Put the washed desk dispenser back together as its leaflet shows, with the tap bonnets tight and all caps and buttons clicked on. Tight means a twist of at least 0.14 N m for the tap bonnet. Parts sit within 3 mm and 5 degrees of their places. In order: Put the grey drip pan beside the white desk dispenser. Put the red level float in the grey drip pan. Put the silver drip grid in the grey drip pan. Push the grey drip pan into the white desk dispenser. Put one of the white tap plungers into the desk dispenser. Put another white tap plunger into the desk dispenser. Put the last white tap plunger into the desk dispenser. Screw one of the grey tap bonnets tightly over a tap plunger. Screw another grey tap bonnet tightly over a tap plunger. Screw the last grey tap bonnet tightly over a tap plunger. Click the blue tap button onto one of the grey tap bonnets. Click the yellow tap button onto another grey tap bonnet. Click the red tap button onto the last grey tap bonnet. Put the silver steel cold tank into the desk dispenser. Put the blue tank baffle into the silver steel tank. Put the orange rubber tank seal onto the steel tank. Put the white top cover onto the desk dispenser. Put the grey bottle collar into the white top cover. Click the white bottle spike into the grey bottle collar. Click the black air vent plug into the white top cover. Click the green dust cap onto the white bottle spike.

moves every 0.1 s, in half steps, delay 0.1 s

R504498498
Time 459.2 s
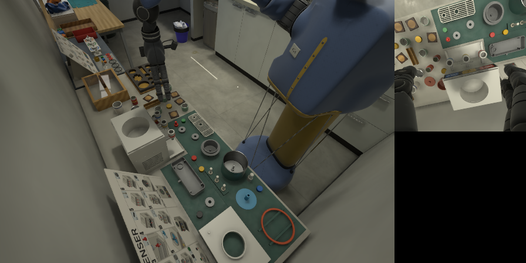C551 R459610410501600500529500404152t500408677i515590678m485590678e495516512

Rt500498499i500503499m500503499
Rt500490494i500510495m500510495
R502496500t500480487i500520488m500520488
Rt500476482i500524484m500524484
Rt500480484i500520486m500520486
Rt500489490
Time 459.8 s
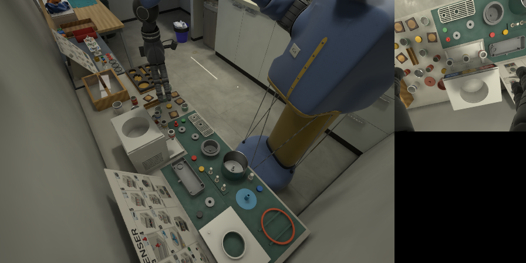C551 R459610410501600500529500404152t500388663i515610666m485610666e495516512

R504498498t500496496
hold
hold
R504494500
R504488500e498496498
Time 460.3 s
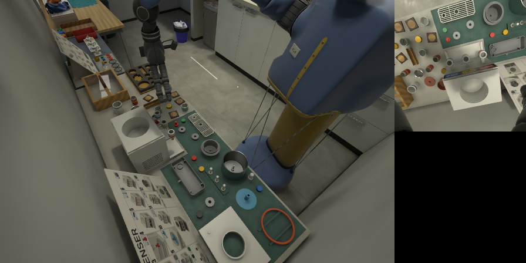C551 R459610410501600500529500404152t500381656i515618660m485618660e495516512

R504480498e498486498
R504472498e498476496
R504464498e496470496
R502454500e496462498
R502448500e498458498
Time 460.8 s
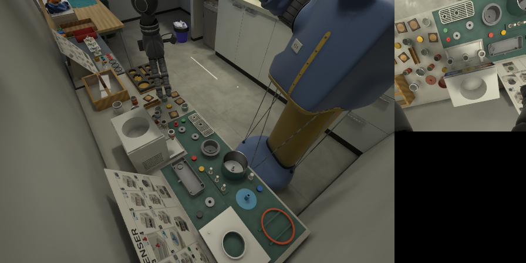C551 R459603410501600500529500404152t500381656i515618660m485618660e495511512

R504442500e502456496
R504446498e500460496
R504452498e498462496
R502458498e496464496
R502456498e498462496
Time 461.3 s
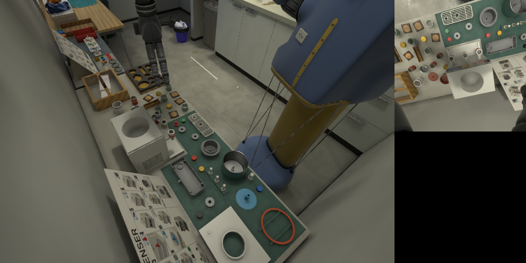C551 R459590410501600500529500404152t500381656i515618660m485618660e495499512

R504454498e498460498
R504452500e498460498
R504454500e498462498
R504458498e498464496
R504460498e496466496
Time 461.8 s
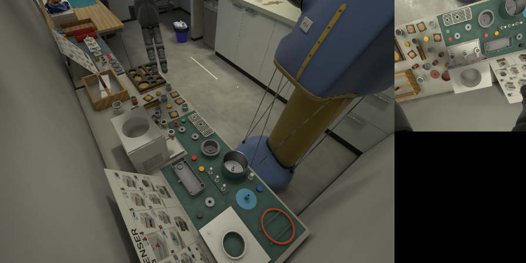C551 R459579410501600500529500404152t500381656i515618660m485618660e495487512

R504454498e496462496
R504452500e498460498
R504452498e498460498
R504454498e498462496
R504456498e498462496
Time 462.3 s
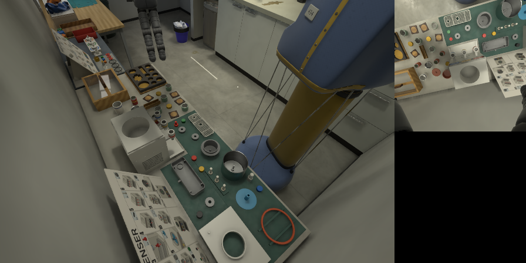C551 R459568410501600500529500404152t500381656i515618660m485618660e495476512

R504456500e498464498
R502458500e498464498
R502458498e498464496
R504456498e496464496
R506454497e496462498
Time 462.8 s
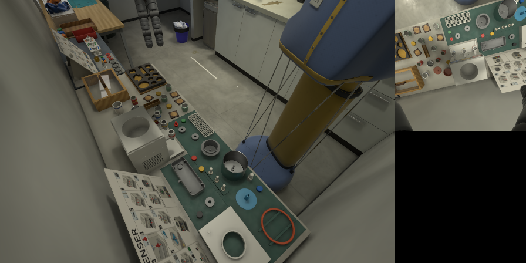C551 R459557410501600500529500404152t500381656i515618660m485618660e496465512

R504452498e498460498
R504454500e498462496
R504456500e498464496
R504458498e498466496
R504460498e498466496
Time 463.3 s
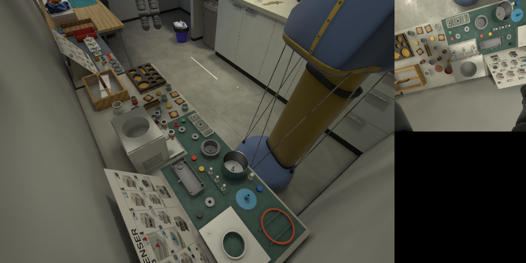C551 R459546410501600500529500404152t500381656i515618660m485618660e495454512

R504464498e496468498
R504472498e494474499
R504482498e494484499
hold
hold
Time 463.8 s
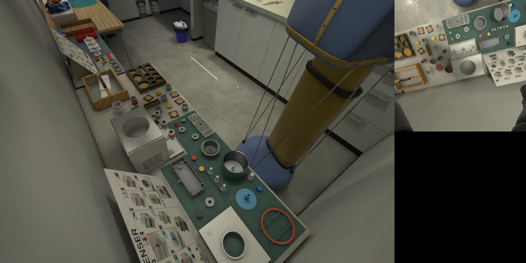C551 R459539410501600500529500404152t500381656i515618660m485618660e495445512

hold
hold
hold
hold
R513500491500498500500
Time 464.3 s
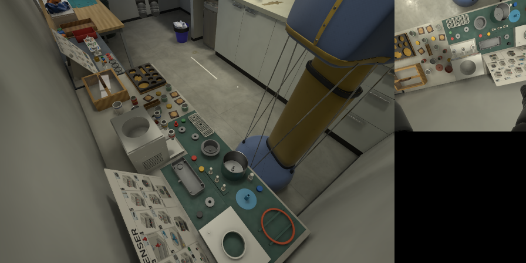C551 R459539410501600500529500404152t500381656i515618660m485618660e495445512

R531508473500494502500
R559520448500488502500e500500462
R587530425500484502500e504496443
R613538412500480502500e505496433
R631546410500476502500e507498429
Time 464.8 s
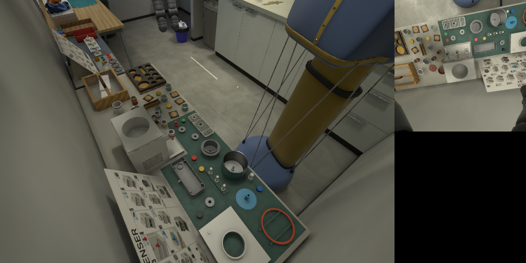C551 R473544398499600500538500407152t500381656i515618660m485618660e495444505

R640550419500476500500e507500429
R640550433498478498500e507504435
R623542449498480496500e507504447
R597532466498486496500e506506459
R562518479498492496500e501506476
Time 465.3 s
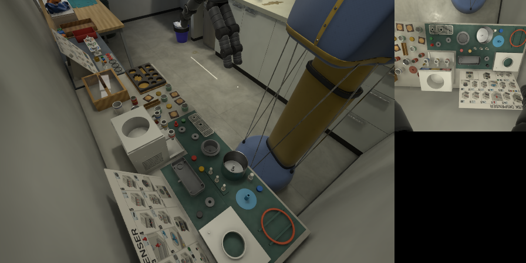C551 R506557380499600501555501417152t500381656i515618660m485618660e499443486

R529508491498496498500e497508492
R510500497500498498500
R504498500
hold
hold
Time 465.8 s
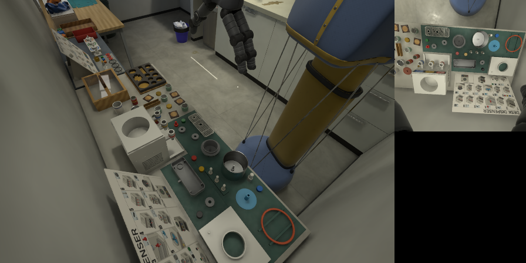C551 R511559379500600500557500418152t500381656i515618660m485618660e499443483

hold
hold
R506496497
hold
R506496497
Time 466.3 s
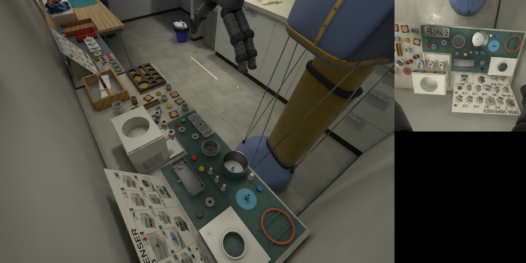C551 R512559379500600500557500418152t500381656i515618660m485618660e499443483

hold
hold
hold
R502498500 B500500501
R500498504 B500500502
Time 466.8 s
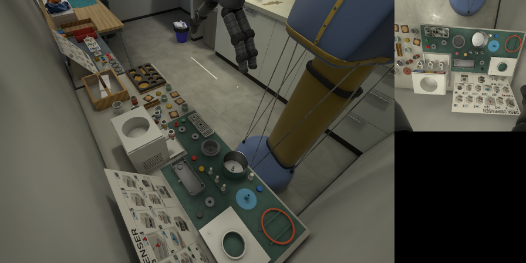C551 R512559379500600500557500418152t500381656i515618660m485618660e499443483

R499498508500502500500 B500500504
R497498510500504500500 B500500506
R493498513 B500500508
R492498517500504500500 B500500510
R490498521500506500500 B500500511
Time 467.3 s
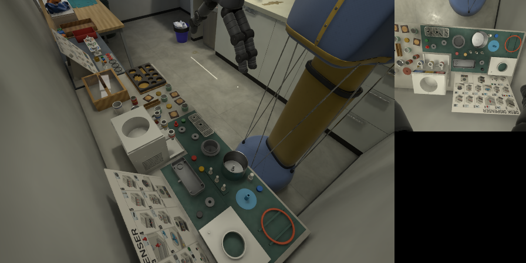C551 R512559379500600500558500418152t500381656i515618660m485618660e498443483

R489498525500506502500 B500500513
R487496528500506502500 B500500514
R487496530500506500500 B500500516
R485498532500506500500e494502535 B500500517
R484498536500508500500e494500537 B500500519
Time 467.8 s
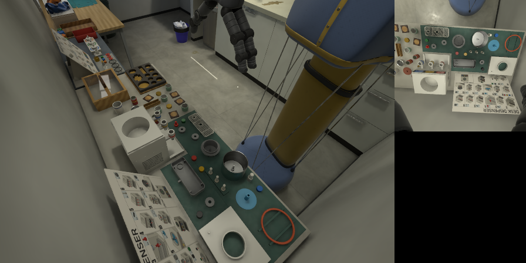C551 R512559379500600500557500418152t500381656i515618660m485618660e495444483

R482498538500508500500 B500500520
R480498540502508500500 B500500521
R478498542502508500500 B500500521
R479498544500510500500 B500500522
R479498546500510500500 B500500524
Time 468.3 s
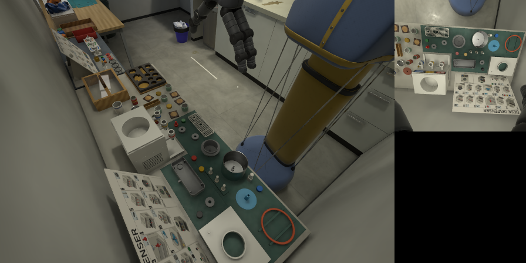C551 R511559379500600500557500418152t500381656i515618660m485618660e491444482

R479498548500510500500e493502549 B500500524
R477496547502510502500 B500500524
R477496549502510502500 B500500525
R477498549500510500500 B500500526
R475498549500510500500 B500500526
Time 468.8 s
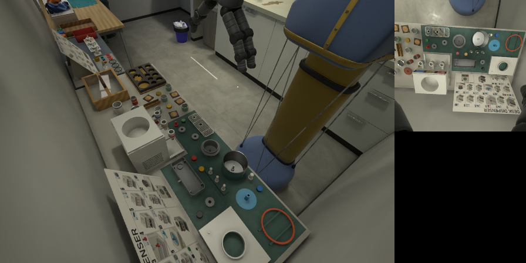C551 R512558379500600500557500418152t500381656i515618660m485618660e487444481

R475498551502510500500 B500500525
R477498551502510500500e490506553 B500500525
R479498548500510500500e492504555 B500500525
R479498548500510500500 B500500525
R479496546500510500500 B500500524
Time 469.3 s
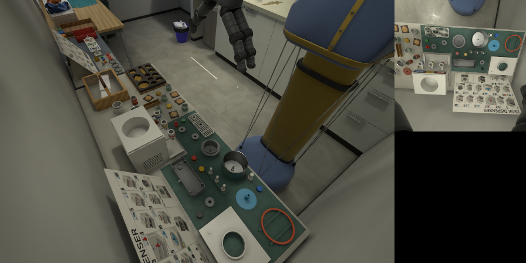C551 R511559379500600500557499418152t500381656i515618660m485618660e481446480

R479496544500510502500 B500500523
R479498544502508502500 B500500522
R480498542502508500500 B500500522
R482498540500508500500e493506549 B500500521
R482498540500508500500 B500500520
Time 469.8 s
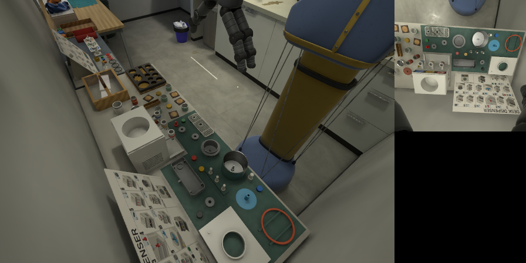C551 R511559379500600500557500418152t500381656i515618660m485618660e477448479

R484498538502508500500 B500500518
R485496534502508500500 B500500517
R487496530500506502500 B500500516
R489498527500504502500 B500500514
R491498525500504500500 B500500512
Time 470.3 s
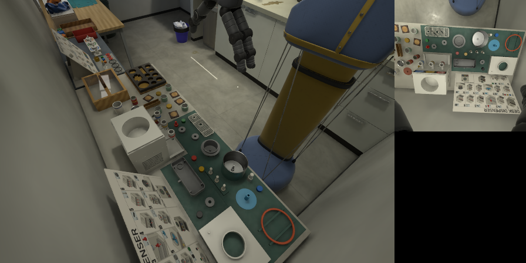C551 R511559379500600500557500418152t500381656i515618660m485618660e474450478

R492496521500504500500 B500500511
R494496519500504500500 B500500510
R495498515502504500500e498502518 B500500508
R497498510 B500500506
R501498506 B500500504
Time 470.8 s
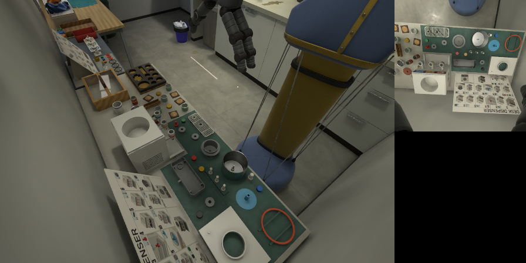C551 R511559379500600500557500418152t500381656i515618660m485618660e472451478

R503498506
hold
hold
hold
hold
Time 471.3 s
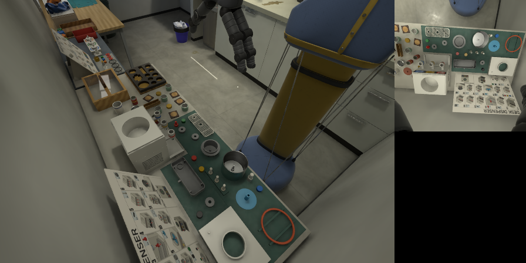C551 R511559380500600500557500418152t500381656i515618660m485618660e472451477

R497516508500492500500t500504504i500496502m500496502e501498512
R490538517500484500500t500512511i500488508m500488508e502494520
R481558530498476500500t500512511i500488508m500488508e493514529
R476572537498468502500t500513511i500489508m500489508
R470586541498464502500t500515510i500490507m500490507
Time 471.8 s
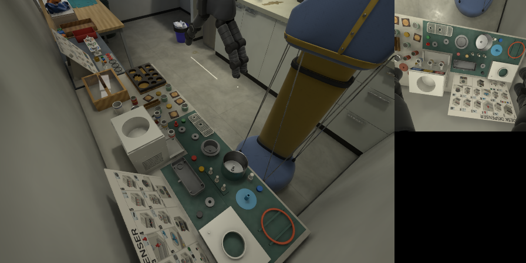C551 R508568384500600500568500426152t500391666i515608667m485608667e472450480

R468588540498464500500t500516509i500486509m500486509e474560539
R470586539498464500500t500516506i500486508m500486508e476560541
R472584541498464502500t500511503i500486506m500486506e474572541
R472586541498464502500t500505501i500487503m500487503e476574543
R470588541498464502500t500499500i500490501m500490501e481566544
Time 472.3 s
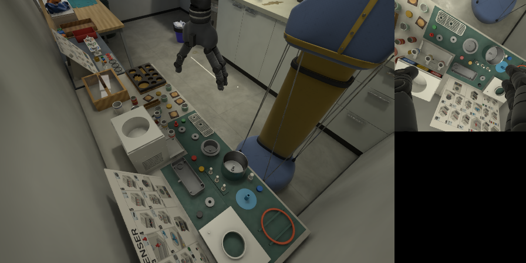C551 R499592394500600499588499453152t500412676i515590678m485590678e466465489

R470588541498464502500i500488500m500488500e484560544
R470588541498464500500t500503500i500489500m500489500e487558546
R468588542498464500500t500511500i500489500m500489500e490556541
R468588542498464502500t500512500i500489500m500489500e490554543
R470588541498462502500t500511500i500489500m500489500e492554541
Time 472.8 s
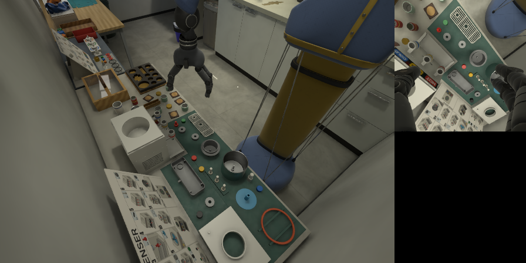C551 R490616405501600498599499485132t500418677i515572678m485572678e462480498

R470586541498462500500t500509500i500489500m500489500e494552541
R468588542498464500500t500508500i500489500m500489500e496550539
R468588542498464502500t500508500i500488500m500488500e497548530
R470588541498462502500t500509500i500488500m500488500e497546530
R468588542498462500500t500510500i500488500m500488500e499544524
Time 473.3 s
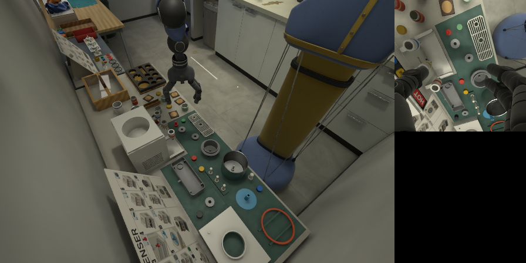C551 R481640416502600498598498520101t500432677i515556678m485556678e460493505

R468588542498464500500t500510500i500488500m500488500e499542524
R468588542498464500500t500510500i500488500m500488500e499546514
R468586540496464500500t500510500i500488500m500488500e499538512
R470588541498462500500t500510500i500488500m500488500e501544508
R472578537498466500500t500511500i500488500m500488500e500556516
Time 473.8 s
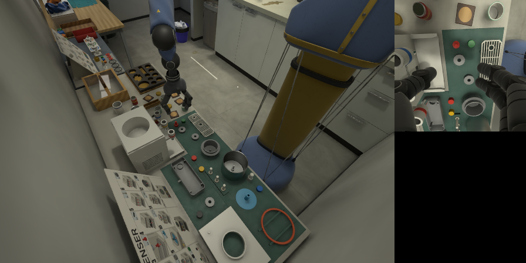C551 R471665427504600498586498551069t500447677i515538678m485538678e460504509

R475574535498470500500t500512500i500494500m500494500
R479550526496478502500t500512500i500494500m500494500e508558533
R490536517498484502500t500512500i500496500m500496500e508556535
R497516510t500513500e507538525
Rt500502499i500497499m500497499
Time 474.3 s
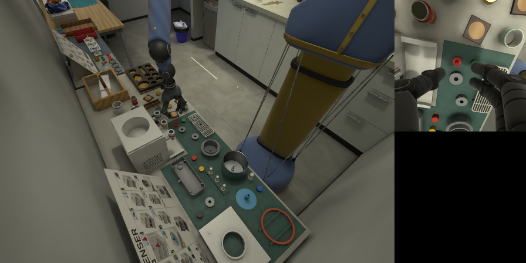C551 R466680434505600498572498569042t500464677i515528678m485528678e461517514

Rt500504499i500495499m500495499
Ri500499500m500499500
Rt500507499i500498500m500498500
Rt500509498i500496499m500496499
R502496500t500501500i500502500m500502500
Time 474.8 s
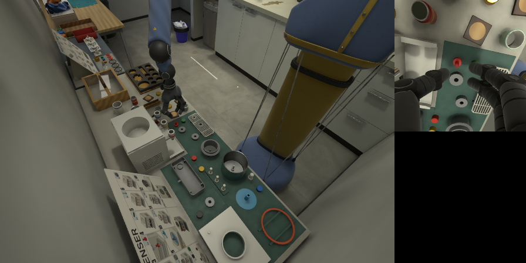C551 R466680434505600498572498569031t500471676i515524678m485524678e461519515

R502496500500498500500t500499501
hold
R502496500500500500500
hold
hold
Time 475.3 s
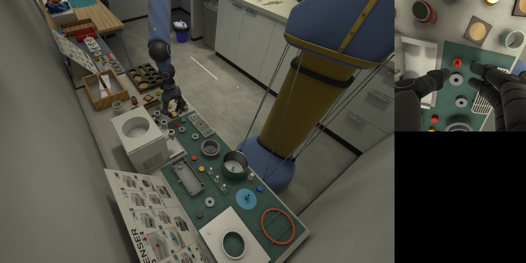C551 R466680434505600498572498569032t500471676i515526678m485526678e461519515

R496520496e502532498
R489544495e504556500
R492554499e506562501
R498544500e506548499
R502534500e503532494
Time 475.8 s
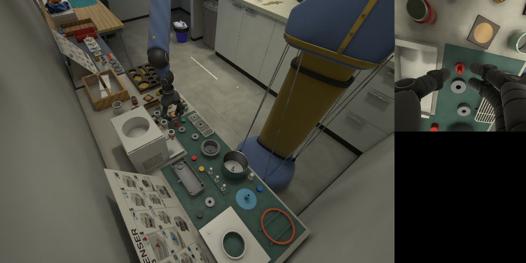C551 R464689434505600498572498569032t500471677i515526678m485526678e462527515

R504524500e501520490
R504512500e499508492
R502502500
hold
hold
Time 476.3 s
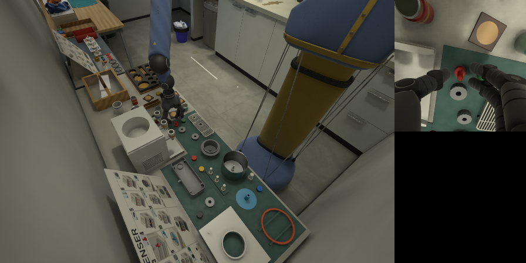C551 R464694434505600498572498569032t500471677i515526678m485526678e462531513

Rt500504501i500505500m500497501
Ri500508502
Ri500508502
Rt500504501i500508501m500496500
Rt500505500i500506500m500496500
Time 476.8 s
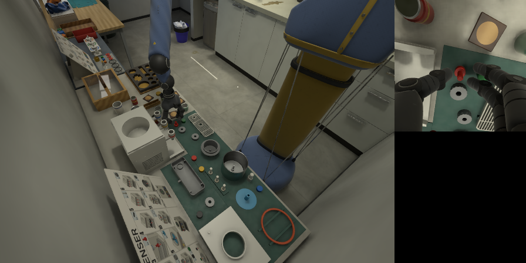C551 R464694434505600498572498569031t500475677i515533679m485524679e462531513

Rt500505500i500506500m500496500
Rt500506500i500506500m500496500
Rt500506500i500506500m500495500
Rt500506499i500506500m500495499
Rt500506499i500506500m500495499
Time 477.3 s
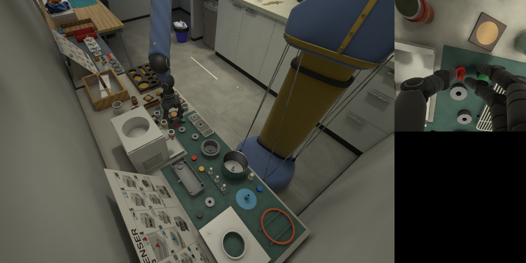C551 R464694434505600498572498569024t500483678i515542679m485517679e462531513

Rt500504499i500506500m500494499
Ri500505499m500495499
Ri500505499m500495499
R502490500i500505499m500494499
R502482500i500506500
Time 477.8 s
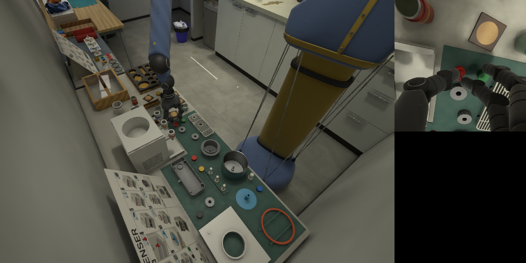C551 R464694434505600498572498569020t500488677i515550679m485511677e462531513

R504476500i500504500m500496499
R504478502m500500499
R502486502m500501500
R502494500
hold
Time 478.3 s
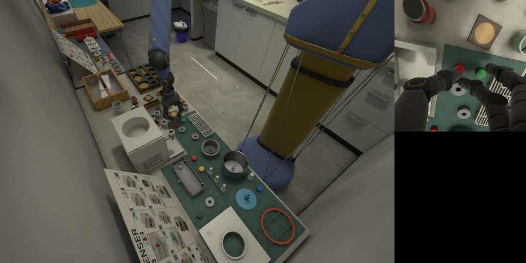C551 R464690434505600498572498569020t500488677i515554678m485507676e462529516

hold
Rt500485500i500475500m500518502
Rt500484500i500473500m500519502
hold
hold
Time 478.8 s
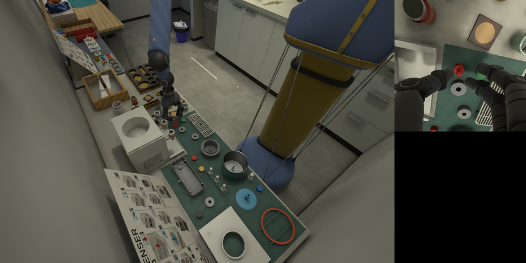C551 R464690434505600498572498569030t500475677i515534679m485522678e462530515

hold
hold
R504512496
R507526493
R508530495
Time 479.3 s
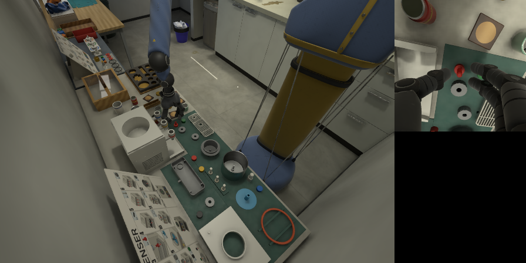C551 R464692433505600498572498569032t500472677i515527679m485527679e462530515

R504524498
R502512500
hold
hold
hold
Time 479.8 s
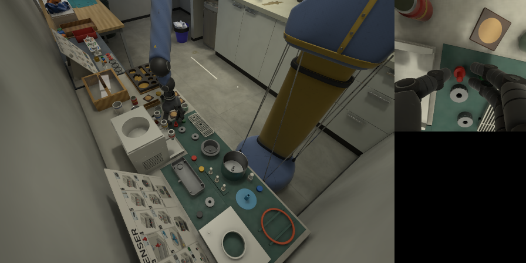C551 R464697433505600498572498569032t500472677i515527679m485527679e462533512

Rt500504501i500504499m500496500
Ri500507501m500497501
Rm500497501
Rt500505501i500508501m500496500
Rt500505500i500506500m500495499
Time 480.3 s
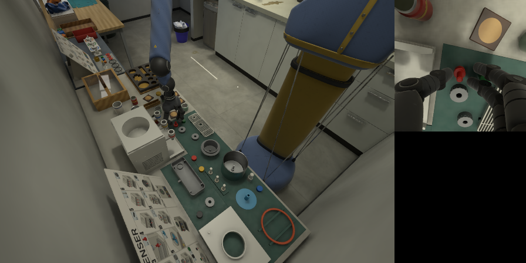C551 R464697433505600498572498569030t500476678i515533679m485524679e462533512

Rt500506500i500506500m500494499
Rt500507499i500506500m500495499
Rt500507499i500506500m500495499
Rt500506499i500506500m500495499
Ri500506499m500495499
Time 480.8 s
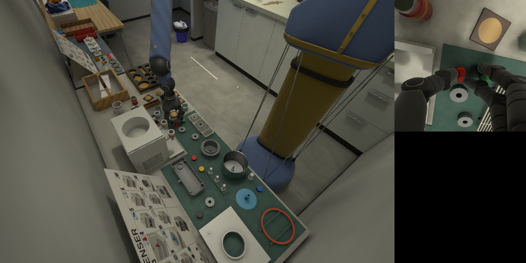C551 R464697433505600498572498569022t500485677i515542679m485517678e462533512

Ri500506500m500495500
Rt500503499i500506500
R502496500t500504499i500506500m500495500
R502490500t500506498i500505499m500494498
R502482500t500506498i500505499m500492497
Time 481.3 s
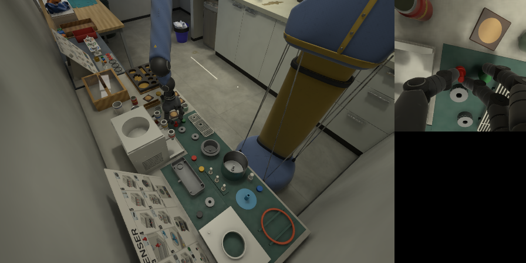C551 R464697433505600498572498569023t500487677i515550679m485514679e462533512

R504478500t500507497
R504478500
R502484500
hold
hold
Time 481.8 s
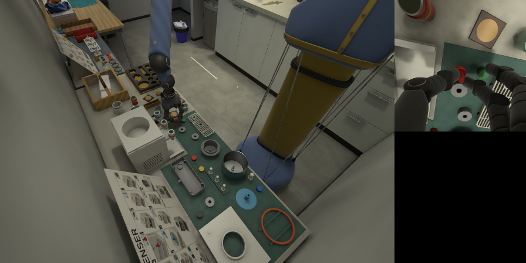C551 R464693433505600498572498569023t500488677i515554678m485514679e462531514

hold
R503498510500508500500
R502498520500516500500
R501496532500522500500e505496526
R500496534500526500500
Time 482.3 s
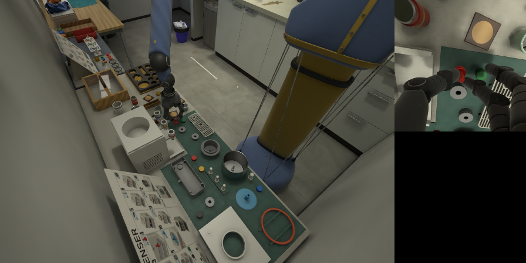C551 R464693435505600497577498564023t500488677i515554678m485514679e463532516

R499498530500528500500
R501502524500524500500
R502508516500514500500
R503514510
R503514506
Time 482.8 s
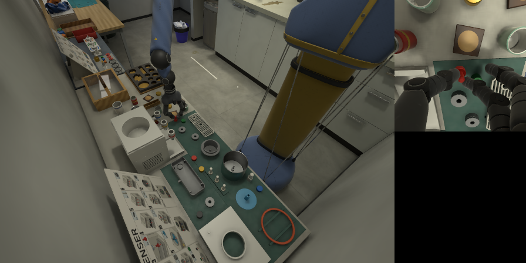C551 R464694442504600497588498548023t500488677i515554678m485514679e464531522

R502512502
R502506500
hold
hold
Rt500499500m500496498
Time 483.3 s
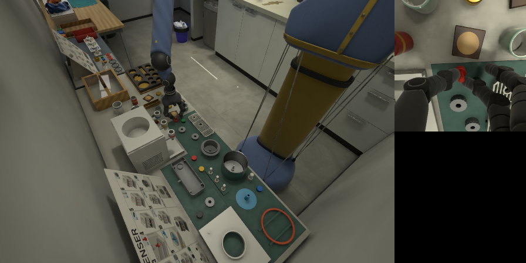C551 R463697442504600497588498548023t500488676i515554678m485514679e464533522

Rt500499500m500498500
Ri500501500m500501500
Rt500499500i500503500m500503500
Rt500499500m500503500
Ri500501500
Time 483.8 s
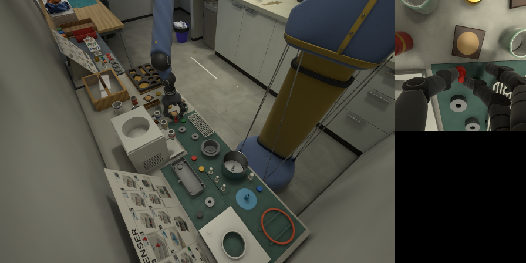C551 R464697442504600497588498548027t500486677i515556678m485515679e464533522

Ri500497500
Rt500494500i500494500m500505500
R502494500t500488500i500493500m500510500
R502484500i500492500
R502472500i500493500m500506500
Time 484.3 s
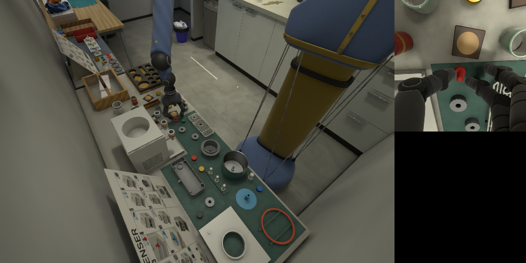C551 R464697442504600497588498548036t500478677i515551678m485522679e464533522

R502464500i500493500
R504460498500502500500i500493500
R509466489500510500500i500492500
R512476481500518502500i500492500
R516488478502528502500i500492500
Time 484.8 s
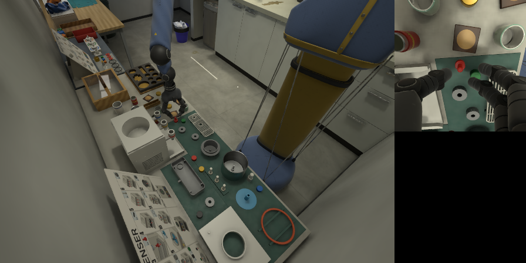C551 R464689441504600496590499544037t500473677i515541678m485526679e465530525

R516494478502534500500i500493500e496506478
R515500474502538500500i500493500
R517502472502538502500i500493500
R521502474502536502500i500493500
R519500474502536502500i500494500
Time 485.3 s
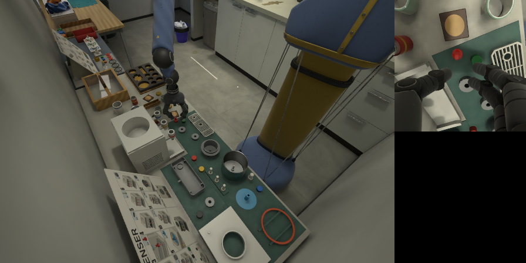C551 R468689434502600497599499514032t500473677i515530678m485526679e464532520

R517502472502538500500
R519504472502538500500
R519502472502536502500e497516468
R517500470502536502500e495510468
R517502472502534500500
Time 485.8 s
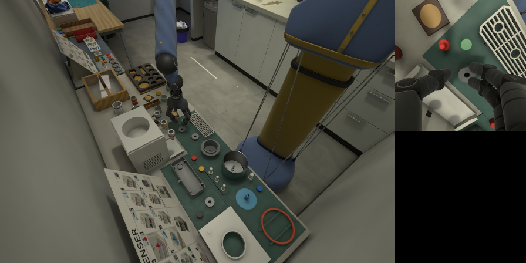C551 R472690427500600499598500480030t500473677i515525678m485526679e463536513

R518502476502532500500
R514500482502526500500
R511500487500518500500
hold
hold
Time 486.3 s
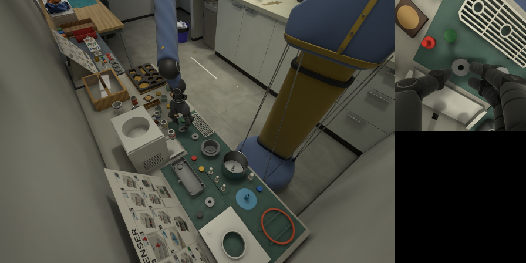C551 R475691422500600500591500458030t500473677i515525678m485526679e462539508

hold
Rt500492500i500507500m500507500
Rt500488500i500512500m500512500
hold
hold
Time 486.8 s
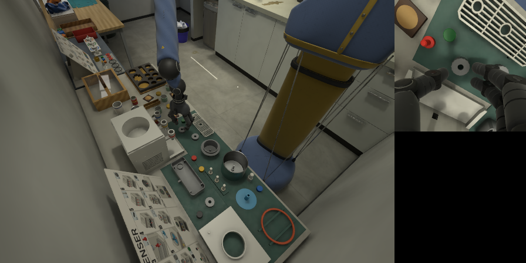C551 R475691422500600500591500458045t500465677i515533678m485533679e462539507

hold
hold
R502506500
R502526500
R502536500
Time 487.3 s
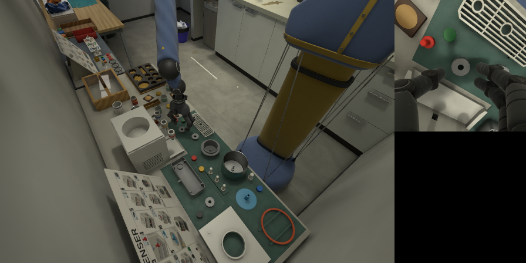C551 R475692422500600500591500458053t500462677i515537678m485538679e462539507

R502534502
R502528500
R502522500e503514486
R502514500e501506488
hold
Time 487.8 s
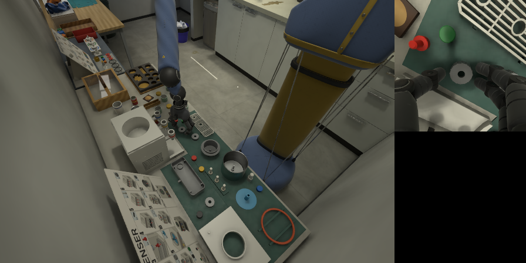C551 R475701422500600500591500458053t500462677i515537678m485538679e463544504

hold
R502498502
Rm500500499
hold
Rt500505500i500496500m500495500
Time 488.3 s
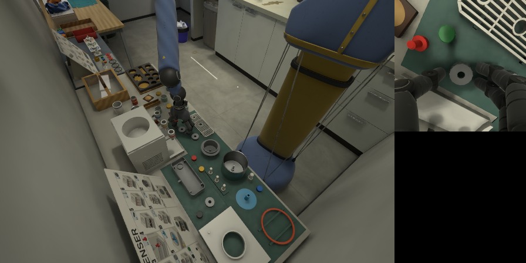C551 R475701422500600500591500458053t500462677i515537678m485538678e463544504

R504496500t500513500i500488500m500488500
R504494500
R502494500t500513500i500488500m500488500
Rt500506500i500492500m500488500
Rt500506498i500496499m500497499
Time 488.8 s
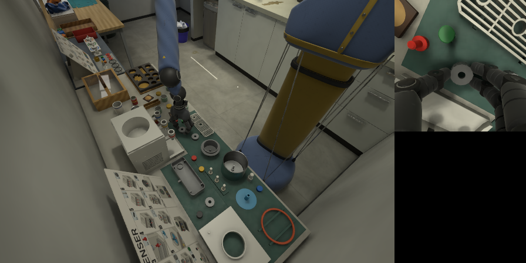C551 R475701422500600500591500458033t500472678i515528679m485527679e463544504

Rt500512495i500492497m500493497
Rt500517492i500489495m500491495
Rt500516494m500489496
Rt500516495i500486496m500487496
R504494500
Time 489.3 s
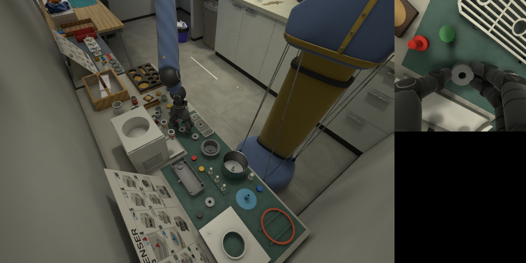C551 R475701422500600500591500458031t500474676i515528678m485527678e463544504

R504484500
R502476502
R502480500
R502490500
hold
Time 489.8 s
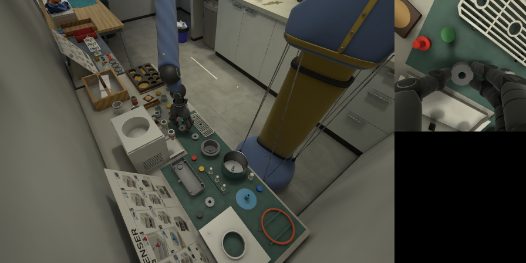C551 R475698422500600500591500458031t500474677i515527678m485527678e463542505

hold
R515498505
R527500509
R525504511
R517508506
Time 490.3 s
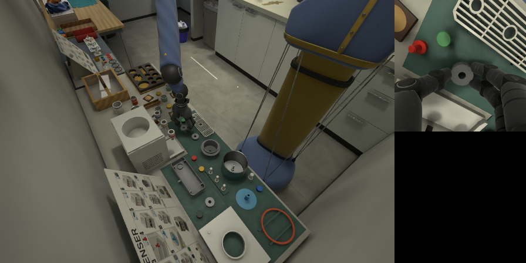C551 R478698423500600500591500458031t500474677i515527678m485527678e463542506

R508510503
R504510500
R502506500
hold
hold
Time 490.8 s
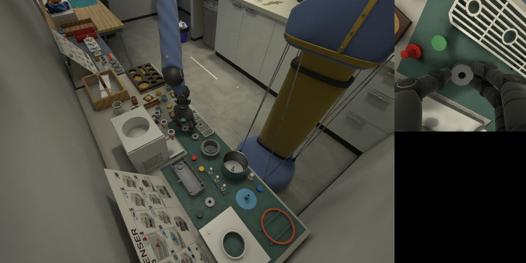C551 R479701424500600500591500458031t500474677i515527678m485527678e463544506

hold
Rt500508497i500493498m500493498
Rt500499500i500499500m500499500
Rt500498500i500502500m500502500
Rt500498500i500503500m500503500
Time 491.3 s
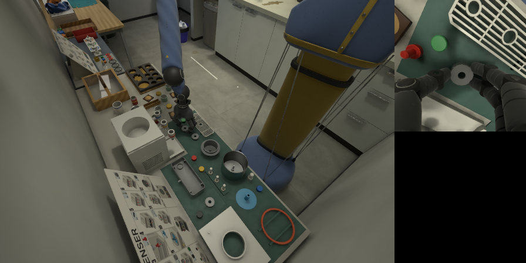C551 R479701424500600500591500458033t500472677i515528678m485527678e463544506

Rt500497500i500504500m500504500
Rt500492500i500508500m500508500
Rt500492500i500506500
Rm500504500
hold
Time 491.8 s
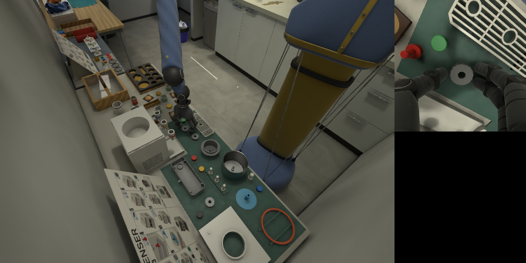C551 R479701424500600500591500458049t500464677i515535679m485536678e463544506

hold
R502490500
R502478500
R502468500
R502462502
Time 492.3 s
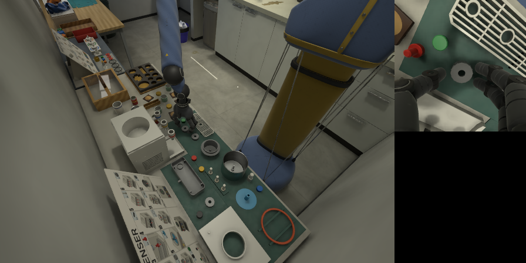C551 R479698424500600500591500458051t500463677i515536679m485536678e463543506

R504448502e495472513
R502430500
R502410498
R502398500
R505392491e496450517
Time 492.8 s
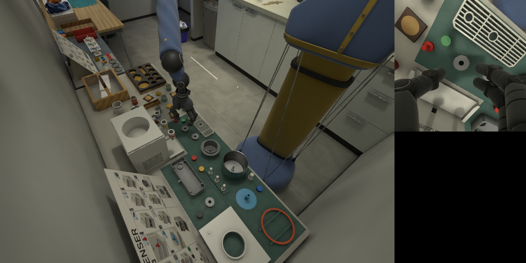C551 R479681424500600499591500458051t500463677i515536679m485536678e462535512

R511394475
R514410456502494500500
R518434444504484500500
R520462438504474500500
R521480433502468500500
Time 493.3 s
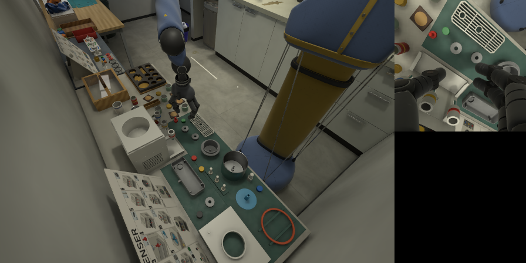C551 R482659414500600500594500465051t500463677i515536679m485536678e461525510

R523494431500464500500e492498426
R526504421500462500500e493502416
R527512411500462500500e498512402
R530516406500462500500e502516399
R530518404500462502500e505516397
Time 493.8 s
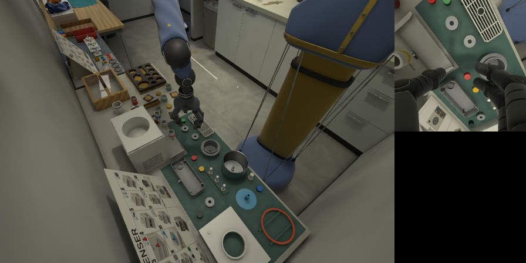C551 R487660394500600500600500497051t500463677i515536679m485536678e459525488

R530518404498464502500e509514398
R530518404498464500500
R530518404498462500500
R529518409500462500500
R529518411500462502500
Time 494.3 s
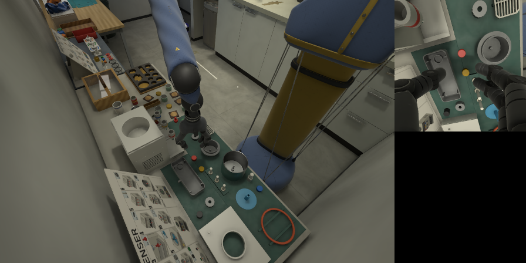C551 R495666368500600500595500531051t500463677i515536679m485536678e462529460

R526518421498464502500e523508417
R520520438498464500500
R515532450498472500500
R517558452498486500500
R516570460
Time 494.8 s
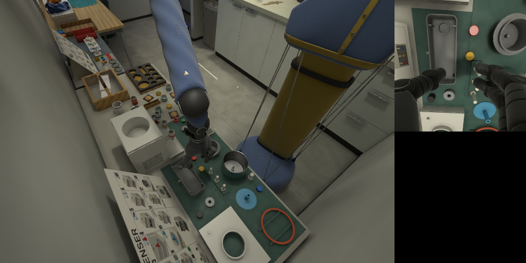C551 R500674350501600500582499558051t500462677i515536679m485536678e468532440

R510564477
R503544492498500502500
hold
R502500502
hold
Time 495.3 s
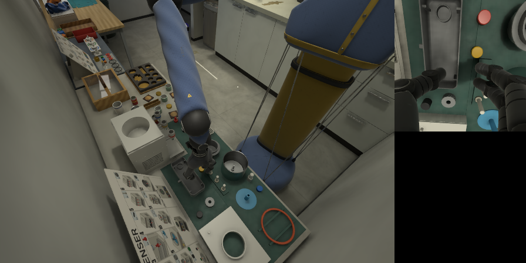C551 R501686346500600500581500559051t500463677i515536679m485536678e473541432

hold
Rt500509500i500491500m500491500
Rt500513500i500487500m500488500
Rt500513500i500487500m500487500
Rt500505500i500496500m500496500
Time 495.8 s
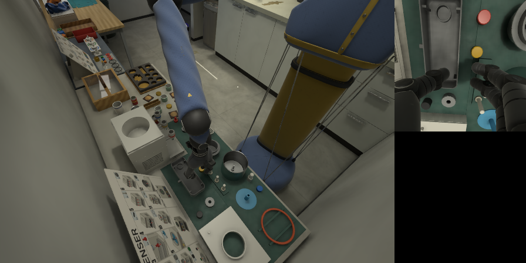C551 R501686346500600500581500558034t500471677i515528679m485528678e473541433

Rt500507497i500494498m500494498
Rt500504500i500495500m500496500
Rt500507498i500494498m500495498
Rt500513496i500490497m500490497
Rt500501500i500499500m500498500
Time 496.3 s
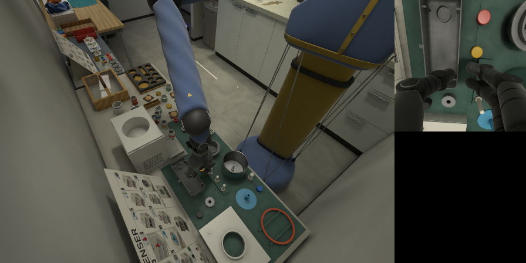C551 R501686346500600500581500558016t500481676i515519677m485520677e473541433

Rt500503500i500497500m500497500
Rt500494503i500503502m500503502
Rt500496502i500502501
R498508500
R492526503
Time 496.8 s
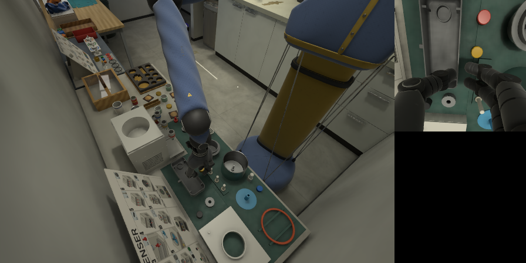C551 R501686346500600500581500558014t500481676i515518678m485518677e473541433

R492538503e509520491
R496538502
R502532500
R504526502
R502516500
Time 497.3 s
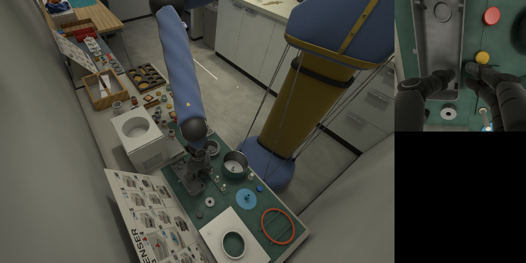C551 R499696346500600500581500558015t500480677i515518678m485518678e475546431

hold
hold
hold
Rt500505500i500496500m500496500
hold
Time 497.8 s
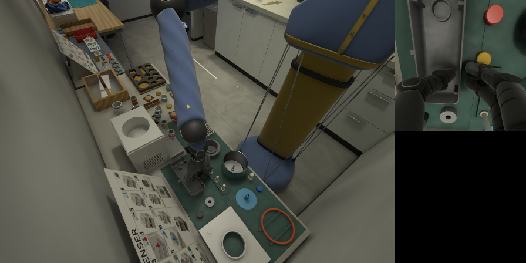C551 R499697346500600500581500558015t500480677i515518678m485518678e475547431

Rt500505500i500495500
Rt500505500i500495500m500496500
Rt500505500i500495500m500496500
Rt500505500i500495500m500496500
Rt500501500i500495500m500496500
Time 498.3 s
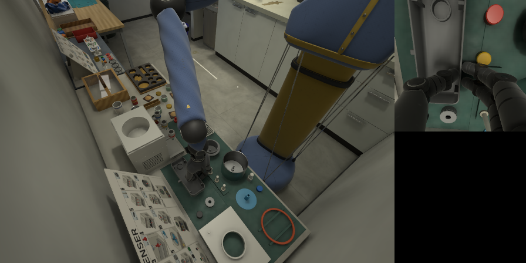C551 R499697346500600500581500558002t500488677i515511678m485512678e475547431

Ri500500499m500496501
Rt500506497i500496498m500498499
Rt500515493i500490495m500492496
R502492500t500523488i500483493m500486492
R504482500t500524488i500482492m500483492
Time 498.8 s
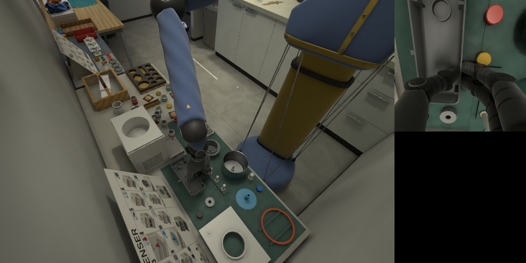C551 R499697346500600500581500558000t500490676i515510678m485510678e475547431

R504472500t500523488i500482492m500483492
R504466502
R502468502
hold
hold
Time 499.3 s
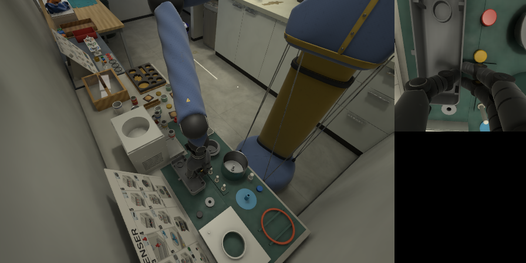C551 R500691346500600500581500558000t500490676i515510678m485510677e474544432

hold
R502496500
R502492500
R502470500
R502444500
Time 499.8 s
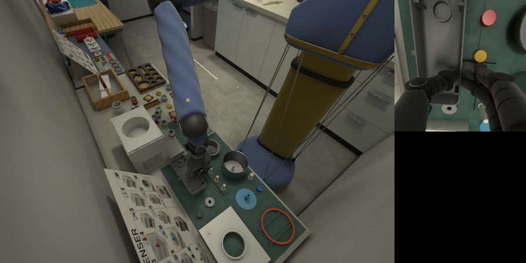C551 R499691346500600500581500558000t500490676i515510678m485510677e474544433

R502414500
R504396500e483438512
R502386500e483430512
R502384500e485430512
R502384502
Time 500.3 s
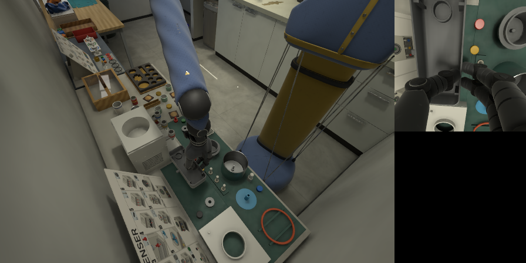C551 R499667346500600499581501558000t500490676i515510678m485510677e469530436

R502382502
R503384506
R504390516
R507412546500500502500
R508444576498500504500
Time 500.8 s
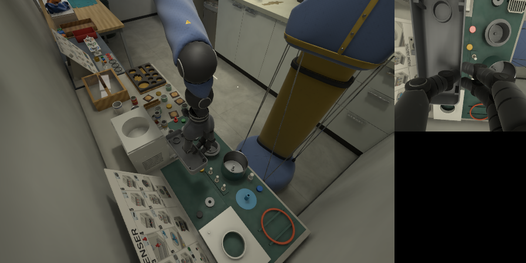C551 R499638349500600499581501558000t500490676i515510678m485510677e466514443

R510490593499500506500e478490577
R510530597499500506500e483510572
R508556598498500504500
R506564594498500504500
R499564591496502504500
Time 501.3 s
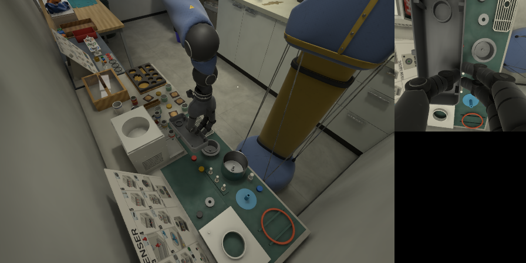C551 R501642373495600496581506558000t500490676i515510678m485510677e460512462

R497566589497502506500
R489566590497500506500e496536581
R485566586497500506500e497532585
R479568585497500506500e501538588
R474572581497502506500e503540590
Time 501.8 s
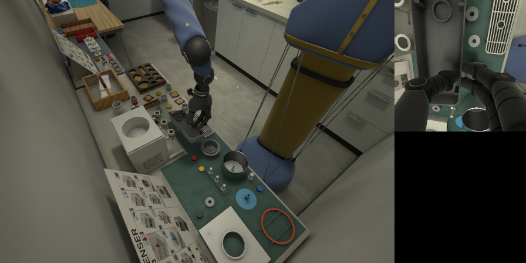C551 R497660396490599493581512557000t500491676i515510678m485510677e459522482

R469576572495502507500e507538584
R464580556495500507500e509538567
R459586532496500504500e508540539
R457584511e507540513
R465568492e505534493
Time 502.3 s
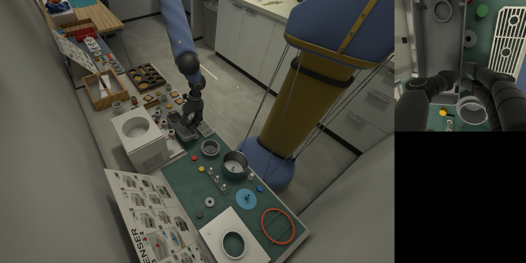C551 R487682411486599491581517556000t500491676i515510678m485510677e460532499

R474548487e505528487
R487522489e502514496
R498504496e500504502
Rt500521489i500481491m500483492
hold
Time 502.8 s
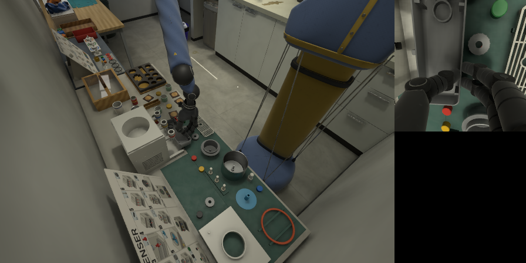C551 R482692409486599490581517556000t500490676i515510678m485510677e461538496

R502498500
R500510498498500504500
R498520496
R498520498498500504500
R498512498
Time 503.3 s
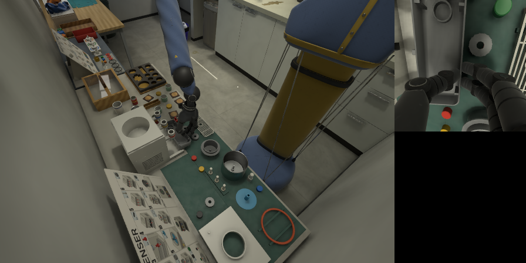C551 R481695408485598490581519556000t500490676i515510678m485510677e461540496

R502510500500500502500
R504508500
R504506500
hold
hold
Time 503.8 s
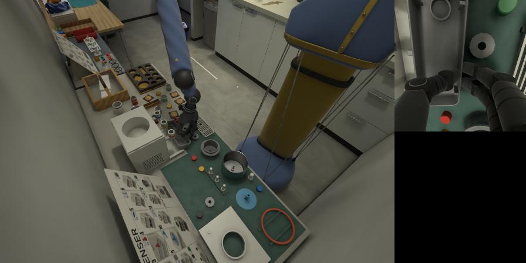C551 R481698408483598490580520556000t500491676i515510678m485510677e462542494

hold
Rt500511495i500490496m500491496
Rt500501500i500499500m500499500
Rt500498500i500501500m500501500
Rt500497500i500502500m500503500
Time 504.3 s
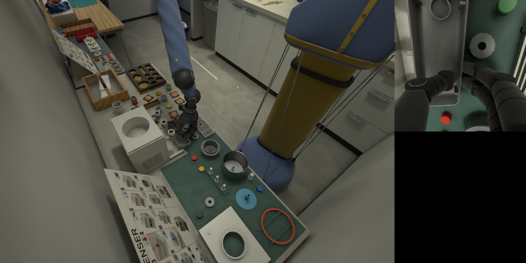C551 R481698408483598490580520556000t500490676i515511678m485511678e462542494

Rt500496499i500503499m500503499
Rt500492500i500507500m500507500
Rm500506500
hold
hold
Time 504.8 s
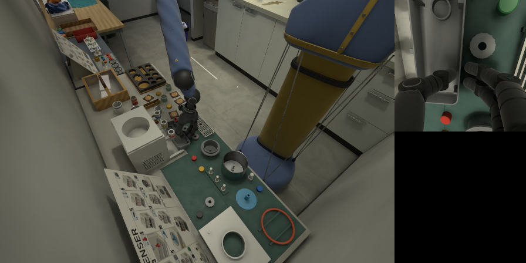C551 R481698408484598489580519556014t500481676i515518678m485518678e462542494

hold
R502490500
R504480502
R506470503
R508468503
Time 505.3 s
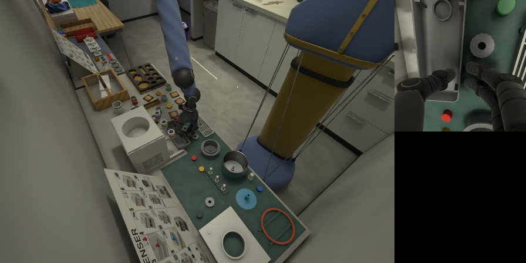C551 R481696408484598489580520556016t500480676i515519678m485519678e462541495

R506464503
R501458508e496474519
R490462521502506496500e497472528
R478478541503518492500e500480542
R470492557503528488500e506490554
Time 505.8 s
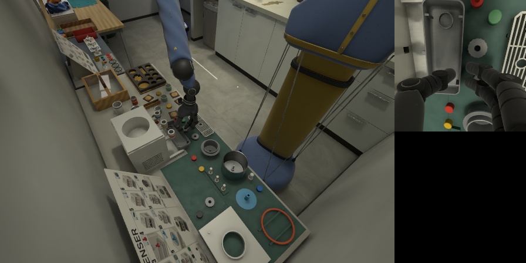C551 R480687412485598490582518554016t500480676i515519678m485519678e461535500

R465498570503532488500e507488566
R462498574503532486500
R460496577503532486500
R462496574503530486500
R463496572501528486500
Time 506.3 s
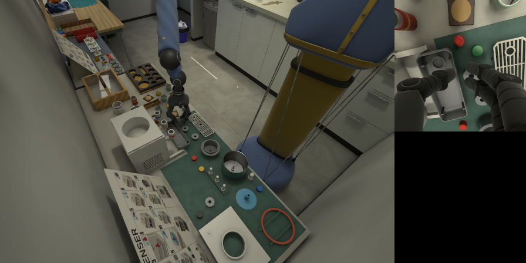C551 R470687431495600495596506528016t500480676i515519678m485519678e463532517

R470496559499526488500
R477496545499520492500
R487496528500512496500e504490516
Re500494504
hold
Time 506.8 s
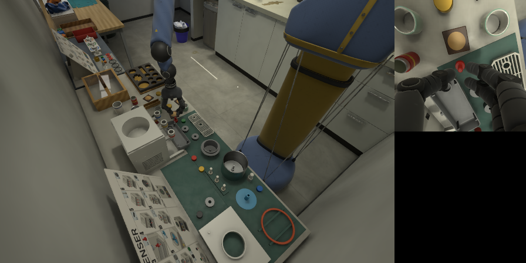C551 R464687443502600495599498511016t500480676i515519678m485519678e466530530

hold
hold
R504506502500508500500t500492501i500508500m500508501
R506518499500516500500
R506530499500514500500t500493500m500507500
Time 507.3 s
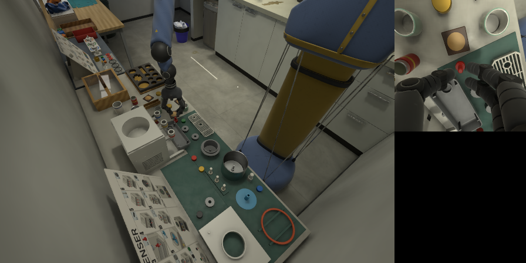C551 R464688443502600495600498507022t500477677i515522678m485522678e466530530

R506536497i500503500
R506534499500502500500
R502524500
R502512502
hold
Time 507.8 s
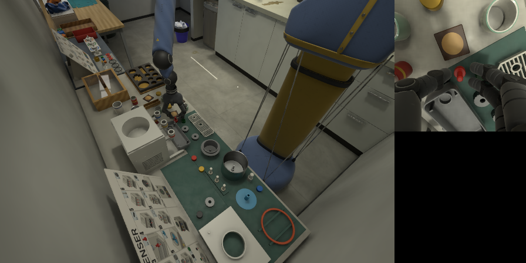C551 R464696443502600495600498502032t500472677i515527678m485526678e466535526

hold
hold
Rt500503502i500506501m500497501
Ri500507501
Rt500503502i500507501m500497501
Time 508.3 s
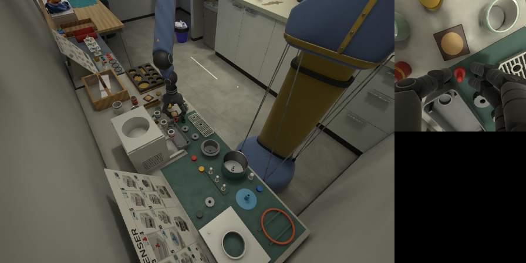C551 R464697443502600495600498502031t500473677i515529679m485526678e466535526

Rt500505500i500506500m500496500
Rt500507499i500506500m500496500
Rt500507499i500506500m500496500
Rt500507499i500506500m500496500
Rt500507499i500506500m500495500
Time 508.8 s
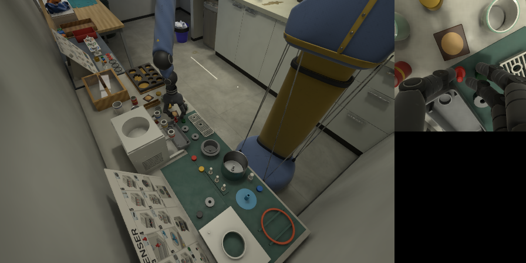C551 R464697443502600495600498502025t500481678i515538679m485520679e466535526

Ri500506500m500495499
Ri500506500m500494499
Ri500506500m500494499
Rt500502500i500506500
Rt500503499i500505499m500494498
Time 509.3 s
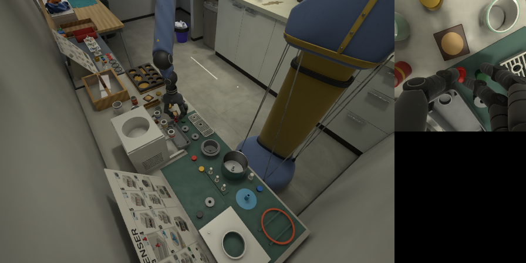C551 R464697443502600495600498502021t500487677i515546679m485514678e466535526

R502488500t500504498i500505499m500493497
R502476500t500505498i500505499m500492497
R502464500t500506497i500505499
R502458502
R502456502
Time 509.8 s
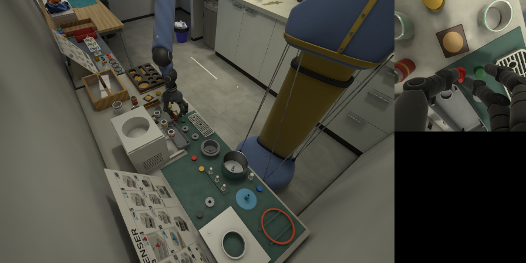C551 R464692443502600495600498502023t500488676i515554678m485513678e466533528

R504460500
R502474500e498486500
Re498492496
hold
hold
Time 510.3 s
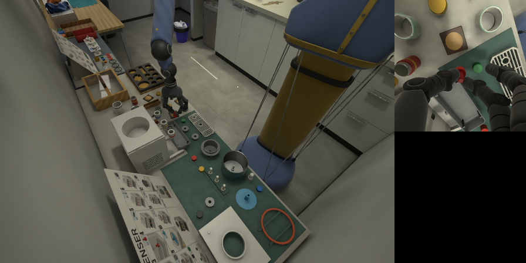C551 R464685443502600495600498502024t500488676i515555678m485514678e466529531

R505482491500498502500
R504468481499494506500
R505476471495486513500
R507496467492478517500
R502506462490474519500
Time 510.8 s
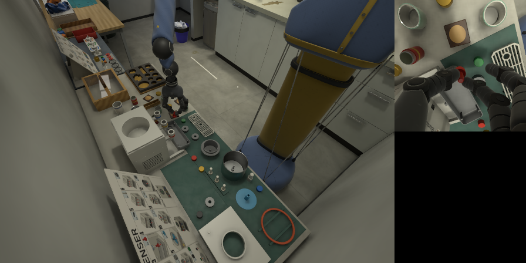C551 R465682438497600493599504509024t500488676i515555678m485514678e466528531

R494506460490476517500
R484504461493486511500
R476502464
R481498476
hold
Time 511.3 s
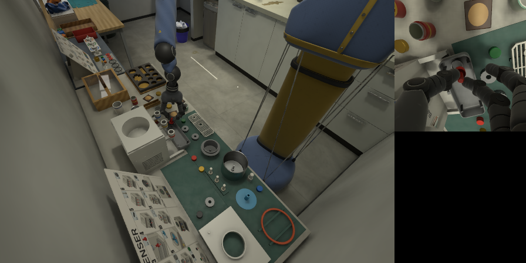C551 R460684428489598486596514522024t500488676i515555678m485514678e465531526

hold
hold
R498516498502500500500
R492536497506500497500e492516463
R491536495e492514461
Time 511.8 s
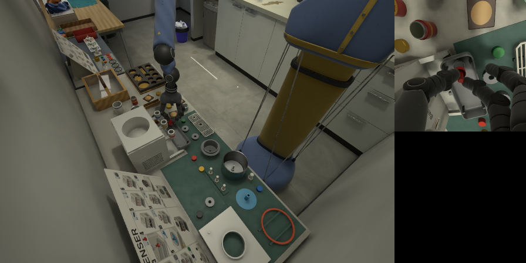C551 R459686428489599487597514522024t500488676i515555678m485514678e465531525

R496524496e496510476
R500514500502500500500e499512488
R502510502
R502504502500500500500
R502500500
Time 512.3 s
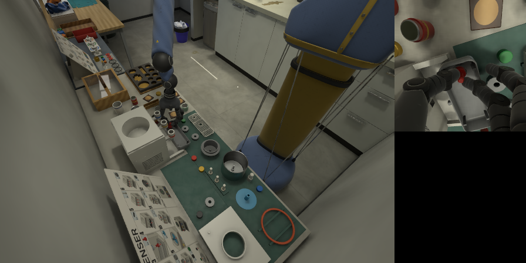C551 R458692427490599489597512523024t500488676i515555678m485514678e464534519

hold
hold
Rt500497500m500503499
Rt500495500
Rm500503500
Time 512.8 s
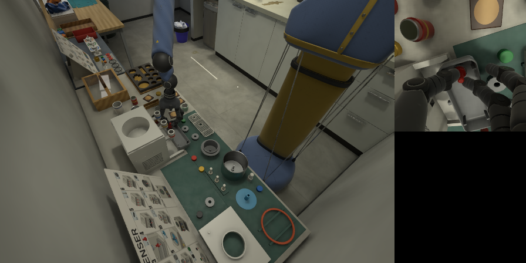C551 R458693427490599489597512523025t500487676i515555678m485515678e464534519

Rt500496500m500504500
Rt500499500m500505500
Rt500501500m500504500
hold
Rt500501501
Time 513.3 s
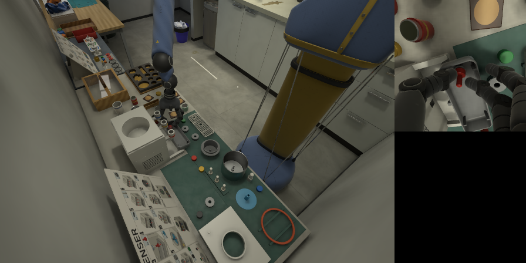C551 R458693427490599489597512523031t500484676i515555678m485520678e464534519

hold
hold
hold
R501498494
R503498488
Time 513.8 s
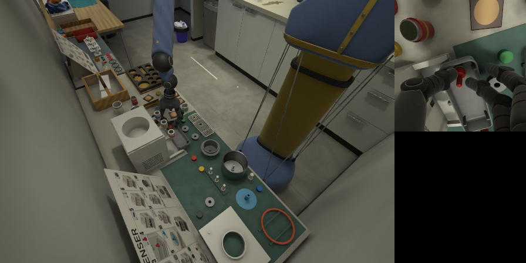C551 R458693427490599489597512523031t500484677i515555678m485521678e464534519

R503500486
R503500486
hold
R502496496
hold
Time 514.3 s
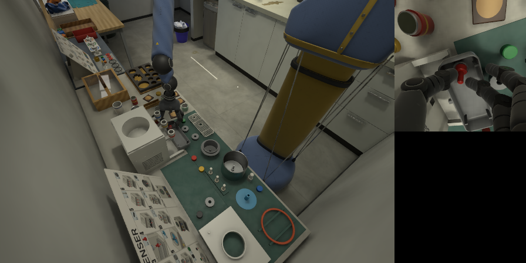C551 R458693425490599489597512522031t500484677i515555678m485521678e463535516

Rt500499499
Rt500501500m500497501
Rt500505500
Rt500504501
Rt500504501m500495500
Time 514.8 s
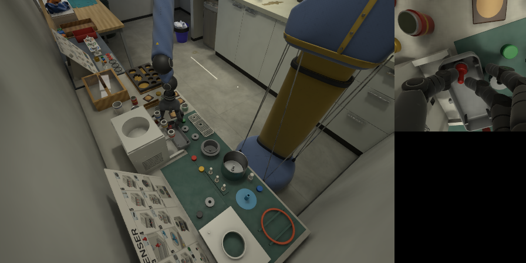C551 R458693425490599488597512522027t500487677i515555678m485519678e463535517

Rt500504500m500495499
Rt500503499m500495499
Rt500501498m500494498
Rt500499498
Rt500498498
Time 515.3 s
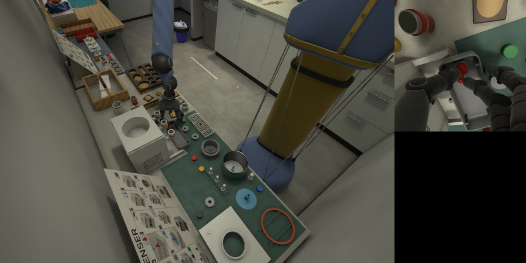C551 R458693424490599488597512522023t500489677i515555678m485515678e463535516

Rt500497499
hold
Rt500499500
hold
hold
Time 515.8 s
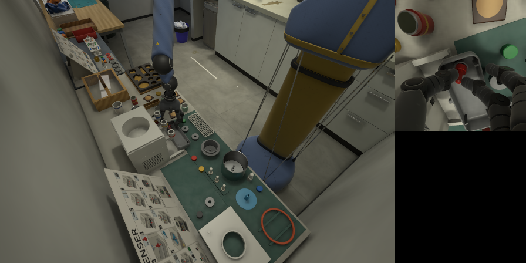C551 R458694425490599488597512522025t500486676i515555678m485513677e463535516

R502488498
R502480500
R504476500
R504476498
R504482498
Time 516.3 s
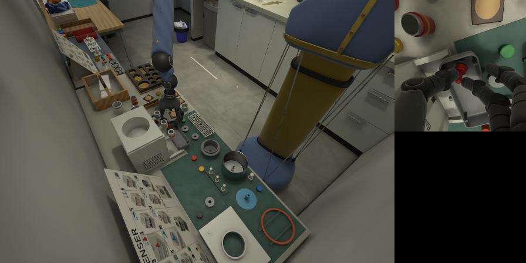C551 R458691425490599488597512522025t500486676i515555678m485513677e463534518

hold
hold
hold
R500494498494498503500
R500496502484496504500
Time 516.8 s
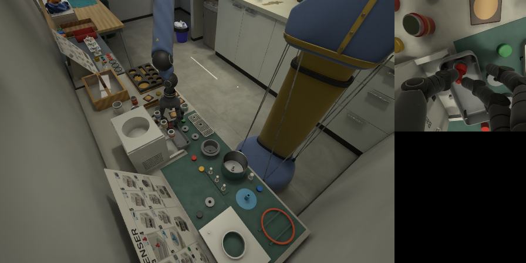C551 R459690425490599487597512522025t500486676i515555678m485513677e464534519

R503500508477494506500
R505504514471494507500
R506504517467494508500
R504502516466496506500
R503502512472496505500e521504550
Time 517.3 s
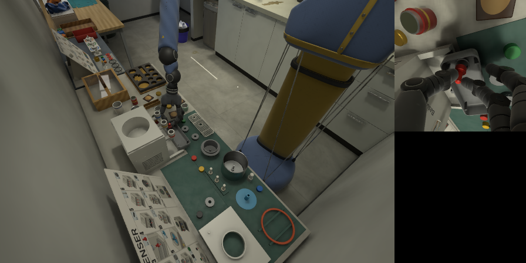C551 R458691426486593465595522522026t500485676i515555678m485512677e468535535

R503500510478498504500e513500531
R503498506486498503500e508500519
hold
hold
R504498500
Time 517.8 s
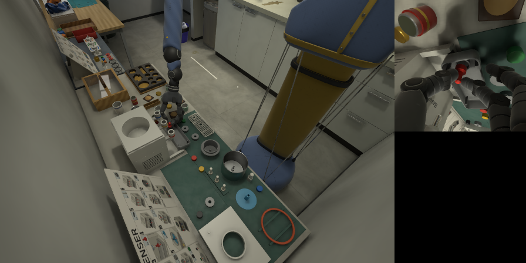C551 R458691428485587453594527520026t500485676i515555678m485512677e471535543

hold
hold
R504502504
R505506508
R505504506
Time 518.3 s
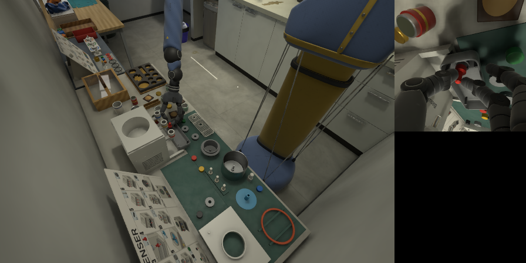C551 R459692428485587453594527520026t500485676i515555678m485512677e472535543

hold
hold
R502500498
R502504498
R502506498
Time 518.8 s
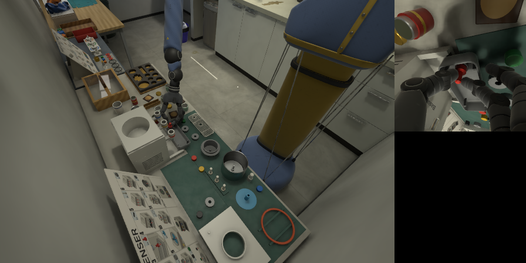C551 R459693428485587453594527520026t500485676i515555678m485512677e472536543

R500504498
hold
R502498502
hold
hold
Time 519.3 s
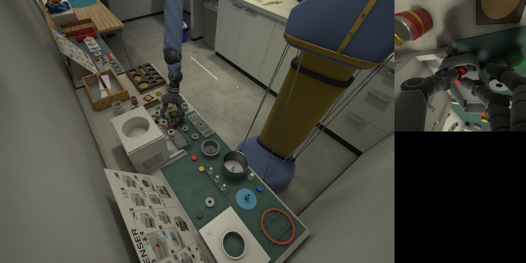C551 R458694428485587453594527520025t500486676i515555678m485511677e471536542

hold
Rt500496501m500505501
hold
hold
Rm500505500
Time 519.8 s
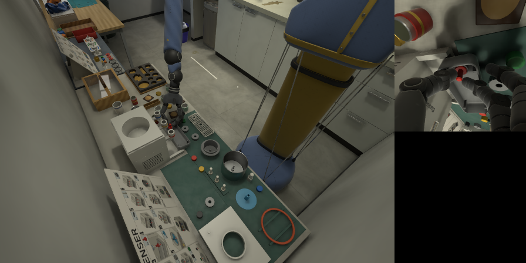C551 R458694428485587453594527520030t500483677i515555678m485515678e471536542

Rm500505500
hold
hold
hold
hold
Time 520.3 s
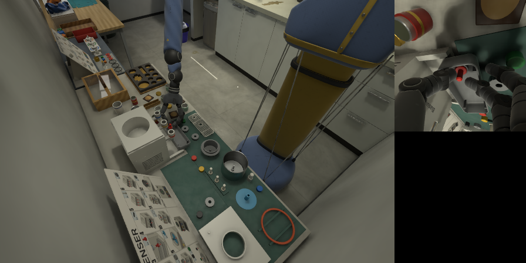C551 R458694428485587453594527520033t500482677i515555678m485520678e471536542

R504486500
R506476501
R506464503
R508458503
R508458503
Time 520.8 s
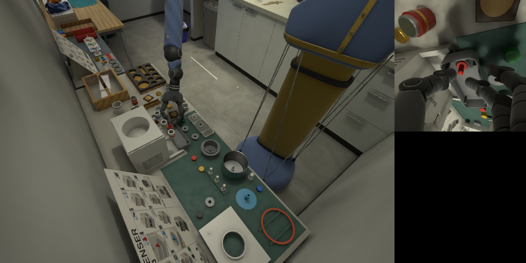C551 R459689429485587453594527520033t500482677i515555678m485520678e472535544

R508466503
R504480502
hold
hold
hold
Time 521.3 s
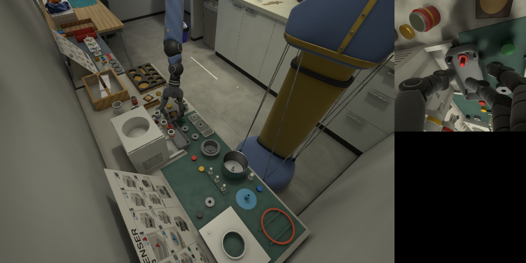C551 R460684429485587453594527520033t500482677i515555678m485520678e473532548

R514480503502498500500t500486500i500476501m500511501
R529468507506496499500t500477500i500485501m500520501
R547480511516490496500t500471500i500496500m500526500
R564504511525484493500t500472499i500514499m500528499
R574516512531480493500i500515499e474500448
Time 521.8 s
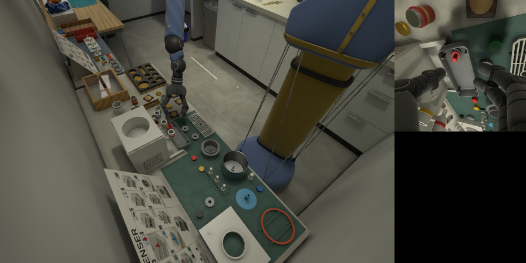C551 R467681431489590459593524527061t500458677i515543679m485540679e474530550

R580520516533478492500e471502437
R584522517533480492500t500496500m500504500
R586524519534480494500
R584522519534480496500
R576520518532480499500
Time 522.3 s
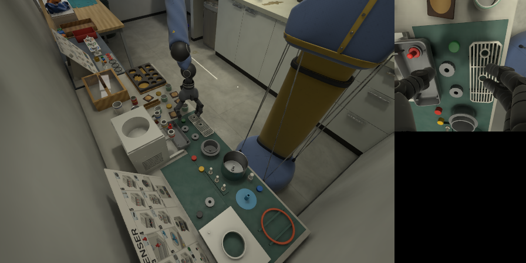C551 R487687436499599484587509548090t500443676i515555678m485556678e468532534

R562516514524484499500
R545510509518490500500e485510433
R525506505e492506459
R510500501506498499500
hold
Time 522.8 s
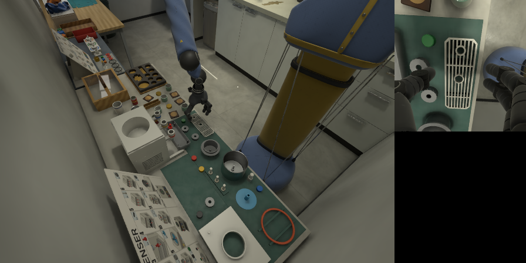C551 R499690439500600499582501557090t500443676i515555678m485556678e464535518

hold
R500518500
R496538498
R498542500
R500534500
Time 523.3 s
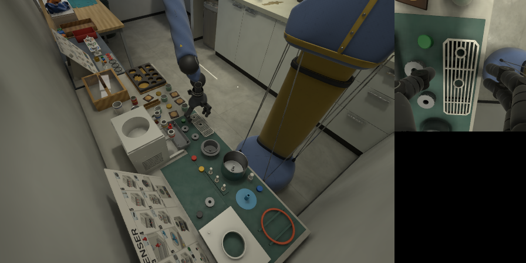C551 R498696439500600500582500557090t500443676i515555678m485556678e463538515

R502528502
R504522502
R504510500
hold
hold
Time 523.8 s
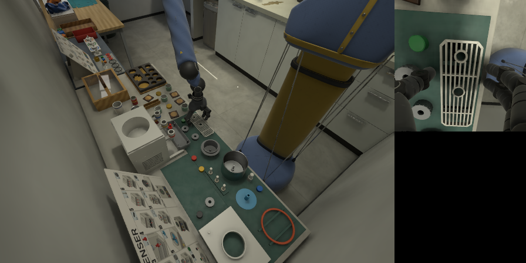C551 R498702439500600500582500557090t500443676i515555678m485555678e464542513

hold
R502500500
R502502500
hold
R502502502
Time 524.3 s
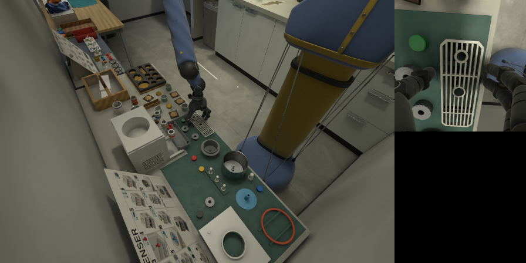C551 R498702439500600500582500557089t500443676i515555678m485555678e464542513

hold
hold
R502496500t500509500i500491500m500491500
R502492500t500513500i500488500m500488500
R502492500i500488500m500488500
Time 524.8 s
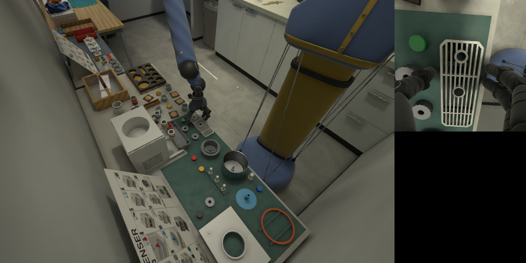C551 R498702439500600500582500557083t500447676i515552678m485552678e464542513

Rt500512500i500488500m500488500
Rt500512500i500501500m500488500
Rt500502500i500499500m500498500
R502496500t500505499i500496499m500496499
Rt500508498i500490499m500492498
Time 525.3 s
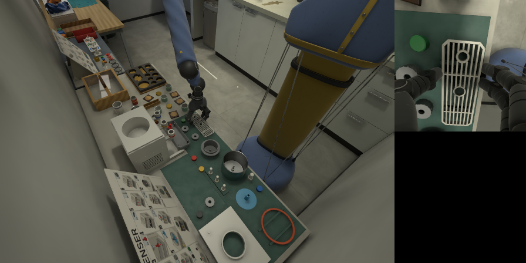C551 R498701439500600500582500557067t500456677i515546678m485545679e464542513

Ri500491499
R502494500t500510498i500490499m500490499
R502486500i500491499
R502474500e499486508
R504462500e497478510
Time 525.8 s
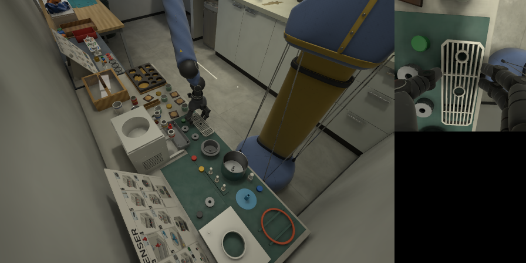C551 R498700440500600500582500557065t500456677i515544678m485544678e464541514

R504460500e497476512
R502474502
R502488500
hold
hold
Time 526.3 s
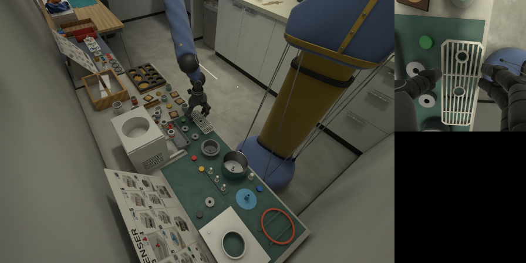C551 R498694439500600500582500557065t500456677i515544678m485544678e463537516

R493478495
R481464488498500504500
R455468473495500509500
R434486461492500515500
R425496454490500515500
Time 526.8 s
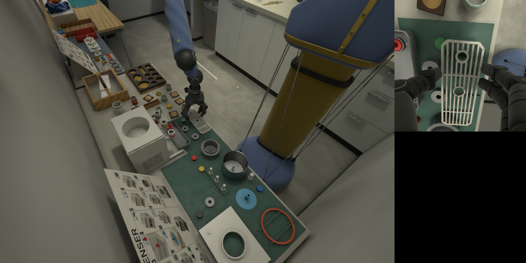C551 R491689435496600497582505557065t500456677i515544678m485544678e463535517

R429500455490500515500e499500492
R444498464493500513500e497498490
R461496474495502509500e498498496
R481496490497502506500e500500502
hold
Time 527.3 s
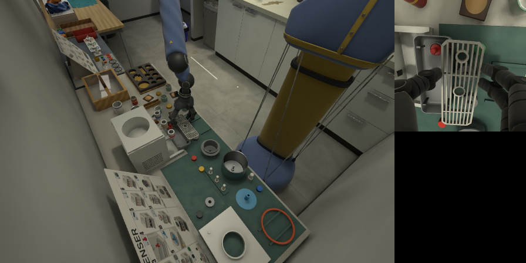C551 R475689426486599491581516556065t500456677i515544678m485544678e463534515

hold
R504498500
hold
hold
hold
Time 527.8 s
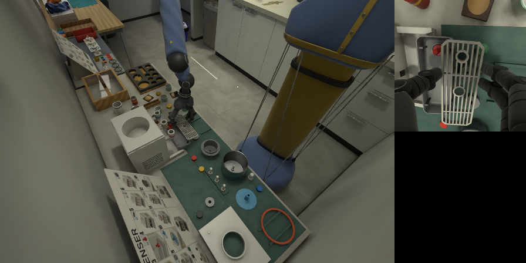C551 R475689426485598491581517556065t500456677i515544678m485544678e463534515

hold
hold
R485496488498498500500
R467494475
R454492467
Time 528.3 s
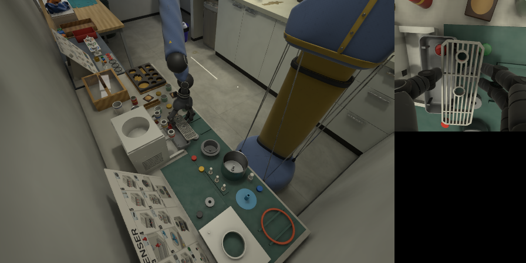C551 R473689424485598490581518556065t500456677i515544678m485544678e463534515

R452494467498498500500
R465502475
R485510488
R496512496500500500500
R498510498
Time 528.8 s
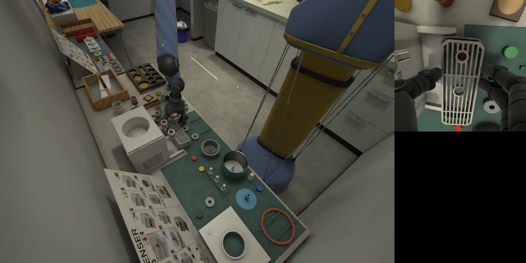C551 R464690418486598489580518557065t500456677i515544678m485544678e462535510

R500508500e499502488
R502508500e499502488
Re500504498
hold
R502504498
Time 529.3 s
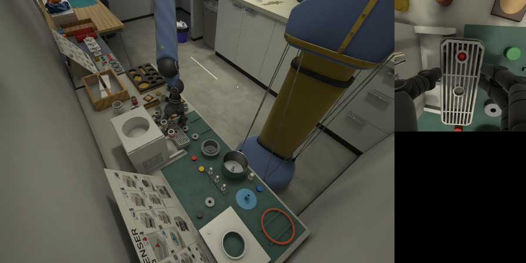C551 R464692418486598489580517557065t500456677i515544678m485543678e462535509

hold
Rt500508499i500494500m500494499
Rt500503500i500498500m500498500
Rt500499500i500501500m500501500
Rt500498500i500502500m500502500
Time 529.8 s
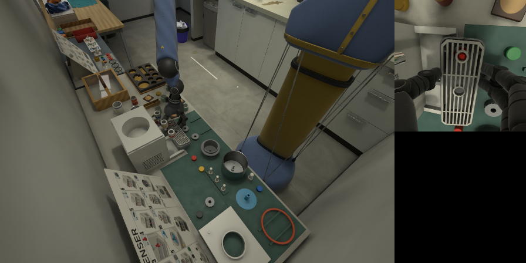C551 R463692418486598490580517557066t500455677i515544678m485544678e462535508

Rt500497500i500503500m500503500
Rt500496500i500504500m500504500
Rt500493500i500506500m500506500
Rt500493500i500506500
Rt500496500
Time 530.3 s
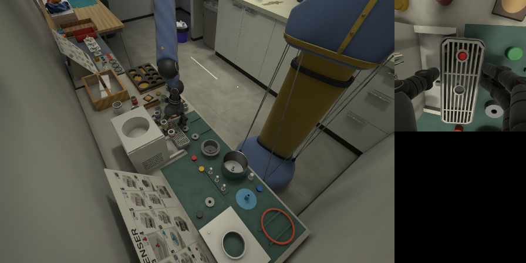C551 R463693418486598489580518557078t500449676i515550678m485550678e462536508

Rt500499500i500500501m500501500
Rt500501500m500499500
hold
hold
Ri500499500
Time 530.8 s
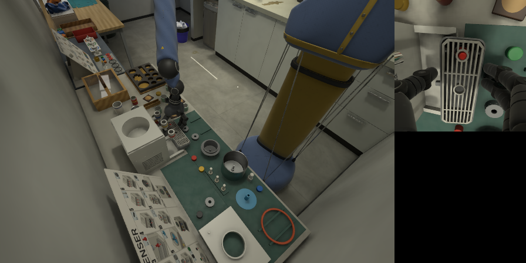C551 R463693418486598489580518557082t500447677i515551678m485551678e462536508

R504494502
R504482502
R506470503
R506466503
R506470501
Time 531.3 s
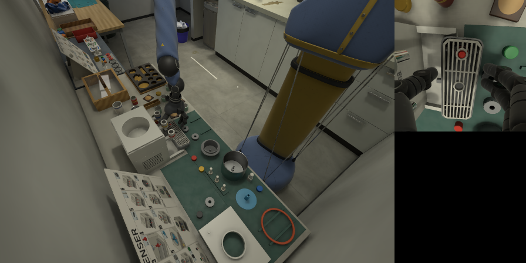C551 R464689418486598489580518557081t500447677i515551678m485551678e462534510

R504480502
R504492500
hold
hold
R510484503500504500500t500504500i500496500m500496500
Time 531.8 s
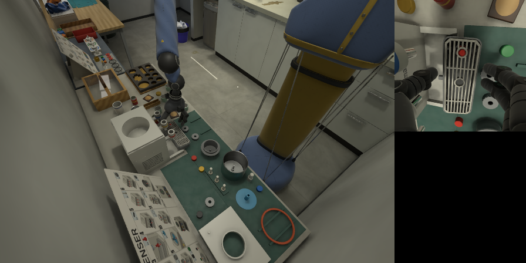C551 R464687418486598489580518557081t500447677i515551678m485551678e462533511

R517472504500510500500t500505500i500495500m500495500
R517476504502520498500t500505500m500495500
R514490503504530496500t500505500i500495500m500495500
R510500501503536494500t500505500i500495500m500495500e498506478
R510502501504538496500t500505500i500495500m500495500
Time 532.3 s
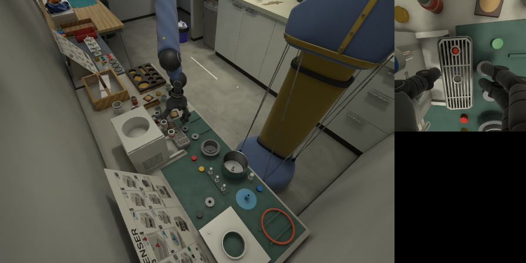C551 R467683419486599492589516542069t500453677i515545678m485545678e462532512

R514502503504536496500t500505500i500495500m500495500
R519504504502536496500t500505500i500495500m500495500
R519504504501536494500t500505500i500494500m500495500
R519504504501536494500t500505500i500494500m500495500
R519506504499538494500t500505500i500494500m500495500
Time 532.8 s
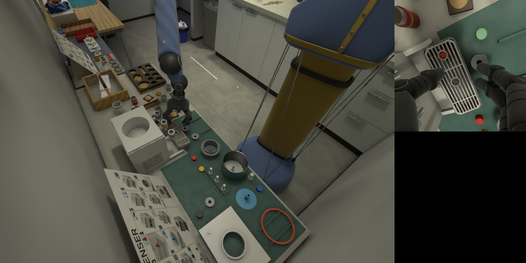C551 R471685420490599498599510511055t500461677i515538679m485538678e462534508

R519508504500538496500t500505500i500494499m500495500e501512492
R516506502502536496500t500505500i500494500m500495500
R516504502499536494500t500505500i500494500m500495500
R514504503499536494500t500505500i500495500m500495500
R513504505499536494500t500505500i500494500m500495500
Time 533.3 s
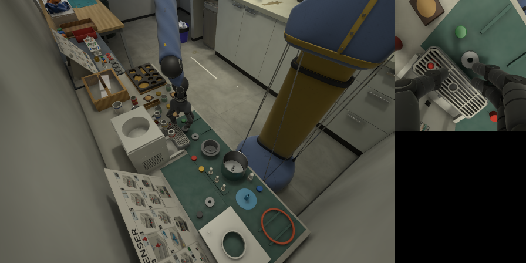C551 R475687421494600501597506476040t500468677i515530678m485531678e462537507

R512504503497536494500t500505500i500494500m500495500
R513506505497536494500t500505500i500495500m500495500
R515510505498534496500t500505500i500494500m500495500e503508506
R516516502498530496500t500505500i500494500m500495500
R516526502498518498500t500505500i500494500m500495500
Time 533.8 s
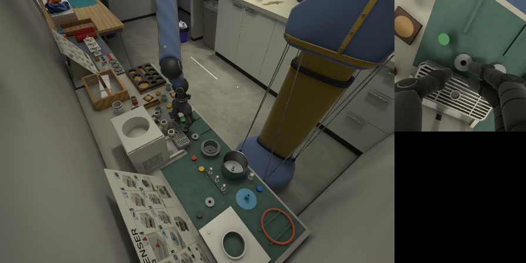C551 R478690422499600500585501447025t500475677i515522678m485524678e463540509

R515536505t500505500i500494500m500495500
R510526503500500500500t500505500i500494500m500495500
Rt500505500i500494500m500495500
Rt500505500i500494500m500495500
Rt500505500i500494500m500495500
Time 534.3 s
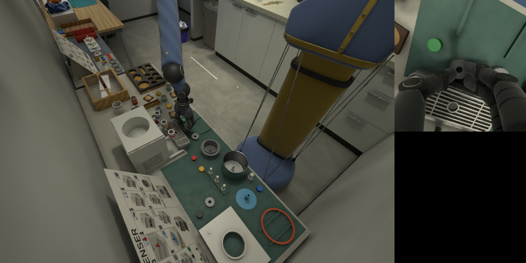C551 R480696423500600500582500443010t500483677i515513678m485517678e464544508

R502496500t500505500i500494500m500495500
Rt500505500m500495500
Rt500505500m500495500
R500496500t500504500m500495500
Rt500501499i500498499m500499499
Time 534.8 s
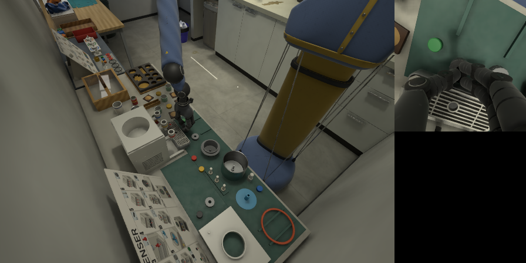C551 R480696423500600500582500443000t500490677i515507678m485510678e464544508

Rt500504498i500496498m500497498
Rt500507497i500493497m500495498
Rt500509497i500493497m500494498
R498496496t500508497
R489496487496500502500
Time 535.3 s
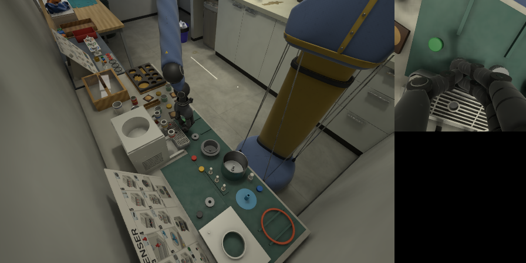C551 R479696423500600500582500443000t500494675i515505677m485506677e464544508

R482496482494500505500t500506497
R478496482491500507500
R476496482489500507500
R476496484489500509500
R478496484489500509500
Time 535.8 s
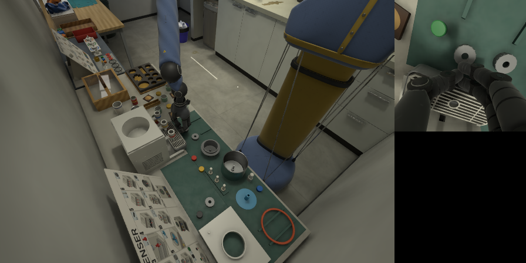C551 R473696418495600493582500443000t500494675i515505677m485506677e464544510

R478496484487500509500
R478496486487500509500
R481496488489500507500e503500514
R483496488491500507500e501498510
R485496488491502507500
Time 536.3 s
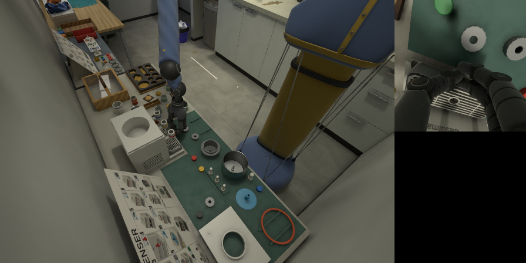C551 R467695414488598484582500443000t500494675i515505677m485506677e465544514

R491496493
R498496496
hold
hold
R513492505t500505497i500495497
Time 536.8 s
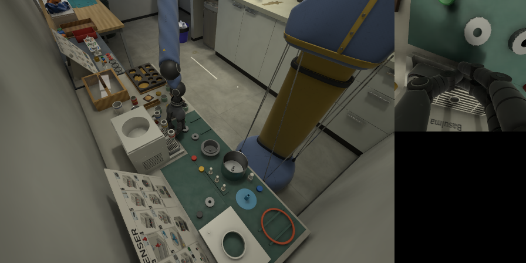C551 R465695413486597481582500442000t500494675i515505677m485506677e465544515

R523486512t500497499i500503499m500504500
R530482519t500485501i500515500m500514501
R530476521t500480501i500516500m500517501
R526450517t500482502i500519502m500517502
R515422508i500512501m500511501e499460532
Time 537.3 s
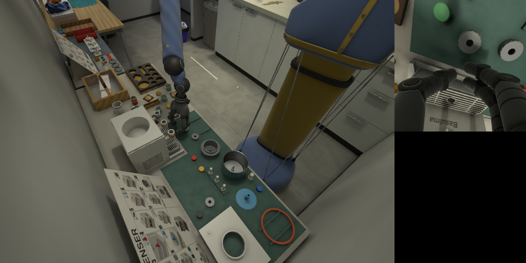C551 R471691416486597481582500442017t500479676i515517677m485519677e465543519

R502400502e497448530
R497392492t500498500m500502500e497450524
R500390482e495456515
R509396471502498500500e494464497
R518422460502490500500e490472479
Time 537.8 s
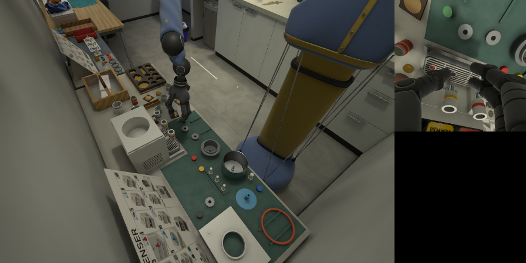C551 R471665415486597480582500442032t500472677i515527678m485526678e465531526

R525452455504480498500e488486465
R526476457506470497500
R524490461506464497500
R525498465506462497500
R528502463506462497500
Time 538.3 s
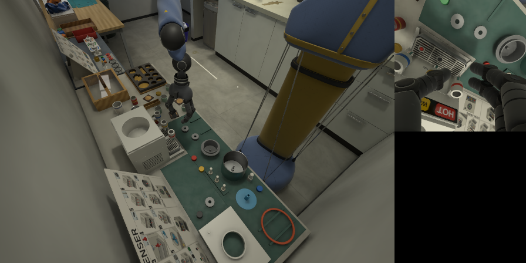C551 R477657404492598480593500463032t500472677i515527678m485526678e463527518

R532506458506462497500
R535510454506462497500e490504439
R537514452506462499500e491506431
R539516448506462499500e492508426
R541518447506462499500
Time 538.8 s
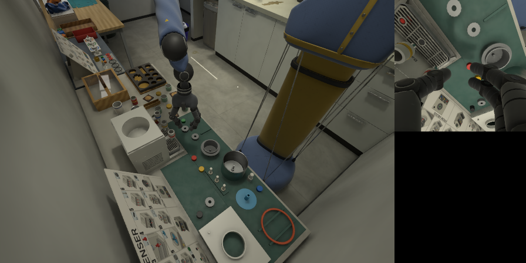C551 R485660393500599484600499497032t500472677i515527678m485526678e460529503

R541516449504462500500
R539518450504462502500
R541516449506462501500
R541518447506462501500e505508411
R541516445506462501500e507506413
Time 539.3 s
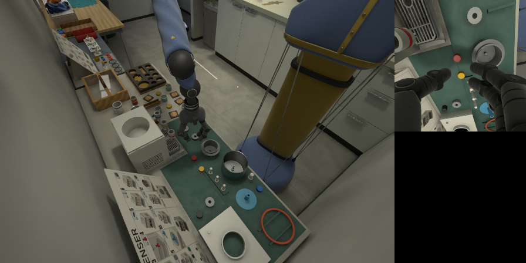C551 R496666379505599490595498532032t500472677i515527678m485526678e460532481

R541516447504462502500e511508414
R541516449504462502500e513508416
R539518450504462504500
R539518450504462504500
R539516452504462504500
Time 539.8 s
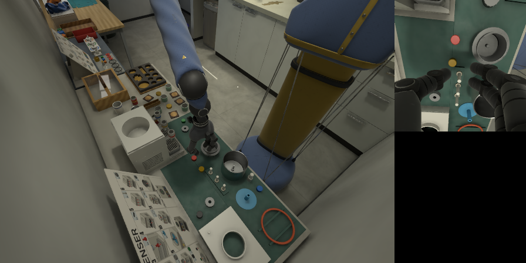C551 R505671366506600497578497562032t500472677i515527678m485526678e463533458

R537516454504462504500
R532518460504466504500
R527522469502472504500
R520532478500484502500
R514538484500494502500
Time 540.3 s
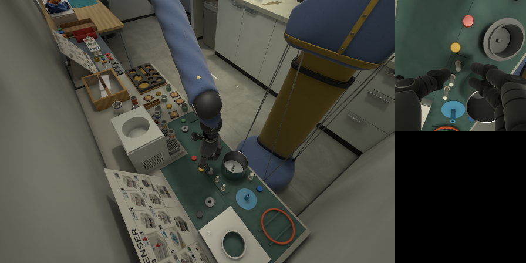C551 R513677355504600502556496583032t500472677i515527678m485526678e469536439

R507528491
Re503502494
hold
hold
hold
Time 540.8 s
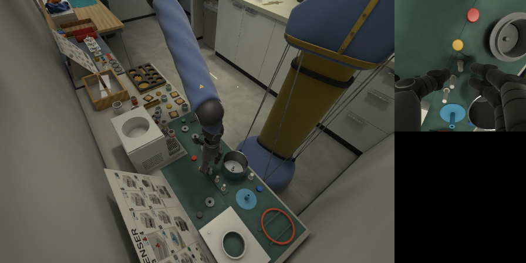C551 R514682354503600502555497583032t500472677i515527678m485526678e471538435

hold
R504498502
hold
hold
hold
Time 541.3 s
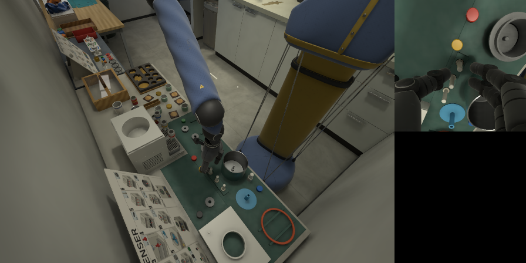C551 R514682354503600502555497583032t500472677i515527678m485526678e471539435

R498516504
R497532508
R499536506
R500528500
R502524500
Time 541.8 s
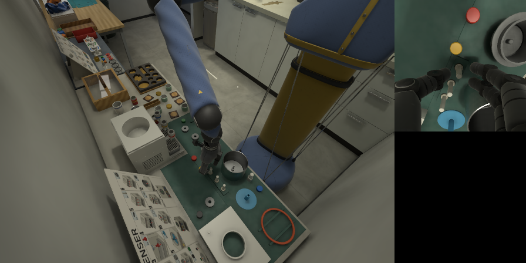C551 R513688355503600502555497583032t500472677i515527678m485526678e472542435

R504520502
R504510500
hold
R502496500
hold
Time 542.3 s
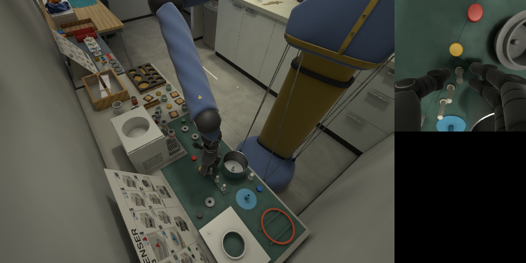C551 R514692355503600502555497583032t500472677i515527678m485526678e473545434

Rt500504501i500505500m500497501
hold
Ri500506501m500497501
Rt500504501i500506500m500495500
Rt500505500i500506500m500495499
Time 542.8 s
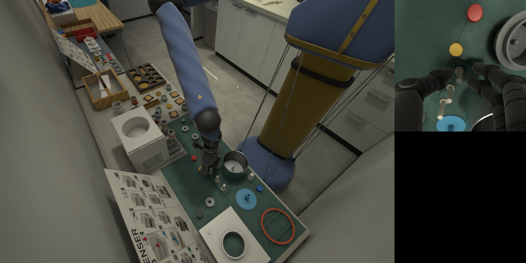C551 R513692355503600502555497583030t500476677i515532678m485524679e473545435

Rt500505500i500505500m500495499
Rt500506499i500506500m500495499
Rt500506499i500506500m500495499
Rt500506499i500506500m500495499
Rt500505500i500506500m500495500
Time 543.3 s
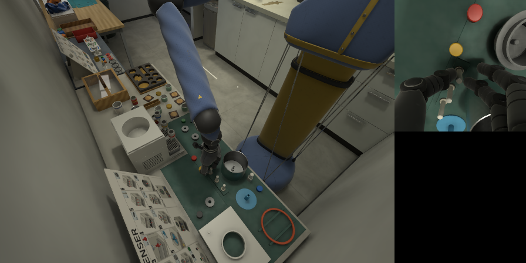C551 R513692355503600502555497583022t500484677i515540678m485516678e473545435

Ri500506500m500495500
Rt500503500
Rt500505499m500494498
Rt500506498i500501500m500492497
R502488500t500507497
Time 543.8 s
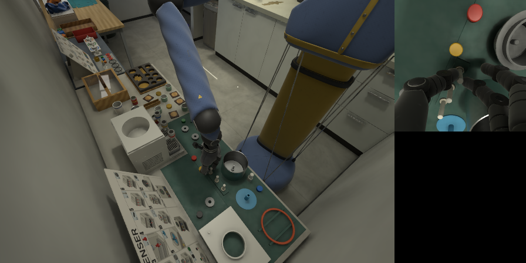C551 R513692355503600502555497583020t500487677i515546678m485514679e473545435

R502478500t500507496
R502464500t500506496
R504458502
R504456502
R504460502
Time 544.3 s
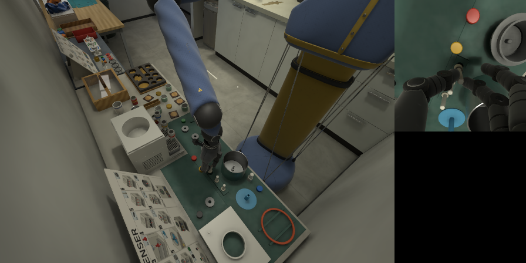C551 R514685355503600501555497583019t500488676i515546678m485514678e472541436

R500474500
hold
hold
hold
R504470500e496482500
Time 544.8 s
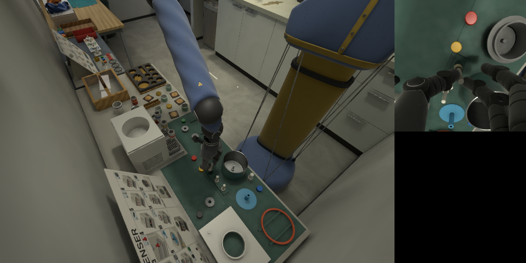C551 R513681355503600502555497583019t500488676i515546678m485514678e471539437

R502442502e491466507
R496416504e484446518
R489404513
R476400525
R464408538502502500500
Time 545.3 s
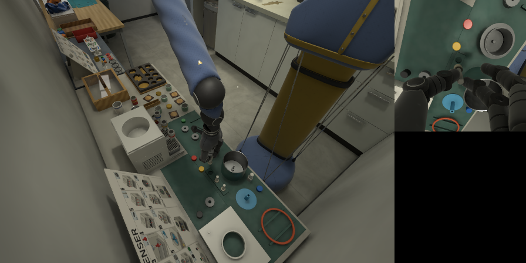C551 R512663357503600501555498583019t500488676i515546678m485514678e467528440

R455428547502514500500
R447444552502524498500
R438462561502530498500e479474587
R431470568502532500500
R429476574502530500500
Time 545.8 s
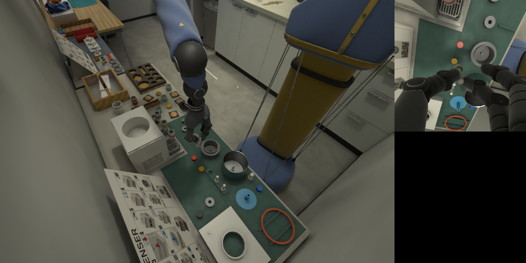C551 R497648370504600501569497572019t500488676i515546678m485514678e461517459

R427480574500526500500
R425482574500526500500
R425482574502526502500
R425480572502524502500
R427480572500524500500e501486584
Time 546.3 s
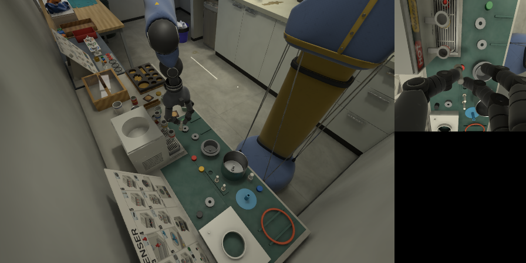C551 R477643390504600500585497553019t500488676i515546678m485514678e458515485

R427482574500526500500e505484584
R427482574500526502500e506490580
R425480574500526502500e508494578
R427484572502526500500e511500569
R434486565502524500500e508498557
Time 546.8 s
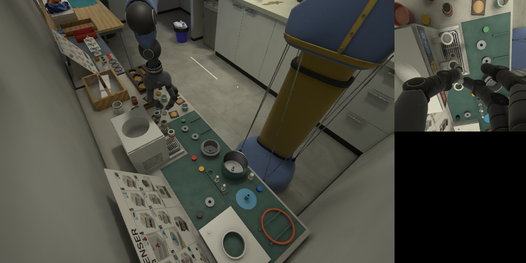C551 R457639409504600499595497532019t500488676i515546678m485514678e460512507

R446498556502522500500e507504546
R462512538500514502500e505508528
R480530522e501516508
R493522507
hold
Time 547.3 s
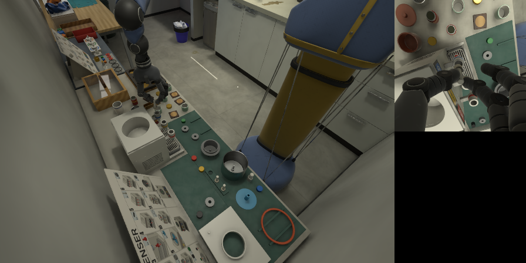C551 R445643420504600499598496520019t500488676i515546678m485514678e461512517

R504496500
hold
hold
hold
hold
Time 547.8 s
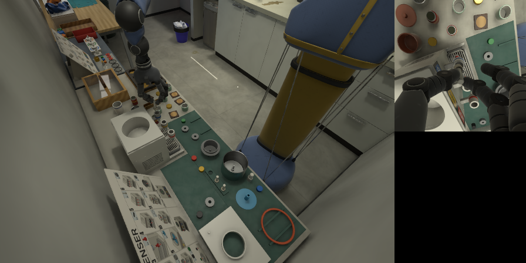C551 R445643420504600499598497520019t500488676i515546678m485514678e461513518

R504496498
hold
hold
hold
R504508502495500494500
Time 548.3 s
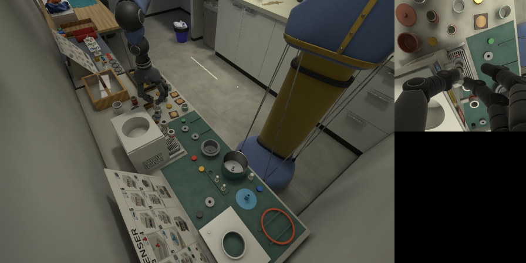C551 R445643420504600499598497520019t500488676i515546678m485514678e461513517

R502518502493500487500
R500524504490500485500
R498522500491500487500
R500518502
R502512500
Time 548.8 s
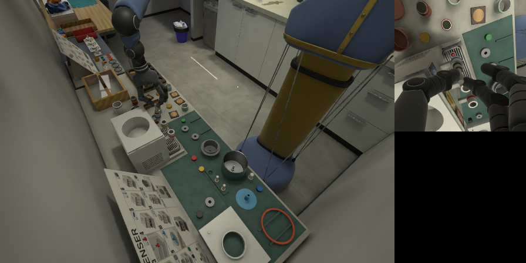C551 R445649420514599493597488520019t500488676i515546678m485514678e462516519

R504510502
R504510502
R504508502
hold
hold
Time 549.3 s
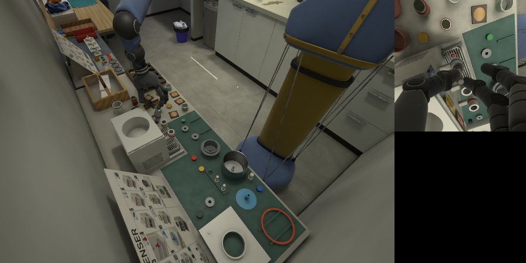C551 R445652420514599493597488520019t500489675i515546678m485514679e462518519

hold
R504506500
R504514500
R504516500
R502512500
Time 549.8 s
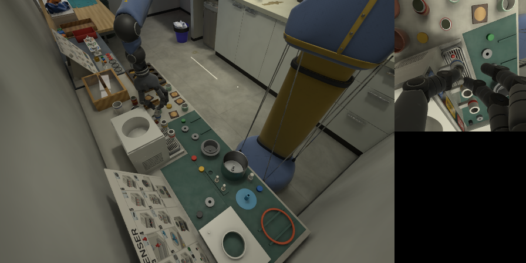C551 R445654420514599493597488520019t500489675i515546678m485514679e462519519

hold
hold
R504496500
hold
Rt500499501m500496499
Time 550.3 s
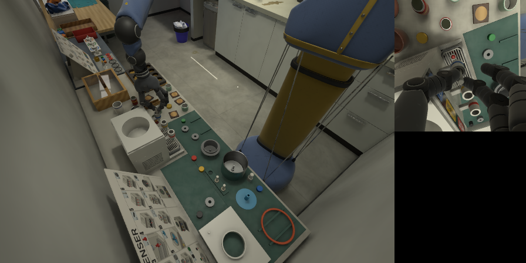C551 R445656420514599493597488520019t500489675i515546678m485514679e462519518

Rt500500501m500498499
Rt500499500i500501500m500501500
Rt500499499i500503500m500502500
Rt500497499i500504500m500503500
Ri500502500
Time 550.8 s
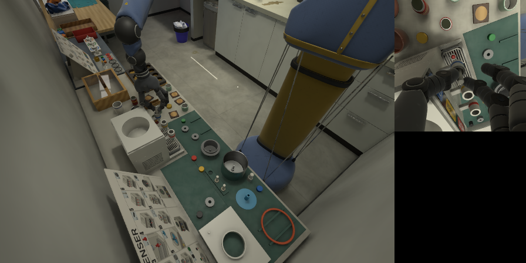C551 R445656420514599493597488520023t500486676i515548678m485516679e462519518

Ri500498500m500502500
Rt500491501i500495500m500508500
R504494500t500490501i500494500m500509499
R504484500t500491501i500493500
R502470502t500495500i500493499
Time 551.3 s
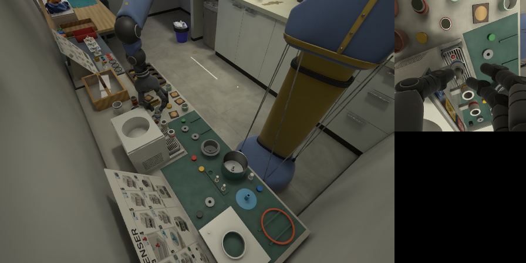C551 R445655420514599493597488520035t500477676i515545678m485523678e462519518

R502462502i500492500m500501500
R506458497i500492500e500480502
R515446486i500493500
R526440475500498500500i500493500
R537458466500486500500i500493500
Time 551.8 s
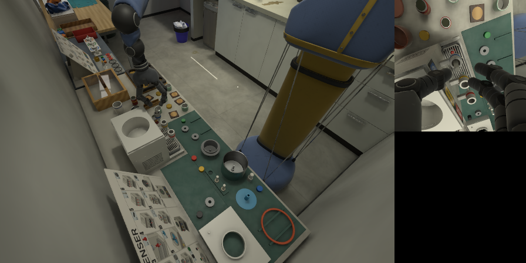C551 R447644418514599492597488520034t500473676i515534678m485526678e462515520

R542484461502472502500i500492500
R555506446502464502500
R565518431502460502500e485508415
R574524424500460504500e486510409
R578524423500460504500e490510407
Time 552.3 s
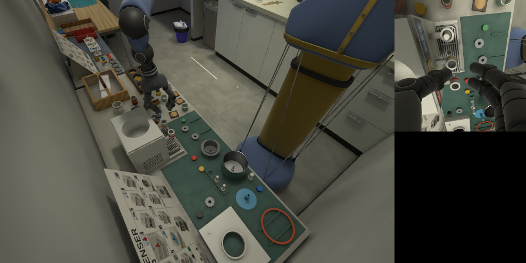C551 R460644405514599497588489546030t500473676i515526678m485525678e460514507

R579524427500460504500e494508406
R577524428500460504500
R575522426500462504500
R575524426498462504500
R577524426498460502500e508514403
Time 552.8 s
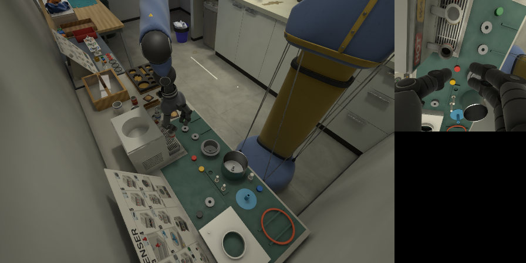C551 R479651385510599502566492574030t500473676i515525678m485525678e458516482

R577524428498460502500e512510400
R575524426498460504500
R575522426498462504500
R577524426498462504500
R577524428498460502500
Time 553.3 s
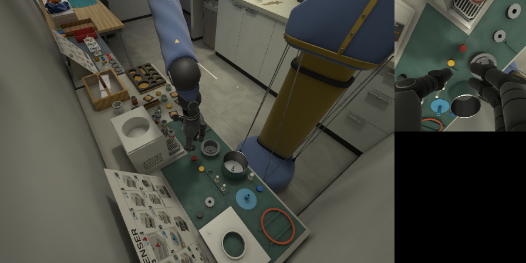C551 R498658366506600504536494593030t500473676i515525678m485525678e462520454

R573524428496460502500e532512404
R568522435496462504500e533514414
R555520448496462504500e531514428
R544524461496464502500e526512443
R538546464498476502500e529532447
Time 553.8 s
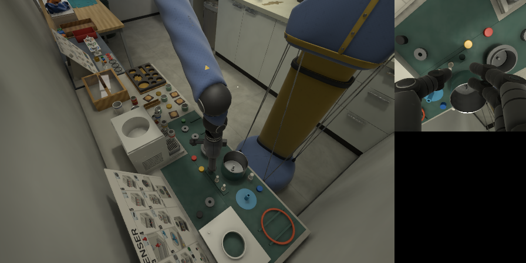C551 R515665349502600504501496600030t500473676i515525678m485525678e471523430

R540570464e533556448
R529574473e528558463
R515560486e518548482
R506532495e506528499
Re502510500
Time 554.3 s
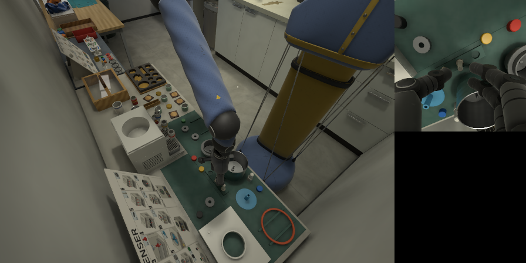C551 R521682343502600504493496600030t500473676i515525678m485525678e478534419

hold
hold
R498516504t500499500i500501500m500501500
R496534504
R498538504
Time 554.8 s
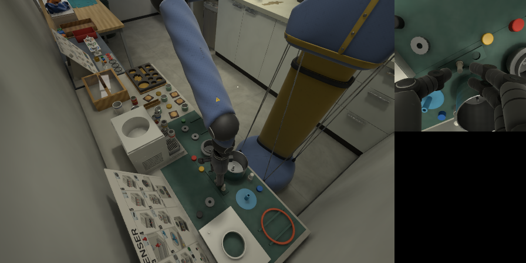C551 R521684343501600504494496600030t500473676i515526678m485526678e479535419

R502530502t500499500
R502522500
R504518500
R504510502
hold
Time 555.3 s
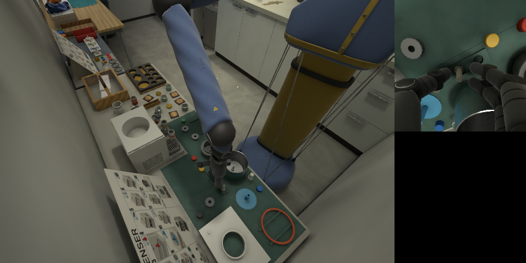C551 R521692343501600504494496600032t500472676i515526678m485526678e480541418

hold
hold
Rt500503502i500506501m500497501
hold
Rt500503501m500497501
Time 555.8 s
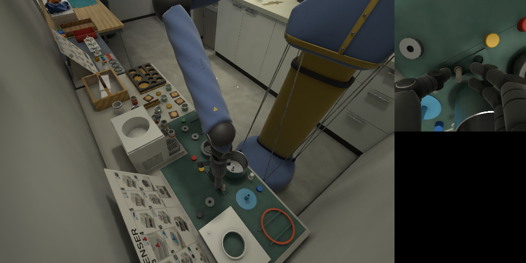C551 R520692344501600504494496600032t500473677i515528678m485525679e480541418

Rt500505500i500505500m500496500
Rt500506500i500505500m500495500
R502498500t500506500m500495500
Rt500506500i500505500m500495500
Rt500507499i500505500m500494499
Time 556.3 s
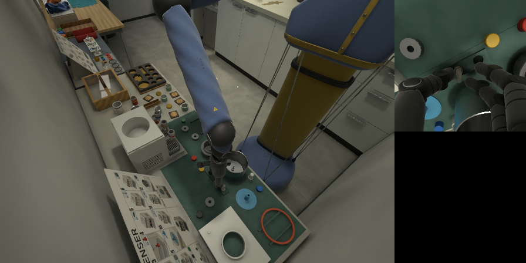C551 R520692343501600504494496600025t500480678i515536679m485519679e480541418

Rt500507499i500505500m500494499
Rt500505499i500505500m500494499
Ri500505499m500494498
Rt500503499i500505500m500493498
R502496500t500505498i500505499m500492497
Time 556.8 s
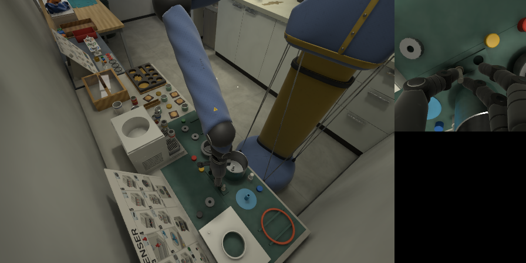C551 R520692343501600504494496600019t500486677i515543679m485514678e480541418

R502488500t500506497
R502476500t500507496m500492497
R504464500t500508496
R504458502
R502456502
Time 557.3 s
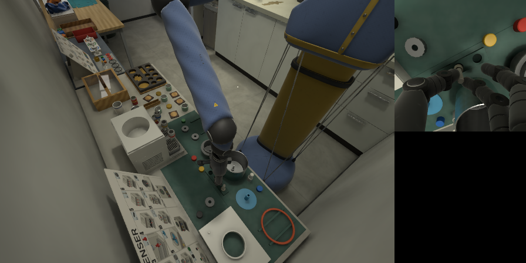C551 R521687343501600503494497600020t500488676i515547678m485513678e479539419

R502460500
R502476500
R502490500
hold
hold
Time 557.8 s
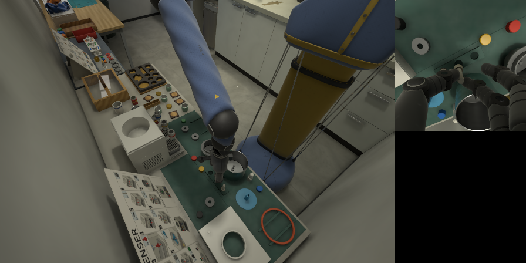C551 R520681343501600504494497600020t500488676i515547678m485513678e478535420

R502468504e493480507
R499438506e485456514
R486414516
R477412527500502500500
R467424534500510500500
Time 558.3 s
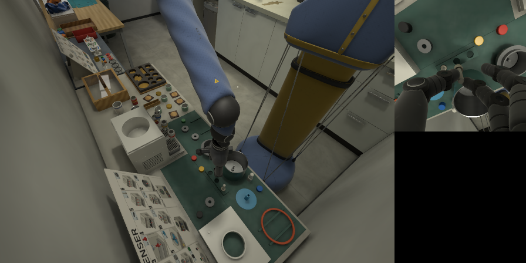C551 R518668346501600503494497600020t500488676i515547678m485513678e475527423

R466446536502520498500
R469466531502528498500
R469474529502534500500
R466478536502538500500
R458476543500538500500e478488561
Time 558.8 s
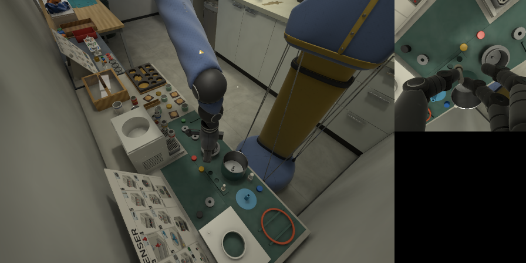C551 R509657354502600503516497599020t500488676i515547678m485513678e468520437

R449476552500538500500
R446474556500538500500
R446476558502536500500
R445476554502536500500
R443476554500538500500
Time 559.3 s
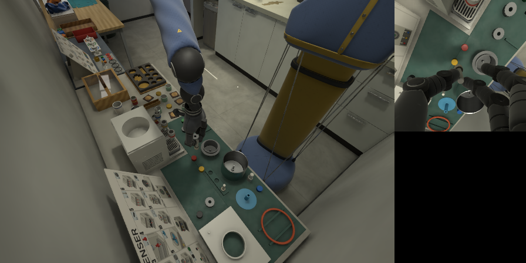C551 R495651368504600502549497587020t500488676i515547678m485513678e462517456

R445476554500538500500
R446474556502538500500e492488573
R446474556502538500500e491486569
R445474554500536502500e493488569
R448478556500536502500e495500571
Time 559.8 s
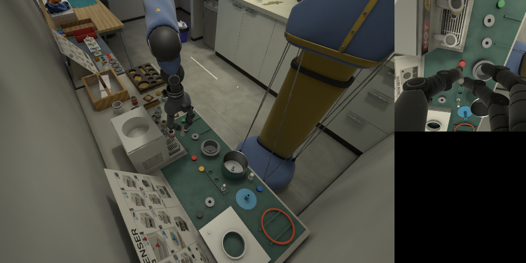C551 R479645382504600501576496565020t500488676i515547678m485513678e459513476

R443472554500538500500e497492571
R444476556502538500500
R446478556502538500500
R449476554500536500500
R456484545500534500500
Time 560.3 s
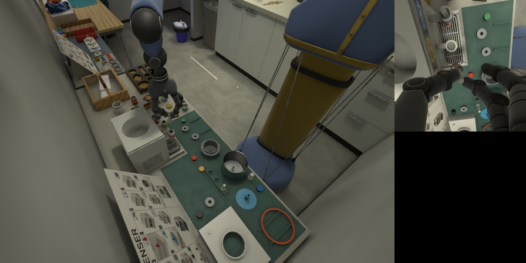C551 R464640397504600499593496536019t500488676i515547678m485513678e458512495

R467494534500530500500
R478514522502518502500
R486528518
R495522509e502508502
Re500500502
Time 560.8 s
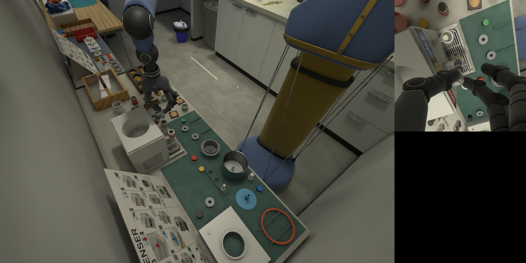C551 R456643404504600500598496519019t500488676i515547678m485513678e459514503

R502496500
hold
R502494500498500498500
R502510502497500494500
R498520502495500488500
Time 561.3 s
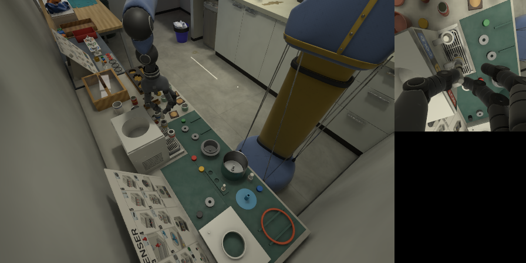C551 R456643404505600499598496519019t500488676i515547678m485513678e459513504

R496522500493500487500
R500520502493500489500
R502516500
R504512500
R504510500
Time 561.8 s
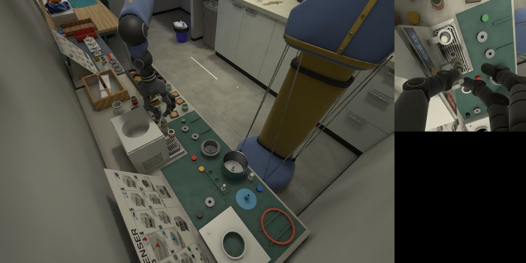C551 R455649404513599495597488520019t500488676i515547678m485513678e459517506

R504510500
hold
hold
hold
hold
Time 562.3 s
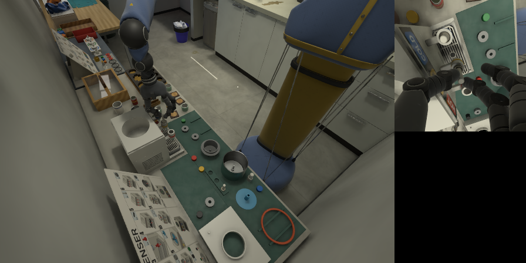C551 R456651404513599494597488520019t500488676i515547678m485513678e459519506

R502506500
R502516500
R504518502
R504512500
hold
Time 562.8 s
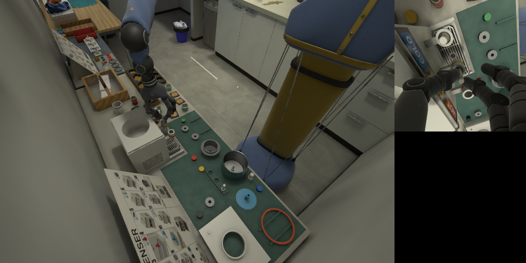C551 R456655405513599495597488520019t500488676i515547678m485513678e459520505

hold
hold
Rt500500501m500497499
Rt500499500m500499500
Rt500499500i500502500m500501500
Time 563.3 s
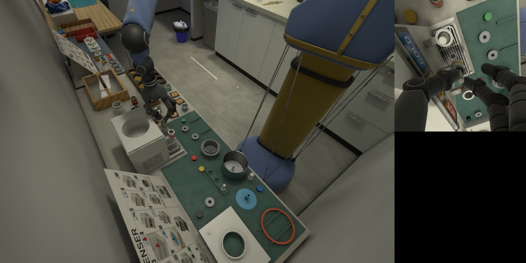C551 R456655404513599494597489520021t500487677i515547678m485514678e459520505

Rt500498499i500503500m500503500
Rt500497499i500503500m500504499
Ri500501500
Rt500497500i500497500m500503500
Rt500490501i500495500m500509500
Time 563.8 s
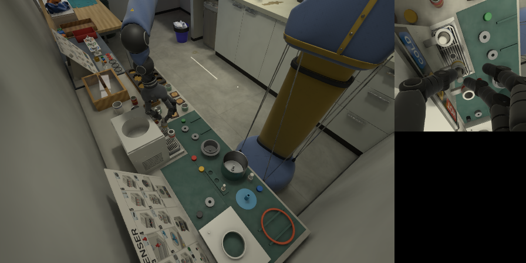C551 R456655404513599494597488520027t500484676i515549678m485517678e459520505

R502490502t500490501i500493500m500508500
R502478502i500493500e500488500
R504468500i500493500
R504464500i500493500
R513468493i500492500
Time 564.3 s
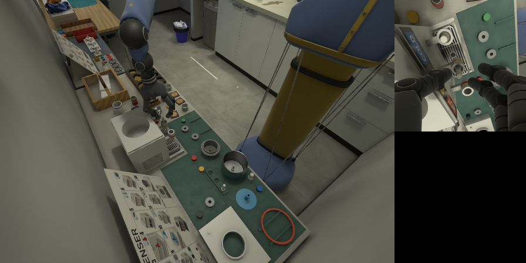C551 R456651404513599494597489520037t500474677i515540678m485526678e459518505

R526466477502502500500i500492500
R546478457502504502500i500492500
R566500439502506502500i500493500
R579516431502508502500i500493500e495516432
R583520427500508502500e496518422
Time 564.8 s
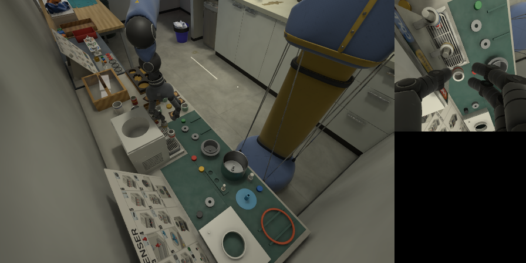C551 R466647395512599495598489516032t500473677i515529678m485526678e459517499

R583520427500508504500e499524418
R581520427500508504500e501524417
R583522427500508502500e505526413
R581520427500508502500
R581518425502508502500
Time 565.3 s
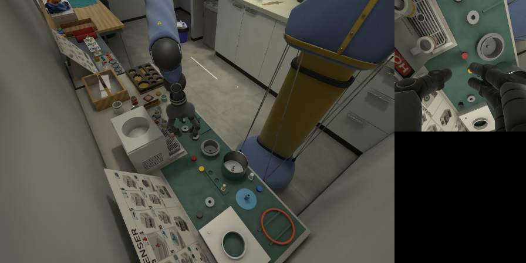C551 R487654375509600496599492509030t500473677i515525678m485526678e459523477

R583522427502508502500
R583522427500508502500e520528405
R581520429500508504500
R583520427500508504500
R583520427500508502500
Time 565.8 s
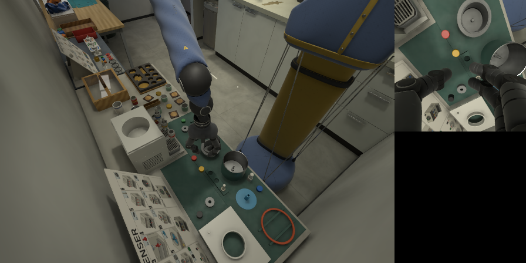C551 R508660356506600497600494501030t500473677i515525678m485526678e464529452

R581524427502508502500e538532405
R579530427502510504500e544532403
R572544436500508504500e545536413
R557562450
R537570468
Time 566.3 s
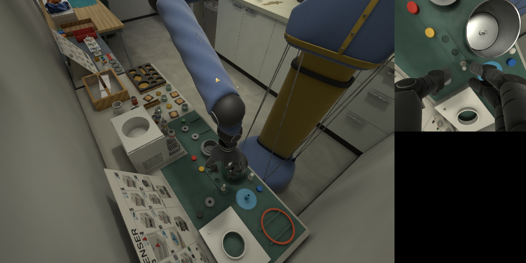C551 R527670338504600498600496494030t500473677i515525678m485526678e475538427

R519564486
R506544497
R502518500
R502502500
hold
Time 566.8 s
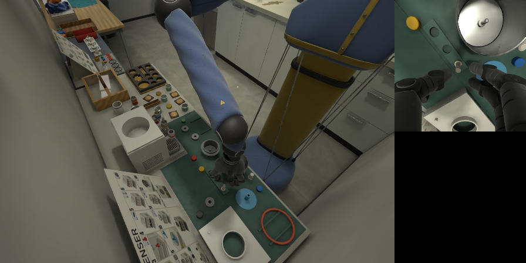C551 R530682335504600498600496494030t500473677i515525678m485526678e480547421

hold
hold
R502498502
hold
R500498502
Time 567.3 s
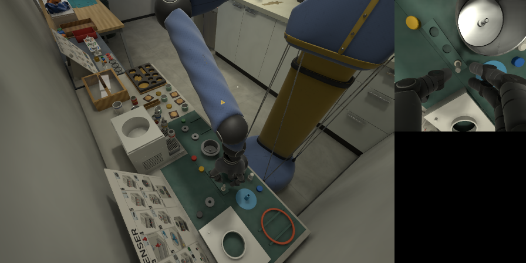C551 R530682335503600498600496494030t500473677i515525678m485526678e480547421

hold
hold
hold
R502516500t500499500i500501500m500501500
R500534500
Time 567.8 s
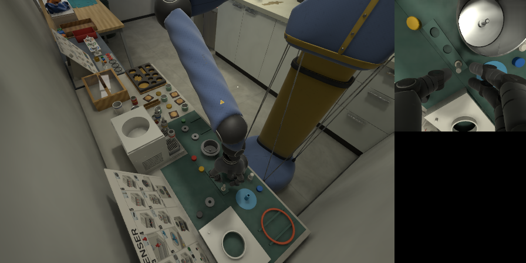C551 R530682335503600498600496494030t500473677i515525678m485526678e480547421

R502540502
R502530500t500499500
R502524500
R502520500
hold
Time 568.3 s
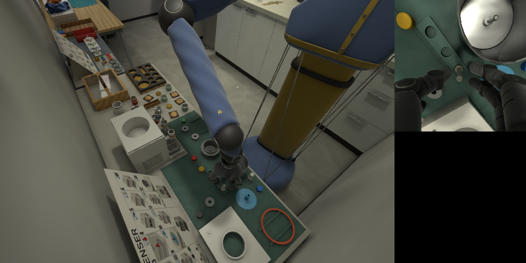C551 R530691335504600498600496494032t500472677i515526678m485527678e482553421

R502502500
hold
hold
Rt500503502i500506501m500497501
hold
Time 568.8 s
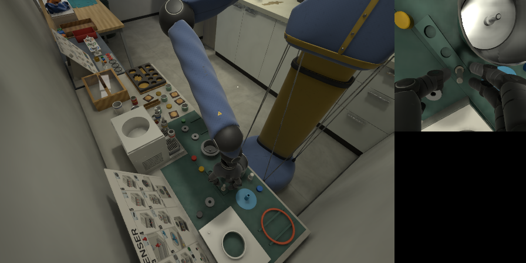C551 R530692335503600498600496494032t500472677i515526678m485527678e483554421

Rt500503502m500497501
Rt500506500i500505500m500496500
Rt500507499i500505500m500495500
Rt500508499i500505500m500495500
Rt500507499i500505500m500495500
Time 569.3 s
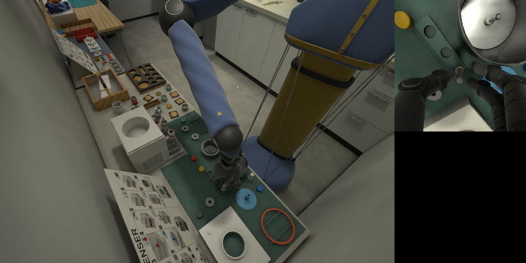C551 R530692335503600498600496494026t500479678i515535679m485521679e483554421

Rt500507499i500505500m500495499
Rt500505499i500505500m500494499
Ri500505500m500494499
Ri500505500m500494499
Rt500503499i500505499m500494498
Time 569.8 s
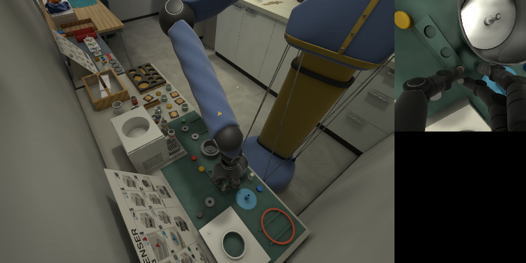C551 R530692335503600498600496494019t500487677i515541679m485515678e483554421

R504496502t500504498i500505499m500493497
R504488502t500505498m500492497
R502476500t500506497i500502500e497484494
R502464500t500507497
R502458500
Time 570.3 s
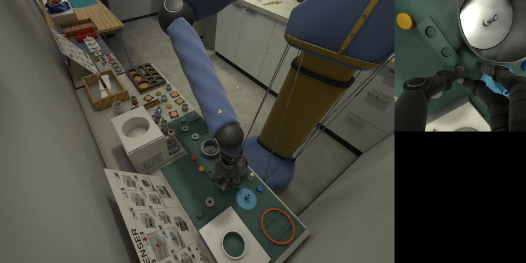C551 R530689335503600498600497494020t500488676i515547678m485513678e482552421

R504458502
R502460500
R502474500
hold
hold
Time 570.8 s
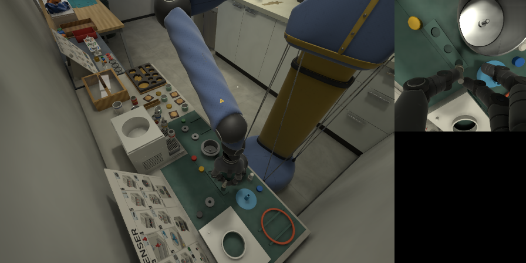C551 R530681335503600497600496494020t500488676i515547678m485513678e480547422

hold
R500472504
R493444509
R476426523500498500500
R460428538502496500500e466448544
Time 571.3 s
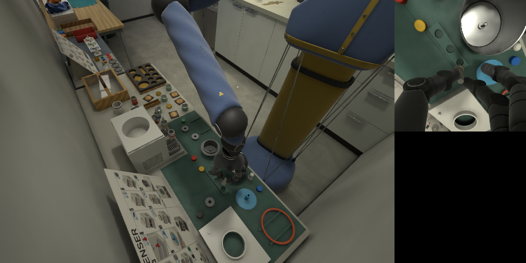C551 R528674336503600497600496494020t500488676i515547678m485513678e478544423

R441438554502492500500e462448558
R432450559500490500500e461454570
R428458564502490500500
R428458564502492500500
R428458564502492500500
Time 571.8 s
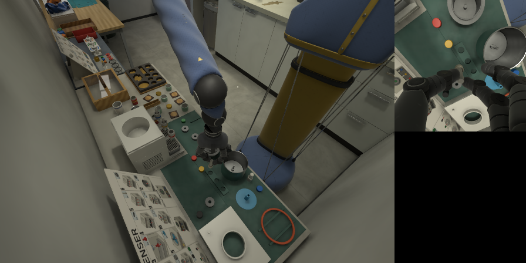C551 R511660351504600498600497501020t500488676i515547678m485513678e468531440

R428458566500492500500
R428458564500490500500e477466583
R428458564502490502500e480460579
R430458564502492502500e484466578
R428458564502492500500e486468582
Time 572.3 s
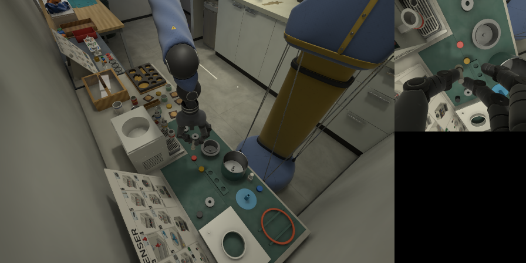C551 R492650368503600498599497510020t500488676i515547678m485513678e461522462

R428458564502492500500
R428458564500490500500
R430462562500490500500
R436474559502490502500
R456498541502494502500e500496534
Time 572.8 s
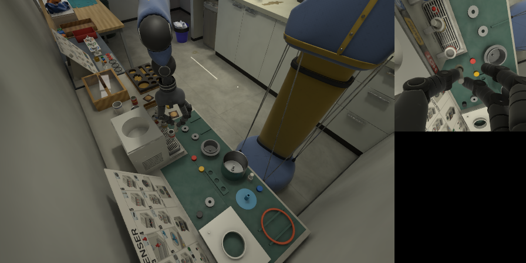C551 R472640384504600498598496518020t500488676i515547678m485513678e458514484

R476520523e499508512
R493520507e500510500
Re500508498
hold
R504498502
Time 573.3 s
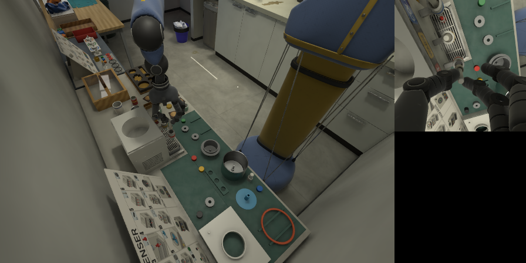C551 R467643389504600499598496519020t500488676i515547678m485513678e458514488

hold
hold
R500516500495500494500
R496532500493500489500
R496532502495500490500
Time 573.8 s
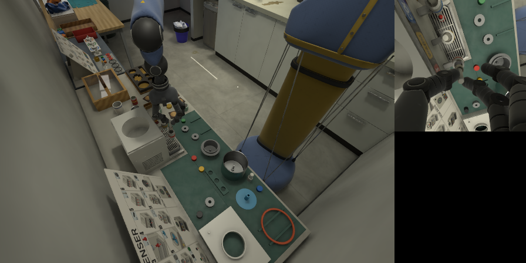C551 R467646389506600497598494519020t500488676i515547678m485513678e458515490

R500522500
R504516500
R504512500
hold
hold
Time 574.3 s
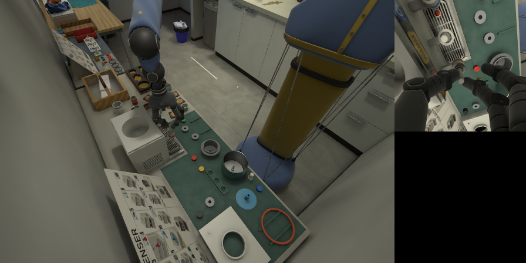C551 R466651389509599496598492520020t500488676i515547678m485513678e458519490

hold
R502508502
R502518500
R504518500
R504510500
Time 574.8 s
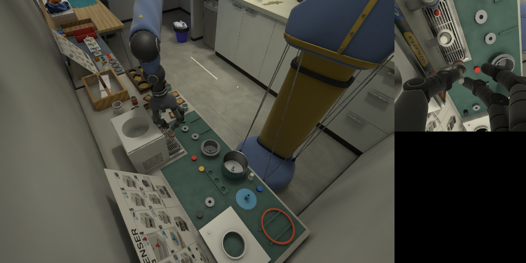C551 R466654389510599496598491520020t500488676i515547678m485513678e458521490

R502504500e499498494
Re500496496
hold
R504496502
hold
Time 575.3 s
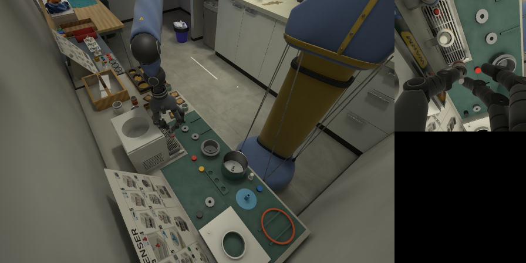C551 R466655389509599496598492520020t500488676i515547678m485513678e458521489

hold
hold
R504496500
hold
hold
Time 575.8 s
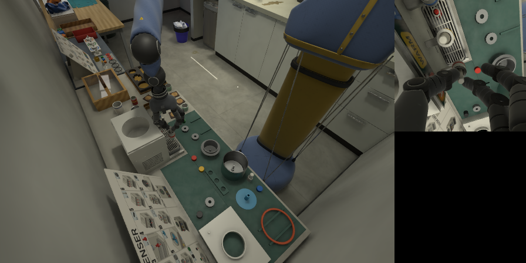C551 R466655389509599496598492520020t500488676i515547678m485513678e458521489

hold
Rt500500501m500497499
Rt500499500m500499500
Rt500499500i500502500m500502500
Rt500498499i500503500m500503500
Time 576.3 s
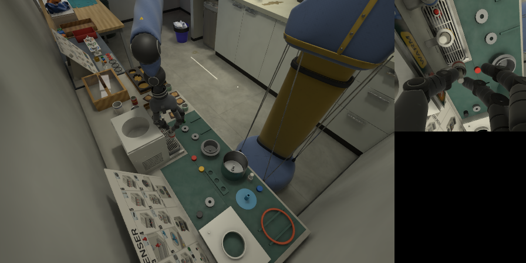C551 R466655389509599496598492520022t500486677i515547678m485514679e458521489

Rt500497499i500504500m500504499
Ri500501500m500503500
Rt500495500i500498500m500505500
Rt500489500i500495500m500508500
R504490500i500493500
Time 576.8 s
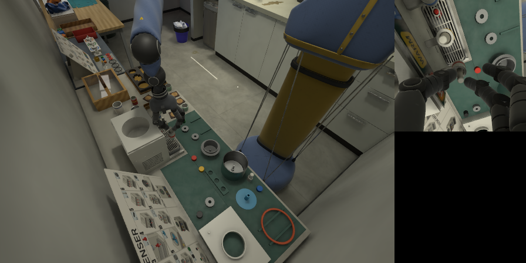C551 R466655389509599496598492520030t500482676i515549678m485519678e458521489

R504478500t500493500i500493500
R504468502i500493500
R504466502i500493500
R505458506i500493500
R508446515i500492500
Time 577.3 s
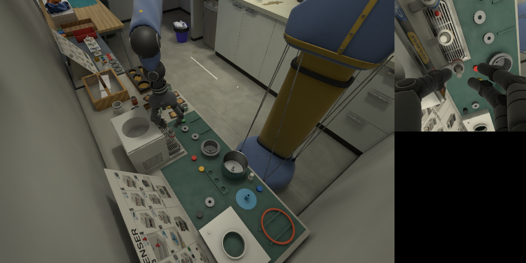C551 R467650389509599496598492520036t500473676i515539678m485525678e458518491

R513452525500508500500i500492500
R515478531502522502500i500492500
R518504536502532502500i500493500
R519520542502536504500i500495500
R521530550504538504500e506516538
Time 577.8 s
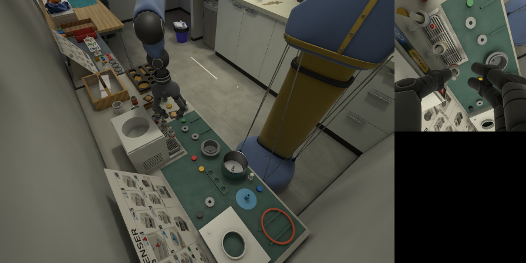C551 R469644397507600495600493503031t500473676i515528678m485525678e459516499

R526536552504536504500i500498500e504516534
R524536552502536504500e506516536
R524540552504536502500
R519532546504538502500
R518540540504538502500
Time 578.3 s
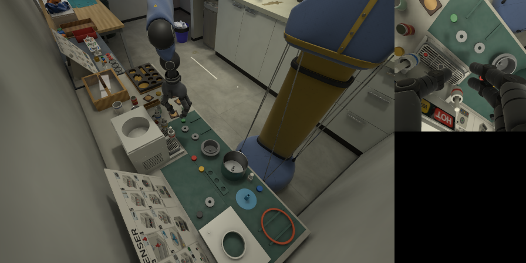C551 R474654410503600497595496469030t500473676i515526678m485525678e460520508

R518540534504536504500
R515540531504536504500
R515554531502528502500
R516576535500514502500e507536509
R516592535e506540501
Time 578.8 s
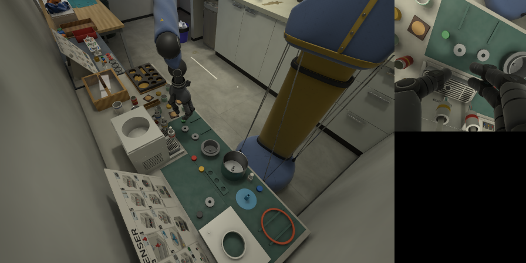C551 R478667419500600500582500443029t500473676i515525678m485525678e461527512

R511596525500500500500e505544493
R507588513e505544487
R505568506
R504542502
hold
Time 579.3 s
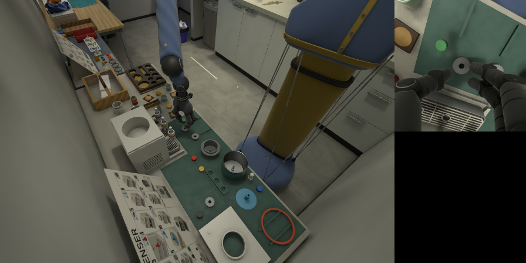C551 R479690424500600500582500442029t500473676i515525678m485525678e462538509

hold
R502496500
hold
hold
hold
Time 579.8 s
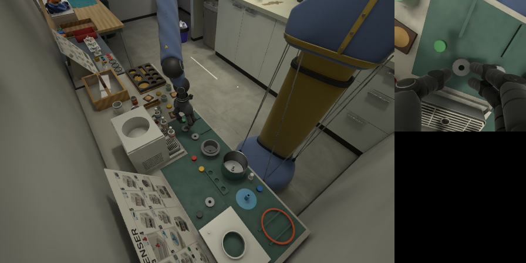C551 R479691424500600500582500443029t500473676i515525678m485525678e463539509

R502496498
hold
hold
hold
R504508500500508500500t500491500i500509500m500509500
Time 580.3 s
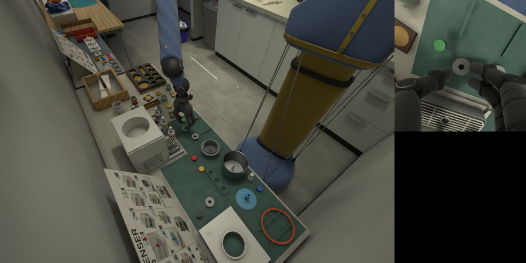C551 R479691424500600500582500443029t500473676i515525678m485525678e463539509

R504520498500516500500t500488500i500512500m500512500
R504534500500514500500
R504538500
R502536502
R502524500
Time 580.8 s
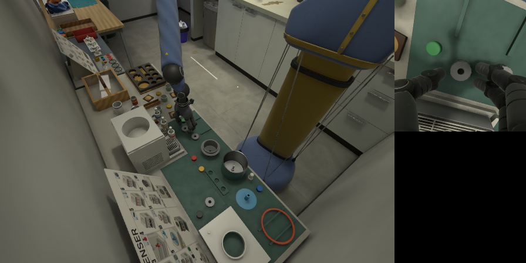C551 R479698423500600500577500436053t500462676i515537678m485537678e463543507

R502512502
hold
hold
hold
R504500500
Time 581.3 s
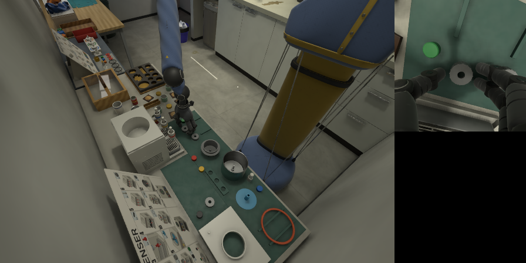C551 R479701424500600500577500436053t500461676i515537678m485537678e464545506

R504502500
hold
R502500500m500501500
hold
hold
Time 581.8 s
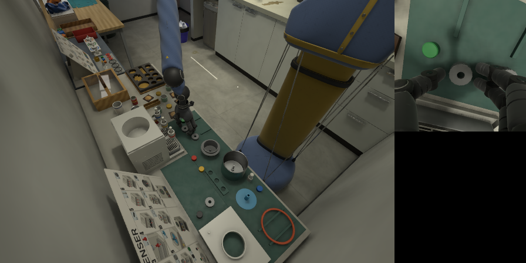C551 R479701423500600500577500436053t500462676i515537678m485537678e464546506

R502496500t500507500i500492500m500492500
R502494500t500511500i500488500m500488500
R502494500t500511500
Rt500511500i500488500m500488500
Rt500498500i500501500m500488500
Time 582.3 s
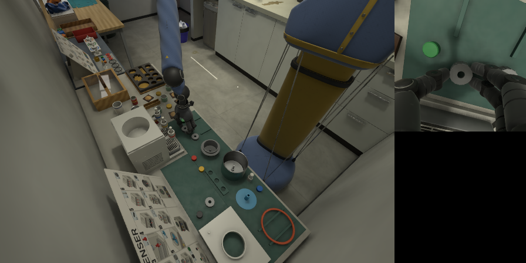C551 R479701423500600500577500436035t500470676i515528678m485527678e464545506

Rt500504499i500496499m500497499
Rt500511496i500493497m500495497
Rt500514496m500497497
Rt500510497i500495498m500497498
R504494500t500509497i500493498m500494498
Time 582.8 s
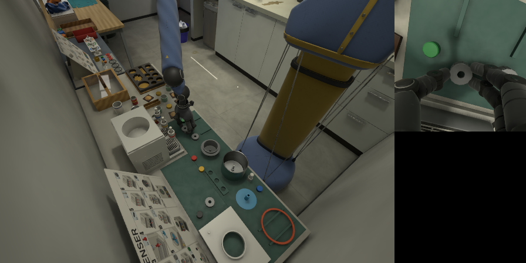C551 R479701423500600500577500436032t500472676i515527678m485526678e464545506

R504486500t500509497i500492498m500493498
R502476502i500491498e498488502
R502466502e497480506
R502458500t500510497m500492498
R502456500500502500500
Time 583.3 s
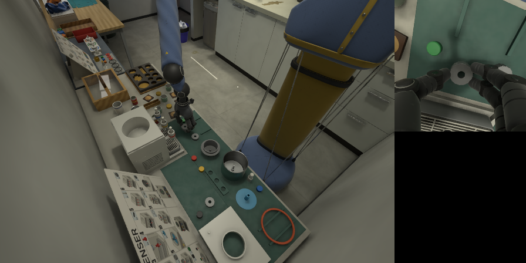C551 R479696424500600500577500436032t500472676i515527678m485526678e463543507

R500458500
R502474502i500490497
R504490500t500511496
Rm500491497
hold
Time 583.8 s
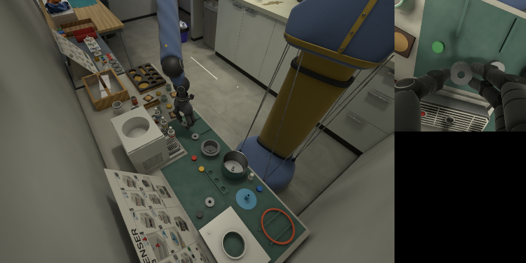C551 R479690424500600500576500435032t500472676i515527678m485526678e463539510

R502492500t500512496i500489497
R502470500
R502442500
R498416500t500513496m500491497e496456521
R492400499
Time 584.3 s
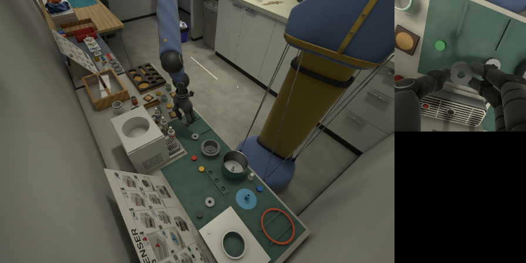C551 R479682423500600499576500435032t500472676i515527678m485526677e463537512

R479392494502498500500
R465394494502496500500
R449404491502486500500
R434414489502476500500e499458508
R422426486502472500500e496460498
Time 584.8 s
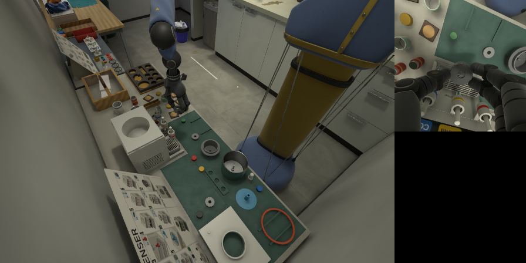C551 R470656422500600499581500441032t500472676i515527678m485525677e462524519

R414434483502474500500e495464490
R416446485502474500500
R424454484500474502500
R447490491500484502500
R467514493500494502500
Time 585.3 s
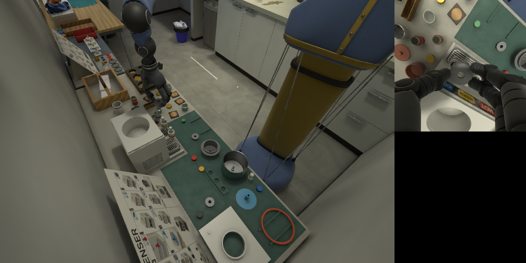C551 R448643418500600500592499462032t500472676i515527678m485525677e461515517

R488518497
hold
hold
hold
hold
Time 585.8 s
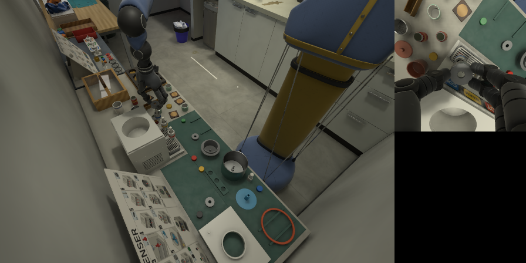C551 R445646417500600500593500463032t500472676i515527678m485525677e461517515

hold
hold
hold
R504516502
R502534502502500500500
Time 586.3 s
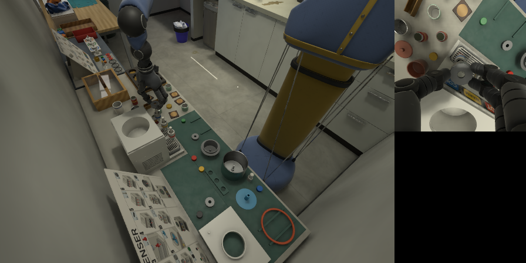C551 R445646417500600500593500462032t500472676i515527678m485525677e461517515

R502536500
R502522498
R504514500
R504510502
R504504502
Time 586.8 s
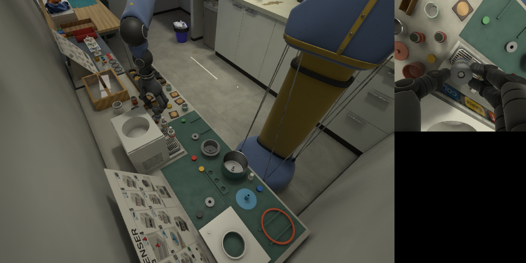C551 R445654418500600501593500463032t500472676i515527678m485525677e461520513

hold
hold
R502512498
R502526500e499510486
R504526500
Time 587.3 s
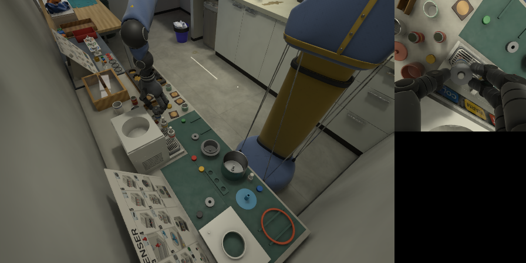C551 R445657418500600501593500463032t500472676i515527678m485525677e461521512

R504516500
hold
hold
hold
R512498499500498500500t500510497i500492498m500493498
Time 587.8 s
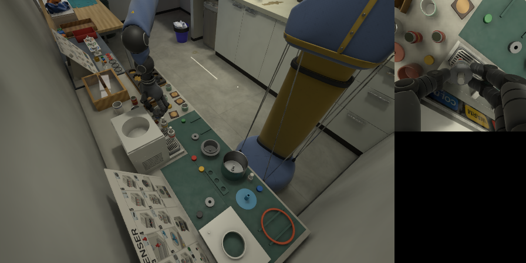C551 R445660417500600501593500462032t500472676i515526677m485525677e460522511

R522500498500494500500t500503499i500497499m500498499
R530500495500492500500t500500499i500501500m500501500
R534498494500492500500t500501500i500505501m500504501
R535498492500492500500t500503499i500507501m500506501
R535498490498492498500t500505499i500507501m500506501
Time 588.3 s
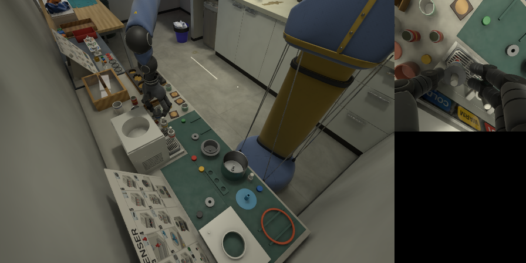C551 R449660417499600501594501467045t500459678i515527677m485526677e460522511

R535500488498492498500t500501498i500513500m500514500
R535500488500492498500t500497498i500520500m500521500
R537500488500490498500t500491498i500526500m500527500
R537500490498490498500t500485499i500528500m500529501
R537500506t500485500i500524500m500525501
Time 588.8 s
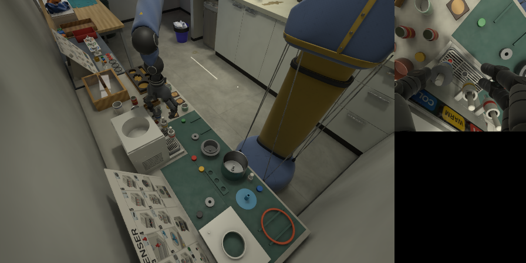C551 R455660416499600501596501474094t500434675i515551678m485550678e460523510

R537498522t500489501m500516500
R541498524t500496501e504500522
R546498513t500501501e501498510
R546498495t500506502
R544498477t500510502
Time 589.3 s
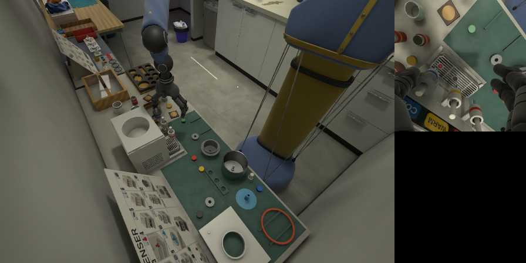C551 R464661420499600500597501475132t500415674i515570678m485570678e461522514

R532496460500498498500t500512503
R518494446t500514503
R498494440t500510502
R478498440t500504500
R464500466t500497499
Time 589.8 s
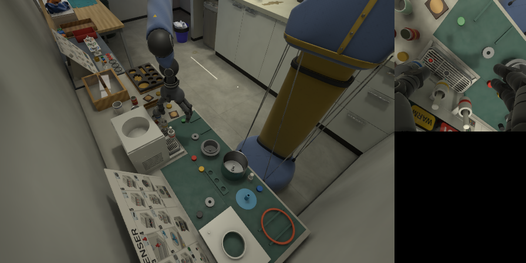C551 R469660410499600500596501472113t500435678i515570678m485570678e460524506

R458498486t500494499
R457496509t500492499
R460496524t500489499e502490516
R470496539t500487498e503490528
R483498552t500487498e506498540
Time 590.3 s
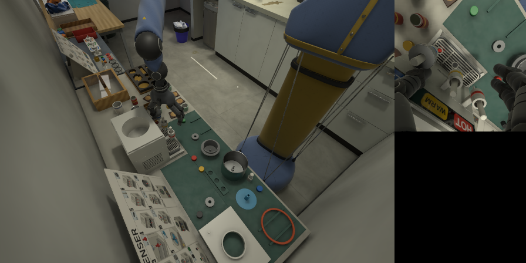C551 R459661407500600499597500478116t500431678i515570678m485570678e459523503

R504498554t500495498e507502544
R521494544e506498538
R535496530t500502500e505502528
R542496516t500504501e504504516
R544498499t500506502e502510498
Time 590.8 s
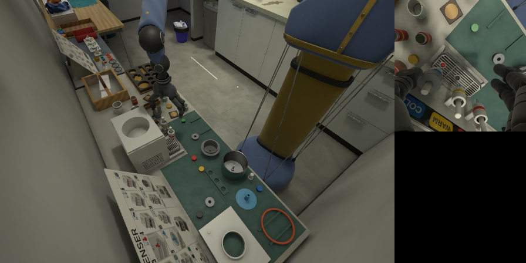C551 R461661419500600499597500475128t500420675i515570678m485570678e461522514

R543498483t500508502e499512486
R537498466t500510502e495508468
R525498451t500511502
R504494443t500507502
R484498445
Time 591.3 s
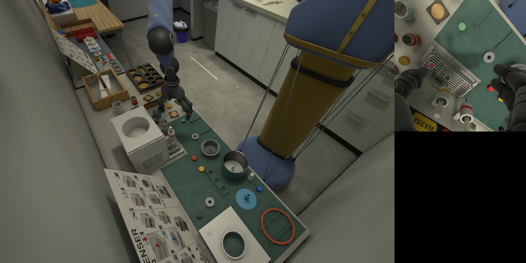C551 R470661414500600500596500472116t500432677i515570678m485570678e460524509

R470498463t500497500
R462498480t500494499
R458496500t500493499
R457496517t500490499
R463498534t500487498
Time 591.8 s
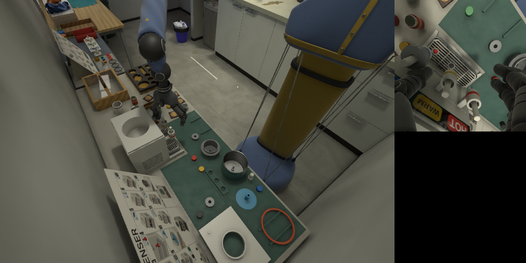C551 R462661406500600500597500476110t500438678i515570678m485570678e459524502

R475498547t500485497e504492534
R494498557t500489497
R513494549t500498499
R528496537t500501500
R539498522t500502501
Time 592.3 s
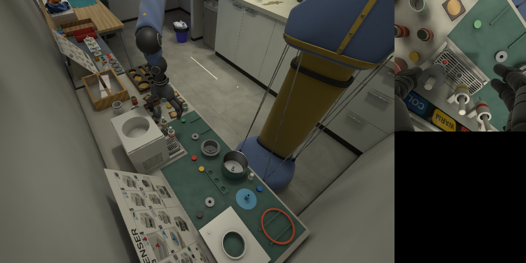C551 R459661418500600499597500476127t500420675i515570678m485570678e461523512

R545500505t500504501
R543498489t500506502
R539498472t500509502
R530496457t500511503
R512496446t500511502
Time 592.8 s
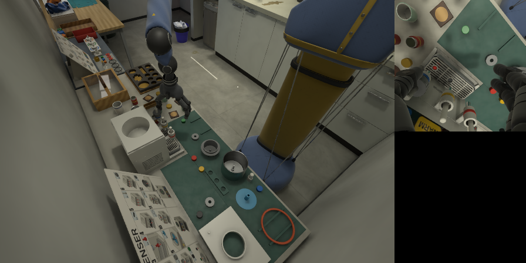C551 R469662418500600500596500472124t500424676i515570678m485570678e461524513

R494496440e493500450
R478498444e493496454
R469498453t500496500
R460496482t500496500
R457494509t500497499
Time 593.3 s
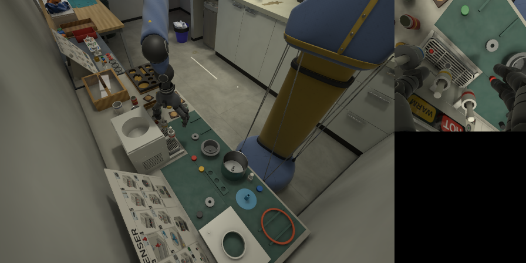C551 R465662404500600500597500475117t500431677i515570678m485571678e459524500

R465494532t500498499
R476496541t500497499
R489498549
R503498550
R519496542
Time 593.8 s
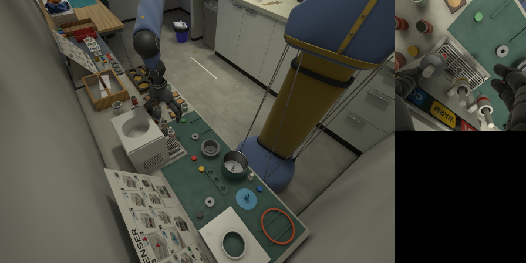C551 R457661413500600499597500477125t500423676i515570678m485571678e460523507

R530496533t500506501e505498526
R538498520t500507501e503500512
R545498509t500509502e503504506
R556498498t500510502e500504498
R559496488t500511502
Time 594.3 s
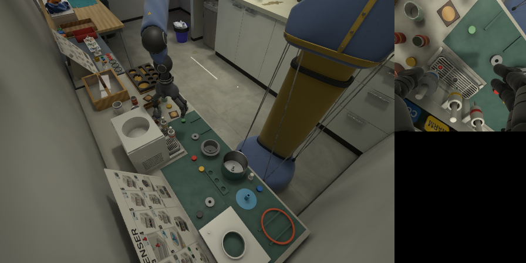C551 R464661420500600500597500474125t500423676i515570678m485570678e461523514

R549496465t500511502
R529496449t500502500
R506498443t500497500
R484498447t500495499
R466498459
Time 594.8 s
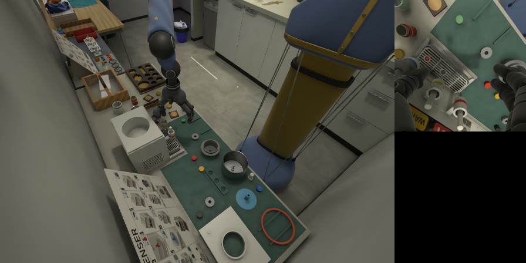C551 R471661409500600500597500475117t500431677i515570678m485571678e460524505

R453496475
R452496499e500496496
R456496521e501494514
R470496537e503496532
R479496546e504496542
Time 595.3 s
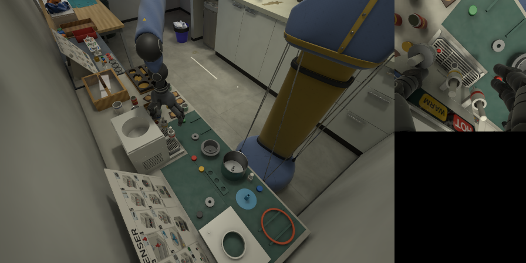C551 R459661407500600500597500476118t500430677i515570678m485571678e459524502

R484498558t500497500
R487498564
R487498548
R487498526t500501500
R493498509t500501500
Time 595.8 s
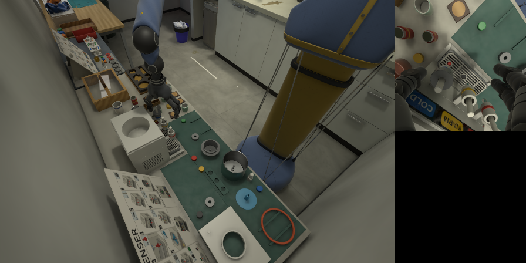C551 R454661419500600499597500476121t500427677i515570678m485571678e461522513

hold
hold
R502496500
hold
hold
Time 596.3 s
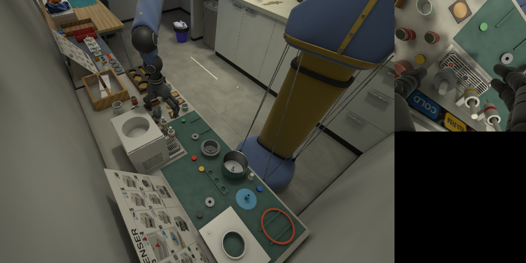C551 R453661420500600500597500475120t500427677i515570678m485571678e461522514

R498496500500502500500t500509500i500492500m500492500
R492496497500504500500t500512500i500488500m500488500
R487496495500506500500t500511500i500488500m500488500
R487496495500506500500t500507500i500488500m500488500
R488496497500506500500t500504500i500488500m500488500
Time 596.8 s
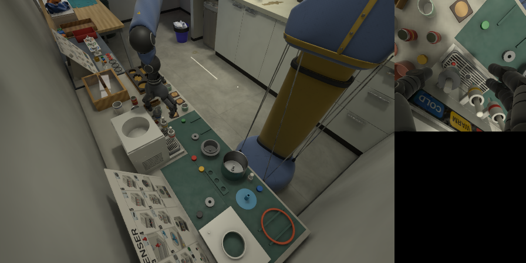C551 R451661419500600500596500472098t500439677i515559678m485559678e461523513

R488496499500506500500t500504500i500488500m500488500
R488496499500506502500t500506500i500488500m500488500
R488496497500506502500t500508500i500488500m500488500
R487496495500506500500t500509500i500488500m500488500
R490496497500504500500t500511500i500488500m500488500
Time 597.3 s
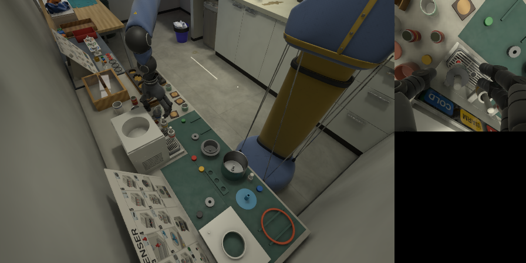C551 R447661418500600500594500467073t500447677i515542678m485542678e461523513

R494496499t500512500i500488500m500488500
Rt500512500i500488500m500488500
Rt500512500i500488500m500488500
Rt500512500i500489500m500488500
Rt500512500i500501500m500501500
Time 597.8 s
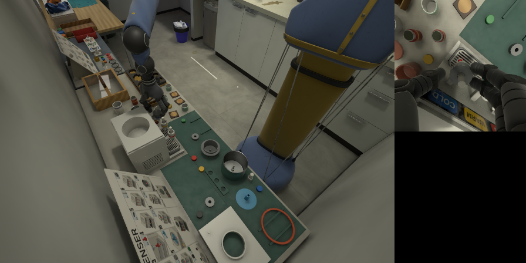C551 R445661418500600500594500466041t500464677i515527679m485527679e461523512

Rt500512500i500502499m500502499
Rt500501499i500496498m500495498
R502496500500502500500t500508497i500485496m500484496
R504496500t500517493i500476493m500475493
R502496500500504500500t500526489i500472490m500471490
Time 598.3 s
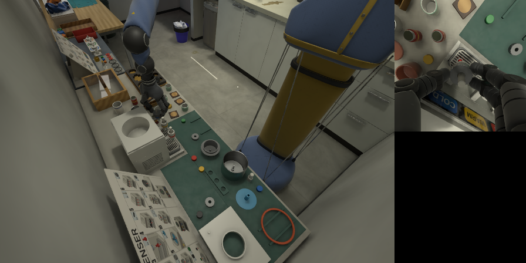C551 R445661418500600500594500465033t500471677i515526678m485526679e461523512

R500496502500526500500i500475491m500474490
R498496502500550500500m500475491e500502496
R498496500500562502500
R500494500500564502500
R500494500500564500500
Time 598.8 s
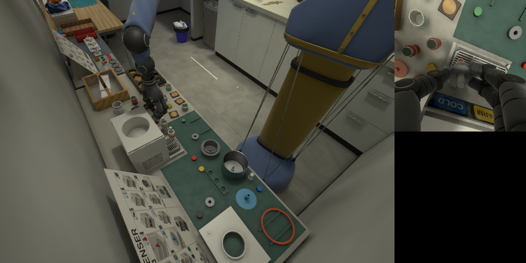C551 R446661418500600500577500436030t500472676i515524678m485525678e461523512

R498496500500562500500
R498496500500542500500
Rm500473490
Ri500480492
R494496499500504502500
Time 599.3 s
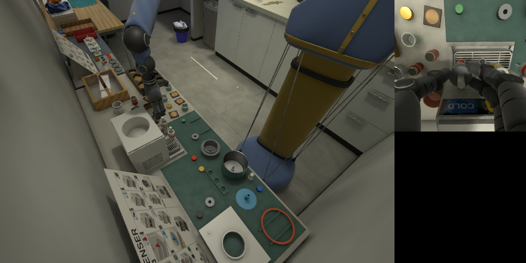C551 R446661418501600500551499414029t500472676i515521678m485526679e461526513

hold
Rt500519493i500485495m500478493
Rt500507498i500495498m500492498
Rt500499500i500501500m500501500
Rt500498500i500502500m500502500
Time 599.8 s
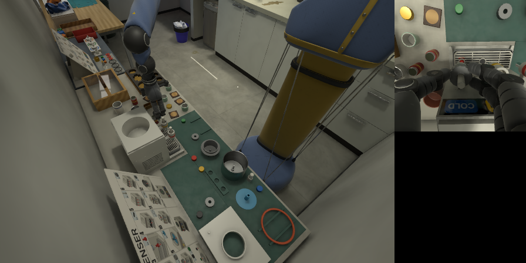C551 R446661418501600500551499414031t500472676i515522678m485527679e461526513

Rt500497500i500502500m500503500
Rt500496500i500502500m500503500
Rt500489500i500513499m500511499
Rt500492501i500514499m500509499
Rt500495501i500513499m500506499
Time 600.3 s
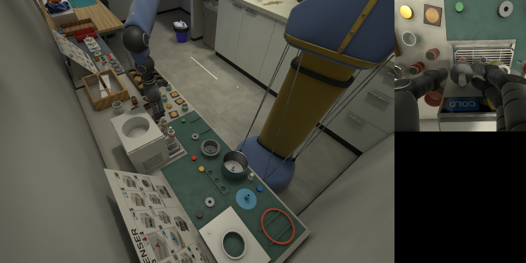C551 R445661418500600500550500413047t500464676i515532678m485535679e461526513

Ri500504499m500501499
R504494500i500499500
R504482500
R504470500i500498501
R504464502
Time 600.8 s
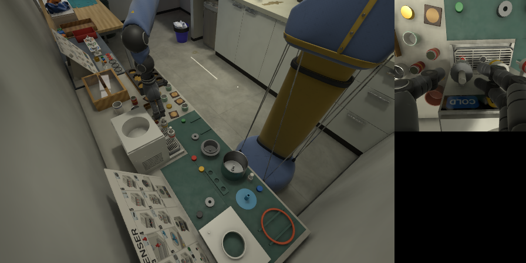C551 R445659418500600500550500413055t500461677i515539678m485538678e461525514

R504464500i500499500
R502464500
R504460500e498480498
R516450498e498476502
R528440495500498500500e501482508
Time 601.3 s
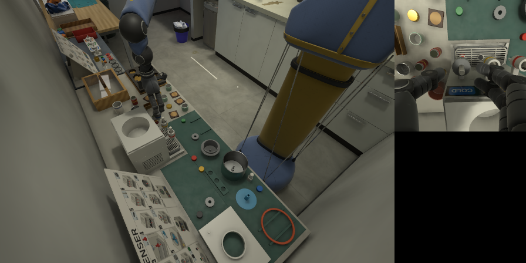C551 R445650418500600500550500413054t500461677i515538678m485538678e461521516

R544460493502484500500e500492502
R557490490502470500500e499502492
R577520486502462500500e496512480
R587534485500462500500e496514480
R593542484500460500500
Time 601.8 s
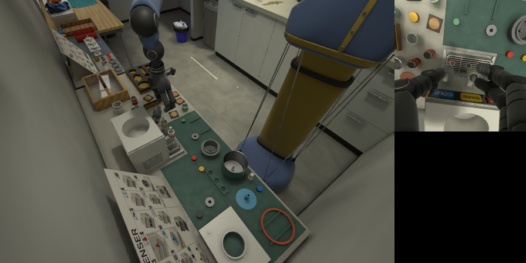C551 R460647416500600500567500426054t500461677i515538678m485538678e461519515

R593538482500460500500
R589542487500460500500
R579544490500460498500
R565542489500460498500
R555548490500464500500
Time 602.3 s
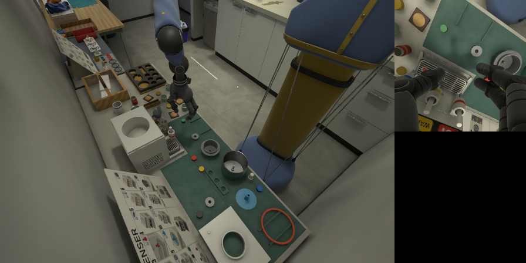C551 R481658412500600500589500455054t500461677i515538678m485538678e460525507

R555564490498476500500e501532470
R553582492498488500500
R543594491
R532600497
R518584498e508548481
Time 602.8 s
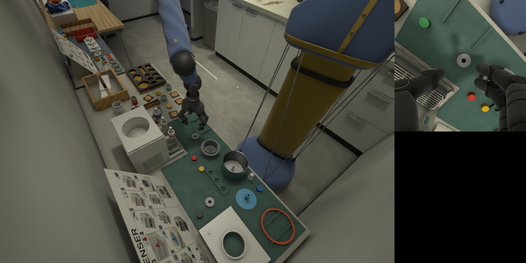C551 R493679410500600500595500470054t500461677i515538678m485538678e461536497

R508562501
R502530500
R502508502
R502496502500500500500
hold
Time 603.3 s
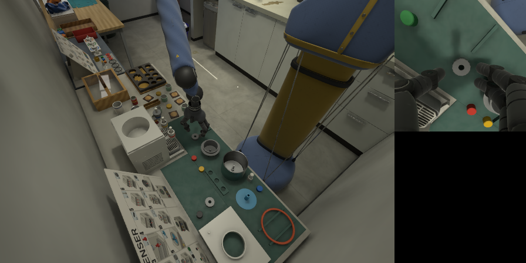C551 R495691410500600500595500469054t500461677i515538678m485538678e462544493

hold
hold
R502498500
R502498500
R500498500
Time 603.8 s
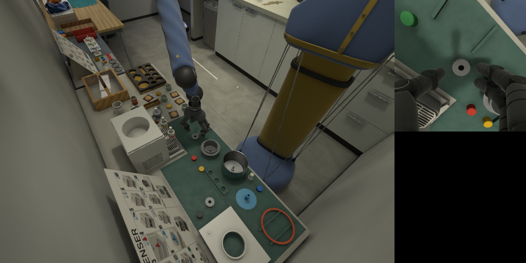C551 R495691410500600500595500469054t500461677i515538678m485538678e462544493

hold
R502498500
hold
hold
R504514498500496500500
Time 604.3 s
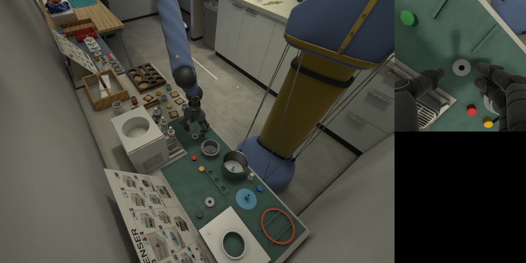C551 R494691410500600500595500469054t500461677i515538678m485538678e462544493

R506532497500490500500
R506538497
R504532498
R504526500
R504520502
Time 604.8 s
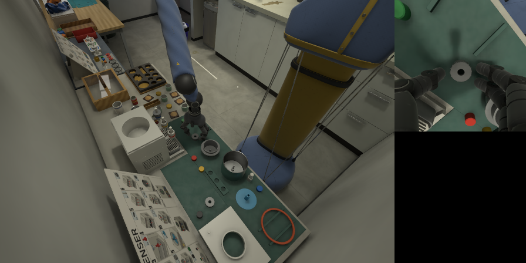C551 R495699409500600500596500474054t500461677i515538678m485538678e463548491

hold
R502500502
R502498500
hold
hold
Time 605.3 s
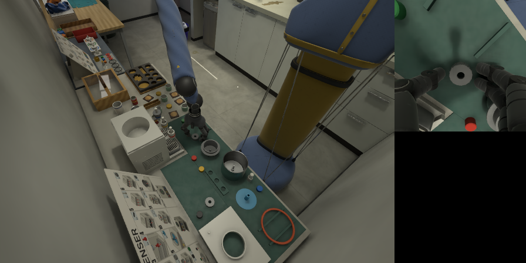C551 R495701409500600500596500474054t500461677i515538678m485538678e464550490

R502500502
hold
R504500500
R504500500
hold
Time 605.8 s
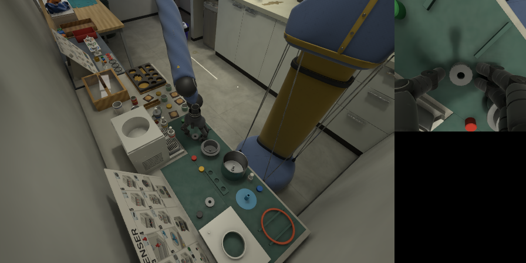C551 R495701409500600500596500474054t500461677i515537678m485538678e464550490

hold
R502496500t500509499i500492500m500492500e498494500
R502494500t500513500i500488500m500488500
Rm500488500
Rt500512500i500488500m500488500
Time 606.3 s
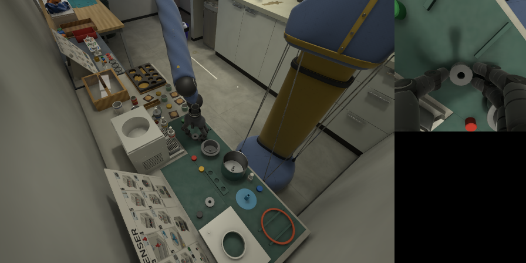C551 R495701409500600500596500474038t500470677i515530678m485530678e463549490

Rt500501500i500496500m500499500
Rt500506498i500497499m500497499
Rt500511495i500493497m500493497
Rt500516494i500490496m500489496
hold
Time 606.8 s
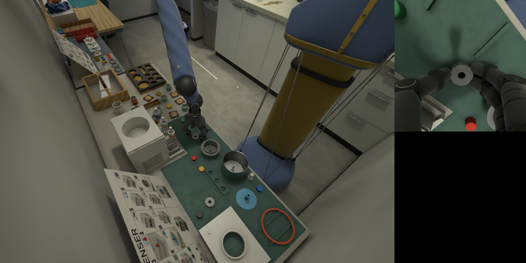C551 R495701409500600500596500474032t500473676i515527678m485528678e463549490

R504494502t500515495i500488496m500488496
R504486502
R502478500i500488497m500488497
R502466500
R502458500
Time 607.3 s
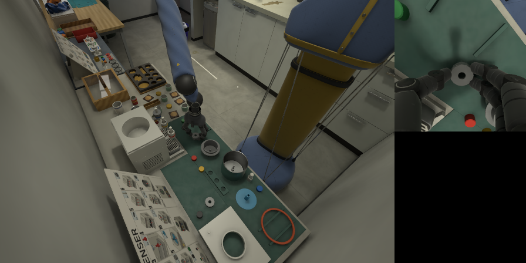C551 R495698409500600500596500474031t500474676i515527678m485527678e463548491

R502456500
R502460500
R504474500
hold
hold
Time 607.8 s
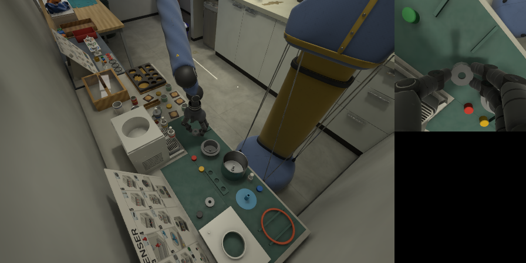C551 R495690409500600500596500474031t500474676i515527678m485527678e462543493

hold
R502468500e495478507
R500438500
R496408498
R488396499
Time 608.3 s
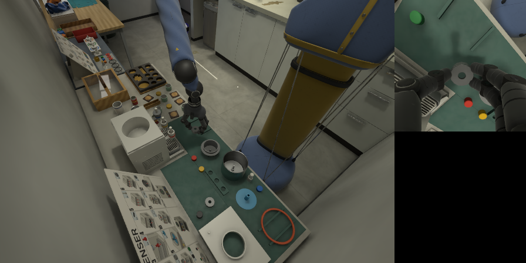C551 R495682409500600500596500474031t500474676i515527678m485527678e461540494

R473390495e492440523
R457396492502502500500
R440406488502506500500
R426416486502508500500
R414428483500510500500
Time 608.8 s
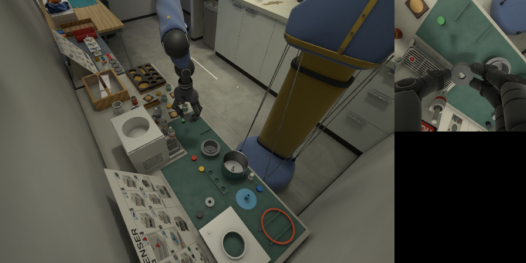C551 R483656407500600500596500471031t500474676i515527678m485527678e460526501

R408438484500510500500e499466508
R406446484502510500500e498468498
R412456483502510502500
R436488487
R461514492
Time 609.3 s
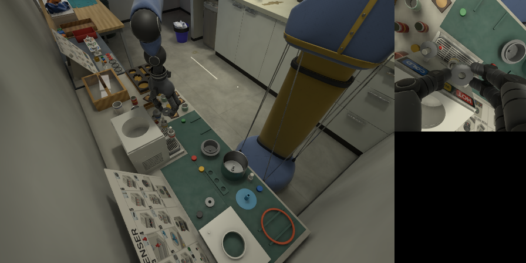C551 R459643403500600500593500463031t500474676i515527678m485527678e459517503

R486518499
R498506500
hold
hold
hold
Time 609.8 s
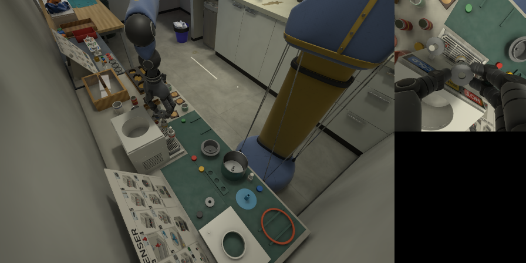C551 R456646402500600500593500463031t500474676i515527678m485527678e459518501

hold
R502516500
R502534502
R502534502
R502522502500502500500
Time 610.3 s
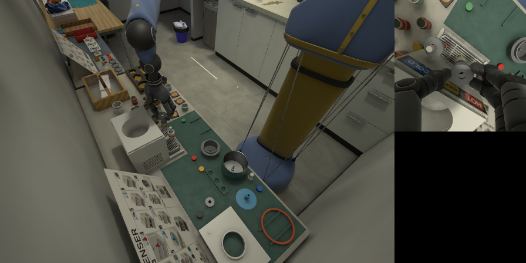C551 R456651403500600500593500463031t500474676i515527678m485527678e459520501

R502514500
R504510500500500500500
R504504500
hold
hold
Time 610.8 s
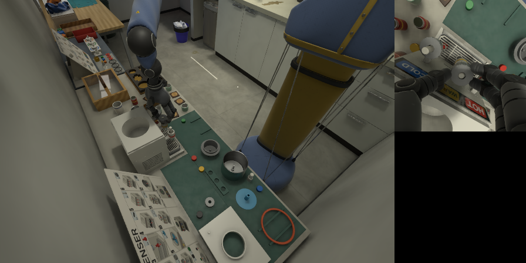C551 R456654402500600501593500462031t500474676i515527678m485527678e459523500

hold
hold
hold
R504496502
Rt500514496i500488496
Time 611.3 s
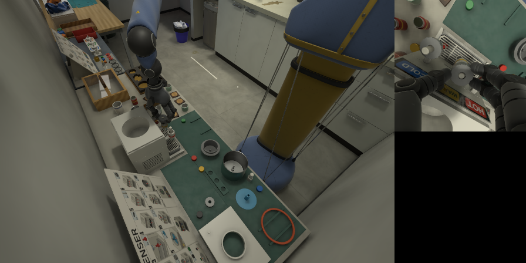C551 R456654402500600500593500462031t500474676i515527678m485527678e459523500

R504496500
hold
hold
R504512500
R504524500e501512490
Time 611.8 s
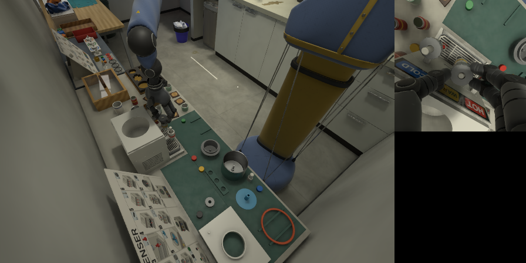C551 R456655402500600500593500462031t500473677i515526678m485527678e459523500

R504526502e501512492
R502516500e500504496
Re500508498
R504498500
hold
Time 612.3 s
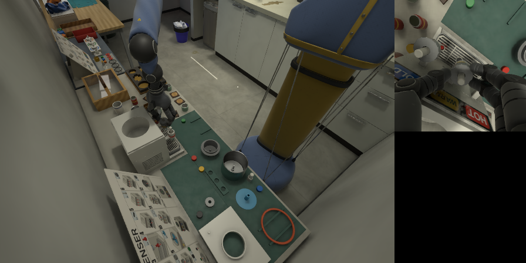C551 R456660402500600501593500462031t500473677i515526677m485526678e459524498

hold
R512498499500496500500t500511497i500492498m500491498
R522498496500494500500t500504499i500497499m500497499
R529498493500492500500t500500499i500501500m500501500
R533498492500492500500t500501499i500505500m500505500
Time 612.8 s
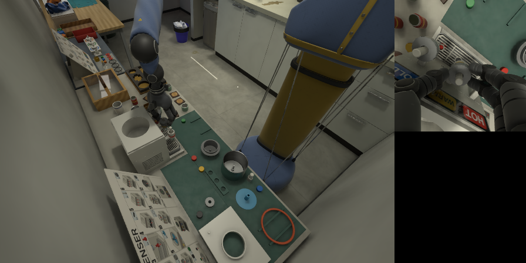C551 R457660402500600501593500464033t500468678i515523677m485524677e459524498

R535500490500492500500t500503499i500507501m500507501
R535500490500492498500t500505499i500507501m500507501
R537500488498492498500t500502498i500513501m500512500
R539502488498492498500t500497497i500520500m500519500
R539502488500490498500t500492497i500526500m500525500
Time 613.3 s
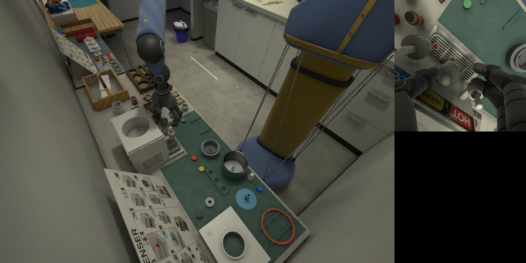C551 R463660401499600500596501471066t500446678i515535678m485535678e459525497

R537500490500490496500t500488498i500528500m500528500
R537500504t500485499i500525500m500525500
R538500520i500516500e502502520
R543500524t500497501e502502518
R548498513t500502502e501502508
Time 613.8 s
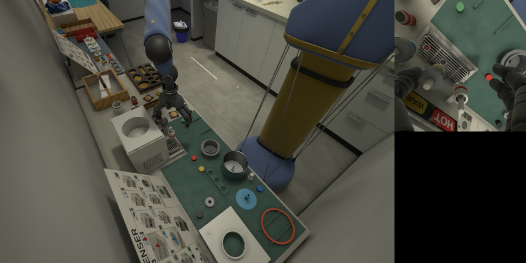C551 R471660402500600500597501475128t500419674i515569678m485569679e459525497

R548498497t500507503
R544498477t500512503
R534498460t500515504
R520496446t500517504
R498494440498492500500t500511502
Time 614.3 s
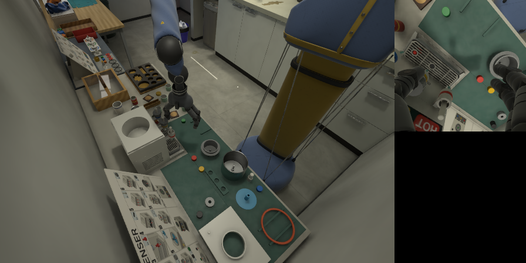C551 R480661402500600501596500471121t500426677i515570678m485570678e459526495

R478498446t500503500
R466500467t500499499
R460496486t500495499
R460494506t500493499e499492510
R460494522t500490499
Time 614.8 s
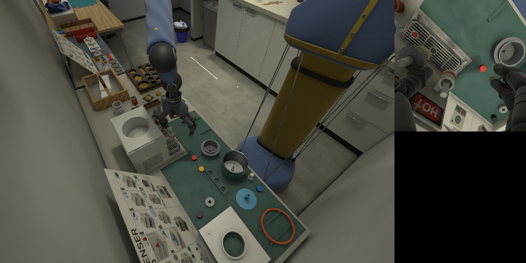C551 R474661391500600500597500476110t500438678i515570678m485570678e459527487

R470496537t500488498
R483498552t500486498
R504498556t500493498
R523496548
R536498532t500502500
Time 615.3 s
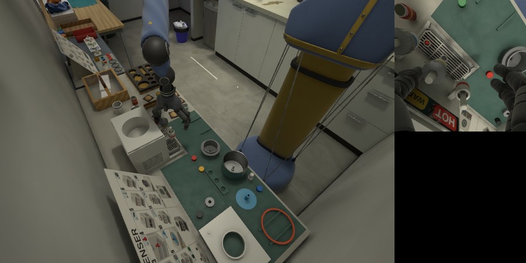C551 R468661400500600499597499477126t500421675i515570678m485570678e459525496

R544498516t500505501
R546498497t500507502e499500492
R545498483t500509502
R536496464t500512503
R527496451t500513503
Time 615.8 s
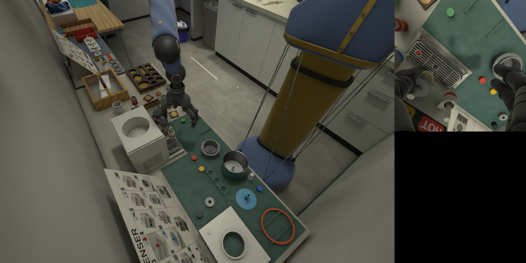C551 R478661404500600500596500473126t500421675i515570678m485570678e459526497

R506494443t500508502
R486498447
R470498463t500498500
R462496480t500496499
R460496498t500493499
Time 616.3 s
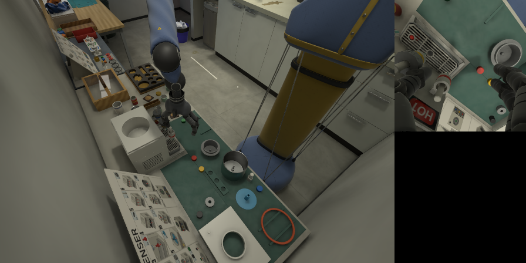C551 R476661392500600500597500475111t500437678i515570678m485570678e459527487

R459496514t500490498
R465496532t500487498e499490530
R475498547t500486498
R494498557t500489498
R513496551
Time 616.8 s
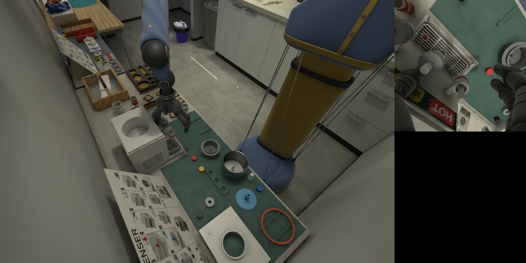C551 R468661397500600500597500477125t500423676i515570678m485570678e459525491

R532496537t500501500
R541498522t500504500
R545498503t500505501
R545498489t500508502
R539496472t500511502
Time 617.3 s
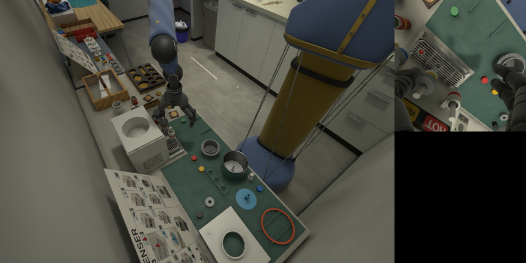C551 R475661404500600500597500475130t500418674i515570678m485570678e459526499

R532496456t500513503
R514494444t500511502e497498454
R494496440t500505501
R478498446t500499500
R471498457
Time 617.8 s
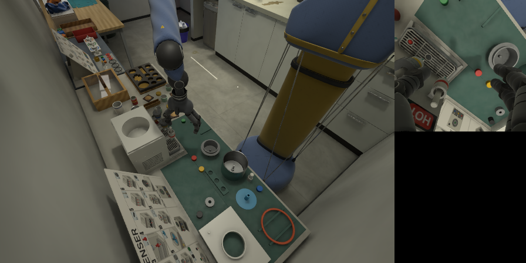C551 R479661393500600500597500474114t500434677i515570678m485570678e459527488

R462494480t500496500
R457494509t500496500
R463494530
R476496541t500497499
R491498547
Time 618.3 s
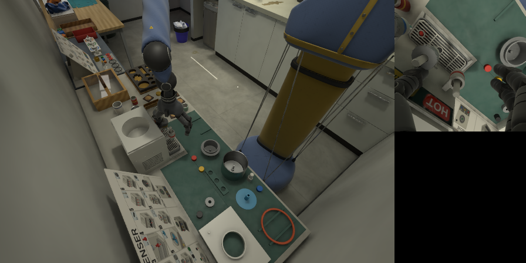C551 R469661392500600499597500476119t500428677i515570678m485570678e459526488

R503498548e502496536
R519498542e501496532
R530496535t500507501
R541498522t500508501
R549498509t500510502
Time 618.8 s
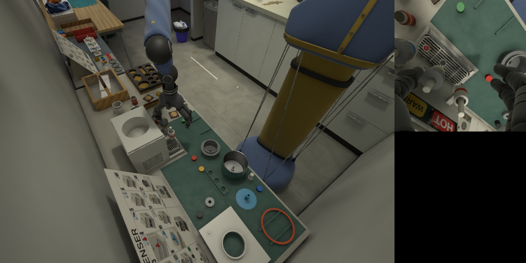C551 R470661403500600500597500476126t500422675i515570678m485570678e459525498

R556498498t500511502
R561498488t500514503
R549496465t500512502
R529498449t500504501
R504498443t500497500e498500444
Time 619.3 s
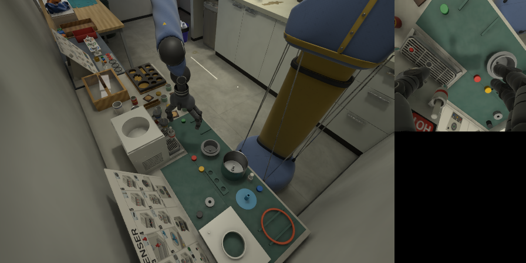C551 R482661400500600500597500475114t500434677i515570678m485570678e459527495

R484498447t500495499
R465496457t500495499
R455496475
R454496501
R458496522
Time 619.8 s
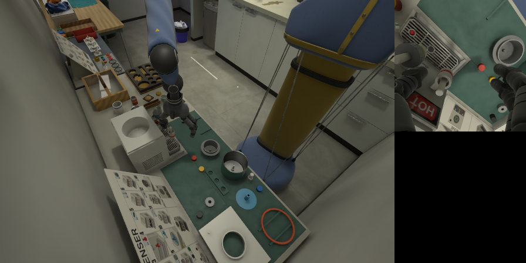C551 R474661389500600500597500475119t500429677i515570678m485570678e459527484

R468496536
R477498547
R484500556t500497500e501494548
R485500564t500498500
R487496548
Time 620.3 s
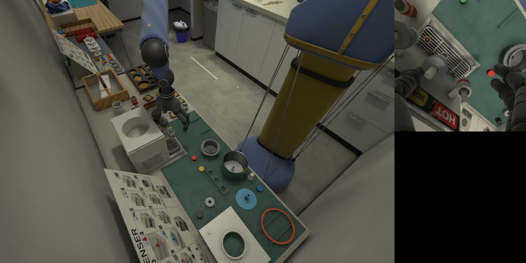C551 R466661399500600500597500477122t500426676i515570678m485570678e459526493

R489496527t500501500
R493498509
hold
Rt500501500
hold
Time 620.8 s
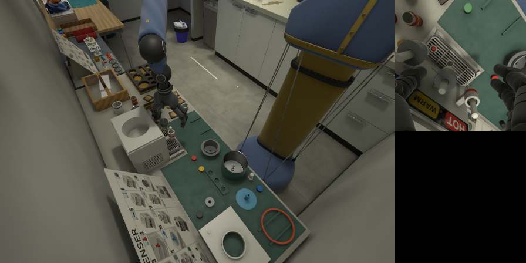C551 R464661404500600500597500476121t500427677i515570678m485570678e459525500

R502496502t500504500i500496500m500497500
R498496500500502500500t500512500i500489500m500489500
R492496497500504500500i500488500
R487496495500506500500t500509500i500488500m500489500
R488496497500506500500t500505500i500488500m500489500
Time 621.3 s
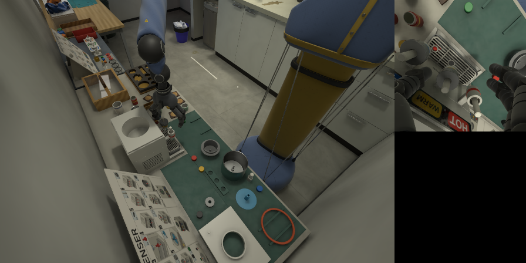C551 R462661404500600500596500474100t500438677i515560678m485561678e459525499

R490496497500506500500t500504500i500488500m500489500
R488496497500506502500t500505500i500488500m500488500
R488496497500506502500t500507500i500488500m500488500
R488496497500506500500t500509500i500488500m500488500
R488498497500506500500t500509500i500488500m500488500
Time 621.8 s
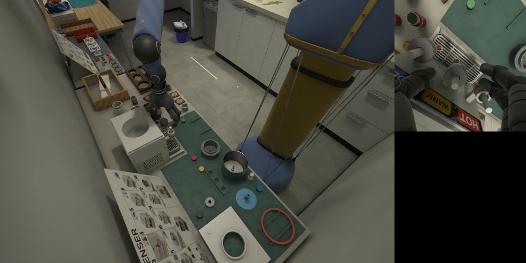C551 R458661403500600500595500468076t500445677i515543678m485545678e459525499

R490498497t500512500i500488500m500488500
R494496499500502500500t500512500i500488500m500487500
Rt500512500i500487500m500487500
Rt500512500i500488500m500487500
Rt500512500i500500499m500497500
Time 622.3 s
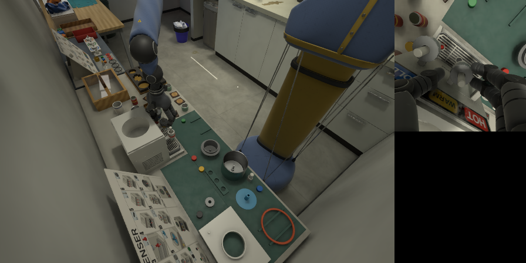C551 R456661402500600500594500466043t500462677i515527679m485528679e459525498

Rt500512500i500501499m500501499
Rt500512500i500502499
Rt500504498i500491498m500491497
Rt500512495i500481495m500480495
Rt500521490i500473491m500472491
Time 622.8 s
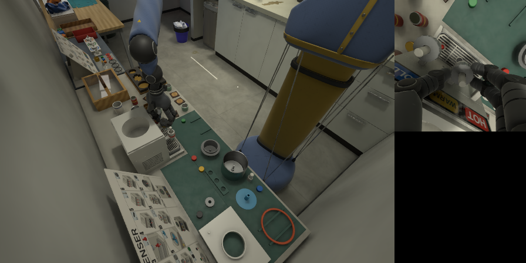C551 R456661403500600500594500466033t500472677i515528678m485528678e459525498

R504496500500506502500t500526489i500475491m500473491
R502496500500526502500i500477492m500475491
R500496500500550500500e500504502
R500496500500562500500
R500496500500566500500
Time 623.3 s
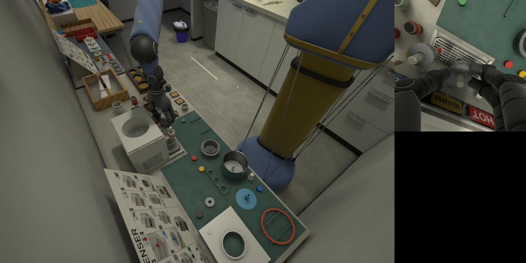C551 R456661402500600500584500445031t500471676i515524678m485525678e459526499

R500496500500566500500
R498496498500562500500
R498496500500540502500
R500496500500518502500
hold
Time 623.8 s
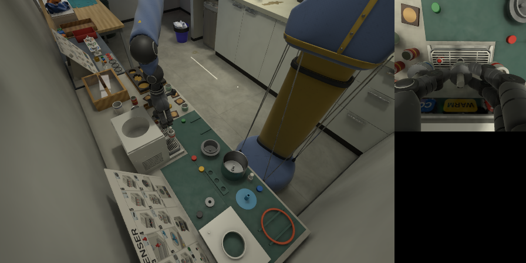C551 R456661403500600500552500415030t500471676i515523678m485525678e460529500

hold
Rt500520493i500485495m500481494
Rt500507498i500495498m500493498
Rt500499500i500501500m500501500
Rt500498500i500502500m500502500
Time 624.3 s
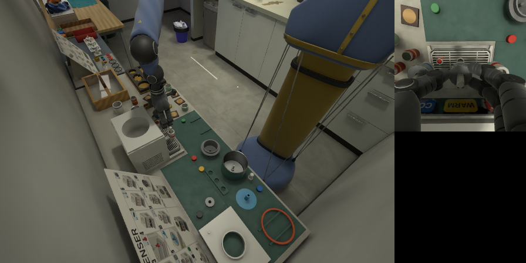C551 R456661403500600500551500414032t500471676i515524678m485526679e460529500

Rt500497500i500502500m500503500
Rt500496500i500503500m500503500
Rt500492500i500511500m500509499
Rt500495500i500512499m500507499
R502496500
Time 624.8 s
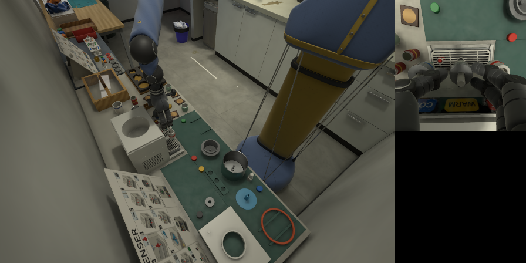C551 R456661402500600500550500414046t500464677i515532678m485533678e460529500

Ri500503500
R504494500i500499500
R504484500
R502472500i500498500
R502464500e498480504
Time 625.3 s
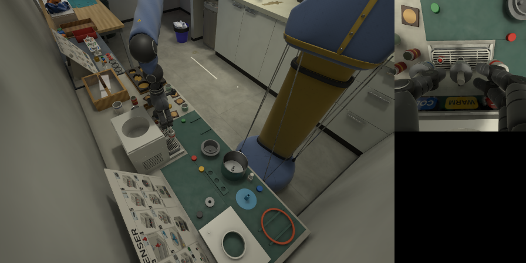C551 R456660402500600500550500413051t500463677i515537678m485536678e460529500

R504464502
R504464500
R504460498
R506446495
R511434491
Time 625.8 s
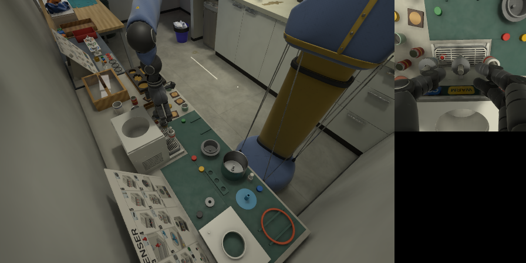C551 R456650402500600500550500413051t500463677i515536678m485536678e459524502

R525430469500498500500
R540442443500492500500e495476448
R554476424502484500500e491468414
R559510413502476500500e495482398
R561534413502476500500e500508401
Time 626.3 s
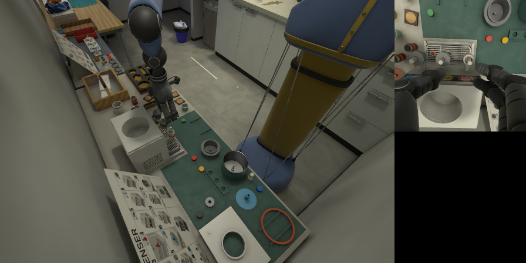C551 R465639389500600500557500418051t500463677i515536678m485536678e458516493

R559536413500478500500e504518407
R560544417500480500500e509530409
R560538417498482500500e513528408
R563544415498482500500
R561542415498482500500
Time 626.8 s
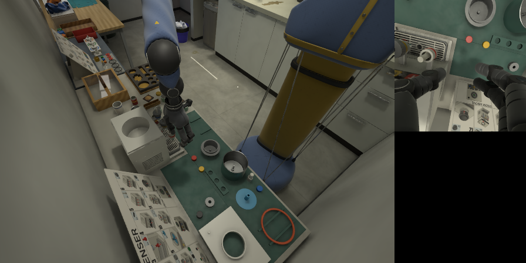C551 R480650367500600500572500430051t500463677i515536678m485536678e460520466

R561542413500480500500
R561542415500480500500e530532402
R561542415498480502500e534530404
R560540415498482502500e538530405
R561542415498482500500e543540409
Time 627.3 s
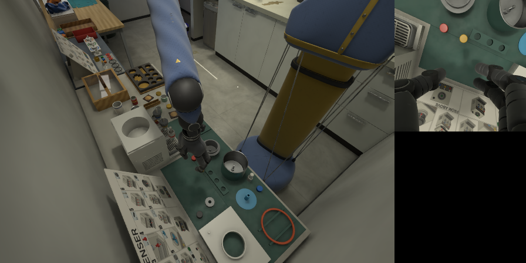C551 R495662344500600501583500444051t500463677i515536678m485536678e468529440

R560542415498480500500e546552419
R556544418498478500500e550546418
R554554424498476502500
R544568439498484502500
R535580454
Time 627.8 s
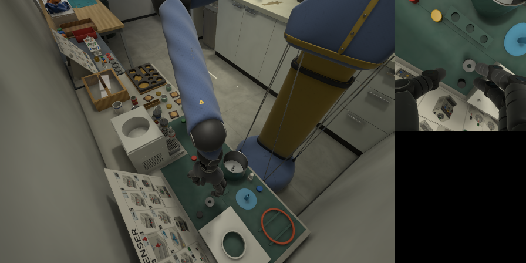C551 R510675323500600501592500461051t500463677i515536678m485536678e481539417

R519574474
R509560489
R502532500
hold
hold
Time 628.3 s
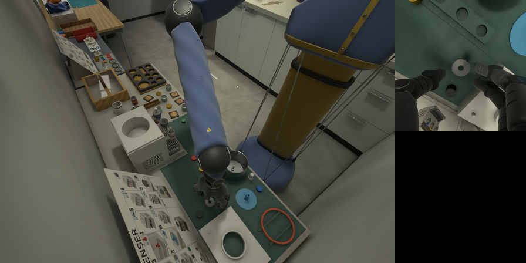C551 R513691318500600501592500462051t500463677i515536678m485536678e489551409

R504514500498496500500t500498500i500502500m500502500
R502532498500492500500
R502540498500492500500
R502532498
R502526502e513516489
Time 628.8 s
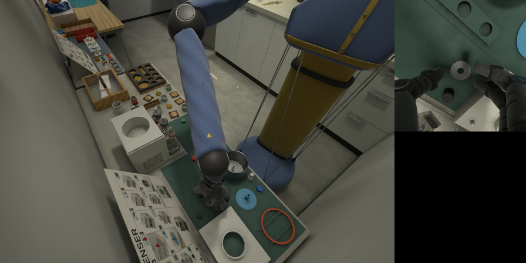C551 R513697318500600500594500466054t500461677i515537678m485538678e491554408

R502518502
R502510500
hold
hold
hold
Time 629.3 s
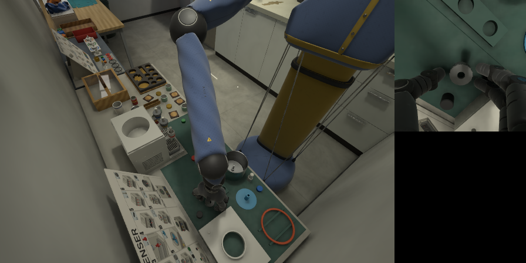C551 R513701318500600500594500466054t500461677i515537678m485538678e493556407

R504500502
R504502502
hold
hold
hold
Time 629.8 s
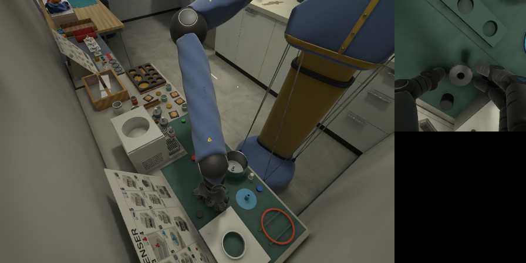C551 R513702318500600500594500466054t500461676i515537678m485538678e493556407

R502496500t500504500i500496500m500496500
R502494500t500512500i500489500m500488500
Ri500489500
Rt500512500i500489500m500488500
Rt500512500i500489500m500488500
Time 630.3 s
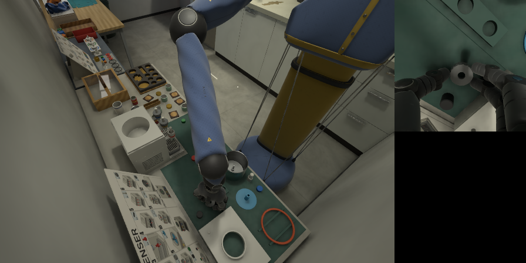C551 R513701318500600500594500466035t500471677i515529678m485528678e493556407

Rt500503499i500499499m500498499
Rt500508497i500495498m500495498
Rt500513494i500491496m500490496
Rt500515494i500490497m500489496
R502494500t500515495i500488497m500487496
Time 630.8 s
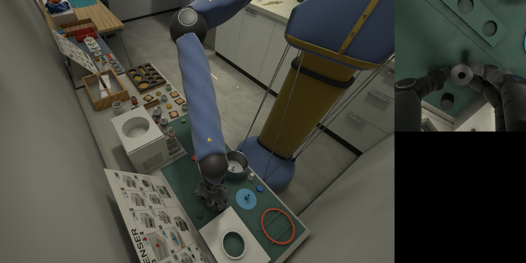C551 R513701318500600500594500466032t500473676i515527678m485527678e493556407

R502486500
R502476502
R502466502
R502458500
R502456500
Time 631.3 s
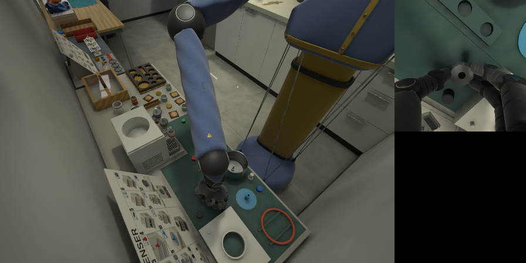C551 R513696318500600499594500466031t500473676i515527678m485527678e491554408

R502460502
R502474500
R504488500
hold
hold
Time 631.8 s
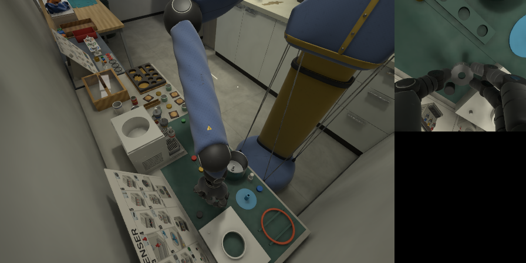C551 R513690318500600500594500466031t500473676i515527678m485527678e489549409

R498470504
R495442511
R483424528e465452532
R469426551e456448545
R457432569502502500500
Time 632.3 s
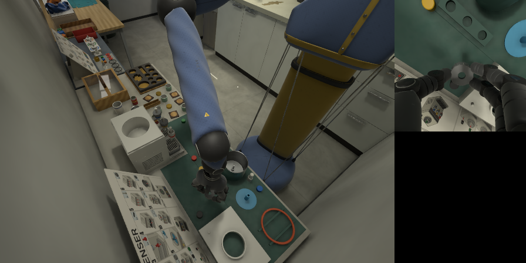C551 R510679322500600499594500466031t500473676i515527678m485527678e484543413

R452444579
R448452584
R446450582
R448452582e460462583
R448452582500502500500
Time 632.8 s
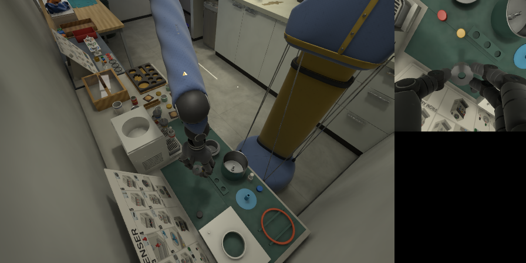C551 R497665342500600500594500465031t500473676i515527678m485527678e471532434

R448450582
R448452584502502500500
R448452582
R448452584e479464589
R448452582
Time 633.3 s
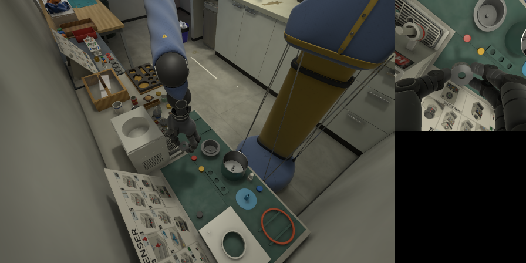C551 R482653364500600499593500464031t500473676i515527678m485527678e462523458

R448452582502502500500
R450456580
R454464575e495478583
R468492556e497494553
R481518532e501508524
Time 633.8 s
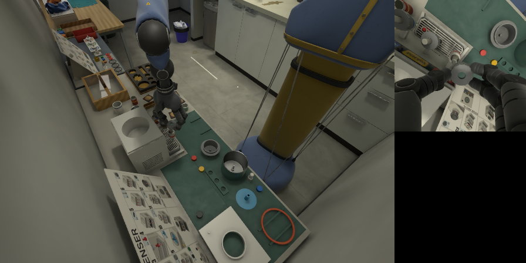C551 R468642385500600499593500463031t500473676i515527678m485527678e458515482

R495522513
hold
hold
hold
hold
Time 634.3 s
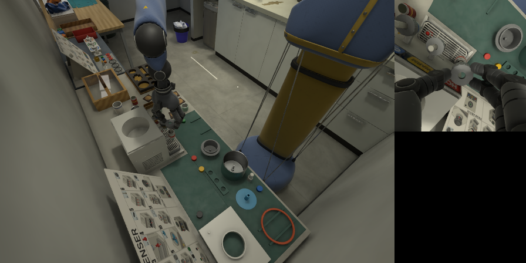C551 R467646387500600500593500463031t500473676i515527678m485527678e458516485

hold
R500516498
R500534496
R502534498
R502522498
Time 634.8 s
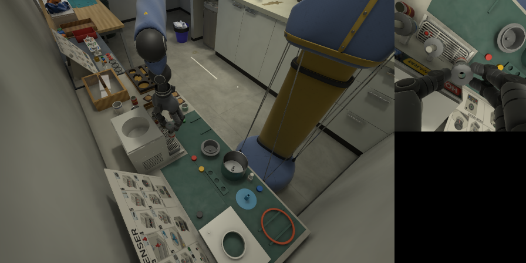C551 R466651387500600501593500463031t500473676i515527678m485527678e458518484

R502514502
R504510502
R504504500
hold
hold
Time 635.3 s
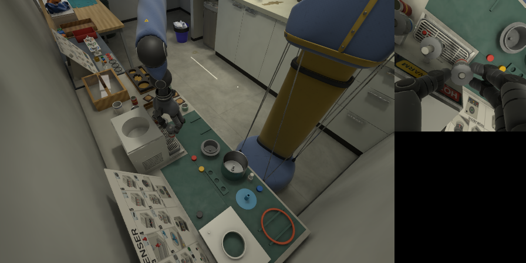C551 R466655387500600500593500463031t500473676i515527678m485527678e459521483

hold
R504512500
R504526500
R502526502
R502516502
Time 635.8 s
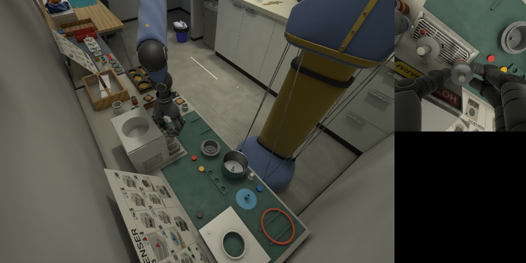C551 R467658387500600500593500463031t500473676i515527678m485527678e459522482

R502506502
hold
hold
R512500497502498500500t500510497i500491497m500490497
R522500496500496500500t500504499i500497499m500497499
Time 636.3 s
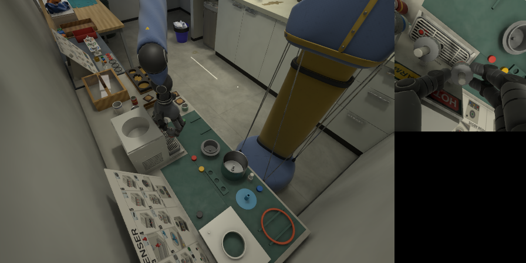C551 R466660387500600500593500463031t500473676i515527678m485527678e459524482

R527500493500492500500t500500499i500502500m500502500e501500486
R532498495500492500500t500501499i500505501m500505501
R535498490500492500500t500502499i500507501m500507501
R537500490500492500500t500505499i500506501m500506501
R537500490500492498500t500501498i500512500m500512500
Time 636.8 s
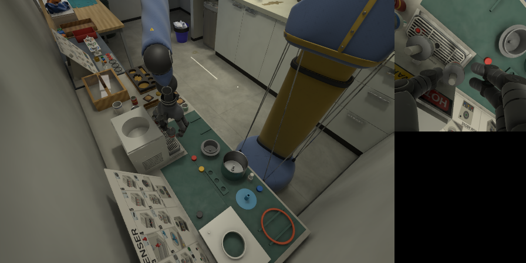C551 R471660386499600501595501468051t500456678i515529678m485529678e459523480

R537500490498490498500t500497498i500519500m500519500
R539502490498490498500t500492498i500525500m500525500
R537500492500492498500t500487498i500528500m500528500
R537500506t500484499i500525500m500525500
R539500522t500490500
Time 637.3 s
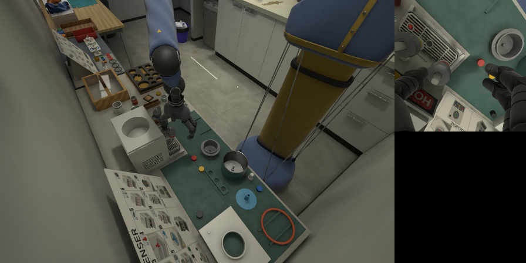C551 R477660385499600500597501474108t500428675i515559679m485559679e459524478

R543500526t500496501
R546498515t500501502e499502510
R546498495500498498500t500506502e501504488
R542498478500498498500t500510503e501506476
R534498460t500513503e502506466
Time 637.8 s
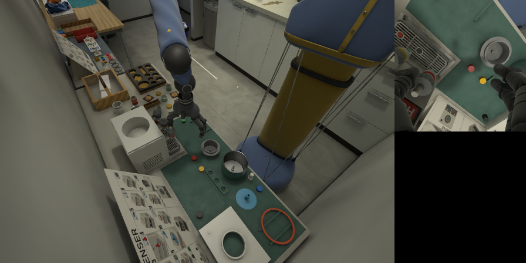C551 R487661389499600501597501474134t500414674i515570678m485570678e459525479

R520496446t500516503
R500494438t500515503
R479498438t500506501
R464502466t500498500
R458498486t500495499
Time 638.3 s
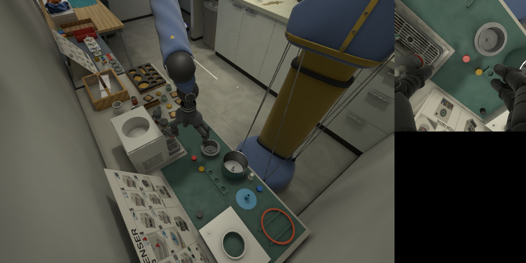C551 R489661377500600501596500473112t500436678i515570678m485570678e460526469

R459494508t500493499
R460494524t500491499
R472496539t500489498e496494535
R483498552t500488498e495492545
R504496554t500495498
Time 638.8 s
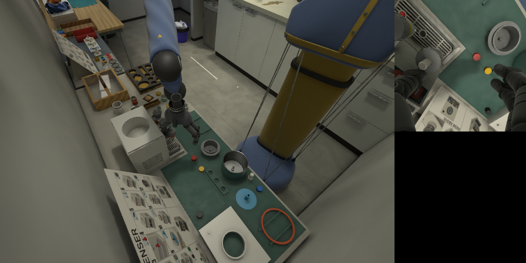C551 R478661379500600500597500478123t500425676i515570678m485570678e460525472

R521496546
R536498532t500502500
R544498516t500504501
R546498497t500505501
R544498481t500508502
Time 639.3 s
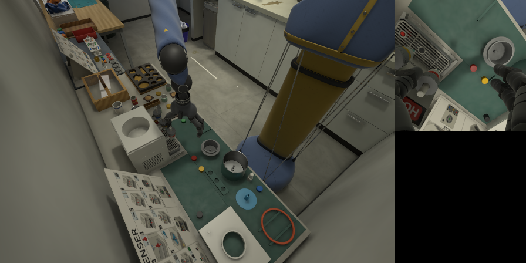C551 R485661389500600500597500475128t500420675i515570678m485570678e459525481

R537496466t500510502
R525496451t500512503e503502455
R504496443t500507501e503498455
R486498445e504498461
R470500465t500497500
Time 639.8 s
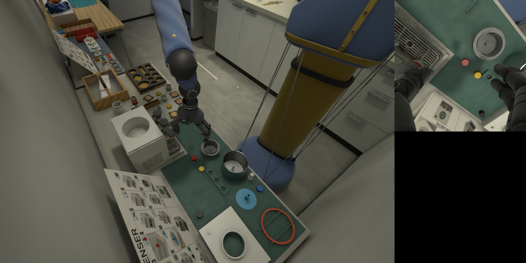C551 R491661380500600500596500473113t500435677i515570678m485570678e460526471

R462496482t500495500
R458496502t500493500
R457496517t500491499
R463498534t500488498
R475498547t500486498
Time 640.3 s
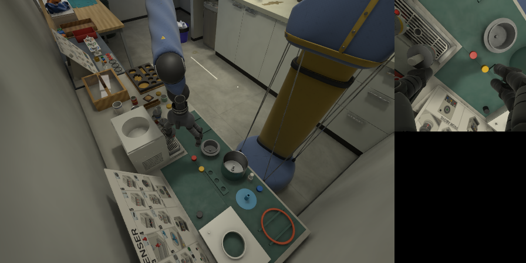C551 R481661376500600499597500477112t500436678i515570678m485570678e460525470

R496498557t500490498
R515496549t500498499e498500534
R530498535t500501500e499502524
R538498520t500504500e499502512
R543498506t500505501
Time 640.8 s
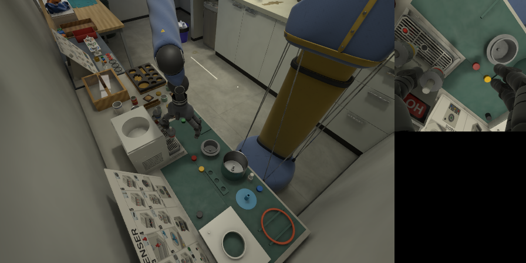C551 R482661388500600500597500476128t500420675i515570678m485570678e459524480

R545498491t500507501
R539496472t500510502
R532496456t500511502
R512496444t500510502
R494496440t500504501
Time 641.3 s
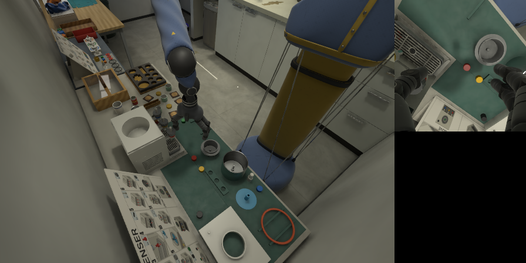C551 R491661385500600500596500472116t500432677i515570678m485570678e460526476

R478498448t500498500
R471498455t500496500e503496472
R462496482t500495500e501494490
R457494509e497494514
R463494530t500497500e496498535
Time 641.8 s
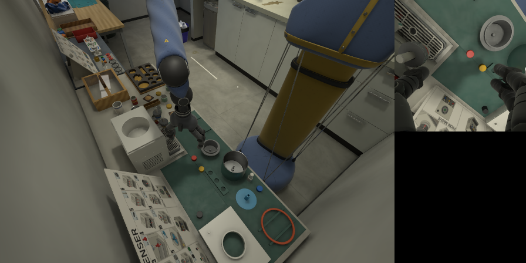C551 R483662374500600501597500475117t500431677i515570678m485570678e461526466

R476496541t500497499e495498545
R489498547e495498547
R503498548e496502543
R519498542t500504500e498502534
R530498533t500506501
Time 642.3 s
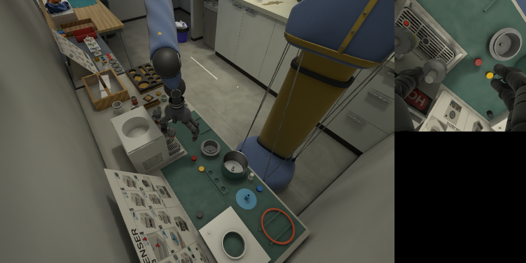C551 R478661384500600500597500476125t500423676i515570678m485570678e459524477

R538498520t500507501
R547496507t500508501
R556496498t500510502
R561496488t500513502
R549496465t500512502
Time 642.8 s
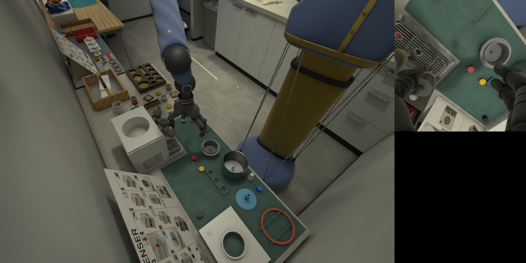C551 R488661389500600500597500474123t500425676i515570678m485570678e459525480

R531498449e505504447
R504500443t500498500e505500449
R484498447t500495500
R466498459
R453496475
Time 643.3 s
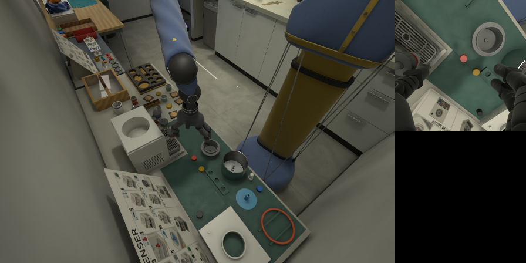C551 R491662376500600500597500475118t500430677i515570678m485570678e461526468

R452496499
R458494522
R470496537
R479498544t500497499e494492543
R484500556
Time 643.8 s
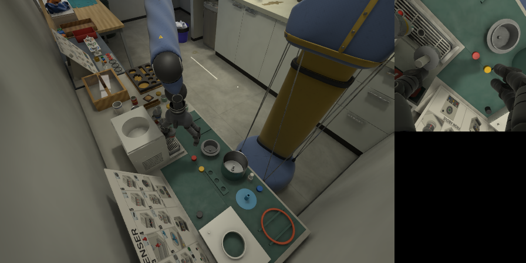C551 R479661377500600500597500477118t500429677i515570678m485570678e460525471

R484498562
R487496548
R487496526t500501500
R493498507
hold
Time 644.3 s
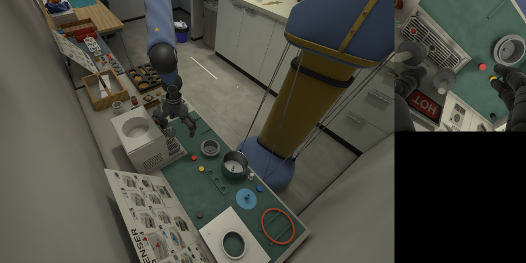C551 R475661389500600500597500476121t500427676i515570678m485570678e459524482

hold
R502496502
R502496504
hold
hold
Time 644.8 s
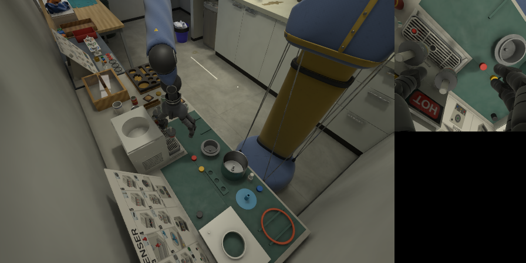C551 R474661389500600500597500475120t500427676i515570678m485570678e459524482

R502498502
hold
hold
R504496500
hold
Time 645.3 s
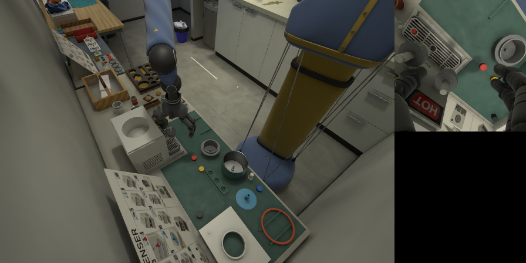C551 R474662389500600500597500475120t500427676i515570678m485570678e459524483

R500496498500502500500t500509501i500492500m500492500
R494496497500504500500t500512501i500489500m500489500
R490496497500504500500t500511500i500488500m500489500
R490496497500506500500t500507500i500488500m500489500
R489496495500506500500t500504500i500488500m500489500
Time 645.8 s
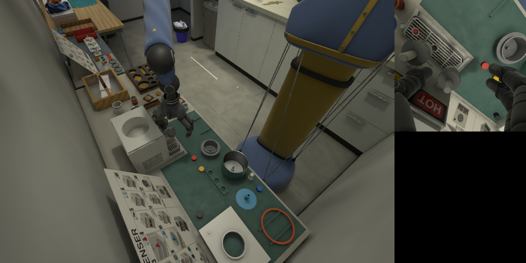C551 R472661389500600500596500473099t500439677i515560678m485560678e459524482

R489498495500506502500t500504500i500488500m500489500
R487498495500506502500t500506500i500488500m500488500
R488496497500506500500t500508500i500488500m500488500
R490496497500506500500t500509500i500488500m500488500
R489496495500506500500t500511500i500488500m500488500
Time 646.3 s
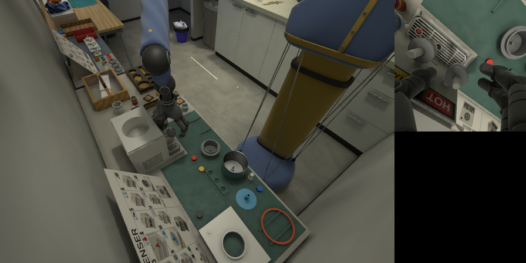C551 R468661387500600500595500468074t500447677i515542678m485543678e459524482

R491496495t500511500i500488500m500488500
Rt500512500i500488500m500487500
Rt500512500i500488500m500487500
Rt500512500i500488500m500487500
Rt500513500i500500499m500498500
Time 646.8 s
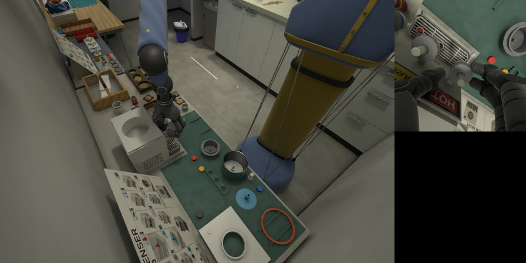C551 R467661387500600500594500465041t500464677i515527679m485526679e459524482

Rt500513500i500501499m500501499
Rt500505499i500493498m500493498
Rt500513494i500482495m500482494
Rt500522490i500473491m500473491
Rt500526488i500473490m500474490
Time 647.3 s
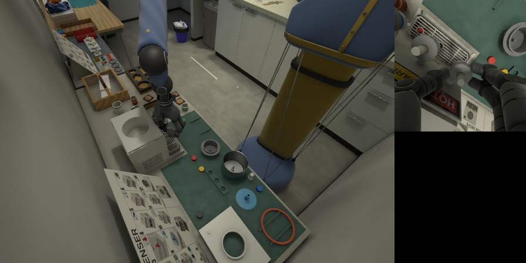C551 R467661387500600500594500466032t500470677i515525678m485524678e459524482

R500496502500514502500t500527489i500475491m500476491
R500496502500540502500e500506504
R500496502500558500500
R500496500500564500500
R500496500500566500500
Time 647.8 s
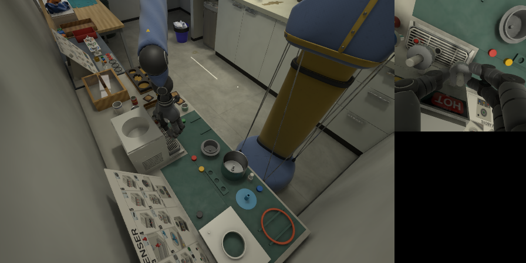C551 R467661387501600500580500440030t500471676i515523678m485523678e459525482

R500496500500566502500e502514504
R500496500500552502500
R500496500500528502500
Ri500479492m500474490
hold
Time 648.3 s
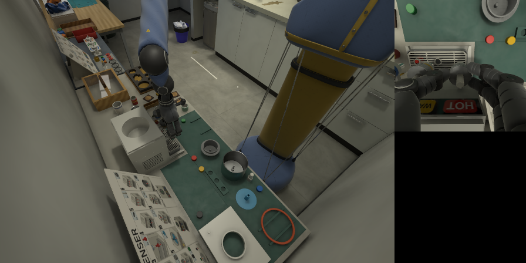C551 R468661387500600500551500414030t500471676i515521678m485525679e459528484

hold
Rt500514496i500490497m500486496
Rt500501500i500499500m500499500
Rt500498500i500501500m500501500
Rt500497500i500502500m500502500
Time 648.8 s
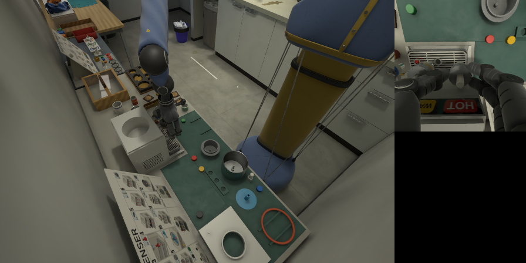C551 R467661387500600500551500414033t500469677i515523679m485526679e459528484

Rt500497499i500502499m500503499
Rt500492500i500511499m500510499
R500496500500502500500i500513499
Rt500497501i500512499m500506500
Ri500505500
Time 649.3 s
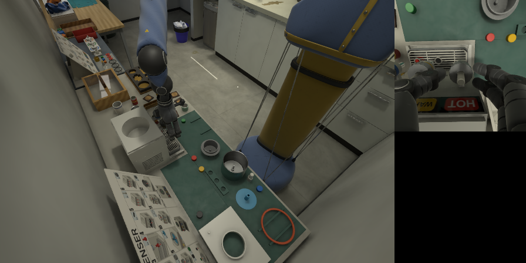C551 R466661387500600500550500413051t500462676i515534678m485536678e459528484

Rt500502500i500499500
R504490500
R504478500
R504468500
R504466500
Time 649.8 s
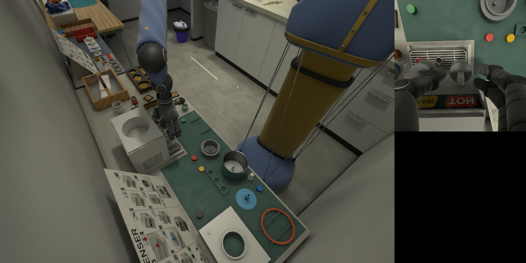C551 R467659387500600500550500413050t500463677i515536678m485536678e459527484

R502466500
R502464500
R506456499e498478502
R514444495e496470502
R533448485500496500500
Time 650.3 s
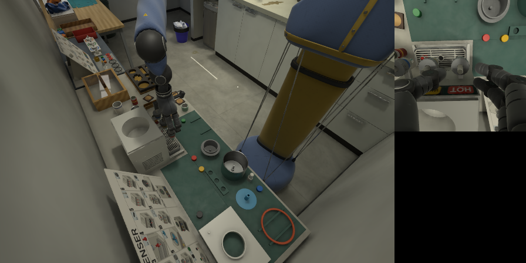C551 R467649387500600500550500413050t500463677i515535678m485536678e459523486

R561468471500486500500
R584492459502480500500
R595516452502480500500
R599528449500480500500e508524427
R597530452500480500500e510522427
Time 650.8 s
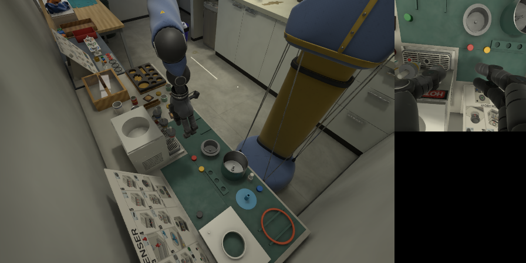C551 R485646377500600500561500421050t500463677i515535678m485536678e459522476

R600530453500478500500e514526422
R600530453500478500500e516530424
R600528453500480500500e520530421
R599530451500480500500e524532419
R599530451500480500500e527532417
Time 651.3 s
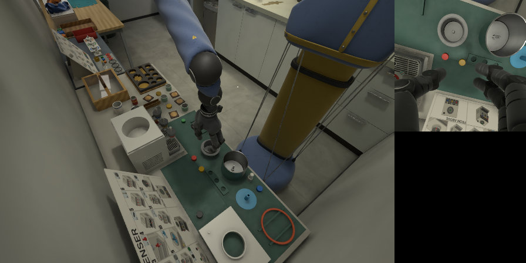C551 R511655365500600501575501434050t500463677i515535678m485536678e463528454

R597530452498480500500e530530420
R597530452498480500500
R600530453500480500500
R600528453500480500500
R597528452500480500500e546532421
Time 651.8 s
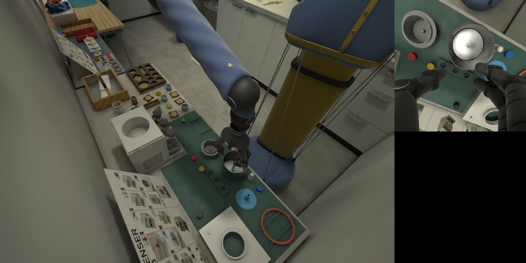C551 R536663352500600501586501449050t500463677i515535678m485536678e473536431

R597530452498480500500e550528420
R599530451498480500500e554528420
R596532456500478500500
R590534456500474500500
R576548462498478500500
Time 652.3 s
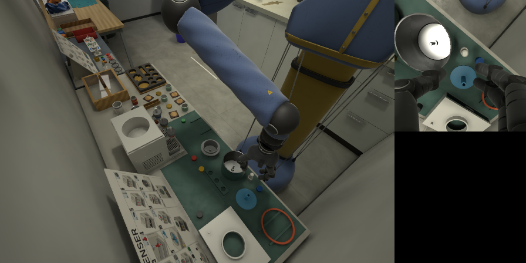C551 R561672340500600501594501466050t500463677i515535678m485536678e487544409

R563568469
R546576479e543552473
R525568489
R510546497
hold
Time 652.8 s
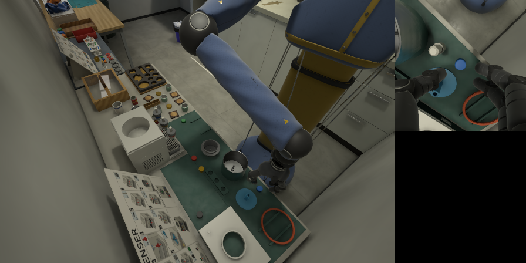C551 R573689334499600500596501473050t500463677i515535678m485536678e500556398

R500502502
hold
R502498500
hold
hold
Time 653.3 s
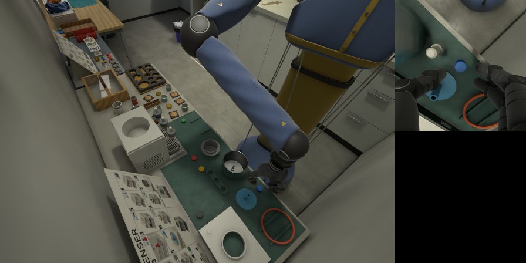C551 R573691334500600500596500473050t500463677i515535678m485536678e501558399

R502498498
hold
hold
R502498500
hold
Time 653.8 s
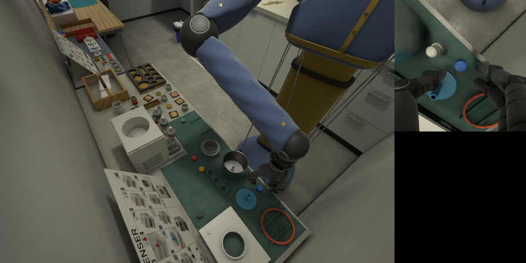C551 R573691333500600500596500473050t500463677i515535678m485536678e501558399

R502502500t500504500i500496500m500496499
R502518502t500503500i500498500m500497499
R502536504t500509498i500494499m500492498
R502540504t500502500i500499500m500499500
R502534500500500500500t500508498i500494499m500494499
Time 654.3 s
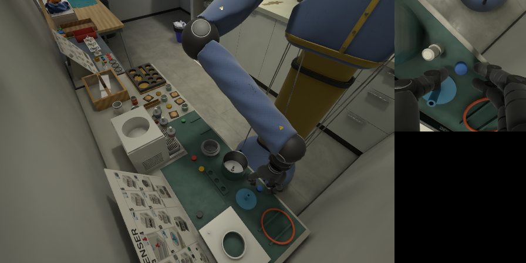C551 R573696334500600500596500473040t500469676i515532677m485531677e502560399

R504526500t500497501i500500501m500501501
R502520500
R502510500i500502501
hold
hold
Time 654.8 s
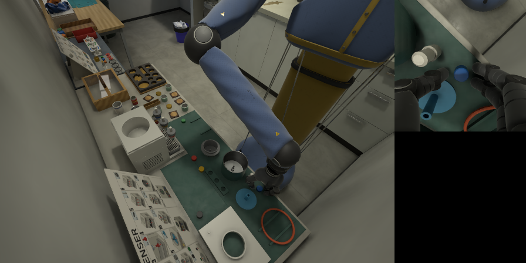C551 R572702334500600500596500473041t500467676i515531678m485531678e504564399

R504502502
R504504502i500502500
hold
hold
R502498502t500505500i500496500m500496500
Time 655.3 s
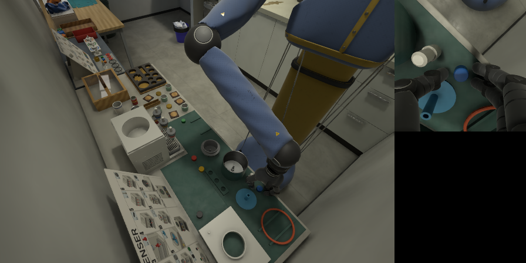C551 R572702334500600500596500473041t500467676i515531678m485531678e504565400

R502494502
Rm500495500
Rt500505500i500496500m500496500
Rt500504500i500496500m500496500
Rt500504500m500496500
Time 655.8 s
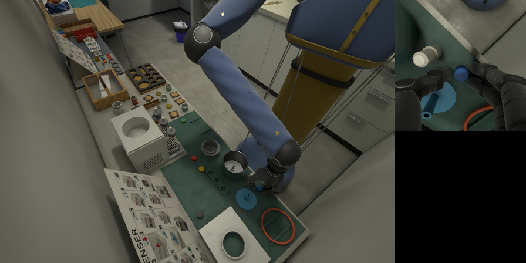C551 R572701334500600500596500473030t500473676i515526678m485526678e503564400

Rt500504500i500496500m500496500
Rt500504500i500496500m500496500
Rt500504500m500496500
R504496500t500504500i500496500m500496500
R504488500t500499500i500496500m500499500
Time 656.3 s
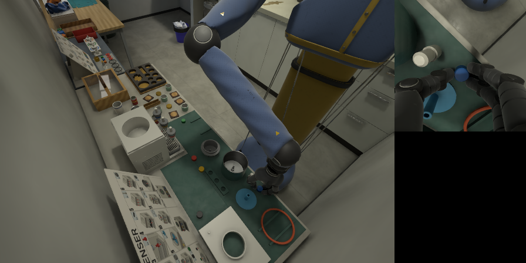C551 R572701334500600500596500473020t500478677i515521678m485521678e503564400

R502478500t500503499i500498500m500498499e496484496
R500466500t500511496i500494498m500492497e490476497
R502458500t500519492i500490495m500487495e490476497
R502456500t500519492i500487495m500486495e490476497
R502460500i500486495m500485495
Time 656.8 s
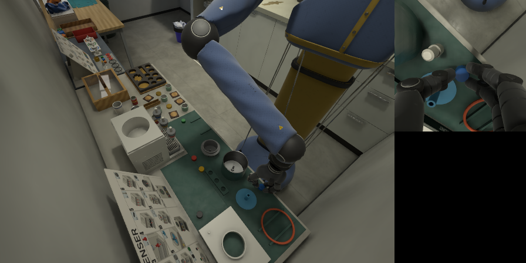C551 R573694334500600500596500473016t500481676i515519677m485519678e502560399

R502476500
hold
R502498502
hold
R502494500
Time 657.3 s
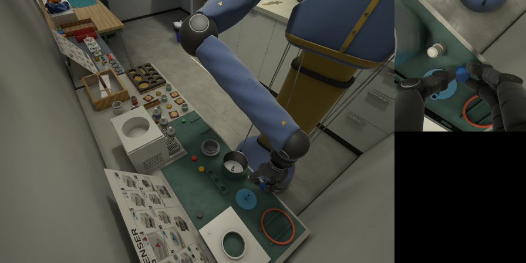C551 R573690334500600500596500473016t500481675i515519677m485519678e500557399

R500470500
R496442504
R483420514
R468412523
R447420536e444440544
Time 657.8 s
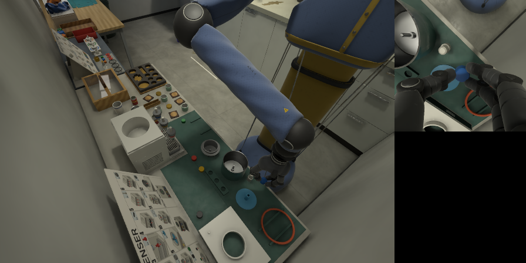C551 R570677336500600499596500473015t500481675i515519677m485519678e496551400

R431436547e440446559
R419454555502502500500e437458573
R415466557e438468583
R414472559502502500500e443470586
R414474559e447474590
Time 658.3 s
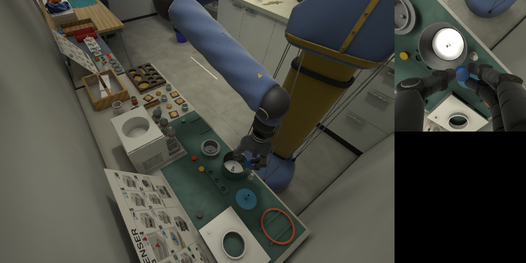C551 R550664349500600499596500472015t500481675i515519677m485519678e481538417

R416476559502502500500e449470592
R416476559
R413474557500502502500
R414476559
R412474560500502500500e468468596
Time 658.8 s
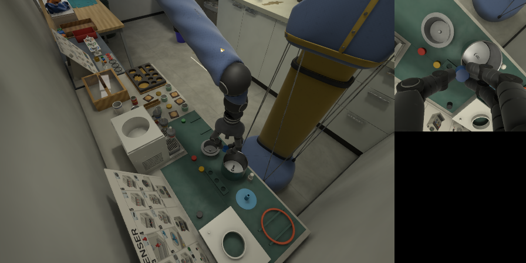C551 R526658364500600499596500471015t500481675i515519677m485519678e468531441

R414474559502502500500
R414474559502502500500
R416476559
R413474557500502502500
R414474559e487472592
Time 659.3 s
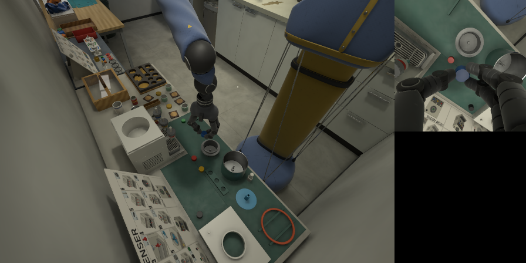C551 R503652380500600500595500469015t500481675i515519677m485519678e460523466

R414474559500502500500e491470589
R413474557502502500500
R415474557502502502500
R413474557500502502500
R414474559
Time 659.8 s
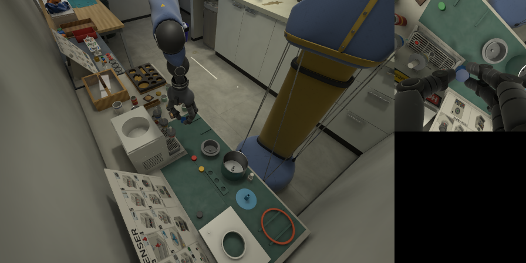C551 R479646395500600500595500468015t500481675i515519677m485519678e458517489

R414474559500502500500e505484570
R414474559e507482568
R416474559502502502500e509484563
R415478557e510488555
R423486552500502502500e507494544
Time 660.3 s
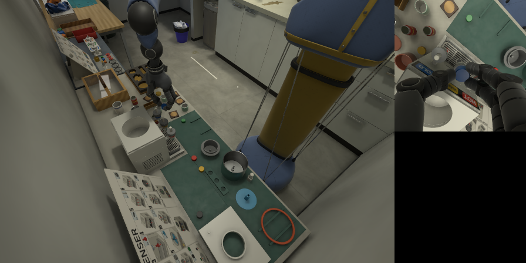C551 R456640411500600500594500466015t500481675i515519677m485519678e460512508

R445508536500502502500
R472526521
R491520507
hold
R504498500
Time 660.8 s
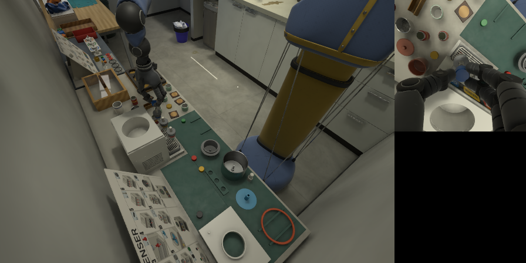C551 R445643417500600500594500466015t500481675i515519677m485519678e461513514

hold
hold
hold
R504516502
R504532502
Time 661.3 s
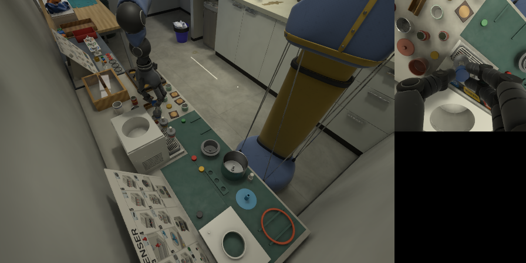C551 R445643418500600500594500465015t500481675i515519677m485519678e461513515

R504532502
R502520500
R504514502t500516494i500486495m500485494
R504510502
R504504500
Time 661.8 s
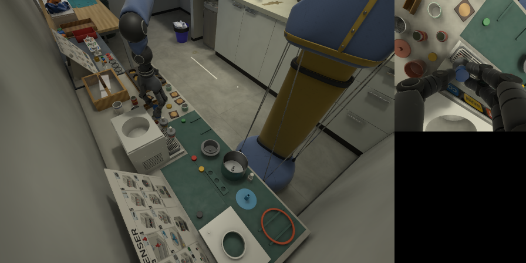C551 R445651418500600500594500466015t500481676i515519677m485519678e461516513

hold
hold
hold
hold
hold
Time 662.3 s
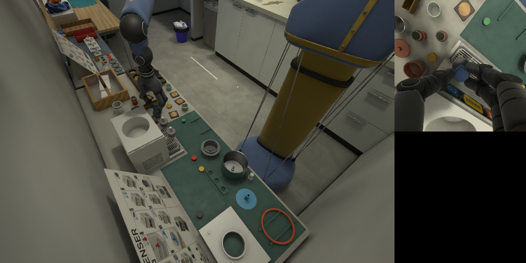C551 R445651418500600500594500466015t500481676i515518677m485519677e461517513

R504496502
hold
hold
hold
R504502500
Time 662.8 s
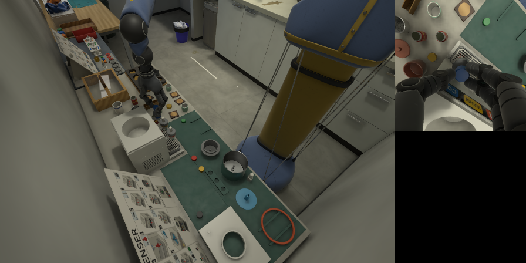C551 R445651418500600500594500466015t500481676i515518677m485519677e461516513

R504510500
R504514500
R502514502
hold
hold
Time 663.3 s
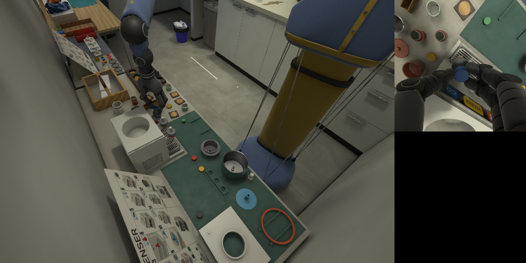C551 R445653418499600500594500466015t500480676i515518677m485518677e461517513

hold
R504504502
R504496502e500496502
Re500498502
hold
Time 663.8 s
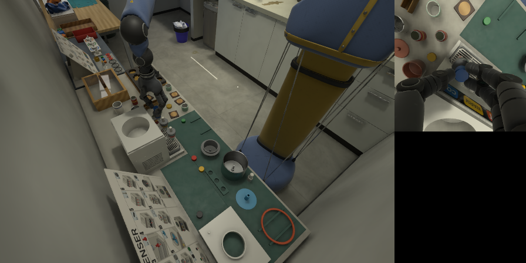C551 R445653418500600500594500466015t500480676i515518677m485518677e461517513

R504496502
hold
Rt500515494i500489496m500488496
Rt500506498i500495499m500495499
Rt500499500i500501500m500501500
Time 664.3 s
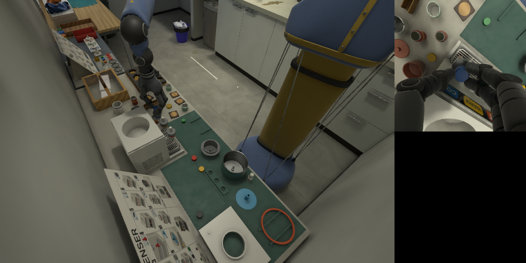C551 R445652418500600500594500466015t500480676i515518677m485518677e461517513

Rt500498500i500502500m500502500
Rt500497500i500503500m500503500
Rt500496500i500504500m500504500
Rt500489500i500511500m500511500
hold
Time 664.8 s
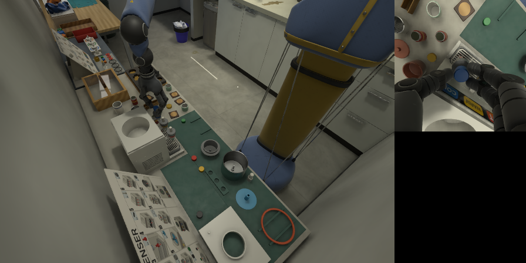C551 R445653418500600500594500466024t500476676i515522677m485522678e461517513

Rt500493500
hold
hold
R504486500
R504472500
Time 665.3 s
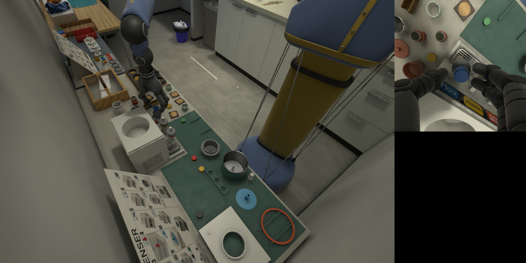C551 R445652418500600500594500466042t500467676i515531677m485531678e461517513

R504454500
R508440495e501474506
R522430480
R540428462500504500500
R544452459500514500500
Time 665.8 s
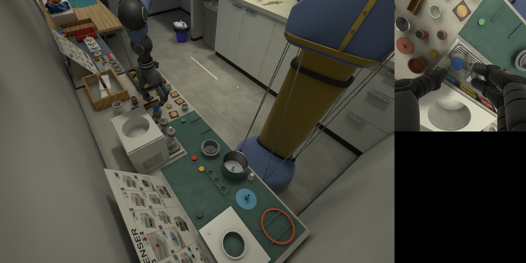C551 R448639415499600500594500465042t500467676i515531677m485532678e461511514

R535478466500528498500
R531502471502536498500
R535510468502538498500
R546516457500538500500e493514452
R555524448500538500500e494518446
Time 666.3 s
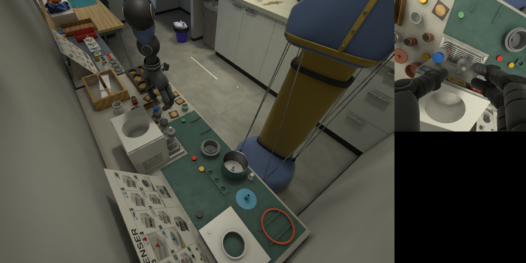C551 R457636406500600500581500441042t500467676i515531677m485532678e460512507

R560528443500538500500e494524440
R560528443500538500500e496526442
R558530444500538500500e498530442
R556526442498538500500e500526442
R559534446500538500500
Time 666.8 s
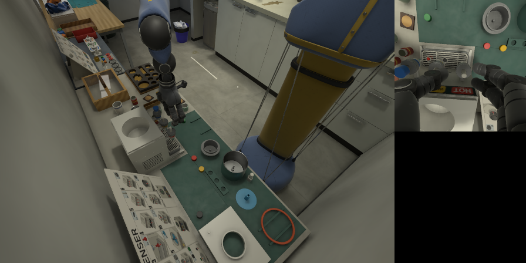C551 R472644391500600500555500417042t500467676i515531677m485532678e458517491

R559530446500538500500
R560528443498538500500
R560528443498538500500
R557528446498538500500e510532439
R551528450500538500500
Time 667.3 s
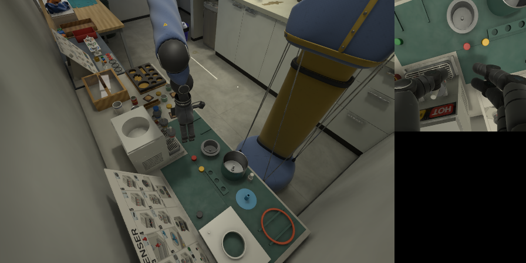C551 R487653376500600500523500403042t500467676i515531677m485532678e460526473

R544528459500538500500
R539528466498536500500
R533530470498536500500
R531534471498534500500
R537554466500522500500e518544458
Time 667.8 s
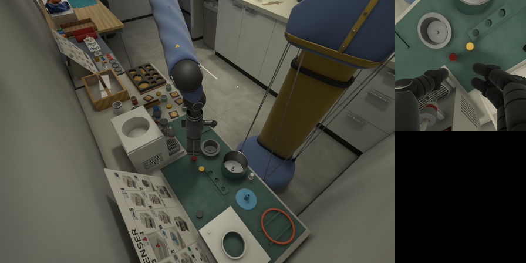C551 R496662366500600500489500401042t500467676i515531677m485532678e463534460

R540578462500510500500e523552449
R535594468e525558455
R524598479e525560469
R513584491e520552484
R506564497e514540495
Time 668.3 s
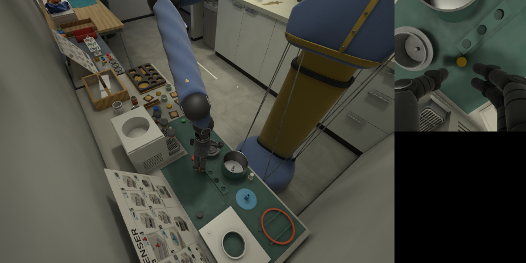C551 R504684359500600501482502402042t500467676i515531677m485532678e469547448

R502534500
hold
hold
hold
R500518502
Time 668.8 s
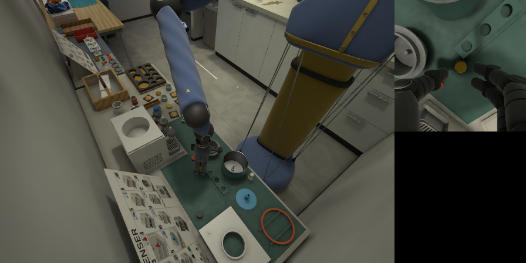C551 R504691359500600501482501402042t500467676i515531677m485532678e471553447

R500536502
R500540502
R502532500
R502524500
R504520500
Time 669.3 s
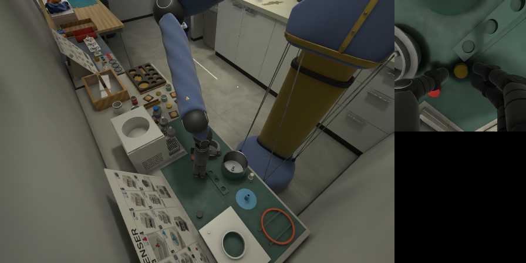C551 R504699359500600501482501402042t500467676i515531677m485532678e473557446

R502510500
R504502500
hold
hold
R502500500
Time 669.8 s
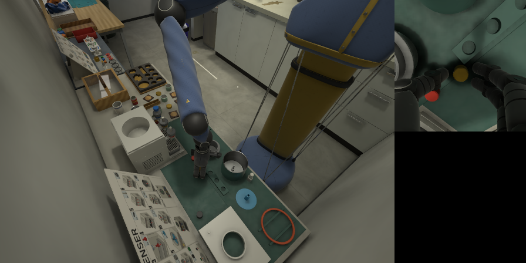C551 R504702359500600500482500402042t500467676i515531677m485532678e474559446

R502502500
Ri500500501m500500501
hold
hold
R502498502t500504500i500496500m500496500
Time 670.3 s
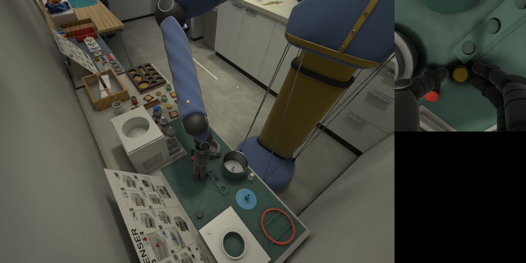C551 R504702359500600500482500402041t500467676i515531678m485531678e474559446

R502494502i500495500m500495500
Rt500504500
Rt500504500i500495500m500495500
Rt500504500i500495500m500495500
Rt500504500m500495500
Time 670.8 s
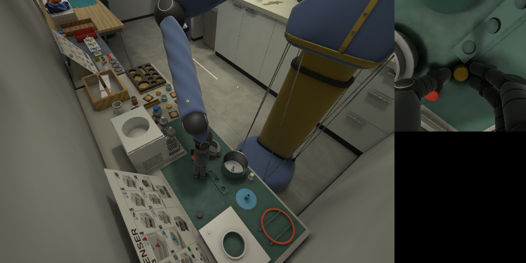C551 R504701359500600500482500402031t500472676i515525678m485525678e474559446

Rt500504500i500495500m500495500
Rt500504500i500495500m500495500
Rt500504500m500495500
R502496500t500499500i500499500m500495500e500494496
R502488500t500499500m500495500
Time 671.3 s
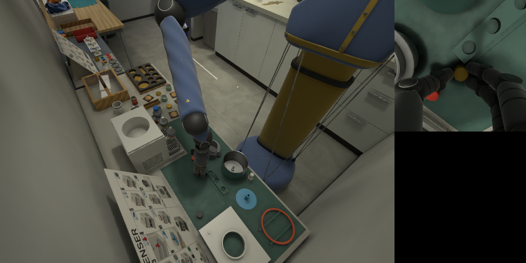C551 R504701359500600500482500402020t500477677i515520678m485519678e474559446

R502478500t500504499i500497499m500498499
R504466502t500513496i500492497m500494497
R502456500i500491497
R502454500t500513496i500490497m500492497
R502460502t500512495i500489496m500491497
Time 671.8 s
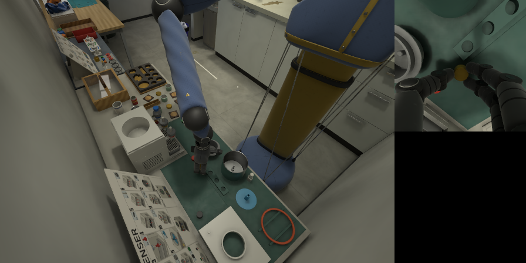C551 R504694359500600500482500402017t500478676i515519678m485517678e472555447

R502476502t500513495
R502490500i500488496
hold
hold
hold
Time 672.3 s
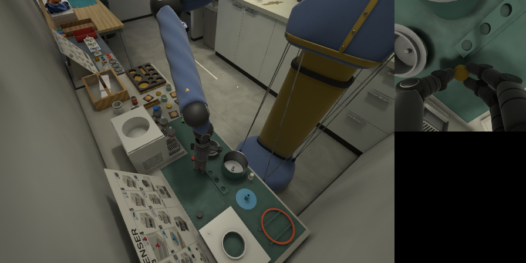C551 R504690359500600500482500402016t500479676i515519678m485517678e471553448

hold
R502472500e494482501
R502444500
R502416500t500513495m500490496
R504402504t500514495i500487495m500489496
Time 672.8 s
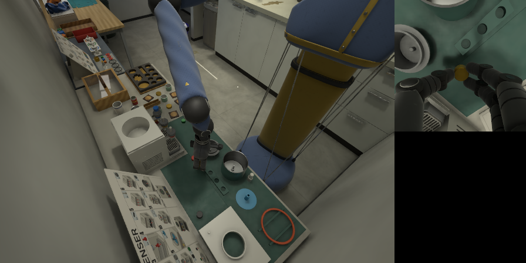C551 R504683359500600500482500402016t500479676i515519678m485517678e470549448

R498392504t500516494i500485495m500488496e480440516
R491392511t500518493i500484494m500487495e480436520
R478396520e479440532
R467406534502496500500e479442546
R462432540502482500500i500484494e480430542
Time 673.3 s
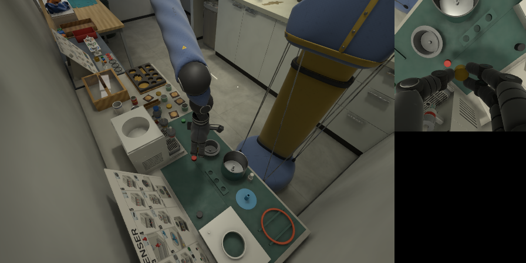C551 R500656362500600500482499402016t500479676i515519678m485516677e464534455

R460452540502470500500e484430538
R456468541502464500500e487452546
R453474547502462500500e488468558
R444482556502462500500e489476568
R436486561500462500500e491482571
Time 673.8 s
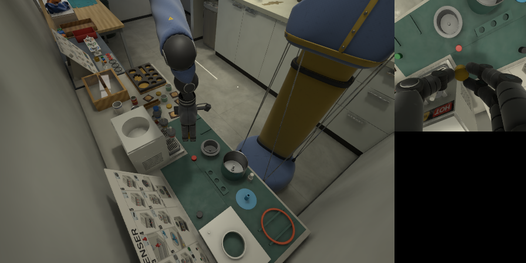C551 R488646373500600500511500401016t500479676i515519678m485516677e460520467

R434492565500462500500e493482571
R432490565500464500500
R432488565502464502500
R432490565502464502500
R436490561500464502500
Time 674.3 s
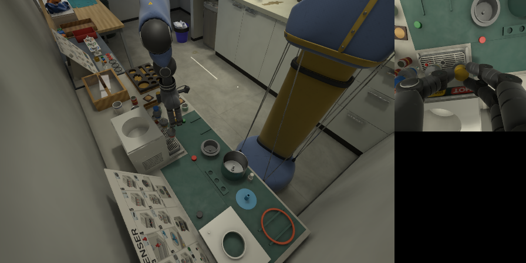C551 R469644390500600500544500410016t500479676i515519678m485516677e458515486

R442490556500468500500e504488558
R454492545500474500500e502488540
R469494531500482502500
R486498518
hold
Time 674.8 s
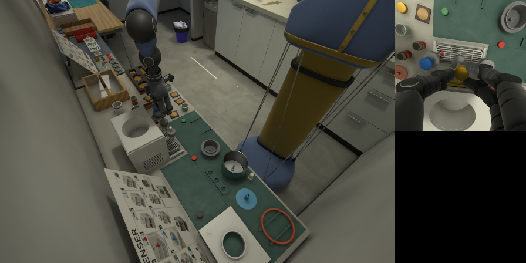C551 R456643402500600500563500423016t500479676i515519678m485516677e459512500

hold
hold
R502514500500498500500
R502530498
R502532500
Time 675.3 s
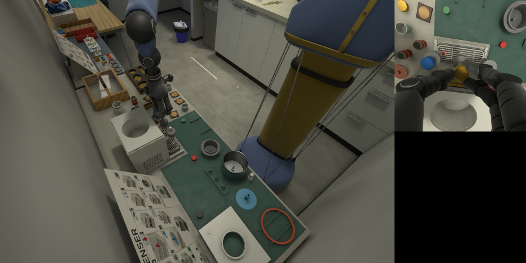C551 R456645403500600500564500423016t500479676i515519678m485516677e459512500

R502522500
R502514500
R504510500
hold
hold
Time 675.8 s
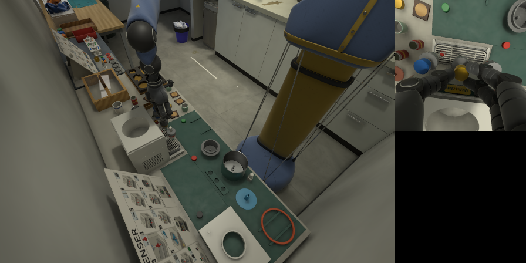C551 R456651402500600500564500423016t500479676i515519678m485516677e459516499

hold
R502504500
R502510500
R504514500
R504512500
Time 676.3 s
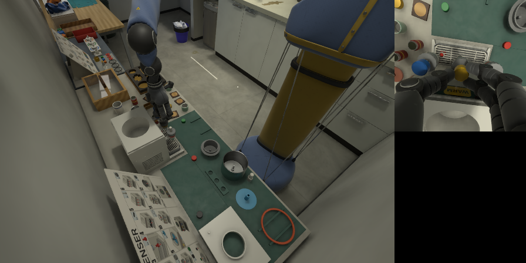C551 R456653402500600500564500423016t500479676i515519678m485516677e459516498

R504510502
R502510502
hold
hold
R504502502
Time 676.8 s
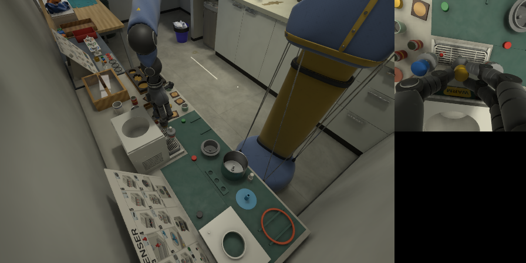C551 R456653402500600500564500423015t500479676i515519677m485516677e459517498

R504496502
hold
hold
R504496500
hold
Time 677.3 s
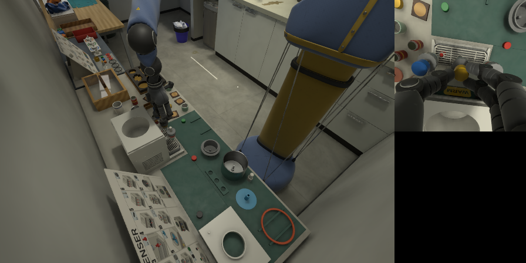C551 R456653402500600500564500423015t500479676i515519678m485516677e459517498

Rt500513495i500487495m500491497
Rt500504499i500496499m500497499
Rt500499500i500501500m500501500
Rt500498500i500502500m500502500
Rt500497500i500503500m500503500
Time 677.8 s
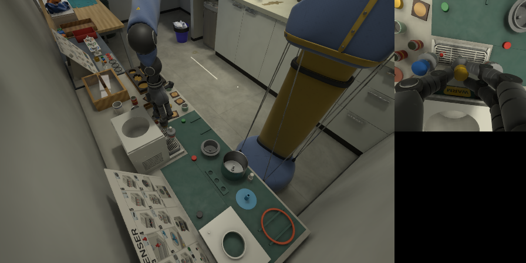C551 R456652402500600500564500423019t500478676i515520678m485517678e459517498

Rt500496500i500504500m500504500
Rt500489500i500512500m500514500
Rt500491500i500510500m500512500
Rt500494500i500507500
hold
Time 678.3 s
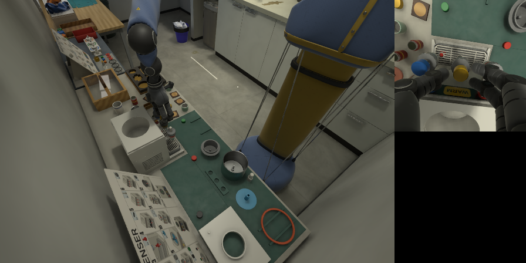C551 R456653402500600500564500423040t500467676i515530678m485529678e459517498

hold
R502484502e500490498
R504470500
R508454497
R517448494
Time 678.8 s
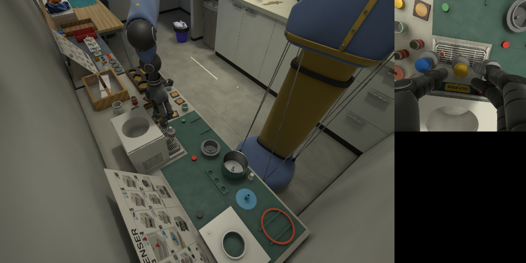C551 R456649402500600500564500423042t500467676i515531678m485531678e459514499

R539450474500496500500
R563466453502492500500
R582492441502488500500e497500432
R588512437502488500500e498508424
R588524437500488500500e500516422
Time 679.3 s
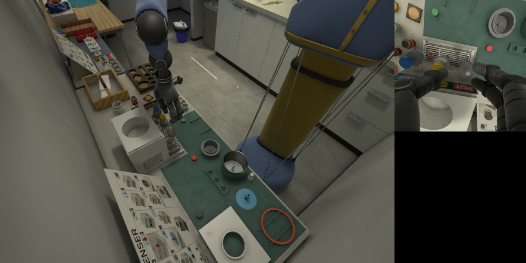C551 R470642392500600500569500427042t500467676i515531678m485531678e458511492

R584532439500488500500
R579544447500488500500
R573558452500488500500
R558578462498492500500e510550441
R543590469
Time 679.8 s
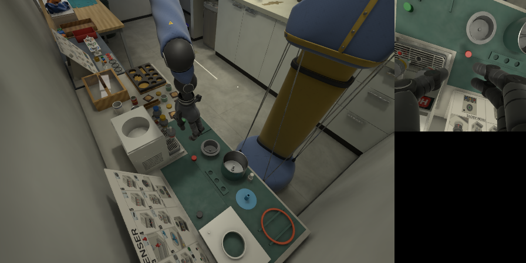C551 R490654378500600501576501435042t500467676i515531678m485531678e459519470

R526598481
R515602492
R506602499e514562480
R502594502498500500500e513554487
R502574500e511546491
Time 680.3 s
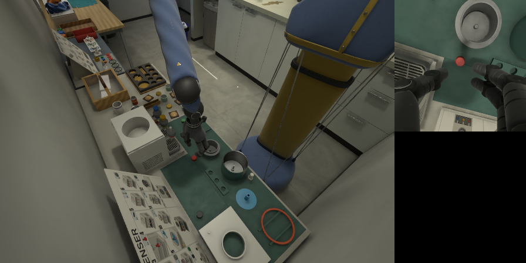C551 R494681374500600501576501436042t500467676i515531678m485531678e463534459

R502552502
R500526502
hold
hold
hold
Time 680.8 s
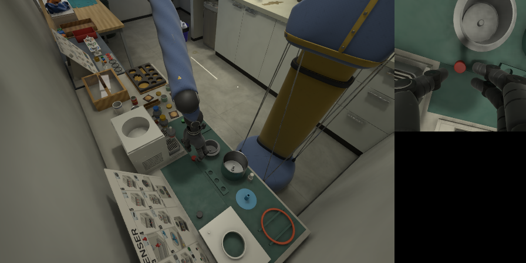C551 R494691374500600500577500436042t500467676i515531678m485531678e465542458

R500516500
R498534498
R500540500
R502532500
R502524500
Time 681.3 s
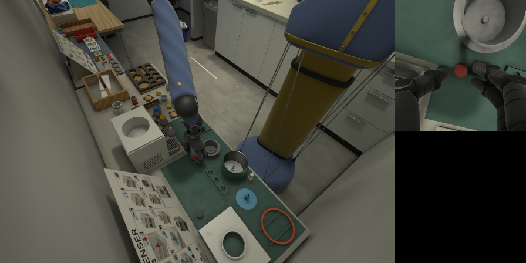C551 R494698374500600500576500436042t500467676i515531678m485531678e466545457

R504520500
R504510500
hold
hold
hold
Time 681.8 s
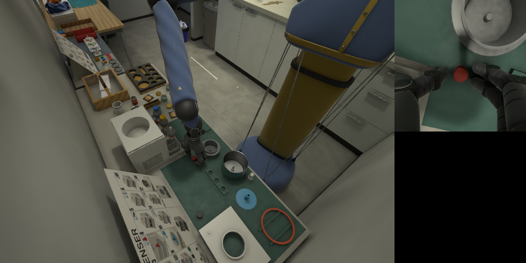C551 R494701374500600500576500436042t500467676i515531678m485531678e467549456

R500500500
hold
R502502500
Re501500494
hold
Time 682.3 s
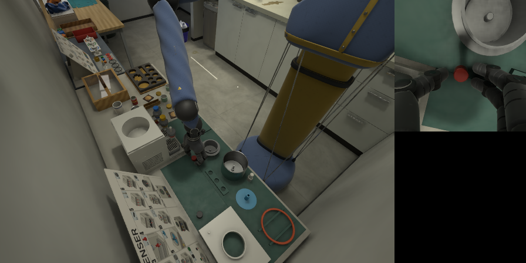C551 R494702374500600500576500436042t500467676i515531678m485531678e467549456

hold
R502496500t500504500i500497500m500497500
R502492502i500496500m500496500
R502492502t500504500i500496500
Rt500504500i500496500m500496500
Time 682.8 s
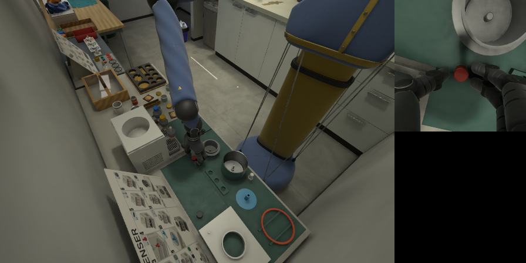C551 R494701374500600500576500436036t500470676i515529678m485529678e467548455

Rt500504500i500496500m500496500
Rt500504500i500496500
Rt500504500i500496500m500496500
Rt500504500i500496500m500496500
Rt500504500i500496500
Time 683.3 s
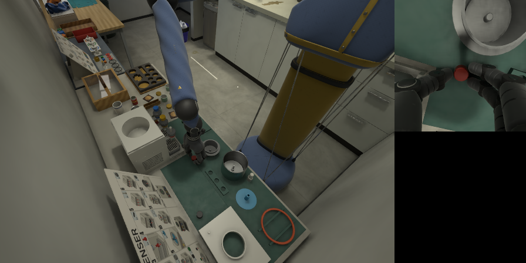C551 R494701374500600500576500436025t500476676i515523678m485524677e467548456

R502496500t500504500i500496500m500496500
R502488500t500504500i500496500
R502476500t500499500i500501500m500496500
R502464500t500501500i500499500m500501500
R504458500t500508497i500494498m500496498
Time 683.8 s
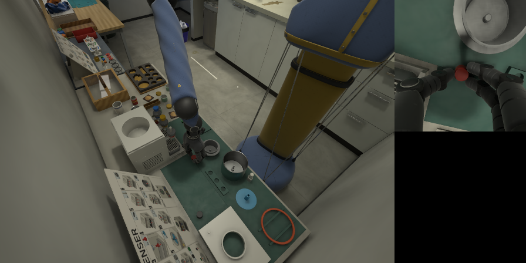C551 R494698374500600500576500436020t500478677i515521678m485520678e467546456

R504456500t500516494i500489496m500491497
R502460500t500514495
R502474502i500489496
R502490502i500488496m500491497
Rt500512495
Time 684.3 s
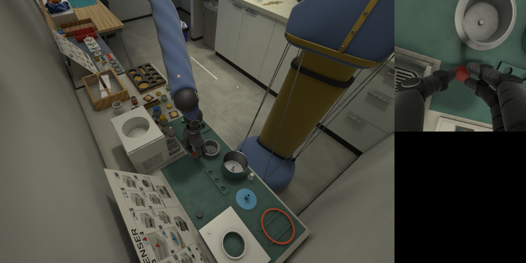C551 R494690374500600500576500436015t500481676i515520678m485517677e465541459

Rt500513495i500487496
R502492500e500494496
R502472500i500486495m500492497e496482500
R504448500t500514494e493472507
R502424502e489460513
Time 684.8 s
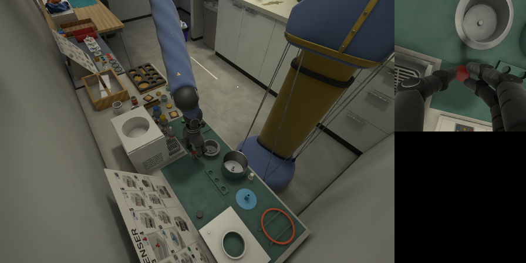C551 R494686374500600500576500436015t500481676i515520678m485517677e464540459

R502408502t500515494i500485495m500490497e488452517
R496396502t500517493i500484494m500488496e488446519
R492394505e488444523
R479398510e489442529
R464406518e490444537
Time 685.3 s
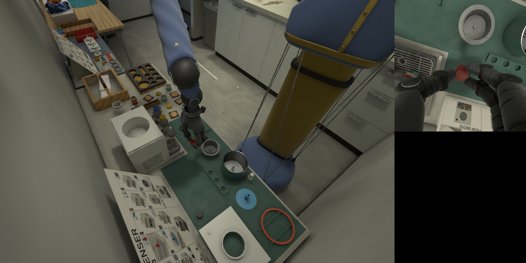C551 R492662375500600499576500436015t500481676i515520678m485518677e461526464

R446418526
R431432533
R422452538
R422468538t500515494i500486495m500489496e497478549
R435480531t500513495i500487495m500490496
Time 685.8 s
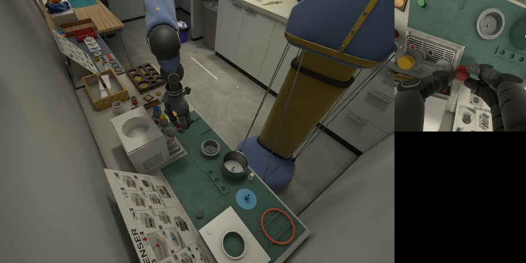C551 R475645383500600499576500435015t500481676i515520678m485518677e459514478

R456486521t500511496i500488496m500491497
R479494510
hold
hold
hold
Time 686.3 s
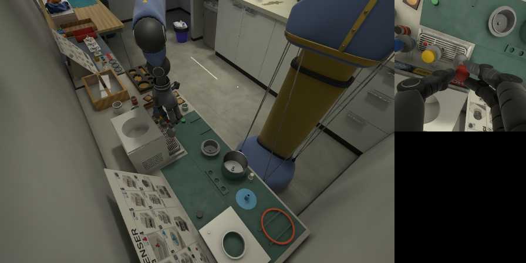C551 R467643387500600500576500436016t500481676i515519678m485518677e458512485

R502516502
R502532504
R502534504
R502522500
R504514500
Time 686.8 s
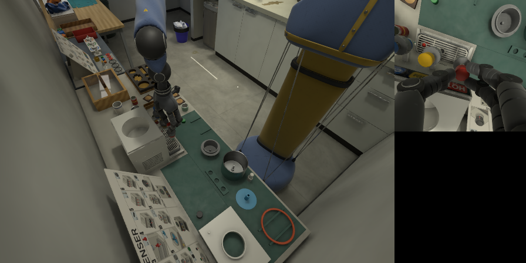C551 R466649387500600500576500435016t500481676i515519678m485518677e458515484

R504510500
R504506500
hold
hold
hold
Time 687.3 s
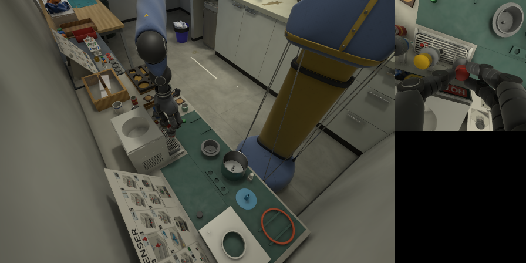C551 R466652387500600500576500435016t500481676i515519678m485518677e458516483

R502502500e500512498
R502510500e500516500
R504514502e500516500
R504516502t500514495i500487496m500490497e501516494
R504516502t500516493i500486495m500489496
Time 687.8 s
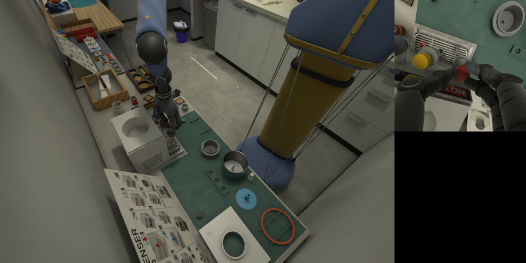C551 R466653387500600499576500436015t500481676i515519677m485518677e458518483

Rt500518492i500486495m500488495
hold
Rm500488496
R502512504
R502504504
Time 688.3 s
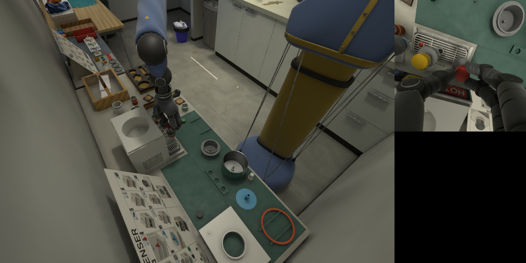C551 R466653387500600499576500435015t500481675i515519677m485518676e458518483

R504498504
R504498502
hold
hold
Rt500513495i500489497m500490497
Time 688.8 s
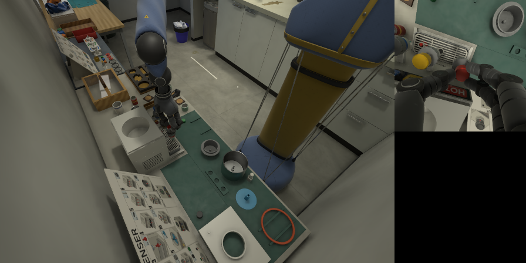C551 R466652387500600500576500435015t500481675i515519677m485518677e458518484

Rt500505499i500496499m500497499
Rt500499500i500501500m500501500
Rt500498500i500502500m500502500
Rt500497500i500503500m500503500
Rt500496500i500504500m500504500
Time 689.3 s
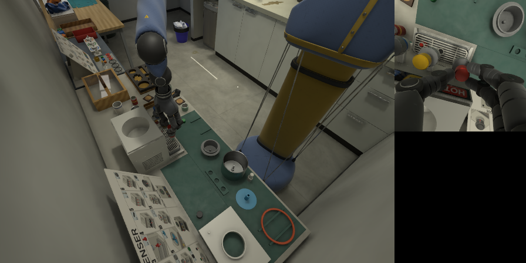C551 R466652387500600500576500435019t500479676i515521678m485520677e458518484

Rt500490500i500510500m500510500
Ri500508500m500509501
hold
hold
R502494500
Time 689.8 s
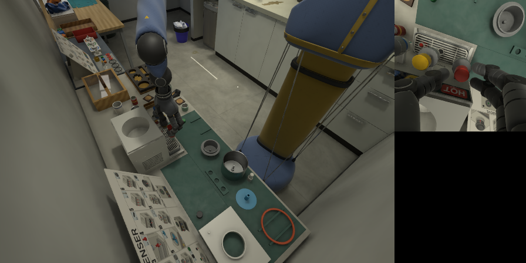C551 R466653387500600500576500435039t500469676i515530678m485530678e458518484

R502482500
R502468500
R504458502
R504456502
R504470502
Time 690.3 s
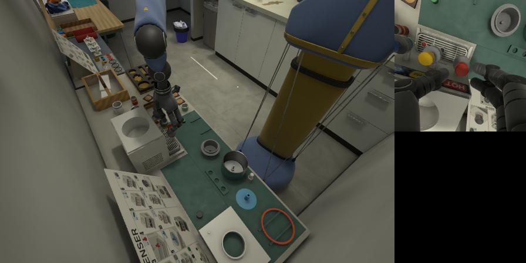C551 R466646387500600500576500436039t500468676i515530678m485530678e458516485

hold
hold
hold
hold
R510470497t500495500i500505500m500505500
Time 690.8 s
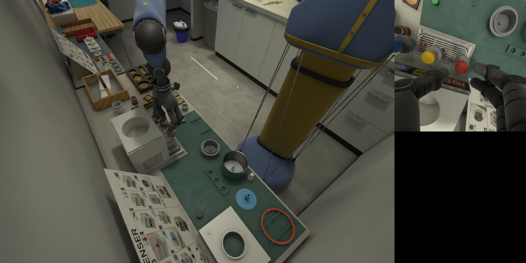C551 R466644387500600500576500435039t500468676i515531678m485530678e458514486

R523448494t500486500i500513500m500514500e498474496
R556462480t500479500i500521500m500521500e497482474
R587500469502502500500t500474500i500526500m500526500e501510452
R603530461502504500500t500473500i500528500m500528500e504528439
R603542461500504500500t500471500i500527500m500528500e505534435
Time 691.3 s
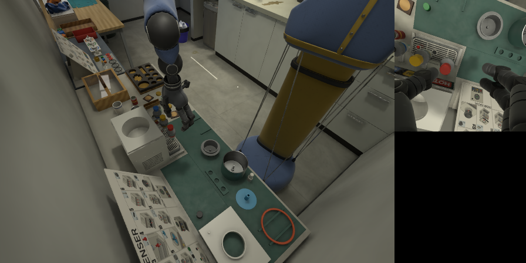C551 R479640382500600500576500435086t500445676i515553678m485553678e458512481

R601544461t500478500i500522500m500522499e507534435
R603552465500502498500i500514500m500514499e511546430
R601544463500504500500t500494500e513544430
R601546465500504500500m500503500e517546428
R601546463e520546425
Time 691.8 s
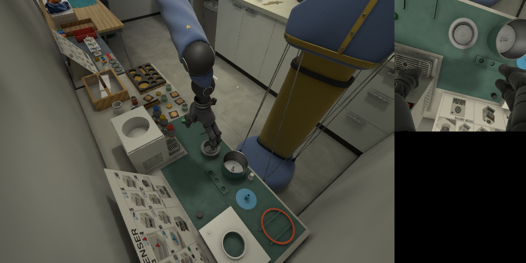C551 R505652373499600500573501432139t500418677i515580678m485580678e461521462

R601548463498502500500e524548425
R603548463498504498500e529552427
R601546463e531550428
R595544466500502500500
R587540469500502500500
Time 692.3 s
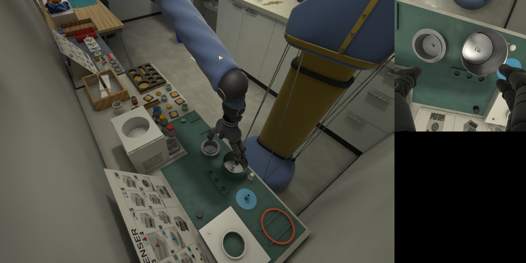C551 R531665363500600500572500430140t500418677i515580678m485581678e468533440

R570530475
R550520483498502500500
R527510491
hold
hold
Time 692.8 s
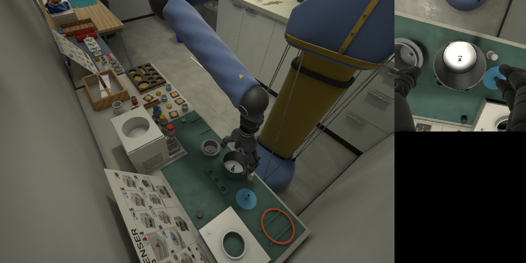C551 R544672358500600500571500429140t500418677i515580678m485581678e475542428

hold
hold
hold
R500514502
R498532502e502516504
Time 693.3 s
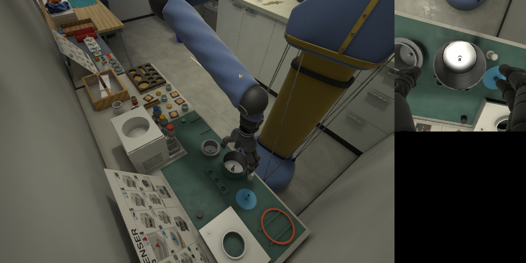C551 R544672358500600500571500429140t500418677i515580678m485581678e475542428

R498538504
R500530500
R504524500
R504518500
R504510502
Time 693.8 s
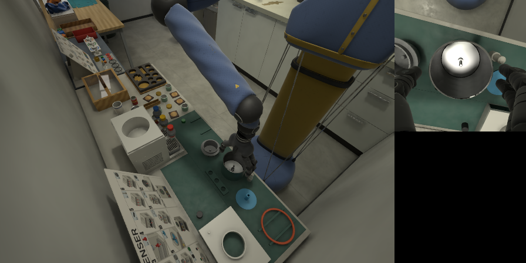C551 R543681358500600500571500429140t500418677i515580678m485581678e477547428

hold
hold
Rt500506500i500497500m500496500
Rt500514500i500489500m500488500
R502498500i500489500m500488500
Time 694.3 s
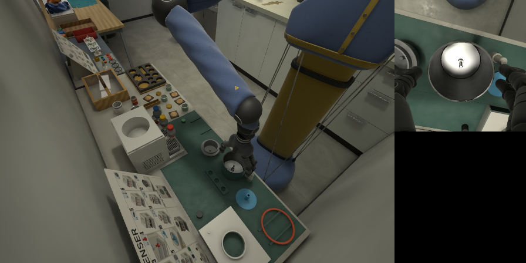C551 R543682359500600500571500429136t500421677i515579678m485579678e477548428

Ri500489500m500488500
Rt500504500i500489500m500488500
Rt500503500i500501500m500499500
Rt500498501i500498501m500497501
Rt500511502i500490501m500489501
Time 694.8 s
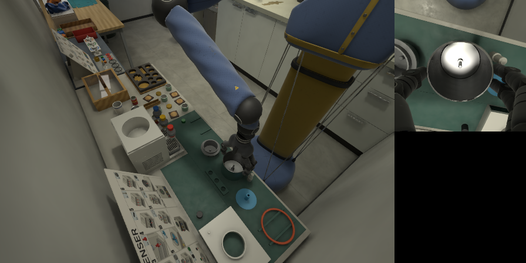C551 R543682359500600500571500429115t500431677i515568678m485567678e477548428

Rt500522502i500478501m500478501
Rt500526501i500476500m500476500
Rt500529499i500473499m500473499
Rt500530499m500473499
R502496502
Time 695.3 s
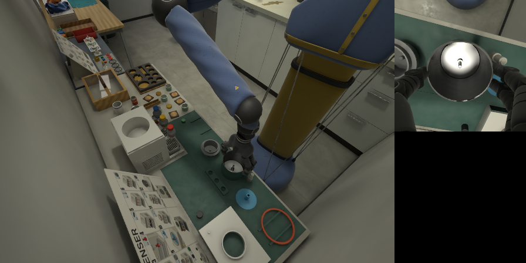C551 R543682359500600500571500429110t500432678i515565678m485564678e477548428

R502486502i500475499
R502474500
R502462498
R504458500
R504470500
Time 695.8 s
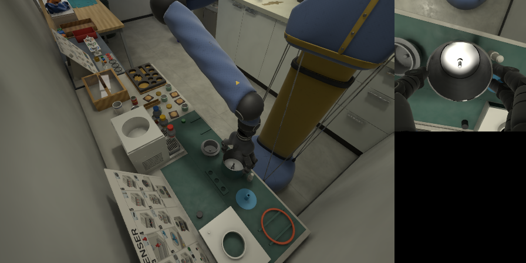C551 R543677359500600500571500429110t500431678i515565678m485564678e476545429

hold
hold
hold
hold
hold
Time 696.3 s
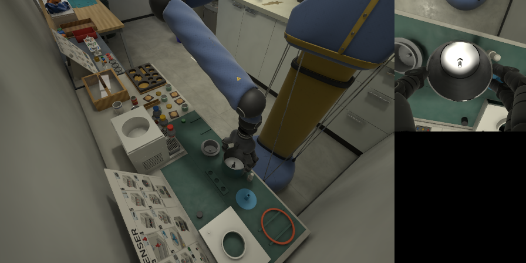C551 R543674358500600500571500429110t500431678i515565678m485564678e475544429

R502470502e496482500
R502442502e490460501
R502414500e486444503
R504400500e486442505
R504388500e486434505
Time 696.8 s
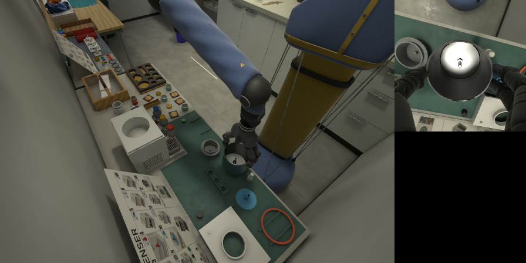C551 R543662359500600499571500429110t500431678i515565678m485564678e474536429

R504386502e488432505
R496386500e487428511
R486388503e486428520
R466396506e483430532
R449406509
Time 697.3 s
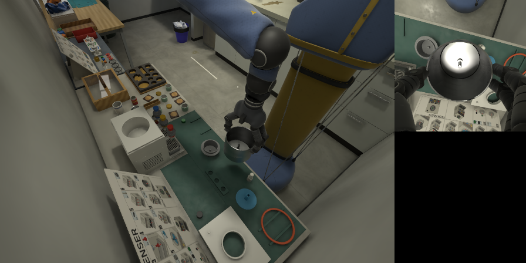C551 R541633359500600499571500429110t500431678i515564678m485564678e470518431

R423428514e482408556
R407452518e486390558
R397470517e487418564
R395486517e483466570
R393496519
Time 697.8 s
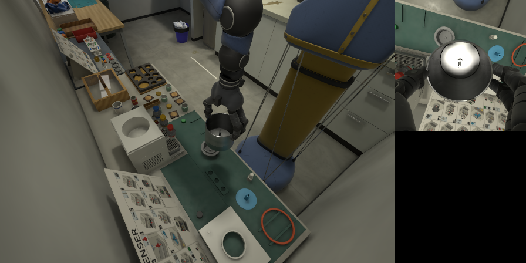C551 R518620363500600500571500429110t500431678i515564678m485564678e465496446

R389496520
R393496519
R393496517e490500553
R395498517e493496545
R395496519e494500541
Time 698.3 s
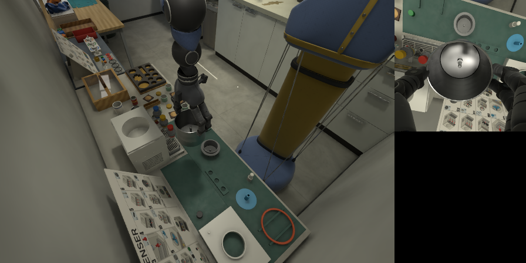C551 R489620368501600500571499429110t500431678i515564678m485564678e461495463

R395496519e494504541
R393496519e497502528
R393498519e497504526
R395498517e498504518
R395496517e499502510
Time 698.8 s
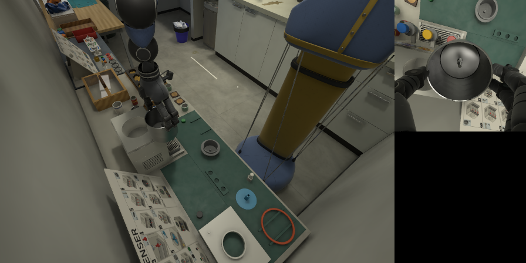C551 R460621372501600500571499429110t500431678i515564678m485564678e460494473

R395496519
R399496519
R409496518
R433494511
R457496509
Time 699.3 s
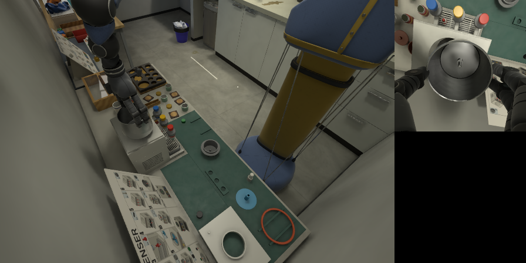C551 R433621377501600500571499429110t500431678i515564678m485563678e460495475

R480496504
hold
R504494500
hold
R504498502
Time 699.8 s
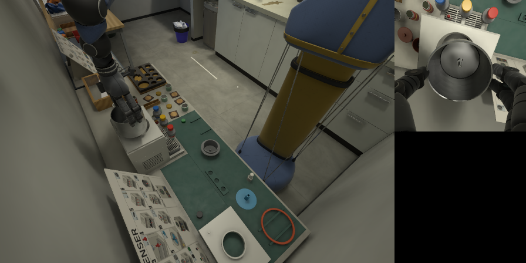C551 R429621378500600500571500429110t500431678i515564678m485564678e460495475

R506508517502500502500
R507518531502500504500
R507520527e498512516
R505516514e498512504
R504512502e499510494
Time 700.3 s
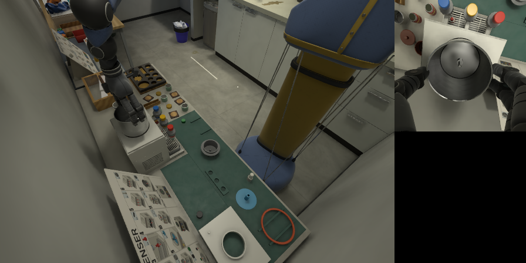C551 R429625382499600501571501429110t500431678i515564678m485564678e459497478

R504510498e499512492
R504504498e499510494
Re500506496
hold
hold
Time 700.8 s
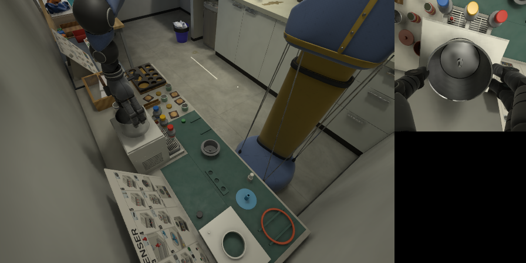C551 R429628382499600501571501429110t500431678i515564678m485564678e459498478

R504516502
R504538500
R504552500
R502552500e500530482
R504548502
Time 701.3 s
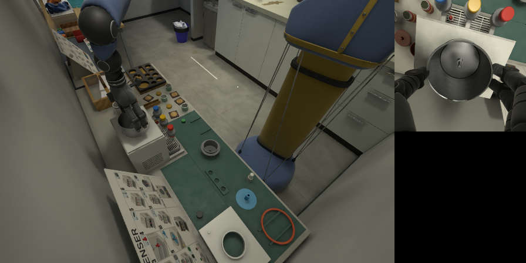C551 R429636382499600501571501429110t500431678i515564678m485564678e459502476

R504538500
R504524500
R504516502
hold
hold
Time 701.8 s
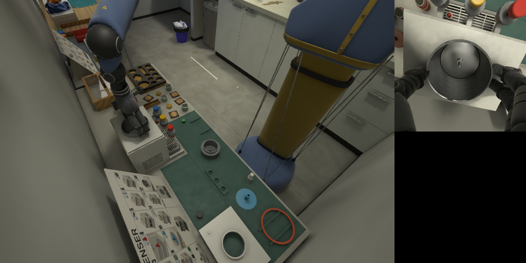C551 R429645382499600501571501429110t500431678i515564678m485563678e459507474

R502498500
hold
Rt500516501i500487501m500487501
Rt500499500i500499500m500500501
Rt500498500i500502500m500502500
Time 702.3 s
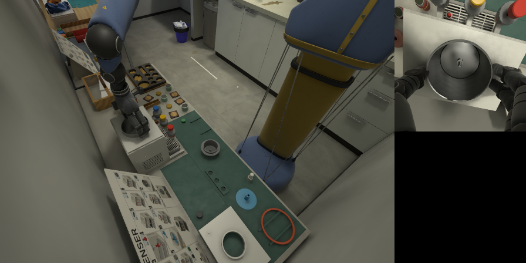C551 R429645383499600500571501429111t500430677i515564678m485564678e459507474

R504498500t500498500i500503500m500503500
Rt500498500i500504500m500504500
Rt500494500i500508500m500509500
Rt500490499i500513500m500514499
Rt500493499i500513499m500514499
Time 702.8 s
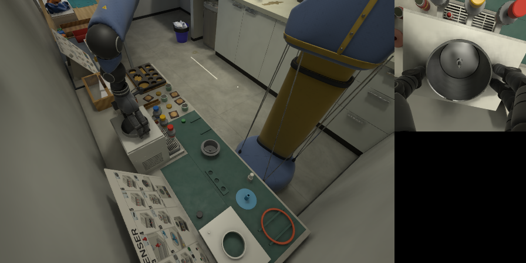C551 R429645382499600500571501429124t500424677i515571678m485570679e459507474

Rt500498499i500511499
Ri500505499m500501500
Ri500498500m500497500
hold
R502492500i500496500
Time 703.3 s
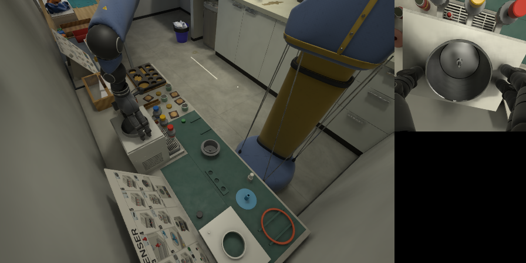C551 R429645382499600501571502429137t500421676i515581678m485579678e459507474

R502482500
R504470500
R504462502
R504460502
R504462500
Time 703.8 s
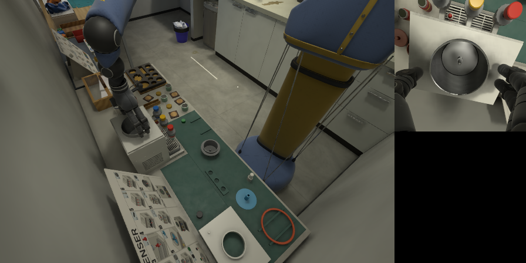C551 R429640383498600501571502429135t500421676i515578678m485578678e459505476

R502472500e501486494
R502486500e501492492
Re499502494
hold
hold
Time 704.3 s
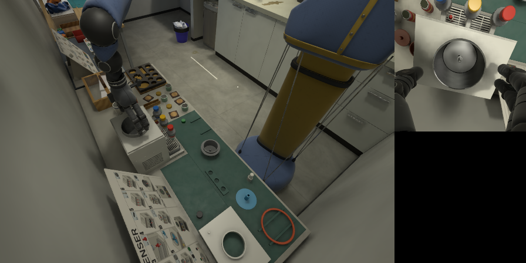C551 R429636382498600501571501429135t500421676i515578678m485578678e459502476

R510470499t500508500i500490500m500491500
R521446494t500511500i500487500m500487500
R550452477t500510500i500487500m500487500
R581482463t500507500i500487500m500487500
R596508454t500505500i500486500m500487500e502506462
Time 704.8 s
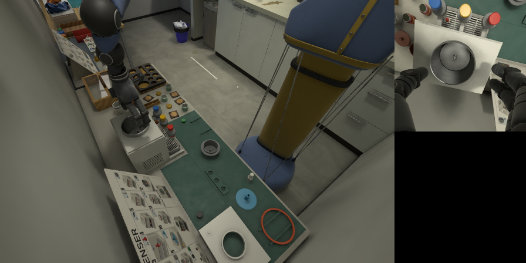C551 R436628379498600500571501429112t500431676i515565677m485565678e459498477

R598524454t500505500i500487500m500487500
R598530454t500507500i500487500m500487500
R598532456t500509500i500487500m500487500
R598528456t500510500i500488500m500488500e507524447
R600530455498500498500t500510500i500488500m500488500e508520445
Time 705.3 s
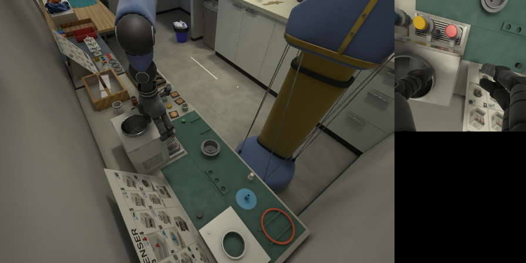C551 R461635367498600501571502429083t500440676i515546678m485546678e460502466

R598528454t500510500i500489500m500488500
R600530455t500512500i500489500m500488500
R598530454t500512500i500495500m500495500
R598530454t500512500i500496500m500495500
R598530456t500512500i500496500m500497500e519528430
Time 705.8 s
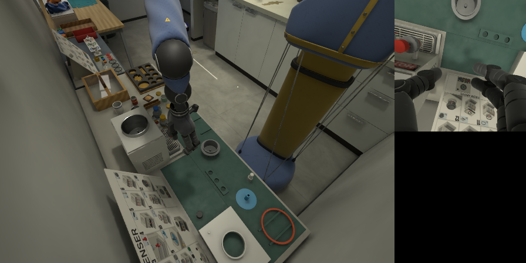C551 R486644355499600500571501429053t500457676i515532678m485532678e463508450

R598530456t500512500e523528427
R598528454t500501500i500498500m500498500e527530429
R598528456500500498500t500502500e529536431
R598528454t500501500e533532428
R598536456t500506499i500497500m500497500e535540430
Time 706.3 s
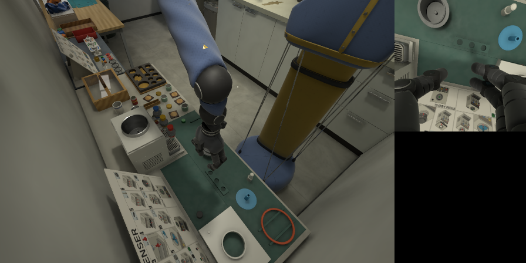C551 R511652343499600501570501429040t500466676i515529678m485529678e470515431

R598530454t500501500i500501500m500500501e537538432
R598528456t500502500i500498500m500498500e541538431
R598530454i500501500m500501500e545538431
R598530454e551538428
R596536456e551542434
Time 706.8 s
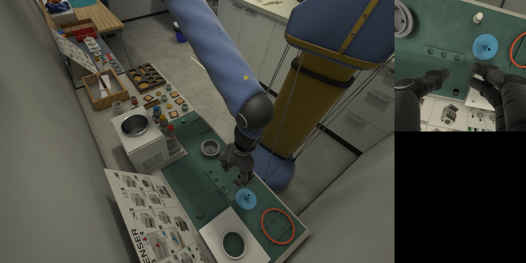C551 R536661331499600501570501429035t500470676i515528678m485527678e481524411

R590544458e554546438
R575562466e549552451
R556574474498500498500e544562463
R533572487e530556481
R515556494
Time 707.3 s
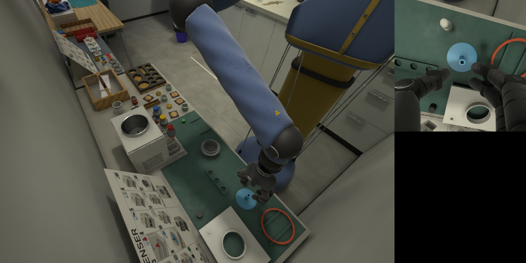C551 R555677322500600501570501429036t500470676i515528678m485528678e495537396

R504530500
R502510502
hold
hold
hold
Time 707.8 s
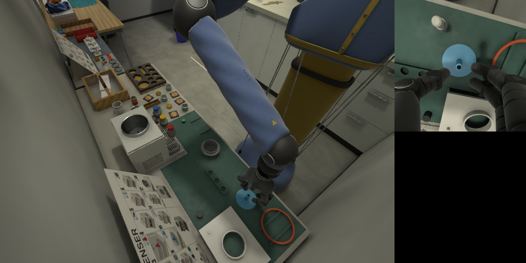C551 R556683322500600500571500429036t500470676i515528678m485528678e498543395

hold
hold
hold
R502498500
hold
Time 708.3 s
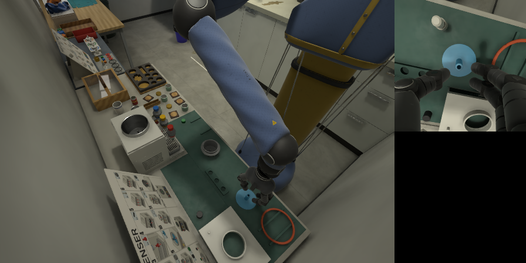C551 R556683322500600500571500429036t500470676i515528678m485528678e498543395

hold
R500516504
R499534506
R499540506
R500532502
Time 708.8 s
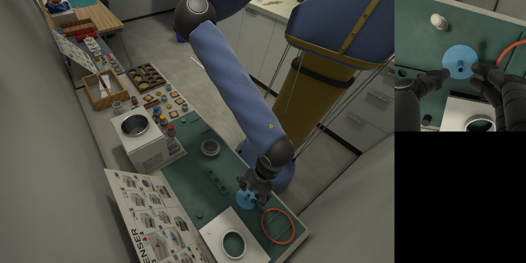C551 R555688323500600500571500429036t500470676i515528678m485528678e498545396

R502524500
R504518498
R504510500
hold
hold
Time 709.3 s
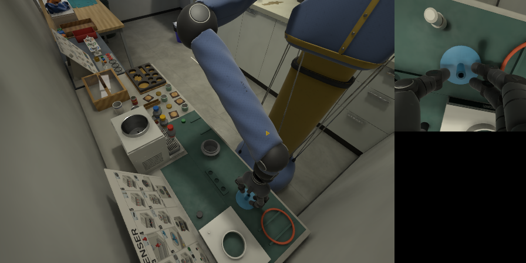C551 R555693323500600500570500429036t500470676i515528678m485528678e500550396

hold
Rt500504500i500496500m500495500
hold
Rt500504500
Rt500504500i500496500m500495500
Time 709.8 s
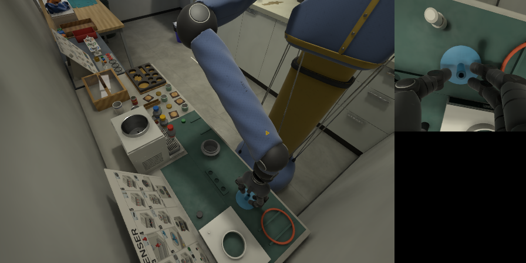C551 R555693323500600500571500429029t500473676i515525678m485524678e499550396

Rt500504500i500496500m500495500
Rt500504500m500495500
Rt500504500i500496500m500495500
Rt500504500i500496500m500495500
Rt500504500m500495500
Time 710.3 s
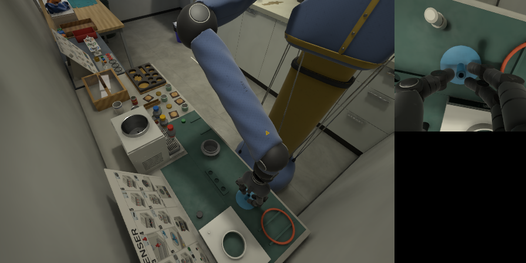C551 R555693323500600500571500429018t500479676i515521678m485518678e499550396

Rt500504500i500496500m500495500
Rt500504500i500496500m500495500
Rt500504500m500495500
Rt500504500i500496500m500495500
Rt500499500i500496500m500500499
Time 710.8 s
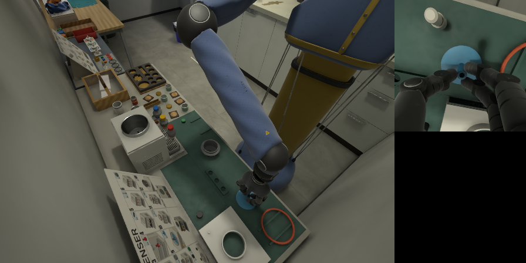C551 R555693323500600500571500429008t500484677i515516678m485512678e499550396

Rt500501499i500501500m500498499
Rt500504498i500499499m500496498
R502492500t500507498i500498499
R502484500i500497499e500490496
R502472500i500496499e497480494
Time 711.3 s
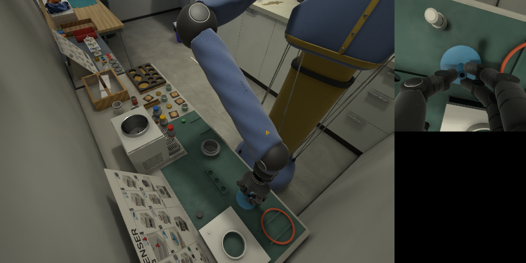C551 R555692323500600500570500429006t500485676i515515678m485511678e499549396

R504462502m500496499
R502454500
R502456500
R502466500
hold
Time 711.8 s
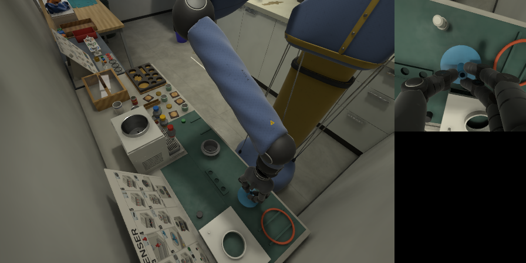C551 R555683322500600499570499429005t500485676i515515678m485511678e497543396

hold
hold
hold
R498470504
R489440507
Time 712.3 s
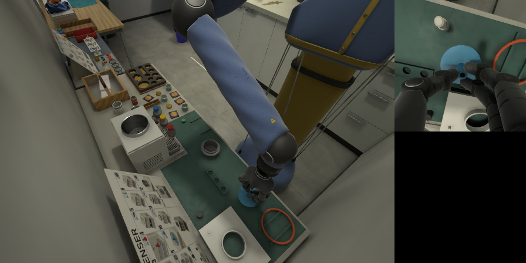C551 R555682323500600500571500429005t500485676i515515678m485511678e497542396

R465424516e466446524
R445426530t500505498i500495498m500495498e456442539
R422436540t500506498i500494498e448448556
R412448543m500494498
R408456546t500507498i500494498
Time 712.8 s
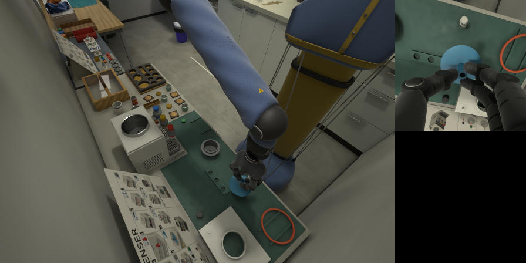C551 R541664329500600499570500429005t500485676i515515678m485510678e486529405

R408456546t500505498i500496498m500496498
R408456546m500496499e457462569
R410454544e462458564
R410454544502500502500e463462572
R410454546e467466570
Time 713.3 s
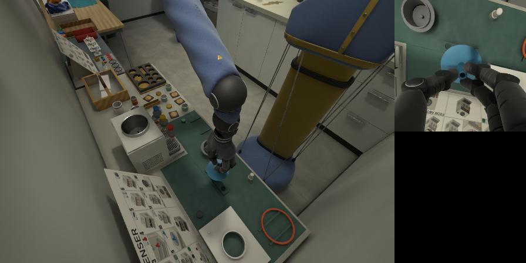C551 R516653341500600500570499429005t500485676i515515677m485510678e473519425

R408456548
R408456546
R408454546e475468571
R410454544e481466564
R410454544e483466564
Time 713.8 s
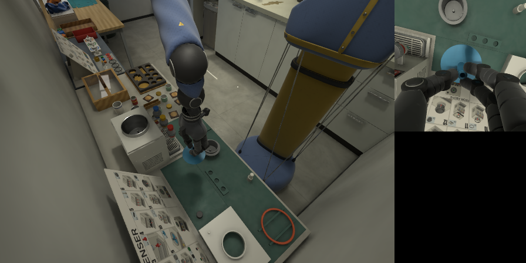C551 R491642353500600500570500429004t500485676i515515677m485510678e465509444

R410454546e485472566
R408456548e487476564
R408456546e490478557
R408452544e492476555
R412456545e493482553
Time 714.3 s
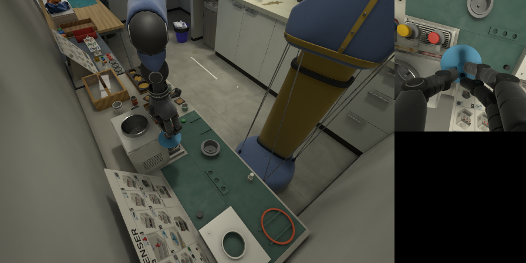C551 R467631365500600500570500429004t500486676i515515677m485510678e461501462

R410452546e495478551
R410454544e497480545
R408456546e498484538
R408462546e499486532
R418494543e498504522
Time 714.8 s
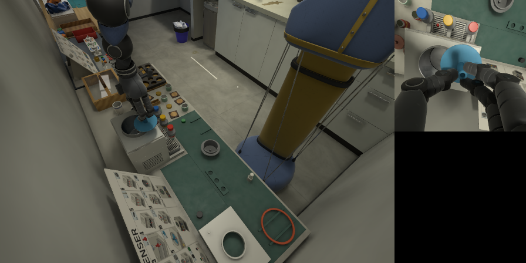C551 R442620377501600500570500429004t500486676i515515677m485510678e459495476

R429524536e497520510
R456544521e497528494
R483548508t500506498i500495499m500495498e499526486
R500532502m500494497e499522488
Rt500507497i500494498
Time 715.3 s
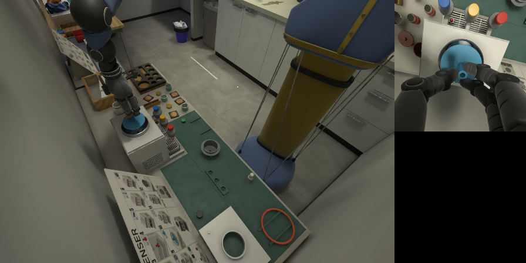C551 R428628383501600500570500429004t500486676i515515678m485510678e459498478

R506496501t500505498i500495498m500495498
Rt500504498i500496498m500497499
hold
Ri500496499
Rt500505498
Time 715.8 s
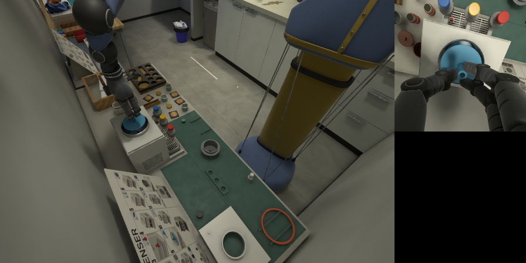C551 R429629383500600500570500429004t500485676i515514677m485510678e459499479

R504496498
hold
hold
hold
R502522502498500498500
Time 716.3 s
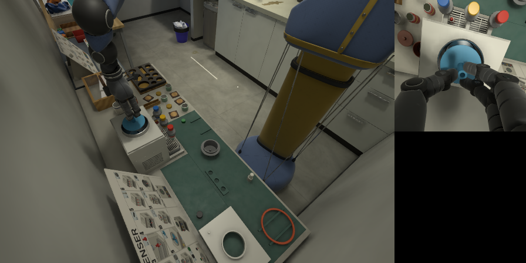C551 R429629383500600500570500429004t500485676i515515678m485510678e459499478

R502548502496500496500
R500564504494500497500
R500558502494500499500
R502544502t500506498i500495498m500496498e498528496
R504526502498500500500t500507498i500494498m500495498e499516492
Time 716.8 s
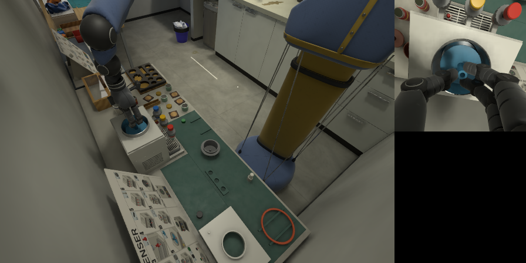C551 R428642384503600497570496429004t500485676i515515678m485510678e458506479

R504512500
R504510500t500504498i500496498m500497499
R502506500
hold
hold
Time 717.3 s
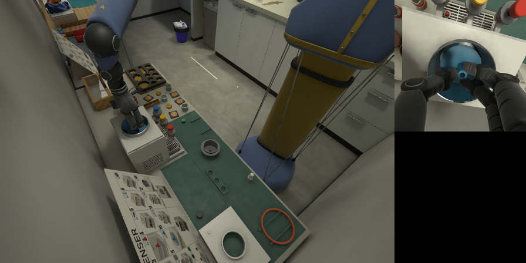C551 R428646384503600496570496429004t500485676i515514677m485510678e458509478

hold
hold
hold
R504494500
R504494502
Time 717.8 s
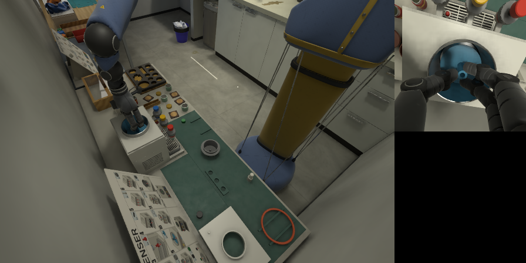C551 R428646384503600496570496429004t500485676i515514677m485510678e458509478

hold
hold
R504496500
hold
R504502500
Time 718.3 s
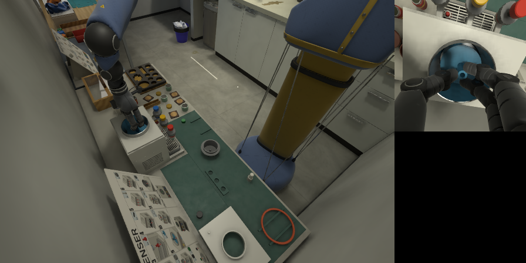C551 R428646384503600496570496429004t500485676i515514677m485510678e458508478

R504516500
R504522500
R502518500
R502508500
hold
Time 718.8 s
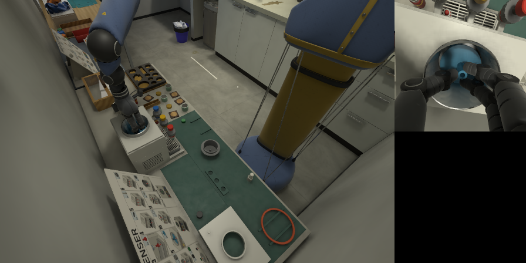C551 R428651383503600496570496429004t500485676i515514677m485510678e459511477

hold
hold
Rt500502499i500498499m500498499
Rt500501500i500499500m500499500
Rt500498500i500502500m500502500
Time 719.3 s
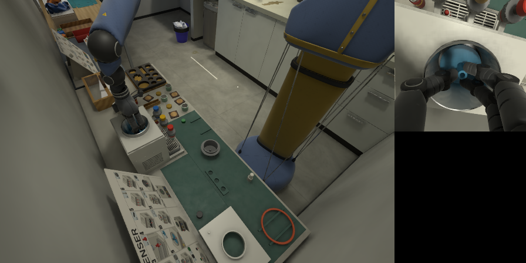C551 R428651384502600496570496429005t500485676i515515677m485510678e459511477

Rt500497500i500503500m500503500
Rt500496500i500504500m500505500
hold
Rt500499500m500504500
Ri500499500m500504500
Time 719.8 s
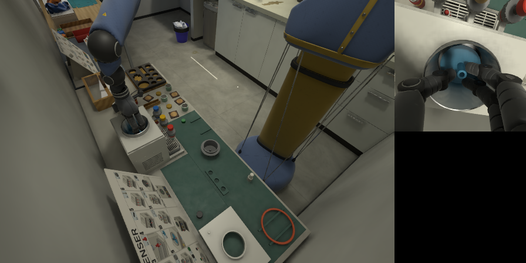C551 R428651384503600496570496429013t500481676i515519678m485514678e459511477

R502488502i500499500
R504472502
R504450502t500499500m500502500
R504428500i500501500e501468506
R504422500e501460506
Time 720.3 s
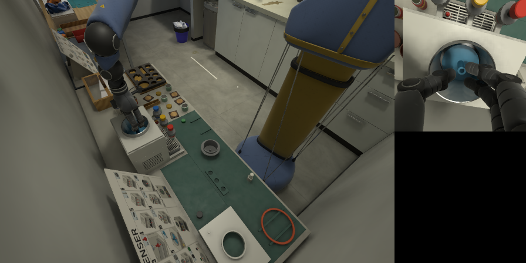C551 R428644384502600496570495429015t500481676i515518678m485518678e458509479

R504430500
R502452500
hold
R502494500
hold
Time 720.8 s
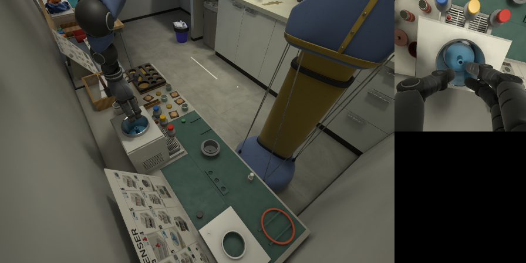C551 R428632384502600496570496429016t500480676i515519678m485519678e459501482

hold
R510468497t500491500i500509500m500509500
R521446492t500483500i500517500m500517500
R552452474t500476500i500524500m500524500
R582484457t500473500i500527500m500527500e502498464
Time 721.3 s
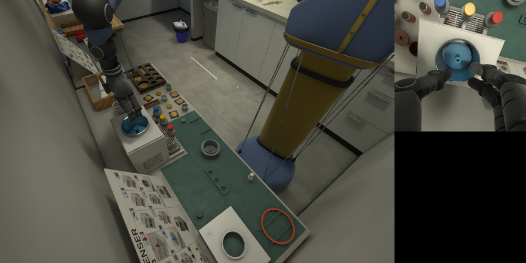C551 R431626382502600496570495429037t500469677i515529678m485529678e459499483

R595510444502500500500t500472500i500528500m500529500e503506447
R597524444t500472500i500529500m500529500e502518445
R597530444t500471500i500529500m500528499e503524447
R597532448500500500500t500472500i500529500m500523500e504522445
R597530448t500482500i500519500m500517500
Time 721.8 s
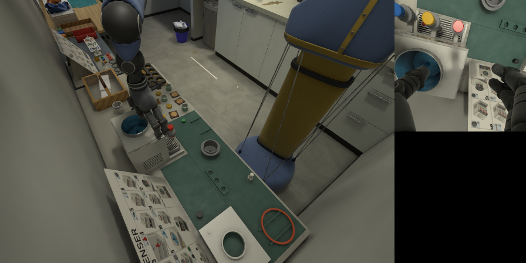C551 R455630368502600497570496429122t500427677i515571679m485571679e459500472

R599528447t500491499i500511499m500512499
R599530445t500497499
R597530444500500500500i500501500e514524426
R599532445
R597528446500500500500m500501500
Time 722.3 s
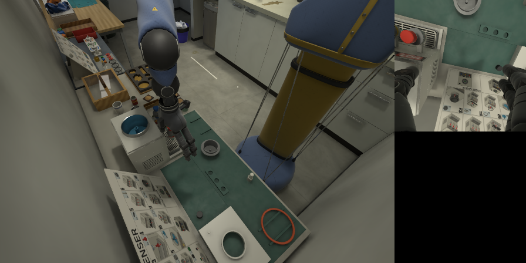C551 R480639354502600498570497429152t500412676i515587678m485586678e462506455

R597532448
R597528444500500500500
R599532445
R599530445e534528418
R597530448e537524416
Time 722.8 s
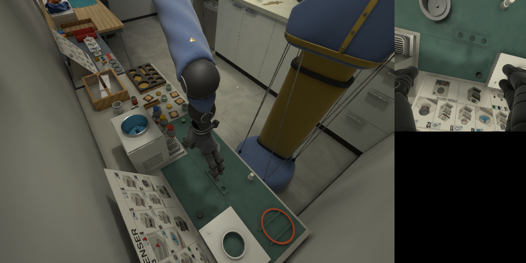C551 R505648340502600499570498429152t500412676i515587678m485587678e469514434

R597528446
R597530446500500500500
R597530446
R599532445e554536420
R597530446500498502500e558532422
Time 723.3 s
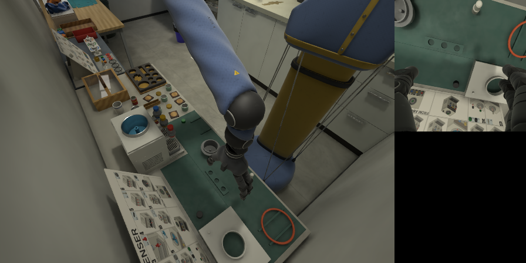C551 R530657325501600499570498429152t500412676i515587678m485587678e480522413

R597530446e564534419
R597532448e565536425
R597530448e567536429
R597530446e571540432
R597530446e576540434
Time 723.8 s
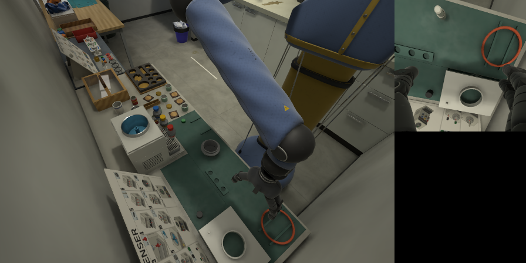C551 R555665311501600500571499429152t500412676i515587678m485587678e497530392

R597532448500500500500e581538433
R595536448e584538437
R591544450
R576560458498500502500
R557574468
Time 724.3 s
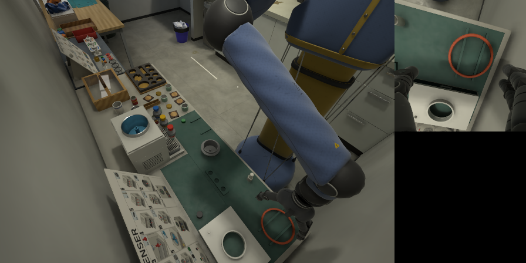C551 R579676297501600501571500429152t500412676i515587678m485587678e519540376

R534574482
R514560495498500500500
R502534500
hold
hold
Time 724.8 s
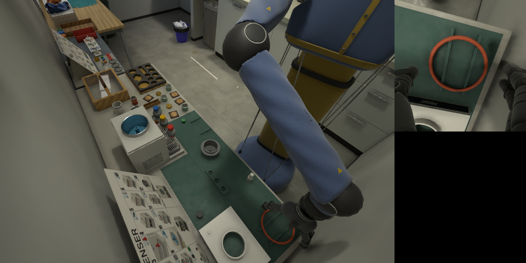C551 R585691294500600500571500429152t500412676i515587678m485587678e531552371

hold
hold
hold
R500500502
Re504498498
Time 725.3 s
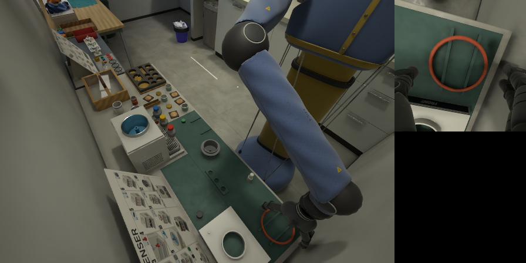C551 R585691294500600500571500429152t500412676i515587678m485587678e531552372

hold
hold
hold
R496518502
R492538505
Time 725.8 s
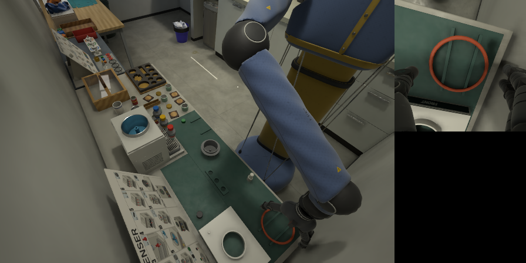C551 R584691294500600500571500429152t500412676i515587678m485587678e531552371

R496544504
R500534502
R502528502
R502522502
R502512500
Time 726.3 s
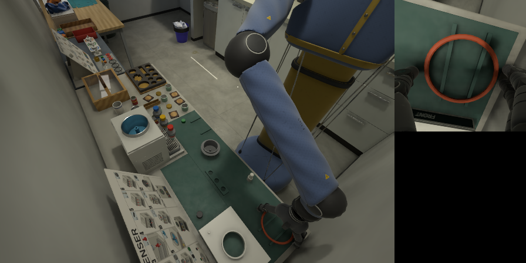C551 R583702295500600500571500429152t500412676i515587678m485587678e533558372

hold
Rt500501501
hold
hold
R500502502
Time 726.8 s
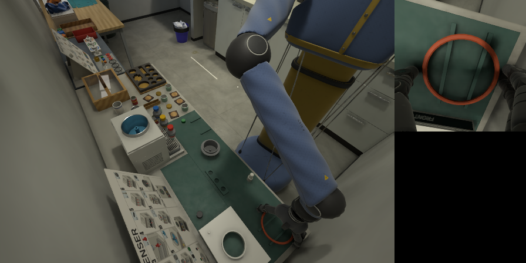C551 R583702295500600500571500429152t500411676i515587678m485587678e534559372

R500504502t500502501
Ri500499500
hold
hold
R500496502t500509500i500492500m500491500
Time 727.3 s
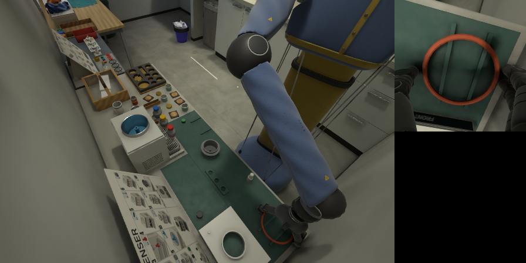C551 R583702295500600500571500429152t500411677i515587678m485587678e534559372

R500490502t500512500i500487500m500487500
R500490502t500512500m500488500
Rt500508500i500488500m500488500
Rt500497500i500499500m500499500
Rt500501502i500497501m500497501
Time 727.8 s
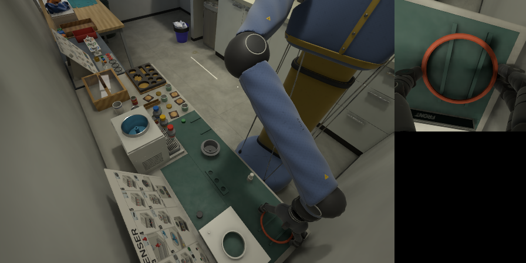C551 R583701295500600500571500429131t500421676i515574678m485574678e533558373

Rt500508504i500495502m500495502
Rt500513504i500492502m500493502
hold
R502496500t500513501i500489501m500490501
R502488500e503492494
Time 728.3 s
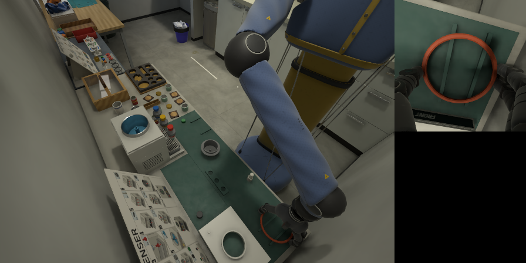C551 R583701295500600500571500429130t500421678i515574678m485573679e533558373

R502478500m500489501e497484494
R502466502t500513502m500490501
R502460502
R502456500
R500460500
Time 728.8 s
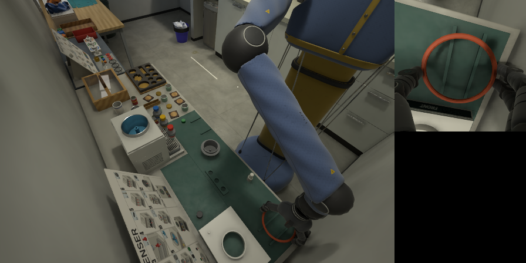C551 R583694295500600500571500429130t500421677i515573678m485572678e531554372

R500476502
R500490502
hold
hold
R498470502
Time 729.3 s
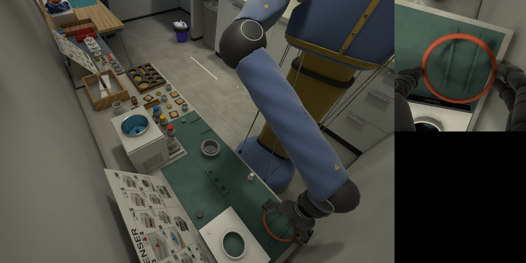C551 R583690295500600500571500429130t500421677i515573678m485572678e529551372

R489442509e476462502
R464426522
R442432538
R420444547
R411456554e421464553
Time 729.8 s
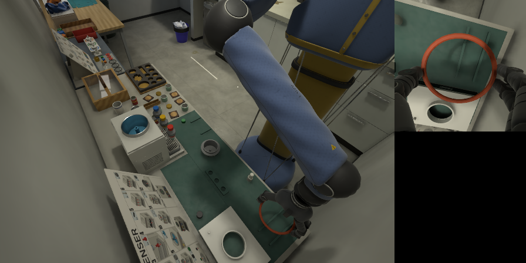C551 R574676300500600499571500429130t500421677i515573678m485572678e519542376

R407464556e423466556
R407466554e426468562
R409466554e430470564
R409464554e434470565
R411464554e438466565
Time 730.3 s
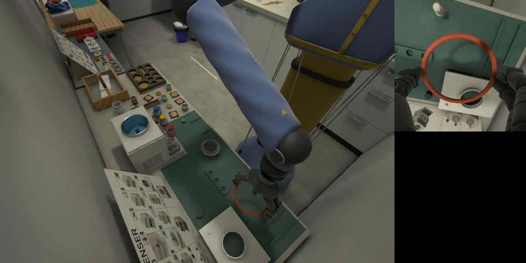C551 R549667314500600499571499429130t500421677i515573678m485572678e497532392

R409464554
R409466554
R409466554
R409464554e453468569
R409464554e457466569
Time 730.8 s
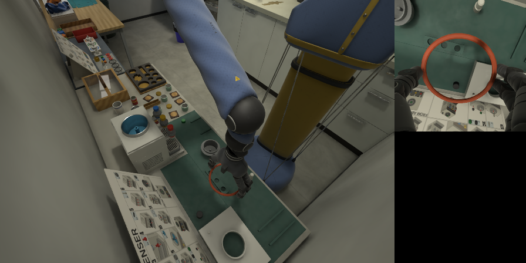C551 R525658328500600499571499429130t500421677i515573678m485572678e481523412

R411464554e459466571
R411464554
R409464554
R409462552
R409464554e471472569
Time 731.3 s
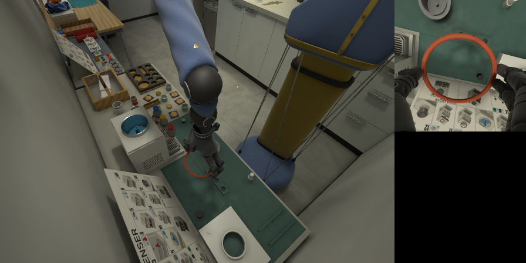C551 R500649342500600499571499429130t500421677i515573678m485572678e470514432

R411464554e477468567
R411464554e479470567
R411466556
R409462552
R409464554
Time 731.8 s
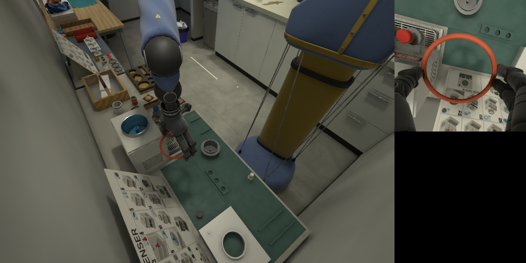C551 R476640356501600500571499429130t500421677i515573678m485572678e463506451

R409462554e490476557
R409462554
R411464554
R411464554
R411466554e496484541
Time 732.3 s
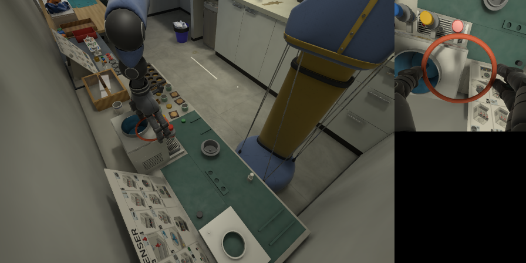C551 R451632370501600500571499429130t500421677i515573678m485572678e460501468

R409472554e498486534
R419500549e498502520
R434534541
R458550524
R483550512
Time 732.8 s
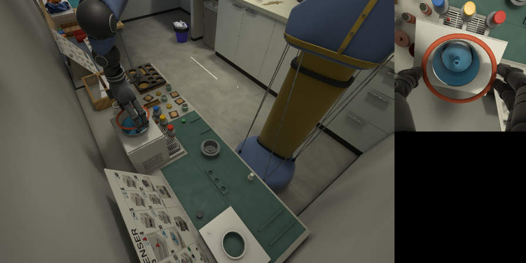C551 R429632382501600500571499429130t500420677i515573678m485572678e459499477

R500530502
hold
hold
R504496502
hold
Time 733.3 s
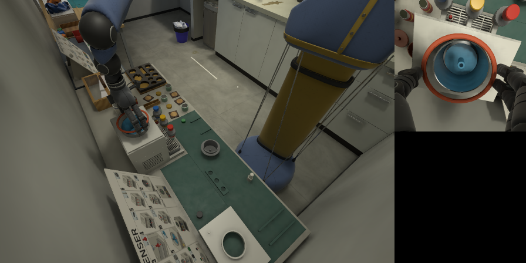C551 R428638383500600500571500429130t500420677i515573678m485572678e459503476

hold
hold
R504496498
hold
hold
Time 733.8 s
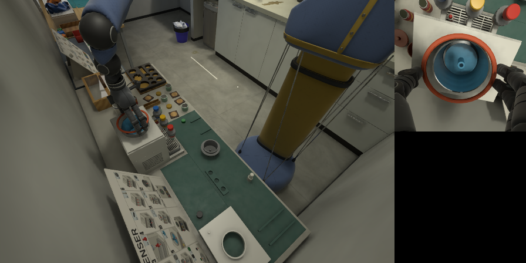C551 R428639383500600500571500429130t500420677i515573678m485572678e459504476

hold
R506510499500500502500
R510522497502500504500
R510524497
R506514497
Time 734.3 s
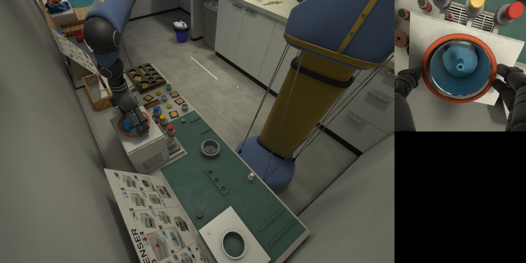C551 R429642383499600501571501429130t500421677i515573678m485572678e459505475

R504512502
R504510502
hold
hold
hold
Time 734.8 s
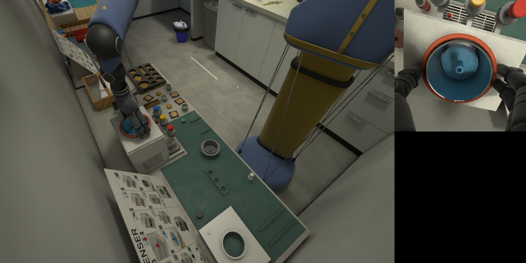C551 R429645383499600501571502429130t500420677i515573678m485572678e459507474

hold
hold
hold
hold
hold
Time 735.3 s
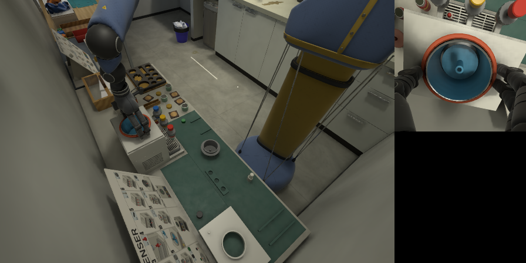C551 R429645382499600501571502429130t500421677i515573678m485572678e459507474

Rt500507502i500495501m500496501
Rt500501500i500500501m500500501
Rt500498500i500502500m500502500
Rt500497500i500503500m500502500
Rt500496500i500503500m500503500
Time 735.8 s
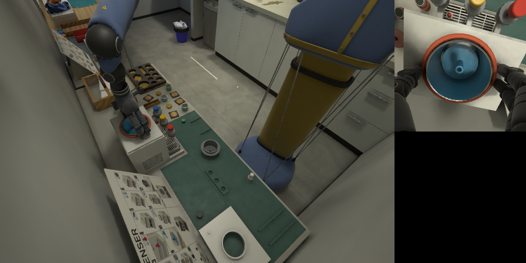C551 R429645383499600501571502429133t500419677i515575678m485574679e459507474

Rt500493500i500508500m500509500
Rt500495500i500509500m500510500
hold
hold
Rt500501500m500501500
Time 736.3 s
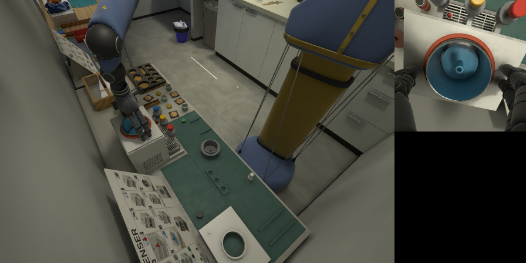C551 R429645383499600501571502429151t500412677i515585678m485585679e459507474

R504488500
R504476500
R502462502e500482502
R502448502e500476504
R504442500e500478504
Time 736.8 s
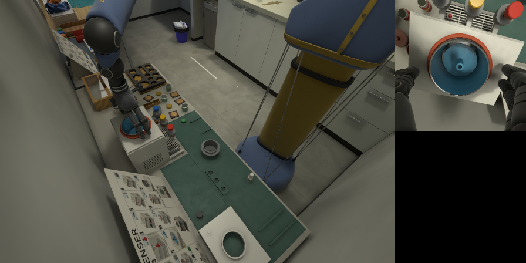C551 R429640383499600501571502429150t500413677i515585678m485585678e459505475

R504448500e502478500
R504466502e502486496
R504482500e501498494
Re500506496
hold
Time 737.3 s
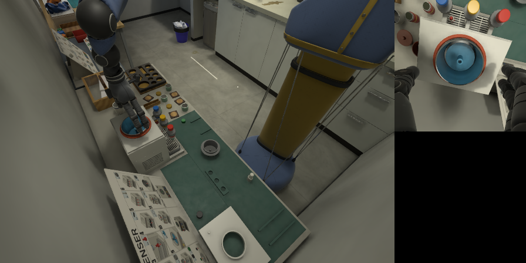C551 R429631382499600501571501429150t500413677i515585678m485585678e459499477

hold
hold
hold
R508468495t500504500i500496500m500497500
R519446486t500512500i500489500m500489500
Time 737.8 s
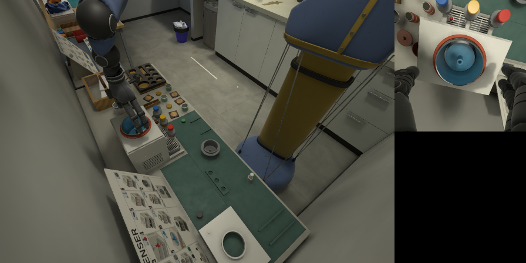C551 R429631383499600501571502429150t500413677i515585678m485585678e459499477

R542460459i500489500
R566494437500502500500t500509499i500489499m500490499e506502439
R578524423t500505499i500490499m500490499
R578536421500502500500t500505500i500496500m500490500
R578542423t500506500i500495500m500495500
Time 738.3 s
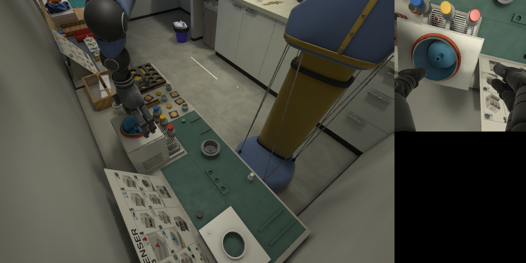C551 R443628369499600501570502428120t500427676i515569678m485569678e460497468

R579542425500502500500t500501500i500498500m500499500e512534422
R579540427t500503501i500491500m500494500e516534420
R579542425498502500500t500499500i500498500m500499500e518534422
R579544425t500503500i500499500e522540421
R576540424498502500500t500512500i500493500m500493500e526536419
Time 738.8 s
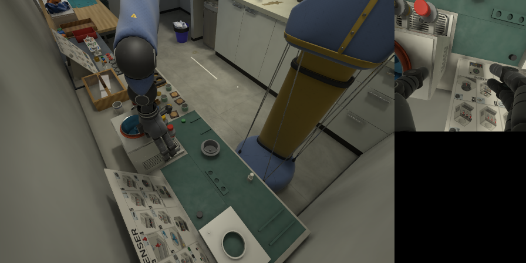C551 R463640349499600501568502427110t500430677i515563678m485563678e464505448

R579542425t500503500i500501500m500501500e527542417
R578540423498502500500m500501500e532544420
R579540425e536542418
R579542425498502498500e540544417
R577542426e544542419
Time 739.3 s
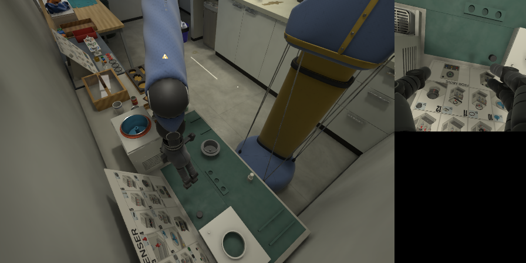C551 R483652329499600501567501426107t500434677i515564678m485564678e472514426

R577542426498502500500
R579542425
R579542425
R578542423498502500500
R576540424e568544420
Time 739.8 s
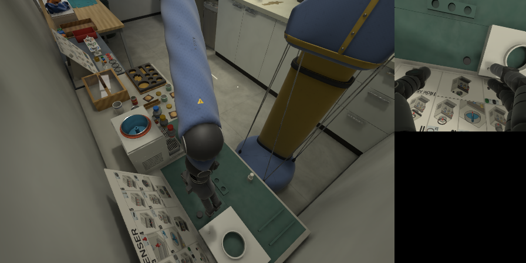C551 R502664309500600501566501425107t500434677i515564678m485564678e485525406

R577542426e576542418
R579540425498502500500e580544421
R579542425
R577542428
R571538432498502502500
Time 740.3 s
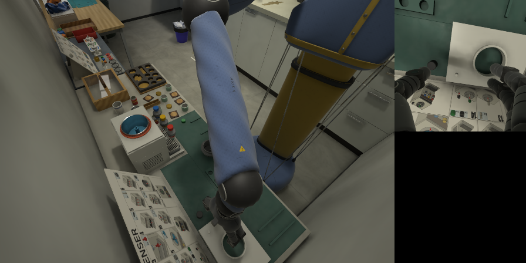C551 R522675289501600501565500424107t500434677i515564678m485564678e505536386

R564534439
R550526455
R533514470
R515506486
R506500497
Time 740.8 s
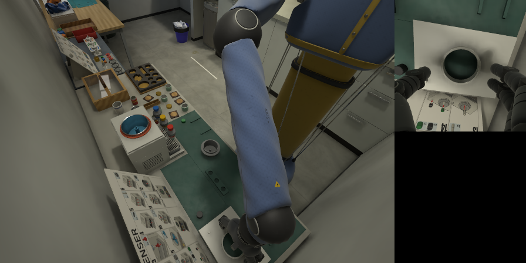C551 R535683277500600500564500423108t500434677i515564678m485564678e525546373

hold
hold
hold
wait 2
R502498502
hold
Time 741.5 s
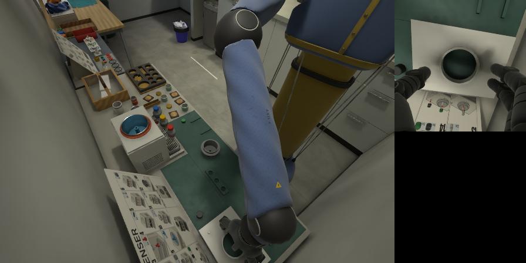C551 R535683277500600500564500423108t500434677i515564678m485564678e525546373

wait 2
R498516502
R496534502
R498540502
R502532500500500500500e533524489
R504524502
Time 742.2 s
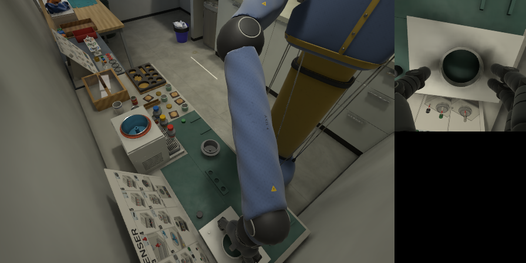C551 R534689277500600500564500423108t500434677i515564678m485564678e528550373

R502516500
R502510502
hold
hold
hold
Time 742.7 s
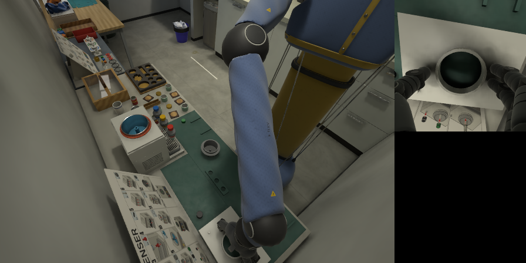C551 R534694277500600500564500423108t500434677i515564678m485564678e531553372

Rt500509500i500492500m500492500
Rt500512500i500488500m500488500
Ri500488500
Rt500507500i500488500m500488500
Rt500492500i500501500m500488500
Rt500498500i500496500m500497500
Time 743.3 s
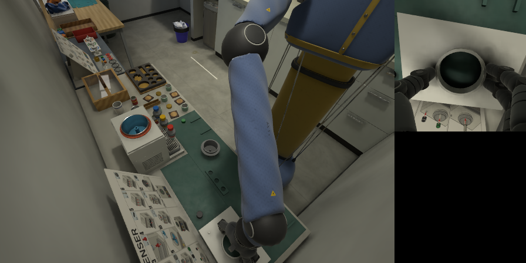C551 R534693277500600500564500423088t500444677i515554678m485554678e531553372

Rt500512499i500489499m500491499
Rt500526498i500479498m500482498
Rt500527497i500478497m500479497
Rt500530495i500474496m500474496
R502490502t500530495i500474496
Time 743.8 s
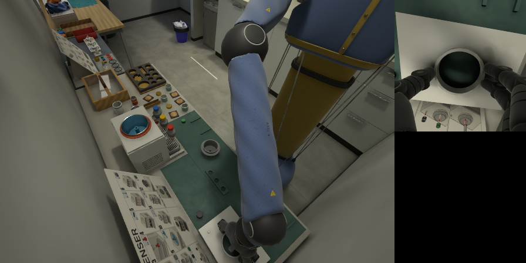C551 R534694277500600500564500423085t500444677i515551678m485550678e530553372

R502480502
R502466502
R500458502
R500460502
hold
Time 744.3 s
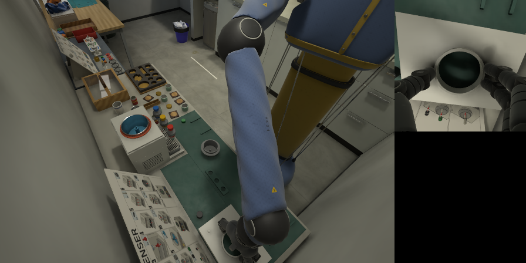C551 R534688277500600500564500423084t500444677i515551678m485550678e527549373

hold
hold
R502496500
R502482500
R502456502
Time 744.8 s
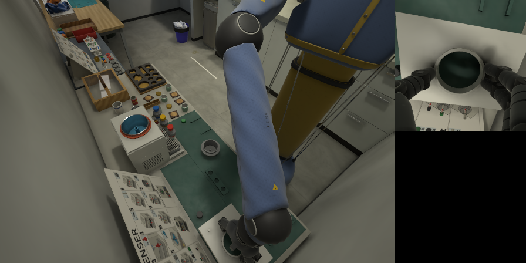C551 R534686277500600500564500423084t500444677i515551678m485550678e526547373

R498426504
R493404511e463440510
R484396520e454432517
R471398533e445434528
R459410547e438446539
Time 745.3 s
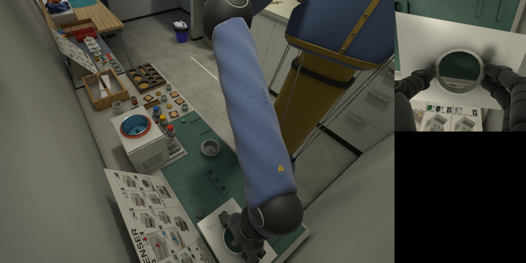C551 R532668278500600499564500423084t500444677i515551678m485550678e516534376

R446422556e433452551
R437438567e432460557
R431452574e432468565
R430462576e437472567
R430466576e441476569
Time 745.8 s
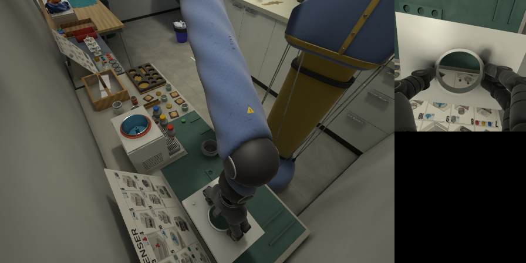C551 R517649293500600499564500423084t500444677i515551678m485550678e496521392

R428466576e443478570
R428468578e447476570
R428468578
R427464574
R430470578
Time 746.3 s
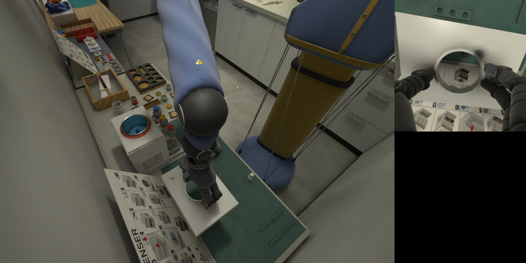C551 R498641313500600499564500423084t500444677i515551678m485550678e480513412

R430466576
R428466576e464472574
R430468576e468474574
R430468576e471476573
R428468576e475482571
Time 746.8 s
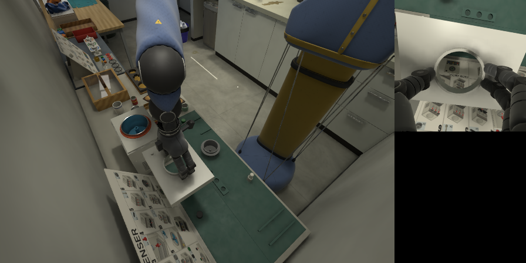C551 R478634333500600499564499423084t500444677i515551678m485550678e469506434

R428466576e477484571
R428466576e479480573
R430468576
R430468576
R429464574
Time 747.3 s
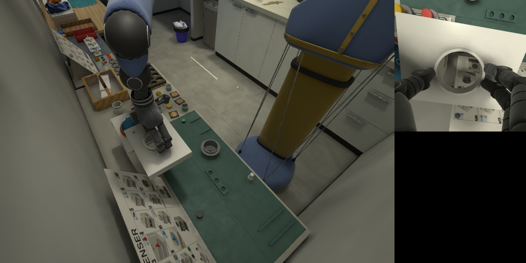C551 R458627354500600500564499423084t500444677i515551678m485550678e462501455

R430466576e491484563
R430468576e493484563
R428468576e494488559
R433492573e495502549
R440522563e496516537
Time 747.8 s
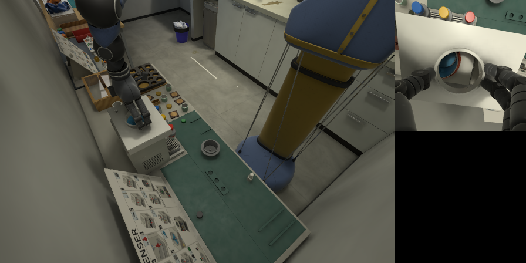C551 R438619373501600500564499423084t500444677i515551678m485550678e460496474

R460546544e496532519
R478552522e498530498
R497540506
hold
R506496499
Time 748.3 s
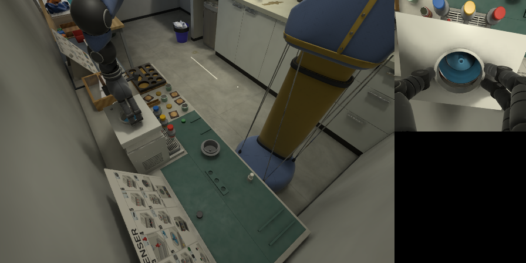C551 R428630383501600500564500423084t500444677i515551678m485550678e459501479

hold
hold
hold
R502496498
hold
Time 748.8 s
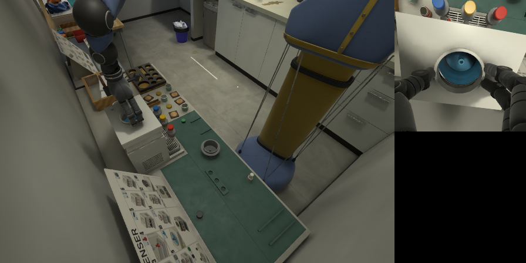C551 R429630384500600500564500423084t500444677i515551678m485550678e459501479

R504494498
hold
hold
hold
R506518497
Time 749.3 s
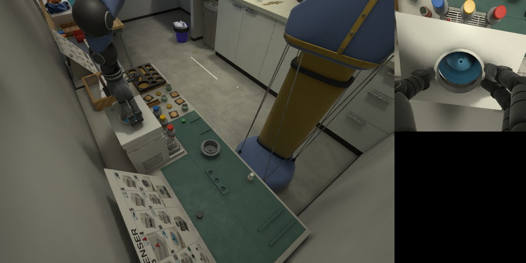C551 R428630383500600500564500423084t500444677i515551678m485550678e459501479

R506536495
R506538495
R504524498
R504514500
R504510502
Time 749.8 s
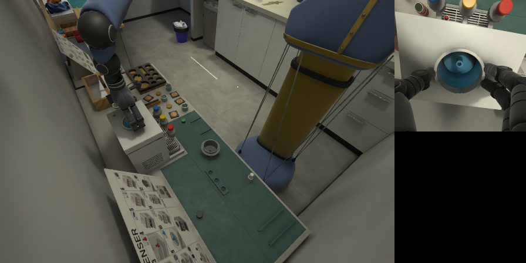C551 R429638382501600500564500423084t500444677i515551678m485549678e459505476

R504506504
R504504504500498504500
hold
R504504502
hold
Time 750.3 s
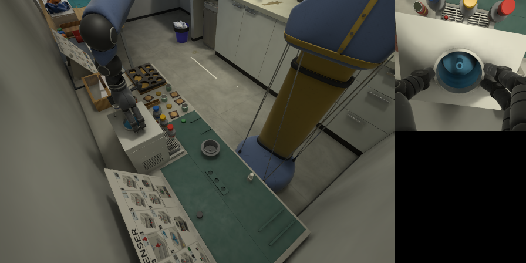C551 R429639382500600500565499424084t500443676i515550678m485549678e459507477

hold
hold
R504500500
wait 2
Rt500516499i500487499m500488499
R502500502t500501500i500499500m500499500
Rt500499500i500501500m500502500
Rt500497500i500503500m500503500
Rt500497500i500503500m500503500
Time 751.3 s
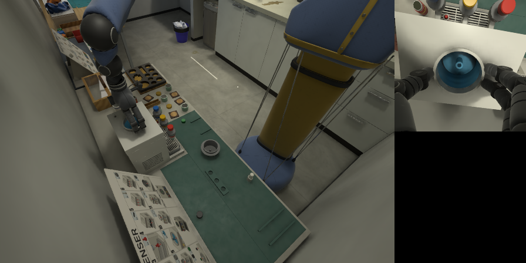C551 R429639382500600499565500424088t500441676i515552678m485550678e459507477

Rt500493500i500510500m500512500
Rt500492500i500514500m500516500
R504500500t500496500i500515500m500517500
Rt500500501i500511500m500513500
Rt500502500
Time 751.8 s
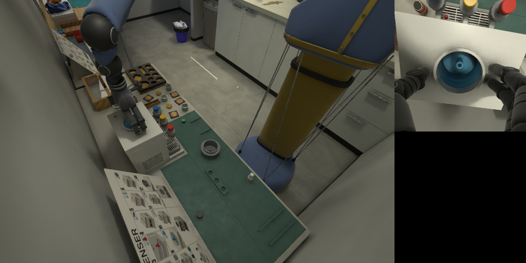C551 R429640382500600499565499424110t500433676i515566678m485566678e459507477

hold
Ri500501501m500500499
R504492502t500505501i500497501m500498501
R504480502t500513500i500490501m500490501
R506460501t500521500i500482501m500483502
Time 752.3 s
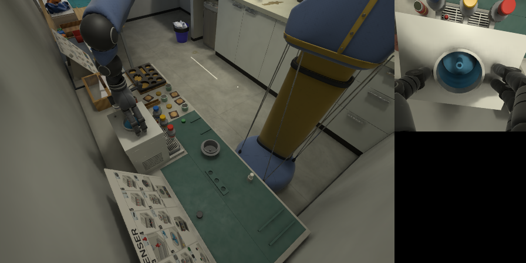C551 R429639382500600500565500424109t500437677i515568678m485569678e459507477

R508438501t500524498i500480500m500480501e502472500
R528430501t500490500i500501499m500501499e501468510
R559434502t500481500i500510499e501470514
R585462503
R599508506502498500500
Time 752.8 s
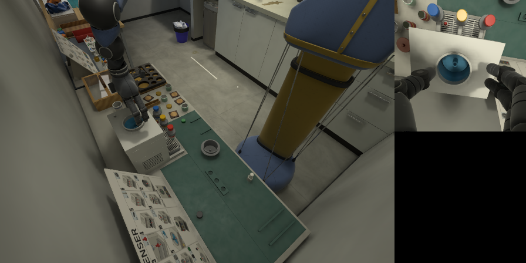C551 R437624382499600499565500424098t500440677i515560678m485560678e459499481

R603538505502496498500i500502500
R603552503500496498500
R601556504500496498500e497532494
R603554503e499528486
R603554503500496498500
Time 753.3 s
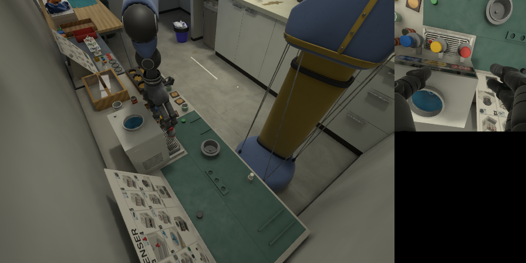C551 R462636384499600500567500426106t500435677i515563678m485563678e458503482

R603554505
R601554506
R601554506500498500500
R601554506500496500500e503538468
R601554504500496498500e504538463
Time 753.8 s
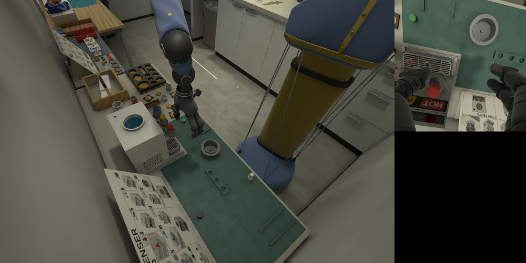C551 R489651385499600500569501427106t500435677i515563678m485563678e459513476

R599556504500496498500e506546463
R595560504e508554463
R585570503498498500500e510558463
R567582503498498500500e513564467
R545582503e512564479
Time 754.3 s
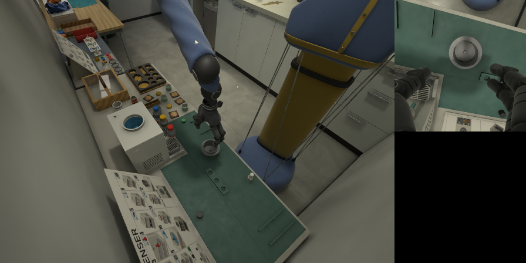C551 R512668386499600500570501429106t500435677i515563678m485563678e461525464

R524570501e511552487
R510548501e506534497
R504520502
hold
hold
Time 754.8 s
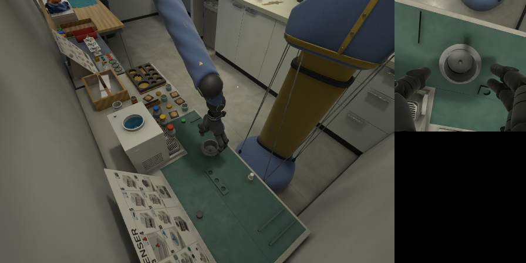C551 R516682387500600500571500429106t500435677i515563678m485563678e463536459

hold
R502514498t500504500i500498500m500498500
R500530498t500511500i500493500m500492500
R500534500t500504500i500498500m500498500
R500528500500500500500t500510500i500492500m500492500
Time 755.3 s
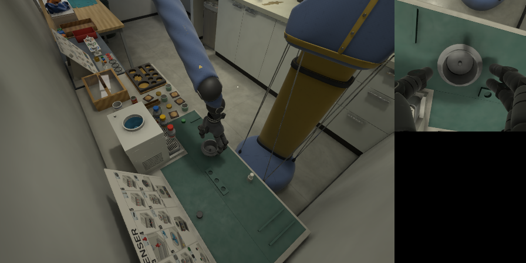C551 R516686387500600500571500429096t500441677i515560678m485559678e464538459

R502522500t500497500i500501500m500501500
R504518500i500501500
Ri500502500
R502502502i500501500
hold
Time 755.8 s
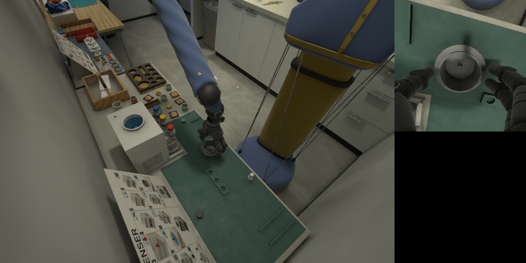C551 R516691387500600500571500429097t500440677i515559678m485559678e465542458

Rt500499500
R502496500
hold
Rt500509500i500492500m500491500
Rt500512500i500488500m500488500
Ri500488500m500488500
Rt500508500i500488500m500488500
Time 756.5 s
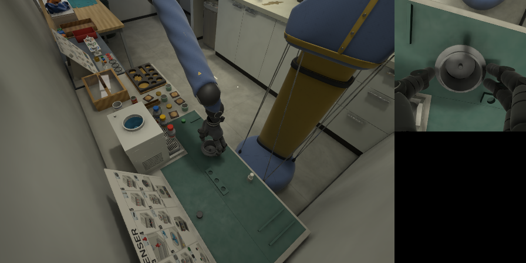C551 R516691387500600500571500429085t500446677i515554678m485553678e465542459

Rt500506500i500488500m500488500
Rt500503500i500498500m500497500
Rt500514498i500492499m500492499
Rt500525495i500486497m500486497
Rt500527495i500482497m500482497
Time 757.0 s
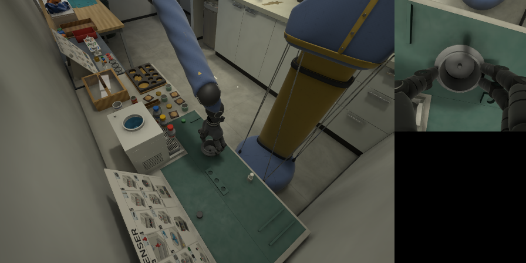C551 R516691387500600500571500429074t500449677i515546678m485546678e465542459

Rt500528494i500480496m500480496
R504492500m500479497e498490498
R504482500
R502470500i500479497
R502462502
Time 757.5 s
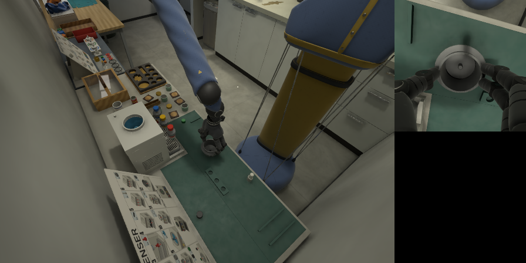C551 R516689387500600500571500429072t500452676i515546678m485546678e464540458

R502456500
R504454500
R504466500
R504482500
hold
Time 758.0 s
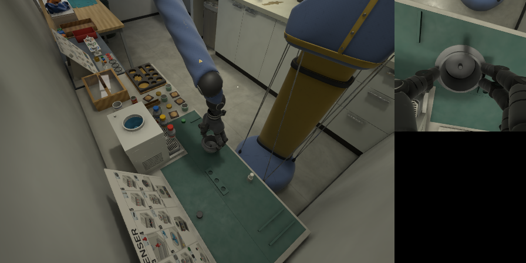C551 R516680387500600500571500429072t500452676i515546678m485546678e463535460

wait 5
R502498502
hold
hold
hold
R502472500
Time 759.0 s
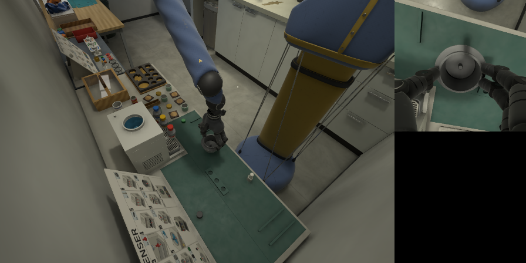C551 R516680387500600500571500429072t500452676i515546678m485546678e463535461

R502444500e493464509
R502416500e489444513
R504402502e491440513
R504392502e492438517
R504388500e494436517
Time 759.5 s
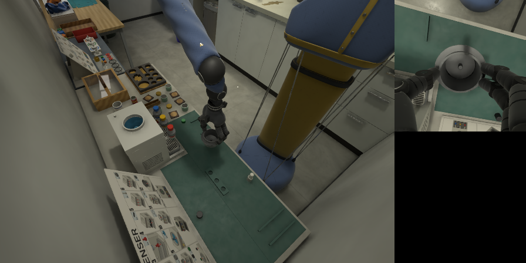C551 R516665387500600499571500429072t500452676i515546678m485546678e461525463

R498386498e496432519
R490390499
R474396499
R456402499e496438543
R433418497
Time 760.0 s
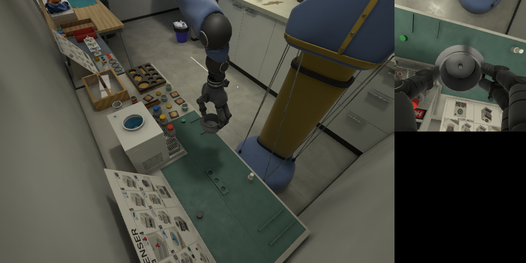C551 R513637387500600499571499429072t500452676i515546678m485546678e459507470

R415434495
R405458496
R397470497
R395480495e501490528
R395482495e502488520
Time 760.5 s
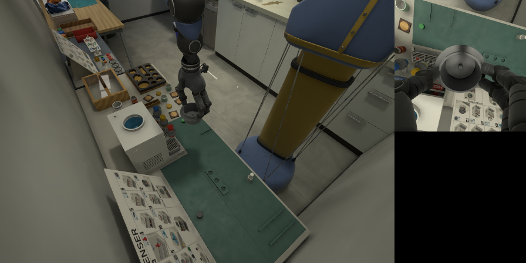C551 R490622386501600500571499429072t500452676i515546678m485546678e459498482

R395482495e502492516
R395482495e500496516
R395484497e501494506
R395484497
R395484497
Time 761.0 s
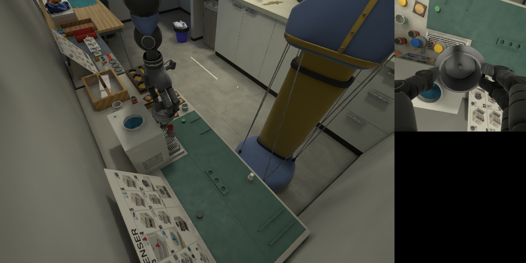C551 R461618384501600500571499429072t500452676i515546678m485546678e459495486

R395484495
R399488494
R407496496
R438514498
R468528499e499512476
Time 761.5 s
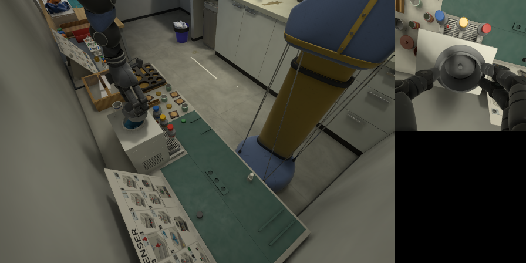C551 R433616383501600500571499429072t500452676i515546678m485546678e459495483

R492522499e500508482
R500506500e499508494
hold
hold
hold
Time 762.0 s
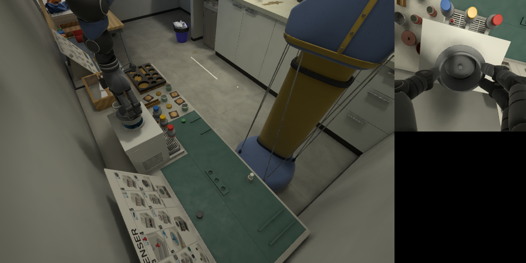C551 R429621383500600500571500429072t500452676i515546678m485546678e459496481

R504496500
hold
R506494497
hold
hold
hold
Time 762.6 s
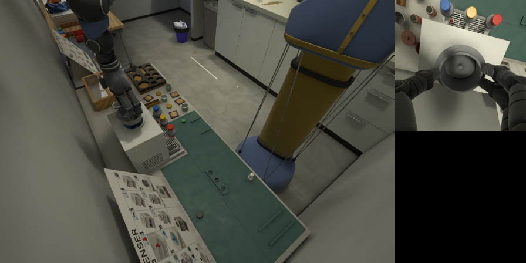C551 R429621383500600500571500429072t500452676i515546678m485546678e459496481

R502512500
R502524500
R502526500
R502514500
R504510502
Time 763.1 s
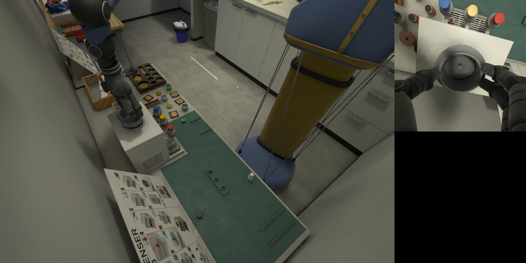C551 R429625383500600500571500429072t500452676i515546678m485546678e459499480

R504508502
R504504500
hold
R504496500
hold
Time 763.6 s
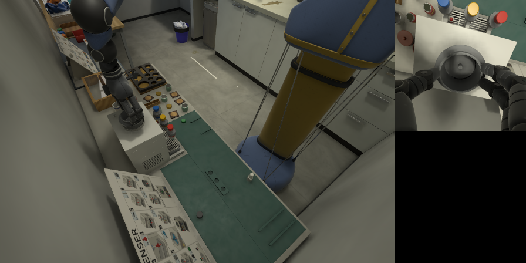C551 R429628383500600500571500429072t500452676i515546678m485546678e459500479

R504498500
R504514500
R504532500
R502532500
R502522500
R504508502
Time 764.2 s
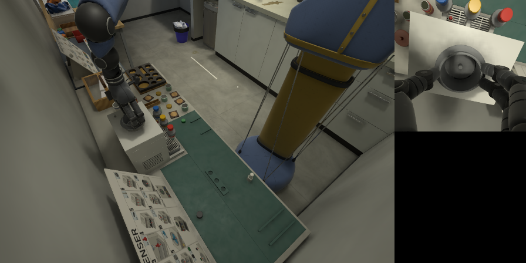C551 R429634383500600500571500429072t500452676i515546678m485546678e459503478

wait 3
Rt500520497i500484498m500484498
Rt500507499i500495499m500494499
Rt500499500i500501500m500501500
Rt500498500i500502500m500502500
Rt500497500i500503500m500503500
Rt500496500i500504500m500504500
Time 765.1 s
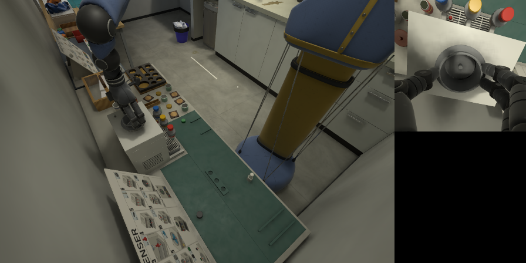C551 R429635383500600500571500429076t500450676i515548678m485548678e459504478

Rt500489500i500512500m500512500
Rt500491500i500512500m500510500
Rt500494500m500507500
Rt500499500i500502500
R504494500i500499500
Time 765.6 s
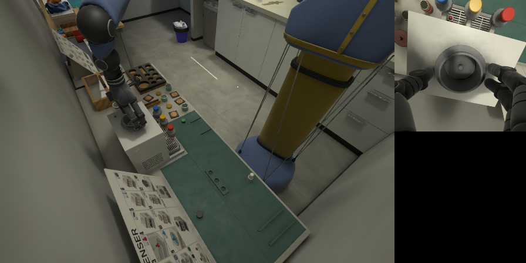C551 R429635383500600500571500429097t500440676i515560678m485558678e459504478

R504482500
R502468500
R502456500e502478498
R504456500
R504470500
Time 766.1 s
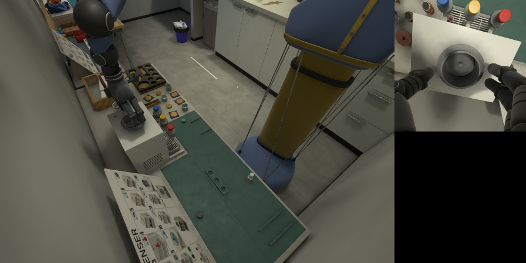C551 R429630383500600500571500429096t500440676i515559678m485559678e459501479

R504486500
hold
hold
hold
hold
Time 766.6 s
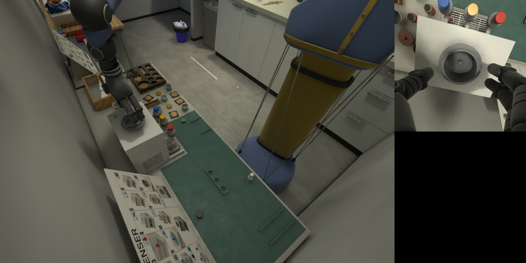C551 R429626383500600500571500429096t500440676i515559678m485559678e459499480

R510470499t500508500i500492500m500492500
R522450496t500512500i500488500m500488500
R551458487i500488500m500488500
R580490480t500510500i500488500m500488500
R598518474t500511500i500488500m500488500e500512478
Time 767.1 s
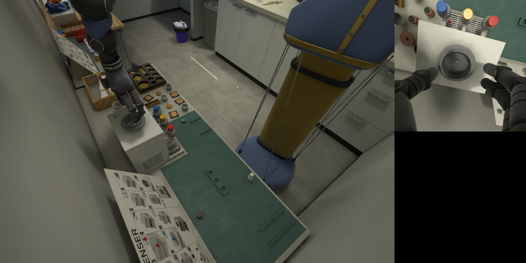C551 R433620382500600499571500429077t500450676i515549678m485549678e459496481

R602534471t500511500i500488500m500488500e499518474
R600540471t500511500i500488500m500488500e500522466
R600542473t500511500i500489500m500489500
R600540473t500503500i500497500m500498500
R600538473t500502500i500497500m500497500
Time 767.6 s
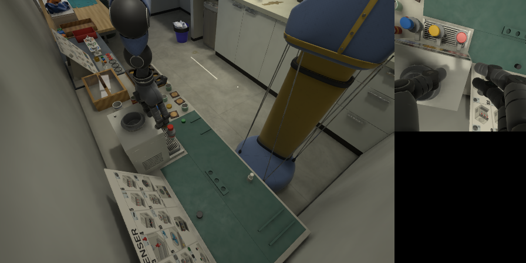C551 R459629375500600500571500429045t500465676i515533678m485532678e459500474

R600540473t500501500e503530455
R600540473t500505499i500496499m500495499e505530453
R602540473t500501500i500499500m500499500e507534451
R600542473t500503499i500497499m500497499e507536449
R598540474t500501500i500499500m500500501e510534441
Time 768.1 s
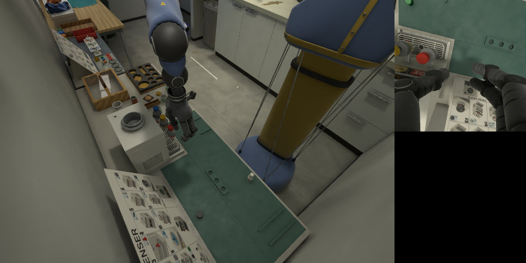C551 R484640368500600500571500429037t500469676i515529678m485528678e461508462

R600540473t500502500i500498500m500498500e514538440
R602542473t500504499i500497499m500497499e516540440
R600538471t500500501i500501501m500501500e518538440
R600540473m500501500e523542433
R598540474i500502501m500502501e525546435
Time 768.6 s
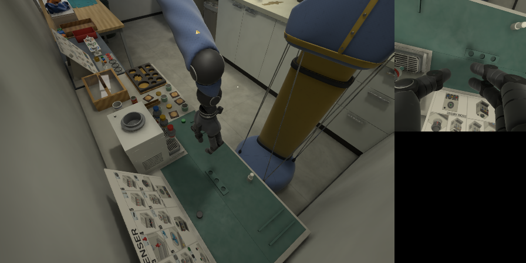C551 R510651361500600500571500429032t500472675i515527677m485526677e465516445

R600540473e529544433
R598540474e533546432
R600542473e535544432
R600542473
R600540473
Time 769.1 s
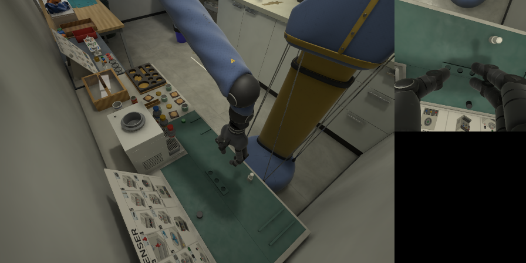C551 R535663354500600500571500429036t500470677i515529678m485528678e473527426

R598540474
R594544476e548548439
R584548477e547546445
R557548484
R531546493
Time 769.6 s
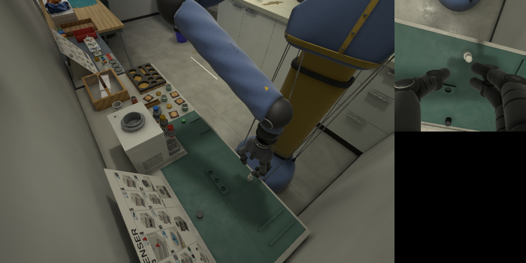C551 R559675347500600500571500429036t500470677i515529678m485528678e486540408

R510526499
hold
hold
hold
hold
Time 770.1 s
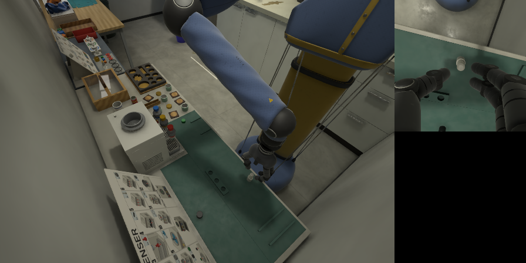C551 R563681346500600500571500429036t500470677i515529678m485528678e489545406

hold
R502500500
hold
hold
hold
R502516502
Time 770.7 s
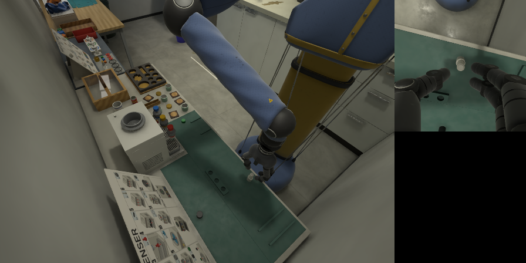C551 R563681346500600500571500429036t500470677i515529678m485528678e489545407

R504532504
R504536504
R502528500
R502522500
R502518500e504508500
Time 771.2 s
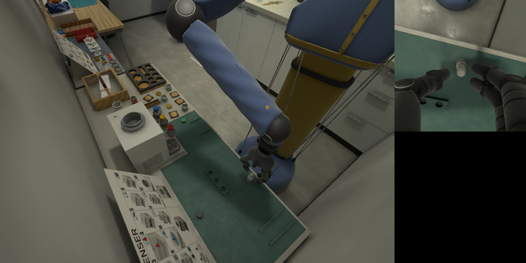C551 R563688347500600500571500429036t500470677i515529678m485528678e490550407

hold
hold
R504498500
hold
Rt500505500i500495500m500495500
Ri500494500
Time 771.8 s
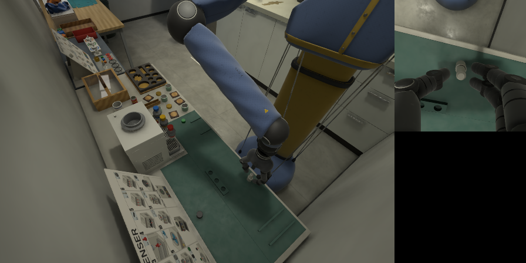C551 R563691346500600500571500429036t500470677i515529678m485528678e491551407

Rt500505500m500495500
Rt500505500i500494500m500494500
Rt500505500i500494500m500495500
Rt500505500i500494500m500494500
Rt500505500i500494500m500494500
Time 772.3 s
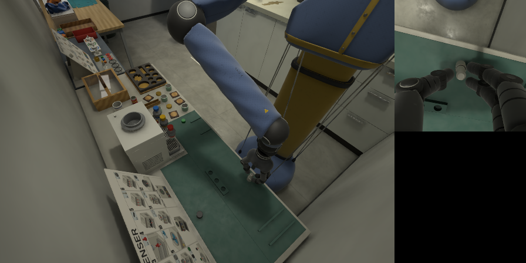C551 R563691346500600500571500429019t500478677i515520678m485520678e491551407

Rt500505500i500494500m500494500
Rt500505500i500494500m500494500
Rt500505500i500494500m500494500
Rt500501500i500499500m500494500
Ri500499499m500494499
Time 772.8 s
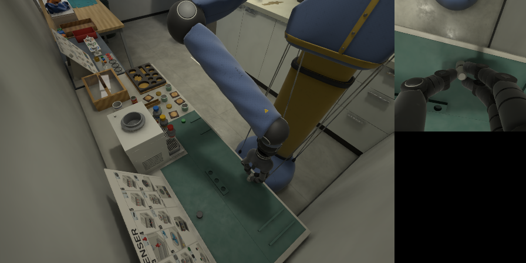C551 R563691346500600500571500429007t500484677i515513679m485513679e491551407

Rt500504498i500496498m500498498
R502490500t500508497i500494498m500497498
R502478500t500509497i500494498
R502464500
R502458502i500493498m500496499
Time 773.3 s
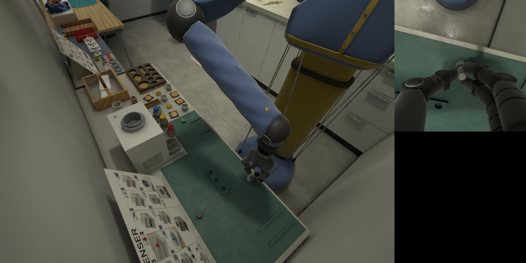C551 R563688346500600500571500429005t500485677i515513679m485512678e491550407

R502456502
R502460502
R502474500m500495498
Ri500493497
hold
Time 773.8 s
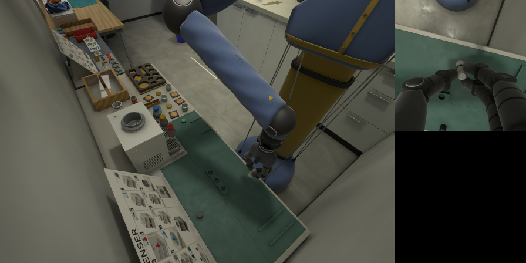C551 R563680347500600500571500429005t500485677i515513679m485511678e488545407

hold
R492474503i500493497e490480505
R477450508t500508497e478460516
R447438516i500492497m500495498e460450540
R422444522m500494498e450450560
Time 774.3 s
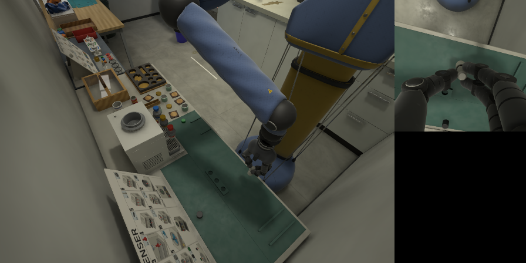C551 R559673347500600500571500429005t500485677i515513679m485511678e486540408

R406446526e447448570
R404446528
R406446526
R408446526
R408446526e465452570
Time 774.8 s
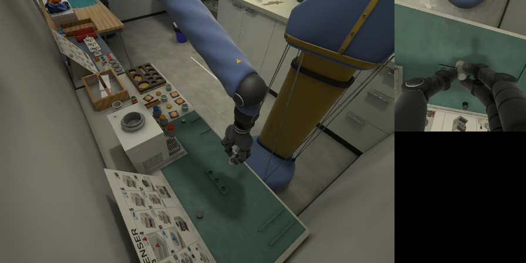C551 R534660354500600499571499429004t500485677i515513679m485511678e473527426

R406446528e469452570
R406446526e471454571
R406446526e475458569
R406446528
R406446528
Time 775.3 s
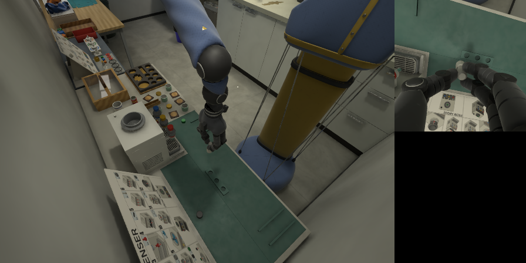C551 R509646361500600500571500429004t500485677i515513679m485511678e465514445

R406444526
R406446526e490464555
R406446526e491460553
R406446526
R406448528
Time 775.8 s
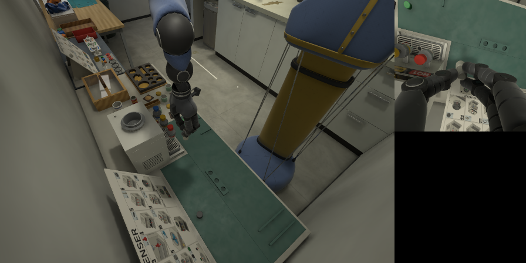C551 R483633368501600500571499429004t500485677i515513679m485511678e460504463

R406444526
R406444528
R408446526e500472534
R408446526502500502500
R408446526
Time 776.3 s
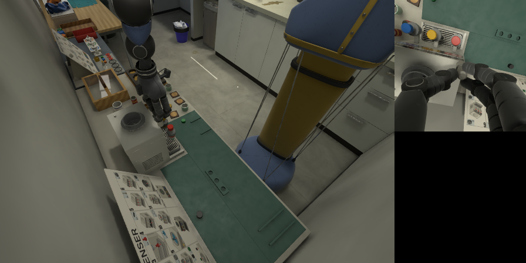C551 R458619375501600500571499429004t500485677i515512679m485511678e459497476

R406446526e502474522
R406452528e505458512
R412480525e504472500
R424512522e501496490
R453540515
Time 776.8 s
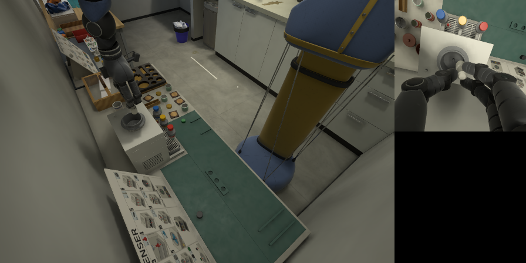C551 R433610382501600500571499429004t500485677i515512679m485511678e460488481

R480546504
R500532500
R504510500
hold
hold
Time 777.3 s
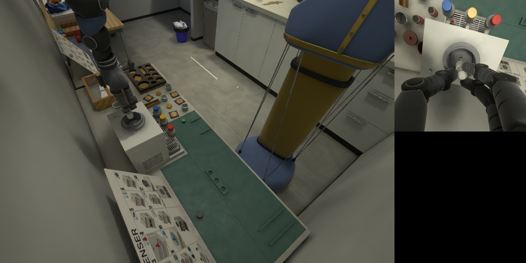C551 R428618383500600500571500429004t500485677i515512679m485511678e460492479

R504496502
R504500502
R504518502498500498500
R504536502496500496500
R502546502496500496500
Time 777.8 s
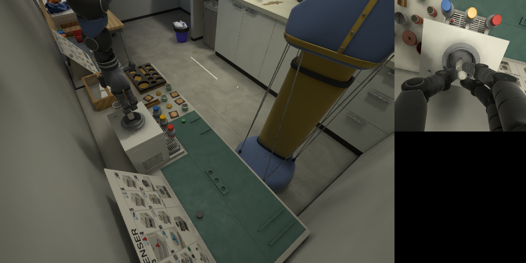C551 R428621383501600500571499429004t500485677i515512679m485511678e459493480

R502542502496500496500
R504530502
R504518500
R506510499
R504508500
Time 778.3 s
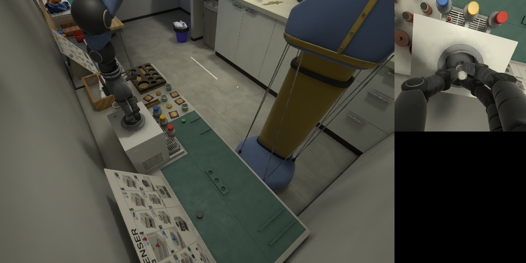C551 R428630383503600497571496429004t500485677i515512679m485511678e459499480

R504504500
hold
hold
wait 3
R504494500
hold
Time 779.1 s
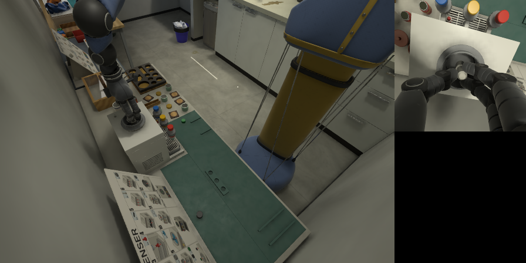C551 R428631383503600497571496429004t500485677i515512679m485511678e459500480

hold
hold
R502502502
R504508502e501502488
R504510500e501504486
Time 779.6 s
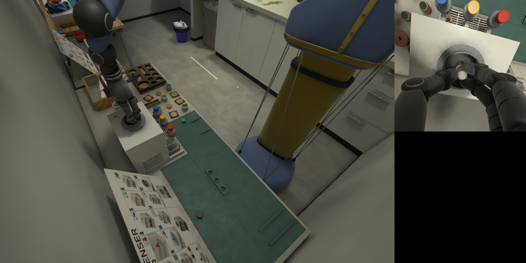C551 R428632384503600497571496429004t500485677i515512679m485511678e459500480

R504508500e499512492
Re499512494
R504502502
hold
hold
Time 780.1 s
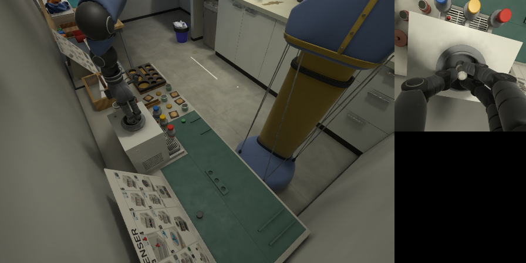C551 R428634383503600497571496429005t500485677i515513678m485511678e459500479

Rt500507497i500495498m500496498
Rt500502499i500498499m500499499
Rt500499500i500501500m500501500
Rt500498500i500502500m500502500
Rt500497500i500504500m500504500
Rt500496500i500505500m500505500
Rt500494500i500507500m500509501
Rt500497500i500505500m500507500
Ri500502500m500504500
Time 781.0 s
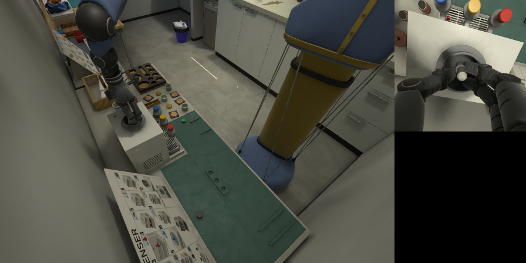C551 R428634383503600497571496429017t500479677i515519678m485518678e459501479

hold
R502494500
R502484500
R504470500
R508454497
R513446491
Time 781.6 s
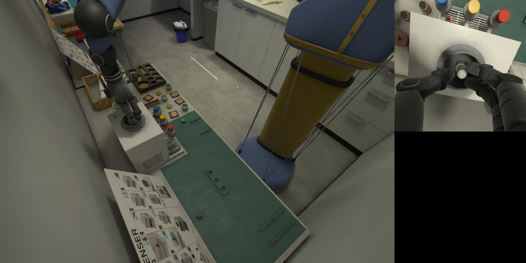C551 R428631383503600497571496429019t500478677i515520678m485520678e459499480

R535458468
R556480442e505492447
R570508424502500502500
R574528420
R576540422
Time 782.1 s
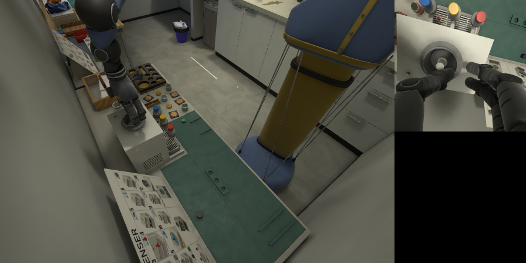C551 R438625373503600497571496429019t500478677i515520678m485520678e460496472

R574540424
R574540424500500500500e514528418
R574538424
R576540422500500502500
R574540422
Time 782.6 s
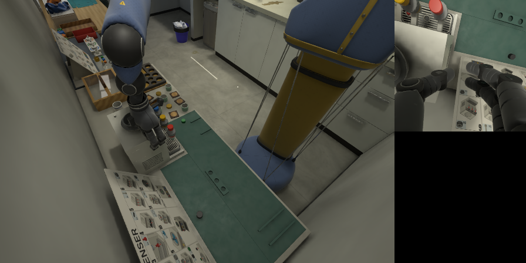C551 R457636352502600499571497429019t500478677i515520678m485520678e463503452

R574540422e527536415
R574540422e533534410
R574540422500500502500
R576540424
R574542424
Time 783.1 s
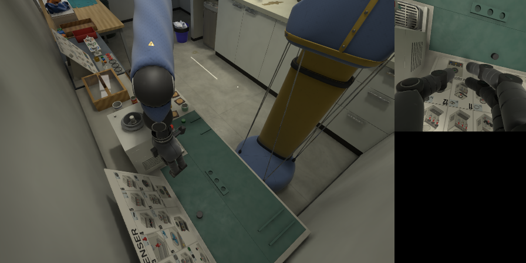C551 R476647331501600500570499429019t500478677i515520678m485520678e471511429

R572542424e547542413
R569550426500500502500
R565562433
R556574442
R547588453
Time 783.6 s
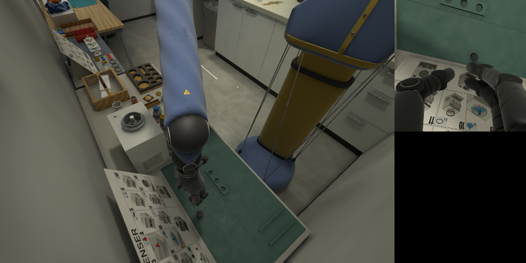C551 R494661312501600501570500429019t500478677i515520678m485520678e484523407

R533598468e551574452
R522600482e548572459
R511584491
R506560497
R500530502
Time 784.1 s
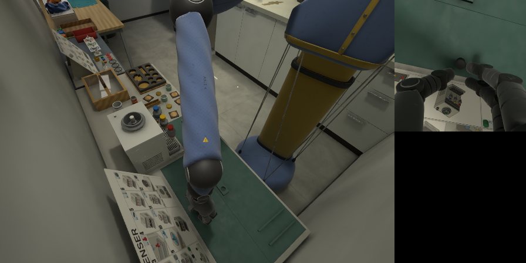C551 R502686304501600501571500429019t500479677i515520678m485520678e497540395

R500510504
hold
hold
hold
hold
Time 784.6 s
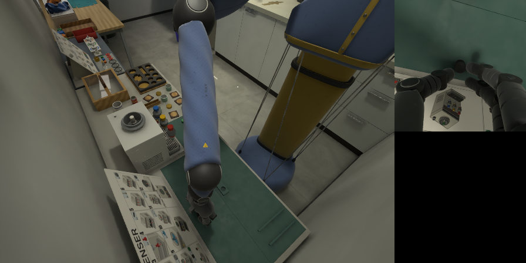C551 R502690304500600500571500429019t500479677i515520678m485520678e498543395

R500498500
hold
hold
hold
R502516502t500492500i500508500m500508500
R502534502t500489500i500512500m500511500
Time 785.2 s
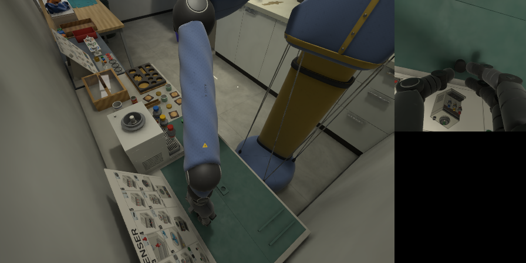C551 R501690304500600500571500429019t500478677i515520678m485520678e498543396

R504540502
R502530500t500494500m500506500
R502522500
R502518502
R504510504
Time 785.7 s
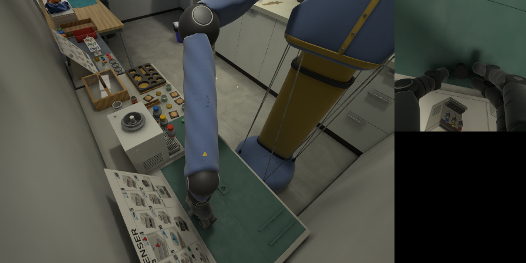C551 R501699304501600500571500429042t500467677i515531678m485531678e501550394

R502502502
hold
hold
Rt500505500i500495500m500496500
Rt500506500m500495500
Ri500494500m500495500
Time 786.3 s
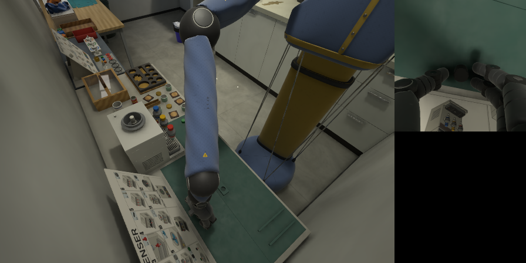C551 R501701304500600500571500429038t500469677i515530678m485530678e502551394

Rt500506500i500494500m500495500
Rt500506500i500494500m500495500
Rt500506500i500494500m500495500
Rt500506500i500494500m500495500
Rt500506500i500494500m500495500
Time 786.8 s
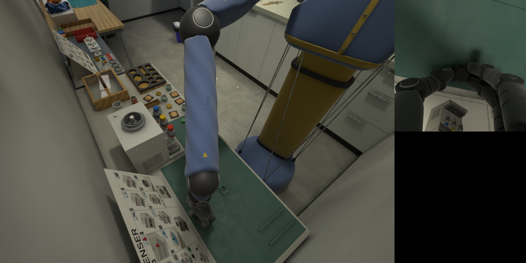C551 R501700304500600500571500429022t500478677i515522678m485522678e502551394

Rt500501499i500499499m500495500
Rt500503499i500497499m500499500
R504496502t500510496i500492497m500494498
R504488500t500518493i500486495m500490496
R502478500
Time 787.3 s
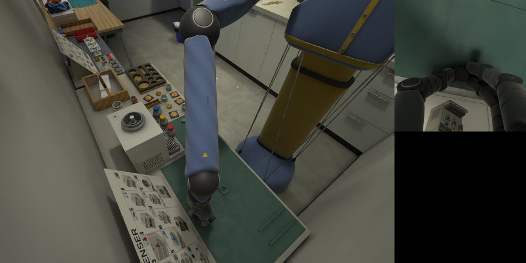C551 R501700304500600500571500429017t500480677i515520678m485520678e502551394

R502466502i500486495m500490496
R502458502
R502454500i500485495e493472495
R504458500
R504474502
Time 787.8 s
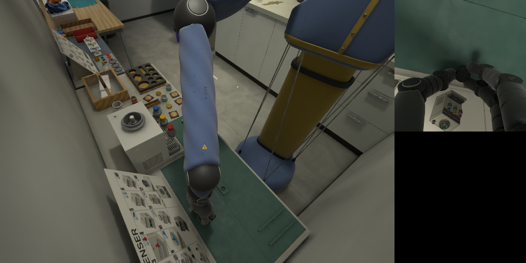C551 R501691304500600500570500429014t500482676i515520678m485517677e498545396

R502490502t500516493i500484494m500492497
Rt500516494
Rt500514495i500485495
R502492500
R502468502
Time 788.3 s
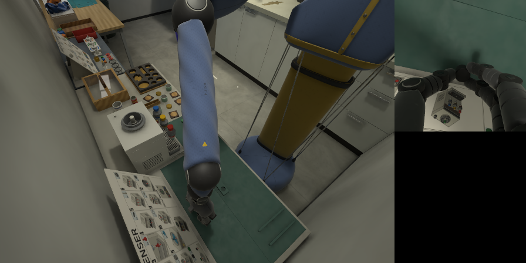C551 R501689304500600500571500429015t500481676i515520678m485518677e497543396

R502440502
R497412506t500516493
R490396515e470434517
R475392527t500518492i500483494m500489496
R464396538t500520492i500482493m500487496
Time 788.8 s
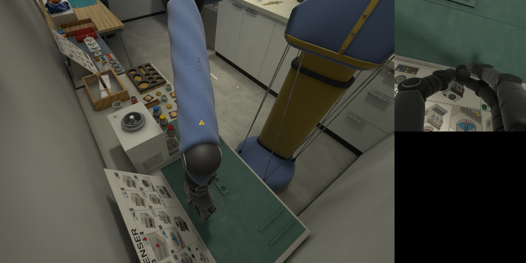C551 R499670306500600499570500429015t500481676i515520678m485518677e491532400

R449412550502502500500t500521491i500481492m500487495
R438424559502504500500
R431442568502504500500t500520491m500486495e458460563
R425450572502504500500e461462566
R425456572502506500500t500518493i500482494m500488496e463472566
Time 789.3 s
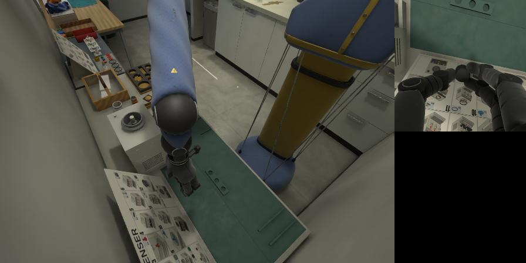C551 R483650321500600499569500427015t500482676i515520678m485518677e478516416

R423456574t500516493i500484494m500490496e463478570
R423456574502504498500t500515494i500485495m500490497e467474570
R423456572502504500500t500514494m500491497e473472565
R425462574502504500500e475478567
R425456572500504500500e477476569
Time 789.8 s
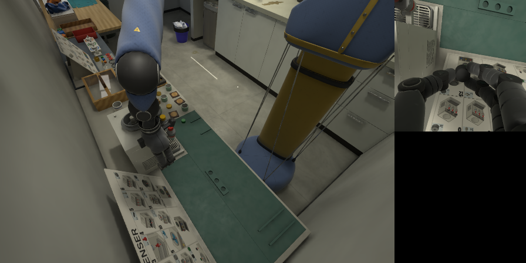C551 R463640340500600500566500425015t500481676i515520678m485518677e468507436

R425456574500504500500
R423456574502504500500
R423460574502506500500
R423456572t500515494e490478555
R425456572502504502500
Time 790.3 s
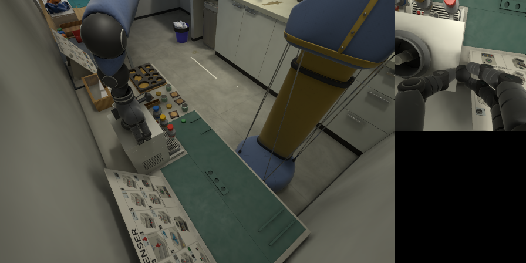C551 R442629359501600500562499422015t500481676i515520678m485518677e462501456

R425456572502504502500t500514495
R425456572500504500500t500515494i500484494m500490497
R425458574500504500500t500514494i500485494m500491497e495488549
R423458574502506500500e498484540
R425466572502506502500t500515493m500490496e499486530
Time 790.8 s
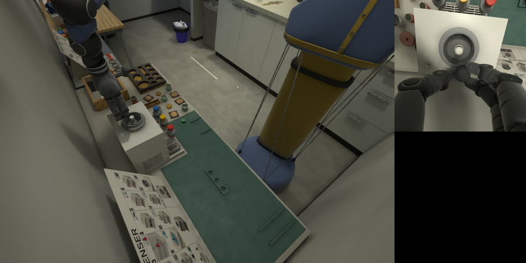C551 R421619378501600500560499420015t500481676i515520678m485518677e460495473

R431494568t500514495m500491497
R440524559500502502500
R464548538t500515494
R486548516t500515494i500486495
R500530502t500517493i500484494m500490496
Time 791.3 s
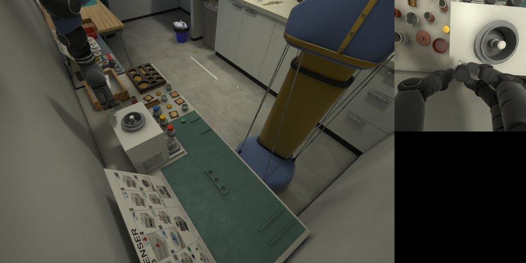C551 R405623393501600500558499418015t500481677i515520678m485518677e459496480

Rt500515494i500486495m500491497
hold
hold
hold
hold
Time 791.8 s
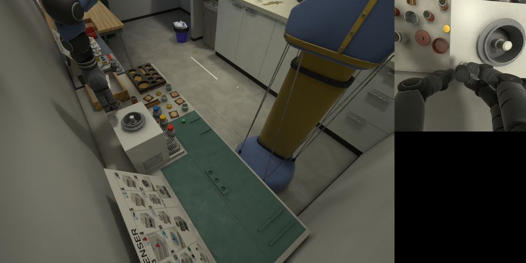C551 R405626393500600500558500418015t500481677i515520678m485518677e459499480

R502524500
R504546500
R504550502t500516494i500485495
R502534500t500515494i500486495e500522482
R504522502
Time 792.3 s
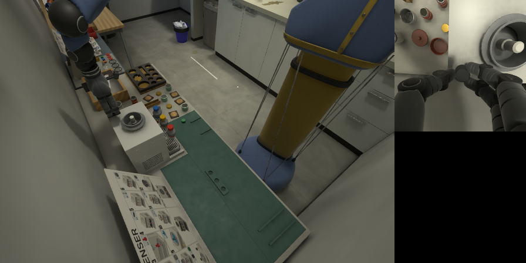C551 R405635393500600500558500418015t500481677i515520678m485518677e459503478

R504514502
Rt500515494i500485494
Rt500517493i500483494m500489496
Rt500514495i500485495m500491497
hold
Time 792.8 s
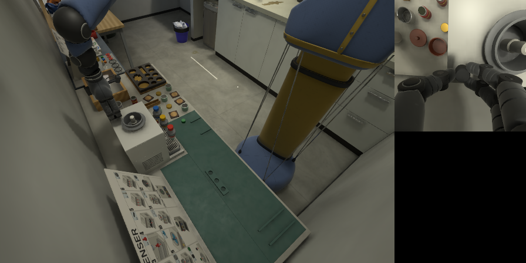C551 R405638393500600500558500418015t500481676i515520678m485518677e459505477

hold
hold
hold
R506494499
hold
hold
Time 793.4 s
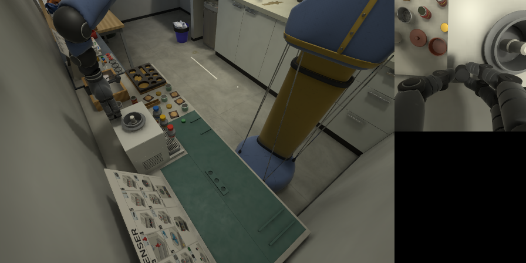C551 R405638393500600500558500418015t500481677i515520678m485518677e459504477

R504496502
hold
R504500502
R504506500
R504510500
R504514500t500516494i500485494m500491497
R504516502t500518492i500483493m500489496
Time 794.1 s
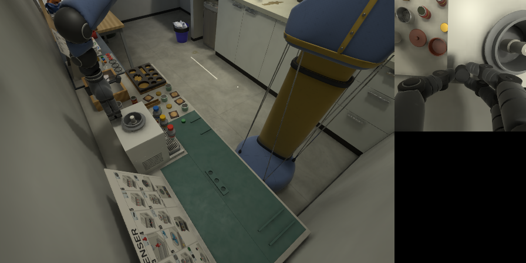C551 R405638393500600500558500418015t500481677i515519678m485518677e459505477

R504516502t500520491i500482493m500488496
Rt500521491
R504514502t500522490i500483494m500487495
hold
R504508502
R504500502
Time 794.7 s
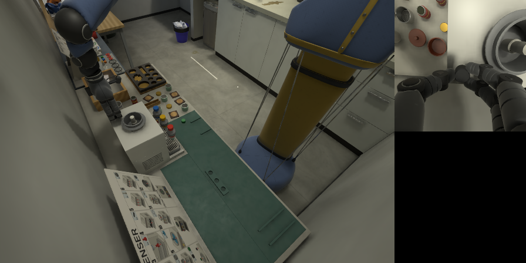C551 R405639393500600500558500418015t500481676i515519677m485517677e459506477

R504496502
hold
hold
Rt500513495i500489497m500492497
Rt500502500i500498500m500498500
Rt500499500i500501500m500501500
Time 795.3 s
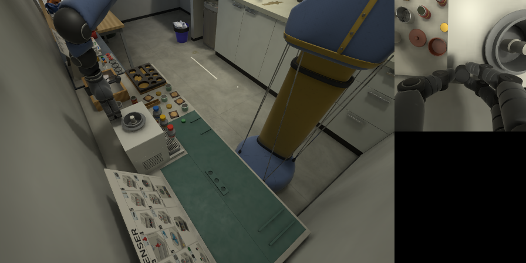C551 R405638393500600500558500418016t500480677i515520678m485518677e459505477

Rt500498500i500502500m500502500
Rt500497499i500504499m500504499
Rt500493500i500506500m500507500
Rt500488500i500511500m500512501
R504496500t500491500i500508500m500512501
Rt500495500i500505500m500506501
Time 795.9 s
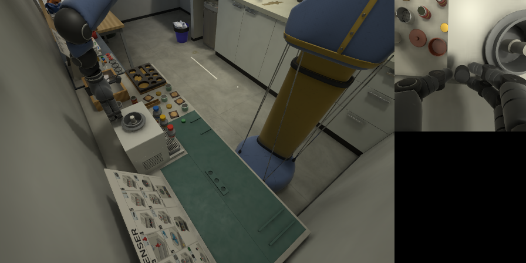C551 R405639393500600500558500418030t500473677i515526678m485525677e459505478

Ri500501500
R504490500m500499500
R504480500m500499500
R504464502
R506446503
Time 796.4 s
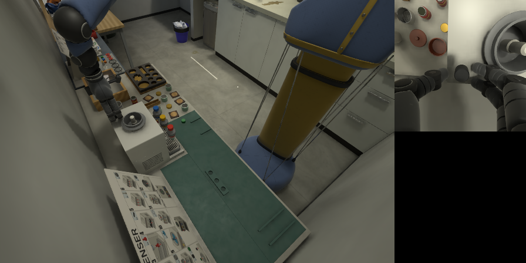C551 R405637393500600500558500418041t500468677i515531678m485531678e459504478

R515432508e501470512
R536426520e502464534
R558436534e502470556
R578472550e503486568
R588508557502498498500
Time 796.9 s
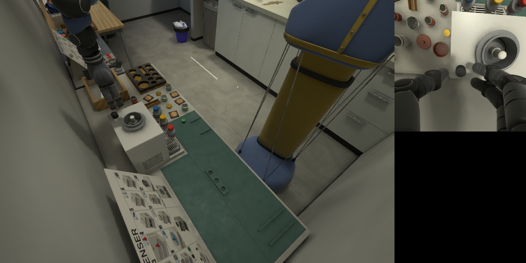C551 R412622397499600500558500418041t500468677i515531678m485531678e459496489

R590530557
R588536553
R590540555500498498500e506520560
R592538555
R590536555
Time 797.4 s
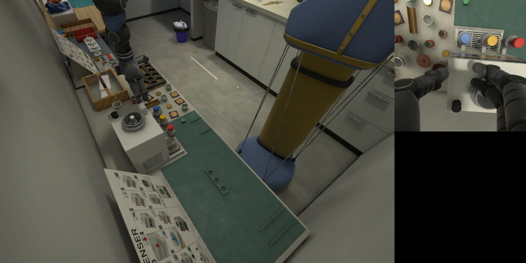C551 R434629412499600500559500419041t500468677i515531678m485531678e460498507

R588536555
R588538557500498498500e510522553
R588540555
R586542551
R582554550502498498500
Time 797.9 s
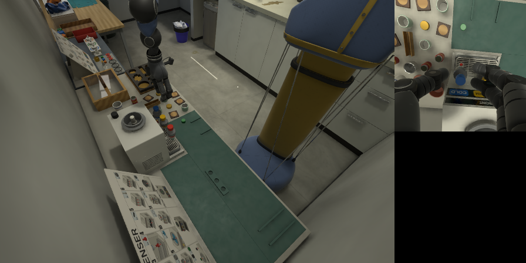C551 R457639426500600500560500420041t500468677i515531678m485531678e463503522

R573564543e504530524
R564578538500498500500e501534512
R551588531e498534502
R537596522
R521598512
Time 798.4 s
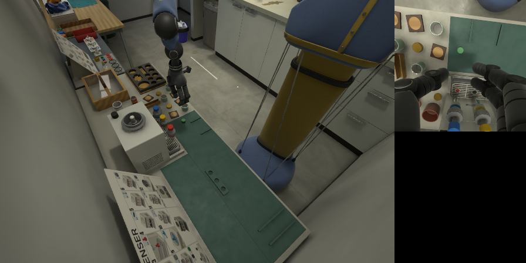C551 R474658437500600501561501421041t500468677i515531678m485531678e463512526

R513604507
R506600503e494546462
R504588502e497546472
R504568500498500500500e503550490
R504544502e507546505
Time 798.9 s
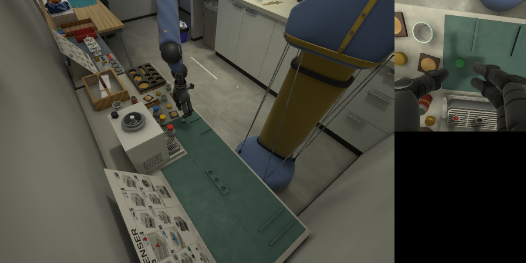C551 R477685439500600501561501421041t500468677i515531678m485531678e462524517

R502518500
hold
hold
hold
hold
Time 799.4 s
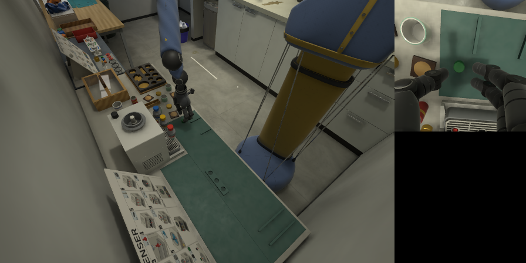C551 R477691439500600500561500421041t500468677i515531678m485531678e463530517

hold
R500498502
hold
R502498500
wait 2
R500516502e505522506
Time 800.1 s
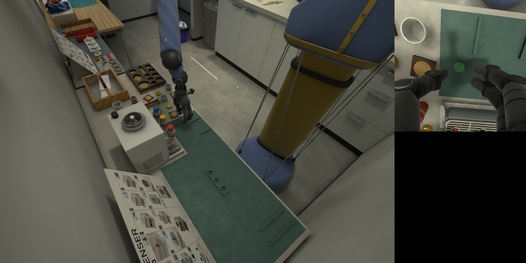C551 R477691439500600500561500421041t500468677i515531678m485531678e463530517

R498534504e509542507
R501540506
R502532502
R502526498
R504520500
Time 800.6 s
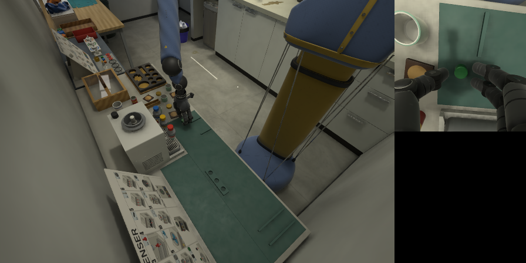C551 R476700440500600501561500421041t500468677i515531678m485531678e464537517

R502510500
hold
hold
R502498502t500505500i500496500m500496500
R502494502
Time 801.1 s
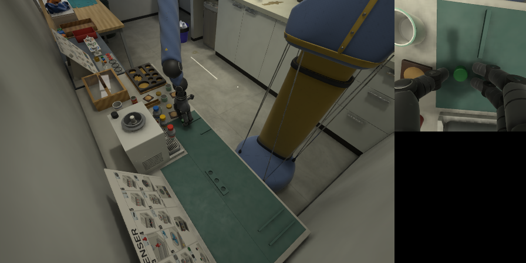C551 R476701440500600500561500421040t500468676i515531678m485531678e464538516

Ri500495500m500496500
R504494500t500505500i500496500m500496500
Rt500505500i500496500m500496500
Rt500505500i500496500m500496500
Rt500505500i500496500m500496500
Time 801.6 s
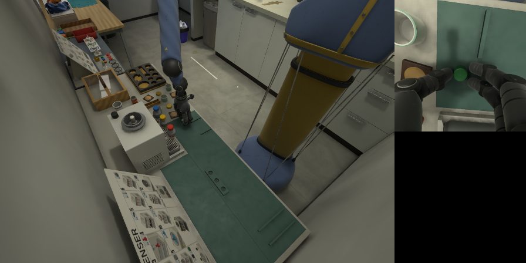C551 R476701440500600500561500421027t500476677i515525678m485525678e464538516

Rt500505500i500496500m500496500
Rt500505500i500496500m500496500
R502496500t500505500i500496500m500496500
R502488500t500499500i500501500m500496500
R502476500t500503498i500498499m500498499
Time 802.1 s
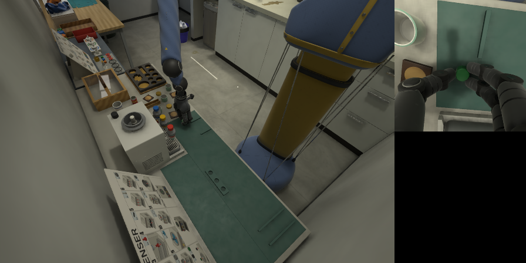C551 R476701440500600500561500421017t500481677i515521678m485520678e464538516

R502464500t500511495i500492497m500493497
R504458500t500518493i500487496m500489496
R504456502t500513495i500490497m500491497
R502460502i500490497e499478512
R502474498t500511496
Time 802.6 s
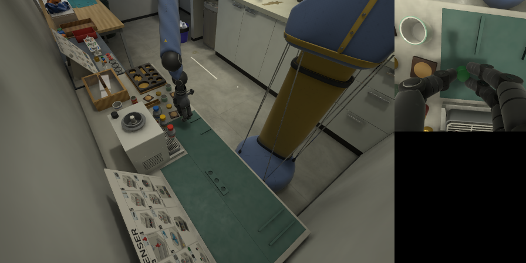C551 R476692440500600500561500421014t500483676i515520678m485519678e464534521

hold
R502498500
hold
R502492502
R504470502
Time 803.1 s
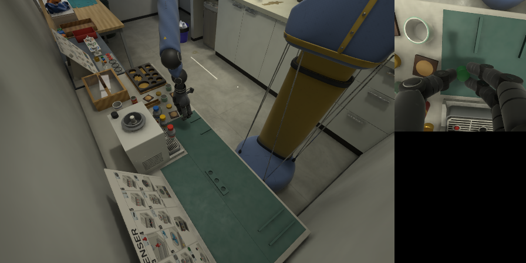C551 R476690440500600500561500421014t500483676i515520678m485519678e464532521

R502444500
R499418494t500512495i500489496m500490496
R493402489t500514494i500487495m500488495e502460522
R486394479t500516493i500486495m500487495e499454512
R477396470t500517493i500485495m500487495e497456506
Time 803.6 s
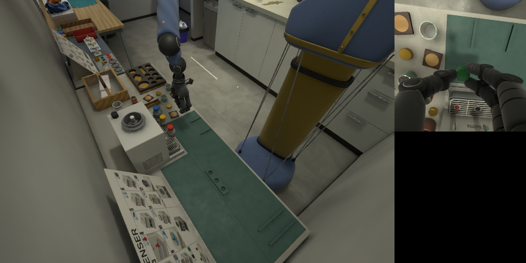C551 R475672438500600500561500421013t500483676i515520678m485519677e464525527

R468404459e495466488
R460412448i500486495e491470473
R453420439e487472457
R449430433e485472449
R447436431
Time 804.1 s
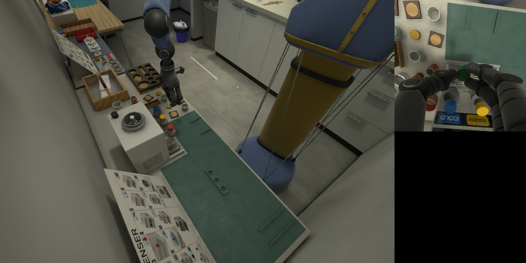C551 R464649426500600500561500421013t500484676i515519678m485519677e463515523

R442438430
R442440430
R444442429t500511495i500490496m500491497
R444440427t500510496e489474435
R444440427e491470431
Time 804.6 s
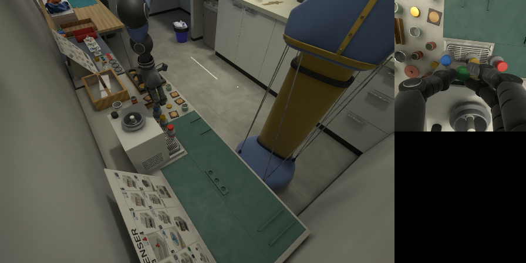C551 R449634407501600500561499421013t500483676i515520678m485519677e460509509

R444442429t500511496
R447446431t500513495i500489496m500490497e496468426
R445446431e500456422
R447450435e502462421
R463482452e501490436
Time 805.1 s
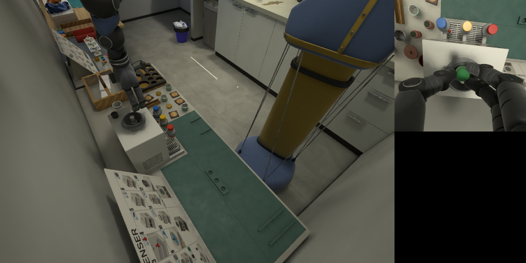C551 R433620388501600500561500421013t500483676i515519677m485519677e459499490

R481512472
R495520490t500515494i500487496m500488496
hold
R504498502
hold
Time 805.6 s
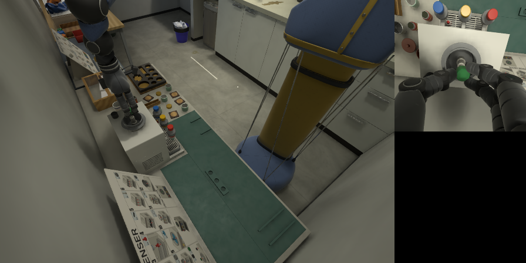C551 R429622383501600500561500421013t500483676i515519678m485518677e459498481

hold
hold
hold
hold
hold
R504514504
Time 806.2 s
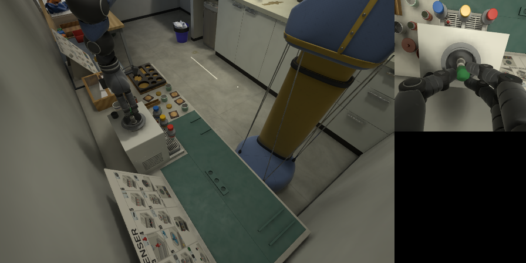C551 R429622383500600500561500421013t500483676i515519678m485518677e459499481

R504530504
R504530504
R502518500
R504512500
R504510502
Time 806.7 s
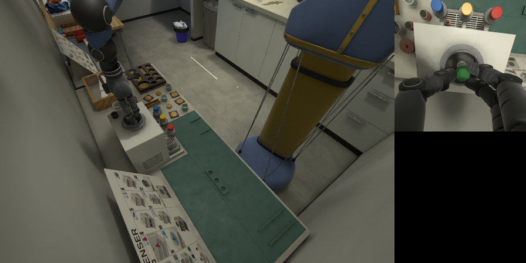C551 R429628384500600500561500421013t500483676i515519678m485518677e459502480

R504504502
Rt500512495i500489496m500490496
Rt500511496i500490496m500491497
hold
R504498500
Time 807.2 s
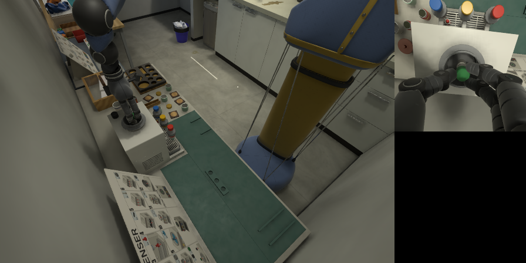C551 R429630384500600500561500421013t500483676i515519678m485518677e459503480

R504504500
R504510500
R502514500
R504514500t500513495
R504514502t500514494i500489496m500490496
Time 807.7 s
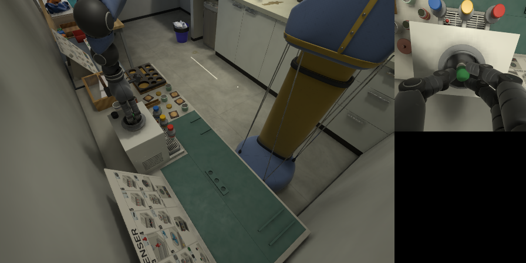C551 R429631384500600500561500421013t500483676i515519677m485518677e459504480

Rt500517493i500488496m500489496
Ri500487496m500488496
hold
Rt500518492
R504504502
R504498502
R504496500
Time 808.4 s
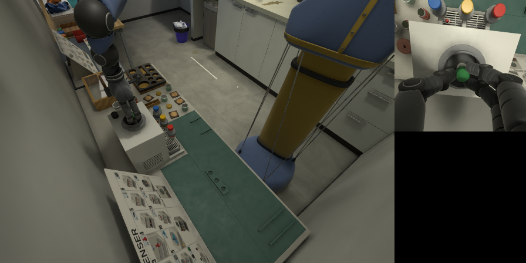C551 R429631384500600500561500421013t500483676i515518677m485518677e458504480

hold
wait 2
Rt500509497i500493498m500494498
Rt500500499i500499500m500499500
Rt500498500i500501500m500501500
Rt500498500i500503500m500503500
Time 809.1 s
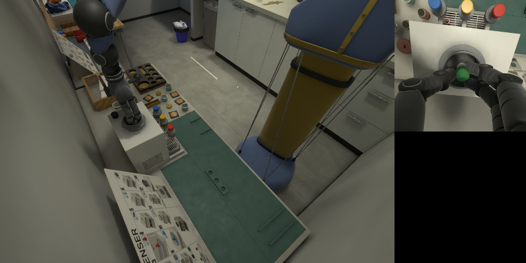C551 R429631383500600500561500421014t500482676i515519677m485518677e458504480

Rt500497500i500504500m500504500
R504498502t500491500i500509500m500510500
Rt500489500i500511500m500512501
Ri500506500m500509501
Rt500496500m500503500
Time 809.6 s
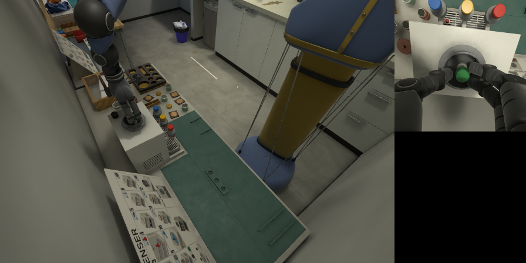C551 R429631384500600500561500421031t500473676i515527678m485527677e458504480

Rm500499500
R502490500m500499500
R502478500e501488492
R504466500
R504458500
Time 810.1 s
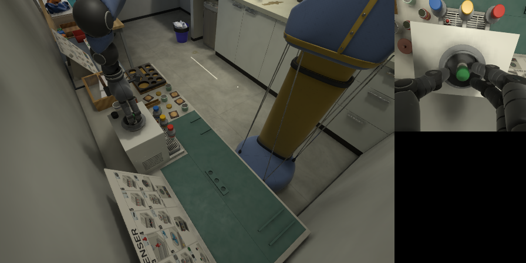C551 R429630384500600500561500421038t500469676i515529678m485530678e459503480

R504466502
R504480500
hold
hold
hold
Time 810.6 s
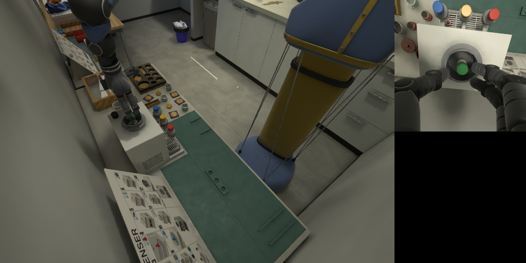C551 R429624384500600500561500421038t500469676i515529678m485530678e459499481

R513472507t500491500i500509500m500509500
R526448515t500482500i500518500m500517500
R552448533t500475500i500525500m500525500
R578466550500502500500t500473500i500528500m500527500e502488558
R591478561t500472500i500528500m500528500
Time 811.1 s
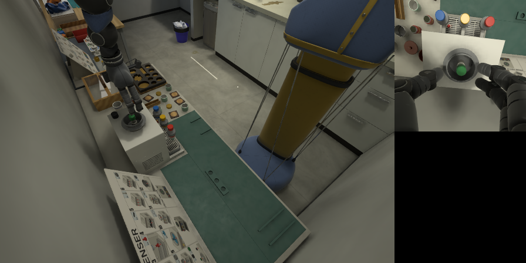C551 R434617387500600500561500421068t500454677i515544678m485544678e459496487

R595484562t500475500i500528500m500525500e505496566
R595488562502502498500t500472500i500528500m500528500e508480557
R597488560t500482501i500517501m500516501e510476553
R597488560502502498500i500510500m500511500e510488555
R595488562t500495499i500504499m500505499
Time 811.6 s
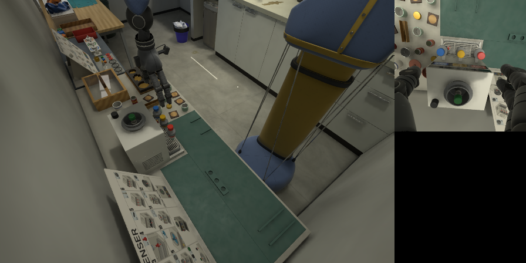C551 R457613403499600500559500419151t500413677i515586678m485585679e461492505

R591488561500502498500i500503499
R586488555
R569490543502502498500i500501500e508502533
R549494529m500501500
R526496513
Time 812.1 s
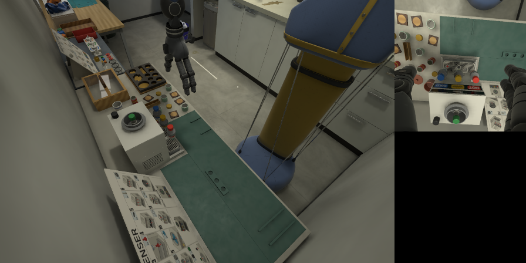C551 R479610418499600499558500418152t500408676i515591678m485590678e463492519

hold
R504498500
hold
hold
hold
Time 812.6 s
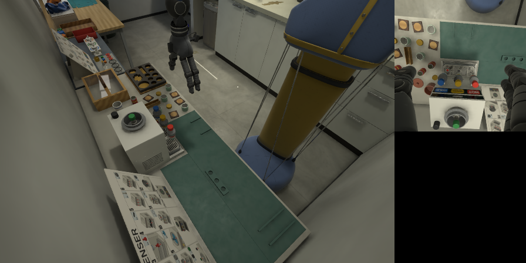C551 R482610420500600500558500418152t500407676i515591678m485591678e463492520

R504496500
hold
hold
hold
hold
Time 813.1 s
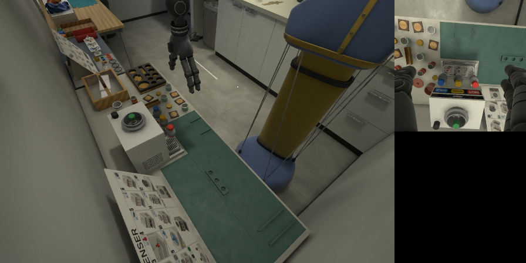C551 R482610420500600500558500418152t500407676i515591678m485591678e463492520

hold
hold
hold
hold
hold
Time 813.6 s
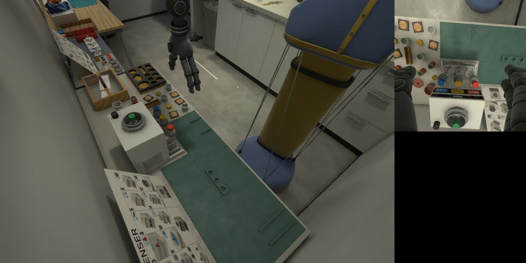C551 R482610420500600500558500418152t500407676i515591678m485591678e463492520

done
